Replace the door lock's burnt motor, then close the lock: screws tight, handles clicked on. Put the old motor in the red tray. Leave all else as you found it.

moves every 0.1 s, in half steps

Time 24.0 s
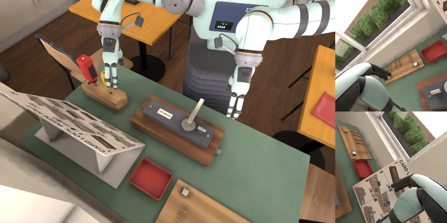C558 R464610352500600500488500401081t513490603i518589604m503589605e438582442 L549610328500600500512500599080t513510603i518411604m503411605e626552355

R503496503 L502496501
L505498503
L507498502 B500500498
L511496501500498500500 B500500496
L515496500500496500500 B500499494
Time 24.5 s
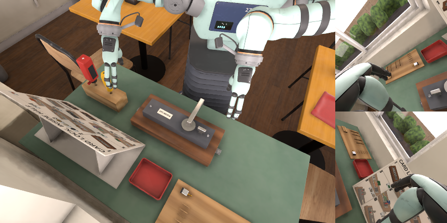C558 R464610353500600500488500401081t513490603i518589604m503589605e438582443 L549610328500600500512500599080t513510603i518411604m503411605e626552355

L518498499 B500499492
L520498498500496500500 B500499490
L524496497500494500500 B499499488
L528496497500494500500 B499498486
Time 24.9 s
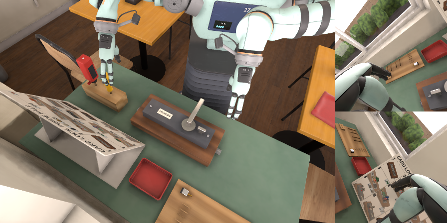C558 R460610357500600500485500401081t513490603i518589604m503589605e437582447 L549610328500600500512500599080t513510603i518411604m503411605e626552354

L533496497500494500500 B500498484
L532498495500494500500 B500498483
L536498493500492500500 B500498482
L540496493500492500500 B500498481
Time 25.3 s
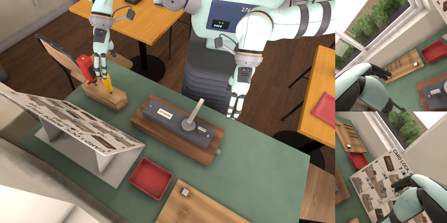C558 R455610363500600500479500402081t513490603i518589604m503589605e437582455 L549610328500600500512500599080t513510603i518411604m503411605e626551351

L541496495500492500500 B499498480
L542498496500492500500 B499498479
L544496496500492500500 B499498478
L545496493499490498500 B499498477
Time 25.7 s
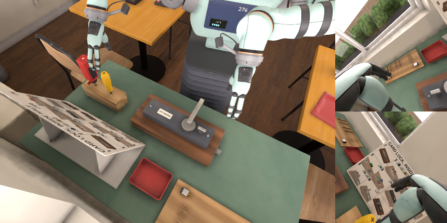C558 R449610372500600500473500404081t513490603i518589604m503589605e437582464 L549610328499600500513500599080t513510603i518411604m503411605e626550349

L545498492499490498500 B500498477
L545498491500490500500 B500497477
L546498492500490500500 B499497476
L545496494500492500500 B499498476
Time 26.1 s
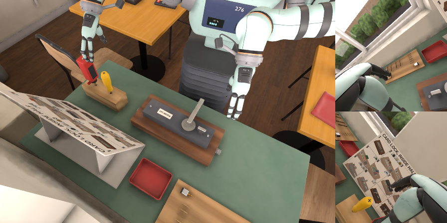C558 R443610381500600500466500406081t513490603i518589604m503589605e437582475 L549610328500600500512500599080t513510603i518411604m503411605e625549347

L545496495500492500500 B500498477
R504496502 L547498493500490500500 B500498478
L543498490502490499500 B499498479
L541498493502492499500 B499498479
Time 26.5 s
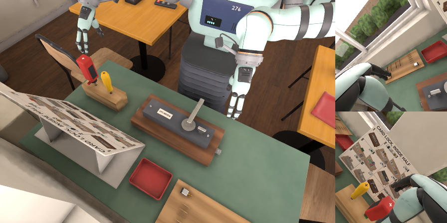C558 R437610391500600500460500408081t513490603i518589604m503589605e438582484 L549610328500600500512500599080t513510603i518411604m503411605e625549345

L538496496499492498500 B500498480
L535496495499492498500 B500498482
L534498493500494500500 B500498483
L532498494500494500500 B500498484
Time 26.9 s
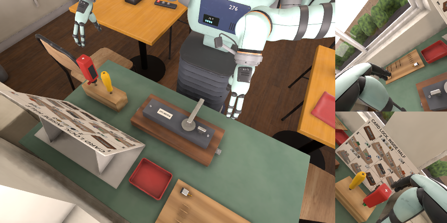C558 R434610398500600500455500411081t513490603i518589604m503589605e440582492 L549609328500600500512500599080t513510603i518411604m503411605e625549343

L529498496500494500500 B499498486
L526498498500494500500 B499499488
L523496500 B500499489
L519496498500496500500 B500499491
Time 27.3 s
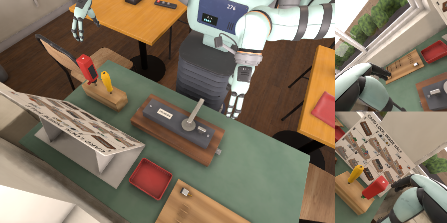C558 R431610405500600500451500413081t513490603i518589604m503589605e441582498 L548609328500600499513501599080t513510603i518411604m503411605e625549342

L515498496 B500499493
L512498498 B500499495
L507498499
hold
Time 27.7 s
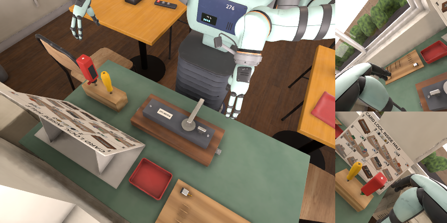C558 R430610407500600500449500414081t513490603i518589604m503589605e442582500 L548610328500600500513500599080t513510603i518411604m503411605e625550342

hold
hold
R506496500499500498500
R510498497496502493500
R520502493493504485500
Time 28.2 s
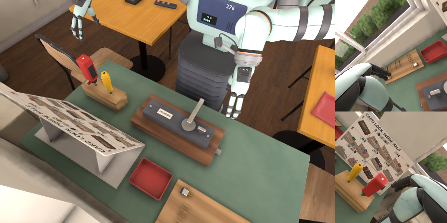C558 R431610407502600499449500414081t513490603i518589604m503589605e442582500 L548610328500600500513500599080t513510603i518411604m503411605e625550342

R532502489489508475500e499504498
R544502481485512463500e497508497
R556500477482514450500e496516495
R565496472481518440500e495522497
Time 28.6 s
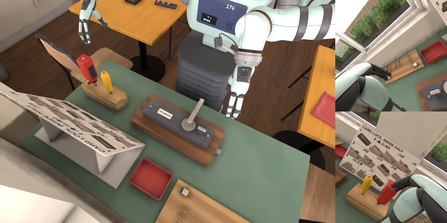C558 R441611402529595487443506418081t513490603i518589604m503589605e441584500 L548610328500600500513500599080t513510603i518411604m503411605e625550342

R572488468479522429500e495524494
R580476467480524417500e495528494
R583464465484526404500e492532491
R581450463490528391500e492538484
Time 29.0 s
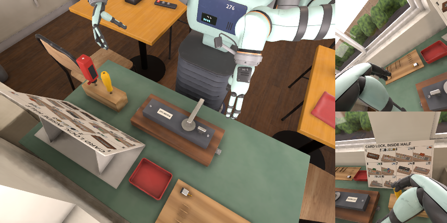C558 R459605393574558466440534427081t513490603i518589604m503590605e440590498 L548610328500600500513500599080t513510603i518411604m503411605e625550342

R572434461495530382500e492540484
R555420459501530371500e492538478
R535408455508526360500e490542472
R513404450513524353500e488542458
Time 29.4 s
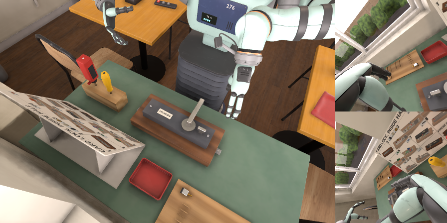C558 R472586383582477447482577438081t513490603i518589604m503590605e438597493 L548609328500600499513501599080t513510603i518411604m503411605e625549342

R491406442519520348500e487540451
R470416436524514344500e488534442
R458434431530508339500
R457460424535504340500
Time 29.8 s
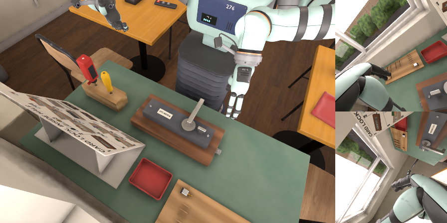C558 R463567368509429430565557451081t513490603i518589604m503590605e435604481 L548610328500600500513500599080t513510603i518411604m503411605e625550342

R463486416541500340500
R479512413545496345500
R503536417550496351500e498488413
R527554423554498358500e502474415
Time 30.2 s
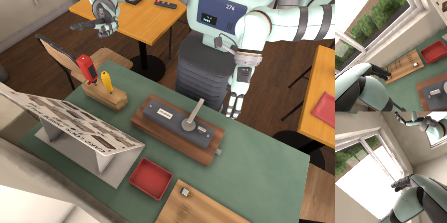C558 R456571348453486413586472458081t513490603i518589604m503590605e434605462 L548610328500600500513500599080t513510603i518411604m503411605e625550342

R550564435557502369500e504468418
R567570449560508382500e510462416
R574572467562514396500e512456424
R578568484560522410500e518450428
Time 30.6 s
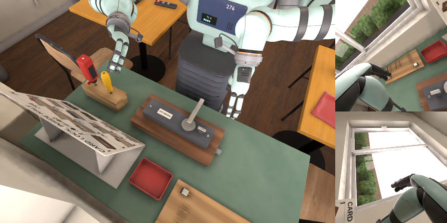C558 R469590336471562427535436431081t513490603i518589604m503590605e436597444 L548610328500600500513500599080t513510603i518411604m503411605e625550342

R577562501559528427500e522450432
R568552513556532442500e524448438
R559544521552536456500e526448444
R549534527545536467500e529454450
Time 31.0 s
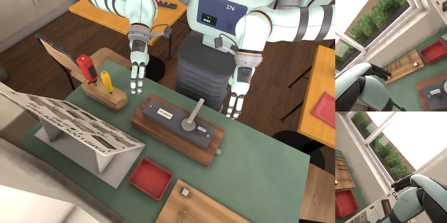C558 R485605339495594465489465407081t513490603i518589604m503590605e441586431 L548610328500600500513500599080t513510603i518411604m503411605e625550342

R539526530539536478500e528454458
R529520531534534487500
R522512529526530494500
R516506526520526499500
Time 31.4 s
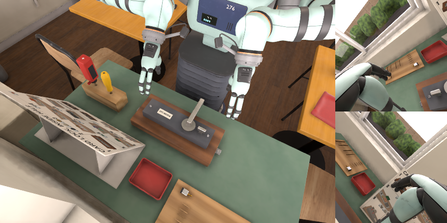C558 R492610346501599490462491408081t513490603i518589604m503590605e446577423 L549610328500600500513500599080t513510603i518411604m503411605e625550342

R510502521516522500500
R506500516511516501500
R503498513507510502500e509494489
R502496509504506502500
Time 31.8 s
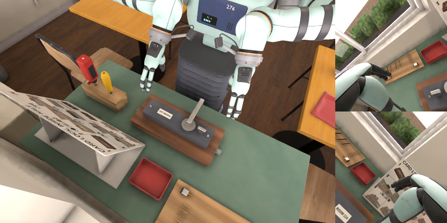C558 R494611350500600499450499413081t513490603i518589604m503590605e449572421 L549610328500600500513500599080t513510603i518411604m503411605e625550342

hold
hold
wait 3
R501496504
hold
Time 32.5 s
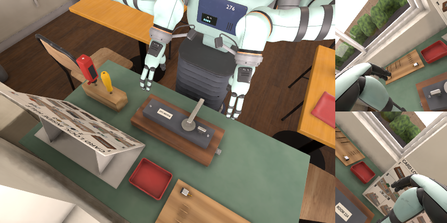C558 R494611350499600500449499414081t513490603i518589604m503590605e450571420 L549610328500600500513500599080t513510603i518411604m503411605e625550342

hold
R500496503t500501500i500499500m500499500 L510506494500522500500t500499500i500501500m500501500
Rt500506501i500494501m500493500 L520516486500544500500t500494501i500506501m500507500
Rt500511501i500489501m500488500 L526518484500550500500t500489501i500511501m500512500
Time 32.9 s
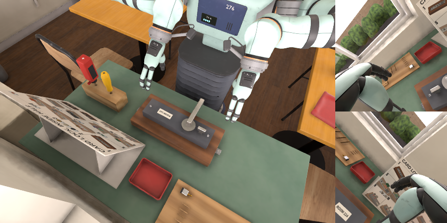C558 R494611350500600500449499414080t513493604i518585605m503586605e449571421 L551612326500600500534500594079t513507604i518415605m503414605e631554341

R507500499t500515501i500486501m500488500 L527518483500550500500t500485501i500514501m500512500
R522512492t500513500i500488500m500488500 L526516484498550501500t500487500i500512500m500512500
R541526481t500511500i500489500m500488500 L522516486501552502500t500489500i500511500m500512500
R560536468t500512500i500489500m500488500 L521518485501552502500t500498500i500506500m500508500
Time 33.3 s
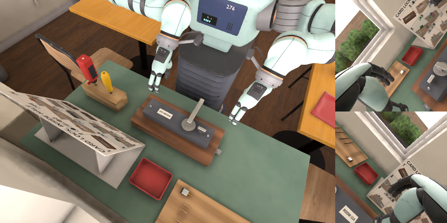C558 R500615347499600500449500414049t513509605i518569605m504570605e453572416 L557617322500600500568500574049t513492605i518430606m503430605e645563344

R572544461t500506500i500494500m500489500 L524518482500550500500t500490500i500505500m500503500
R577548459t500504500i500495500m500495500 L526518484500550500500t500498500i500502500m500502500
R579550460t500503500i500496500m500497500 L526518484500552500500t500496500i500503500m500504500
R577550461t500499500i500499500 L523518484500552500500t500494499i500506499
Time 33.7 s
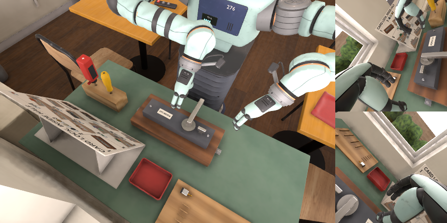C558 R518627337499600501449500414035t513515605i518563606m504563605e466578402 L562622317500600501591500542041t513488605i518434606m503434605e653567347

R574548461t500508499i500494499m500496499e571546454 L521516485500550500500t501481496i500514497m500507498
R570552462t500502500i500499500m500499500 L521516485499550498500t500497500i500502500m500501500
R566554463t500507499i500495499m500498499 L521518485499552498500t500505501i500496501
R554546468t500499500i500502500m500501500 L521518485500552500500
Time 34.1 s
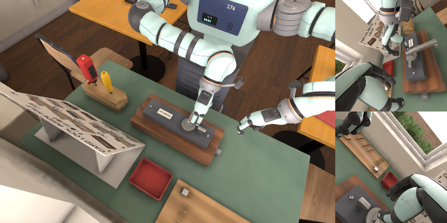C558 R533639328499600501449500414028t513519604i518559605m504560605e483587393 L568626313500600501600500504033t513483604i518438605m503436605e654570347

R539534478 L521516485498552501500
R521518490 L521516485498552501500
L520518486500552500500e474518478
L520518486499550498500e469516476
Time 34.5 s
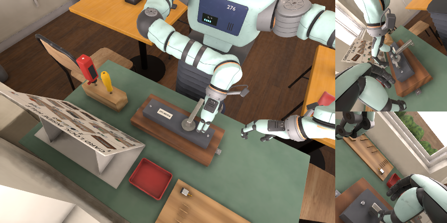C558 R537643325499600500449500414031t513517604i518562605m504561605e489591391 L572631309499600501594501465038t513486605i518436606m503436605e650575343

L520514486499546498500e471518478
L512508493500528500500
L503502500500510500500
hold
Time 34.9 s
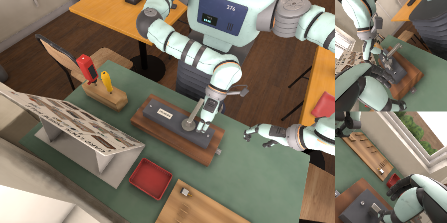C558 R537643325499600500449500414031t513517604i518562605m504561605e489591391 L575633307499600501586501449038t513486605i518436606m503436605e647577340

hold
hold
L500496503
L500494503
R497496503 L500492506
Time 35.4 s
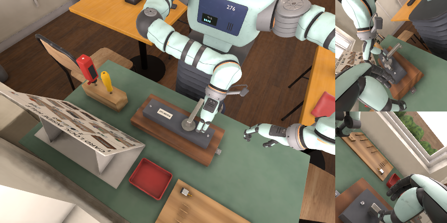C558 R537643325499600500449500414031t513517604i518562605m504561605e489591391 L575633307499600501586501449038t513486605i518436606m503436605e647577340

L500494506499500498500
hold
hold
R501518504
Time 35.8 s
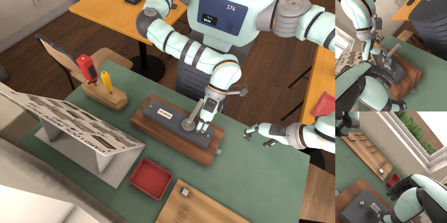C558 R537643325499600500449499414031t513517604i518562605m504561605e488591391 L575632307500600500586500449038t513486605i518436606m503436605e647577340

R500538506
R500542506
R500538506500498500500
R500522506
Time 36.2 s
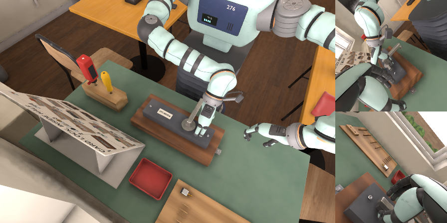C558 R537652326499600500450500413031t513517604i518562605m504561605e489596392 L575633307500600500586500449038t513486605i518436606m503436605e647577340

R500504506
hold
hold
Rt500502500i500498500m500498500
Rt500505500i500496500m500496500
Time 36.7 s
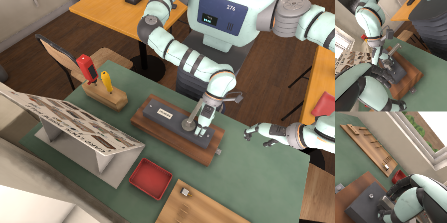C558 R537653326499600500450500413031t513518604i518561605m504561605e489597392 L575632307500600500586500449038t513486605i518436606m503436605e647577340

Ri500496500
Rt500504500i500496500m500496500
Rt500503500i500496500m500496500
Rt500503500i500496500m500496500
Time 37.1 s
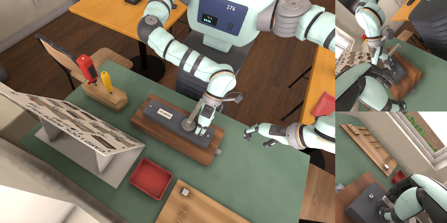C558 R537653326499600500450500413020t513523604i518556605m504555605e489597392 L575632307500600500586500449038t513486605i518436606m503436605e647577340

Rt500503500i500496500m500496500
Rt500503500i500496500m500496500
Rt500503500i500496500m500496500
Rt500504500i500496500m500496500
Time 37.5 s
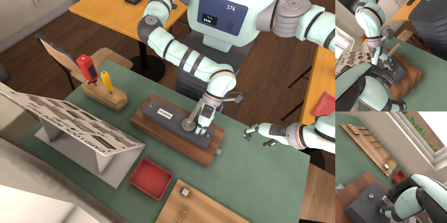C558 R537653326499600500450500413012t513526604i518551605m504551605e489597392 L575632307500600500586500449038t513486605i518436606m503436605e647577340

Rt500504500i500495500m500496500
Rt500504500i500499500m500501500
Rt500505498i500496498m500498499
Rt501517493i499489495m500494497
Rt503527486i499481491m500489495
Rt504529485i499480490m500489495
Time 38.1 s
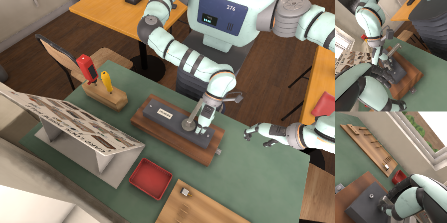C558 R537653326499600500450500413006t513530603i516549605m503549605e489597392 L575633307500600500586500449038t513486605i518436606m503436605e647577340

Rm501489495
R498492504i501480491
R498490504
R498488504
R498486504
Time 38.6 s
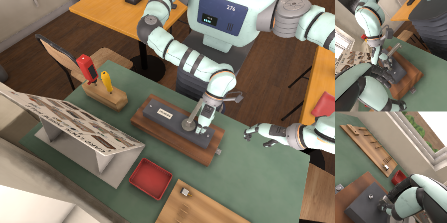C558 R537652326499600500450500413006t514530604i516549605m504549605e488597392 L575633307500600500586500449038t513486605i518436606m503436605e647577340

R500486506
R501488504
R500484503
R500480503
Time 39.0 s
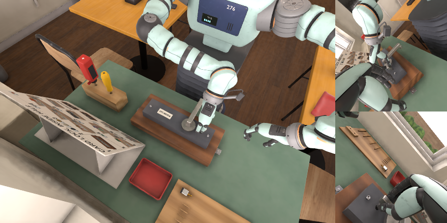C558 R537649326499600500450500413006t514531604i516549605m504548605e488595392 L575633307500600500586500449038t513486605i518436606m503436605e647577340

R500484503t502528486i501479490
hold
hold
hold
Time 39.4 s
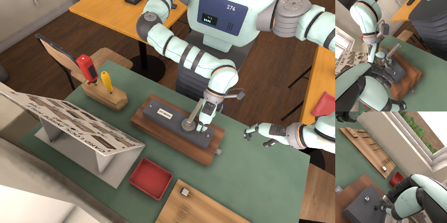C558 R537648326499600500450500413006t514530604i517549605m504548605e488594392 L575632307500600500586500449038t513486605i518436606m503436605e647577340

R498468504
R496442508
R484444524
R466460544
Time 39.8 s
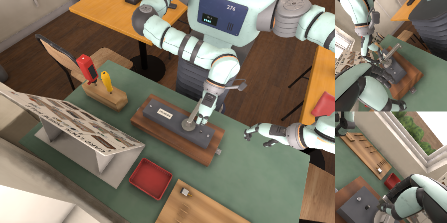C558 R535640328499600500450499413006t514530604i517549605m504548605e485589392 L575633307500600500586500449038t513486605i518436606m503436605e647577340

R445480565
R429496583
R421504590
R420506591t501528486 L497496505
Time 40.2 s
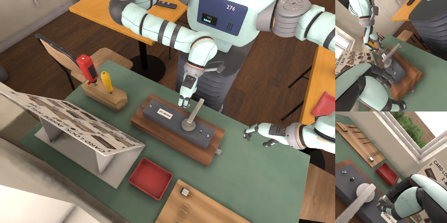C558 R521638344500600499450499413006t514530604i517549605m504548605e467585401 L575632307500600500586500449038t513486605i518436606m503436605e647577340

R417512593 L479498515
R415520595 L458502528
R411526596 L436504538
R408530596 L422504544
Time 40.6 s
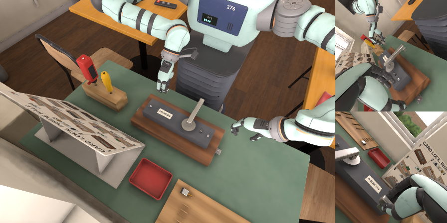C558 R500643367500600499450499413006t514530604i517549605m504548605e448586420 L564634313500600500586500449038t513486605i518436606m503436605e643577338

R408530596 L418504548e452504477
R412530594 L417504551e452500480
R429542583 L419502552e446504480
R446558566 L420504551e442506481
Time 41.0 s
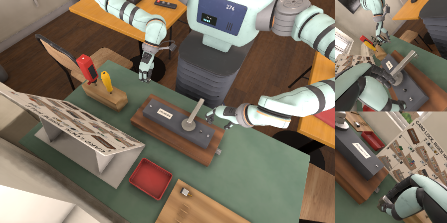C558 R482652386500600499450499413006t513530604i517549605m504548605e435590446 L545635324501600500586499449038t513486605i518436606m503436605e632578334

R466574544 L420508548e439502483
R483580527 L425508545
R493570516 L439514536
R498552510 L455518527
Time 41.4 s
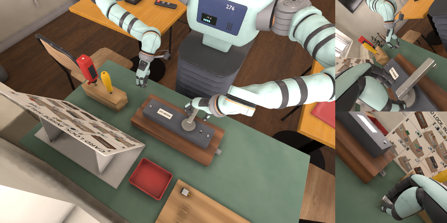C558 R478669391500600500450500413006t513530604i517549605m504549605e434599455 L529638333501600500586499449038t513486605i518436606m503436605e619579331

R501534507 L474528519
R501522504 L486534512
R503510503 L494536505
R503500500 L498536501498498501500
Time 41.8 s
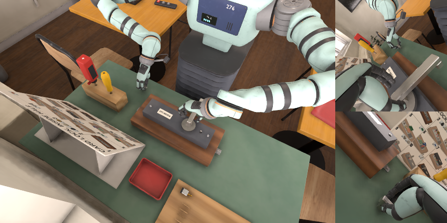C558 R478673392500600500450500413006t513530604i517549605m504549605e434604456 L526647335500600500586500449038t513486605i518436606m503436605e614583330

L501520502
L501504502
R501498502
hold
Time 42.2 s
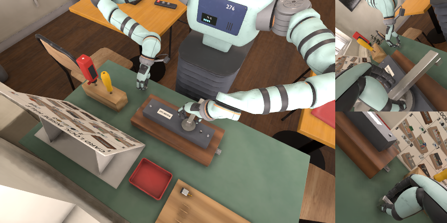C558 R478673392500600500450500413006t513530604i517548605m504549605e434604456 L526649335500600500586500450038t513486605i518436606m503436605e614585329

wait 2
R503498500 L503498500
hold
R503498500
hold
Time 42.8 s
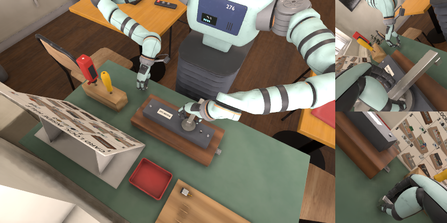C558 R478673392499600500450500413006t513530604i517548605m504549605e434604456 L526649335500600500586500450038t513486605i518436606m503436605e614585329

hold
Lt500496500i500503500m500503500
Lt500493500i500505500m500505500
Li500506500m500505500
Lt500494500i500506500m500505500
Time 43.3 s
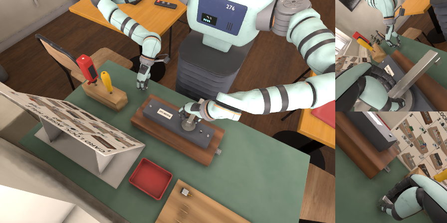C558 R478673392500600500450500413006t513530604i517548605m504549605e434604456 L526649335500600500586500450028t513481605i518440606m503440605e614585329

Lt500495500i500506500m500505500
Lt500495500i500506500m500505500
Lt500495500i500506500m500505500
Lt500495500i500506500m500505500
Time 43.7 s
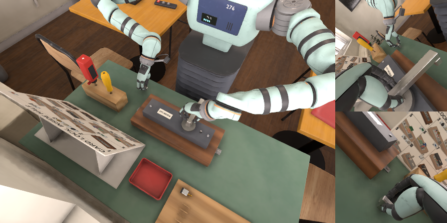C558 R478673392500600500450500413006t513530604i517548605m504549605e434604456 L526649335500600500586500450017t513476605i518447606m504446605e614585329

Lt500500499m500505500
Lt500498499i500503499m500501500
Lt501485495i499510496m500504498
Lt503473490i499517493m500507496
L504496502t504465484i499522490m500510495
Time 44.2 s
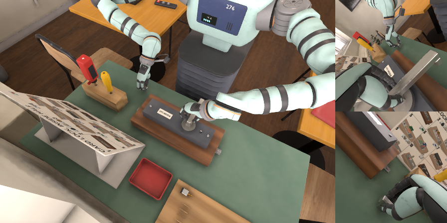C558 R478673392500600500450500413006t513530604i517548605m504549605e434604456 L526649335500600500586500450013t513474604i518449606m503448605e614585329

L504490502
L501484502t504468484i499523489m501510495
L500480503m501511495
L501478502
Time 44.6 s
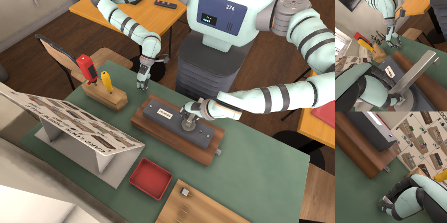C558 R478673392500600500450500413006t513530604i517548605m504549605e434604456 L526647335500600500586500449012t513473604i517449606m503448605e615584329

L501488502
L501490502
L501482502
L501476502e498486501
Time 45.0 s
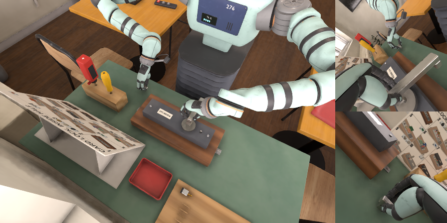C558 R478673392500600500450500413006t513530604i517548605m504549605e434604456 L526644335500600500586500450012t513473604i517449606m503448605e615583330

L503482503e496488501
L503490503
hold
hold
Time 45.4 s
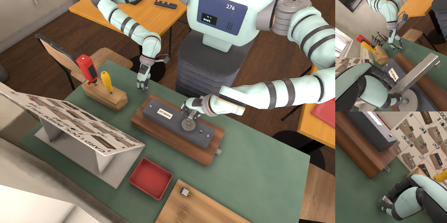C558 R478673392500600500450500413006t513530604i517548605m504549605e434604456 L526642335500600500586500450012t513473604i517449606m503448605e615581330

Rt501521491i500485493m500492496
Rt500508498i500495498m500497499
Rt500499500i500501500m500501500
Ri499502500m500501500
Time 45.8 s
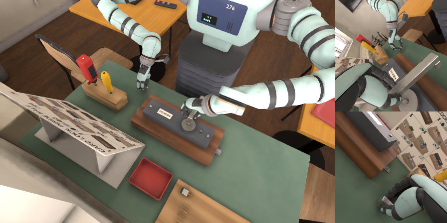C558 R478673392500600500450500413009t513528604i517549605m504550605e434604456 L526642335500600500586500450012t513473604i517449606m503448605e615581330

Rt500499499i499502500m500502500
Rt500499500i499502500m500502500
Rt500495500i500506500m500506500
Rt500488500i500511500m500511500
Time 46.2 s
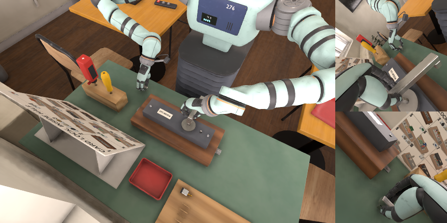C558 R478673392500600500450500413016t513525604i517554605m504554605e434604456 L526642335500600500586500450012t513473604i517449606m503448605e615581330

Rt500485500i501515500m500515500
Rt500482500i501518500m500516500
Rt500484500i501516500m499516500
hold
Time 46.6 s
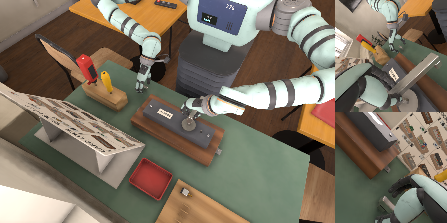C558 R478673392500600500450500413055t513505604i518574605m504573605e434604456 L526642335500600500586500450012t513473604i517449606m503448605e615581330

hold
Rm500502500
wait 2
R501492502 L501494502
R501468502 L512482498t503469485
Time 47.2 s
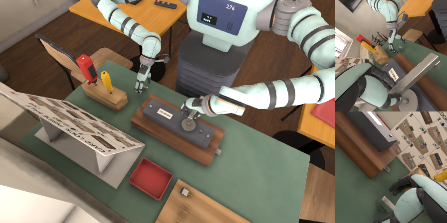C558 R478673392500600500450500413062t513502604i518576605m503577605e434604456 L526642335500600500586500450012t513473604i517449606m503448605e615580330

R500444503 L523472496
R501444504501500502500 L532480494
R501456502503500503500 L535492492
R499462498502500506500 L534498490502500499500
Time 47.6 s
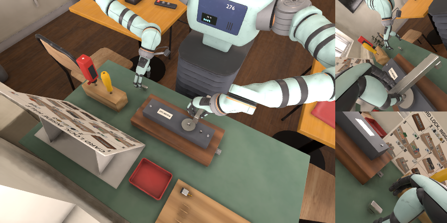C558 R478662392499600501450500413062t513502604i518576605m503577605e433597456 L532639333500600499586500450012t513473604i517449606m503448605e621579331

R500464497502500506500e499494496 L534500490
R500464497504500505500e504562520 L535500492
R499458498504500507500e520640533 L539500491
R493452504505500509500e539660522 L544500490
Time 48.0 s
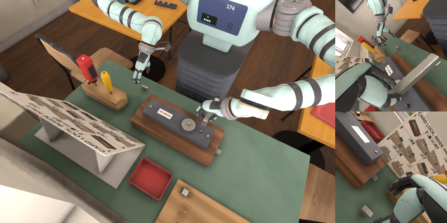C558 R478655391495600503450500413062t513502604i518576605m503577605e435610459 L539639331500600500586500450012t513473604i517449606m503448605e628579332

R491450505505502509500e549630496 L548502489
R493450501505502512500e539580472 L549500487
R493448498506500513500e517520457 L550502485
R492420494508500516500e471412441 L570506478
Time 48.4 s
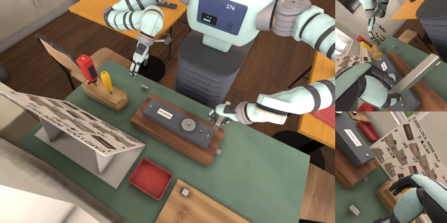C558 R475643391487599507450500413062t513502604i518577605m503577605e442627456 L551640327500600500586500450012t513473604i517449606m503448605e637579335

R486388493511500522500e449306439 L596512472
R461382491514502522500e464302476 L596530472
R436394486513504518500e485372510 L576550478
R407432479506502510500e491460536 L547566487
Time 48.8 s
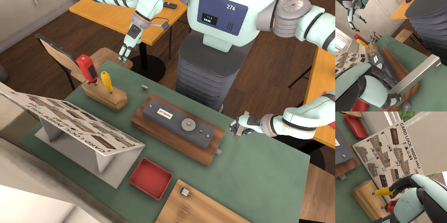C558 R466619389472595516449500414062t513502604i518577605m503577605e434591450 L570648321500600500586500449012t513473604i517449606m503448605e648581341

R382476474e493530545 L523578494
R373498476 L510572497
R381504477 L504556499
R406502482 L506538500
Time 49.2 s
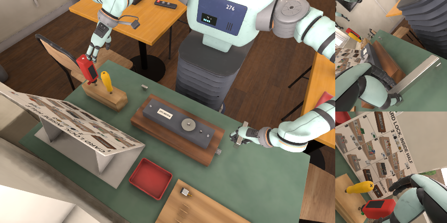C558 R440617382472594517449501414062t513502604i518577605m503577605e433599458 L574664319500600500586500449012t513473604i517449606m503448605e648588339

R433500488 L505526503
R462498495 L503522503
R487500500 L501522502e491510495
L500514503e491506495
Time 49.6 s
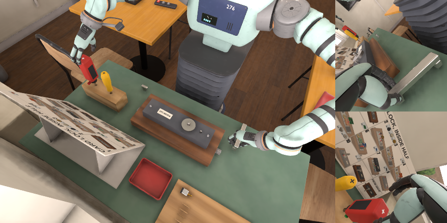C558 R431617381471594517449500414062t513502604i518577605m503577605e434602459 L574670319500600500586500449012t513473604i517449606m503448605e647591339

hold
R501498502
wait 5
R503496503
hold
R500496503
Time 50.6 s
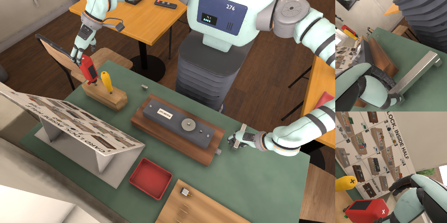C558 R431617381471594517449500414062t513502604i518577605m503577605e434602459 L574671319500600500586500450012t513473604i517449606m503448605e646592339

hold
R498506504 L501498502t501480493i500515494m501507497
R492528506500498500500 Lt500497499i500503499m500501499
R486546509e506540513 Lt500501500i500499500m500499500
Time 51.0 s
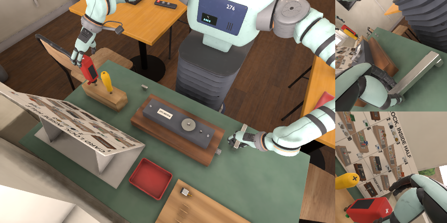C558 R429622381471594517450500413062t513502604i518577605m503577605e434604460 L574671319500600500586500450014t512475605i518448606m503447605e646592339

R485552510e507544518 Lt500501500i499498500m500498500
R483554511501498502500 L500486503t500501500i499498500m500498500
R483550511 L500462500t500501500i500498500m500498500
R488540510 L500444500t500507500i500493500m500493500
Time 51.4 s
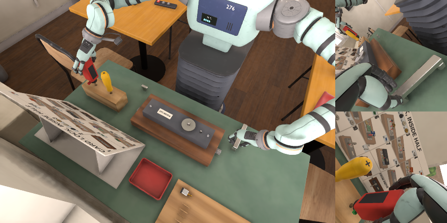C558 R425634383470594517451500413062t513502604i518577605m503577605e435612465 L574666319500600500586500450018t512476605i517446606m503445605e647590339

R495520507 L500440503t500511500i500489500m500489500
R500502503 L500452503t501509500i500491500m500492500
L498476501
hold
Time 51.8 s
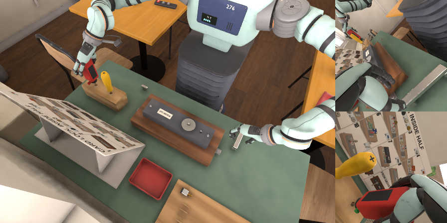C558 R425635383470594517451500413062t513502604i518577605m503577605e436614466 L574659319500600500586500450037t513486605i517436606m503436605e649586340

hold
hold
Rt500506500i500495500m500496500 Lt500502500i501498500m500497500
Rt500507500i500494500m500495500 Lt500508500i501492500m500492500
Rt500507500i500494500m500495500 L501496502t500513500i500487500m500487500
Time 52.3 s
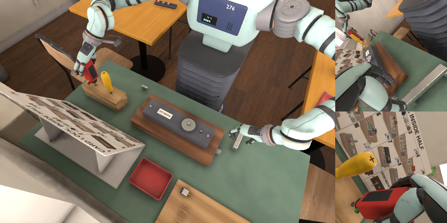C558 R425635383470594517451500413055t513506604i518573605m503574605e436614466 L574659319500600500586500450042t513488605i518433606m503433605e649586340

Rt500506500i500494500m500495500 Lt500517500i500483500m500484500
Rt500505500i500495500m500495500 Lt500514499i500487499m500487499
Rt500505500i500495500m500495500 Lt500508499m500492500
Rt500499500i500495500m500495500
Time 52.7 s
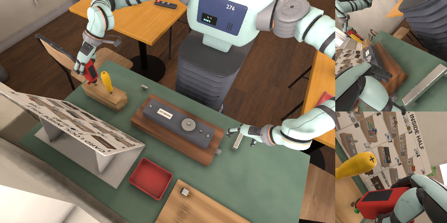C558 R425635383470594517451500413044t513511604i518567605m503568605e436614466 L574659319500600500586500450075t513505605i518417606m503417605e649586340

Ri500495500m500495500
Ri500495500m500495500
Ri500501500m500495500
Ri500501500m500495500 L497488505504494502500
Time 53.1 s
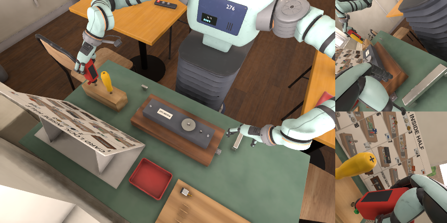C558 R425635383470594517451500413041t513509604i518562605m504562605e436614466 L574659319500600500586500450076t513506604i518419607m503415606e649586340

Rt500502500i500499500m500499500 L486464509518480506500
Rt501513499i500492499m500497499 L478442511529466510500
Rt502526495i499484496m500493497 L473432515533460511500
Rt503535490i499479493m500488495 L472428516534458513500
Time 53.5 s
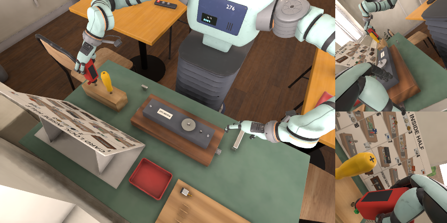C558 R425635383470594517451500413037t513512604i518561605m503561605e436614466 L569648322492598518595513472076t513506604i518419607m503415606e651583342

Rm500488496 L470430517537458513500e516496513
R501486502t503534490i499478493m501487496 L470432517537456513500e520508515
R501462502 L470436520537456513500e524510516
R501436502i500478493 L468442521537458513500e519512513
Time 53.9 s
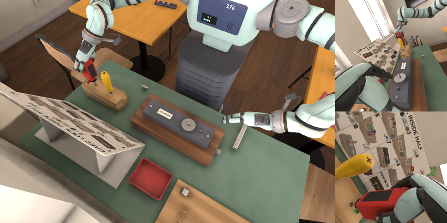C558 R425632383470594517451500413036t513512604i517560605m504561605e435612466 L561633326474588539597524510076t513506604i518419607m503415606e656583345

R503416500 L461446522537458513500e512512508
R503410500 L457452526537456513500e507510505
R505410503 L449456530534456513500
R514422504 L446464532532460513500
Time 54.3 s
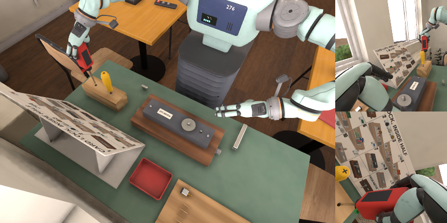C558 R425614383470594517451500413036t513512604i518560605m504560605e433601462 L550622332452573549585524547076t513506604i518419607m503415606e658583347

R529450507 L449476530526468509500
R542474507 L452484527522474508500
R546480508 L454486526519476507500
R548484507 L455488527519478507500
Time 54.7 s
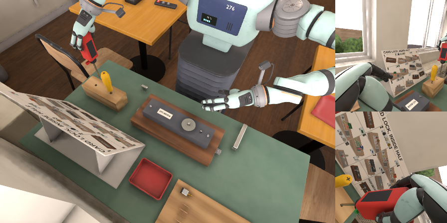C558 R433607384469594517451500413036t513512604i518560605m504560605e433594461 L539618338437560549570518569076t513506604i518419607m503415606e652576344

R548488507 L455490527519478507500e431424480
R548492507 L455492524518476506500e425434482
R550492507 L454494526518476506500e422448482
R563490494499492498500 L439494533523470509500
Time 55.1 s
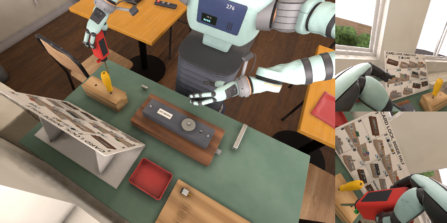C558 R444606386469594517451500413036t513512604i518560605m504560605e433588459 L527616343425549546557510582076t513506604i518419607m503415606e636561340

R580488477499484498500e508490447 L421492543532460510500
R586490462500476500500e512504427 L412494548535456510500
R585492449498470501500e519514416 L412494548535458510500
R584492445498466501500 L425494545529464510500e367492510
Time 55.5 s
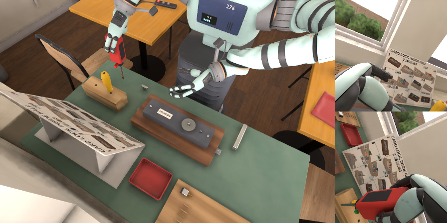C558 R462605377466594511466499406036t513512604i518560605m504560605e436588444 L508614352410533530529491595076t513506604i518419607m503415606e606555337

R586490444500466500500 L442496540524472506500e360442557
R584490445498466501500 L468494524512484505500e390428571
R578490450497468500500 L492492509503494503500e452464540
R569492458497474500500
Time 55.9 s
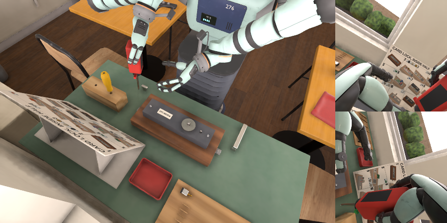C558 R479604364464593502491499400036t513512604i518560605m504560605e443592427 L500613357406526521516481597076t513506604i518419607m503415606e586544348

R556494464498478501500 L503498500
R532496479
R510496494499496498500
hold
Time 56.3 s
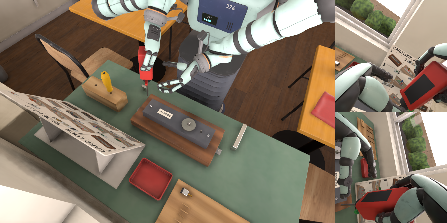C558 R486603359464593498501498400036t513512604i518560605m504560605e447594421 L500613356406526521516481597076t513506604i518419607m503415606e585544348

hold
hold
hold
hold
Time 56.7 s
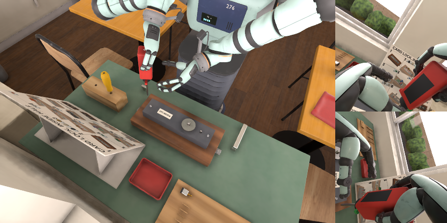C558 R486603359464593498501498400036t513512604i518560605m504560605e447594421 L500613357406526521516481597076t513506604i518419607m503415606e585544348

R503494500
hold
hold
R520490499
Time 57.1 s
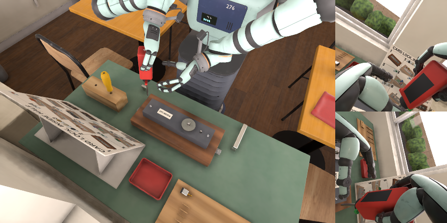C558 R486603359464593498501498400036t513512604i518560605m504560605e447594421 L500613357406527521516481597076t513506604i518419607m503415606e585544348

R536486496
R542484494
R542484494
R540484495e522486474
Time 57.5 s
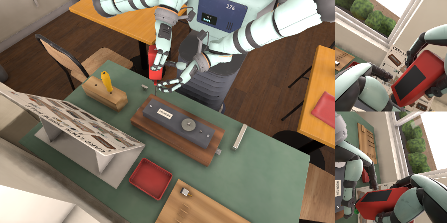C558 R495601357464593498501498400036t513512604i518560605m504560605e451588416 L500613357406526521516481597076t513506604i518419607m503415606e585544348

R534486497
R521490500
hold
hold
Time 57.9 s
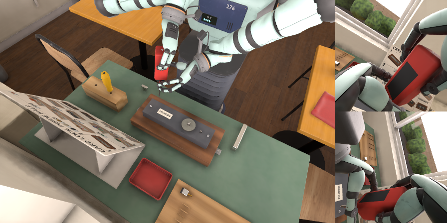C558 R499600356464593498501498400036t513512604i518560605m504560605e453585413 L500613357406526521516481597076t513506604i518419607m503415606e585544348

R501496502
Lt500497500m500502500
Lt500491500i500502499m500508500
R503494503 Lt500488500i500505499m500511500
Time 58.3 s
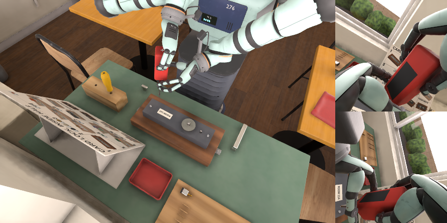C558 R498600356464593498501498400036t513512604i518560605m504560605e453586413 L500613357406526521516481597067t513500605i518421607m503420606e585544348

Lt500488500m500511500
Lt500488500i500502498m500512500
Rt502535489i499480494m499488496 Lt500488500i500505499m500499500
Lt500497500i500509499
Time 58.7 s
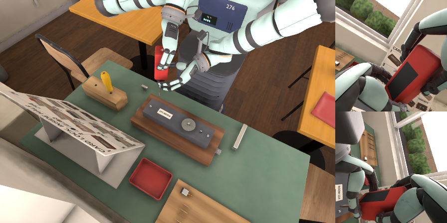C558 R499600356464593498501498400036t513512604i518560605m504560605e453585413 L500613356406526521516481597052t513490605i518425606m503426606e585544348

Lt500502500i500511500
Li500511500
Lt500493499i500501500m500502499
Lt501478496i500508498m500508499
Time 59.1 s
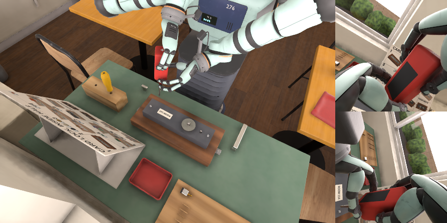C558 R498600356464593498501498400036t513512604i518560605m503561605e453586413 L500613357406526521516481597047t513489604i518436606m503424605e585544348

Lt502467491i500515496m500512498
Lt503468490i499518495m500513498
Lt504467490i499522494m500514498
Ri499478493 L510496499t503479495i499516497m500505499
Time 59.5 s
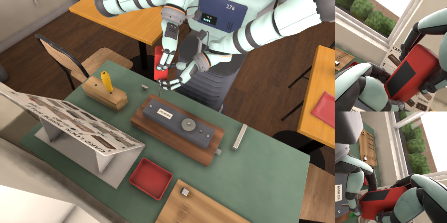C558 R498600356464593498501498400036t514512604i518561605m503561605e453586413 L500613357406527521516481597038t512485604i518436605m503432604e585544348

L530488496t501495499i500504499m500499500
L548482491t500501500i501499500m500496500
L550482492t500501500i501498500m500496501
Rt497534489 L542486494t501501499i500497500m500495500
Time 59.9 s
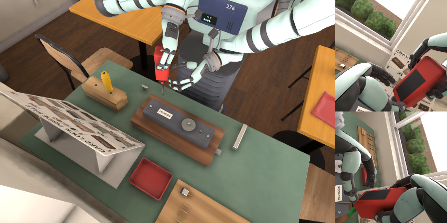C558 R499600356464593498501498400036t515512604i519561605m503560605e453586413 L509611355406526521516481597043t511487604i518435605m503429605e594542346

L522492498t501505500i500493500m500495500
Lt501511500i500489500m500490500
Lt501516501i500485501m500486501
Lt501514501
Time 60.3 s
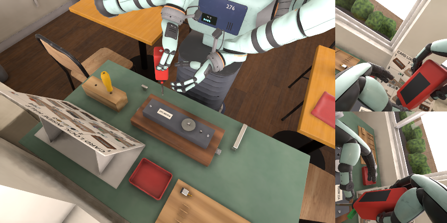C558 R498600356464593498501498400036t512513604i519561605m503561605e453586413 L510610354406527521516481597069t512500605i518420606m503416605e597542346

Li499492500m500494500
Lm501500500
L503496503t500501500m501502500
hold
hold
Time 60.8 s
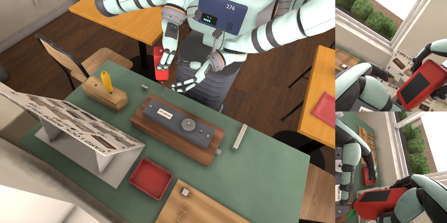C558 R499600356464593498501498400036t512513604i519561605m503561605e453586413 L510610355406526521516481597078t513506605i517415606m504415605e597542346

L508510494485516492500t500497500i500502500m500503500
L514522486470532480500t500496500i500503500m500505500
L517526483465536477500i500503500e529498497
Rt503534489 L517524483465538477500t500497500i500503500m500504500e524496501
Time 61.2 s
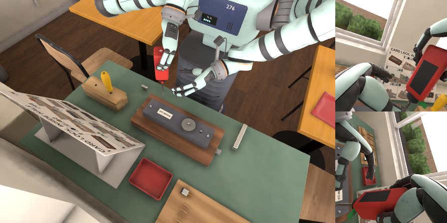C558 R499600356464593498501498400036t512513604i519561605m503561605e453586413 L513616352417545534537498593070t513502605i517419606m504419605e602542345

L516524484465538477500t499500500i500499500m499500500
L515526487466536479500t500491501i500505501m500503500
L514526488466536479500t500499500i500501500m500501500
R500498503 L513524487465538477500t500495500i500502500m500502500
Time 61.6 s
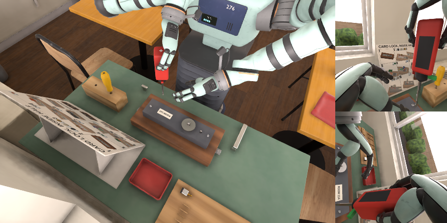C558 R499600356464593498501498400036t512513604i519561605m503561605e453586413 L517623348438567540563513577063t513498605i517421606m504421605e606543344

R493504501 L514524488467538476500t501484500i500509501m500506500
R487512500500500503500 L514526488467538476500t500503500i500499500m500501500
R484518500498500504500 L512526490465536477500t500506499i500499499m500499500
R483518499497502503500 L512524490465536477500
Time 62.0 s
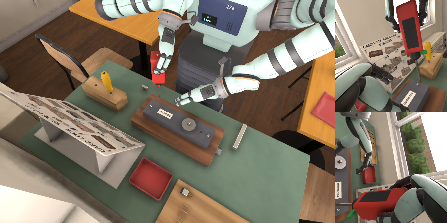C558 R495604356462593497501497400036t512513604i519561605m503561605e452590414 L521631345463586534584516551062t513497605i517423606m504423605e606543344

R482516500 L511524491466538479500m500498500
R483516501498500501500t504534489m501486495 L514526491466538479500
R484518500497500503500 L514528491465536477500
R484516500e500538506 L515528493465536477500
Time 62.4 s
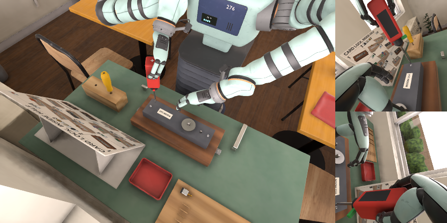C558 R491609355461592496500496400036t513513604i519561605m503561605e450596416 L524638342486598517597510520065t513500604i517422605m504422605e604545343

R483516499498502501500 L515528493466538479500
R484516500500502503500 L513526494469534479500
R491508502 L510514497480520488500
R498500504498500501500
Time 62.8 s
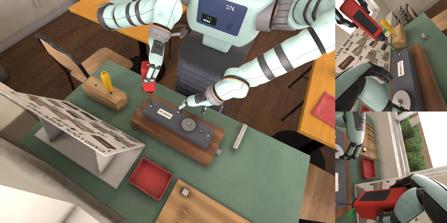C558 R488612354460592496499495400036t513513604i519561605m504561605e450602418 L527643339500600500600500499066t513500604i517422605m504422605e601546343

R503494503
L501498504
hold
hold
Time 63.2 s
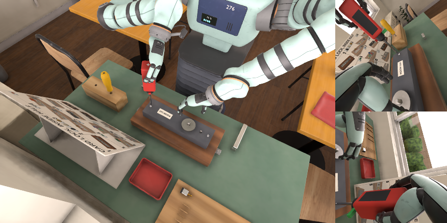C558 R488612354460592495500495400036t513513604i519561605m504561605e450602418 L527643339500600500600500499066t513500604i517422605m504422605e600546343

hold
L500498506
hold
hold
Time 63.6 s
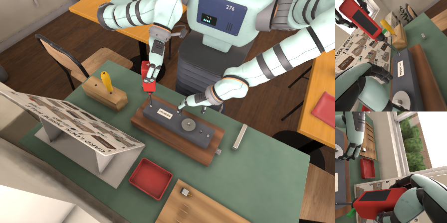C558 R488612354460592495500495400036t513513604i519561605m504561605e450602418 L527643339499600500600501500066t513500604i517422605m504422605e600546343

hold
R500498506
R498500507
R500498506t503534489i497477492m501487496
L501498504
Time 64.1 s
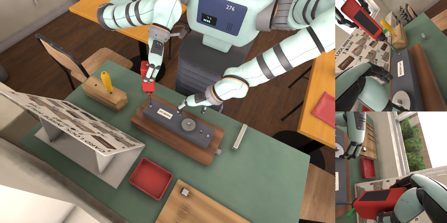C558 R488613355460592495500495400036t513513604i518561605m504561605e449602419 L527643339500600500600500500066t513500604i517422605m504422605e600546343

hold
hold
hold
hold
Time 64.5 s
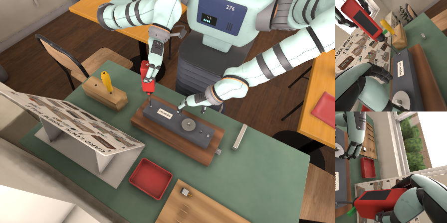C558 R488613355460592495500495400036t515512604i516561605m504561605e449602419 L527643339499600500600501500066t513500604i517422605m504422605e600546343

R501496504
hold
hold
Rt500534489i501478493
hold
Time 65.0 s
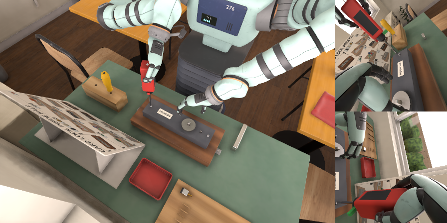C558 R488613355460592495500495400036t514512604i516561605m504561605e449602419 L527643339500600500600500500066t513500604i517422605m504422605e600546343

hold
R501494507
R500496513
hold
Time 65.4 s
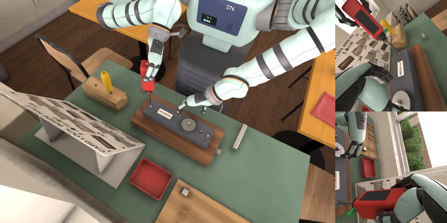C558 R487613356460592495500495400036t514513604i517561605m504561605e449602420 L527643339500600500600500500066t513500604i517422605m504422605e600546343

hold
hold
R504494499
R505494496
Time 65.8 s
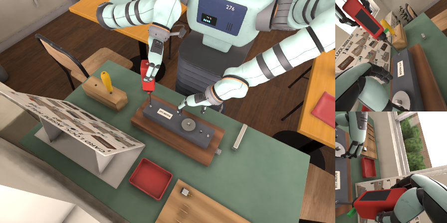C558 R488613356460592495499495400036t514513604i517561605m504561605e449602419 L527643339500600500600500500066t513500604i517422605m504422605e600546343

hold
hold
Rt500534489
hold
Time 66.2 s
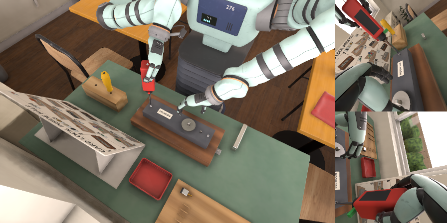C558 R488613356460592495500495400036t513513604i517561605m504561606e449602419 L527643339500600500600500500066t513500604i517422605m504422605e600546343

R503496503
R503502503
R501506502
R501504502
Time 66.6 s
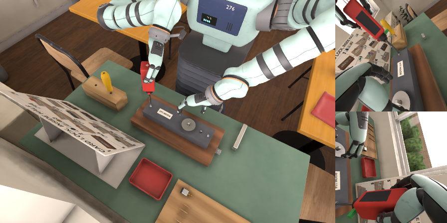C558 R488614356460592495500495400036t511513604i517561605m504561606e449603419 L527643339499600500600501500066t513500604i517422605m504422605e600546343

hold
hold
R501500502
hold
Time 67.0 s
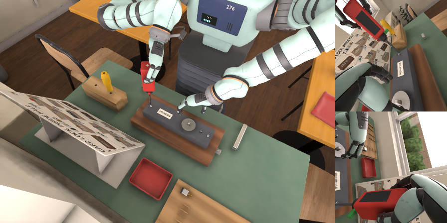C558 R488614356460592495499495400036t511513604i517561605m504562606e449603419 L527643340500600500600500500066t513500604i517422605m504422605e600546343

hold
hold
hold
R501496502
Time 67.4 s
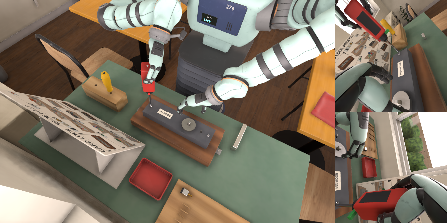C558 R488615356460592495499495400036t511513604i517561605m504562606e449603419 L527643340499600500600501500066t513500604i517422605m504422605e600546343

R501490502t504534490
R503488503
hold
R503494503
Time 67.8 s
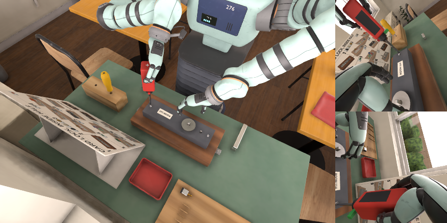C558 R488614356460592495500495400036t511513604i517561605m504561606e449602419 L527643339499600500600501500066t513500604i517422605m504422605e600546343

hold
Rt504534489m499487496
hold
hold
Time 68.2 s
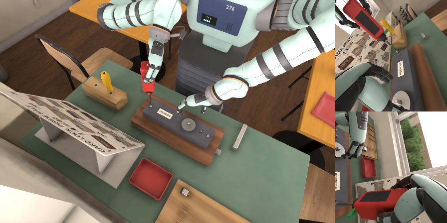C558 R488614355460592495500495400036t512512604i517561605m503561606e449603419 L527643339500600500600500500066t513500604i517422605m504422605e600546343

R503494500
R504492499
R504492499
hold
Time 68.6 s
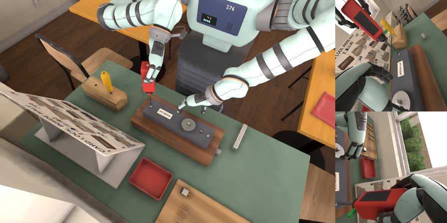C558 R488613355460592495500495400036t512512604i517561605m503561606e450602418 L527643339499600500600501500066t513500604i517422605m504422605e600546343

hold
hold
R500494506
R498494507
hold
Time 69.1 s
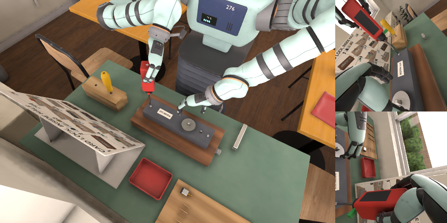C558 R488613355460592495500495400036t512512604i517561605m503561606e449602419 L527643339500600500600500500066t513500604i517422605m504422605e600546343

hold
hold
R504496505
R507498505
R505502503
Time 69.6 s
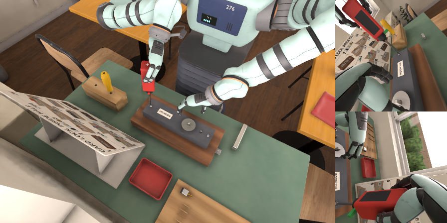C558 R488614356460592495499495400036t512512604i517561605m503561606e449602419 L527643339500600500600500500066t513500604i517422605m504422605e600546343

R503504503
R501502502
hold
hold
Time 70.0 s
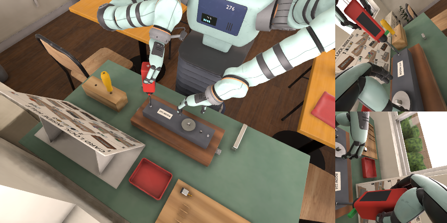C558 R488615355460592495499495400036t512512604i517561605m503561606e449603419 L527643339499600500600501500066t513500604i517422605m504422605e600546343

R503506503e506520500
R503514503
hold
R498512501
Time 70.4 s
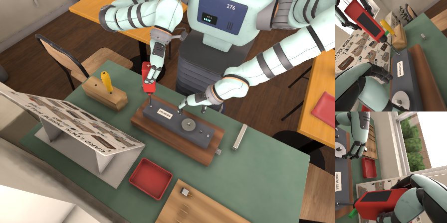C558 R489615356460591495499494400036t511512604i516561605m502561605e450605419 L527643340499600500600501499066t513500604i517422605m504422605e599546343

R497512500
hold
hold
hold
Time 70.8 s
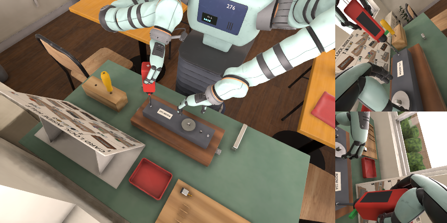C558 R488615355460591495499494400036t510512604i516560605m502561605e450605419 L527643340499600500600501500066t513500604i517422605m504422605e599546343

hold
hold
hold
hold
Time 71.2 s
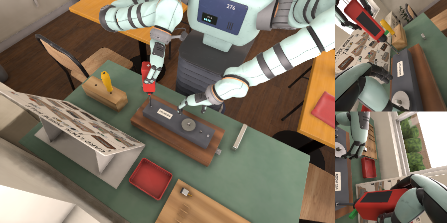C558 R489615356460591495499494400036t510512604i516560605m502561605e450605419 L527643340499600500600501500066t513500604i517422605m504422605e599546343

hold
R498510501
hold
hold
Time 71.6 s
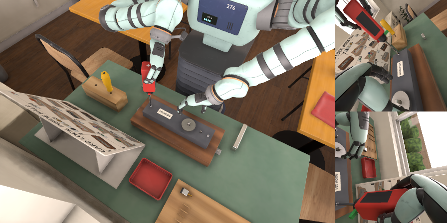C558 R489615355460591495499494400036t510512604i516560605m502561605e450605419 L527643340499600500600501500066t513500604i517422605m504422605e599546343

hold
hold
hold
hold
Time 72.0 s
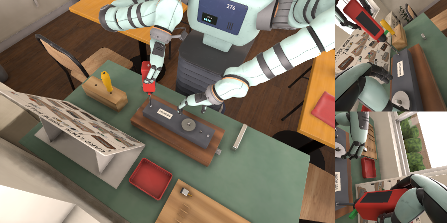C558 R489615355460591495499494400036t510512604i516560605m502561605e450605419 L527643340499600500600501500066t513500604i517422605m504422605e599546343

hold
hold
R500512503
hold
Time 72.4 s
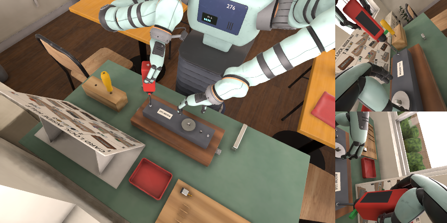C558 R489615356460591495499494400036t509512604i516560605m502561605e450604419 L527643340499600500600501500066t513500604i517422605m504422605e599546343

R497512503
hold
R498512501
hold
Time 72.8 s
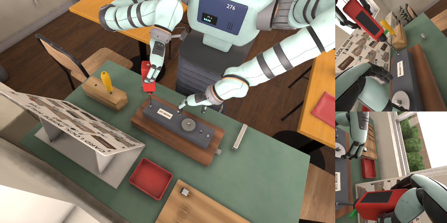C558 R489614356460591495499494400036t510512604i516560605m502561605e450604419 L527643340499600500600501500066t513500604i517422605m504422605e599546343

hold
R498510501
hold
hold
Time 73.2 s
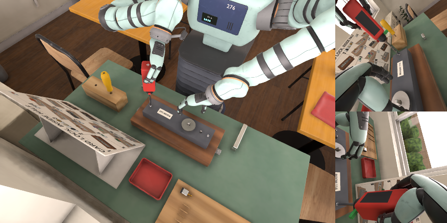C558 R489614355460591495499494400036t510512604i516560605m502561605e450604419 L527643340499600500600501500066t513500604i517422605m504422605e599546343

hold
L503498500
L522500489
R500508503 L542500475
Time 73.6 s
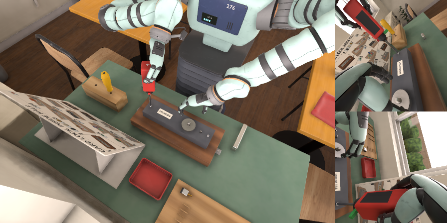C558 R488614356460591495499494400036t510512604i516560605m502561605e450604419 L529643339499600500600501500066t513500604i517422605m504422605e603547342

R501500502 L564500464
R502486499 L577500459e614552483
R503468495504494499500 L582500455e605552495
R508452488506490498500 L583500456e598550504
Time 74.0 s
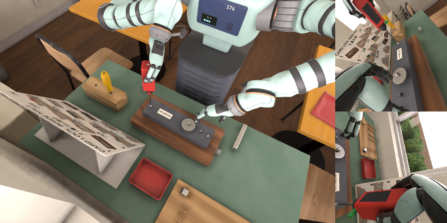C558 R488612354461592496501496400036t512512604i517560605m503561605e450602418 L545643329499600500600501499066t513500604i517422605m504422605e627558338

R530446480503496500500 L582498458e586544512
R556452474498502501500 L582498457e572534518
R576470463497500503500 L584500453500500497500
R586488454498496501500e569490439 L581502453
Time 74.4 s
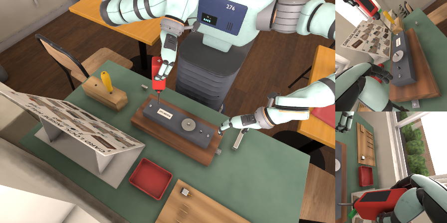C558 R499603348460592496503497400036t512512604i517560605m503561605e458591408 L563644318500600500600500499066t513500604i517422605m504422605e645565343

R591496453499494498500e576502441 L578502456
R591498453499494498500t502535489e580504449 L572500461
R589498454497494500500e582502455 L557498471
R591496455497494500500 L540496479
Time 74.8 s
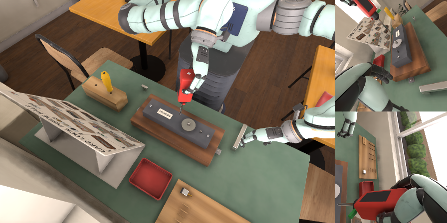C558 R517603337460592495506497400036t512512604i517560605m503561605e476590396 L578644310500600500600500499066t513500604i517422605m504422605e654569347

R586498456497494500500e576482470 L521498490
R579502457497494500500e573480478
R564512464
R549520475 L498496504
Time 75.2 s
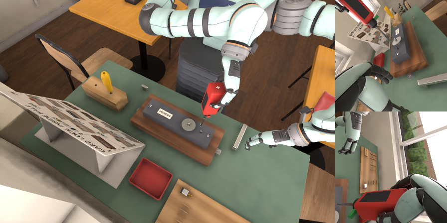C558 R537605325460591494510497401036t511512604i517560605m503561606e493587390 L582644307500600500600500499066t513500604i517422605m504422605e655569348

R536532483
R522536489499498498500
R510524497t501535489
hold
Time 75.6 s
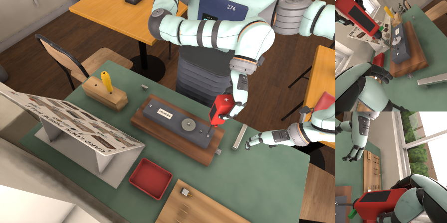C558 R543612322460592493511497401036t511512604i517560605m503561606e498590389 L582644307500600500600500499066t513500604i517422605m504422605e655569348

hold
hold
hold
hold
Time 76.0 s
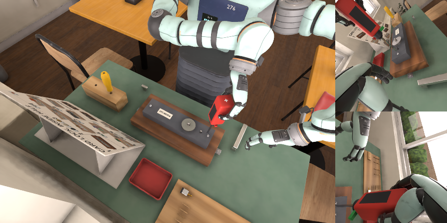C558 R543612322461592493511497401036t509512604i517560605m503561606e498590389 L582644307500600500600500499066t513500604i517422605m504422605e655569348

R498496504 L498496501
hold
L498496504
hold
hold
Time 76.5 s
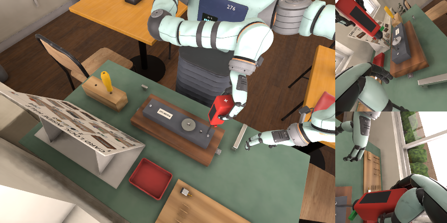C558 R543612322461592493511497401036t509512604i517560605m503561606e498590389 L582644307500600500600500499066t513500604i517422605m504422605e654569348

R506498500t504534490m501487495
R510502497
R507500499
hold
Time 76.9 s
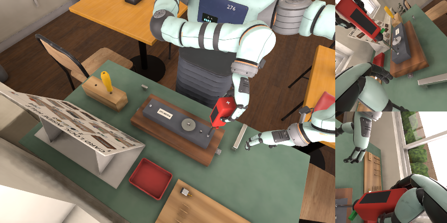C558 R544613321461592493511497401036t509512604i517560605m503561606e500590389 L582644307500600500600500499066t513500604i517422605m504422605e654569348

hold
hold
hold
R501498504
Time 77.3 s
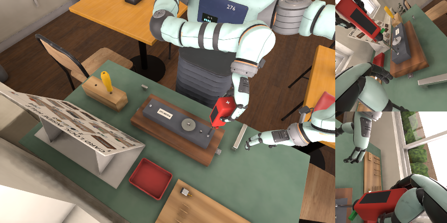C558 R544613321461592493511497401036t509512604i517560605m503561605e500590389 L582644307500600500600500499066t513500604i517422605m504422605e654569348

R504500505
R502502506
R500504506t505535489
hold
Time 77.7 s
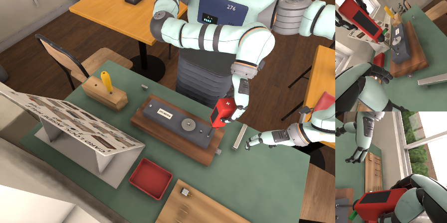C558 R545615321461592493511497401036t509512604i517560605m503561605e500591389 L582644307500600500600500499066t513500604i517422605m504422605e654569348

hold
R500506503 Lt500498500i500502500m500502500
R498514501 Lt500494501i500503501
R498514504 Lt500498500i500501500
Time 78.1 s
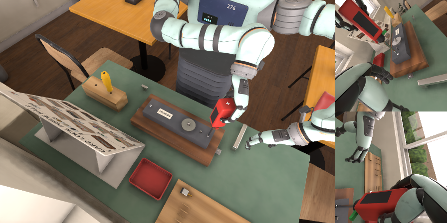C558 R545615321460592492511496401036t508512604i516560605m503561605e500592389 L582644308500600500600500499061t513497605i517424606m504423605e654569348

hold
R497514500
hold
hold
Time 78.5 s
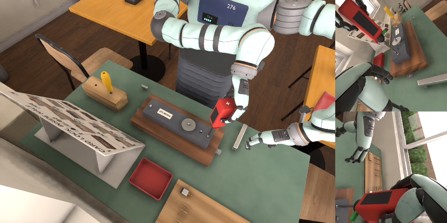C558 R545615321460592492511496401035t507513604i516560605m503561605e500592389 L582644307500600500600500499062t513498604i517423605m504423605e654569347

R497512503
L498496501
hold
hold
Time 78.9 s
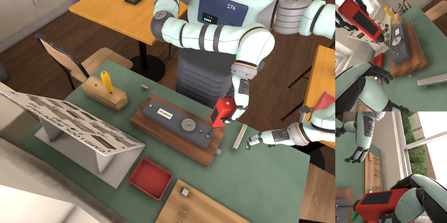C558 R545615321460591492511496401035t507513604i516560605m503562605e500592389 L582644308500600500600500499062t513498604i517423605m504423605e654569347

hold
hold
hold
hold
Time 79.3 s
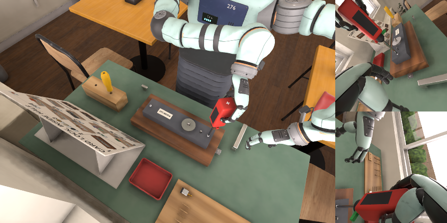C558 R545615321460591492511496401035t507513604i516560605m503562605e500592389 L582644308500600500600500499062t513498604i517423605m504423605e654569347

R497512503
hold
hold
hold
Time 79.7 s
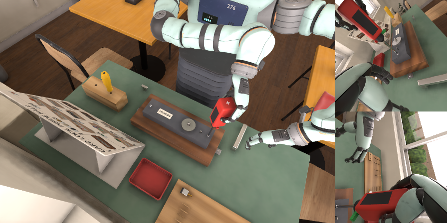C558 R545615321460591492511496401035t507513604i516560605m503562605e500592389 L582644308500600500600500499062t513498604i517423605m504423605e654569347

hold
hold
R497512503
hold
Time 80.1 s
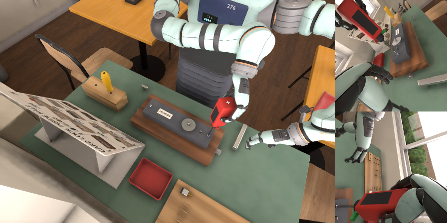C558 R545615322460591492511496401035t507513604i516560605m503561605e500592389 L582644308500600500600500499062t513498604i517423605m504423605e654569347

hold
hold
hold
R497512503
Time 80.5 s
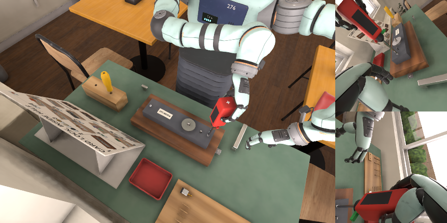C558 R545614322460591492511496401035t507513604i516560605m503562605e500592389 L582644308500600500600500499062t513498604i517423605m504423605e654569347

hold
hold
hold
hold
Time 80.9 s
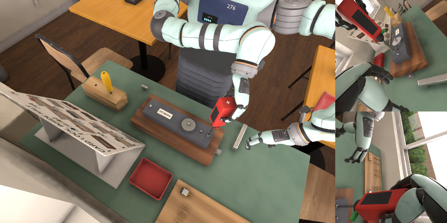C558 R545614322460591492511496401035t507513604i516560605m503561605e500591389 L582644307500600500600500499062t513498604i517423605m504423605e654569347

hold
hold
hold
hold
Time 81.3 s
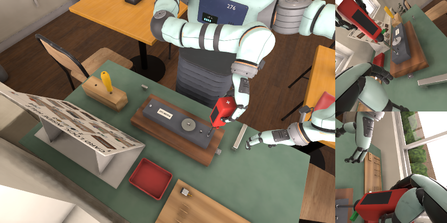C558 R545614322460591492511496401035t507513604i516560605m503561605e500591389 L582644308500600500600500499062t513498604i517423605m504423605e654569347

R498510501
R498506501
R497500503
R493486504500502497500
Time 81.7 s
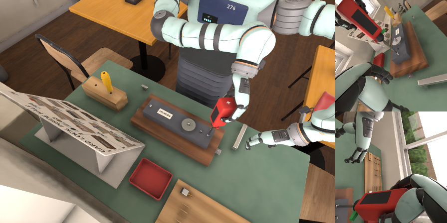C558 R545614321461592493510496401036t509512604i517560605m503561605e500591389 L582644307500600500600500499062t513498604i517423605m504423605e654569347

R488472507499504496500
R479456515497506497500
R468448524499508498500
R450454534499506498500
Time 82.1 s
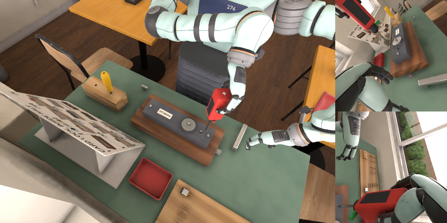C558 R539605324463592493506495400036t510512604i517560605m503561605e496588390 L582644307500600500600500499062t513498604i517423605m504423605e654569348

R432466544498504501500e425472519
R416480549501506502500e411472528
R407490554503506500500
R404494557503506500500t503535489
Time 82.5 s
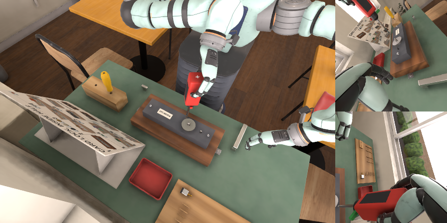C558 R520602335462592494503494400036t510512604i517560605m503561605e477584396 L581644307500600500600500499062t513498604i517423605m504423605e655569348

R405494558501508502500
R407494560501510502500
R410494560502510499500e425504557
R411496559503514500500e437500558
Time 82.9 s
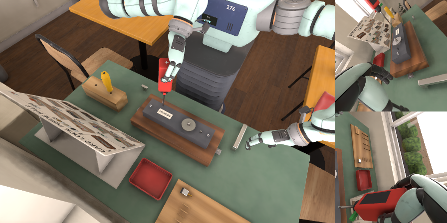C558 R500602348462592496496494400036t509512604i517560605m503561605e458584408 L582644307500600500600500499062t513498604i517423605m504423605e655569348

R412498560503520500500e441490563
R416498562503524500500e443488566
R418500564503524500500 L498498504500498500500
R419498565501526502500 L492492506500486500500
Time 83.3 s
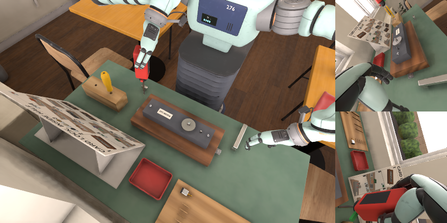C558 R481603361462592503479494402036t509512604i517560605m503561605e445581423 L581644307500600500600500502062t513498604i517423605m504423605e655569348

R417498567501526502500t503534489 L484488508500474500500
R419498565502526499500e463496578 L481484511500468500500
R418500564502526499500 L481484511498466501500
R416502562501526502500 L481486511498466501500
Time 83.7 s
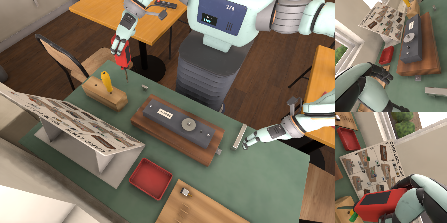C558 R463604376463593510461494408036t508512604i517560605m503561605e437579442 L577642309500600500597500526062t513498604i517423605m504423605e655567349

R417502559501524502500 L481486511500466500500
R412500550500520500500 L481486511500468500500
R407502536500516500500e488520567 L481486511500468500500e489494493
R406506516501510502500e493534545 L481486511500466500500e491502492
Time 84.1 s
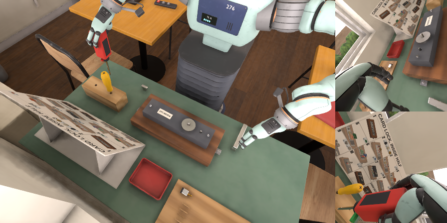C558 R443605385465593515448495415036t507512604i517560605m503561605e433581460 L572639311500600500587500550062t513498604i517423605m504423605e654564349

R409512501e495542528 L481488508500466500500
R427520494e495540519 L482488507500466500500
R445526494 L481486508500466500500
R461534497 L482486510500466500500
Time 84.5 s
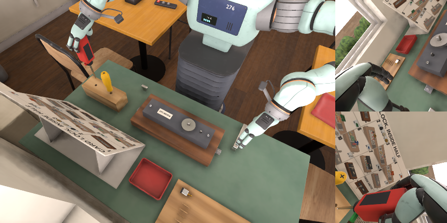C558 R428611384465592516448495415036t507512604i517560605m503562605e433588465 L568637313501600500571499570062t513498604i517423605m504423605e651563347

R476536499 L483486511498466501500
R490522501 L482486510498466501500
L484488508500468500500
L491492505500480500500
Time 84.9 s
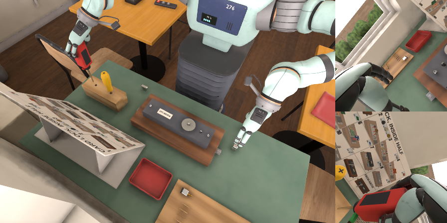C558 R425616384465592516448495415036t507512604i517560605m503562605e433591466 L564635314500600500552500585062t513498604i517423605m504423605e645561344

hold
hold
L503496503
hold
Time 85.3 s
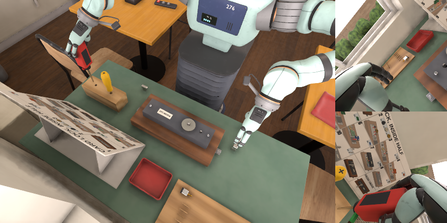C558 R425616383465592516448495415036t507512604i517560605m503562605e433591466 L564634314500600500551500586062t513498604i517423605m504423605e644561344

hold
R503496500 L503498500
R506496500
L504498502
L503498503
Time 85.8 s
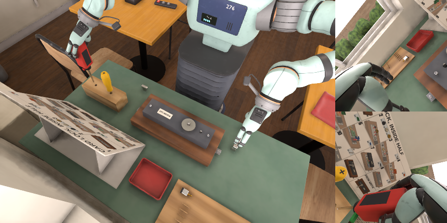C558 R426616383465592516448495415036t507512604i517560605m503562605e433592466 L564634314500600500551500586062t513498604i517423605m504423605e644561344

hold
hold
R507500496
R512502490
R509500492
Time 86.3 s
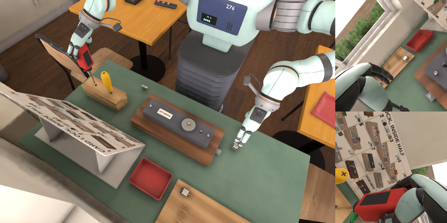C558 R427617382465592516448495415036t507512604i517560605m503562605e433592465 L564635314500600500551500586062t513498604i517423605m504423605e644561344

hold
R504494502
hold
hold
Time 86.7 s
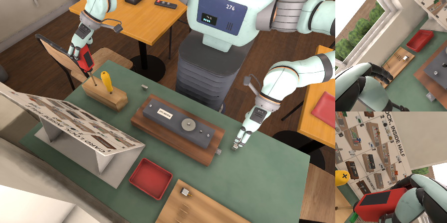C558 R427617382465592516448495415036t507512604i517560605m503562605e433592464 L564634314500600500551500586062t513498604i517423605m504423605e644561344

hold
R501498502
R501508502
R501516502
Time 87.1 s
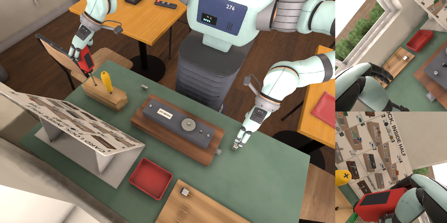C558 R427619382465592516448495415036t507512604i517560605m503562605e433593464 L564635314500600500551500586062t513498604i517423605m504423605e644561344

R501512502
hold
hold
hold
R504530505
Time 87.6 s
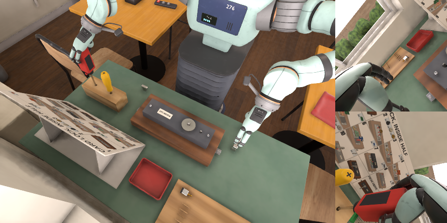C558 R427620381465592516448495415036t507512604i517560605m503562605e433594464 L564635314500600500551500586062t513498604i517423605m504423605e644561344

R502564506
R501558507t506534490
R501536504
R503518503
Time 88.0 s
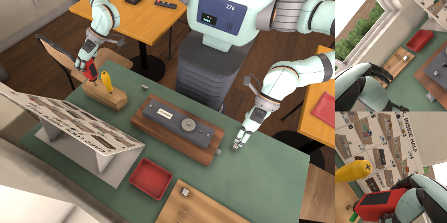C558 R427632382465592516448494415036t507512604i517560605m503562605e433600467 L564634315500600500551500586062t513498604i517423605m504423605e644561344

R504504502
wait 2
R503498500t505526494i500484495m501490497
Rt502509499i500494499m500496499
Rt500499500i500501500m500501500
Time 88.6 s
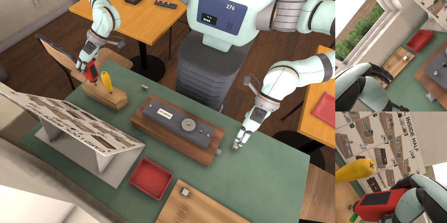C558 R427633382465592516448494415037t506511604i517560605m503562605e433600467 L564635315500600500551500586062t513498604i517423605m504423605e644561344

Rt500499500
Rt500499500i500502500m500502500
Rt501499500i500502500m500502500
Rt502496500i500506500m500505500
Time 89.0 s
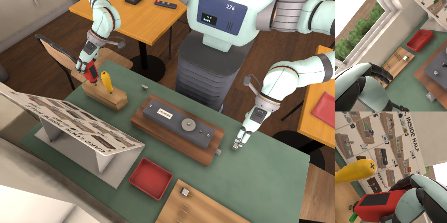C558 R427634382465592516448495415041t506509604i517563605m503564605e433600467 L564635314500600500551500586062t513498604i517423605m504423605e644561344

Rt504492500i500511500m500510500
Rt505489500i501515500m500515500
Rt504487500i501517500m500517500
Rt503486499i501514500m500517500
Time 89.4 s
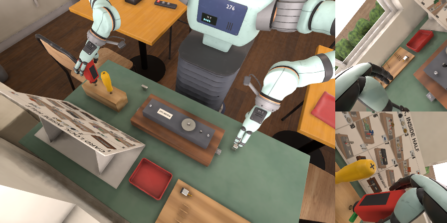C558 R427633382465592516448495415072t511496604i517581606m503581606e433600466 L564635314500600500551500586062t513498604i517423605m504423605e644561344

hold
Rt501495499i500505498
Ri500503499
hold
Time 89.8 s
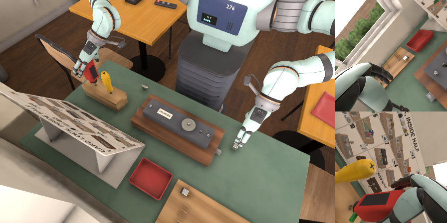C558 R427633382465592516448495415081t512489603i518588604m503590606e433600467 L564635314500600500551500586062t513498604i517423605m504423605e644561344

hold
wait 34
R503492503
R508468501500496497500
R513440497502490493500
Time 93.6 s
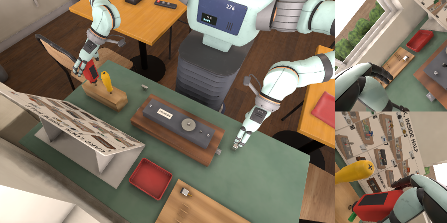C558 R428631382465593515449495414081t512489603i518589604m503590606e433599466 L564635314500600500551500586062t513498604i517423605m504423605e644561344

R522428492504488492500
R534428487502488493500
R561454470502492496500
R588482452
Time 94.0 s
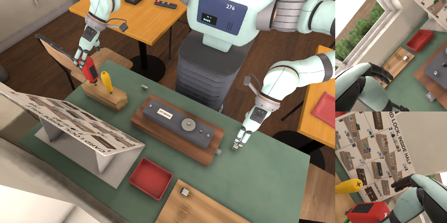C558 R436618378469594515456499410081t512489603i518589604m503590606e433593460 L564634315500600500551500586062t513498604i517423605m504423605e644561344

R600498442
R605506441499500498500e525506396
R607518444496502493500e531514401
R608532448493502488500
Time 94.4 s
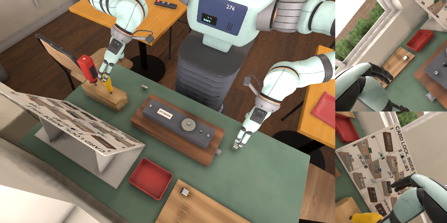C558 R459620365471595514455500411081t512489603i518589604m503590606e438593437 L564635314500600500551500586062t513498604i517423605m504423605e644561344

R611542452490502485500
R610546454490502482500
R608550454490504482500e552542428
R608552451490504482500e560550431
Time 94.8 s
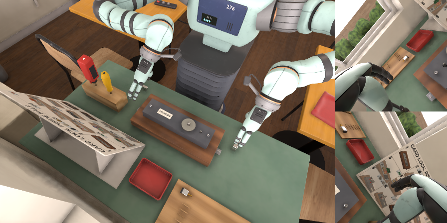C558 R484631353482598509453499412081t512489603i518589604m503590606e448599420 L564635314500600500551500586062t513498604i517423605m504423605e644561344

R609554453490502482500e565550438
R608550454489502483500e569548445
R596546459490502485500e566546455
R581544466491502486500
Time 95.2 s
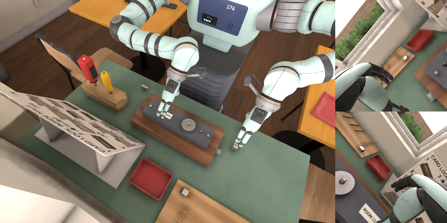C558 R508642342494600503451500413081t512489603i518589604m503590606e463608407 L564635314500600500551500586062t513498604i517423605m504423605e644561344

R557544478493502488500
R532544489
R515548496
R506548500
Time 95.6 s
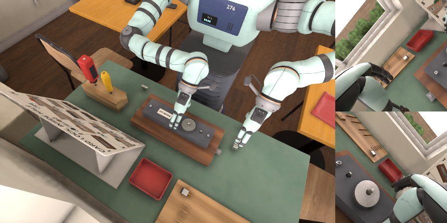C558 R517653338499600500450500414081t512489603i518589604m503590606e470616404 L564635314500600500551500586062t513498604i517423605m504423605e644561344

R500548503
R501544504499500498500
R500524503
hold
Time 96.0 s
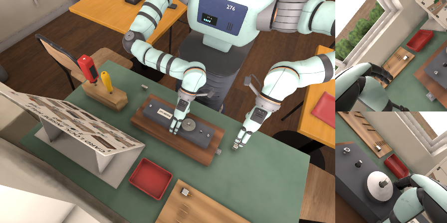C558 R517662338500600500450500414081t512489603i518589604m503590606e471621406 L564635314500600500551500586062t513498604i517423605m504423605e644561344

hold
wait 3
R498498504
hold
R498496504
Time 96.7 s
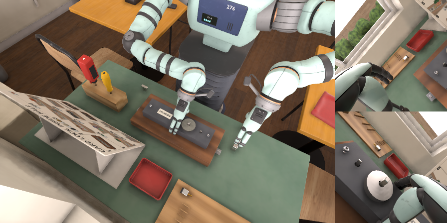C558 R517662338500600500450500414081t512489603i518589604m503590606e471621406 L564635314500600500551500586062t513498604i517423605m504423605e644561344

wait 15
Ri500499500
hold
hold
Ri500501500
Rt500501500
hold
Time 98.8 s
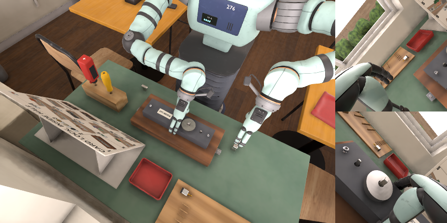C558 R517662338500600500450500414081t513490603i518590604m503590606e471621407 L564635314500600500551500586062t513498604i517423605m504423605e644561344

hold
Rt500503501m500499499
Rt500510501m500495499
Rm500495500
Rm500494500
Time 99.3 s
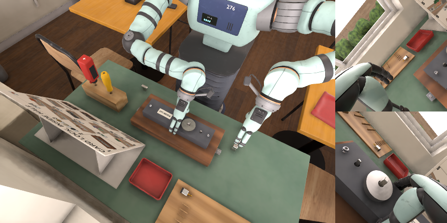C558 R517662338500600500450500414077t513498604i518590604m503585605e471621407 L564635314500600500551500586062t513498604i517423605m504423605e644561344

Rt500501500m500494500
Rm500495500
Rt500504501i500498501m500499501
Rt500519501i500490503m500495501
Rt501532498i499481504m500491500
Rt502539494i499477504m500487499
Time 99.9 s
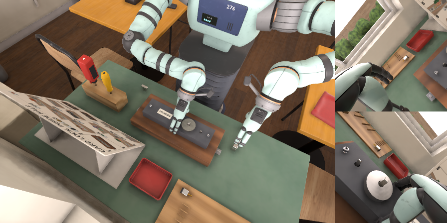C558 R517662338500600500450500414073t513500605i518588605m503582606e471621407 L564635314500600500551500586062t513498604i517423605m504423605e644561344

R498498501m500487499
Rt502538494m500486499
hold
R500494503
R500486503
R500482503
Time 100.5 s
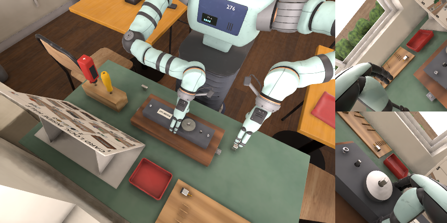C558 R517662338500600500450500414070t513501605i517586605m503582605e471621406 L564635314500600500551500586062t513498604i517423605m504423605e644561344

R500480503
R498466504
R498446504
R498432504
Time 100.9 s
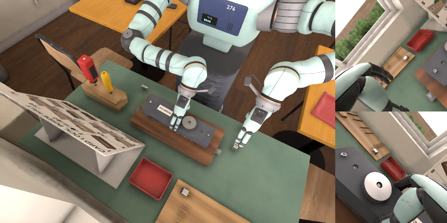C558 R517655338500600500450500414070t513501605i518586605m503582605e470618405 L564635314500600500551500586062t513498604i517423605m504423605e644561344

R498426504
R503428510
R511436519
R525460542
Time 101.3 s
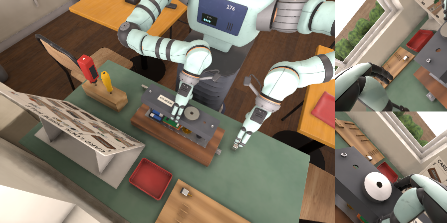C558 R518640340500600499450499414070t513501605i518586605m503582605e469609403 L564635314500600500551500586062t513498604i517423605m504423605e644561344

R538486567
R547500581
R548504582
R547512581 L487504490
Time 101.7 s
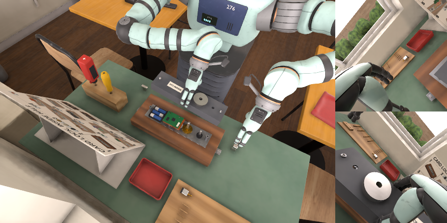C558 R527640356500600499450499414070t513501605i518586605m503582605e469603401 L564635314500600500551500586062t513498604i517423605m504423605e644561344

R546522576e519456482 L467514473
R534542560e521482485 L450522459
R521560540e516528494 L439528449e424508465
R509572524 L434530443
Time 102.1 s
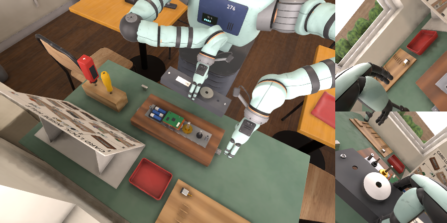C558 R535650368499600499450499414070t513501605i518586605m503582605e473601398 L554640305500600500551499586062t513498604i517423605m504423605e631562338

R502576512 L432526444
R501570504e502574522 L434528446
R500560503e500576528 L435532447
R501546504 L442532452
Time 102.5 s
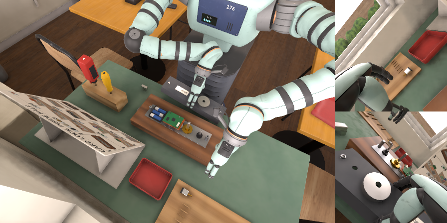C558 R535666369499600500449500414070t513502605i518586605m503582605e474617402 L539647292501600501551499586062t513498604i517423605m504423605e614568332

R500530506 L450532459
R501518504 L456532464
R500514503 L459532467
R500510503 L462534470
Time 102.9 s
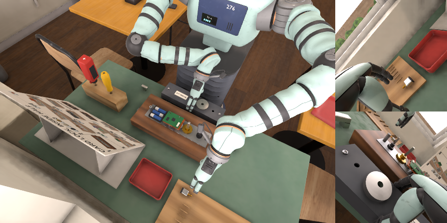C558 R536672369500600500450500414070t513501605i517586605m503582605e475622405 L530654284501600501551499586062t513498604i517423605m504423605e601577331

L463536471
L467538473
R500498503500500500500 L469534476
L480522483
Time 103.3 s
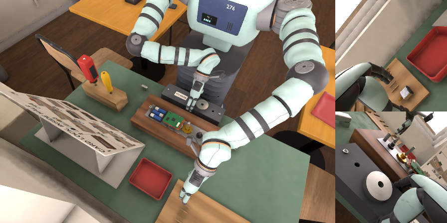C558 R535673369500600499450499414070t513501605i517586605m503582605e475622405 L521664277500600501551499586062t513498604i517423605m504423605e591588331

hold
hold
hold
L500496503
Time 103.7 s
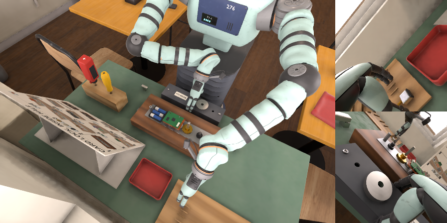C558 R535673369500600499450499414070t513501605i517586605m503582605e475622405 L520665276500600500551500586062t513498604i517423605m504423605e589590332

hold
Lt500496500i500504500m500504500
Rt500537494i500481503m501485499 Lt500490500i500509500m500509500
Lt500488500i500512500m500512500
Lt500489500i500511500m500511500
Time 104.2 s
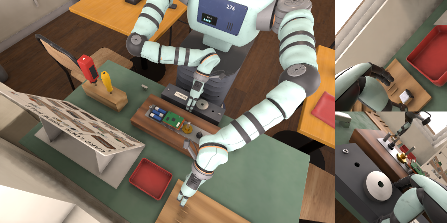C558 R535673369500600499450499414070t513501605i517585605m504582605e475622405 L520665276500600500551500586046t513490605i517431605m504431606e589590332

Lt500495500i500503500m500502500
Lt500502500i500501500m500501500
Lt500498500i500502500m500502500
Lt501490499i500508499m500505499
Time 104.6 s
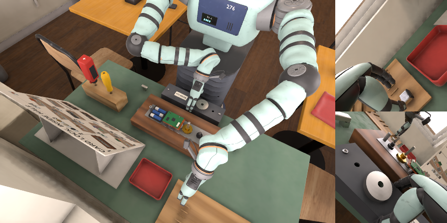C558 R535673369500600499449499414070t513501605i517585605m504582605e475622405 L520665276500600500551500586036t513486605i517437605m504437606e589590332

Lt500499500i500501500m500501500
Lt500499500i501500500m500501500
L501500504
L501510504501498502500
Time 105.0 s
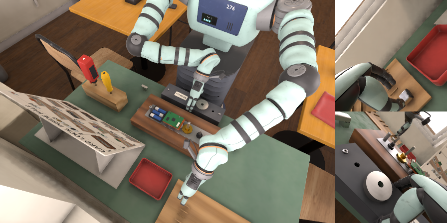C558 R535673369500600499449499414070t513501605i517585605m504582605e475622405 L520666276500600500551500586032t513483604i518438605m504438605e589590332

L498520504501496502500
L498524504
L500524506497498500500e484516506
L500522506497496500500
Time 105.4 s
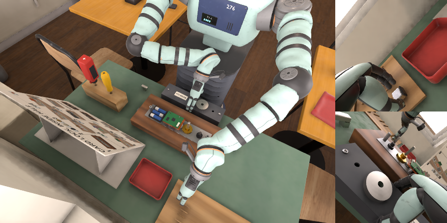C558 R535673369500600499449499414070t513501605i517585605m504582605e475622405 L520672276499600500549501587032t513483604i518438605m504438605e587593333

L498518504500496500500
L500510506
hold
hold
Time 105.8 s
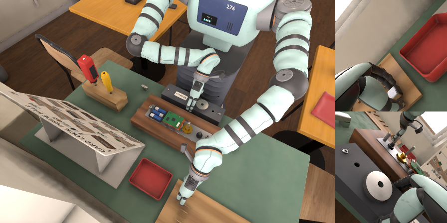C558 R535673369500600499449499414070t513501605i517585605m504582605e475622405 L519674277499600500548500588032t513483604i518438605m504438605e586595333

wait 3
L500494503
Ri501483503
hold
hold
R500500503t500525498i500489502m500490500 Lt500496500i500504500m500504500
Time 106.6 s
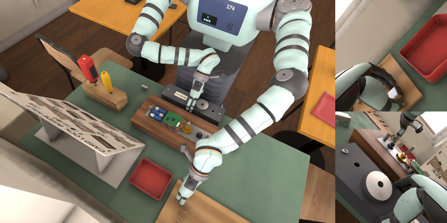C558 R535673369500600499449499414070t513501605i518586605m504582605e475622405 L519674276499600500548500588031t513483604i518438605m504439605e586595333

Rt500506500i500497501m500498500 Lt500495500i500505500m500505500
Rt500499500i499500500m500501500 Lm500505500
Rt500499500i500501500m500501500 Lt500496500i500505500m500505500
Rt500498500i499500500m500502500 Lt500496500i500505500m500505500
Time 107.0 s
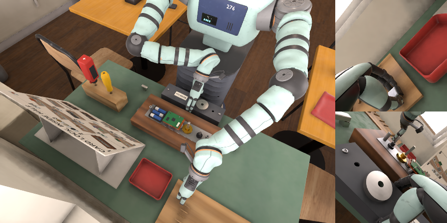C558 R535673369500600499449499414075t513499604i518588604m504584605e475622405 L519674276499600500548500588021t513478605i518444605m504444605e586595333

Rt500498500i500501500m500502500 Lt500496500i500505500m500505500
Rt500493499m500505500 Lt500498500i500505500
Rt500490498 Lt500497499i499502499m500502499
Rt500493499 Lt500490497i499505498m500503498
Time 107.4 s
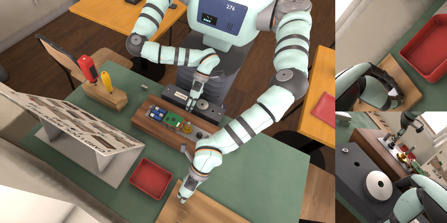C558 R535673369500600499450499414081t513491603i518590604m504588605e475622405 L519674276499600500548500588017t513477605i518447605m504447606e586595333

Ri500499501 Lt501484495i499508497m500504498
Rm500501500
Li500509497m500505498
hold
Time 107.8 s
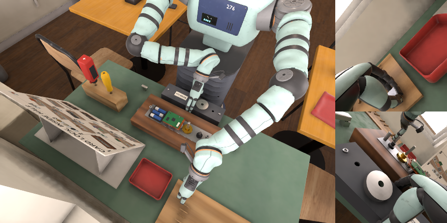C558 R535673369500600499450499414081t513489603i518589604m504589605e475622405 L519674276499600500548500588015t513475604i518447605m503447605e586595333

hold
Ri500499501
hold
hold
hold
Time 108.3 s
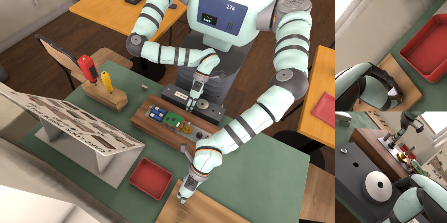C558 R535673369500600499450499414081t513489603i518588605m504589605e475622405 L519674276499600500548500588015t513475604i518448605m503447605e586595333

hold
hold
hold
Ri500501500
hold
hold
Ri500501500
hold
hold
hold
hold
hold
hold
hold
hold
hold
hold
hold
Ri500501500
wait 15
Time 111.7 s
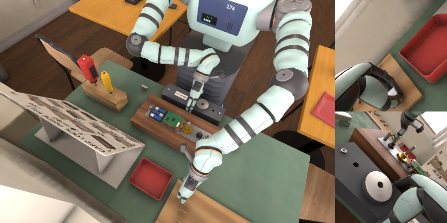C558 R535673369500600499450499414081t513489603i518589604m504589605e475622405 L519674276499600500548500588015t513475604i518448605m503447605e586595333

L501492504
L500480506
R501488502 L499464508
R501464502 L500448516
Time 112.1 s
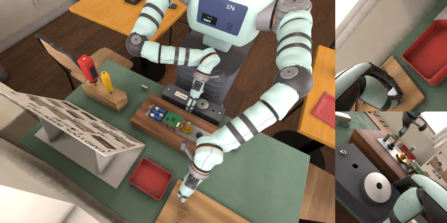C558 R535672369500600499450499414081t513489603i518589604m504589605e475622405 L519669277499600500548500588015t513475604i518448605m503447605e587592333

R500442503 L502434522
R494430505 L505420527e520440496
R482432507500496500500 L507414539e524430501
R459444511500482500500 L509424558e528428505
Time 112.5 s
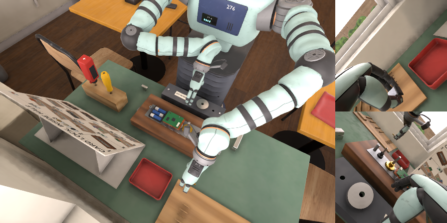C558 R532658370500600499453499412081t513489603i518589604m504590605e471612402 L520652284499600499548501588015t513475604i518448605m503447605e592578332

R441458513500470500500 L512440579e532436507
R428468516501466502500 L515466605502498499500
R423472517501464502500 L518486621
R423476515500464500500 L523496624502498499500
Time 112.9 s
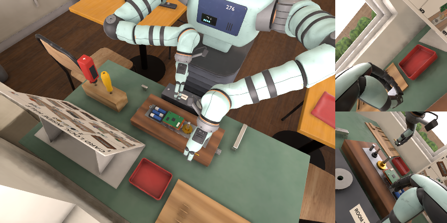C558 R516651373500600500478500403081t513489603i518589604m504590605e453612417 L524646307499600499547502588015t513475604i518448605m503447605e599566333

R425478510500466500500 L524498626
R428482508500466500500 L522500625e491472511
R429486505500466500500 L522502623503498497500
R423490499500466500500 L521502615
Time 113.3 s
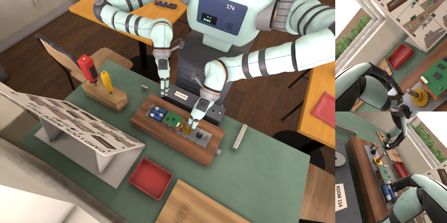C558 R502648374500600499501499400081t513489603i518589604m504590605e439609439 L528647330499600499546501589015t513475604i518448605m503447605e599560336

R423496492501466502500 L517506601502498499500
R425500485498464501500 L510518575
R429504481498466501500 L506532547
R439504483500470500500 L502540527
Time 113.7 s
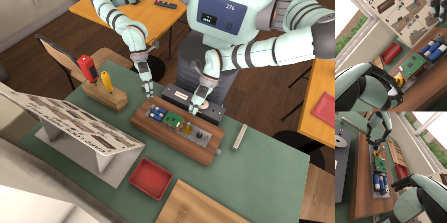C558 R483649371500600500529500404081t513489603i518589604m504590605e435605453 L530652348499600499545501589015t513475604i518448605m503447605e591560337

R453502487500476500500 L499544514
R476498494 L498546507
L500538506e477534498
L501518504e489514499
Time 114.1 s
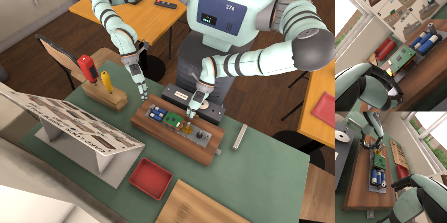C558 R478649369500600500537499407081t513489603i518589604m504590605e434604455 L529662349500600500545500589015t513475604i518448605m503447605e585568336

hold
L501498502
hold
hold
hold
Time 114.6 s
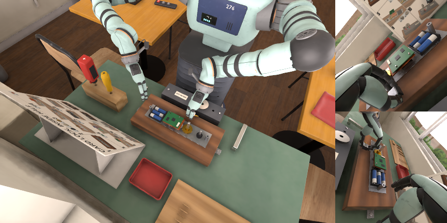C558 R478649369500600500537499407081t513489603i518589604m504590605e434604455 L529662349499600500545500589015t513475604i518448605m503447605e584569336

R504498499 L504496499
L504498499
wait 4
L503496500
hold
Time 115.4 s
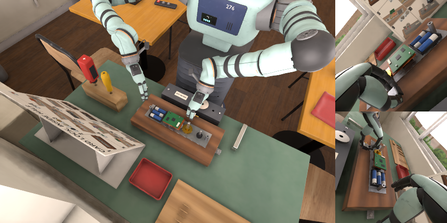C558 R478649369500600500537499407081t513489603i518589604m504590605e434604455 L530662349499600500545500589015t513475604i518448605m503447605e585569336

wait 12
L501498502
L501504502
L503510500
L503510500
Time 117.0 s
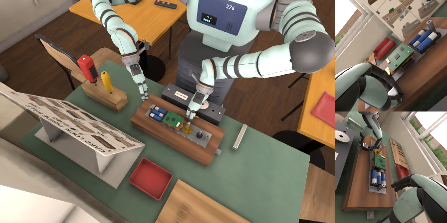C558 R478649369500600500537499407081t513489603i518589604m504590605e434604455 L530663349499600500545500589015t513475604i518448605m503447605e585570336

L501510502
L501506502
hold
hold
hold
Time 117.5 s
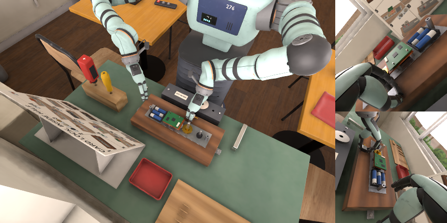C558 R478649369500600500537499407081t513489603i518589604m504590605e434604455 L529665349499600500545500589015t513475604i518448605m503447605e584572336

Lt500488497i499508498
Lt500495499i500503499m500502499
Lt500501500i500499500m500499500
hold
Lt500502500i500498500m500498500
Lt500502500i500498500m500498500
Lt500504500i500495500m500495500
Lt500504500i500495500m500495500
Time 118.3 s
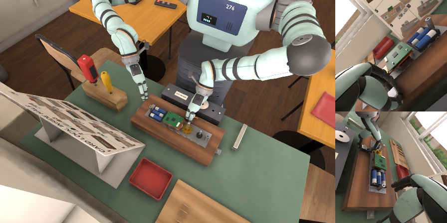C558 R478649369500600500537499407081t513489603i518589604m504590605e434604455 L529665349499600500545500589024t513480604i518443605m503443605e584572336

hold
Lt500501500
L503496500
L503480500
L503460500
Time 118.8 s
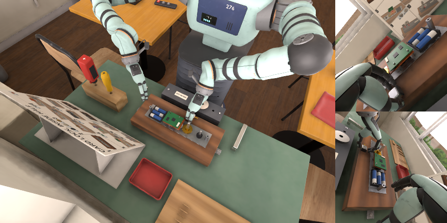C558 R478649369500600500537500407081t513489603i518589604m504590605e434604455 L530664349499600500545500589028t513481604i518440605m503440605e585570336

L500450500
L496448498
L479460491500502500500
L459474485500504500500e485488510
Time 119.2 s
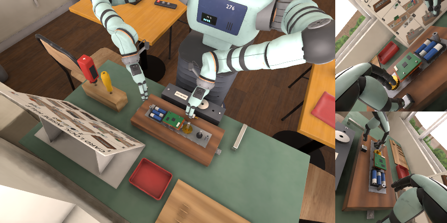C558 R478649369500600499537499407081t513489603i518589604m504590605e434604455 L527654348499600500546501589028t513481604i518440605m503440605e587563337

L448486481500506500500e475496511
L444494479498506501500e471510506
L446496480497506500500
L452494483
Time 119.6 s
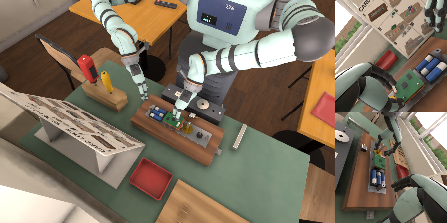C558 R478649369500600499537499407081t513489603i518589604m504590605e434604455 L515652343500600499550501587028t513481604i518440605m503440605e581563339

L471498490498502501500
L492498496500502503500
hold
hold
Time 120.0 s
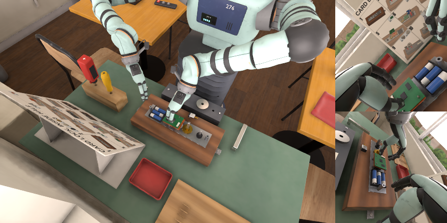C558 R478649369500600500537499407081t513489603i518589604m504590605e434604455 L511652342499600499551501586028t513481604i518440605m503440605e579565339

hold
hold
hold
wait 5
Lt500505500i500495500m500495500
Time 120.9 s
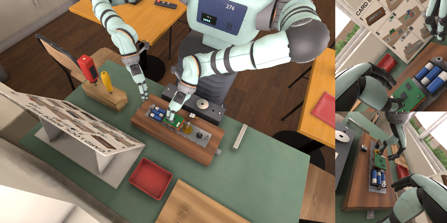C558 R478649369500600500537499407081t513489603i518589604m504590605e434604455 L511652342499600499551501586029t513481604i518440605m503440605e579565339

Lt500510500i500489500m500489500
Lt500515500i500485500m500485500
Lt500513500i500487500m500487500
Lt500509500
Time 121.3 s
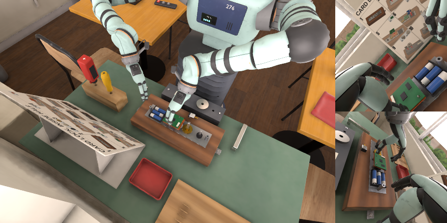C558 R478649369500600500537499407081t513489603i518589604m504590605e434604455 L511652342499600499551501586058t512496605i518425605m503425605e579565339

hold
hold
hold
L503506500
L501524502
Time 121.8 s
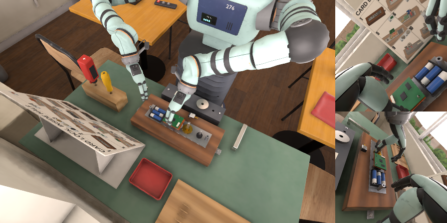C558 R478649369500600499537499407081t513489603i518589604m504590605e434604455 L511653342499600499551501586063t512499605i518423605m503423605e579565339

L501534502
L503534500
L503526500500500500500
L503518500
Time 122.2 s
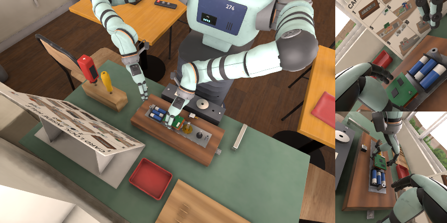C558 R478649369500600500537500407081t513489603i518589604m504590605e434604455 L510661342500600499551501586063t512499605i518423605m503423605e577571339

L504508502
L503502503
hold
hold
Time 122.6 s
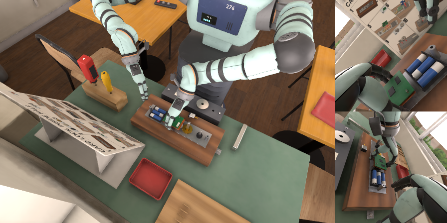C558 R478649369500600500537499407081t513489603i518589604m504590605e434604455 L510662342499600499551501586063t512499605i518423605m503423605e577573338

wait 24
Lt500498500i499503500m500503500
Lt500495500i499505500m500505500
Li500505500
Lt500495500i500505500m500505500
Lt500496500i500505500m500505500
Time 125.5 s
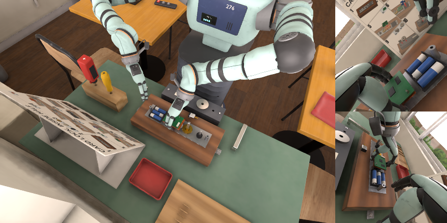C558 R478649369500600500537499407081t513489603i518589604m504590605e434604455 L510662342499600499551501586053t513494605i518428605m503428605e577573338

Lt500496500i500505500m500505500
Lt500499500i500501500m500501500
Lt500495500i500503500m500501500
Lt500491500i500505500m500502500
hold
Li500506499m500504499
hold
hold
Li500506500
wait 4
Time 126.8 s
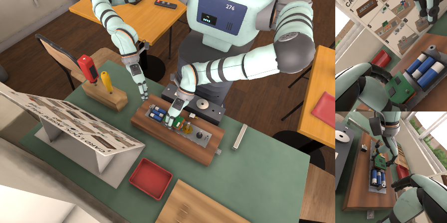C558 R478649369500600500537499407081t513489603i518589604m504590605e434604455 L510662342499600499551501586050t512492605i518430605m503429605e577573338

L504498502
hold
hold
L504496502
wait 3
L504494502
L503490500
L503488500
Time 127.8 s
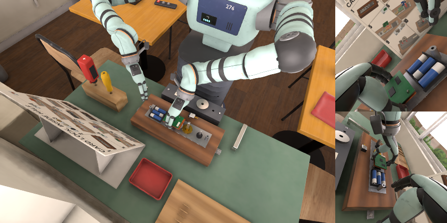C558 R478649369500600500537499407081t513489603i518589604m504590605e434604455 L511661342499600499551501586050t513492605i518430605m503429605e577572338

L503490500
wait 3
L504496502
hold
hold
L501494502
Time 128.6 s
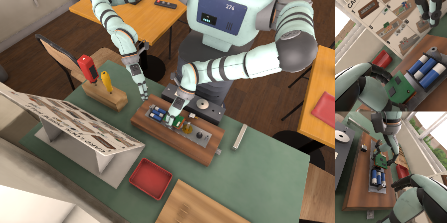C558 R478649369500600500537499407081t513489603i518589604m504590605e434604455 L511661342499600499551501586050t513492605i518430605m503429605e577571338

L501490502
L503488503
L503488503
L501488502
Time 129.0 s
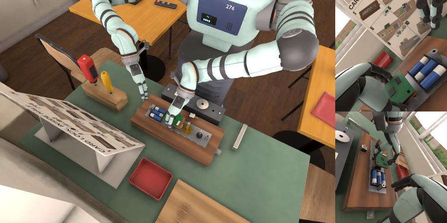C558 R478649369500600500537500407081t513489603i518589604m504590605e434604455 L510659342499600499551501586050t513492605i518430605m503429605e578570339

L501488502
L504484502t501492499i499506500
L503478500502500499500
L502476499
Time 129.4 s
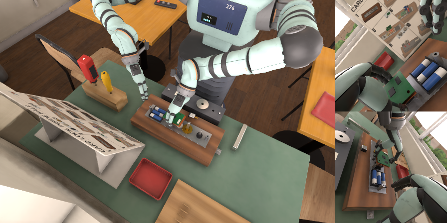C558 R478649369500600499537499407081t513489603i518589604m504590605e434604455 L510656342500600499551500586050t513493604i517430605m503430605e578568339

L502478499
L501486502
hold
hold
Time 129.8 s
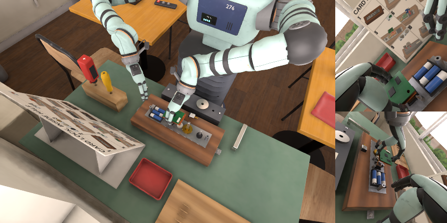C558 R478649369500600500537499407081t513489603i518589604m504590605e434604455 L510654342500600500551500586050t513493604i517430605m503430605e579566339

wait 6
Rm500496500
Ri498500500m500475497
Ri496500500m500454480
Ri496499500m501455464
Rm502473462
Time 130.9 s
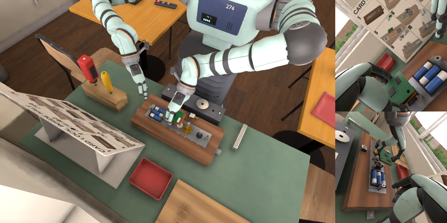C558 R478649369500600500537499407066t513489603i514589604m503546587e434604455 L510654342500600500551500586050t513493604i517430605m503430605e579566339

hold
Ri499500500
Rm500499497
Lt499491500i500505500
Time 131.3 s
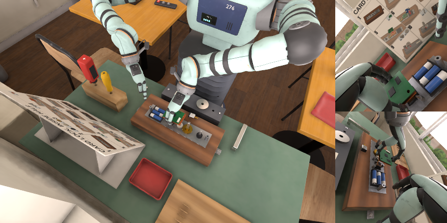C558 R478649369500600500537499407061t513489603i513589604m505537563e434604455 L510654342500600500551500586050t513493604i517430605m503430605e579566339

Rt500508501i500497501 L503492500
Rt500513501i500492501 L504474499501502502500e511480501
Rt500515501i500489501 L512458495503504503500
Rt500513500i500488500 L528460490501510502500
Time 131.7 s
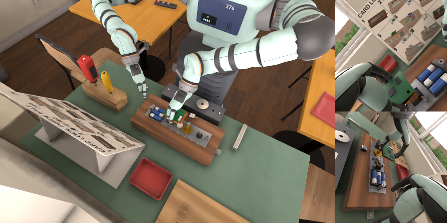C558 R478649369500600499537499407045t513501604i513581605m505537563e434604455 L511649341499600501552500585050t512493605i517430606m503430605e582562339

Rt500513500i500488500 L546470480500514503500
Rt500514500i500487500 L562480471501518502500
R507496496500502500500t500507500i500487500 L573488465500520500500
R518496487500516500500t500504500i500490500 L574490464500520500500
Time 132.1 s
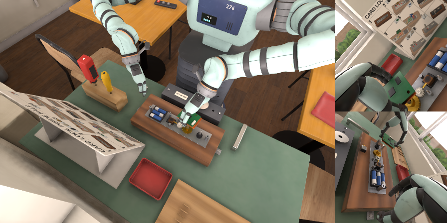C558 R479649368500600499534499406022t513515605i513564605m505536563e434604455 L526644334498600501565501576050t512493605i517430606m503430605e600561335

R529498478500530500500i500495500 L574490464500522500500
R533498475498536501500t500502500i500497500 L574490464500522500500e593496505
R533496475498538501500t500503500 L575490465502520499500
R533498475500536500500i500497500m500500499 L573488465502520499500
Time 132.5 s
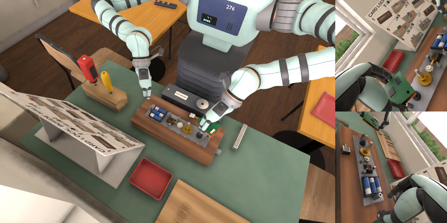C558 R486649362500600499508499400018t513518605i513560605m505536563e437606445 L542642326498600501576500565050t512493605i517430606m503430605e622560336

R532496473500536500500t500507499i500491499m500500498 L570490465500520500500
R531496474500536500500t500502500i500498500m501500500 L559492471500516500500
R532498476498536501500i500502500m500500501 L543492480499512498500
R532498476498536501500t500498500 L524494491t501491499m500503500
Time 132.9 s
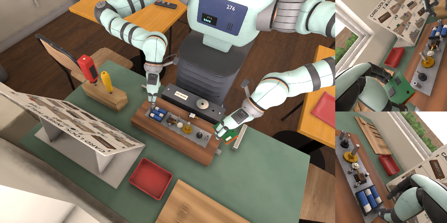C558 R493649356499600499480499402014t513521604i513558605m505536562e442608432 L553641319498600501583501556050t512493605i517430606m503430605e636560340

R532498476500536500500 L507496499500502500500
R530498477500538500500t500499500
R526498478500538500500
R526500481500536500500
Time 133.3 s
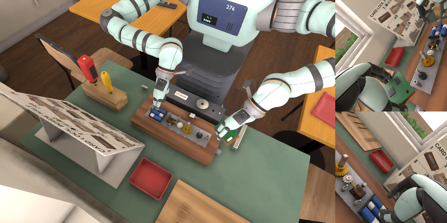C558 R499650350500600500453500412016t513519604i513559605m505536563e450608419 L554641319498600501583501555050t512492604i517430606m503429605e637560341

R526502481498532501500
R527506480498520501500
R530514480500510500500
R527524480
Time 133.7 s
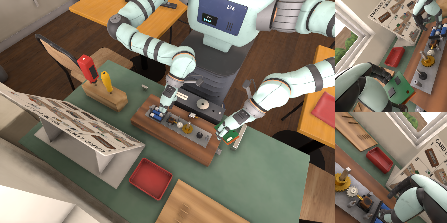C558 R505653345499600500441500419016t513519604i513559605m505536563e459608410 L554641319498600501583501555050t512492604i517430606m503429605e637560341

R524526482
R514516491
hold
L498496504
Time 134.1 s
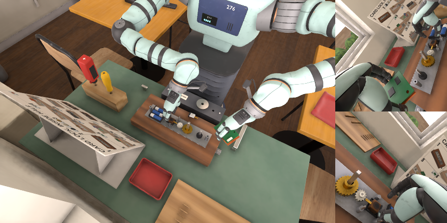C558 R508656343499600500441500419016t513519604i513559605m505536563e462611408 L554641319498600501583501555050t512492604i517430606m503429605e637560341

hold
R500496503
hold
L498498504
R498496504
hold
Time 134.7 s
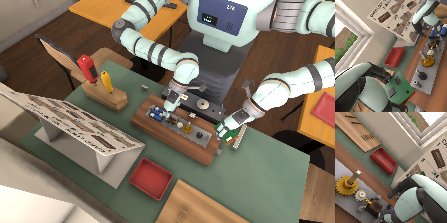C558 R508656343499600500441500419016t513519604i513559605m505536563e462611408 L554641320498600501583501555050t512492604i517430606m503429605e637560341

hold
R500500503
R498514504
R498528504
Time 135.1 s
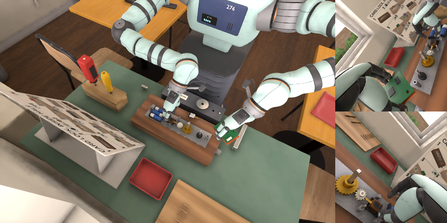C558 R508658343499600500441500419016t513519604i513559605m505536563e462612408 L554641320498600501583501555050t512492604i517430606m503429605e637560341

R500532503
R500532503
R500518503497500500500
hold
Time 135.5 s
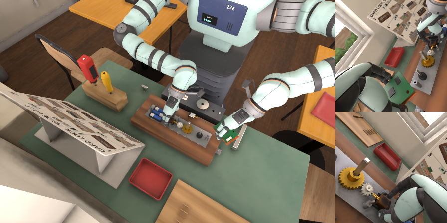C558 R508664343499600500441499419016t513519604i513559605m505536563e463616409 L554641320498600501583501555050t512492604i517430606m503429605e637560341

hold
Lt502492500
Rt500503500i500498500
Rt500505500i500496500
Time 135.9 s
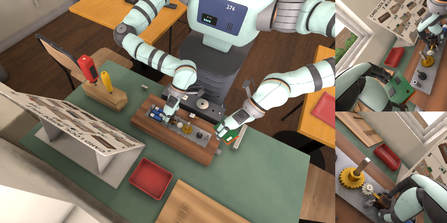C558 R508664343499600499441499419015t513520604i513559605m505536563e463616410 L554641320498600501583501555050t513492604i517430606m503430605e637560341

hold
Rt500504500i500496500
Rt500504500i500496500 Lt499492500
Rt500504500i500495500
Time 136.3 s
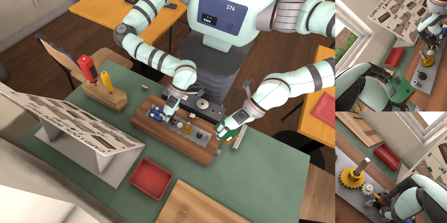C558 R508664343499600499441499419009t513524605i513555605m505536563e463616410 L554641320498600501583501555050t514493604i517430606m503430605e637560341

Rt500502499i500498499
Rt501507498i501492498m500500498
R498496504t501513496i502487496m500500497
R500484503t501514495i502486495
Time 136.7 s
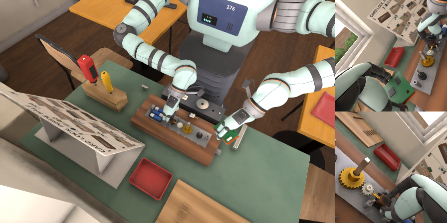C558 R508664343499600499441499419007t513525604i513553605m505536561e463616410 L554641320498600501583501555050t513493605i517430606m503430605e637560341

R500470503t501515495i502486495m500500497
R500460503
R501458507m500500497
R498464525
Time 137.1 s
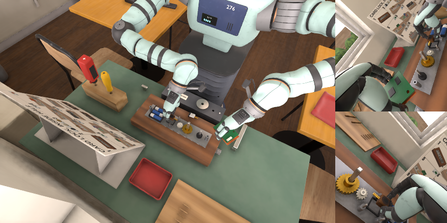C558 R508657343499600499441499419006t513526604i514553605m505537558e462612409 L554641320498600501583501555050t513493605i517430606m503430605e637560341

R493474548
R490486566m500500497 L498496504499500498500
R490498576
R491510570
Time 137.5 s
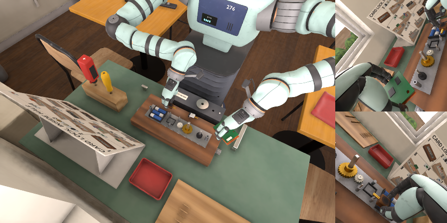C558 R506654356500600498441498419006t513526604i514553605m505537555e455610414 L553641320499600501583501555050t513493605i517430606m503430605e637560341

R492520559m500501498
R495532535 L500498500
R499538514
R501524504
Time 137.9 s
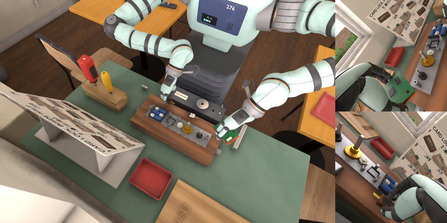C558 R505661364499600499441499419007t513526604i514553605m505538553e453614419 L553641319499600501583501555050t513493605i517430606m503430605e637560340

hold
hold
hold
R500502503
R500508503
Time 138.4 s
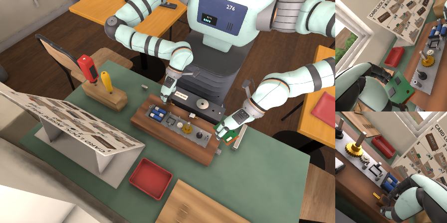C558 R505662364499600499441499419007t513526604i514553605m505538553e453615419 L553641319499600501583501555050t513493605i517430606m503430605e637560341

R500510503
R500510503
hold
hold
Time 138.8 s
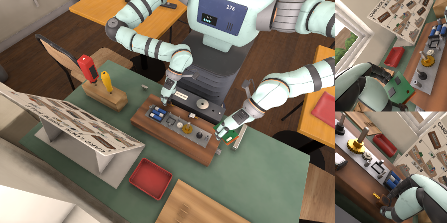C558 R505665364499600499441499419007t513526604i514553605m505538553e453616420 L553642319499600501583501555050t513493605i517430606m503430605e637560340

hold
Rt501507498i500493498
Rt500501500i500499500
Rt500499500i500501500
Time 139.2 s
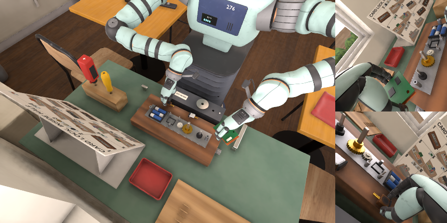C558 R505665364499600499441499419008t513525604i513554605m505538553e453616420 L553641319499600501583501555050t513493605i517430606m503430605e637560341

Rt500498500i501501500
Rt500498500i500502500
Rt500498500i500503500
Rt500496500i500505500m500499503
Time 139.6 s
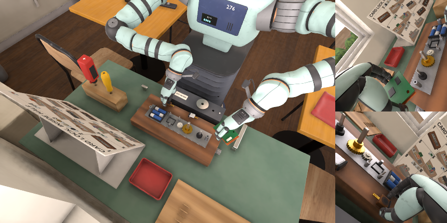C558 R505665364499600499441499419012t512522604i514557605m505538553e453616420 L553641319499600501583501555050t513493605i517430606m503430605e637560341

Rt500496500m500499506 Lt499491500
Ri499503500m500499506
Rt500498500m500500505
R500484503m500500504
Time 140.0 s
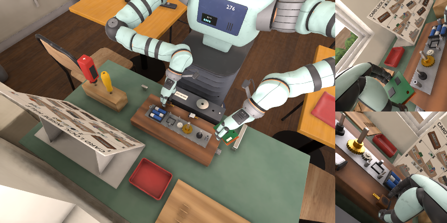C558 R505664364499600499441499419017t512519604i513560605m505536560e453616420 L553642319499600501583501555050t512492605i517430606m503430605e637560341

R500460503m500500502
R509448498m500500502
R524452488
R545466476503496500500
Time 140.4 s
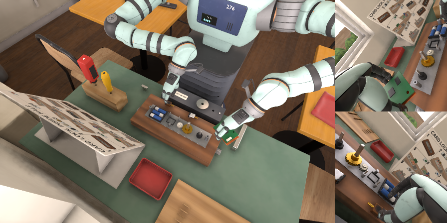C558 R509655362499600499441499419017t512518604i513561605m505536562e454610416 L553641320499600501583501555050t512492605i517430606m503430605e637560341

R569484463503494500500
R576498457500496500500e567510446
R570502459500496500500
R560506468499496498500
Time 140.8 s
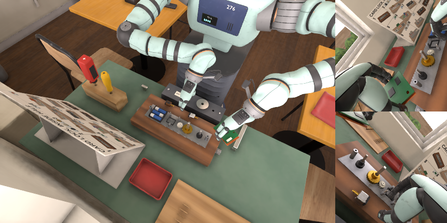C558 R524655352499600501444500417017t512518604i513561605m505536562e468610404 L554642319499600501583501555050t512492605i517430606m503430605e637560340

R546516477
R530516486
Lt501492500
hold
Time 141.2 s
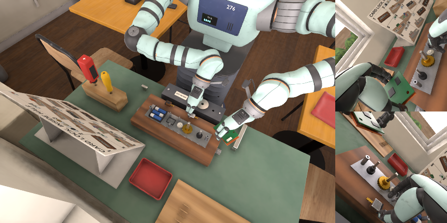C558 R530658349500600500445500417017t512518604i513561605m505536562e475612400 L554642319499600501583501555050t512493605i517430606m503430605e637560340

hold
hold
R498514501
R497528500500498500500
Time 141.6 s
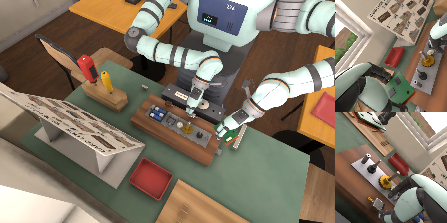C558 R530660349500600500445500417017t512518604i513561605m505536562e475614401 L554642319499600501583501555050t512493605i517430606m503430605e637560340

R497530500
R497526503
R500514503
hold
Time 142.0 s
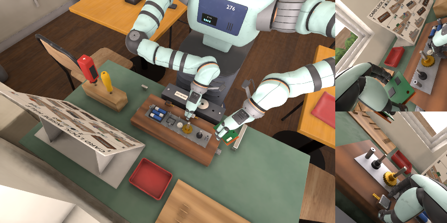C558 R529665349500600500445500416017t512518604i513561605m505536562e475617402 L553642319499600501583501555050t512493605i517430606m503430605e637560340

hold
hold
Rt500504500i500495500
hold
Rt500504500i500494500
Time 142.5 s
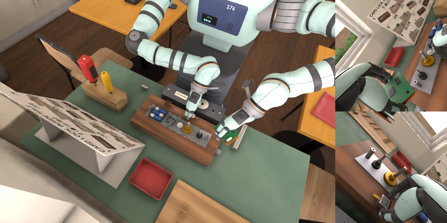C558 R529665349500600500445500416012t512522604i513557606m505536562e475617402 L554642319499600501583501555050t512493605i517430606m503430605e637560340

Rt500504500i500494500
Ri500494500
Rt500503500i500494500
Ri501495498 Lt502491499
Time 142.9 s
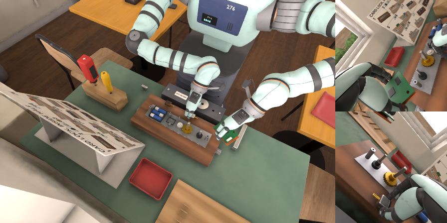C558 R529665349500600500445500416009t512523605i513553606m505536562e475617402 L554642319499600501583501555050t512493605i517430606m503430605e637560340

Rt501509498i502491497m500500498
Rt502515495i503486494m500500497
Ri502487495
Rt502516495i502486495m500500497
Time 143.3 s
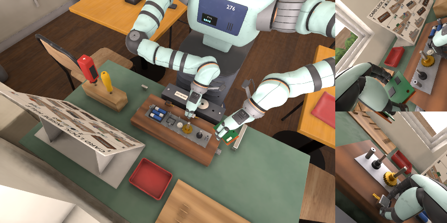C558 R529665349500600500445500416007t513524604i514551605m505536560e475617402 L554642319499600501583501555050t513492604i517430606m503430605e637560340

Rm500500497 Lt499492500
R500490503
R498478501m500500497
R498466501
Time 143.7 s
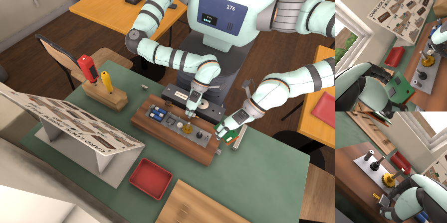C558 R529662349500600500446500416007t513524604i514552605m505536556e475616402 L554642319499600501583501555050t512493605i517430606m503430605e637560340

R498456501
R486456499m500500498
R462464492500504500500
R440478488500506500500
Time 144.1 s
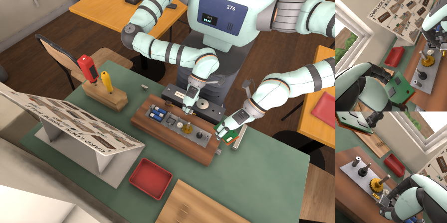C558 R524654347500600500444500417007t513524604i514552605m505537554e472611402 L554641319499600501583501555050t512493605i517430606m503430605e637560340

R427488485500506500500m500501499
R430496485
R442502486498504501500
R460512492
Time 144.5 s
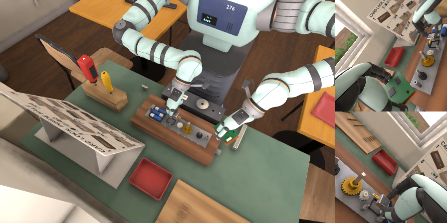C558 R509655343500600500441500419007t513524604i514552605m505537553e464611407 L553642319499600501583501555050t512493605i517430606m503430605e637560341

R479522497
R492526499500502500500
R497528500
R498522501
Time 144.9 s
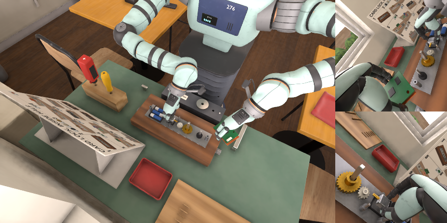C558 R508661342500600500440500420007t513524604i514552605m505537553e463614409 L554642319499600501583501555050t512493605i517430606m503430605e637560341

hold
hold
hold
R502496506500506500500
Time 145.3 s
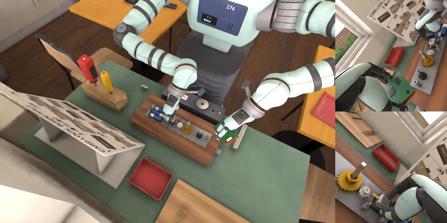C558 R508662343500600500440500420007t513524604i514552605m505537553e463615409 L554641319499600501583501555050t512493605i517430606m503430605e637560341

R504496507498512501500
R502496506498510501500
hold
hold
hold
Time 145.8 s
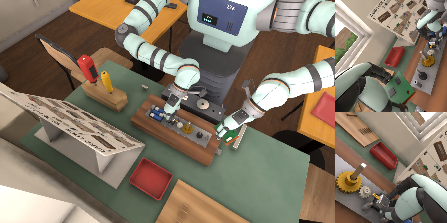C558 R508662343499600500436499424007t513524604i514552605m505537553e464615408 L554642319499600501583501555050t512493605i517430606m503430605e637560341

Rt503515496
R498498504
R500498506
hold
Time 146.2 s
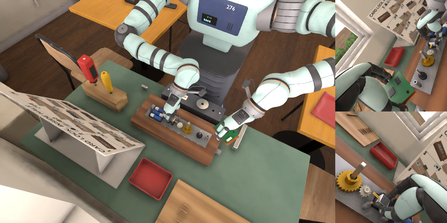C558 R508662344499600500436499423007t514525604i514552605m505537553e464615408 L554642319499600501583501555050t512493605i517430606m503430605e637560341

hold
hold
R500496503502490499500
R501496504502480499500
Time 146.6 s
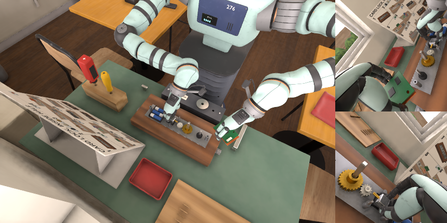C558 R508662344499600501440500420007t514525604i514552605m505537553e464615409 L554642319499600501583501555050t512493605i517430606m503430605e637560341

R501496504500486500500
hold
hold
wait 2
R498498501
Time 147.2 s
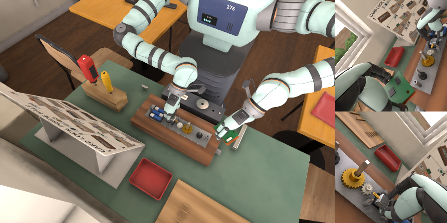C558 R508662344499600501443500418007t514525604i514552605m505537553e463615410 L554642319499600501583501555050t512493605i517430606m503430605e637560341

R498500501
R500506503
R500510503
R498506504
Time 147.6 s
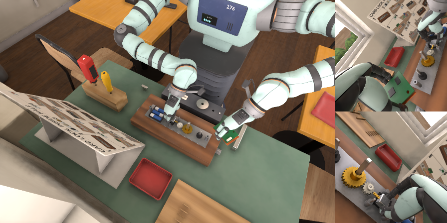C558 R508664344499600500443500418007t514525604i514552605m505537553e463616410 L554641319499600501583501555050t512493605i517430606m503430605e637560341

R498502504500498500500
hold
hold
R500494503
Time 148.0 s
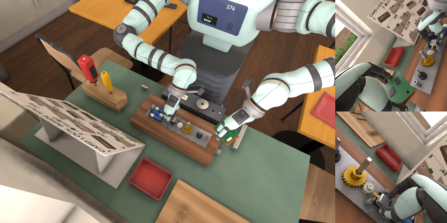C558 R508664344499600501444500417007t514525604i514552605m505537553e463617410 L554642319499600501583501555050t512493605i517430606m503430605e637560340

R500488503
hold
hold
R500494503
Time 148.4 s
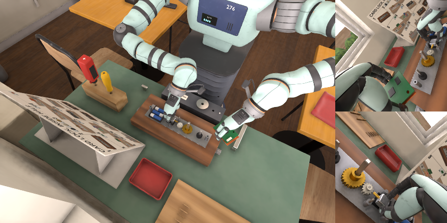C558 R508663344499600501444500417007t514525604i514552605m505537553e463616410 L554642319499600501583501555050t512493605i517430606m503430605e637560341

hold
hold
hold
R498496501500496500500
R496496498499492498500
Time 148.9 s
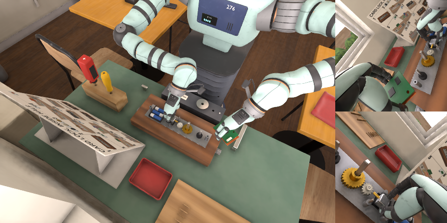C558 R508662343499600501445500417007t514525604i514552605m505537553e462616410 L554642319499600501583501555050t512493605i517430606m503430605e637560341

R496496501499494498500t500515495
hold
hold
hold
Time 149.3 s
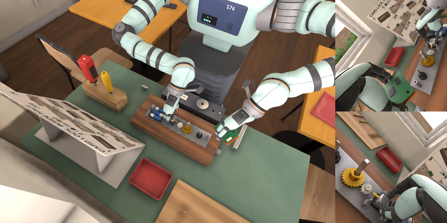C558 R508662343500600500447500415007t513525604i514552605m505537553e462616411 L553641319499600501583501555050t512493605i517430606m503430605e637560341

R501496504498508501500
R502494506498514501500
R502496506
hold
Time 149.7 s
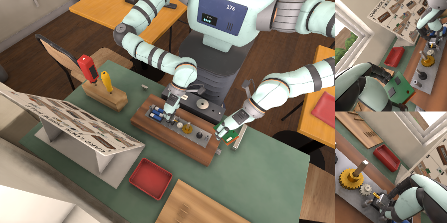C558 R508662344499600500442499419007t513525604i514552605m505537553e463616410 L554642319499600501583501555050t512493605i517430606m503430605e637560341

hold
R500496503
R500496503500502500500
R500498503500504500500
R503500503500506500500
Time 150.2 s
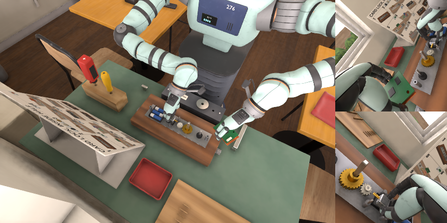C558 R508662344499600500441499419007t513525604i514552605m505537553e463616410 L554642319499600501583501555050t512493605i517430606m503430605e637560341

R503506503
R500510503
R498506504
R498502504
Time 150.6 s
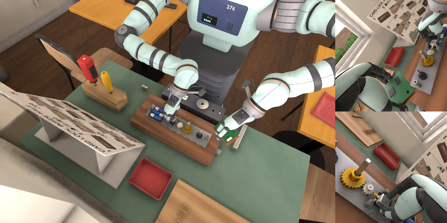C558 R508664344499600500439499421007t513525604i514552605m505537553e464617409 L554641319499600501583501555050t512493605i517430606m503430605e637560341

hold
hold
Rt501507498i501492498
Rt501500500i500499500
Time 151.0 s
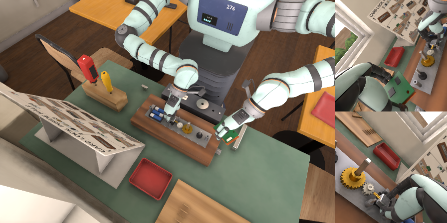C558 R508664344499600500439499421007t513525604i514552606m505537553e464617409 L554642319499600501583501555050t512493605i517430606m503430605e637560340

Rt500499500i500501500
Rt500498500i500501500
Rt500499500i500503500
Rt500498500i500504500
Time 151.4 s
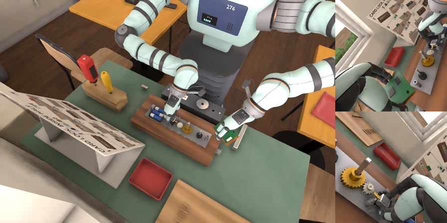C558 R508664344499600500439499421011t513522604i514553605m505537553e464617409 L554641319499600501583501555050t512493605i517430606m503430605e637560340

Rt500497500i500506500
Rt500497500i500506500
Rt500498500i500507501
Rt500501500i500507501
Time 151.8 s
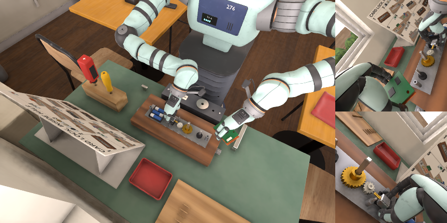C558 R508664344499600500439500420014t513519604i514555605m505537553e464617409 L554641319499600501583501555050t512493605i517430606m503430605e637560340

R498490501t500501500i500508501
R498478501
R498468501500498500500i499503500m500499503
R497460500499496498500t500499500i499498500m500500505
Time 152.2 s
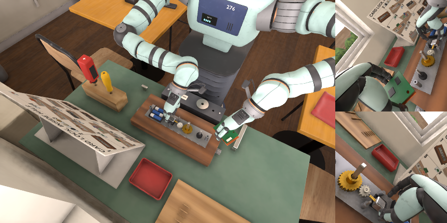C558 R508659344499600500440499420016t513520604i514562605m505537555e463615409 L553642319499600501583501555050t512493605i517430606m503430605e637560340

R496466501m500500505
R497484503500498500500m500500505
Rm500500504
Rm500500503
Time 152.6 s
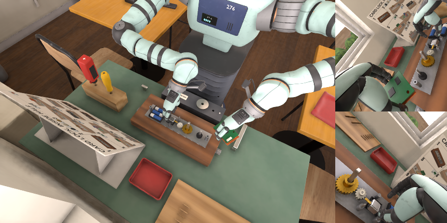C558 R508657343500600500441500419016t513520604i513560605m505537561e462613409 L554641319499600501583501555050t512493605i517430606m503430605e637560341

R500496503
Rt499504500i499495500m500500501
hold
Rt500504500i500494500
Rt500504500i500494500
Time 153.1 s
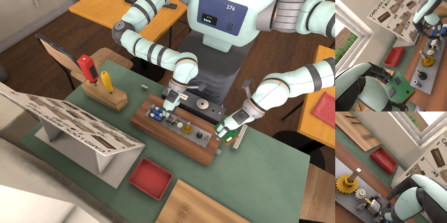C558 R508656343500600500441499419010t512523604i513555606m505537562e462613409 L554641319499600501583501555050t512493605i517430606m503430605e637560341

Ri501494500
Rt500503500i501494500
Rt500504500i501494500
Rt500504500i501494500
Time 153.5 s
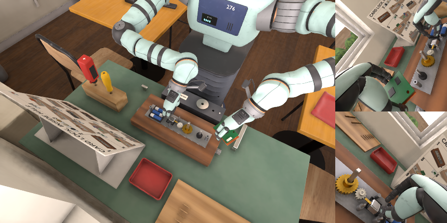C558 R508656343500600500441500419003t513527604i514548606m505537562e462613409 L554642319499600501583501555050t512493605i517430606m503430605e637560341

Rt500504500i501494499
Rt500504500
Rt500504500i500497499
Rt500504500
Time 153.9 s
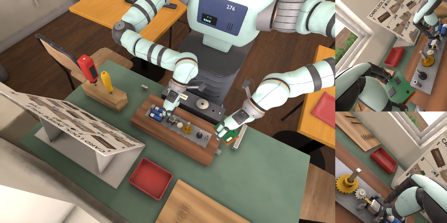C558 R508656343500600500441500419000t513531604i514542605m505537562e462613409 L554642319499600501583501555050t512493605i517430606m503430605e637560341

R504504502500494500500t500505500
R510516499500484500500t500505500
R510520499500482500500t501505499i501496499
R504516502t501510496i502490496m500500498
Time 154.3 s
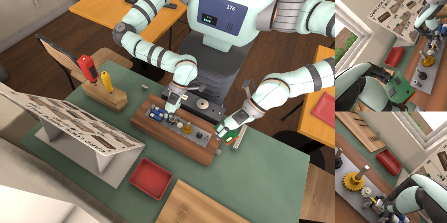C558 R509660343499600500449500414000t513534605i514544606m505537562e462615410 L554642319499600501583501555050t512493605i517430606m503430605e637560341

R500510503t502515493i503484493m500500497
R500510503t502515494i503483493
R498512501500498500500m500500497
R497512500t502513495m500500497
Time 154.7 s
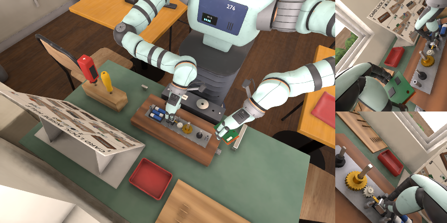C558 R510660343500600499450499413000t512537604i514543605m505537559e462616410 L554641320499600501583501555050t512493605i517430606m503430605e637560340

R494512500
Rm500500497
R496508501500502500500
R497500503m500500498
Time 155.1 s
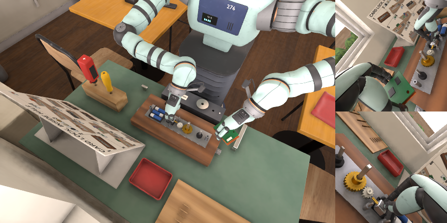C558 R509661342500600499450499413000t511537604i514543605m505537556e462616410 L554642319499600501583501555050t512493605i517430606m503430605e636560340

R495488507500506500500i503484493m500500498
R491472511500516500500m500501498
R492468512498518501500 L501494504500500500500
R496482508498510501500
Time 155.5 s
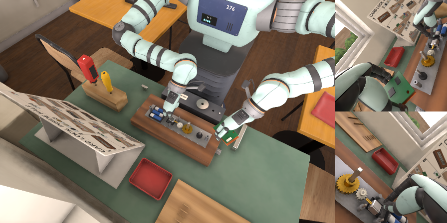C558 R507657343499600499442499418000t511536604i514541605m505538553e462614409 L553641319499600501583500555050t512493605i517430606m503430605e637560341

hold
hold
hold
L498498504
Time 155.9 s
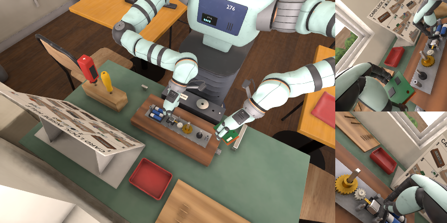C558 R507656343499600499441499419000t511536604i514541605m505538553e462614409 L554641319499600501583500555050t512493605i517430606m503430605e637560341

hold
hold
R501498502500498500500
R504508499500488500500
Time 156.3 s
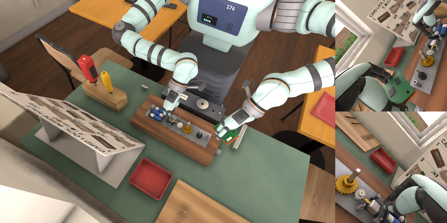C558 R508656343499600499442499419000t511536604i514541605m505538553e462614409 L554641320499600501583500555050t512493605i517430606m503430605e637560341

R507520496500480500500
R505518496500486500500
R503510500
R501506504
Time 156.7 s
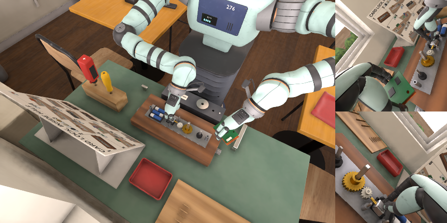C558 R509660342499600500450499413000t511536604i514542605m505538553e462616410 L553642320499600501583500555050t512493605i517430606m503430605e637560341

R501506504
hold
R501506504
R501508504
R500506506
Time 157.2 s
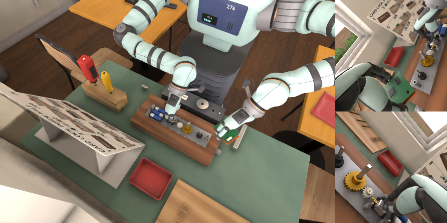C558 R509661342499600499450499413000t510537603i514542605m505538553e462616410 L554641320499600501583500555050t512493605i517430606m503430605e637560340

R500500506
R500492506502502499500
R494480508500512500500
R489470509498520501500
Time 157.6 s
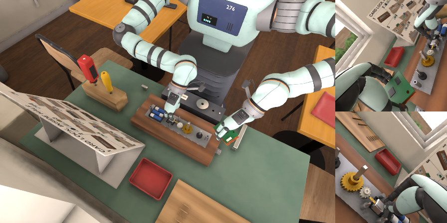C558 R508658343499600499445499417000t510536604i514542605m505538553e462616410 L553642319499600501583500555050t512493605i517430606m503430605e637560340

R492476506500514500500
hold
hold
hold
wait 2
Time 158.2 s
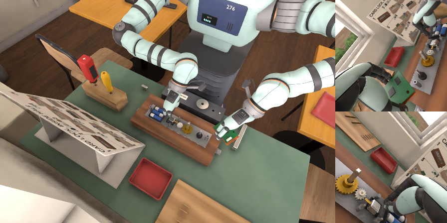C558 R508657343499600500441500419000t510536604i514542605m505538553e462614409 L553642319499600501583500555050t512493605i517430606m503430605e637560341

Rt503506497i501492496m500499502
Rt503493500i499508501m500500505
Rt503484501i499517501m500499508
Rt502485501i499517501m500499507
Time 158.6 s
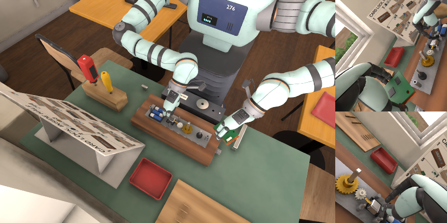C558 R508657343499600500441499419005t513527604i513552606m505537559e462614409 L554641320499600501583500555050t512493605i517430606m503430605e637560341

Ri499512500
Rt500495500m500500502
hold
hold
hold
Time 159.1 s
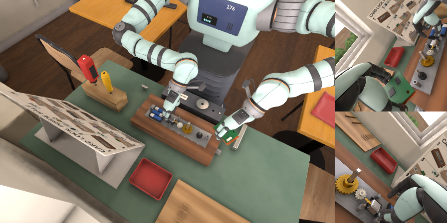C558 R508657343499600500441499419016t513519605i513560606m505537562e462614409 L554641320499600501583500555050t512493605i517430606m503430605e637560341

R500498503500502500500
R500508503500514500500
R501520504500524500500
R501522504500522500500
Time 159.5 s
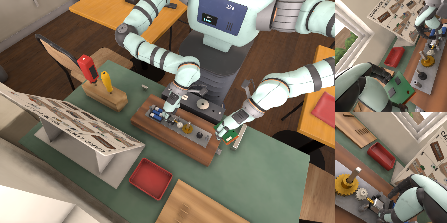C558 R508660343500600500432500427016t513519605i513560606m505537562e465615408 L554642320499600501583500555050t512493605i517430606m503430605e637560341

R500520503498516501500
R500518503498510501500
R500516503
R501508504499500498500
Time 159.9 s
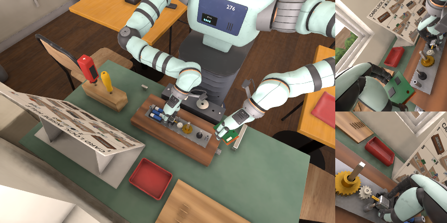C558 R508664343499600500428499431016t513519605i513560606m505537562e467618407 L554641320499600501583500555050t512493605i517430606m503430605e637560341

hold
R498496501
R496496498
R496496498
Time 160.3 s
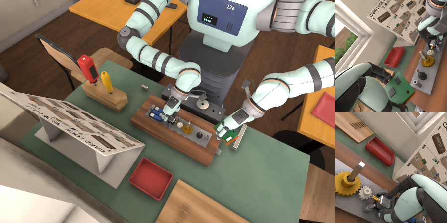C558 R507664343500600499428499431016t513519605i513560606m505537562e467618408 L554641320499600501583500555050t512493605i517430606m503430605e637560341

R497496497
R497496497
R497496500
R498496501
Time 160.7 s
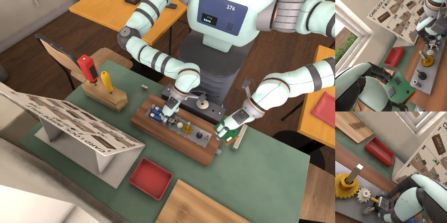C558 R507664342500600499428499431017t513519605i513560606m505537562e467618408 L554641320499600501583500555050t512493605i517430606m503430605e637560341

hold
R501496504
R504494507
R502486509
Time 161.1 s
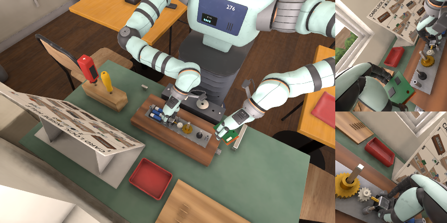C558 R508664343500600499428499431017t513519605i513560606m505537562e467618408 L554642319499600501583500555050t512493605i517430606m503430605e637560341

R500478506500498500500
R500474506500492500500
R500474506500486500500
R500476506500480500500
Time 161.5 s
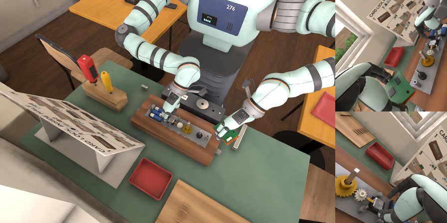C558 R507659343499600499434499425017t513519605i513560606m505537562e465615408 L554641320499600501583500555050t512493605i517430606m503430605e637560341

R501476504500476500500
R498484504500484500500
hold
hold
hold
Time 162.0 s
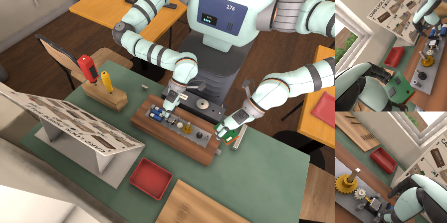C558 R507656343499600499441499419017t513519605i513560606m505537562e462614409 L554642320499600501583500555050t512493605i517430606m503430605e637560341

R483482514t500496500i500504500
R467468525t500490500i500510500
R465472527500492500500t500485500i500515500
R469482526500484500500t500482500i500517500 L495496507
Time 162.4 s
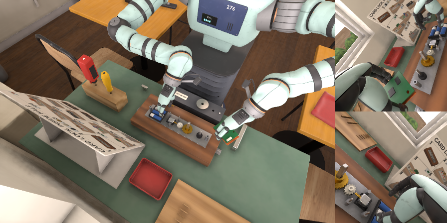C558 R502652347500600499443499418029t513511605i513569606m505537562e456612414 L554641320499600501583500555050t512493605i517430606m503430605e637560341

R474488525500476500500t500483500i500517499 L474498516500492500500
R474492525501468502500t500488499i500511499 L451502525500486500500
R471496527501466502500 L433504532500482500500e423498476
R471494527500466500500 L426504539500478500500
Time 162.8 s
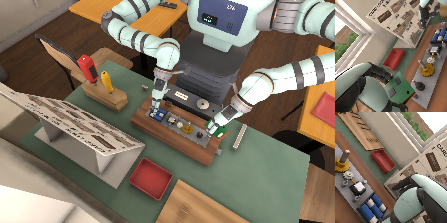C558 R496651352499600499463499407054t513494604i513586605m505537562e448612424 L544643324499600502578500563050t512493605i517430606m503430605e626560337

R471494527499466498500t500499500 L421504543497478500500
R471496527500466500500 L422504544498478501500
R472496529502464499500 L424504543500478500500
R473496527502464499500 L424504543500478500500e388498510
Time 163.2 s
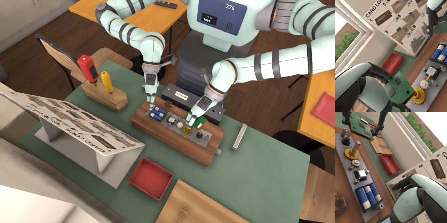C558 R489650358500600499490499401055t513493604i513586605m505537562e441611437 L526644333499600501566500575050t512493605i517430606m503430605e604561335

R473494527500466500500 L427506540498478501500
R473496527500466500500 L434508537498480501500
R473496527500466500500 L452514527498486501500
R473494527500466500500 L473524515500490500500
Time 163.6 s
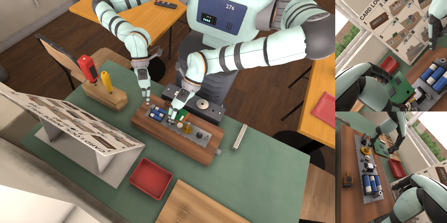C558 R483650364500600499516499401055t513493604i513586605m505537562e437608448 L512647341499600500554500584050t512493605i517430606m503430605e584562339

R474494525501466502500 L491530508
R477494522501468502500 L500532503
R487494513500480500500 L503534500
L503534500
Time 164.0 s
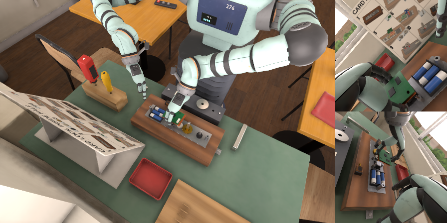C558 R478649369500600499537499407055t513493604i513586605m505537562e435605455 L510655342499600501552500585050t512493605i517430606m503430605e579568339

L503520500
hold
hold
hold
hold
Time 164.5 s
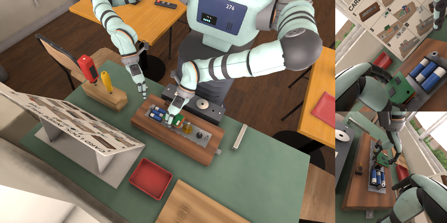C558 R478649369500600499537499407055t513493604i513586605m505537562e435605455 L510658342499600501552500585050t512493605i517430606m503430605e579570338

hold
R504498499 L503496500
hold
L504496502
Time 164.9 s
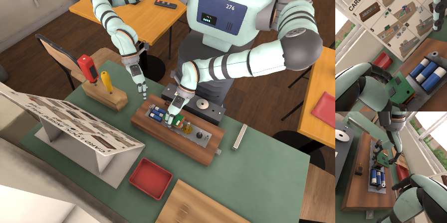C558 R478649369500600499537499407055t513493604i513586605m505537562e435605455 L510658342499600501552500585050t512493605i517430606m503430605e579570338

R504496502
L503496500
hold
L503498500498498501500
L503500503496498501500
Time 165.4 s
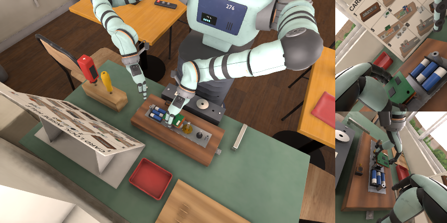C558 R478649369500600499537499407055t513493604i513586605m505537562e435605455 L510658341499600500552500586050t512493605i517430606m503430605e579570338

L503502503
L503502500
L504500502t499491500i501505500
hold
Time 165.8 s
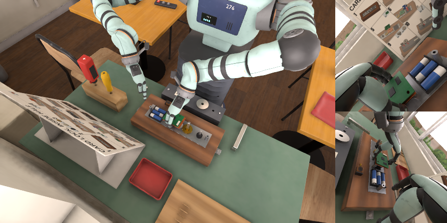C558 R478649369500600499537499407055t513493604i513586605m505537562e435605455 L510659342499600499552502586050t512493605i518430606m503430605e578570338

R503496500 L501496502
hold
hold
L500498500
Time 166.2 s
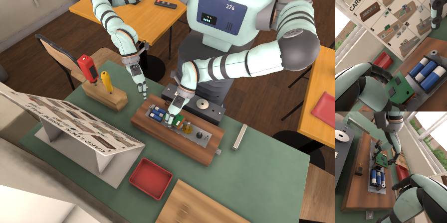C558 R478649369500600499537499407055t513493604i513586605m505537562e435605455 L510659342499600499552502586050t511492605i518430606m503429605e578570338

L502498499
Lt501492499
L504498499
L504498499
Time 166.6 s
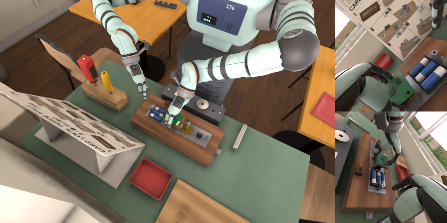C558 R478649369500600499537499407055t513493604i513586605m505537562e435605455 L510659342499600499552502586050t512493605i518430606m503429605e578571338

L506498500
hold
L503498503
hold
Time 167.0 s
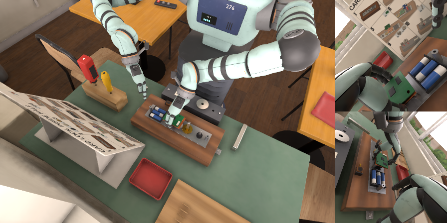C558 R478649369500600499537499407055t513493604i513586605m505537562e435605455 L510659341499600499551502586050t512492604i518430606m503430605e578571338

L501496502
hold
hold
hold
L504498502t501492500i499506499m500503500
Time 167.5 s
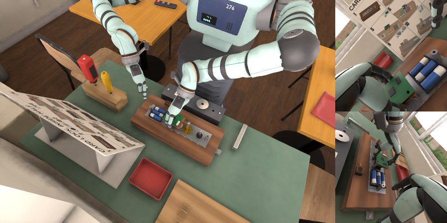C558 R478649369500600499537499407055t513493604i513586605m505537562e435605455 L510659342499600499552502586050t512492604i518430606m503430605e578571338

L503498503
Le493500504
L500496500
hold
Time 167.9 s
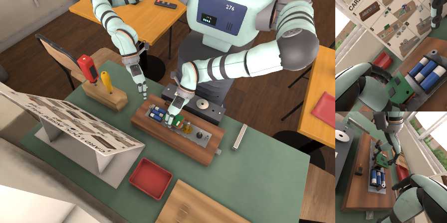C558 R478649369500600499537499407055t513493604i513586605m505537562e435605455 L510659342499600499552502586050t512493605i518430605m503430606e577570339

L502496499
L504498499
hold
L506498500
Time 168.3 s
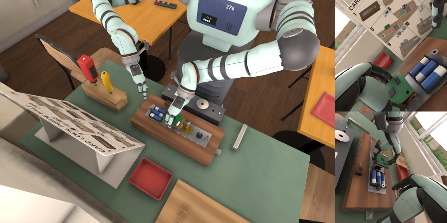C558 R478649369500600499537499407055t513493604i513586605m505537562e435605455 L510659341499600499552502586050t513493605i518430605m503430606e578570338

hold
L504498502
L503498503
L501496502
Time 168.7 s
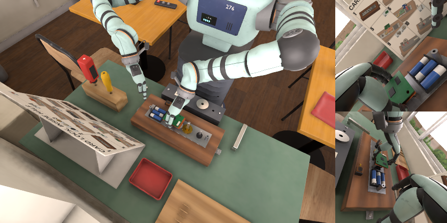C558 R478649369500600499537499407055t513493604i513586605m505537562e435605455 L510659342499600499552502586050t513493605i518430605m503430606e578570338

L501496502
hold
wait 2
L503498503
hold
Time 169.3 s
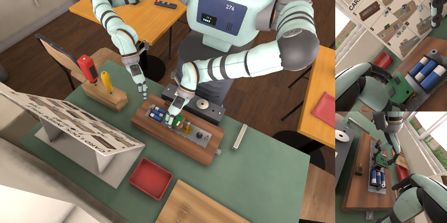C558 R478649369500600499537499407055t513493604i513586605m505537562e435605455 L510659342499600499552502586050t513493605i518430605m503430606e578570339

L501496502
L500496500
hold
L502498499
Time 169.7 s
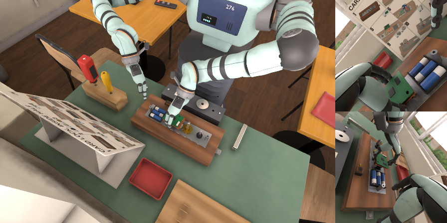C558 R478649369500600499537499407055t513493604i513586605m505537562e435605455 L510659342499600499552502586050t512493605i518430605m503430606e577570339

hold
L504496499
L506496500
hold
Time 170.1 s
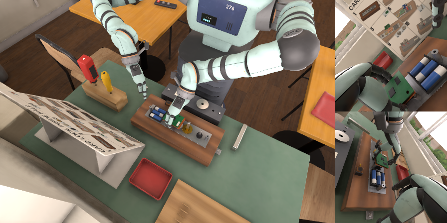C558 R478649369500600499537499407055t513493604i513586605m505537562e435605455 L510659341499600499552502586050t513493605i518430605m503430606e578570338

hold
L503498503
hold
L501496502
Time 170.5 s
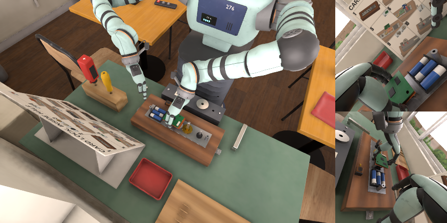C558 R478649369500600499537499407055t513493604i513586605m505537562e435605455 L510659342499600499552502586050t513493605i518430605m503430606e578571338

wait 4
L503496503
hold
L501498502
L500498500
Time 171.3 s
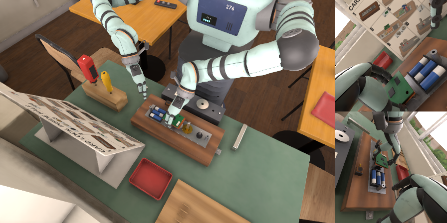C558 R478649369500600499537499407055t513493604i513586605m505537562e435605455 L510659342499600499552502586050t512493605i518430605m503430606e578570339

hold
L502496499
hold
L503496500
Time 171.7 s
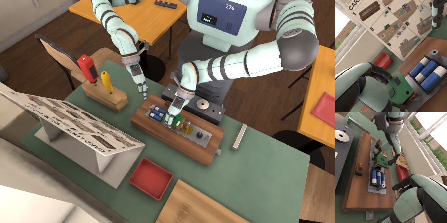C558 R478649369500600499537499407055t513493604i513586605m505537562e435605455 L510659341499600499552502586050t512493605i518431605m503430606e578571338

L506498500
hold
L504496502
L503496503
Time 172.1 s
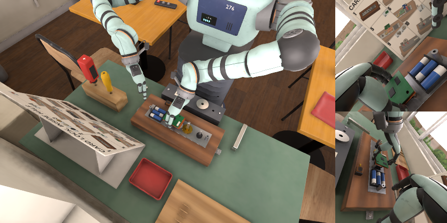C558 R478649368500600499537499407055t513493604i513586605m505537562e435605455 L510659342499600499552502586050t513493605i518431605m503430606e578570338

L500496503
hold
hold
hold
L503490500
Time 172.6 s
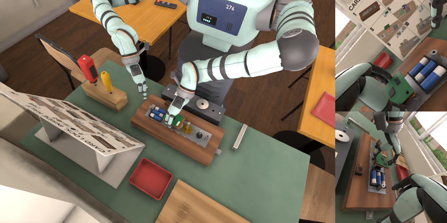C558 R478649369500600499537499407055t513493604i513586605m505537562e435605455 L510659342499600499552502586050t512493605i518431605m503430606e578570338

L503486500
L501488502
hold
hold
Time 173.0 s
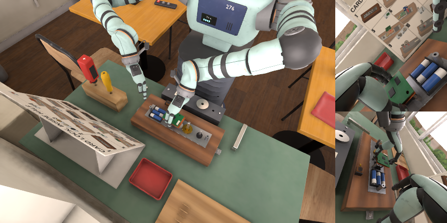C558 R478649369500600499537499407055t513493604i513586605m505537562e435605455 L510658342499600499552502586050t513493605i518431605m503430606e578569339

L503498500
Lt500491500i500505500
hold
L503498503499498496500
L501498504497500490500
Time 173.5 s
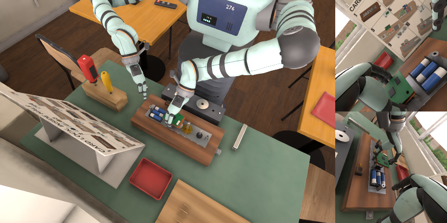C558 R478649368500600499537499407055t513493604i513586605m505537562e435605455 L510658342501600498551501586050t512493605i518430605m503430606e577569339

L501498504495500488500
hold
hold
hold
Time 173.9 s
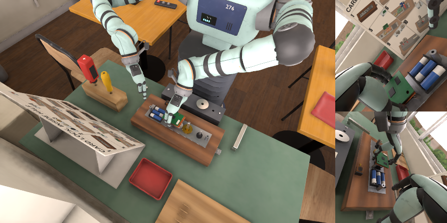C558 R478649369500600499537499407055t513493604i513586605m505537562e435605455 L510658342506600497551500586050t512493605i518430605m503430606e575568341

L504498499
L504500499
L503502500
hold
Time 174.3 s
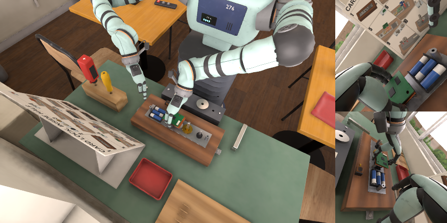C558 R478649369500600499537499407055t513493604i513586605m505537562e435605455 L510659342506600497551500586050t512493605i518430605m503430606e575569340

L504498502
hold
L503498503
L500498503
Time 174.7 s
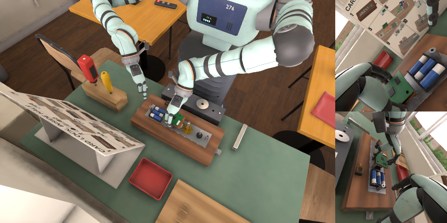C558 R478649369500600499537499407055t513493604i513586605m505537562e435605455 L510659342505600497551500586050t512493605i518430605m503430606e575569340

hold
L502498499
hold
L503498497
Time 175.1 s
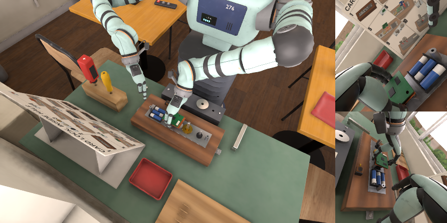C558 R478649369500600499537499407055t513493604i513586605m505537562e435605455 L510659342505600497551500586050t512493605i518430605m503430606e574569340

L504498499
hold
L505496503
hold
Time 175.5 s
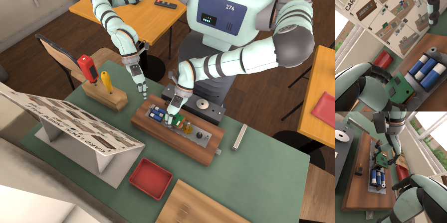C558 R478649368500600499537499407055t513493604i513586605m505537562e435605455 L510659342505600497551500586050t512492605i518430605m503429606e575569340

hold
L501498502
hold
hold
L501502502
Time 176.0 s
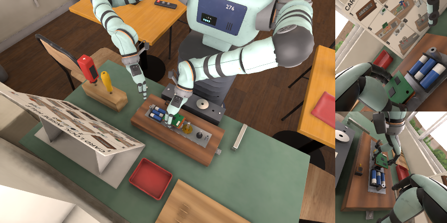C558 R478649369500600499537499407055t513493604i513586605m505537562e435605455 L510659342505600497551500586050t512492605i518430605m503429606e575569340

L500506500
L502506499
L503504500
L504504502
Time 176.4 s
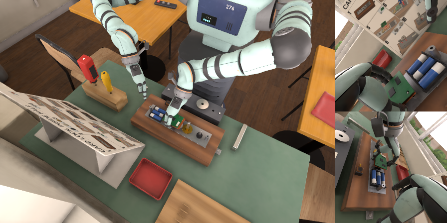C558 R478649369500600499537499407055t513493604i513586605m505537562e435605455 L510661342506600497551500586050t512492605i518430605m503429606e574571340

L504506502
L501504502
hold
hold
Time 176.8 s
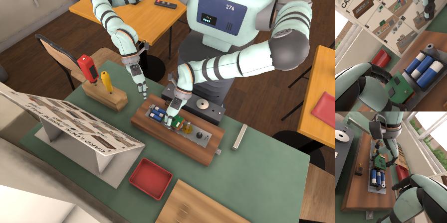C558 R478649369500600499537499407055t513493604i513586605m505537562e435605455 L510662342505600497551500586050t512492605i518430605m503429606e574572340

hold
Rt500499500i501500500m500500504
Rt500498500i502502500m499501518
Rt500497499i504503499m498518535
Rt500497499i504503499m498546537
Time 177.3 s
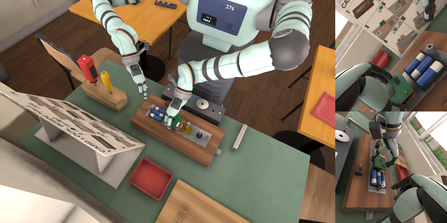C558 R478649369500600499537499407061t513491604i515586605m504543589e435605455 L510662342505600497551500586050t512492605i518430605m503429606e574572340

Rm499546524
Rm500535509
Rm500517501
Rm500508500
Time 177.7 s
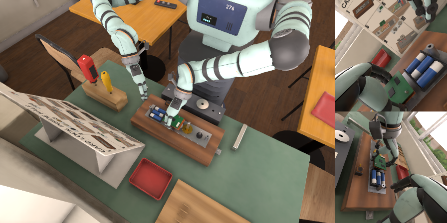C558 R478649369500600499537499407081t512490603i517585605m503587606e435605455 L510662342505600497551500586050t512492605i518430605m503429606e574572340

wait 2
Lt501495500i500503500m500502499
Lt500499500i500501500m500501500
Lt500501500i500499500m500499500
Lt500501500i500498500m500498500
Lt500502500i500498500m500497500
Lt500503500i500497500m500497500
Lt500504500i500496500m500496500
Lt500502500i500496500
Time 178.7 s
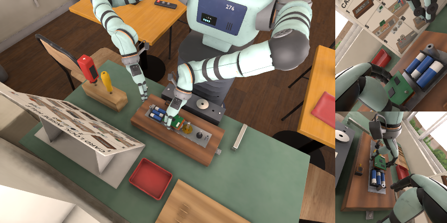C558 R478649369500600499537499407081t512490603i517585605m503589606e435605455 L510662342505600497551500586058t512496605i518426605m503426606e574572340

hold
Lt501501500
hold
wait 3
L504490502
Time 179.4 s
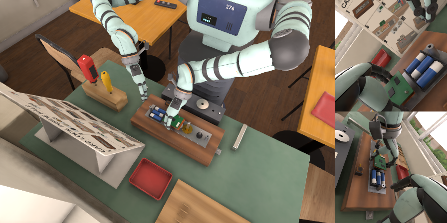C558 R478649369500600499537499407081t512490603i517585605m503589606e435605455 L510662342505600497551500586062t513498605i518424605m503424606e574572340

L504472502
L504460507e504468507
L501464523501500502500
L495474535
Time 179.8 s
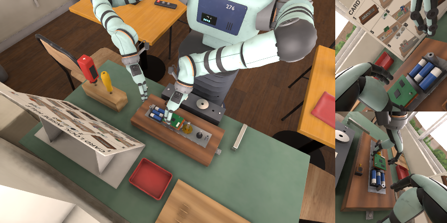C558 R478649369500600499537499407081t512490603i517585605m503589606e435605455 L510655345504600497551500586062t513498605i518424605m503424606e574566342

L493490548501500504500
L491500555502500506500
L491500557504500505500
L492500559
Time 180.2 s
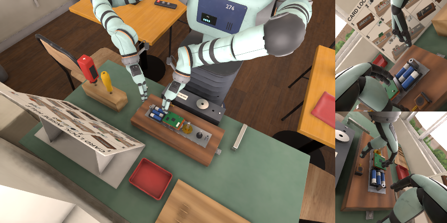C558 R478649368500600499537499407081t512490603i517585605m503589606e435605455 L507655357501600499551500586062t513498605i518424605m503424606e569565345

L494502555503498503500
L495502544
L500500521501500502500
L502498506
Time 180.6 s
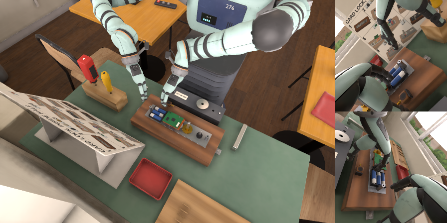C558 R478649369500600499537499407081t512490603i517585605m503589606e435605455 L506656364500600500550500586062t513498605i518424605m503424606e564565349

hold
L503496500
Lt500497500i500504500m501504500
Lt500492500i500510500m501510500
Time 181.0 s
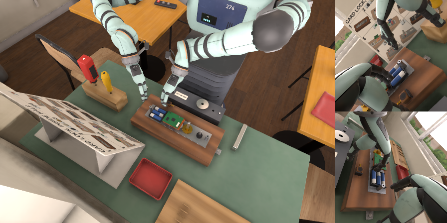C558 R478649369500600499537499407081t512490603i517585605m503589606e435605455 L506656364500600500550500586058t513497605i518426605m503426606e564565349

Lt500490500i500512500m500512500
Lt500490500i500512500m500512500
Lt500491500i500505500m500506500
Lt500496500i500502500m500502500
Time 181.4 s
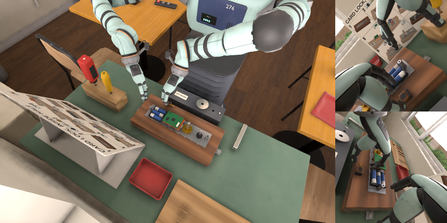C558 R478649369500600499537499407081t512490603i517585605m503589606e435605455 L506656364500600500550500586035t513485605i518438605m504438606e564565349

Lt500497499i500504499m500503499
Lt500500499i500501500m500502500
Lt500499500m500501500
Lt500495500i500502500m500501500
Lt500497500i500501500m500500499
Lt500497500i500503500m500502500
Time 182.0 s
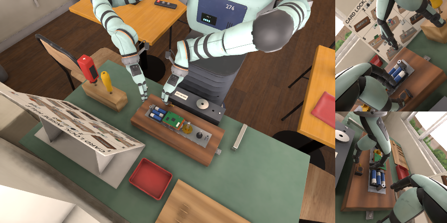C558 R478649369500600499537499407081t512490603i517585605m503589606e435605455 L506656364500600500550500586028t513481604i518440605m504440605e564565349

L503502500t499500500i500499500m500499500
L503512500i500499500
L503520500500498503500i500499500m500499500
L503524500
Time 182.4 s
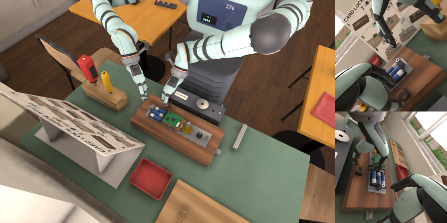C558 R478649369500600499537499407081t512490603i517585605m503589606e435605455 L506659364499600500550500587029t513481604i518440605m504439605e563568348

L503524500500498500500
L504524499
L503520500500498500500
hold
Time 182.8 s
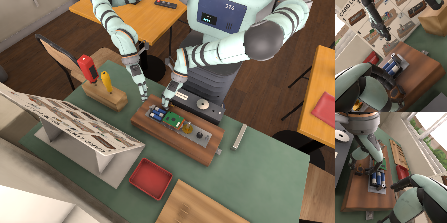C558 R478649369500600499537499407081t512490603i517585605m503589606e435605455 L506664364500600500548500587029t512481604i518440605m504439605e561572348

hold
hold
Lt500496500i500504500m500504500
Lt500495500i500505500m500505500
L503498500i500505500m500505500
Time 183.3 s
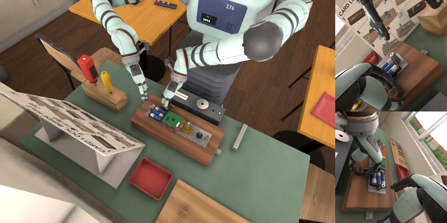C558 R478649369500600499537499407081t512490603i517585605m503589606e435605455 L506665364499600500548500588023t512479604i518443605m504442605e561573348

Lt500496500i500505500m500505500
Lt500496500i500505500m500505500
Lt500501500i500505500m500505500
Lt500496499i500502499m500501499
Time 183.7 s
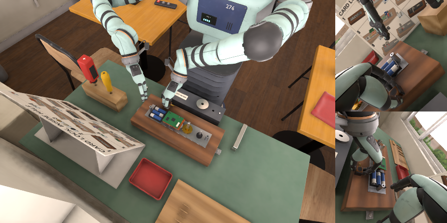C558 R478649369500600499537499407081t512490603i517585605m503589606e435605455 L506665364499600500548500588017t513477605i518447606m504447606e561573348

Lt501489497i500505498m500502499
L503492500t502483495i499507497m500502498
L501478502m500504498
L501462502i499510497m500506498
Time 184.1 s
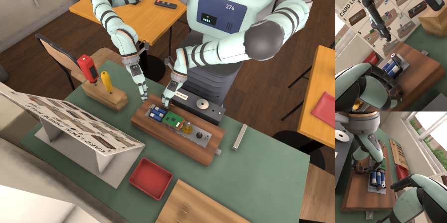C558 R478649368500600499537499407081t512490603i517585605m503589606e435605455 L506663364499600500548500588015t513475604i517447605m503446605e562571348

L501446502t501486496
L500434497
L500422487
L495426463498500501500
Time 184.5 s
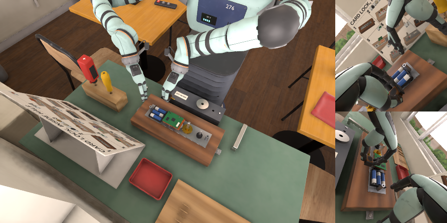C558 R478649369500600499537499407081t512490603i517585605m503589606e435605455 L505649363499600500548500588015t513475604i517447605m503447605e567561348

L484454425496500501500
R509498505500506500500 L477482391493502504500
R527496517502520499500 L474500373493502504500e530534467
R542492528503530500500 L472508367493502504500e519542473
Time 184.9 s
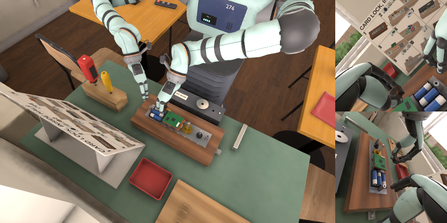C558 R481649370500600499531499405081t512490603i517585605m503589606e435605455 L500644341498600496549504587015t513475604i517448605m503447605e574563343

R547490534501534502500 L471508365492502506500e512548477
R548492533500536500500 L473508368491502508500
R549496527500536500500 L474514373490502506500
R551496520500536500500 L476520384491502505500
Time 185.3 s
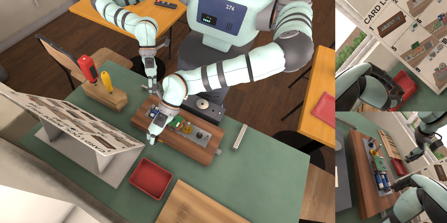C558 R491648377499600499504500400081t512490603i517585605m503589606e435606451 L493646311495599491550511586015t513475604i517448605m503447605e575574339

R557502515500534500500 L482530403494500505500
R566508507500532500500 L485540426495500504500
R580514496500532500500 L490552448
R591522487500530500500 L493558461
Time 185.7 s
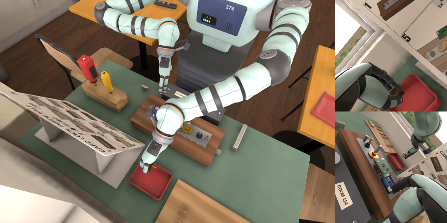C558 R505651378500600499478499402081t513490603i517585605m503589606e443611433 L489656294494599489550513585015t513475604i517448605m503447605e570588340

R594528478500528500500 L496556470
R595530473500528500500 L496546480
R593530471500526500500 L499524493t500485495i500509497m500504498
R586526475500524500500
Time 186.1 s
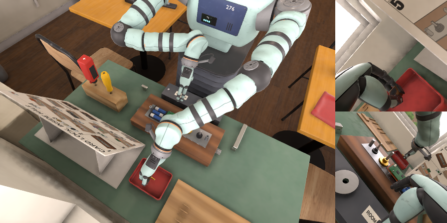C558 R526658372499600500458500409081t513490603i517585605m503589606e463616409 L488665288493599489550513585015t513475604i517448605m503447605e566598343

R568520482499520498500
R547512487499512498500 L502496506498500501500
R522504495
R504498502499502498500
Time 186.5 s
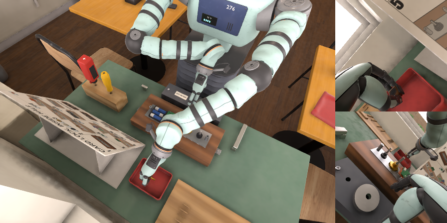C558 R536662368499600500449499414081t513490603i517585605m503589606e475616401 L488665288492599488550514585015t512475604i517447605m503447605e566598343

hold
R500498503500500500500
hold
L503496503
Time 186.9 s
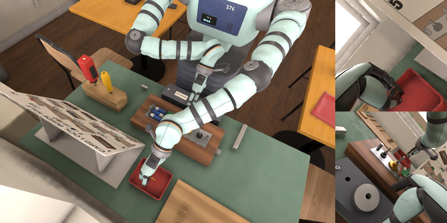C558 R536662368499600500449500414081t513490603i517585605m503589606e475616401 L488665288492599488550514585015t512475604i517447605m503447605e566598343

hold
hold
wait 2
R500496503 L502496506
L501496507
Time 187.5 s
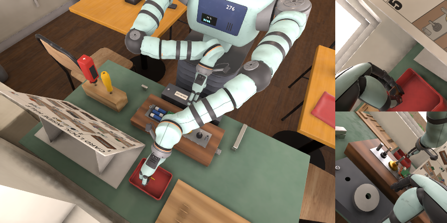C558 R536662368499600500449500414081t513490603i517585605m503589606e475616402 L488666288492599488550514585015t512475604i517447605m503447605e566598343

R500496503 L501496504
hold
hold
R501514502 L504514505
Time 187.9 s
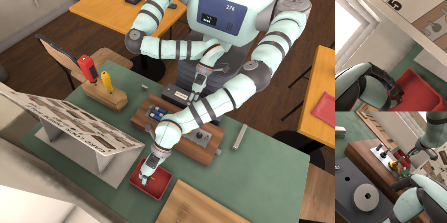C558 R536662368499600500449499414081t513490603i517585605m503589606e475616402 L488666288492599488550514585015t512475604i517447605m503447605e566599343

R500532503 L504532505
R501536504500498500500e498540520 L501538504
R503536503 L503534503
R503534503 L501518504
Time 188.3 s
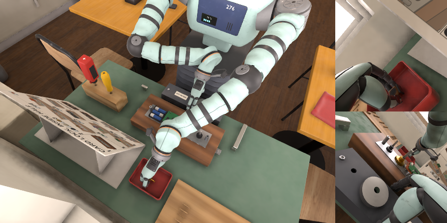C558 R536671368499600500450500414081t513490603i517585605m503589606e475623405 L488675288493599488550514585015t512475604i517448605m503447605e564605347

R501530504500498500500
R501516504
R503504503i501504499
L504496505
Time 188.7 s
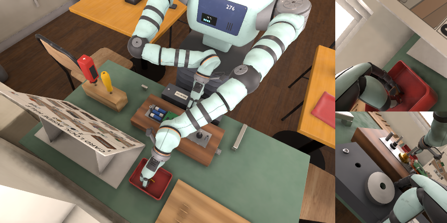C558 R536674368499600500450500413081t512489603i518588604m503589606e475626406 L487675289492599488550514585015t512475604i517447605m503446605e563607347

hold
Rt500505502i501500500m500498500 Lt502489497i500507498
Ri500499500m500495500 Lt501496499i500502499m500501499
Lt500501500i500499500m500499500
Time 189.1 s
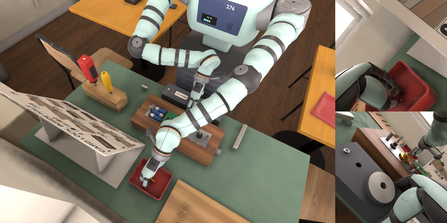C558 R536674369499600500450500413081t512490603i518589604m503586606e476626406 L488675289492599488550514585016t512475604i518447605m503446605e563607347

Rt500501500m500496500 Li500499500m500498500
Rm500496500 Lt500502500i500498500m500498500
Rm500496500 Lt500502500i500498500m500498500
Rm500496500 Lt500506500i500494500m500495500
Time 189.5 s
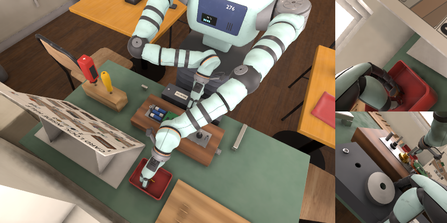C558 R536674368499600500450500413081t512489603i518587605m503581605e475626406 L487675288492599488550514585021t512477604i518444605m503444605e563607347

R501498504m500495500 Lt500506500
Rm500495500 Lt501506500
Rm500495500 Lt501504500
Rt500513503i500496501m500499500 Lt501503500
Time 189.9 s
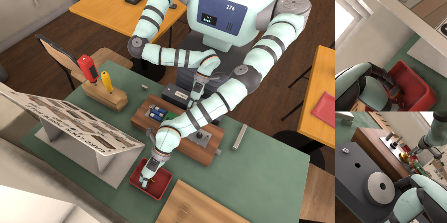C558 R536675369499600500450500413081t513489603i518587605m503578606e475626406 L488675288492599488550514585031t512483604i518440605m503440605e563606347

Rt501527504i499487503m500495500
Rt501539501i499479503m500490499
Rt501541500i499477503m500487499
L503492503t500499500
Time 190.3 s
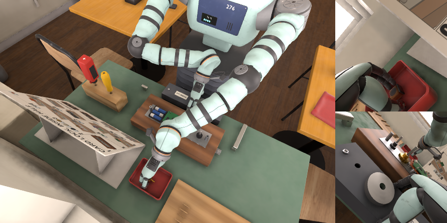C558 R536674369499600500450500413073t513495604i518584606m503578606e475626406 L488675289492599488550514585032t513484604i518439605m503440605e563607347

Rt501537499m500487498 L503476503t500498500
L503456503e507464486
R501500502500500500500 L503446503e508456485
L504444502t500499500
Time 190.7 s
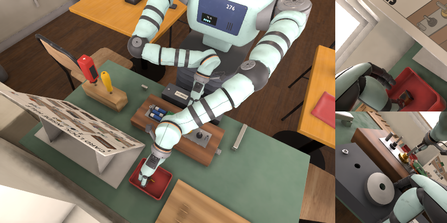C558 R536674369500600500450500413073t512495604i517584606m503577605e475626406 L487666289492599487550515585030t513483604i518439605m503440605e565599344

L504448505
L504456505
L503474503
L501488502
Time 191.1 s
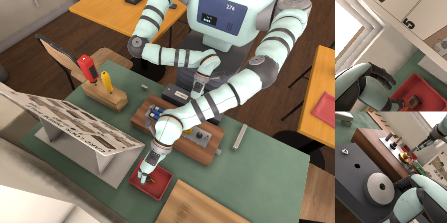C558 R536674369500600500450500413073t512495604i517584606m503577605e475626406 L488659289492599488550515585030t513482604i518439605m503440605e567593342

R500494503
R500488503
R501482502
R503478503
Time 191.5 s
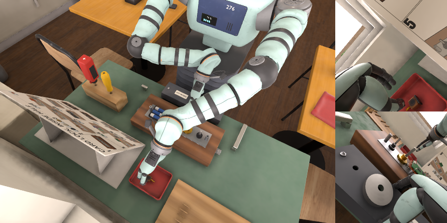C558 R536672369500600500450500413072t512495604i518582606m503577605e475625406 L488659288492599488550514585030t513482604i518439605m503440605e567593342

R503472503
R501466502
R501476502i500485501
R500490503
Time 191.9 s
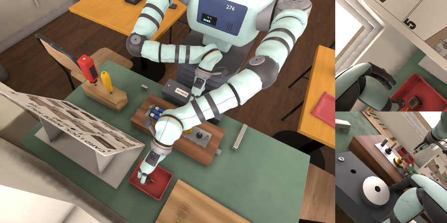C558 R536668369500600500450500413070t512496604i518579607m503577605e475622404 L488659288492599488550514585030t513482604i518439605m503440605e567593342

hold
hold
R501500502497500503500
R501504502493500504500
R501506502491500505500
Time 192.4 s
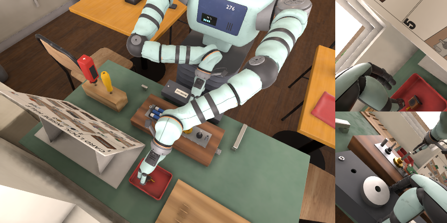C558 R536669368498600497450497413070t512496604i518579607m503577605e475623405 L488659288492599488550514585030t513482604i518439605m503440605e567593342

R501506502490500506500
R498508501490500506500
R498506501491500505500
R500502503
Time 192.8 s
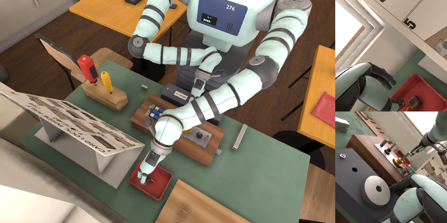C558 R536671368494599490451488414070t512495604i518579607m503577605e476625405 L488659288492599488550514585030t513482604i518439605m503440605e567593342

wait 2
R501498502t500519502i500493501m500494500
Rt499500500i500501500m500499500
Rt500499500m500501500
Rt500499500i500502500m500502500
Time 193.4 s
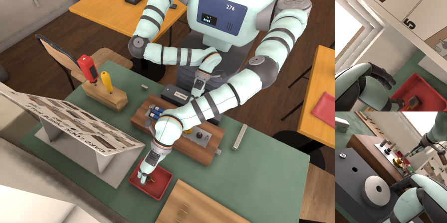C558 R536672368494599489451488414073t512493604i518580607m503578605e477625405 L488659289492599488550514585030t513482604i518439605m503440605e567593342

Rt500499500m500502500
Rt500499500m500503500
Rt501497499i500504499m500509500
Rt501497499i500507498m500510500
Ri500509497
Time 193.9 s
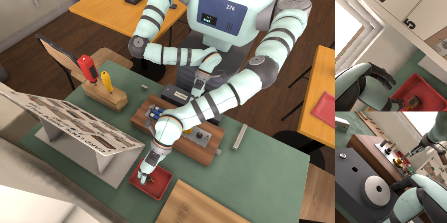C558 R536672368494599490451488414081t512490603i518584606m503586606e477625405 L488659289492599488550514585030t513482604i518439605m503440605e567593342

Rt501499500i500505498
hold
Rt500501500i500502499
hold
hold
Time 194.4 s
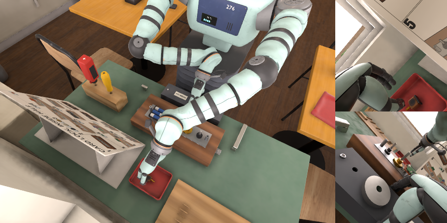C558 R536672368494599490451488414081t513490603i518585605m503590605e477625405 L488659289492599488550514585030t513482604i518439605m503440605e567593342

hold
hold
Ri500504499
hold
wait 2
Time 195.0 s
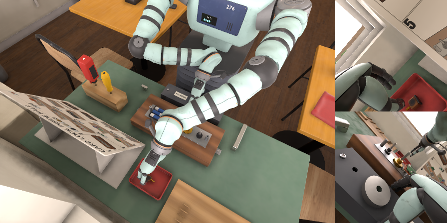C558 R536672368494599490451488414081t513490603i518588604m503590605e477625405 L488659289492599488550514585030t513482604i518439605m503440605e567593342

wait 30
R501500504
R501504504
R502506506
R502506506498498501500
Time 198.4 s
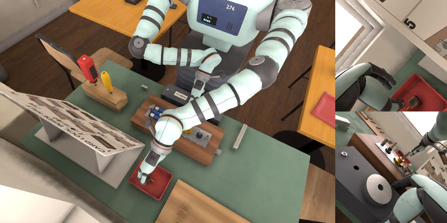C558 R536673368494599490451488414081t513490603i518588604m503590605e477625405 L488659289492599488550514585030t513482604i518439605m503440605e567593342

R502504506
hold
hold
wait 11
Rt500507502m500498500
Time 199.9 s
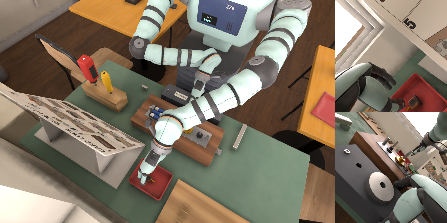C558 R536674369493599489452487413081t513490603i518589604m503590605e477626406 L488659289492599488550514585030t513482604i518439605m503440605e567593342

Rt500511502m500495500
hold
Rm500496500
Rt500499500m500496500
Rm500495500
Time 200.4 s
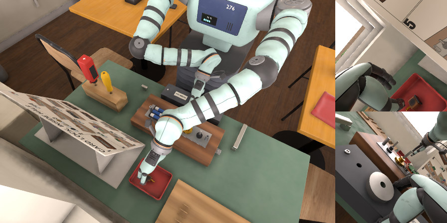C558 R536674369493599489452487413077t513496604i518589604m503583605e477626406 L488659289492599488550514585030t513482604i518439605m503440605e567593342

hold
Rm501500500
Rt500513501i500492502m500497500
Rt501527501i500484504m500492500
Rt502538498i499477504m500487500
Rt502537497m500488499
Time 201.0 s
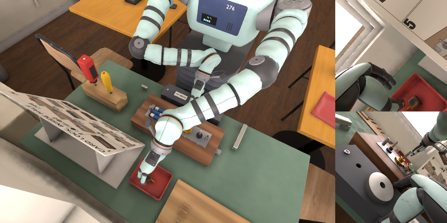C558 R536674369493599489452487413072t513499605i518585605m503580606e477626406 L488659289492599488550514585030t513482604i518439605m503440605e567593342

Rt502537496i499478503m500487499
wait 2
R501494502
R501488502
R501482502
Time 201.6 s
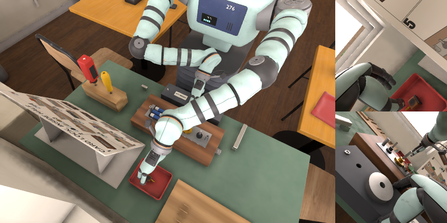C558 R536673369493599489452487413070t513499605i517584606m503581606e477626405 L488659289492599488550514585030t513482604i518439605m503440605e567593342

R500476503
R501470504
R503464503500500500500
R501474502i500481503m501486499
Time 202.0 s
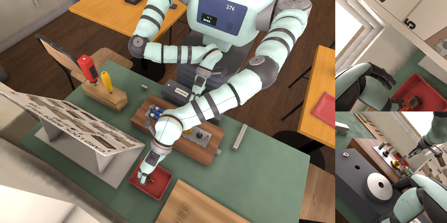C558 R536667369494599489452487413070t513499605i517584606m503581606e476624404 L488659289492599488550514585030t513482604i518439605m503440605e567593342

R500488503
hold
hold
hold
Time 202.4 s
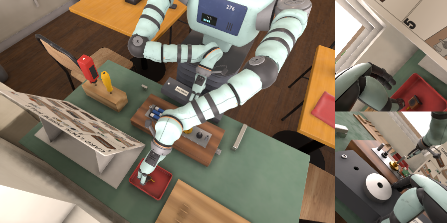C558 R536667369494599489452487413071t513499605i518585606m503580606e476623404 L488659288492599488550514585030t513482604i518439605m503440605e567593342

Re500532518
Re507568539
R503496503e513578547
Re520574549
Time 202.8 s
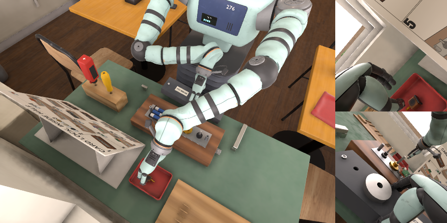C558 R536666369494599489452488413071t513499605i518584606m503580606e478635411 L488659288492599488550514585030t513482604i518439605m503440605e567593342

R500492503e522562544 L504492505
R500474503497500500500e519540529 L508470504
R505452503495498497500e529536525 L517450504
R508434504495498494500e585580561 L544448502503500497500
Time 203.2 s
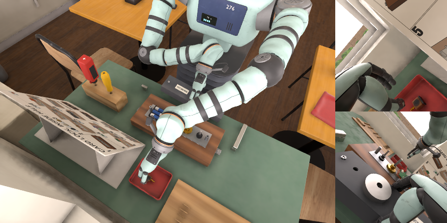C558 R536661369495599488452487413071t513499605i518584606m503580606e484647419 L489653289492599487550515585030t513482604i518439605m503440605e570588340

R501426504496500495500e630588574 L575456500506500498500
R498426504496502498500e628550550 L592460498507500496500
R501438504494502500500e592516519 L590464498507500496500
R500464503e541502505 L556480498
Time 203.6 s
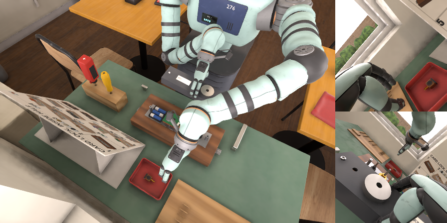C558 R536647369499599486451487414071t513499605i518584606m503580606e511660431 L507645288494599491550510586030t513482604i518439605m503439605e588577333

Rt502537496i499482502e509500498
hold
hold
L501494504
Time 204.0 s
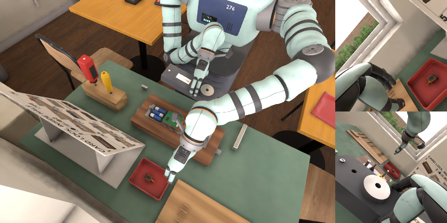C558 R535646369499599485451486414071t513499605i518584606m503580606e512660431 L509645287495600492551509586030t513482604i518439605m503439605e589576333

hold
R504494505
R504494505
hold
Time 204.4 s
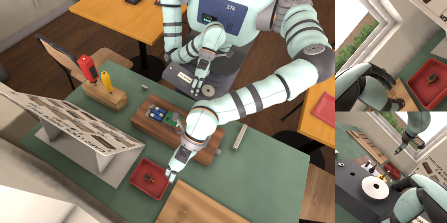C558 R536646369498599485451486414070t512499605i518583606m503580606e513660431 L509645288495600492550509586030t513482604i518439605m503439605e590576333

R500496503t503538496i498484502
hold
hold
R500508503 L529486504502500499500
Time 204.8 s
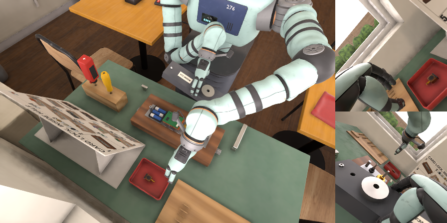C558 R536646369498599485451486414070t513499605i518583606m503580606e513660431 L509645288495600493550509586030t513482604i518439605m503439605e590576333

R498522501e451498494 L559476505503500497500
R498530501e434492490 L578472505505502496500
R498536501e434492493 L589470506506502495500
R498538501e442492496 L590468508506500495500
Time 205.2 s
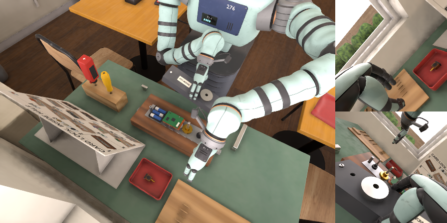C558 R536653369498599484451486414070t513499605i518583606m503580606e501659430 L525639288497600495551506586030t513482604i518439605m503439605e605570332

R497538503e449492498 L590470511506500495500
R495534504e453490497 L589472522506500495500
R497532503e455484493 L588478536506500498500
R497524503e464484491 L578488552
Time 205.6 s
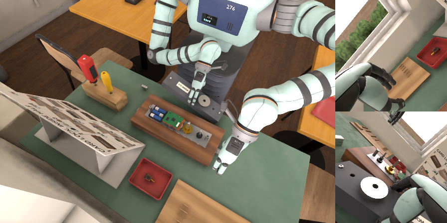C558 R536663369498599485451486414070t513499605i518583606m503580606e491656430 L545634292499600499551502586030t513482604i518439605m503439605e624564335

R497518505e473490496 L569496567503500497500
R498516504t502538496i499486502 L563498575
R498516501 L556500576
R498518501502500499500 L545502566e546494524
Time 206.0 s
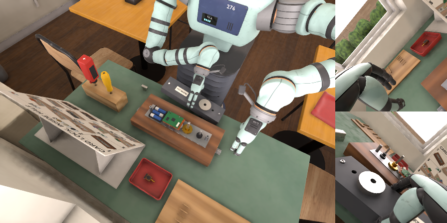C558 R535668369498599485451486414070t513499605i517583606m503580606e486655429 L559634307499600499551501586030t513482604i518439605m503439605e640563341

R500518503 L535500551
R498516504 L520498530
R497514503
R498508501
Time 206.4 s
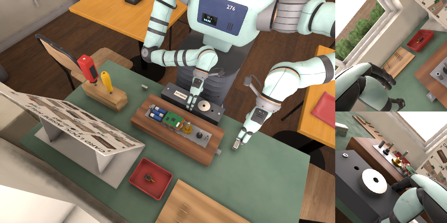C558 R535672369499599485451486414070t514498605i517583606m503580606e484654430 L564635314500600500551500586030t513482604i518439605m503439605e645562344

hold
Rt500538496
R498502501 L498498501
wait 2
L498498501
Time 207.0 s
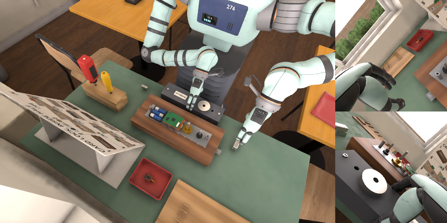C558 R535672369499599484451486414070t514499605i517583606m503580606e484654430 L564635314500600500551500586030t513482604i518439605m503439605e644562343

L497498500
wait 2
Rt499538496i501487502
hold
Rt499520501i500493502m500493500 Lt500506500i500494500m501494500
Rt501500500i499500500m500499500 Lt500511500i500488500m501488500
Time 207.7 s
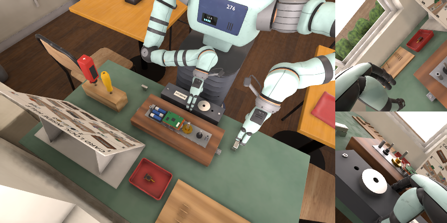C558 R535672369499599484451486414071t513498605i517583606m503580606e484654430 L564635314500600500551500586032t513483604i518438605m503438605e644562343

Rt500499500i499501500m500501500 Lt500516500i500484500m500484500
R500502503t500499500i500502499m500502500 Lt500515500i500485500m500485500
Rm500503500
Rt500500501i500501500m500503500
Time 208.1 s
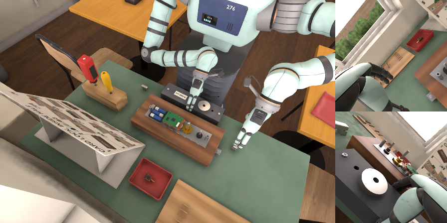C558 R535673369499599485451486414075t513495604i517585605m503582606e484654430 L564635314500600500551500586066t513500604i518420606m503421605e644562343

Rt500495499i500502500m500507500
Rt500494498i501503499 Lt500501500
Rt500494498
Rt499497499i501503499
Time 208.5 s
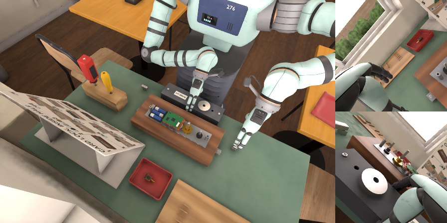C558 R535673369499599485451487414081t513490603i517586605m503589606e484654430 L564635314500600500551500586070t513502604i518419606m504419605e644562343

Rt499499500
Ri500504499
hold
hold
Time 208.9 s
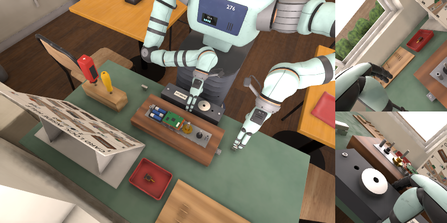C558 R535673369499599485451487414081t512489603i518589604m503589606e484654430 L564635314500600500551500586070t513502604i518419606m504419605e644562343

Rm500501499
Ri500499500
R500486503503502500500i500499500e505498496
R500464503508502501500
R498452501511502501500 L499500514500510500500
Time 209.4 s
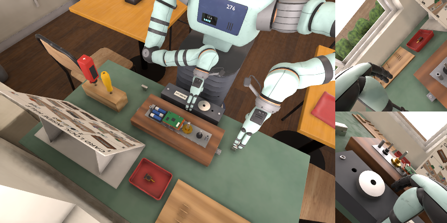C558 R535669369499599488450489414081t512489603i518589604m503590605e487655429 L564635314500600500551500586070t513502604i518419606m504419605e644562343

R494450502511502501500 L495508535500528500500
R478458505511492501500 L493512548500540500500
R454468510507476502500e443484498 L493512550498544501500
R436478514503466500500 L491514552500544500500
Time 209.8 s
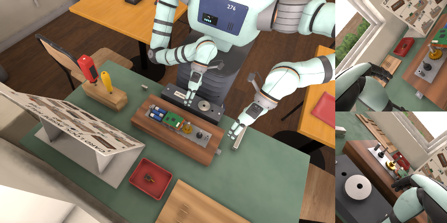C558 R530661370499600496457496410081t512489603i518589604m503590605e489657431 L563638322500600499573501569070t513502604i518419606m504419605e647564344

R426482515503462500500 L490514550500544500500
R425482516504462499500 L491514549500546500500
R428480516504462499500 L493514550500546500500
R432480515503464497500 L490516550500544500500
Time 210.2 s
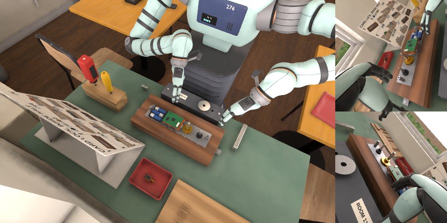C558 R514657373500600499485499401081t512489603i518589604m503590605e463646437 L561642333500600499592500540070t513502604i518419606m504419605e649566345

R438482513502468499500 L487516547502544499500
R452486509502476499500 L483518548503540500500e472496485
R478492505 L477522553501534502500
L472526554500532500500
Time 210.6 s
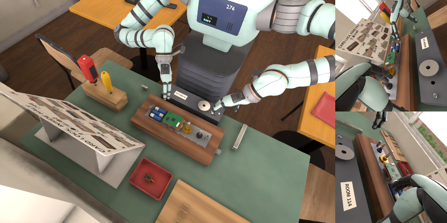C558 R504655375501600500503500400081t512489603i518589604m503590605e453640445 L557647344500600500600500510070t513502604i518419606m504419605e644566342

L470528554500532500500
R501498502 L467530554500530500500
L464530554500530500500
L466528550501528502500
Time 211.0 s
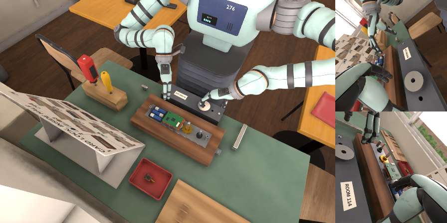C558 R504655375501600500503500400081t512489603i518589604m503590605e453640445 L550654355500600499599500486070t513502604i518419606m504419605e631570335

L470524546501524502500
L480516532500518500500
L492506515
hold
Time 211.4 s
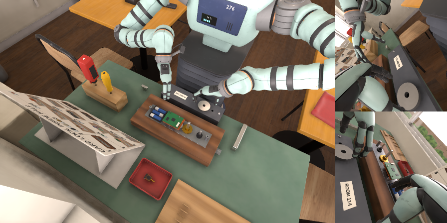C558 R504655375501600500503500400081t512489603i518589604m503590605e453640445 L545658361500600500596500473070t513502604i518419606m504419605e623573332

hold
hold
hold
hold
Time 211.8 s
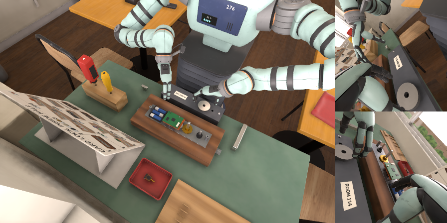C558 R504655375501600500503500400081t512489603i518589604m503590605e453640445 L545658361500600500596500473070t513502604i518419606m504419605e623574332

R497498500 L501498502
R497500500
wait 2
R500496503
hold
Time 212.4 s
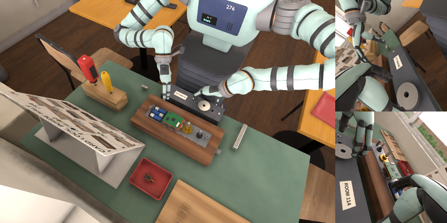C558 R504655375501600500503500400081t512489603i518589604m503590605e453640445 L545658361500600500596500473070t513502604i518419606m504419605e624574332

L501508504
L502522506
L501526504
L501526504
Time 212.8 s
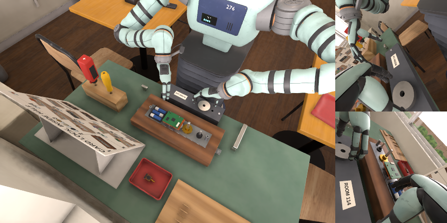C558 R503655375501600500503500400081t512489603i518589604m503590605e453640446 L545662362500600500596500473070t513502604i518419606m504419605e623578331

L501524504
L501524504
L501514504
hold
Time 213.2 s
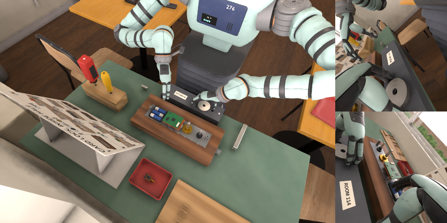C558 R504655375501600500503500400081t512489603i518589604m503590605e453640445 L545667362500600500596500473070t513502604i518419606m503420605e623583331

hold
L500500503t500494500i500504500m500505500
hold
Li500504500m500505500
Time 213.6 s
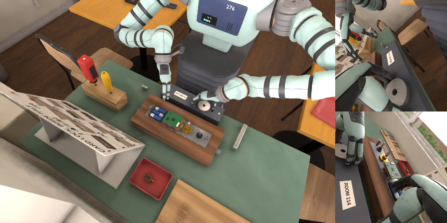C558 R503655375501600500503500400081t512489603i518589604m503590605e453640446 L545668363499600500596501473062t513497604i518423606m503422605e623584331

Lt500495500i500504500m500506501
Lt500494500i500504500
Li500504500m500505500
Lt500495500i500504500m500505500
Lt500495500i500504500m500505500
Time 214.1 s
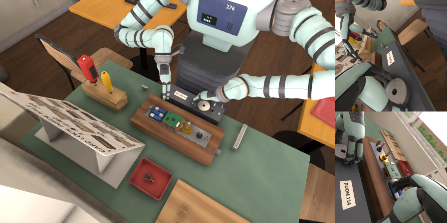C558 R503655375501600500503500400081t512489603i518589604m503590605e453640446 L545667363499600500596501473053t513493604i518427605m503426605e623584331

L503498500i500504500m500505500
L502494499t500495500i500505500m500505500
L500490500t500501500i500499500m500505500
L498484501t500493500i500503500m500501500
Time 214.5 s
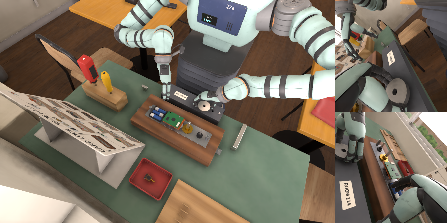C558 R503655375501600500503500400081t512489603i518589604m503590605e453640445 L545667362500600500596500473049t513491604i518429605m503430605e623583331

L500480503t501484498i500508499m500503499
L501476504t501477496i500513499m500505499
L503478503m500506499
L501488502t501479496i499515499m500508499
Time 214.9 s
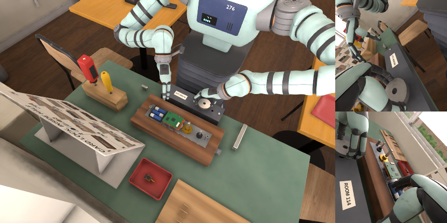C558 R504655375501600500503500400081t512489603i518589604m503590605e453640445 L545663362500600500596500473047t513488604i518429605m503429605e624579331

hold
hold
L506478492500488500500
L516460482500476500500
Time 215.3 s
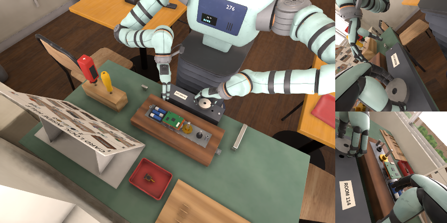C558 R503655375501600500503500400081t512489603i518589604m503590605e453640445 L546661361500600500597500477046t513488604i518429606m503430605e625578332

L522456476500472500500
L524458469502470499500
L526462460502466499500
L527466454500464500500
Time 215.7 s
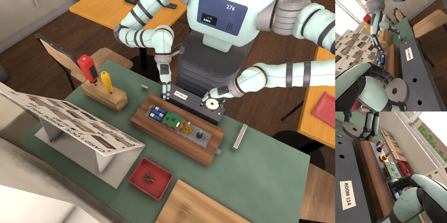C558 R504655375501600500503500400081t512489603i518589604m503590605e453640446 L551652354500600501600500500046t513488604i518429606m503430605e636573336

L527468451500464500500
R506498500500502500500 L529468450499466498500
R523504499498512501500 L526468450499466498500
R541508497497522503500 L524470451500464500500e524484519
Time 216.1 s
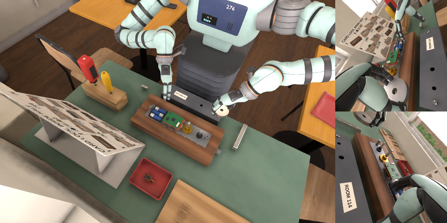C558 R506656375501600500498500400081t512489603i518589604m503590605e455641444 L557645342500600501596500527046t513488604i518429606m503430605e645569341

R555510493494528502500 L521474454498464501500e516484516
R559512492494530502500 L517474455497466500500e511492509
R557512494496532501500 L514478457499466498500e507496505
R557512494496532501500 L512480458499464498500
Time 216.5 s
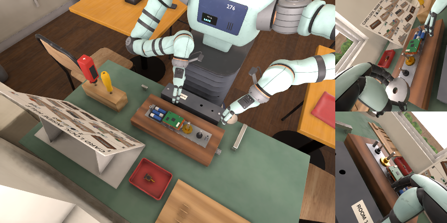C558 R518659372499600496476496403081t512489603i518589604m503590605e469649435 L561640332500600501585500552046t513488604i518429606m503431605e649567344

R557514494494530502500 L509482458499464498500
R557514494494530502500 L508480457500464500500
R551512496494528502500 L507482458500464500500
R541508497494524502500e570518496 L505484459497466500500
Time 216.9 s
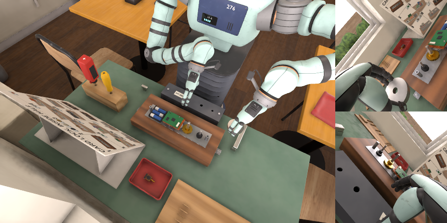C558 R530662370496600493454492412081t512489603i518589604m503590605e490658432 L563637322500600501567499574046t513488604i518429606m503431605e648566344

R526504499e537506495 L505484462497468500500
Re507500496 L504484468499472498500
R500498503500500500500 L500490482499484498500
R497496503
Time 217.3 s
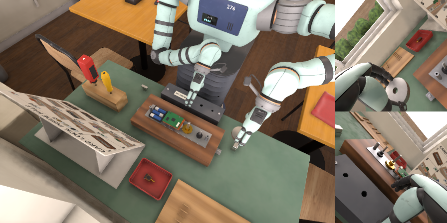C558 R534663370495600492449491414081t512489603i518589604m503590605e496659432 L564635314500600501551499586046t513488604i518429606m503431605e645565343

hold
hold
hold
R500498503 L500496503
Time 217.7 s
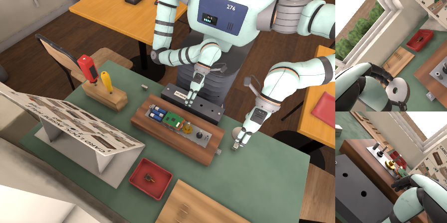C558 R534663370495600492449491414081t512489603i518589604m503590605e496659432 L564635314500600500551500586046t513488604i518429606m503431605e645565343

Re484490487 L500496503500498500500
Re463474471
Re451460460
Re447450453
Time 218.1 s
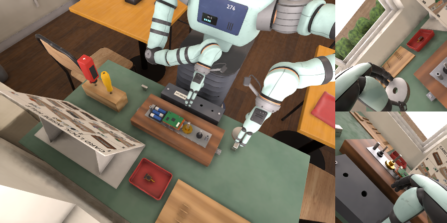C558 R534663370495600492449490414081t512489603i518589604m503590605e489654427 L564635314500600500550500586046t513488604i518429606m503431605e645565343

Re445440447
R500496503e446424438
Re451416439
Re472444463
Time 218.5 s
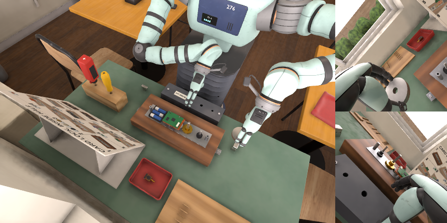C558 R533664369494599492449490415081t512489603i518589604m503590605e478639414 L564635314500600500550500586046t513488604i518429606m503431605e645565343

hold
hold
hold
hold
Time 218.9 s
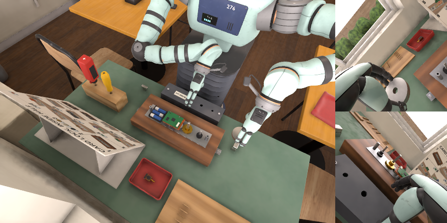C558 R534663370495600492449491414081t512489603i518589604m503590605e477636413 L564635314500600500550500586046t513488604i518429606m503431605e645565343

R501518502
R501538502
R503544503
R500540503
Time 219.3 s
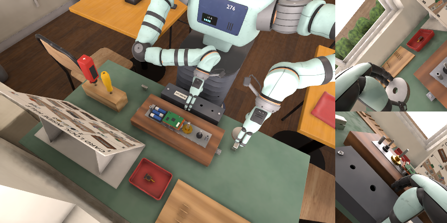C558 R534672369495600492449491414081t512489603i518589604m503590605e477638415 L564635314500600500550500586046t513488604i518429606m503431605e645565343

R500522503
hold
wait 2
Rt501501500
hold
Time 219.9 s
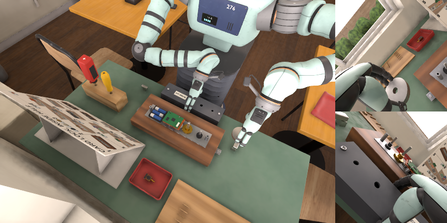C558 R534674369495600492449491414081t513489603i518589604m503590605e477638415 L564635314500600500550500586046t513488604i518429606m503431605e645565343

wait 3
R500496503
hold
hold
Lt501479496i499515498m502507499
Rt499510501i500491501m500494500
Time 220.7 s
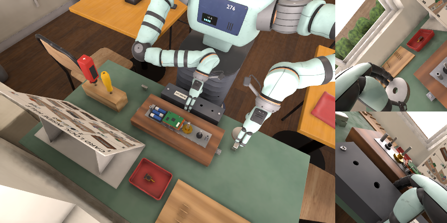C558 R534674369495600492449491414081t513490603i518588604m503590605e477638415 L564635314500600500550500586046t513488604i518429606m503431605e645565343

hold
Rt499509501i500492501m500494500
Rt500502501i500498501m500494501
Rm500494501
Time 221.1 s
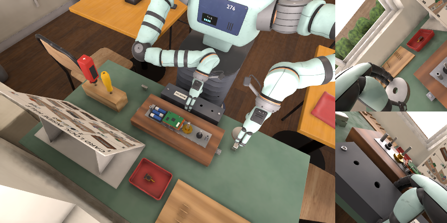C558 R534674369495600492449491414073t513496604i518582605m503582605e477638415 L564635314500600500550500586046t513488604i518430606m504430605e645565343

Rm500494500
Rt500506501i500496501m500499500
Rt500521501i500487501m500496500
Rt501534499i500479501m500491500
Rt502539496i499476500m500488499
Rm500487499
Ri499476500
R498494501
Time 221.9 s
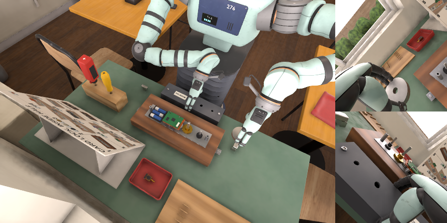C558 R534674369495600492449491414068t513499605i517580605m503580605e477638415 L564635314500600500550500586046t513488604i518430606m504430605e645565343

R498490501
R497486500
R498480501e496490493
R498474501 Lt503479496
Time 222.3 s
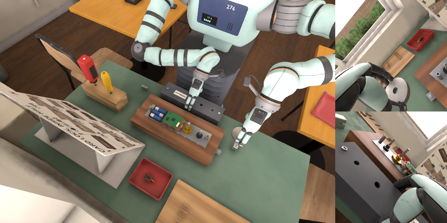C558 R534671369495600492449491414068t513499605i517580605m503580605e476638414 L564635314500600500550500586046t513488604i518430606m504431605e645565343

R500468503
R500470503
hold
hold
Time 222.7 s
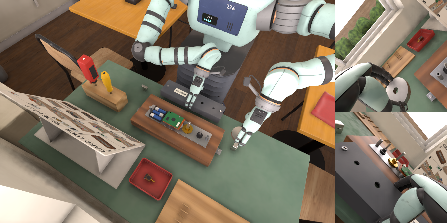C558 R534667369495600492449491414068t513499605i517580605m503580605e477637414 L564635314500600500550500586046t514489604i518430605m504431605e645565343

hold
R493478488
R484458474
R479450465500498500500
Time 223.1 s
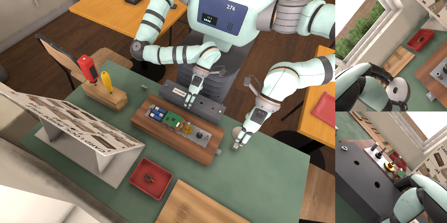C558 R532663366495600492449491414068t513499605i517580605m503580605e476635412 L564635314500600500550500586046t514489604i518430605m504431605e645565343

R478444461
R476436462
R474434462
R474434459 Lt500479496m500506499
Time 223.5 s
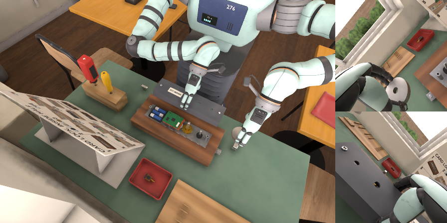C558 R526649355495600493450491414068t513499605i517580605m503580605e473627408 L564635314500600500550500586046t514489604i518430605m504431605e645565343

R472438458
R469454450
R465470446
R466490447t501537496i500476500
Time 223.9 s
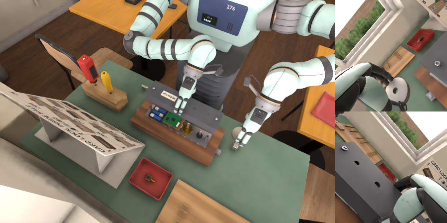C558 R519641343495600493450492414068t513499605i517580605m503580605e472620405 L564635314500600500550500586046t513488604i518430605m503431605e645565343

R471506456
R484526477
R495542497
R500546503
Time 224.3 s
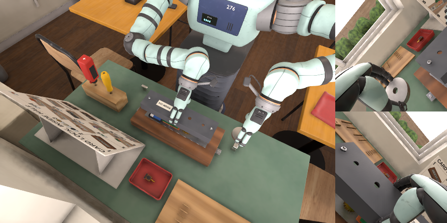C558 R516649338495600493450491414068t512499605i518580605m503580605e472623407 L564635314500600500550500586046t513488604i518430605m503431605e646565343

R501538504
R501522504
hold
hold
hold
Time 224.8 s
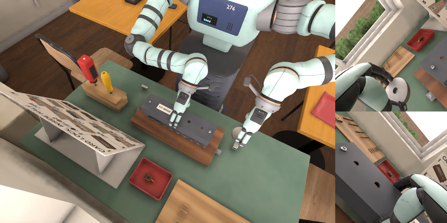C558 R516654338495600492450491414068t512499605i518580605m503580605e472625408 L564635314500600500550500586046t513488604i518430605m503431605e646565343

R500504503
R500512503
R500514503502500499500
R500512503
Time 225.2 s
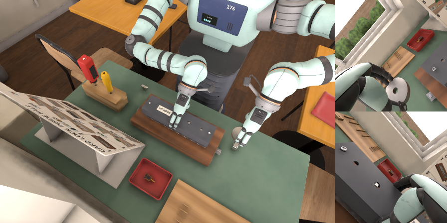C558 R516657338495600493450492414068t512499605i518580605m503580605e472627409 L564635314500600500550500586046t513488604i518430605m503431605e646565343

R500512503
R500512503
R500506503
hold
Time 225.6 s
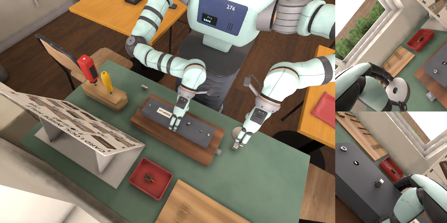C558 R516660338496600493450492414068t512499605i518580605m503580605e472628409 L564635314500600500550500586046t513488604i518430605m503431605e646565343

hold
hold
R498498504
R498500504498502501500
R501498504
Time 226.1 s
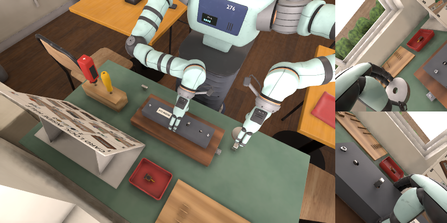C558 R516661338495600493449491414068t512499605i518580605m503580605e472628410 L564635314500600500550500586046t513488604i518430605m503431605e646565343

R502496506
R500496506
R495496504
hold
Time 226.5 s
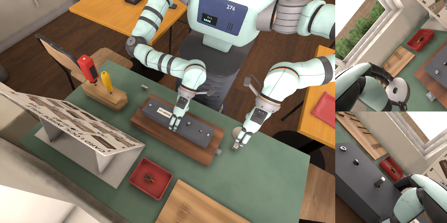C558 R516661338495600493449491414068t512499605i518580605m503580605e472629410 L564635314500600500550500586046t513488604i518430605m503431605e646565343

R496496501
R497496500
R499494498
R501494502
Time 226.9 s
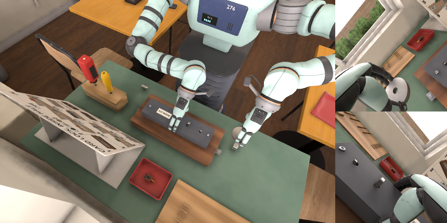C558 R516661338495600493449491414068t512499605i518580605m504580605e473628410 L564635314500600500550500586046t513488604i518430605m503431605e645565343

R503494503
R504496505
R502496506t504537496
hold
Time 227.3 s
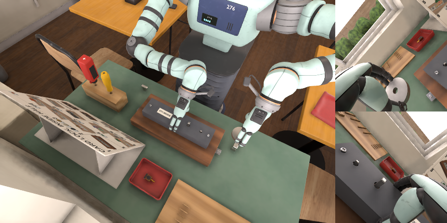C558 R516661338495600493449491414068t512499605i518580605m503580605e473629410 L564635314500600500550500586046t513488604i518430605m503431605e646565343

R498494507
R497494505
R495496504e494492500
R496496501
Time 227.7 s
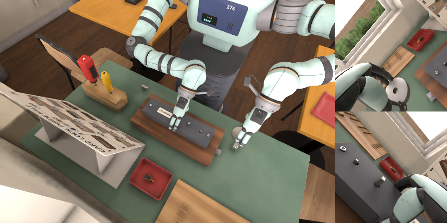C558 R516661338495600493449491414068t513499605i518580605m503580605e472628410 L564635314500600500550500586046t513488604i518430605m503431605e645565343

hold
R498496501
R500496500
hold
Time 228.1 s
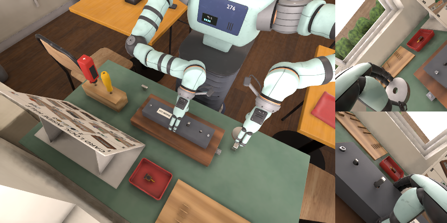C558 R516661338495600493449491414068t513499604i518580605m504580605e472628410 L564635314500600500550500586046t513488604i518430605m503431605e645565343

R501494502
R503494503
R503496503
hold
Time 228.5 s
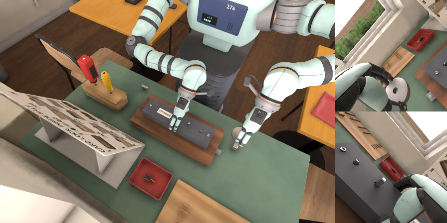C558 R516661338495600493449491414068t513499605i518580605m503580605e473628409 L564635314500600500550500586046t513488604i518430605m503431605e645565343

R498496504
R497496505
R498496504
hold
hold
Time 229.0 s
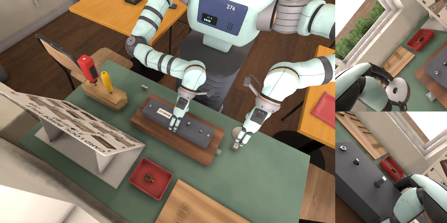C558 R516662338495600493449491414068t513499605i518580605m503580605e472628410 L564635314500600500550500586046t513488604i518430605m503431605e645565343

R500500503
R501504502
hold
R500498503
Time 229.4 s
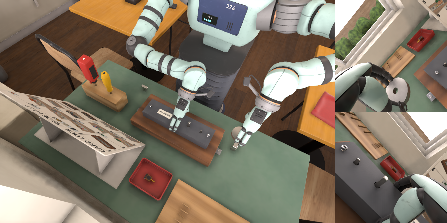C558 R516663338495600493449491414069t513498604i518580605m503580605e473628410 L564635314500600500550500586046t513488604i518430605m503431605e645565343

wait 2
R500500503t501519500i499488501m500494500
Rt500499500i500499500m500499500
Ri500501500m500501500
Rt500499500i500501500m500502500
Rt500499500i500502500m500502500
Rt500498500m500503500
Rt501494499i500506499m500507500
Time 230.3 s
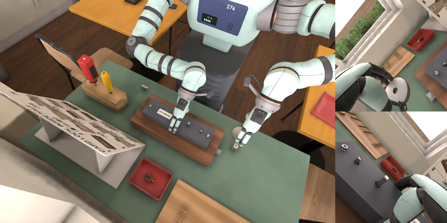C558 R516663338495600493449491414077t512494604i518584605m503584605e473628410 L564635314500600500550500586046t513488604i518430605m503431605e645565343

Ri500506499
Ri500505499
Rt500498500i500501500m500502500
hold
hold
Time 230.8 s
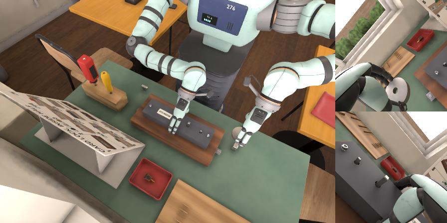C558 R516663338495600493449491414081t513489603i518590604m503589605e473629410 L564635314500600500550500586046t513488604i518430605m503431605e645565343

hold
hold
R500484503i500499500
R497460503
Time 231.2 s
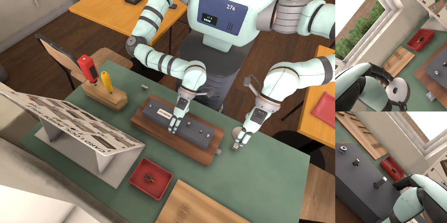C558 R516661338495600493449491414081t513489603i518589604m503590605e473628410 L564635314500600500550500586046t513488604i518430605m503431605e645565343

R497446503
R497442503
R489446509500494500500e483476496
R478460521502484499500e462478511
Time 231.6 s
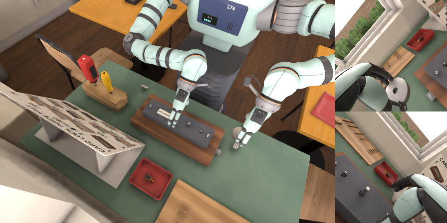C558 R514649339495600492452491412081t513489603i518589604m503590605e471624408 L564635314500600500550500586046t513488604i518430605m503431605e645565343

R466472528503476500500 L488496507
R459482535503468500500 L470500517
R454488539504466499500 L454502526500500503500
R454490539504466499500 L440504532e441498474
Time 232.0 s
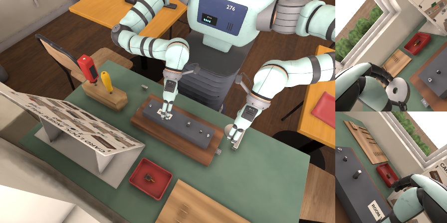C558 R505646346497600494475493403081t513489603i518589604m503590605e458622417 L556636318499600501550500586046t513488604i518430605m503431605e640565340

R456490537504466499500 L433506535500500503500e430494473
R454490539504466499500 L430506538501500504500
R454490539504466499500 L428506539501500504500
R454490539504466499500 L428508539
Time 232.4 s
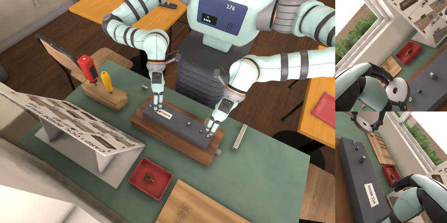C558 R495644355499600496501496400081t513489603i518589604m503590605e447620431 L541638326497600501550500587046t513488604i518430605m503431605e624564335

R456490537504466499500 L431508537500500503500
R454490536504466499500 L436508533500500506500
R456490534504468502500 L448514528
R460490533504470502500 L465520521500500503500
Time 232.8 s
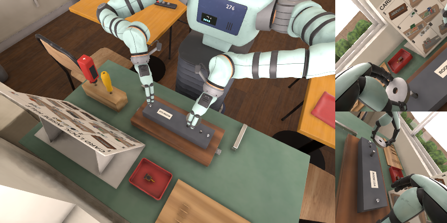C558 R485643363499600499527499404081t513489603i518589604m503590605e440616444 L527642332495600501550502587046t513488604i518430605m503431605e608567333

R472492526504478499500 L482526513e471514496
R489494512502490499500 L494532505
L501524502
R503498500 L503510500
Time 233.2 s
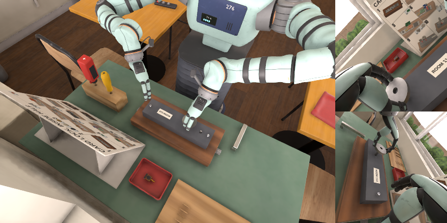C558 R482642365500600500534500406081t513489603i518589604m503590605e438615448 L525648333494600501550502587046t513488604i518430605m503431605e603570332

hold
hold
hold
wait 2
R504498499
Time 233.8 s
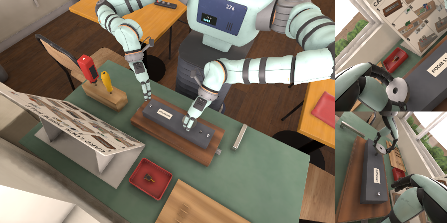C558 R482642365500600500534500406081t513489603i518589604m503590605e438615448 L525648333494600501550502587046t513488604i518430605m503431605e603571332

hold
hold
hold
L501502502
L503508503
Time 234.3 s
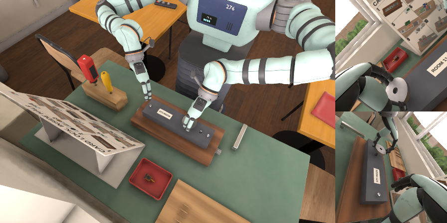C558 R482642365500600500534500406081t513489603i518589604m503590605e438615448 L525649333494600501550502587046t513488604i518430605m503431605e603571332

hold
hold
R503496503
L500498503
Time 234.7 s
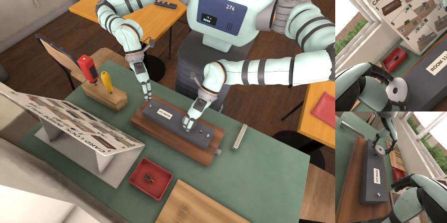C558 R482642365500600500534500406081t513489603i518589604m503590605e438615448 L525649333494600501550502587046t513488604i518430605m503431605e603572331

hold
L500498500
L502498499
hold
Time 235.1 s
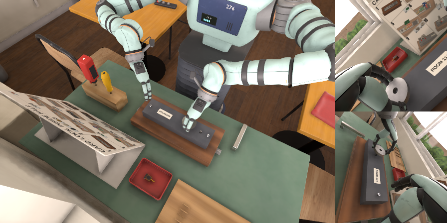C558 R482642365500600500534500406081t513489603i518589604m503590605e438615448 L525650333494600501550502587046t513488604i518430605m503431605e603572331

L503498500
L504498502
L504498502
hold
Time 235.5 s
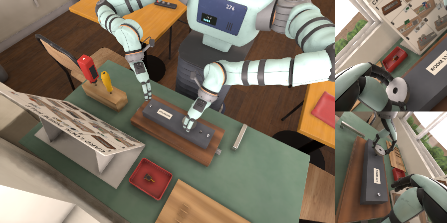C558 R482642365500600500534500406081t513489603i518589604m503590605e438615448 L526650333494600501550502587046t513488604i518430605m503431605e603572331

L501500502
L500502503
hold
L501498502
hold
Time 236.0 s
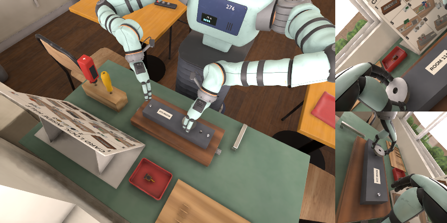C558 R482642365500600500534500406081t513489603i518589604m503590605e438615448 L525651333494600501550502587046t513488604i518430605m503431605e603572331

hold
R498470501 L501504502
R496446498 L501512502
R494450500501506504500 L501514502
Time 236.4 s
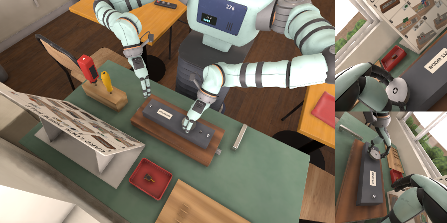C558 R482636364499600500533500406081t513489603i518589604m503590605e437611447 L525653333494600501550502587046t513488604i517430605m503431605e602574331

R494464502501516507500 L501514502
R494472505499524511500 L501514502
R494474505499530514500 L501512502
R495472504500534516500 L501504502
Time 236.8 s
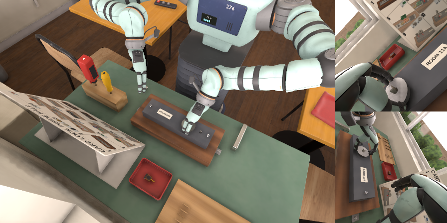C558 R480630365490600501513502401081t513489603i518589604m503590605e436604445 L525656333494600501550502587046t513489604i517430605m503431605e601576331

R494472502502534514500e504466471 L501500502
R493472504502534514500e505466472
R491470505501534517500
R490472503501534517500
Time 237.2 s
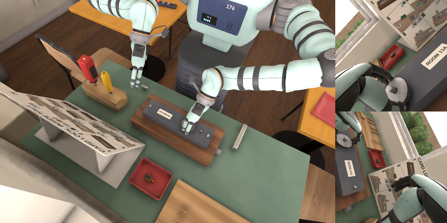C558 R477624366479598506486503401081t513489603i518589604m503590605e437595439 L525656333494600501550502587046t513489604i517430605m503431605e601577331

R490474503500534516500 L501498502
R487476503500534516500
R484478506500532516500
R481478508500526513500
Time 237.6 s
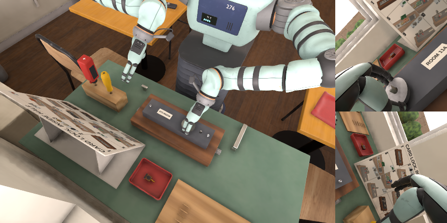C558 R473619367470595512462500408081t513489603i518589604m503590605e440584434 L525656333494600501550502587046t513489604i517430605m503431605e601577331

R472480510501518507500
R450484518501510504500
R427490528
R403496534e472528581
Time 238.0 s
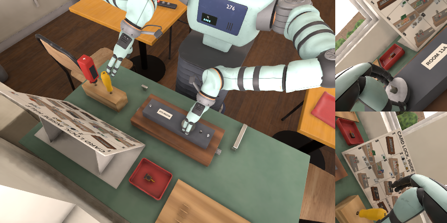C558 R460617371469594515456499410081t513489603i518589604m503590605e437581441 L525656333494600501550502587046t513488604i517430605m503431605e601577331

R387500537
R387500537
R398500534
R418500527
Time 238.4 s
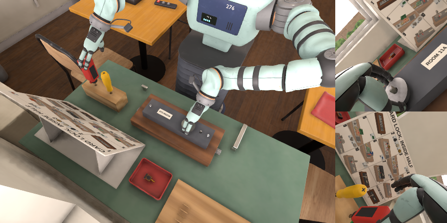C558 R435618379469594515456500410081t513489603i518589604m503590605e433585461 L525656333494600501550502587046t512488604i517430605m503431605e601577331

R443498519 Lt503479496
R469496510
hold
hold
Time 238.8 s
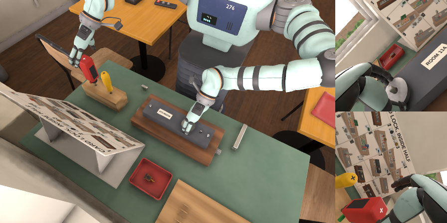C558 R429618381469594515456499410081t513489603i518589604m503590605e433585466 L525656333494600501550502587046t513489604i517430605m503431605e601577331

hold
hold
R498520504500502500500t500503501i500493502m500497500 Lt502484497i499511499m501505499
R492544506t500508501i500490501m500492499 L501496502t501494500i500504500m500502500
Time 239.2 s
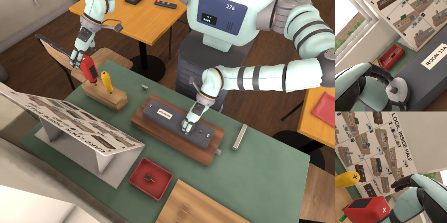C558 R429621381469594515455500410081t513491604i518586605m503588605e433586467 L525656333494600501550502587046t513489604i517430605m503431605e601577331

R488554507500502500500t500511501m500489500 L501484502t500501500i500499500m500499500
R489554509t500506500i500495500m500495500 L503470500t500501500i500499500m500498500
R491550511500502500500t500505500i500497500m500494500 L503464500t500501500i500498500m500498500
R492542509500504500500t500503500i500496500m500498500 L504462502500504500500t500502500i500498500m500497500
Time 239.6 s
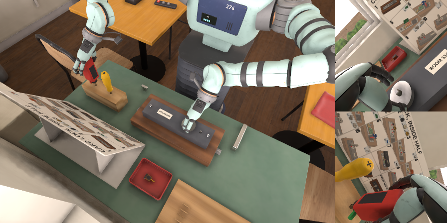C558 R426634383469594516454500411066t513500604i518578605m503579605e433590469 L525650333494600501550502586050t513491605i517428605m503429605e603573331

R497524505t500513501i500490501m500495500 L507462502500514497500t500506500i500494500m500495500
Rt500503500i500498500m500499500 L510462502498522494500t500511500i500489500m500490500
Rt500499500i500502500m500499500 L510462502498526494500i500492500m500493500
L510464502498524494500i500497500
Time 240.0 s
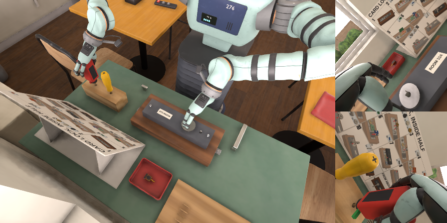C558 R425636383470594516453500412059t513504605i518575606m503577605e433592469 L527642333498600500564501577069t513501605i518418606m503420605e608568332

L507478502499514496500e509484505
R501496502 Le500488503
hold
L501496502
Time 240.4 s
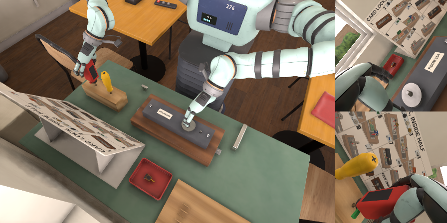C558 R425636383470594516453500412061t513502605i518576605m503577605e433592469 L527641334500600500567500574070t513502605i518419606m503420605e609565333

hold
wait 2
L506496500
hold
hold
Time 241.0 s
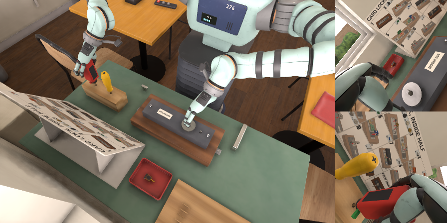C558 R425636383470594516453500412061t513502605i518576605m503577605e433592469 L528641334500600500567500574070t513502605i518419606m503420605e610565333

L501498502
hold
Rt500504500i500496500m500495500 Lt500504500i500497500m500495500
hold
Ri500496500m500495500
Rt500504500i500496500m500495500
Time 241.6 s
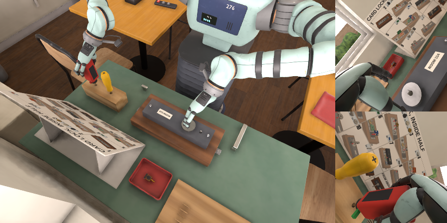C558 R425636383470594516453500412053t513506605i518572605m503572605e433592469 L528641334500600500567500574078t513506604i518416606m503415605e609565333

Ri500495500m500495500
Rt500504500m500495500
Rt500504500i500495500m500495500
Rt500504500i500495500m500495500
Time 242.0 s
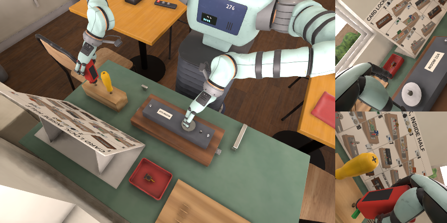C558 R425636383470594516453500412043t513510605i518566605m503565605e433592469 L528641334500600500567500574078t513507604i518416606m503415605e609565333

Rt500504500i500495500m500495500
Rt500499500i500495500m500495500
Ri500497500m500501500 L504484505501498510500
Rt500513499i500493499m500496499 L505460512502490527500
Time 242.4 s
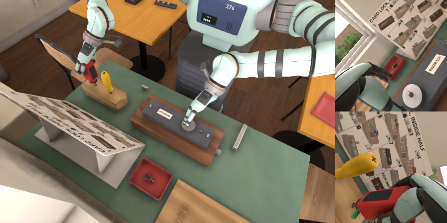C558 R425636383470594516453500412041t513510605i518563606m503563606e433592469 L528638334494600501566504575078t513507604i518416606m503415605e611565333

Rt502527494i500486496m500493497 L507444520504484539500
Rt503535489i499479493m500488496 L506438523506482545500
L501438526506482547500
Rt503533489i499477493m501486496 L492442530506482547500
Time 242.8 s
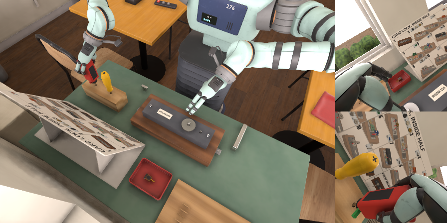C558 R425636383470594516453500412036t513514604i517562605m503563605e433592470 L527625339461592501550521584078t513507604i518416606m503415605e622566334

R500480500m501486496 L480452535506480547500
R500450500 L465460540504480549500
R501422502 L453468547504482549500e442564478
R501404502 L440476556504482549500e414622475
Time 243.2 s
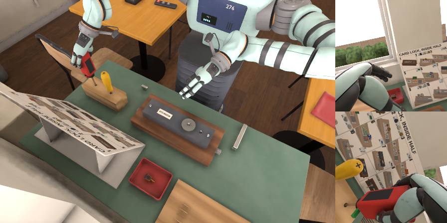C558 R425624383470594516453500412036t514514605i517562605m504562605e433588469 L517616348431572496528532591078t513506604i518416606m503415605e616574331

R508404501 L432482559504482549500e399692491
R520408502 L431488558506482547500e396720525
R545428507 L442490549505482543500e410684552
R577458511 L455492540503486534500e431626558
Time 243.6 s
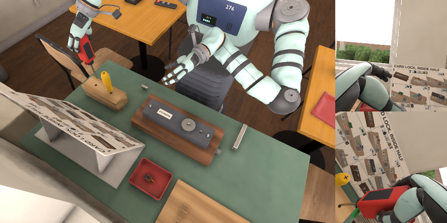C558 R432608384470594516453500412036t514514605i517562605m504562605e433580468 L501613359413548488506533594078t513506604i518416606m503415605e594615335

R599478509 L472496529501490523500e457572542
R603486502500498500500t501534489 L489498515e481528518
R601488483500488500500
R599490459500476500500
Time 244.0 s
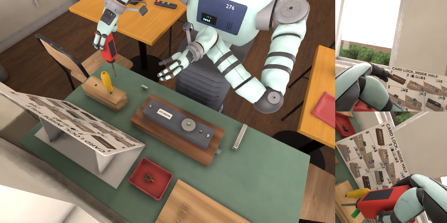C558 R453606382468594513459499409036t513514605i517562605m504562605e434577459 L498613362410542486500533594078t513506604i518416606m503415605e588624340

R597492445499468498500
R595492439499464498500
R592492439499464498500
R589492438499464498500e524524417
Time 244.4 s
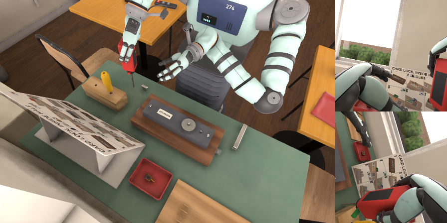C558 R473605368466594504485499401036t513514605i517562605m504562605e438578441 L498613362410542486500533594078t513506604i518416606m503415605e588624341

R579492444499468498500e526528426
R563494457499476498500e523522444
R543494474497484500500
R521494490
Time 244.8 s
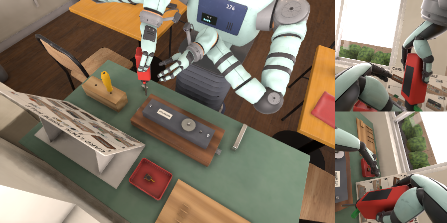C558 R485604359466594498500499400036t513514605i517562605m504562605e443582428 L499613362410542486500533594078t513506604i518416606m503415605e588624341

R506494500499498498500
R501496502
hold
L494502500e500502500
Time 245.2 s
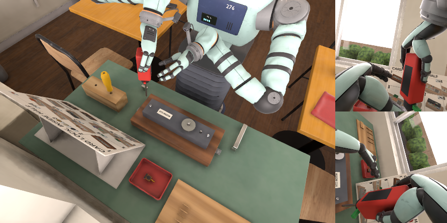C558 R485604359467594498501498400036t513514605i517562605m504562605e443582427 L498613362410542486500533594078t513506604i518416606m503415605e588624341

L478508495498502501500e494510505
L466512494e489514509
L461514494501504502500e489514512
L462514495e489514515
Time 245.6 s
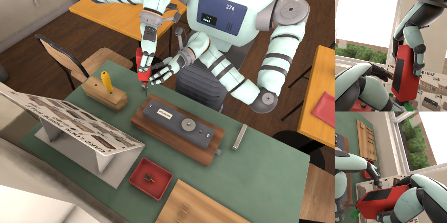C558 R484604359467594498501498400036t513514605i517562605m504562605e443582427 L490617360410541488502533594078t513506604i518416606m503415605e586627343

L468514496500502500500e489516515
L477510498e492512509
L490504501498502501500e498506504
L500498500
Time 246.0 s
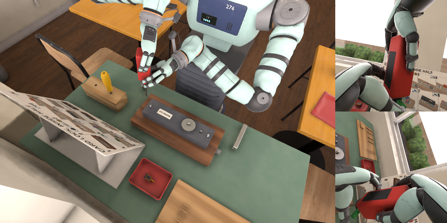C558 R484605359467594498501498400036t513514605i517562605m504562605e443582427 L485619359410541489503533594078t513506604i518416606m503415605e584630346

hold
hold
Lt500495500i500504500m500506500
Lt500489500i500510500m500511500
Lt500489500i500510500m500512500
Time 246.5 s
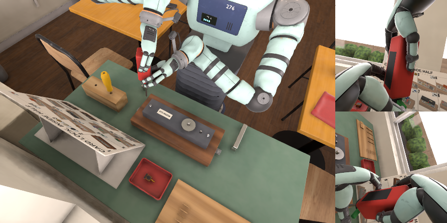C558 R484605359467594498501498400036t513514605i517562605m504562605e443582427 L486619359410541489503533594068t513501605i517421606m503420605e584630345

Lt500490499i500509499m500512500
Lt500503500i500509500m500512500
Li500511500m500512500
Li500511500m500505500
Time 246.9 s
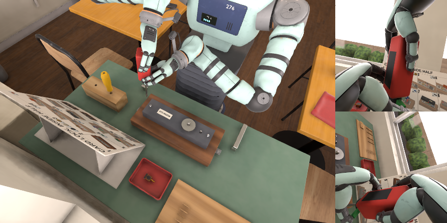C558 R485605359467594498501498400036t513514605i517562605m504562605e443582427 L486619359410541489503533594053t513500605i517432606m503435605e584630345

Li500498500m500505500
Lt500486500i500506499m501502499
Lt501472499i500514497m501506498
Lt502463494i500522494m501510496
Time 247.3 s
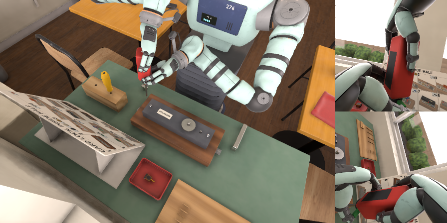C558 R485605359467594498501498400036t513513605i517562605m504562605e443582427 L486619359410541488503533594045t513494605i517435605m504438605e584630345

Lt501470495m500512496
Lt501470492i499526492m500517495
Lt501470492i499527492m500517495
hold
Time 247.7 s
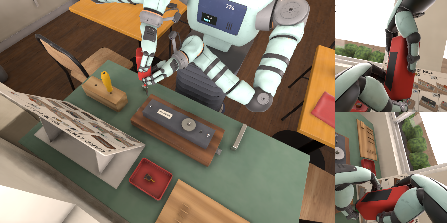C558 R485605359467594498501498400036t512513605i517561605m504562605e443582427 L486619359410541489503533594037t514490605i516438605m504442605e584630345

Lt501468491i501525492m500514495
hold
Lt500483497i501512497m500507498
Lt500500501i499500500m501500500
Lt500501500i499499500m500499500
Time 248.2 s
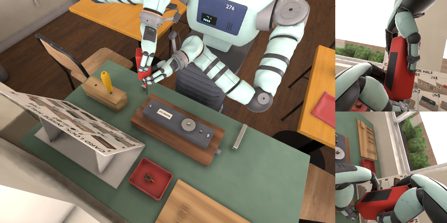C558 R485605359467594498501499400036t512513605i517561605m504562605e443582427 L486619359410541488503533594039t515492605i516438605m504442605e584630345

Lt500501500i499499500m500498500
Lt500502500i500499500m500498500
Lt500503500i500498500m500498500
Lt499506500i501491500m500487500
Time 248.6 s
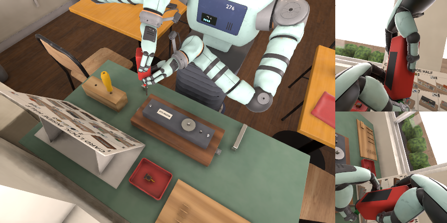C558 R484605359467594498501498400036t512513605i517561605m504562605e443582427 L486619359410541489503533594045t515494605i515435605m504439605e584630345

Lt499510499i502484499m500480499
Lt499507499
Lt499502500i501494500m499491500
Lt499499500i501500500m499499500
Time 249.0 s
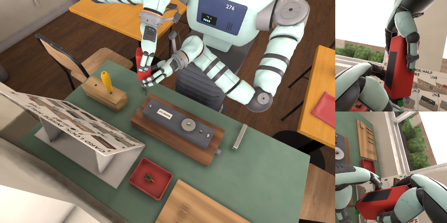C558 R485605359467594498501498400036t512513605i517561605m504562605e443582427 L486619359410541489503533594069t513501604i517420605m504420605e584630345

Lm500501501
L517490504e510510502
L541480505e526534512
L559476502e538548518
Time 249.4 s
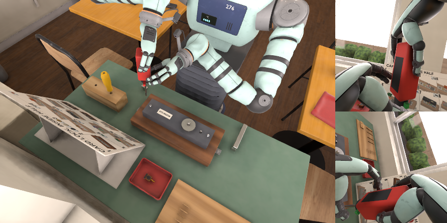C558 R484605359467594498501498400036t512513605i517561605m504562605e443582427 L491616360410541489504533594066t513500604i518421605m504421605e587634347

L564482501500500500500e544548521
L556492495495510491500e555520501
Rt504535488 L544502487486526478500e573470460
R504502499 L536514480480534470500e584430435
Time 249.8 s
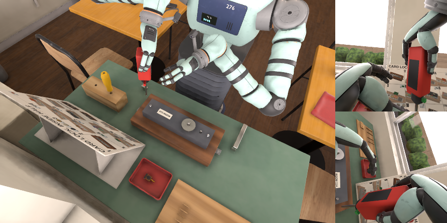C558 R485605359467594498501498400036t513513605i517561605m504562605e443582427 L502617358414551497520539590066t513500604i518421605m504421605e599637345

R505512493500498500500 L532522476480538467500
R507518489500498497500 L531526474480540464500
R507518489500498497500 L530526477479540465500
R508520491500496497500 L529526478479538465500
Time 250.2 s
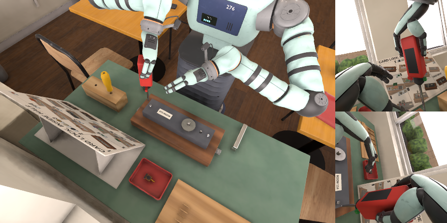C558 R486610356469595498502499400036t513513605i517561605m504562605e443586426 L509624353431572510555542572066t513500604i518421605m504421605e617618334

R508520491 L529528478480538464500
R508514494 L528528477480540464500
R504504499 L529526476482540466500e526406491
R501498502 L528526477482538466500e510410494
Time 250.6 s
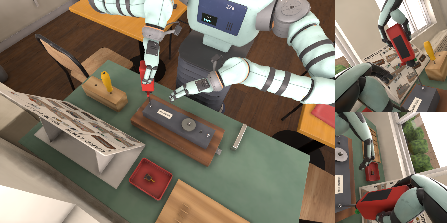C558 R487613354469595498503499400036t513513605i517561605m504562605e444589425 L517632347456589514583533546066t513500604i518421605m504421605e626599331

L528528477479538465500
L526528478479538465500
L525528479479538465500
L526528481479538465500
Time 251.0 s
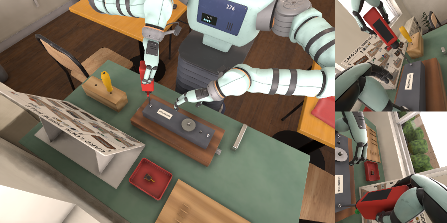C558 R487613354469595497503498400036t513513605i517561605m504562605e444589425 L523639342484598507598515515066t513500604i518421605m504421605e624583331

L524528482480536467500
L518520487487526475500
L509506498494512487500
L503498503497504497500
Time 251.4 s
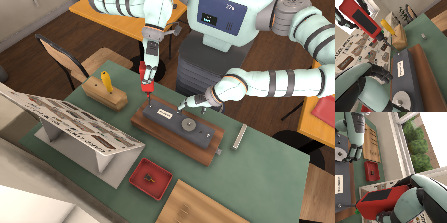C558 R487613354469595497503498400036t513513605i517561605m504562605e444589425 L527643339499600501600501498066t513500604i518421605m504421605e620579331

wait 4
L500498503
hold
hold
R505496503
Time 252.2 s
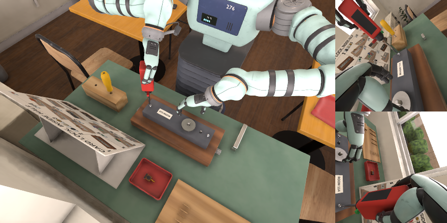C558 R487613354469595497503498400036t513513605i517561605m504562605e444589425 L526643339499600500600501498066t513500604i518421605m504421605e620579331

hold
hold
R503496503
hold
hold
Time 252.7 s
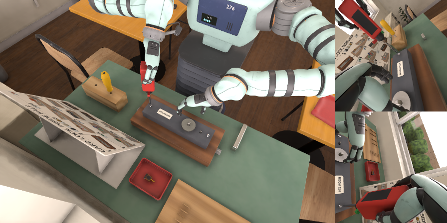C558 R487613354469595497503498400036t513513605i517561605m504562605e444589424 L526643339499600500600501498066t513500604i518421605m504421605e620579331

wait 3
R500498503
R500502503
R501506502
hold
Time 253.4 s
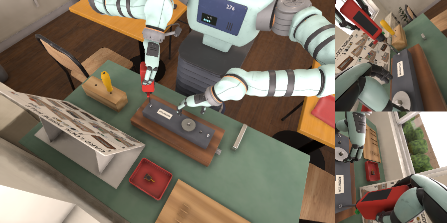C558 R487614354469595497503498400036t513513605i517561605m504562605e444590425 L526643339499600500600501498066t513500604i518421605m504421605e620579331

Rt502534488m499488496
R500502503
hold
hold
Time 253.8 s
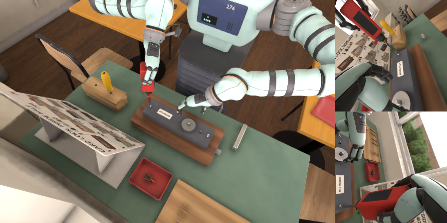C558 R487614354469595497503498400036t512513604i517561605m502562605e444590425 L527643339499600500600501498066t513500604i518421605m504421605e620579331

hold
hold
hold
R501496502
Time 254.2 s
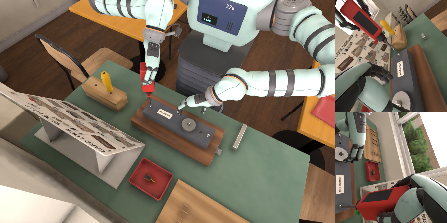C558 R487615354469595497503498400036t512513604i517561605m502562605e444590425 L527643339499600500600501498066t513500604i518421605m504421605e620579331

R500494503
R500494503
R501492504
hold
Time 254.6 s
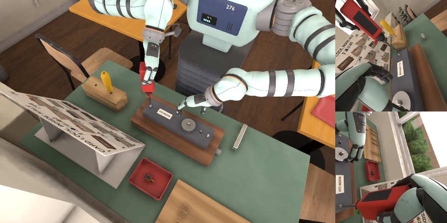C558 R487614354469595498503499400036t512513604i517561605m502562605e444590425 L526643339499600500600501498066t513500604i518421605m504421605e620579331

R503494503
hold
hold
R503492503
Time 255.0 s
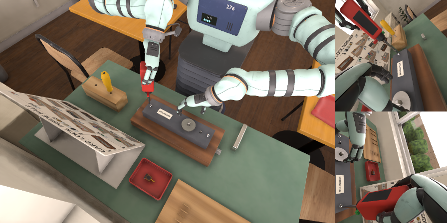C558 R487614354469595497503498400036t512513604i517561605m502562605e444590425 L526643339499600500600501498066t513500604i518421605m504421605e620579331

R503488503
hold
hold
R500494503
hold
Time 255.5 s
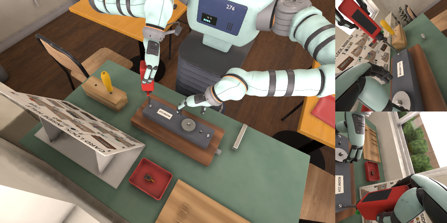C558 R487613354469595497503498400036t512513604i517561605m502562605e444589425 L526643339499600500600501498066t513500604i518421605m504421605e620579331

hold
hold
R507496502
R510498502
R507498502
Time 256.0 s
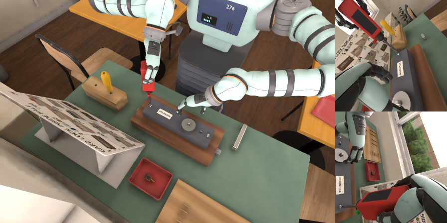C558 R488613354469595497503498400036t512513604i517561605m502562605e444589424 L526643339499600500600501498066t513500604i518421605m504421605e620579331

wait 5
R501494504
hold
hold
hold
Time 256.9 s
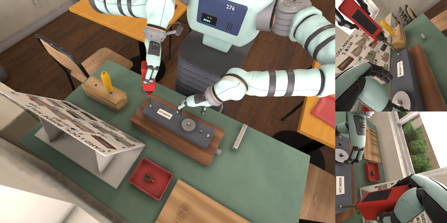C558 R488613355469595497503498400036t512513604i517561605m502562605e444589424 L526643339499600500600501498066t513500604i518421605m504421605e620579331

R500496500
R500498500
R500502503
R500506503
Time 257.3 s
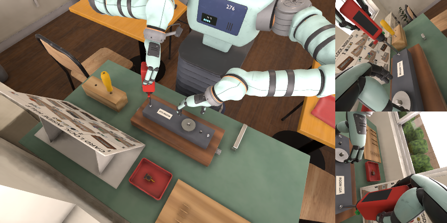C558 R488615354469595497503498400036t512513604i517561605m502562605e444590424 L526643339499600500600501498066t513500604i518421605m504421605e620579331

hold
R503498503
hold
hold
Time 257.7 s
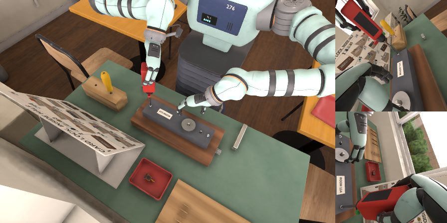C558 R488615354469595497503498400036t512513604i517561605m502562605e444590424 L527643339499600500600501498066t513500604i518421605m504421605e620579331

R500506503
R500514503
R500514503
R498512501502498499500 L498498501
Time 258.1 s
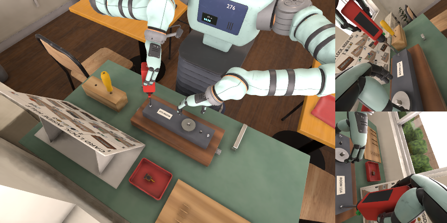C558 R488615354469595497504498400036t510513604i517561605m502562605e444591424 L527643340499600500600501498066t513500604i518421605m504421605e620579331

hold
hold
R498512501
hold
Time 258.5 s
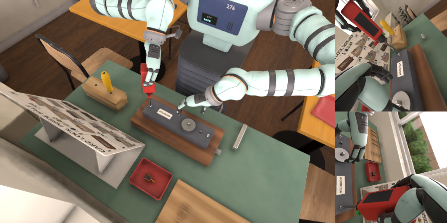C558 R488616354469595497504498400036t510513604i517561605m502562605e444591424 L526643339499600500600501498066t513500604i518421605m504421605e620580331

hold
hold
hold
R498512504
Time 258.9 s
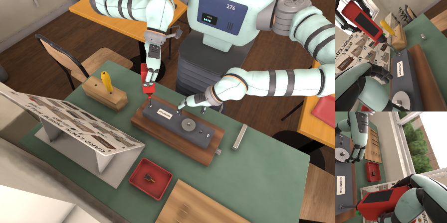C558 R488616354469595497504498400036t510513604i517561605m502562605e444591424 L527643339499600500600501498066t513500604i518421605m504421605e620580330

hold
R500512503
Rt507535489i501479494
hold
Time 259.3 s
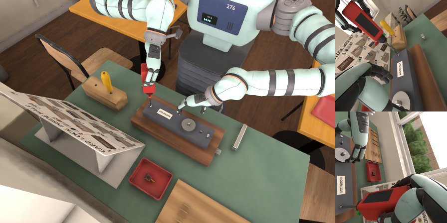C558 R488616354469595496504498400036t510513604i518561605m502562605e444592424 L527643339499600500600501498066t513500604i518421605m504421605e620580331

hold
hold
R498512504
hold
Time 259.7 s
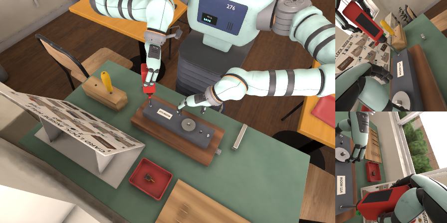C558 R488616354469595496504498400036t510513604i519561605m502562605e444592425 L527643339499600500600501498066t513500604i518421605m504421605e620580330

R498512501t508535489m501488497
R498512501e502518499
hold
hold
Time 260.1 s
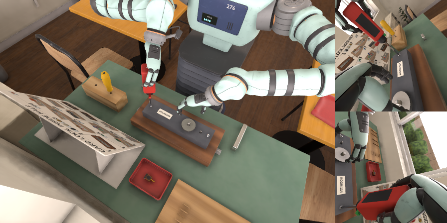C558 R488616354469595497504498400036t511513604i519561605m503562605e444593424 L527643339499600500600501498066t513500604i518421605m504421605e620580331

hold
hold
hold
Rt514535489i498481494m500485496
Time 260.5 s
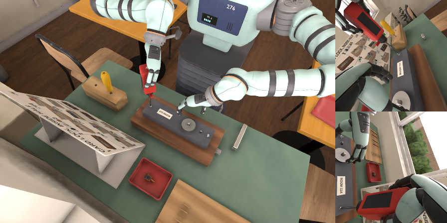C558 R488617354469595495506497400035t503513603i520559605m504564605e444593424 L527643339499600500600501498066t513500604i518421605m504421605e620579331

hold
Rt519536488
hold
Rt520536488i497482495
hold
Rt521536487
Rt522537487i498481494
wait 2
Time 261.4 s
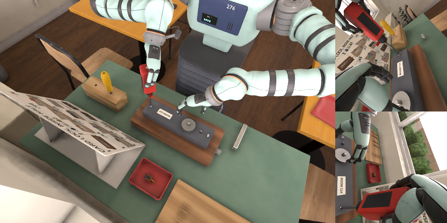C558 R488617354469595495507497400036t505513604i518559605m504564605e444594425 L527643339499600500600501498066t513500604i518421605m504421605e620579331

R498506504503500500500
R498502504503490500500
R497500505504482499500t522537486m498485496
R498500507503476500500
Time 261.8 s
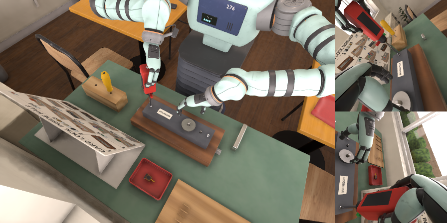C558 R488616354470595493517498402036t509513604i518560605m504563605e443595427 L526643339499600500600501498066t513500604i518421605m504421605e620579331

R500498506502474499500
R500496506502476499500t517537486m500488497
R501494504500486500500
R503490503 L506498500
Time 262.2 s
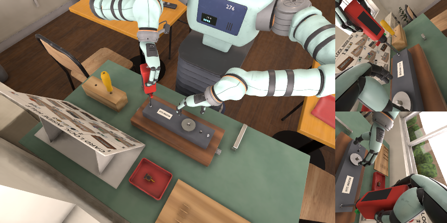C558 R487616354471595488536499407036t517513604i517561605m502561605e442598429 L526643339499600500600501498066t513500604i518421605m504421605e620579331

R504484502t511536487i499478493 L525498489
R504476502 L546498477
R510462499499506498500t508536487 L565498466
R517448496499510498500t497535489i500478493m502488496 L579498460
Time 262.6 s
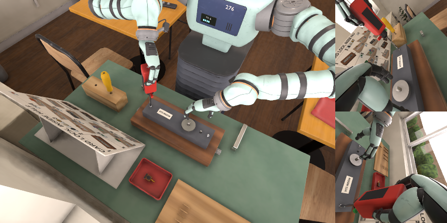C558 R487614354472595489535499406036t522513604i517561605m502561605e442596429 L535643334499600500600501498066t513500604i518421605m504421605e629579333

R537440482499520498500 L585498458499500498500
R557442468500528497500 L586500456
R572472458502524499500t496535489e558462423 L586502454
R578488450500516500500 L584502451
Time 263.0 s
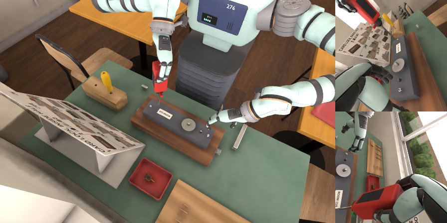C558 R499605348472596494520499402036t519512605i519561605m503562606e450585416 L554643324499600500600501498066t513500604i518421605m504421605e645579339

R583496449500512500500t500535488 L581502450
R585498452499510498500 L581500453
R589498454499508498500 L579498457
R589498454497508500500 L573498462
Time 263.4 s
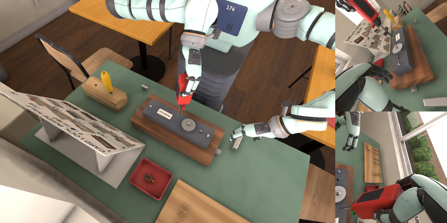C558 R518605335471596497511500401036t520513605i519561605m503562606e468579401 L572644312499600500600501498066t513500604i518421605m504421605e655579345

R585498455497510500500t501535488e591500453 L558498470
R581502456499508498500e592504460 L542496478
R569510463499506498500 L522496489
R553516473497504500500
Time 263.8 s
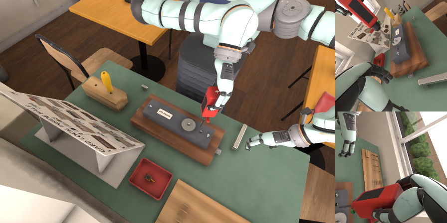C558 R536606325471596499504500400036t522513604i519561605m503561605e488578392 L582644306499600500600501498066t513500604i518421605m504421605e658578348

R539524481
R527530488
R515520496 L498498504500498500500
hold
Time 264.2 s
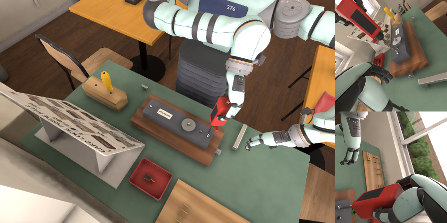C558 R542611321471596498503499400035t523513604i519561605m503561605e495581390 L582644307499600500600501499066t513500604i518421605m504421605e658578348

hold
hold
Rt500535488 L498496501
hold
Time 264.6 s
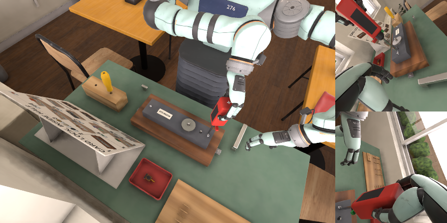C558 R542611321471596498504499400036t523513604i519561605m503561605e495581390 L582645307499600500600501499066t513500604i518421605m504421605e658578348

hold
L497494503
hold
L498496501
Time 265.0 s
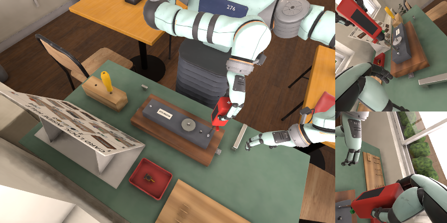C558 R543611321471596498504499400035t524513604i519561605m503561605e495581390 L582644307499600500600501499066t513500604i518421605m504421605e658578348

hold
hold
hold
hold
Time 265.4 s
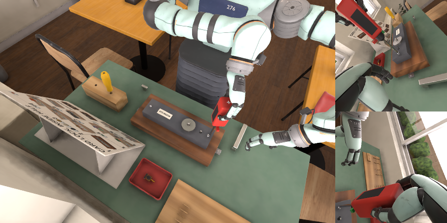C558 R543611321471596498504499400035t525513604i519561605m503561605e495581390 L582644306499600500600501499066t513500604i518421605m504421605e658578348

hold
R493502501
R487502500
hold
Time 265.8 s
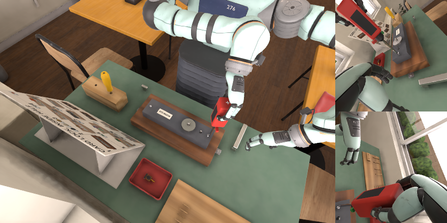C558 R541611321471596498504499400035t525513604i518561605m503561605e494581390 L582644306499600500600501499066t513500604i518421605m504421605e658578348

hold
Rt497534489m500490497
hold
hold
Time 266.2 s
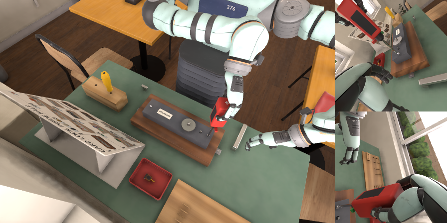C558 R541611321471596498504499400035t525513604i518561605m503561605e494581390 L582644306499600500600501499066t513500604i518421605m504421605e658578348

hold
hold
R497500503
R497496503
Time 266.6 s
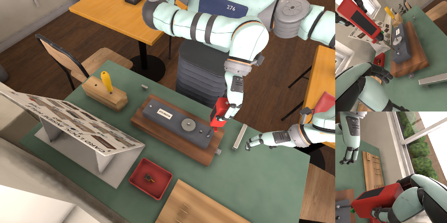C558 R541611321471596498504499400035t525513604i518561605m503561605e494581390 L582644306499600500600501499066t513500604i518421605m504421605e658578348

R498492504
R500492506500500500500
R501492507
hold
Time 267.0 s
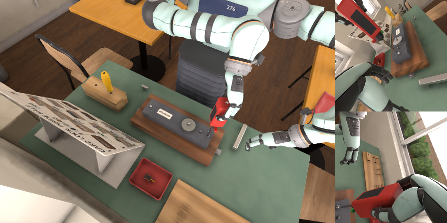C558 R541611321471596498504499400035t525513604i518561605m503560605e494581390 L582644306499600500600501499066t513500604i518421605m504421605e658578348

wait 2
R498496504
hold
R504494507
R508494509
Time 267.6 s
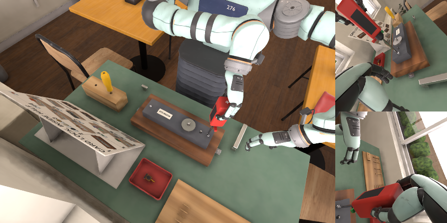C558 R541611321471596498504499400035t525513604i518561605m503560605e494580390 L582644306499600500600501499066t513500604i518421605m504421605e658578348

hold
hold
hold
R500496503
hold
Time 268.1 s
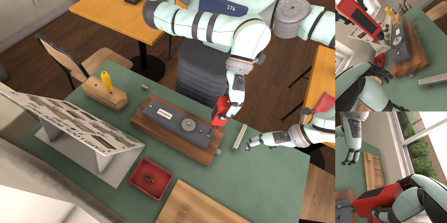C558 R542611322471596498504499400035t525513604i518561605m503560605e495580390 L582644306499600500600501499066t513500604i518421605m504421605e658578348

R501500504t496534489
R501512504
R500514506
hold
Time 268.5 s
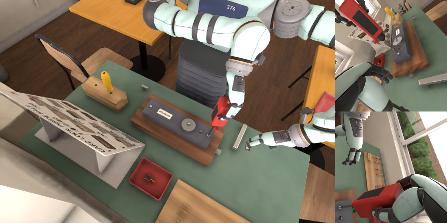C558 R543612322471596498504499400035t524513604i518561605m503561605e495581390 L582644307499600500600501499066t513500604i518421605m504421605e658578348

hold
hold
R497508500
hold
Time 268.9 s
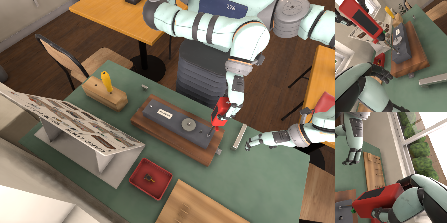C558 R542612322471596498504499400035t524513604i518561605m503561605e495581390 L582644307499600500600501499066t513500604i518421605m504421605e658578348

R498508504
R498510504
hold
hold
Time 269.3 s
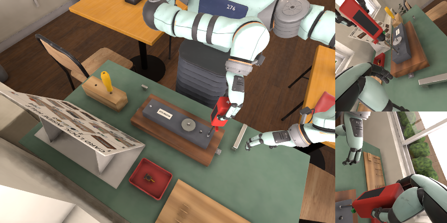C558 R542612322471596498504499400035t524513604i518561605m503561605e495582390 L582644307499600500600501499066t513500604i518421605m504421605e658578348

hold
hold
hold
hold
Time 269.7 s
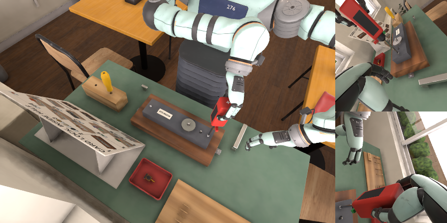C558 R542613322471596498504499400035t524513604i518561605m503561605e495582390 L582644307499600500600501499066t513500604i518421605m504421605e658578348

R497510503
hold
hold
hold
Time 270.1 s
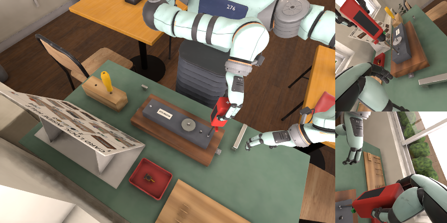C558 R542613322471596498504499400035t524513604i518561605m503561605e494582390 L582644307499600500600501499066t513500604i518421605m504421605e658578348

hold
hold
hold
hold
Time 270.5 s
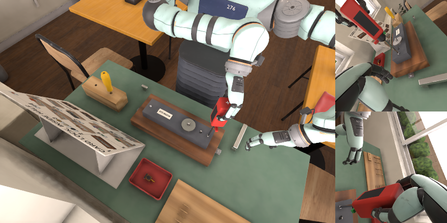C558 R542613322471596498504499400035t524513604i518561605m503561605e494582390 L582644307499600500600501499066t513500604i518421605m504421605e658578348

hold
hold
hold
hold
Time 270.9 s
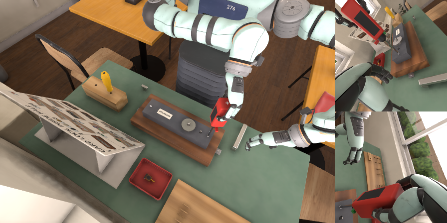C558 R542613322471596498504499400035t522513604i518561605m503561605e494582390 L582644306499600500600501499066t513500604i518421605m504421605e658578348

hold
hold
hold
Rt503534488i498477492m501487496
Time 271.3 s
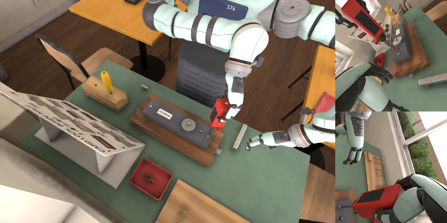C558 R542613322471596497505499400037t517513605i519561605m503564606e494582390 L582644306499600500600501499066t513500604i518421605m504421605e658578348

Rt507535488
R498504504
Rt511536487i498478493m500485496
Rt513536487
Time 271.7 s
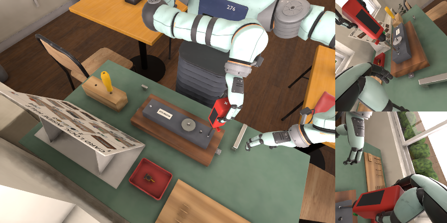C558 R543613322471596497505498400037t513513605i518561605m503564606e494582390 L582644306499600500600501499066t513500604i518421605m504421605e658578348

hold
Rt515536486m501486496
hold
hold
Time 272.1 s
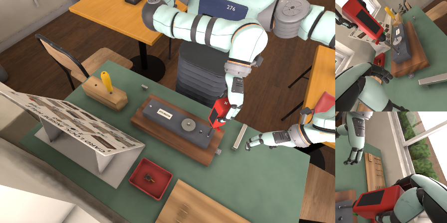C558 R542613322471596497506498400037t514513605i518561605m502564606e494582390 L582644306499600500600501499066t513500604i518421605m504421605e658578348

hold
hold
hold
R498500504502498499500
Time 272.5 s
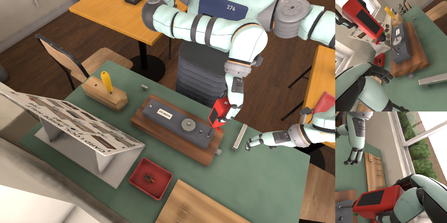C558 R542613322471596497506498400037t514512605i518561605m503564605e494582390 L582644306499600500600501499066t513500604i518421605m504421605e658578348

R498498504502490499500
R498498504501484502500
R500496506501480502500
R500496506500480500500
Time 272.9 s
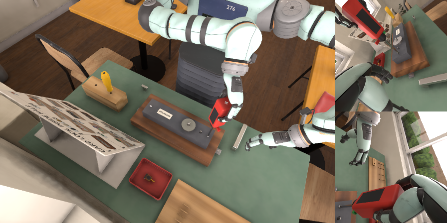C558 R542613322472596493521499402036t520513604i518561605m502562605e490584391 L582644306499600500600501499066t513500604i518421605m504421605e658578348

R500496506500482500500t509536487i498477493m500489497
R498496504500490500500
hold
hold
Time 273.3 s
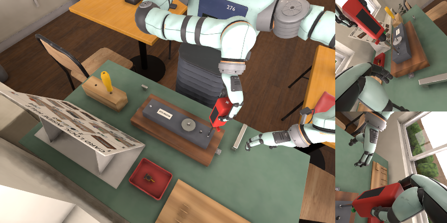C558 R542613322473596491531499405034t527514604i515562605m501560605e488586391 L582644306499600500600501499066t513500604i518421605m504421605e658578348

Rt502533489i501477493 L500498503
hold
Rt497531490m502493498
hold
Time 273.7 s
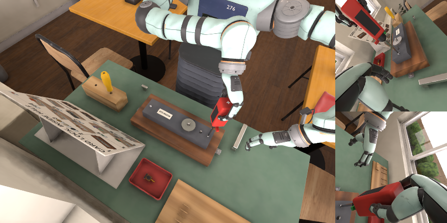C558 R542613322473596491530500405032t531516603i515562605m501559605e489586391 L582644306499600500600501499066t513500604i518421605m504421605e658578348

R500498503t494531490
R500498503499508498500
R498498501499518498500t494531490m502492497
R498498501498524501500
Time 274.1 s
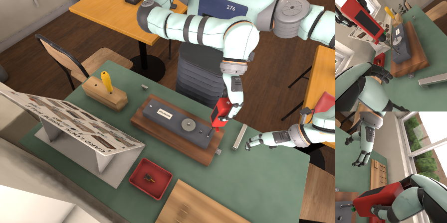C558 R542613322473596493522500402033t528515604i515562605m502561606e490585391 L582644307499600500600501499066t513500604i518421605m504421605e658578348

R498498501498526501500t495531490
R498496501497518500500
R498494501499508498500
R497492503t498533489m501489496
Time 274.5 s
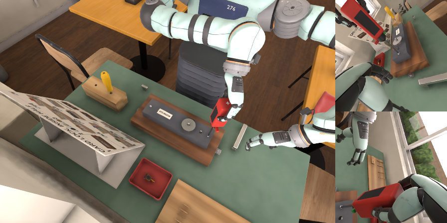C558 R542613322472596496513500401035t524514604i515562605m502562606e492583391 L582644306499600500600501499066t513500604i518421605m504421605e658578348

R497488503
R498484504498502501500
R501478504
R501470504
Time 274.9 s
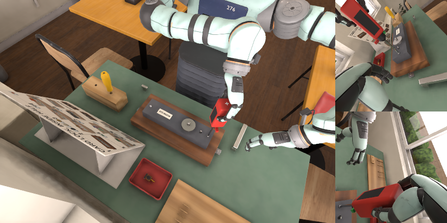C558 R542613321472596497512500401035t524514604i515562605m502562606e492582391 L582645306499600500600501499066t513500604i518421605m504421605e658578348

R501462507t493534489i502477493m502488496
R501462507
R502472509
hold
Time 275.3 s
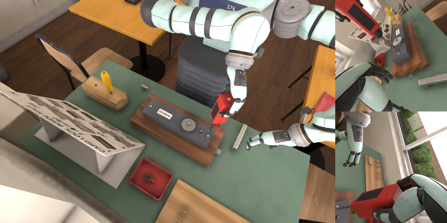C558 R542607322471596496512499401036t520514605i518562606m504562606e493580391 L582644307499600500600501499066t513500604i518421605m504421605e658578348

Rt497534488m500487495
hold
hold
Rt499534489m500487496
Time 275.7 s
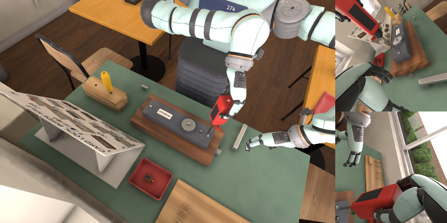C558 R542608321472596496512499401036t520513605i518562606m504562605e493580391 L582645306499600500600501499066t513500604i518421605m504421605e658578348

R498494507
Rt500534488
hold
hold
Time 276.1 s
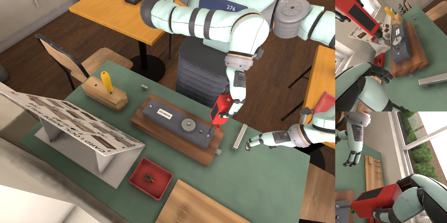C558 R542608322472596496512499401036t522514604i518562606m503562605e493580391 L582644306499600500600501499066t513500604i518421605m504421605e658578348

R486474509499502496500 Lt500496500i500505500m500503500
R470454517498504491500 Lt500490500i500511500m500509500
R451458528498504494500 Lt500487500i500513500m500512500
R434472540500504497500 Lt500489500i500506500m500511500
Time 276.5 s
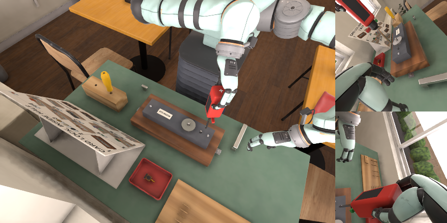C558 R534601326475597495509497400035t523514604i518562606m503562605e486577393 L582644306499600500600501499046t513490604i518433605m504431606e658578348

R418482548502504499500t499534488 Lt500496500i500505500m500505500
R407488554500506500500 Lt500501500i500501500m499500500
R405492558500506500500 Lt500493499i500506500m500502499
R407492560503506500500 Lt500499500i500501500m500502500
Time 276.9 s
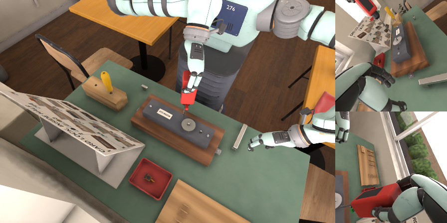C558 R517600336476597495506496400035t525514604i518562606m503561605e467577402 L582644306499600500600501499041t513488604i518435605m503433605e658578348

R405492561503508500500e424510559 Lt500494500i500504500m500503500
R405492561503508500500 Lt500501500i500498500m500501500
R408494561501512502500
R411496562501518502500 L498498504499502498500
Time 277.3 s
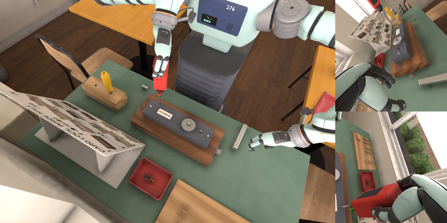C558 R494600350475597497498497400034t525514604i518562606m503561605e450578417 L582644306500600500600500499037t513485604i518436605m504436605e658578348

R416498562502522499500 L493510514497512500500e491500492
R421500564502524499500 L488522523494524502500
R420500567503524500500e462494576 L487526524491528502500
R420500567503524500500e465500579 L488530526493530501500
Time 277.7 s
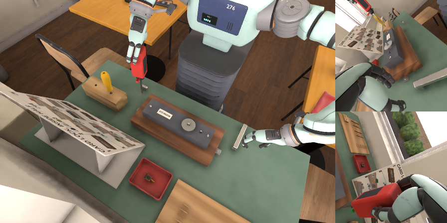C558 R476600364476597502480497402034t525514604i518562606m503561605e440577435 L579650310498600496598501481037t513486604i518435605m504436605e657580347

R420500567501524502500 L486530527493530501500
R420498567501524502500 L485530526491530502500
R420498567502524499500 L488528526491530502500
R421498564502524499500 L488526526494528502500
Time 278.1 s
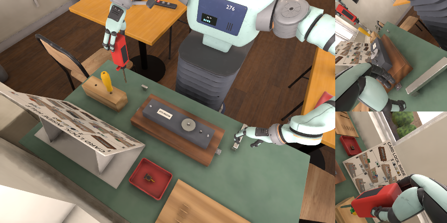C558 R458601379477597506463497407034t525514604i518562606m503561605e435575455 L576657316495599491591501459037t513486604i518435605m504436605e655584344

R414500556501522502500 L488526526494526502500
R408504546501518502500 L490524522493524501500
R404506523500510500500 L495512512496514501500
R405508502
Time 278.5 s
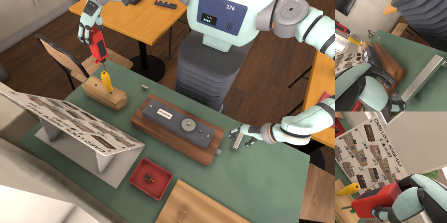C558 R437603386478597509454498411034t525514604i518562606m503561605e434576471 L574662319493599488585500447037t513486604i518435605m504436605e653588343

R420512494
R438518495
R456528495 L501498502
R472534498
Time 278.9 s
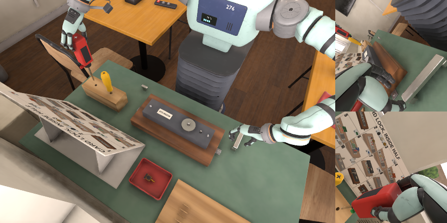C558 R424609385478597509454498411034t525514604i518562606m503561605e434579474 L574662319493599488585500447037t513486604i518435605m504436605e653588343

R487520500t496533489i499476492m501490497
hold
R503496500
hold
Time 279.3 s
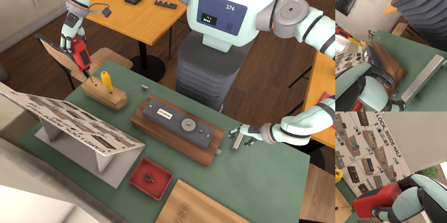C558 R423611384477597509454497411034t525514604i517562606m503561605e434580474 L574662319493599488585500447037t513486604i518435605m504436605e653588343

hold
hold
R504494502
L504498502
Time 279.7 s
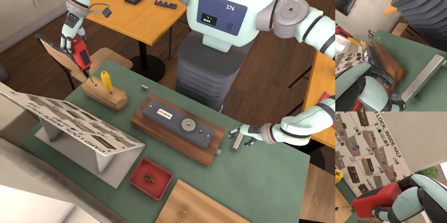C558 R423611384477597509454497411034t525514604i517562606m503561605e434580474 L574662319493599488585500447037t513486604i518435605m504436605e653588343

R504494502
hold
hold
hold
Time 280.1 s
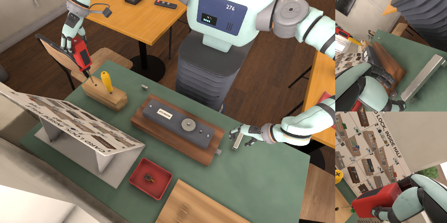C558 R423611384477597509454497411034t525514604i517562606m503561605e434580474 L574662319493599488585500447037t513486604i518435605m504436605e653588343

R508502506 L501516504
R513506510 L501536504
R511502509 L501542504
L500538506
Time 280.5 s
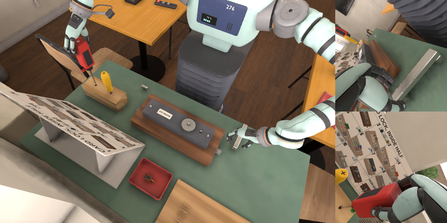C558 R425613386477597509454497411034t525514604i517562606m503561605e434580475 L574670319493599488585500447037t513486604i518435605m504436605e652592342

L501522504
hold
hold
hold
R502498499
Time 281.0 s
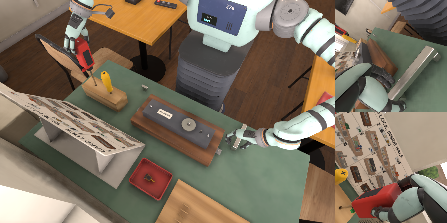C558 R425613386477597509454497411034t525514604i517562606m503561605e434580475 L574672320493599488585500447037t513486604i518435605m504436605e651594342

R500504497
R500512497
R501516502
R503510503
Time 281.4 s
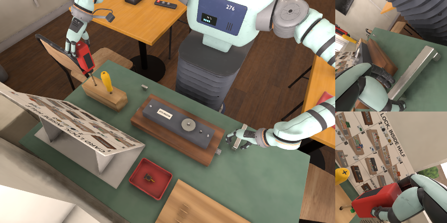C558 R425616385477597509454498411034t525514604i517562606m503561605e434582475 L574672320493599488585500447037t513486604i518435605m504436605e651594341

hold
hold
R501494502t495533489
R501500502 Lt500498500i500502500m500503500
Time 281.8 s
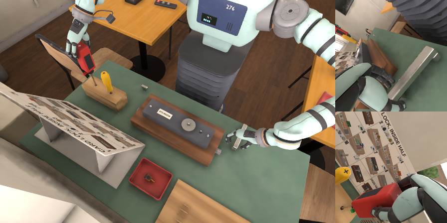C558 R425617385477597509454497411034t525514604i517562606m503561605e434582475 L574672320493599488585500447037t513486604i518435605m504436605e651594342

R500532503 Lt500495500i500504500m500505500
R498564504 Li500504500
R498560504 Lt500496500i500504500m500505500
R500538503 Lt500497500i500504500m500505500
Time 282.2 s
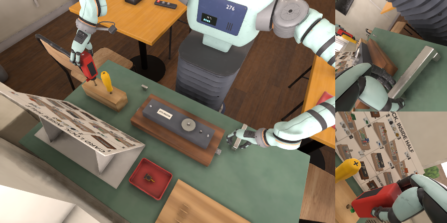C558 R424628385477597509454497411034t525514604i517562606m503561605e434586476 L574672320493599488585500447029t513481604i518439605m504441605e651594342

R501516502 Lt500497500i500504500m500505500
Lt500497500i500504500m500505500
Lt500496500i500504500m500505500
Li500504500m500505500
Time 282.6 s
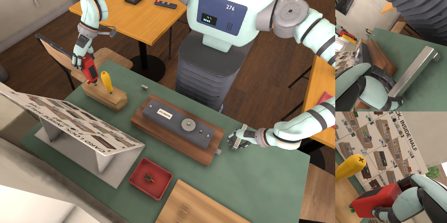C558 R424631385477597509454497411034t525514604i517562606m503561605e433587476 L574672320493599488585500447020t513478604i518444605m504447605e651594342

Lt499496500i500504500m500505500
Lt499499500i500504500m499500500
R501496502t497518497i499488497m501495499 Lt500501500i500504500m500499499
Rt500501500i500499500m500499500 Lt500501500i500504500
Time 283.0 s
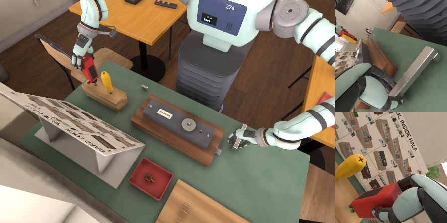C558 R424631385477597509454497411035t525514604i517562606m504561605e433587475 L574672320493599488585500447016t513477605i518448605m503448605e651594342

Rt500499500i500501500m500501500 Lt500494499i500503499m500503499
Rt500499500i501502500m500502500 Lt501480494i499510496m500507498
Rt500499500i500502500m500503500 Lt503470487i499516492m500511496
Rt500498500i500502500m500503500 Lt504468485i499519491m501511495
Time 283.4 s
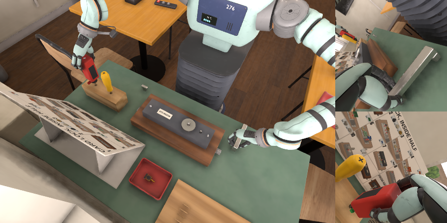C558 R424631385477597509454497411040t525511604i517564606m504563606e433587475 L574672320493599488585500447012t513475604i517450605m503450605e651594342

Rt495493500i500507500m500508500 Li499519491m501512495
Rt492490500i500512500m500512500 Li499520491
Rt490492500m500511500
Rt492496500 Li495518491
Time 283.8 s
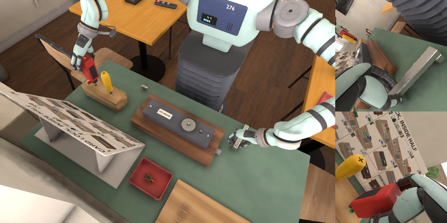C558 R424631385477597509454497411059t518503605i517575606m504574606e433587475 L574672320492599488585500447012t513475604i520451605m504449605e651594341

hold
hold
Rt499500500
Rt499500500
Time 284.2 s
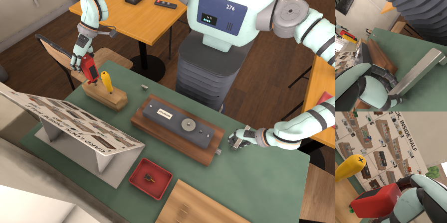C558 R424631385477597509454497411062t514502604i517576606m503577606e433587475 L574672320492599488585500447012t512475604i523452604m504449605e651594342

R506482500 L501492502
R512456495 L500484503t506468485m500513494
R518436493 L500476503
R524430491 L500472503
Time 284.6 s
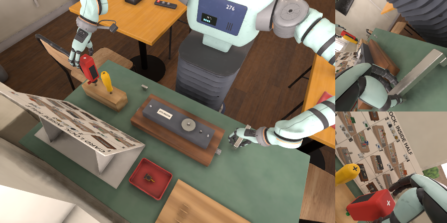C558 R426623384477597509454497411062t513502604i517576606m503577606e433584474 L574669320493599488585500447012t513475604i524452604m504449605e652592342

R539444488499492496500 L500462503e501478502
R566470482497480487500e498504478 L501446502i493518491e503468503
R584490479497470481500 L501432502502500499500
R593500480496468480500 L500422500
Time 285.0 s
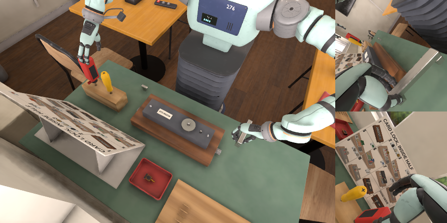C558 R440616379484599505466499406062t513502604i517577606m504577606e433584469 L574659320493599488585500447012t513475604i519451605m503451605e653586343

R594504476496468480500 L493416501
R595510473496466477500 L482418507
R591520471497462481500 L461432512502500499500
R585532465498458491500 L437452519506500498500
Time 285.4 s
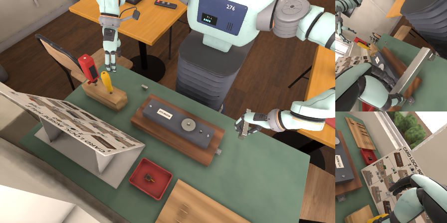C558 R461618373498600501492500400062t513502604i517577606m504577606e433589462 L569642321493599488585499447011t516475604i517450605m503452604e653580343

R580542462499456496500 L420468523507498496500
R576552460500456497500 L413482524506498498500e431502461
R572556461499456498500 L411490525506500498500
R572556461499456498500 L413490526506498498500
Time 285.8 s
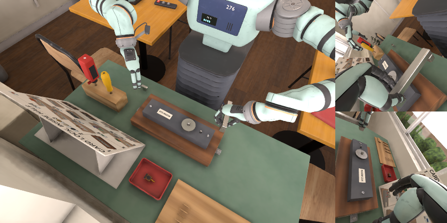C558 R478630364499600500526501403062t513502604i517577606m504577606e435601448 L550638326496600494585500447011t516475604i517450605m503452604e638581335

R564554464499460498500 L415490527503498497500
R554548468499468498500 L418490527503500497500t501468484i499519491m501509495
R544544471498476501500 L430498525504500499500
R538544474498484501500 L447510521503498500500
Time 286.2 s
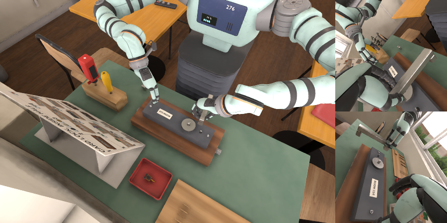C558 R490641356499600500549501413062t513502604i517577606m504577606e441611436 L533637331499600497585499448011t516475604i520451605m504452604e622582331

R532542476499488498500 L463520518e461510494
R530540480499488498500e528540474 L474526516e469512494
R522528486498490501500 L485522513e479514497
R510510494 L494510505
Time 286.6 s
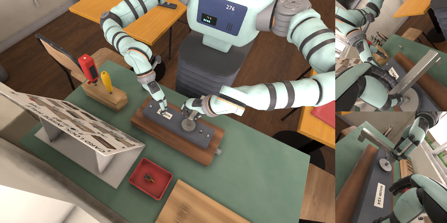C558 R496650351500600500556500417062t513502604i517577606m504577606e446618431 L526642334499600497586499449012t514475604i521451605m504450605e616584330

hold
Lt502469485i495520490
hold
R500498503
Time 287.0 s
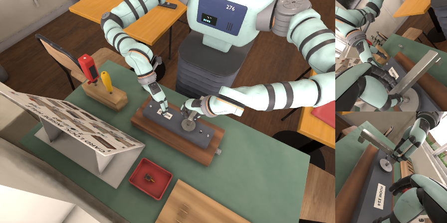C558 R496650350499600500557500418062t513502604i517577606m504577606e446618431 L526643334499600497586500449012t514475604i520451605m504450605e616584329

hold
R498498501
hold
L501496504
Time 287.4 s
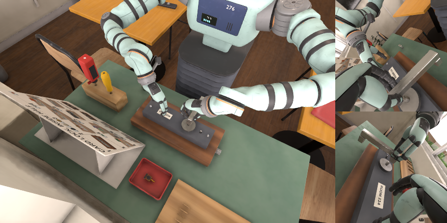C558 R496651350500600500557500418062t513502604i517577606m504577606e446618431 L526643334499600497586500449012t514475604i520451605m504450605e616585329

hold
hold
L503500503506500498500
L501502504509502495500
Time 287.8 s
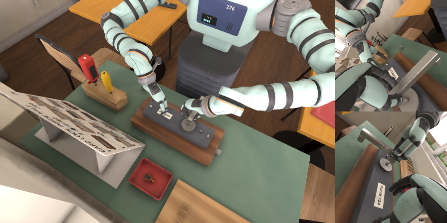C558 R496651350499600500557500418062t513502604i517577606m504577606e446618431 L526643334499600499586500449012t514475604i520451605m504450605e615585329

R500498503 L501500504506502498500
hold
hold
hold
L501500502
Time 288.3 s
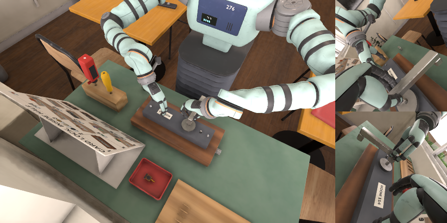C558 R496651350499600500557500418062t513502604i517577606m504577606e446618431 L526644335500600502585501448012t514475604i520451605m504450605e615586329

L501502502
hold
L501496504
L501496504
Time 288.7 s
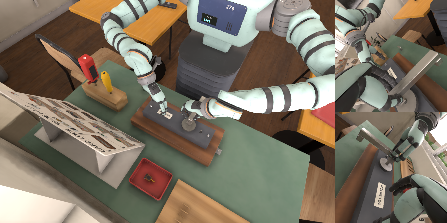C558 R496651350499600500557500418062t513502604i517577606m504577606e446618431 L526645335500600502585501448012t514475604i520451605m504450605e615586329

hold
L500498503
hold
L500496500
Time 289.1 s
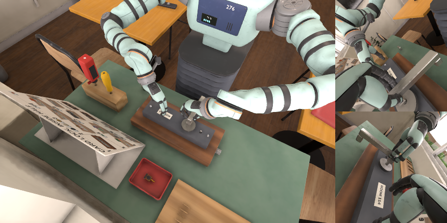C558 R496651350499600500557500418062t513502604i517577606m504577606e446618431 L526645335500600502585501448012t514475604i520451605m504450605e615586329

L502496499
hold
L503498503
Lt504469485i497520490m500512494
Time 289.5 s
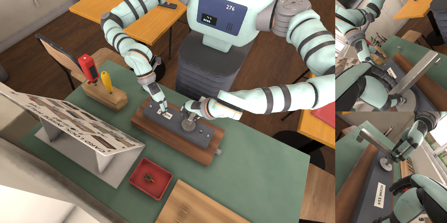C558 R496651350499600500557500418062t513502604i517577606m504577606e446618431 L526645335500600502585501448012t514475604i520451605m504450605e615586329

L503496503
L503498503
L500498503i500519491
L500498503
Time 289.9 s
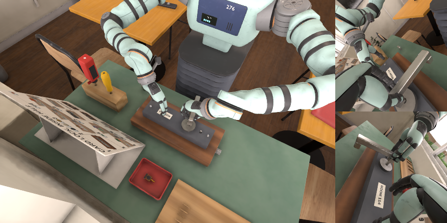C558 R496651350499600500557500418062t513502604i517577606m504577606e446618431 L526645335500600502585501448011t516475604i515450605m503453603e615586329

hold
Lt499469485i503518492m501509496
hold
R504494505500498500500t500503500i500499500m500498500
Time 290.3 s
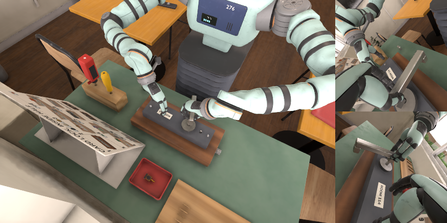C558 R496651350500600500557500418062t513502604i517576606m504577606e446618431 L526645335500600502585501448010t517474604i514450605m504453604e615586329

R518482516500484500500t500509500i500493500m500492500
R535470526500470500500t500501500i500501500m500500499 Lt497469485m500508496
R543466529500462500500t500510500i500495500m500497499
R547464531502458499500t500501500i500500499m500498500
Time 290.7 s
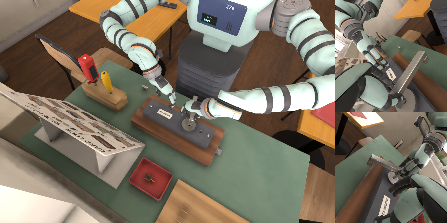C558 R503645356499600500575500434052t513509605i517573606m504573605e446616430 L526645335500600502585500448010t516474604i514450605m503453604e615586329

R552466527502458499500t500504500i500494500m500495500 Lt497469485m501509495
R554472520500460500500t500502500m500495500
R556480511500464500500t500503500i500498500m500499500
R559486502502468499500t501516498i500490499m500495499 Lt497470485i503520491
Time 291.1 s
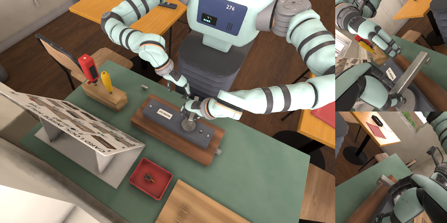C558 R515640359499600500591501458044t513512605i517569606m504569605e449613423 L526645335500600502585500448011t514474604i514449605m503452604e615586329

R558492498502470499500t500501500i500498500m500498500
R556496495500470500500t500507499i500494500m500495500
R553496495500474500500t499493500i500503500m500501500
R546496496500478500500m500501500
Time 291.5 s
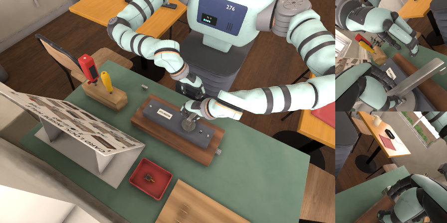C558 R527640357499600501598501479036t513516604i517564605m504565605e457612413 L526645335500600502585501448012t508474603i517451605m503449604e615586329

R527498498499486498500 Lt504470487i500518492m501514494
hold
R500496503
R500496503 Lt507470487
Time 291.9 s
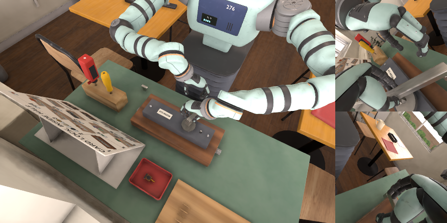C558 R530640357500600500598500483042t513512604i517567605m504566605e460612411 L526645335500600502585501448011t506475603i517452604m504449605e615586329

Lt508469486i499516492
hold
R504498499500506500500t500495500i500505500m500506500 Lt509469486
R513498494500518500500t500489500i500511500m500511500
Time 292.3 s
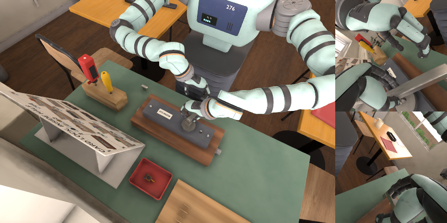C558 R530640356500600500598500479047t512510604i517569605m504569605e460612411 L526645335500600502585501448011t507475604i521453604m504449605e615586329

R519498492500528500500t500484500i500515500m500516500e507506496
R522498492499530498500i500512500 Lt510468485
R522498492499530498500
R522496492498528501500t500497500
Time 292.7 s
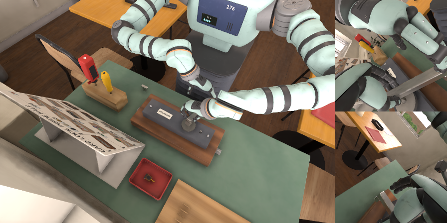C558 R535640354500600500590500457075t512496604i517583605m504583605e461613410 L526645335500600502585501448011t509475604i521453604m504449605e615586329

R521496490498528501500
R521498490499530498500 Lt510468485i496516492
R516498494499522498500
R508498501499510498500
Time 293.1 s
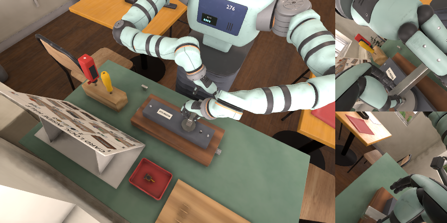C558 R539640352500600500581500441076t512495604i517583605m504583605e463611408 L526645335500600502585501448011t513476604i514451604m504452604e615586329

Lt508467485i502516493m500511495
hold
Lt502468485i502518492m500508496
R491508502500496500500t500495499i500505499m500505500 Lt500468485i497521490
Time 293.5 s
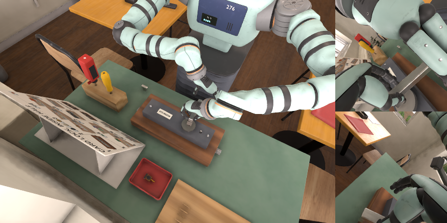C558 R539640352501600499581499441076t512495604i517584605m504583605e463612408 L526645335500600502585501448011t517476604i525451605m503451604e615586329

R480526501500488503500i500506499m500506500 Li494521489m501510495
R479542500500486503500
R485552497500488500500 Li499520490m501511494
R493542498500492500500m500501500 Li501519491m500510495
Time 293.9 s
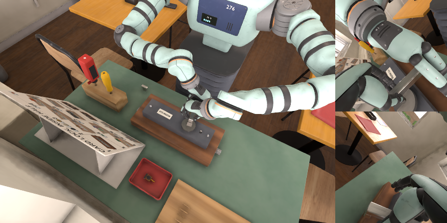C558 R535650351500600500586500449081t512490603i517589604m503589605e463618410 L526645335500600502585501448011t515475604i515450605m504452604e615587329

R498518501
hold
hold
hold
Lt500469485
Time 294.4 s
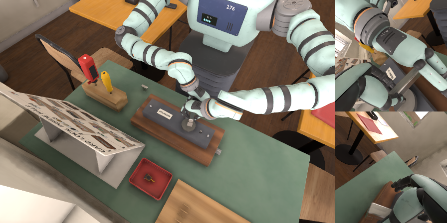C558 R535652351500600500586500450081t512490603i517589604m503589605e463619411 L526645335500600502585501448011t516475604i515450605m503452604e615586329

hold
hold
R501494502
hold
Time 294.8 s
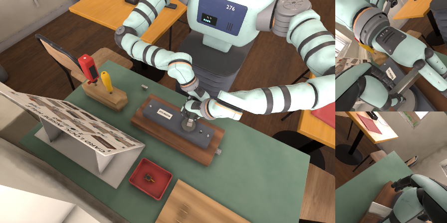C558 R535652351500600500586500449081t512490603i517589604m503589605e463619411 L526645335500600502585501448011t515475604i515450605m503452604e615587329

R500498503
Lt499469485
Rt500507501i500497501m500497500
R500498503t500509501i500495501m500495500
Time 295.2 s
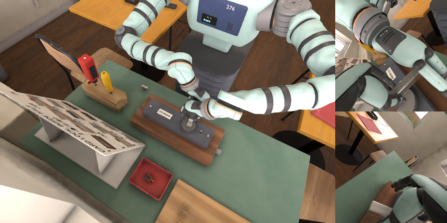C558 R535652351500600500586500449081t512491604i517588604m503589605e463619411 L526645335500600502585501448011t514475604i515450605m503452604e615587329

R500500503t500508501i500495501m500495500
Rt500506500i500497500m500495500
Rt500505500m500495500
Rt500505500i501502499m500495500
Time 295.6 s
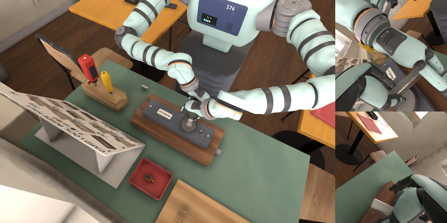C558 R535652351500600500586500449067t512501604i517580607m504582605e463619411 L526645335500600502585501448011t513475604i515450605m503452604e615587329

Rt500506500i501503498m500495500
Rt500506500i500503498m500495500 Lt499469485
Rt500505500i500506498m500495500
Rt500505500i500508498m500495500
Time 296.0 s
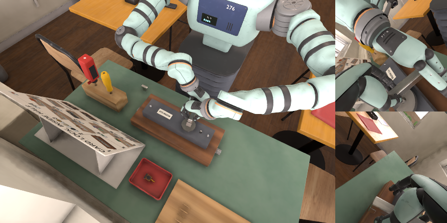C558 R535652351500600500586500449059t512506604i517579607m504577605e463619411 L526645335500600502585501448011t512474604i515450605m503451604e615587329

Rt500504500m500495500
Rt500504500m500495500
Rt500504500m500495500
Rm500495500 Lt505470486m501514493
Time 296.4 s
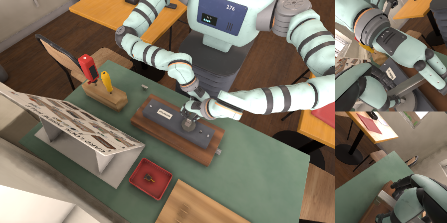C558 R535652351500600500586500449054t512512604i518587605m504570605e463619411 L526645335500600502585501448012t508474604i515450605m503449605e615587329

Rt500503500m500495500
Rt500503500m500495500
Rm500495500
Rt500503500m500495500
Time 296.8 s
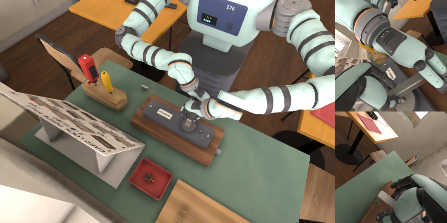C558 R535652351500600500586500449048t513515604i518587605m504564605e463619411 L526645335500600502585501448012t509474604i515450605m503449605e615587329

Rm500495500
Rt500502500m500495500
Rt500502500m500495500
Rt500503500m500495500
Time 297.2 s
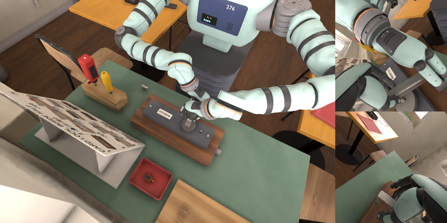C558 R535652351500600500586500449043t513517604i518587605m504558605e463619411 L526645335500600502585501448012t509474604i515450605m503449605e615587329

Rm500495500 Lt506470486
Rt500503500m500495500
Rt500503500m500501500
Rt500503500
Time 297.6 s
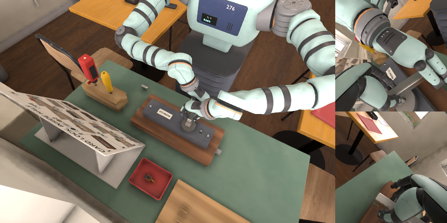C558 R535652351500600500586500449038t513520605i518587605m504554605e463619411 L526645335500600502585501448012t510474604i515450605m503450605e615587329

Rt500503500
Rt500503500
Rt500503500
Rt500503500
hold
Rt500502500
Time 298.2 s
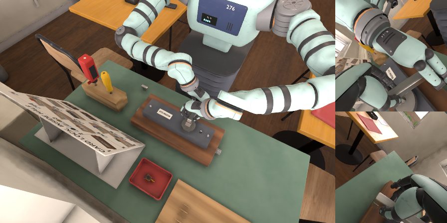C558 R535652351500600500586500449034t513525605i518587605m504557605e463619411 L526645335500600502585501448012t510474604i515450605m503450605e615587329

Rt500502500
Rt500503500
Rt500503500
Rt500501500
Rt500503498i500497501m500498499
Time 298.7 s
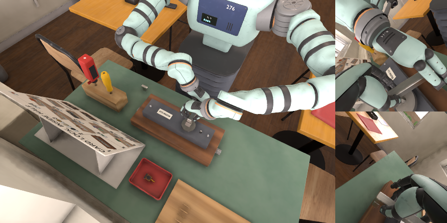C558 R535652351500600500586500449032t513527605i518587605m504557605e463619411 L526645335500600502585501448012t510474604i515450605m503450605e615587329

Rt501511496i500491502m500495498
Rt502518493i500486503m500493498
Rt502517493i500488502m500493498 Lt506470486
Rt501515494i500492501m500491497
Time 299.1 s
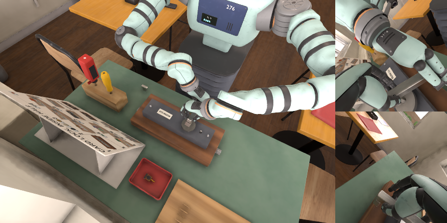C558 R535652351500600500586500450021t514532603i518575608m504557605e463619411 L526645335500600502585501448012t509474604i515450605m503450605e615587329

Rt501512495
Rm500489496
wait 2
R501494504 L500492506
R501490507 L501490507t508469486
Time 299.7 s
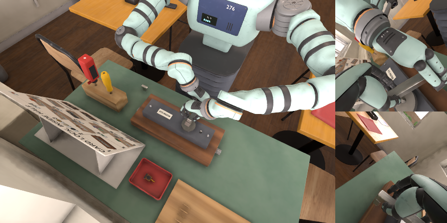C558 R535652351500600500586500450019t514533603i518571608m503557605e463619411 L526645335500600502585501448012t509475604i515451604m503450605e615586329

R501484510 L502490506499498498500
R501480510
R501478510 L500496506
R499478508 L500496506
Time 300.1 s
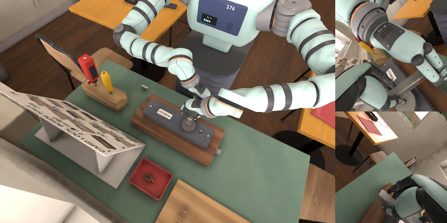C558 R536648353500600500586500450019t513533603i518571608m503558606e462617411 L526644336501600501586500448012t510475604i515451604m503450605e615585329

R498478507
R497478505t500511496i500499500m501487495
R497484505
L500498503500500500500
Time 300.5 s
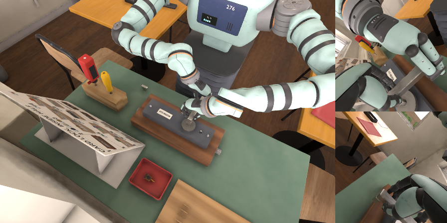C558 R535645353500600500586500450019t513533603i518570608m503558606e461615411 L526644336501600502586500448012t511475604i515451604m503450605e615585329

hold
L501498502
hold
R500496500 L501500502
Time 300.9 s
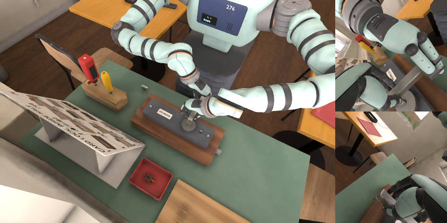C558 R535645353500600500586500450019t512533603i518570608m504558606e461615411 L526644336501600502586500448012t511475604i515451604m503450605e615585329

L501504502
hold
hold
R500496503
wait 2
R500498503 L500498506
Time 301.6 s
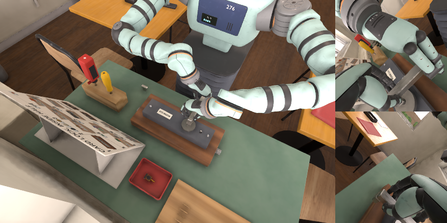C558 R535645353500600500586500450019t512533603i518570608m504558606e461615411 L526645335501600502586500448012t511475604i515451604m503450605e615586329

R500498506 L501500507
L500500506
R497496503 L498498504
L497498503
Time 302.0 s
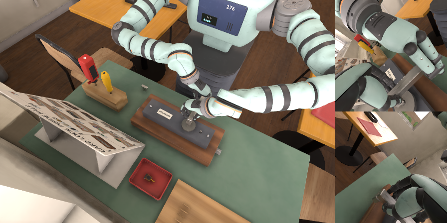C558 R535646354500600500586500450019t512533603i518570608m504558606e461615411 L526645336501600502586500448012t511475604i515451604m503450605e615586329

R498496501 L498500501
R500498500t502511496m500486494 L500500500
R502498499 L503498500
hold
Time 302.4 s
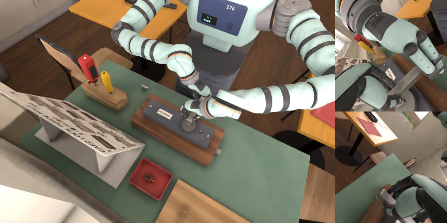C558 R535646353500600500586500450019t513533603i518570608m503558606e461615411 L526645336501600502585500448012t511475604i515451604m503450605e615586329

R501496502 L504498502
R503496503
R501496504e503510503 L501498504
R498498504 L500500506
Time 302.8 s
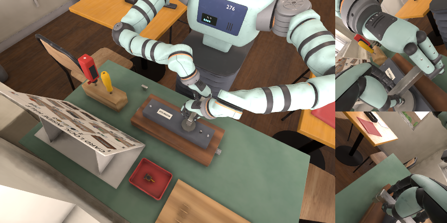C558 R535646353500600500586500450019t513533603i518570608m503558606e462616411 L527645336501600502586500448012t511475604i515451604m503450605e615586329

hold
R497496503
L500498503
hold
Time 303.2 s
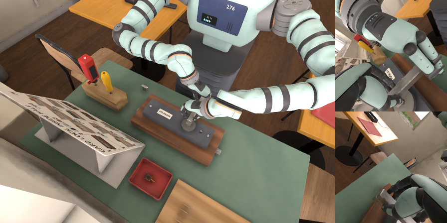C558 R535646353500600500587500450019t513533603i518570608m503558606e462617411 L526646336501600502586500448012t511475604i515451604m503450605e615587329

hold
R500500503t501510496m501485493 L500502503
R500506503 L501508502t508469485
R500508503 L501510502
R500506503 L500508503
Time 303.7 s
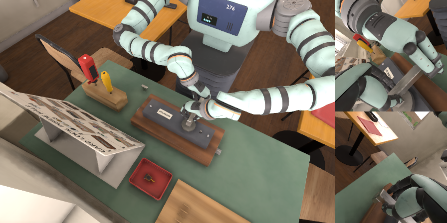C558 R535648353500600500586500450019t513532603i518570608m504558605e462618412 L526648336501600502585500448012t512475604i515451604m503450605e615588329

R501502502 L500508503
R501500502 L500506503
L501504502
R500498503 L501508502
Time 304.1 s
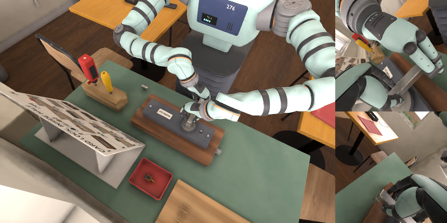C558 R535649353500600500586500450019t513532603i518570608m504557605e462618412 L526649336501600502585500448012t512475604i515451604m503450605e614589329

hold
hold
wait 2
Rt501508497m500489495 L500500503
R501494502t500503499m500496499 L500496503
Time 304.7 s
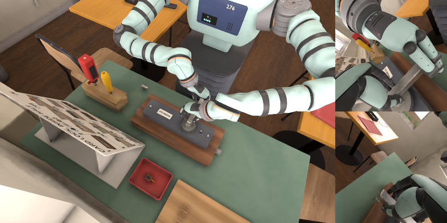C558 R535649353500600500586500450019t513532603i518570608m504557605e462619412 L526649336501600502585500448012t512475604i515451604m503450605e614589329

Rt500499500i500501500m500501500
Rt500499500i500502500m500502500 L500496503t506469486m501513493
Rt500499500i500503500m500502500 L500492503
Rt500498500i500503500m500502500 L500490503
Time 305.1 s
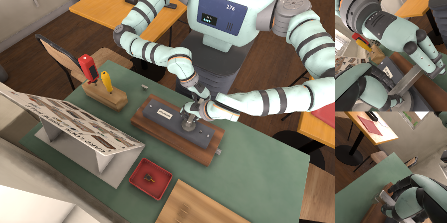C558 R535649353500600500586500450024t512529603i518573608m504559605e462618412 L526649336501600502585500448012t512475604i515451604m503451605e614589329

Rt500493500i500505499m500506500 L500490503
Rt500485501i500509498m500509500
Rt500484501i500511498
Rt500488501m499504500
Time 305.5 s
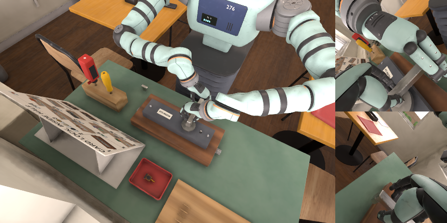C558 R535649353500600500586500449048t512515604i518583606m504568606e462618412 L526649336501600502585500448012t512475604i515451604m503451605e614588329

Rt500493500i500504499 L500490503
Ri500500499
Ri500498500
R501498504i500497500
Ri500497500 Lt505469485m501512493
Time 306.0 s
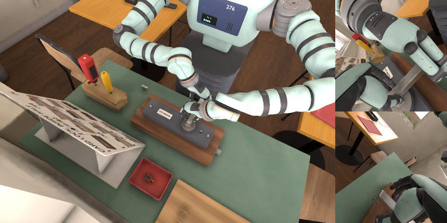C558 R535649353500600500586500449052t512511604i518581606m503568605e462618412 L526649336501600502585500448012t512475604i515451604m502451605e614588329

Ri500496500
Ri500496500
Ri500496500
R500484506t500504500i500496500m500495500 L500492503t502483494i502510496m501506497
R499458508i500492500 L500494503t501500500i500501500m501500500
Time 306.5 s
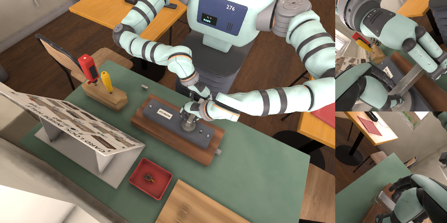C558 R535647354500600500586500449046t512512604i518576606m503566606e462617412 L526649336501600502585500448013t512476604i516450605m502450605e614588329

R487452519499506498500i500489500m500496500 L500496503t500501500i499499500m500499500
R465468532499516498500i500489500 Lt500501500i499498500m500498500
R445488543500526500500t501505500i500499500m500498500 L500484503t500501500i499498500m499498500
R432502549500532500500t500501500i500499500m500500499 L500458503t500502500i500498500m500498500
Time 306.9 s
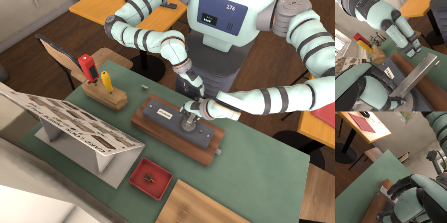C558 R526642361500600499578499437036t513516604i518567606m503563605e454613418 L526646336501600502586500448017t512478605i515448605m502448605e614588329

R426510552502536499500t500502500i500497500m500499500 L510448497t500507499i500491500m500491500e510470502
R426512552502538499500t500499500i500496500m500501500 L527454485t501510499i501487500m501487500
R427512550501538502500t500499500e457504583 L551468473t501508500i502489500
R427514550501536502500 L573480460m501494500
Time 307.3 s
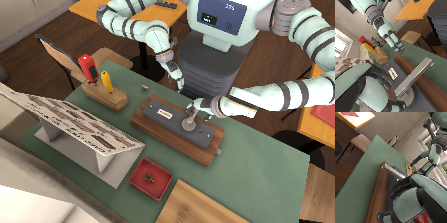C558 R509645372500600499557499418035t513516604i518563606m503563605e442614436 L534637331501600501586500448038t513487604i516436605m502436605e621582330

R435516544503534500500 L585486452i502498500
R447514537503532500500 L588488450500500500500m501499500
R459514529500532500500 L590486448t500499500
R465514524500534500500 L593486449499500498500e555490522
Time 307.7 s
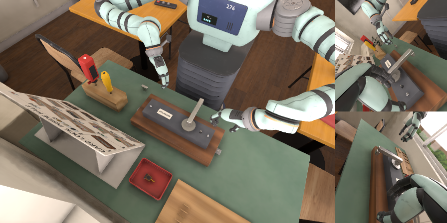C558 R498648380501600499534499406035t513515604i518563606m503563605e437613451 L554635319500600501586501449040t513487604i518435605m503435605e636582334

R468512521501536502500 L589488451e546488521
R470512520501538502500 L585488452500498500500e541492521
R470514517500538500500 L575490458e528494515
R471516519500536500500 L558492470499500498500
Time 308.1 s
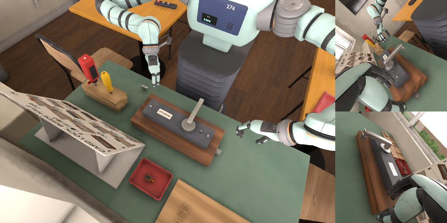C558 R492652383501600499505499400035t513515604i518563606m503563605e436614458 L571633309499600501586501449040t513487604i518435605m503434605e645579339

R470516520500536500500 L537494482
R470516520500538500500 L516496494
R470516520501538502500
R470516520501536502500
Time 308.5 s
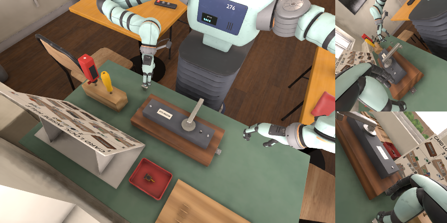C558 R485656387501600499477499403035t513515604i518563606m503563605e436615463 L575633307500600500586500449040t513487604i518435605m503434605e647579340

R473520520500534500500
R476524518498532501500
R477530516501528502500
R480540517501524502500
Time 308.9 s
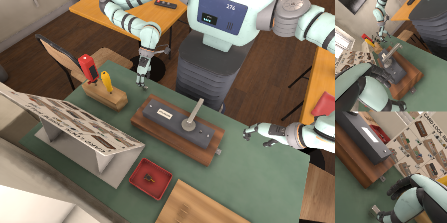C558 R479663391500600499455500411036t513515604i518563606m503563605e438619466 L575633307500600500586500449040t513487604i518435605m503434605e647579340

R486534514498516501500
R494516508
hold
hold
hold
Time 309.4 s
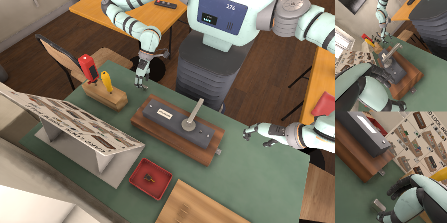C558 R478667392500600499450499413036t513515604i518563606m503563605e439622469 L574633307500600500586500449040t513487604i518435605m503434605e647579340

hold
hold
R500496500
hold
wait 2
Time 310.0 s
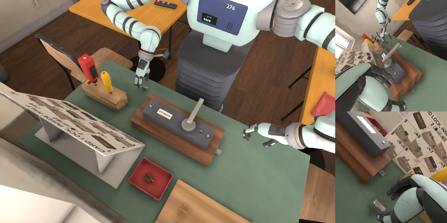C558 R478667392500600499450499413036t513515604i518563606m503563605e439622469 L574633307500600500586500449040t513487604i518435605m503434605e647579340

R503510503500502500500
R504524502502504499500
R503528503502506499500
R503526503500506500500
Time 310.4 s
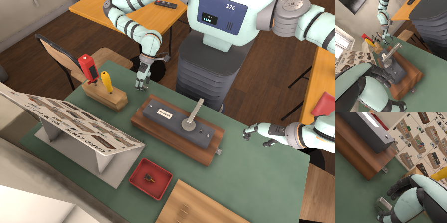C558 R478672392501600500448500415036t513515604i518563606m503563605e440625469 L574633307500600500586500449040t513487604i518435605m503434605e647579340

R503514503
R501504502
hold
hold
Rt500502500i500496500m500497500
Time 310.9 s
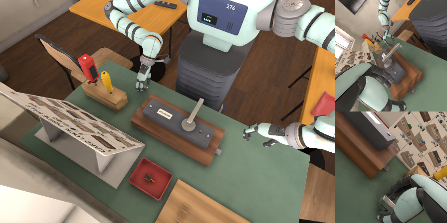C558 R479674392500600499447500415036t513515604i518563606m503563605e441627469 L574633307500600500586500449040t513487604i518435605m503434605e647579340

Rt500505500i500494500m500495500
Ri500494500m500495500
R500496503t500504500i500494500m500495500
Rt500504500i500494500m500495500
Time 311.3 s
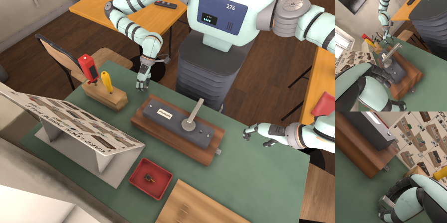C558 R479673392500600499447500415025t513520604i518557606m503558605e441627469 L574633307500600500586500449040t513487604i518435605m503434605e647579340

Rt500504500i500494500m500495500
Rt500504500i500493500m500495500
Rt500504500i500493500m500495500
Rt500504500i500493500m500495500
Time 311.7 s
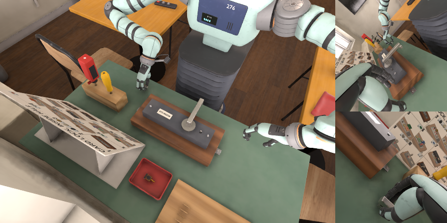C558 R479673392500600499447500415014t513524605i518549606m503552605e441627469 L574633307500600500586500449040t513487604i518435605m503434605e647579340

Rt500505500i500493499m500495500
Rt500500499i500498499m500495500
Rm500494500
Rt501509498i499493498m500498499
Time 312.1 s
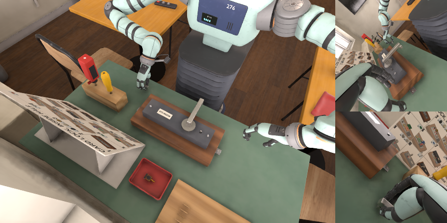C558 R479673392500600499447500415010t513524604i518546606m503547606e441627469 L574633307500600500586500449040t513487604i518435605m503434605e647579340

Rt502522493i499485494m500496497
R501496502t504533486i498478490m501493495
R501488502t504533484i497477488m501490494
R502478499m501489494
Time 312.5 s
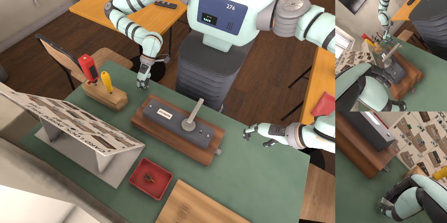C558 R479673392501600499447500415006t512527604i519544606m504548605e441626469 L574633307500600500586500449040t513487604i518435605m503434605e647579340

R506470492i497477487
R513464484
R521456475
R527446467
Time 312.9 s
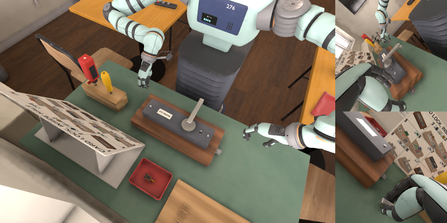C558 R481665388501600499447500415006t511527604i518544606m505548605e441626462 L574633307500600500586500449040t513487604i518435605m503434605e647579340

R532440457
R538438452t508532484i498477488m499488494
R544438447
R549440443
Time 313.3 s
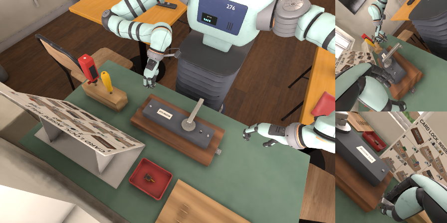C558 R490652377500600499447500415006t511527604i518545606m504547605e443623442 L574633307500600500586500449040t513487604i518435605m503434605e647579340

R552444441
R554448437
R558460433500498500500
R565470428500496500500 L500496503
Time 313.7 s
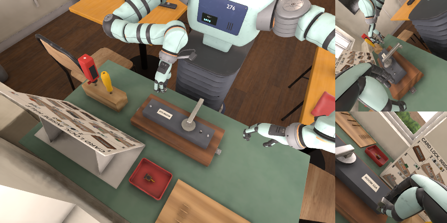C558 R502642362500600500447500415006t512527604i518545606m504547605e452614421 L575633307500600500586500449040t513487604i518435605m503434605e647579340

R566478426499496498500
R566484426e570500434
R564488430497498500500e572504442
R561490436e571502454
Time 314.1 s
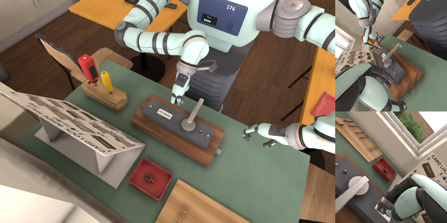C558 R517639345500600501449501414006t512527604i518545606m504547605e467612405 L575633307500600500586500449040t513487604i518435605m503434605e647579340

R558494441497498500500
R557498447
R553500451
R545504457
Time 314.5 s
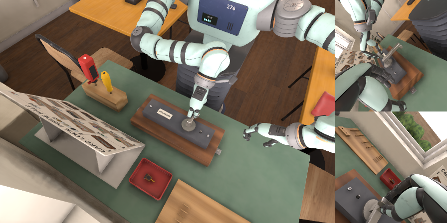C558 R530638332500600501449501414006t512527604i518545606m504547605e483610396 L575633307500600500586500449040t513487604i518435605m503434605e647579340

R535512468
R525518477
R512524490
R504532499
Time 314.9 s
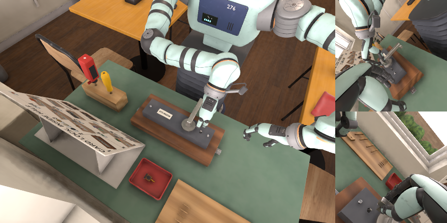C558 R536643326500600501450500414006t513527604i518545606m504547605e490610394 L575633307500600500586500449040t513487604i518435605m503434605e647579340

R501534502
R501530502
R500518503
R500504503
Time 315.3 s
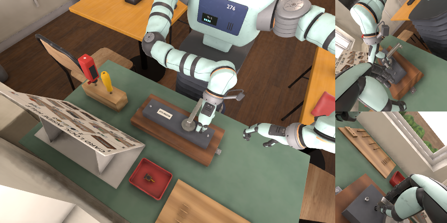C558 R536649326500600500450500414006t513527604i518545606m504546605e491614395 L575633307500600500586500449040t513487604i518435605m503434605e647579340

hold
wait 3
R498496504
R497496505
hold
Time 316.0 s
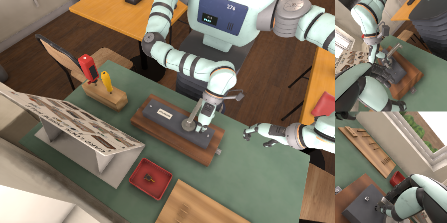C558 R536649326500600500450500414006t513527604i518545606m504546605e491614395 L575633307500600500586500449040t513487604i518435605m503434605e647579340

hold
hold
R500496503490508498500
R500494503482516494500
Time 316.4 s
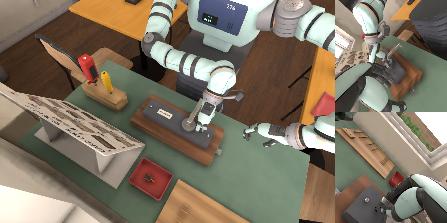C558 R536649326501600495446496416006t513527604i518545606m504546605e490615395 L575633307500600500586500449040t513487604i518435605m503434605e647579340

R500496503487512497500
R500496503
hold
hold
R500498506
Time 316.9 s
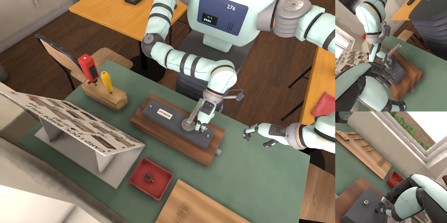C558 R536649325501600491443494418006t513527604i518545606m504546605e490616396 L575633307500600500586500449040t513487604i518435605m503434605e647579340

R500500506t506532484i498476487m500490495
R498500504
R497500503
hold
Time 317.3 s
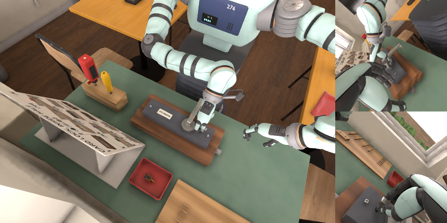C558 R536650326501600491443494418006t513527604i517545606m503546605e490616396 L575633307500600500586500449040t513487604i518435605m503434605e647579340

R498498501
hold
R501496502
hold
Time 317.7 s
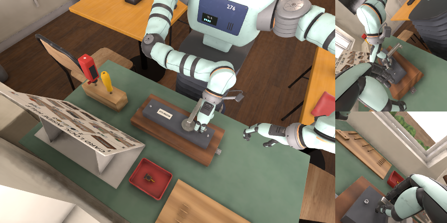C558 R536650325501600491443494418006t513527604i517545606m503546605e490616396 L575633307500600500586500449040t513487604i518435605m503434605e647579340

R503496503
R501498504
hold
R500498506
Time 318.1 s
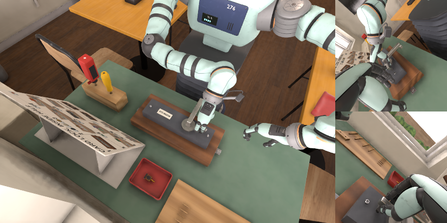C558 R536650325501600491443494418006t514527604i517545606m503546605e491616396 L575633307500600500586500449040t513487604i518435605m503434605e647579340

R498498504
hold
hold
hold
R498504504499496498500t504532484i498475486m501492495
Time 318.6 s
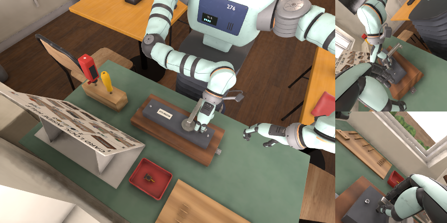C558 R536650325501600491443494418006t514527604i517545606m503546605e490616396 L575633307500600500586500449040t513487604i518435605m503434605e647579340

R498508504499494498500
R498506504500496500500
R500504503
R500504503
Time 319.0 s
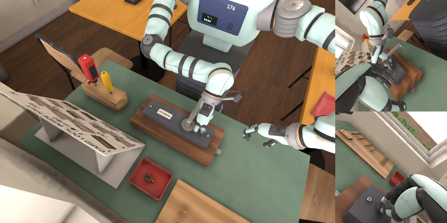C558 R536653325502600491445494416006t513527604i518545606m502546604e490617397 L575633307500600500586500449040t513487604i518435605m503434605e647579340

R500504503
hold
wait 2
R500500503t503526489i498480490m502494497
R498498504t502519493i499484493m501496498
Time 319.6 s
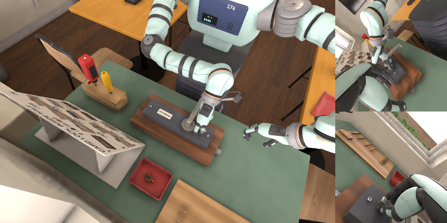C558 R536653325502600491445494416006t513527604i518545606m503546604e490618397 L575633307500600500586500449040t513487604i518435605m503434605e647579340

Rt501515495i499487494m501498499
R498498501t501512496i500488495
R498494504t501510497i501489496m500499499
R498492504t501509498i499491497m500499500
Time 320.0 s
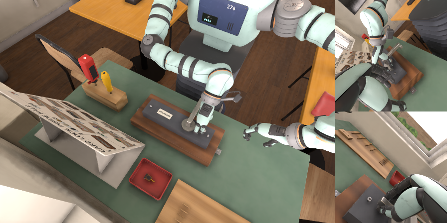C558 R536653326502600491445494416007t513526604i519545606m503547605e489618397 L575633307500600500586500449040t513487604i518435605m503434605e647579340

R500488503t500508498i498491497
R500486503t499507498i498492497m500499500
Rm501500500
Rt500507498i499493497
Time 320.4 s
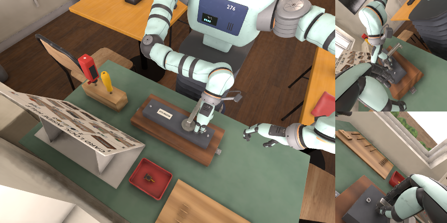C558 R536652325502600491445494416008t512525605i517545606m503547605e489617397 L575633307500600500586500449040t513487604i518435605m503434605e647579340

hold
Ri500494498
Rt500505499i500495498
Rt500502500i500498500
Rt500499500i499500500m500501500
Rt500499500i499501500m500502500
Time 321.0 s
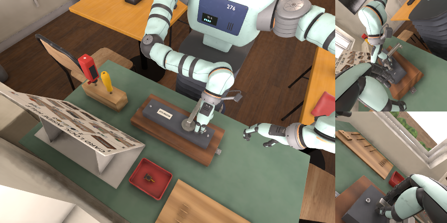C558 R536651325502600491445494416010t512524605i518547607m504548605e489617397 L575633307500600500586500449040t513487604i518435605m503434605e647579340

Rt500498500i500502499m500503500
Rt500498500i500506501m500503500
Rt500495500i500509500m500507500
Rt500491499i500519497m500511500
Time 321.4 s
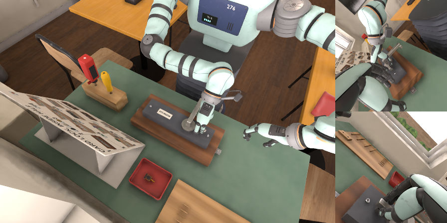C558 R536651325502600491445494416016t512522605i517549607m504552605e489617396 L575633307500600500586500449040t513487604i518435605m503434605e647579340

Rt501488499i500518498m500514500
Rt501492500i501513499m499510500
Rt500498500
Rt500501500
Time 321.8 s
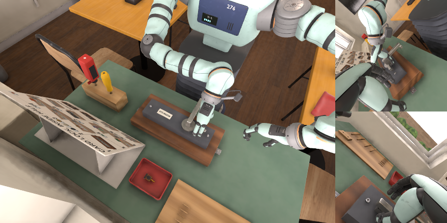C558 R536651325502600491445494416041t513512605i518566605m504565605e489617397 L575633307500600500586500449040t513487604i518435605m503434605e647579340

R500492503m500501500
R498470504
R498448504
R495440504
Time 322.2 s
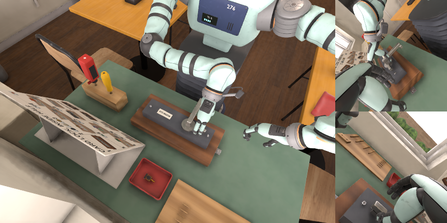C558 R536646325502600491446494416040t513513604i518566606m503566605e489615396 L575633307500600500586500449040t513487604i518435605m503434605e647579340

R494440508500498500500e491470492
R486450533501494502500e472480500
R475462560503488503500e445480512
R467472582504484502500e426472523
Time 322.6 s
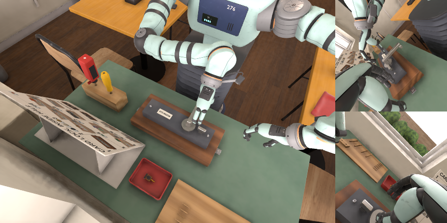C558 R533635332502600491450493414040t513513604i518566606m503566605e482610396 L575633307500600500586500449040t513487604i518435605m503434605e647579340

R460474596507482502500
R458476603508482504500
R460478602508482504500
R462478597510482502500
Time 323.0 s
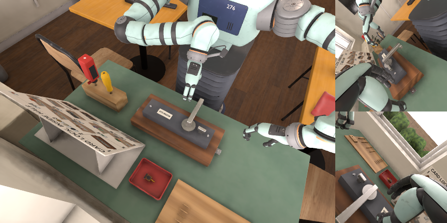C558 R524630353501600495463495407040t513513604i518566606m503566605e465605405 L575633307500600500586500449040t513487604i518435605m503434605e647579340

R462480592510482502500
R468484577507486502500e452486540
R476488559506490500500e466494531
R486492533e481496518
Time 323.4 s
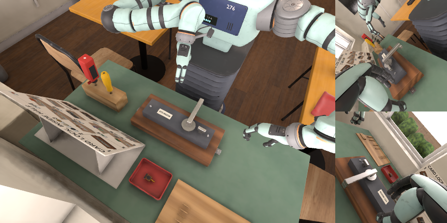C558 R517627370500600498473498404040t513513604i518566606m503566605e453601414 L575633307500600500586500449040t513487604i518435605m503434605e647579340

Re495498507
R501498504501500502500
hold
hold
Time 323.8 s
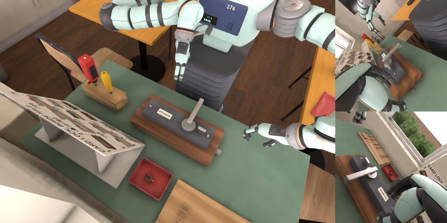C558 R517627371499600499474499404040t513513604i518566606m503566605e453600414 L575633307500600500586500449040t513487604i518435605m503434605e647579340

hold
hold
hold
hold
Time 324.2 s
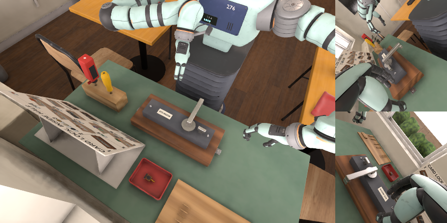C558 R517627371500600499474499404040t513513604i518566606m503566605e453600414 L575633307500600500586500449040t513487604i518435605m503434605e647579340

hold
hold
hold
hold
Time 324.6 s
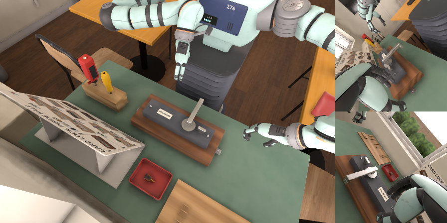C558 R517627371499600499474499404040t513513604i518566606m503566605e453600414 L575633307500600500586500449040t513487604i518435605m503434605e647579340

done
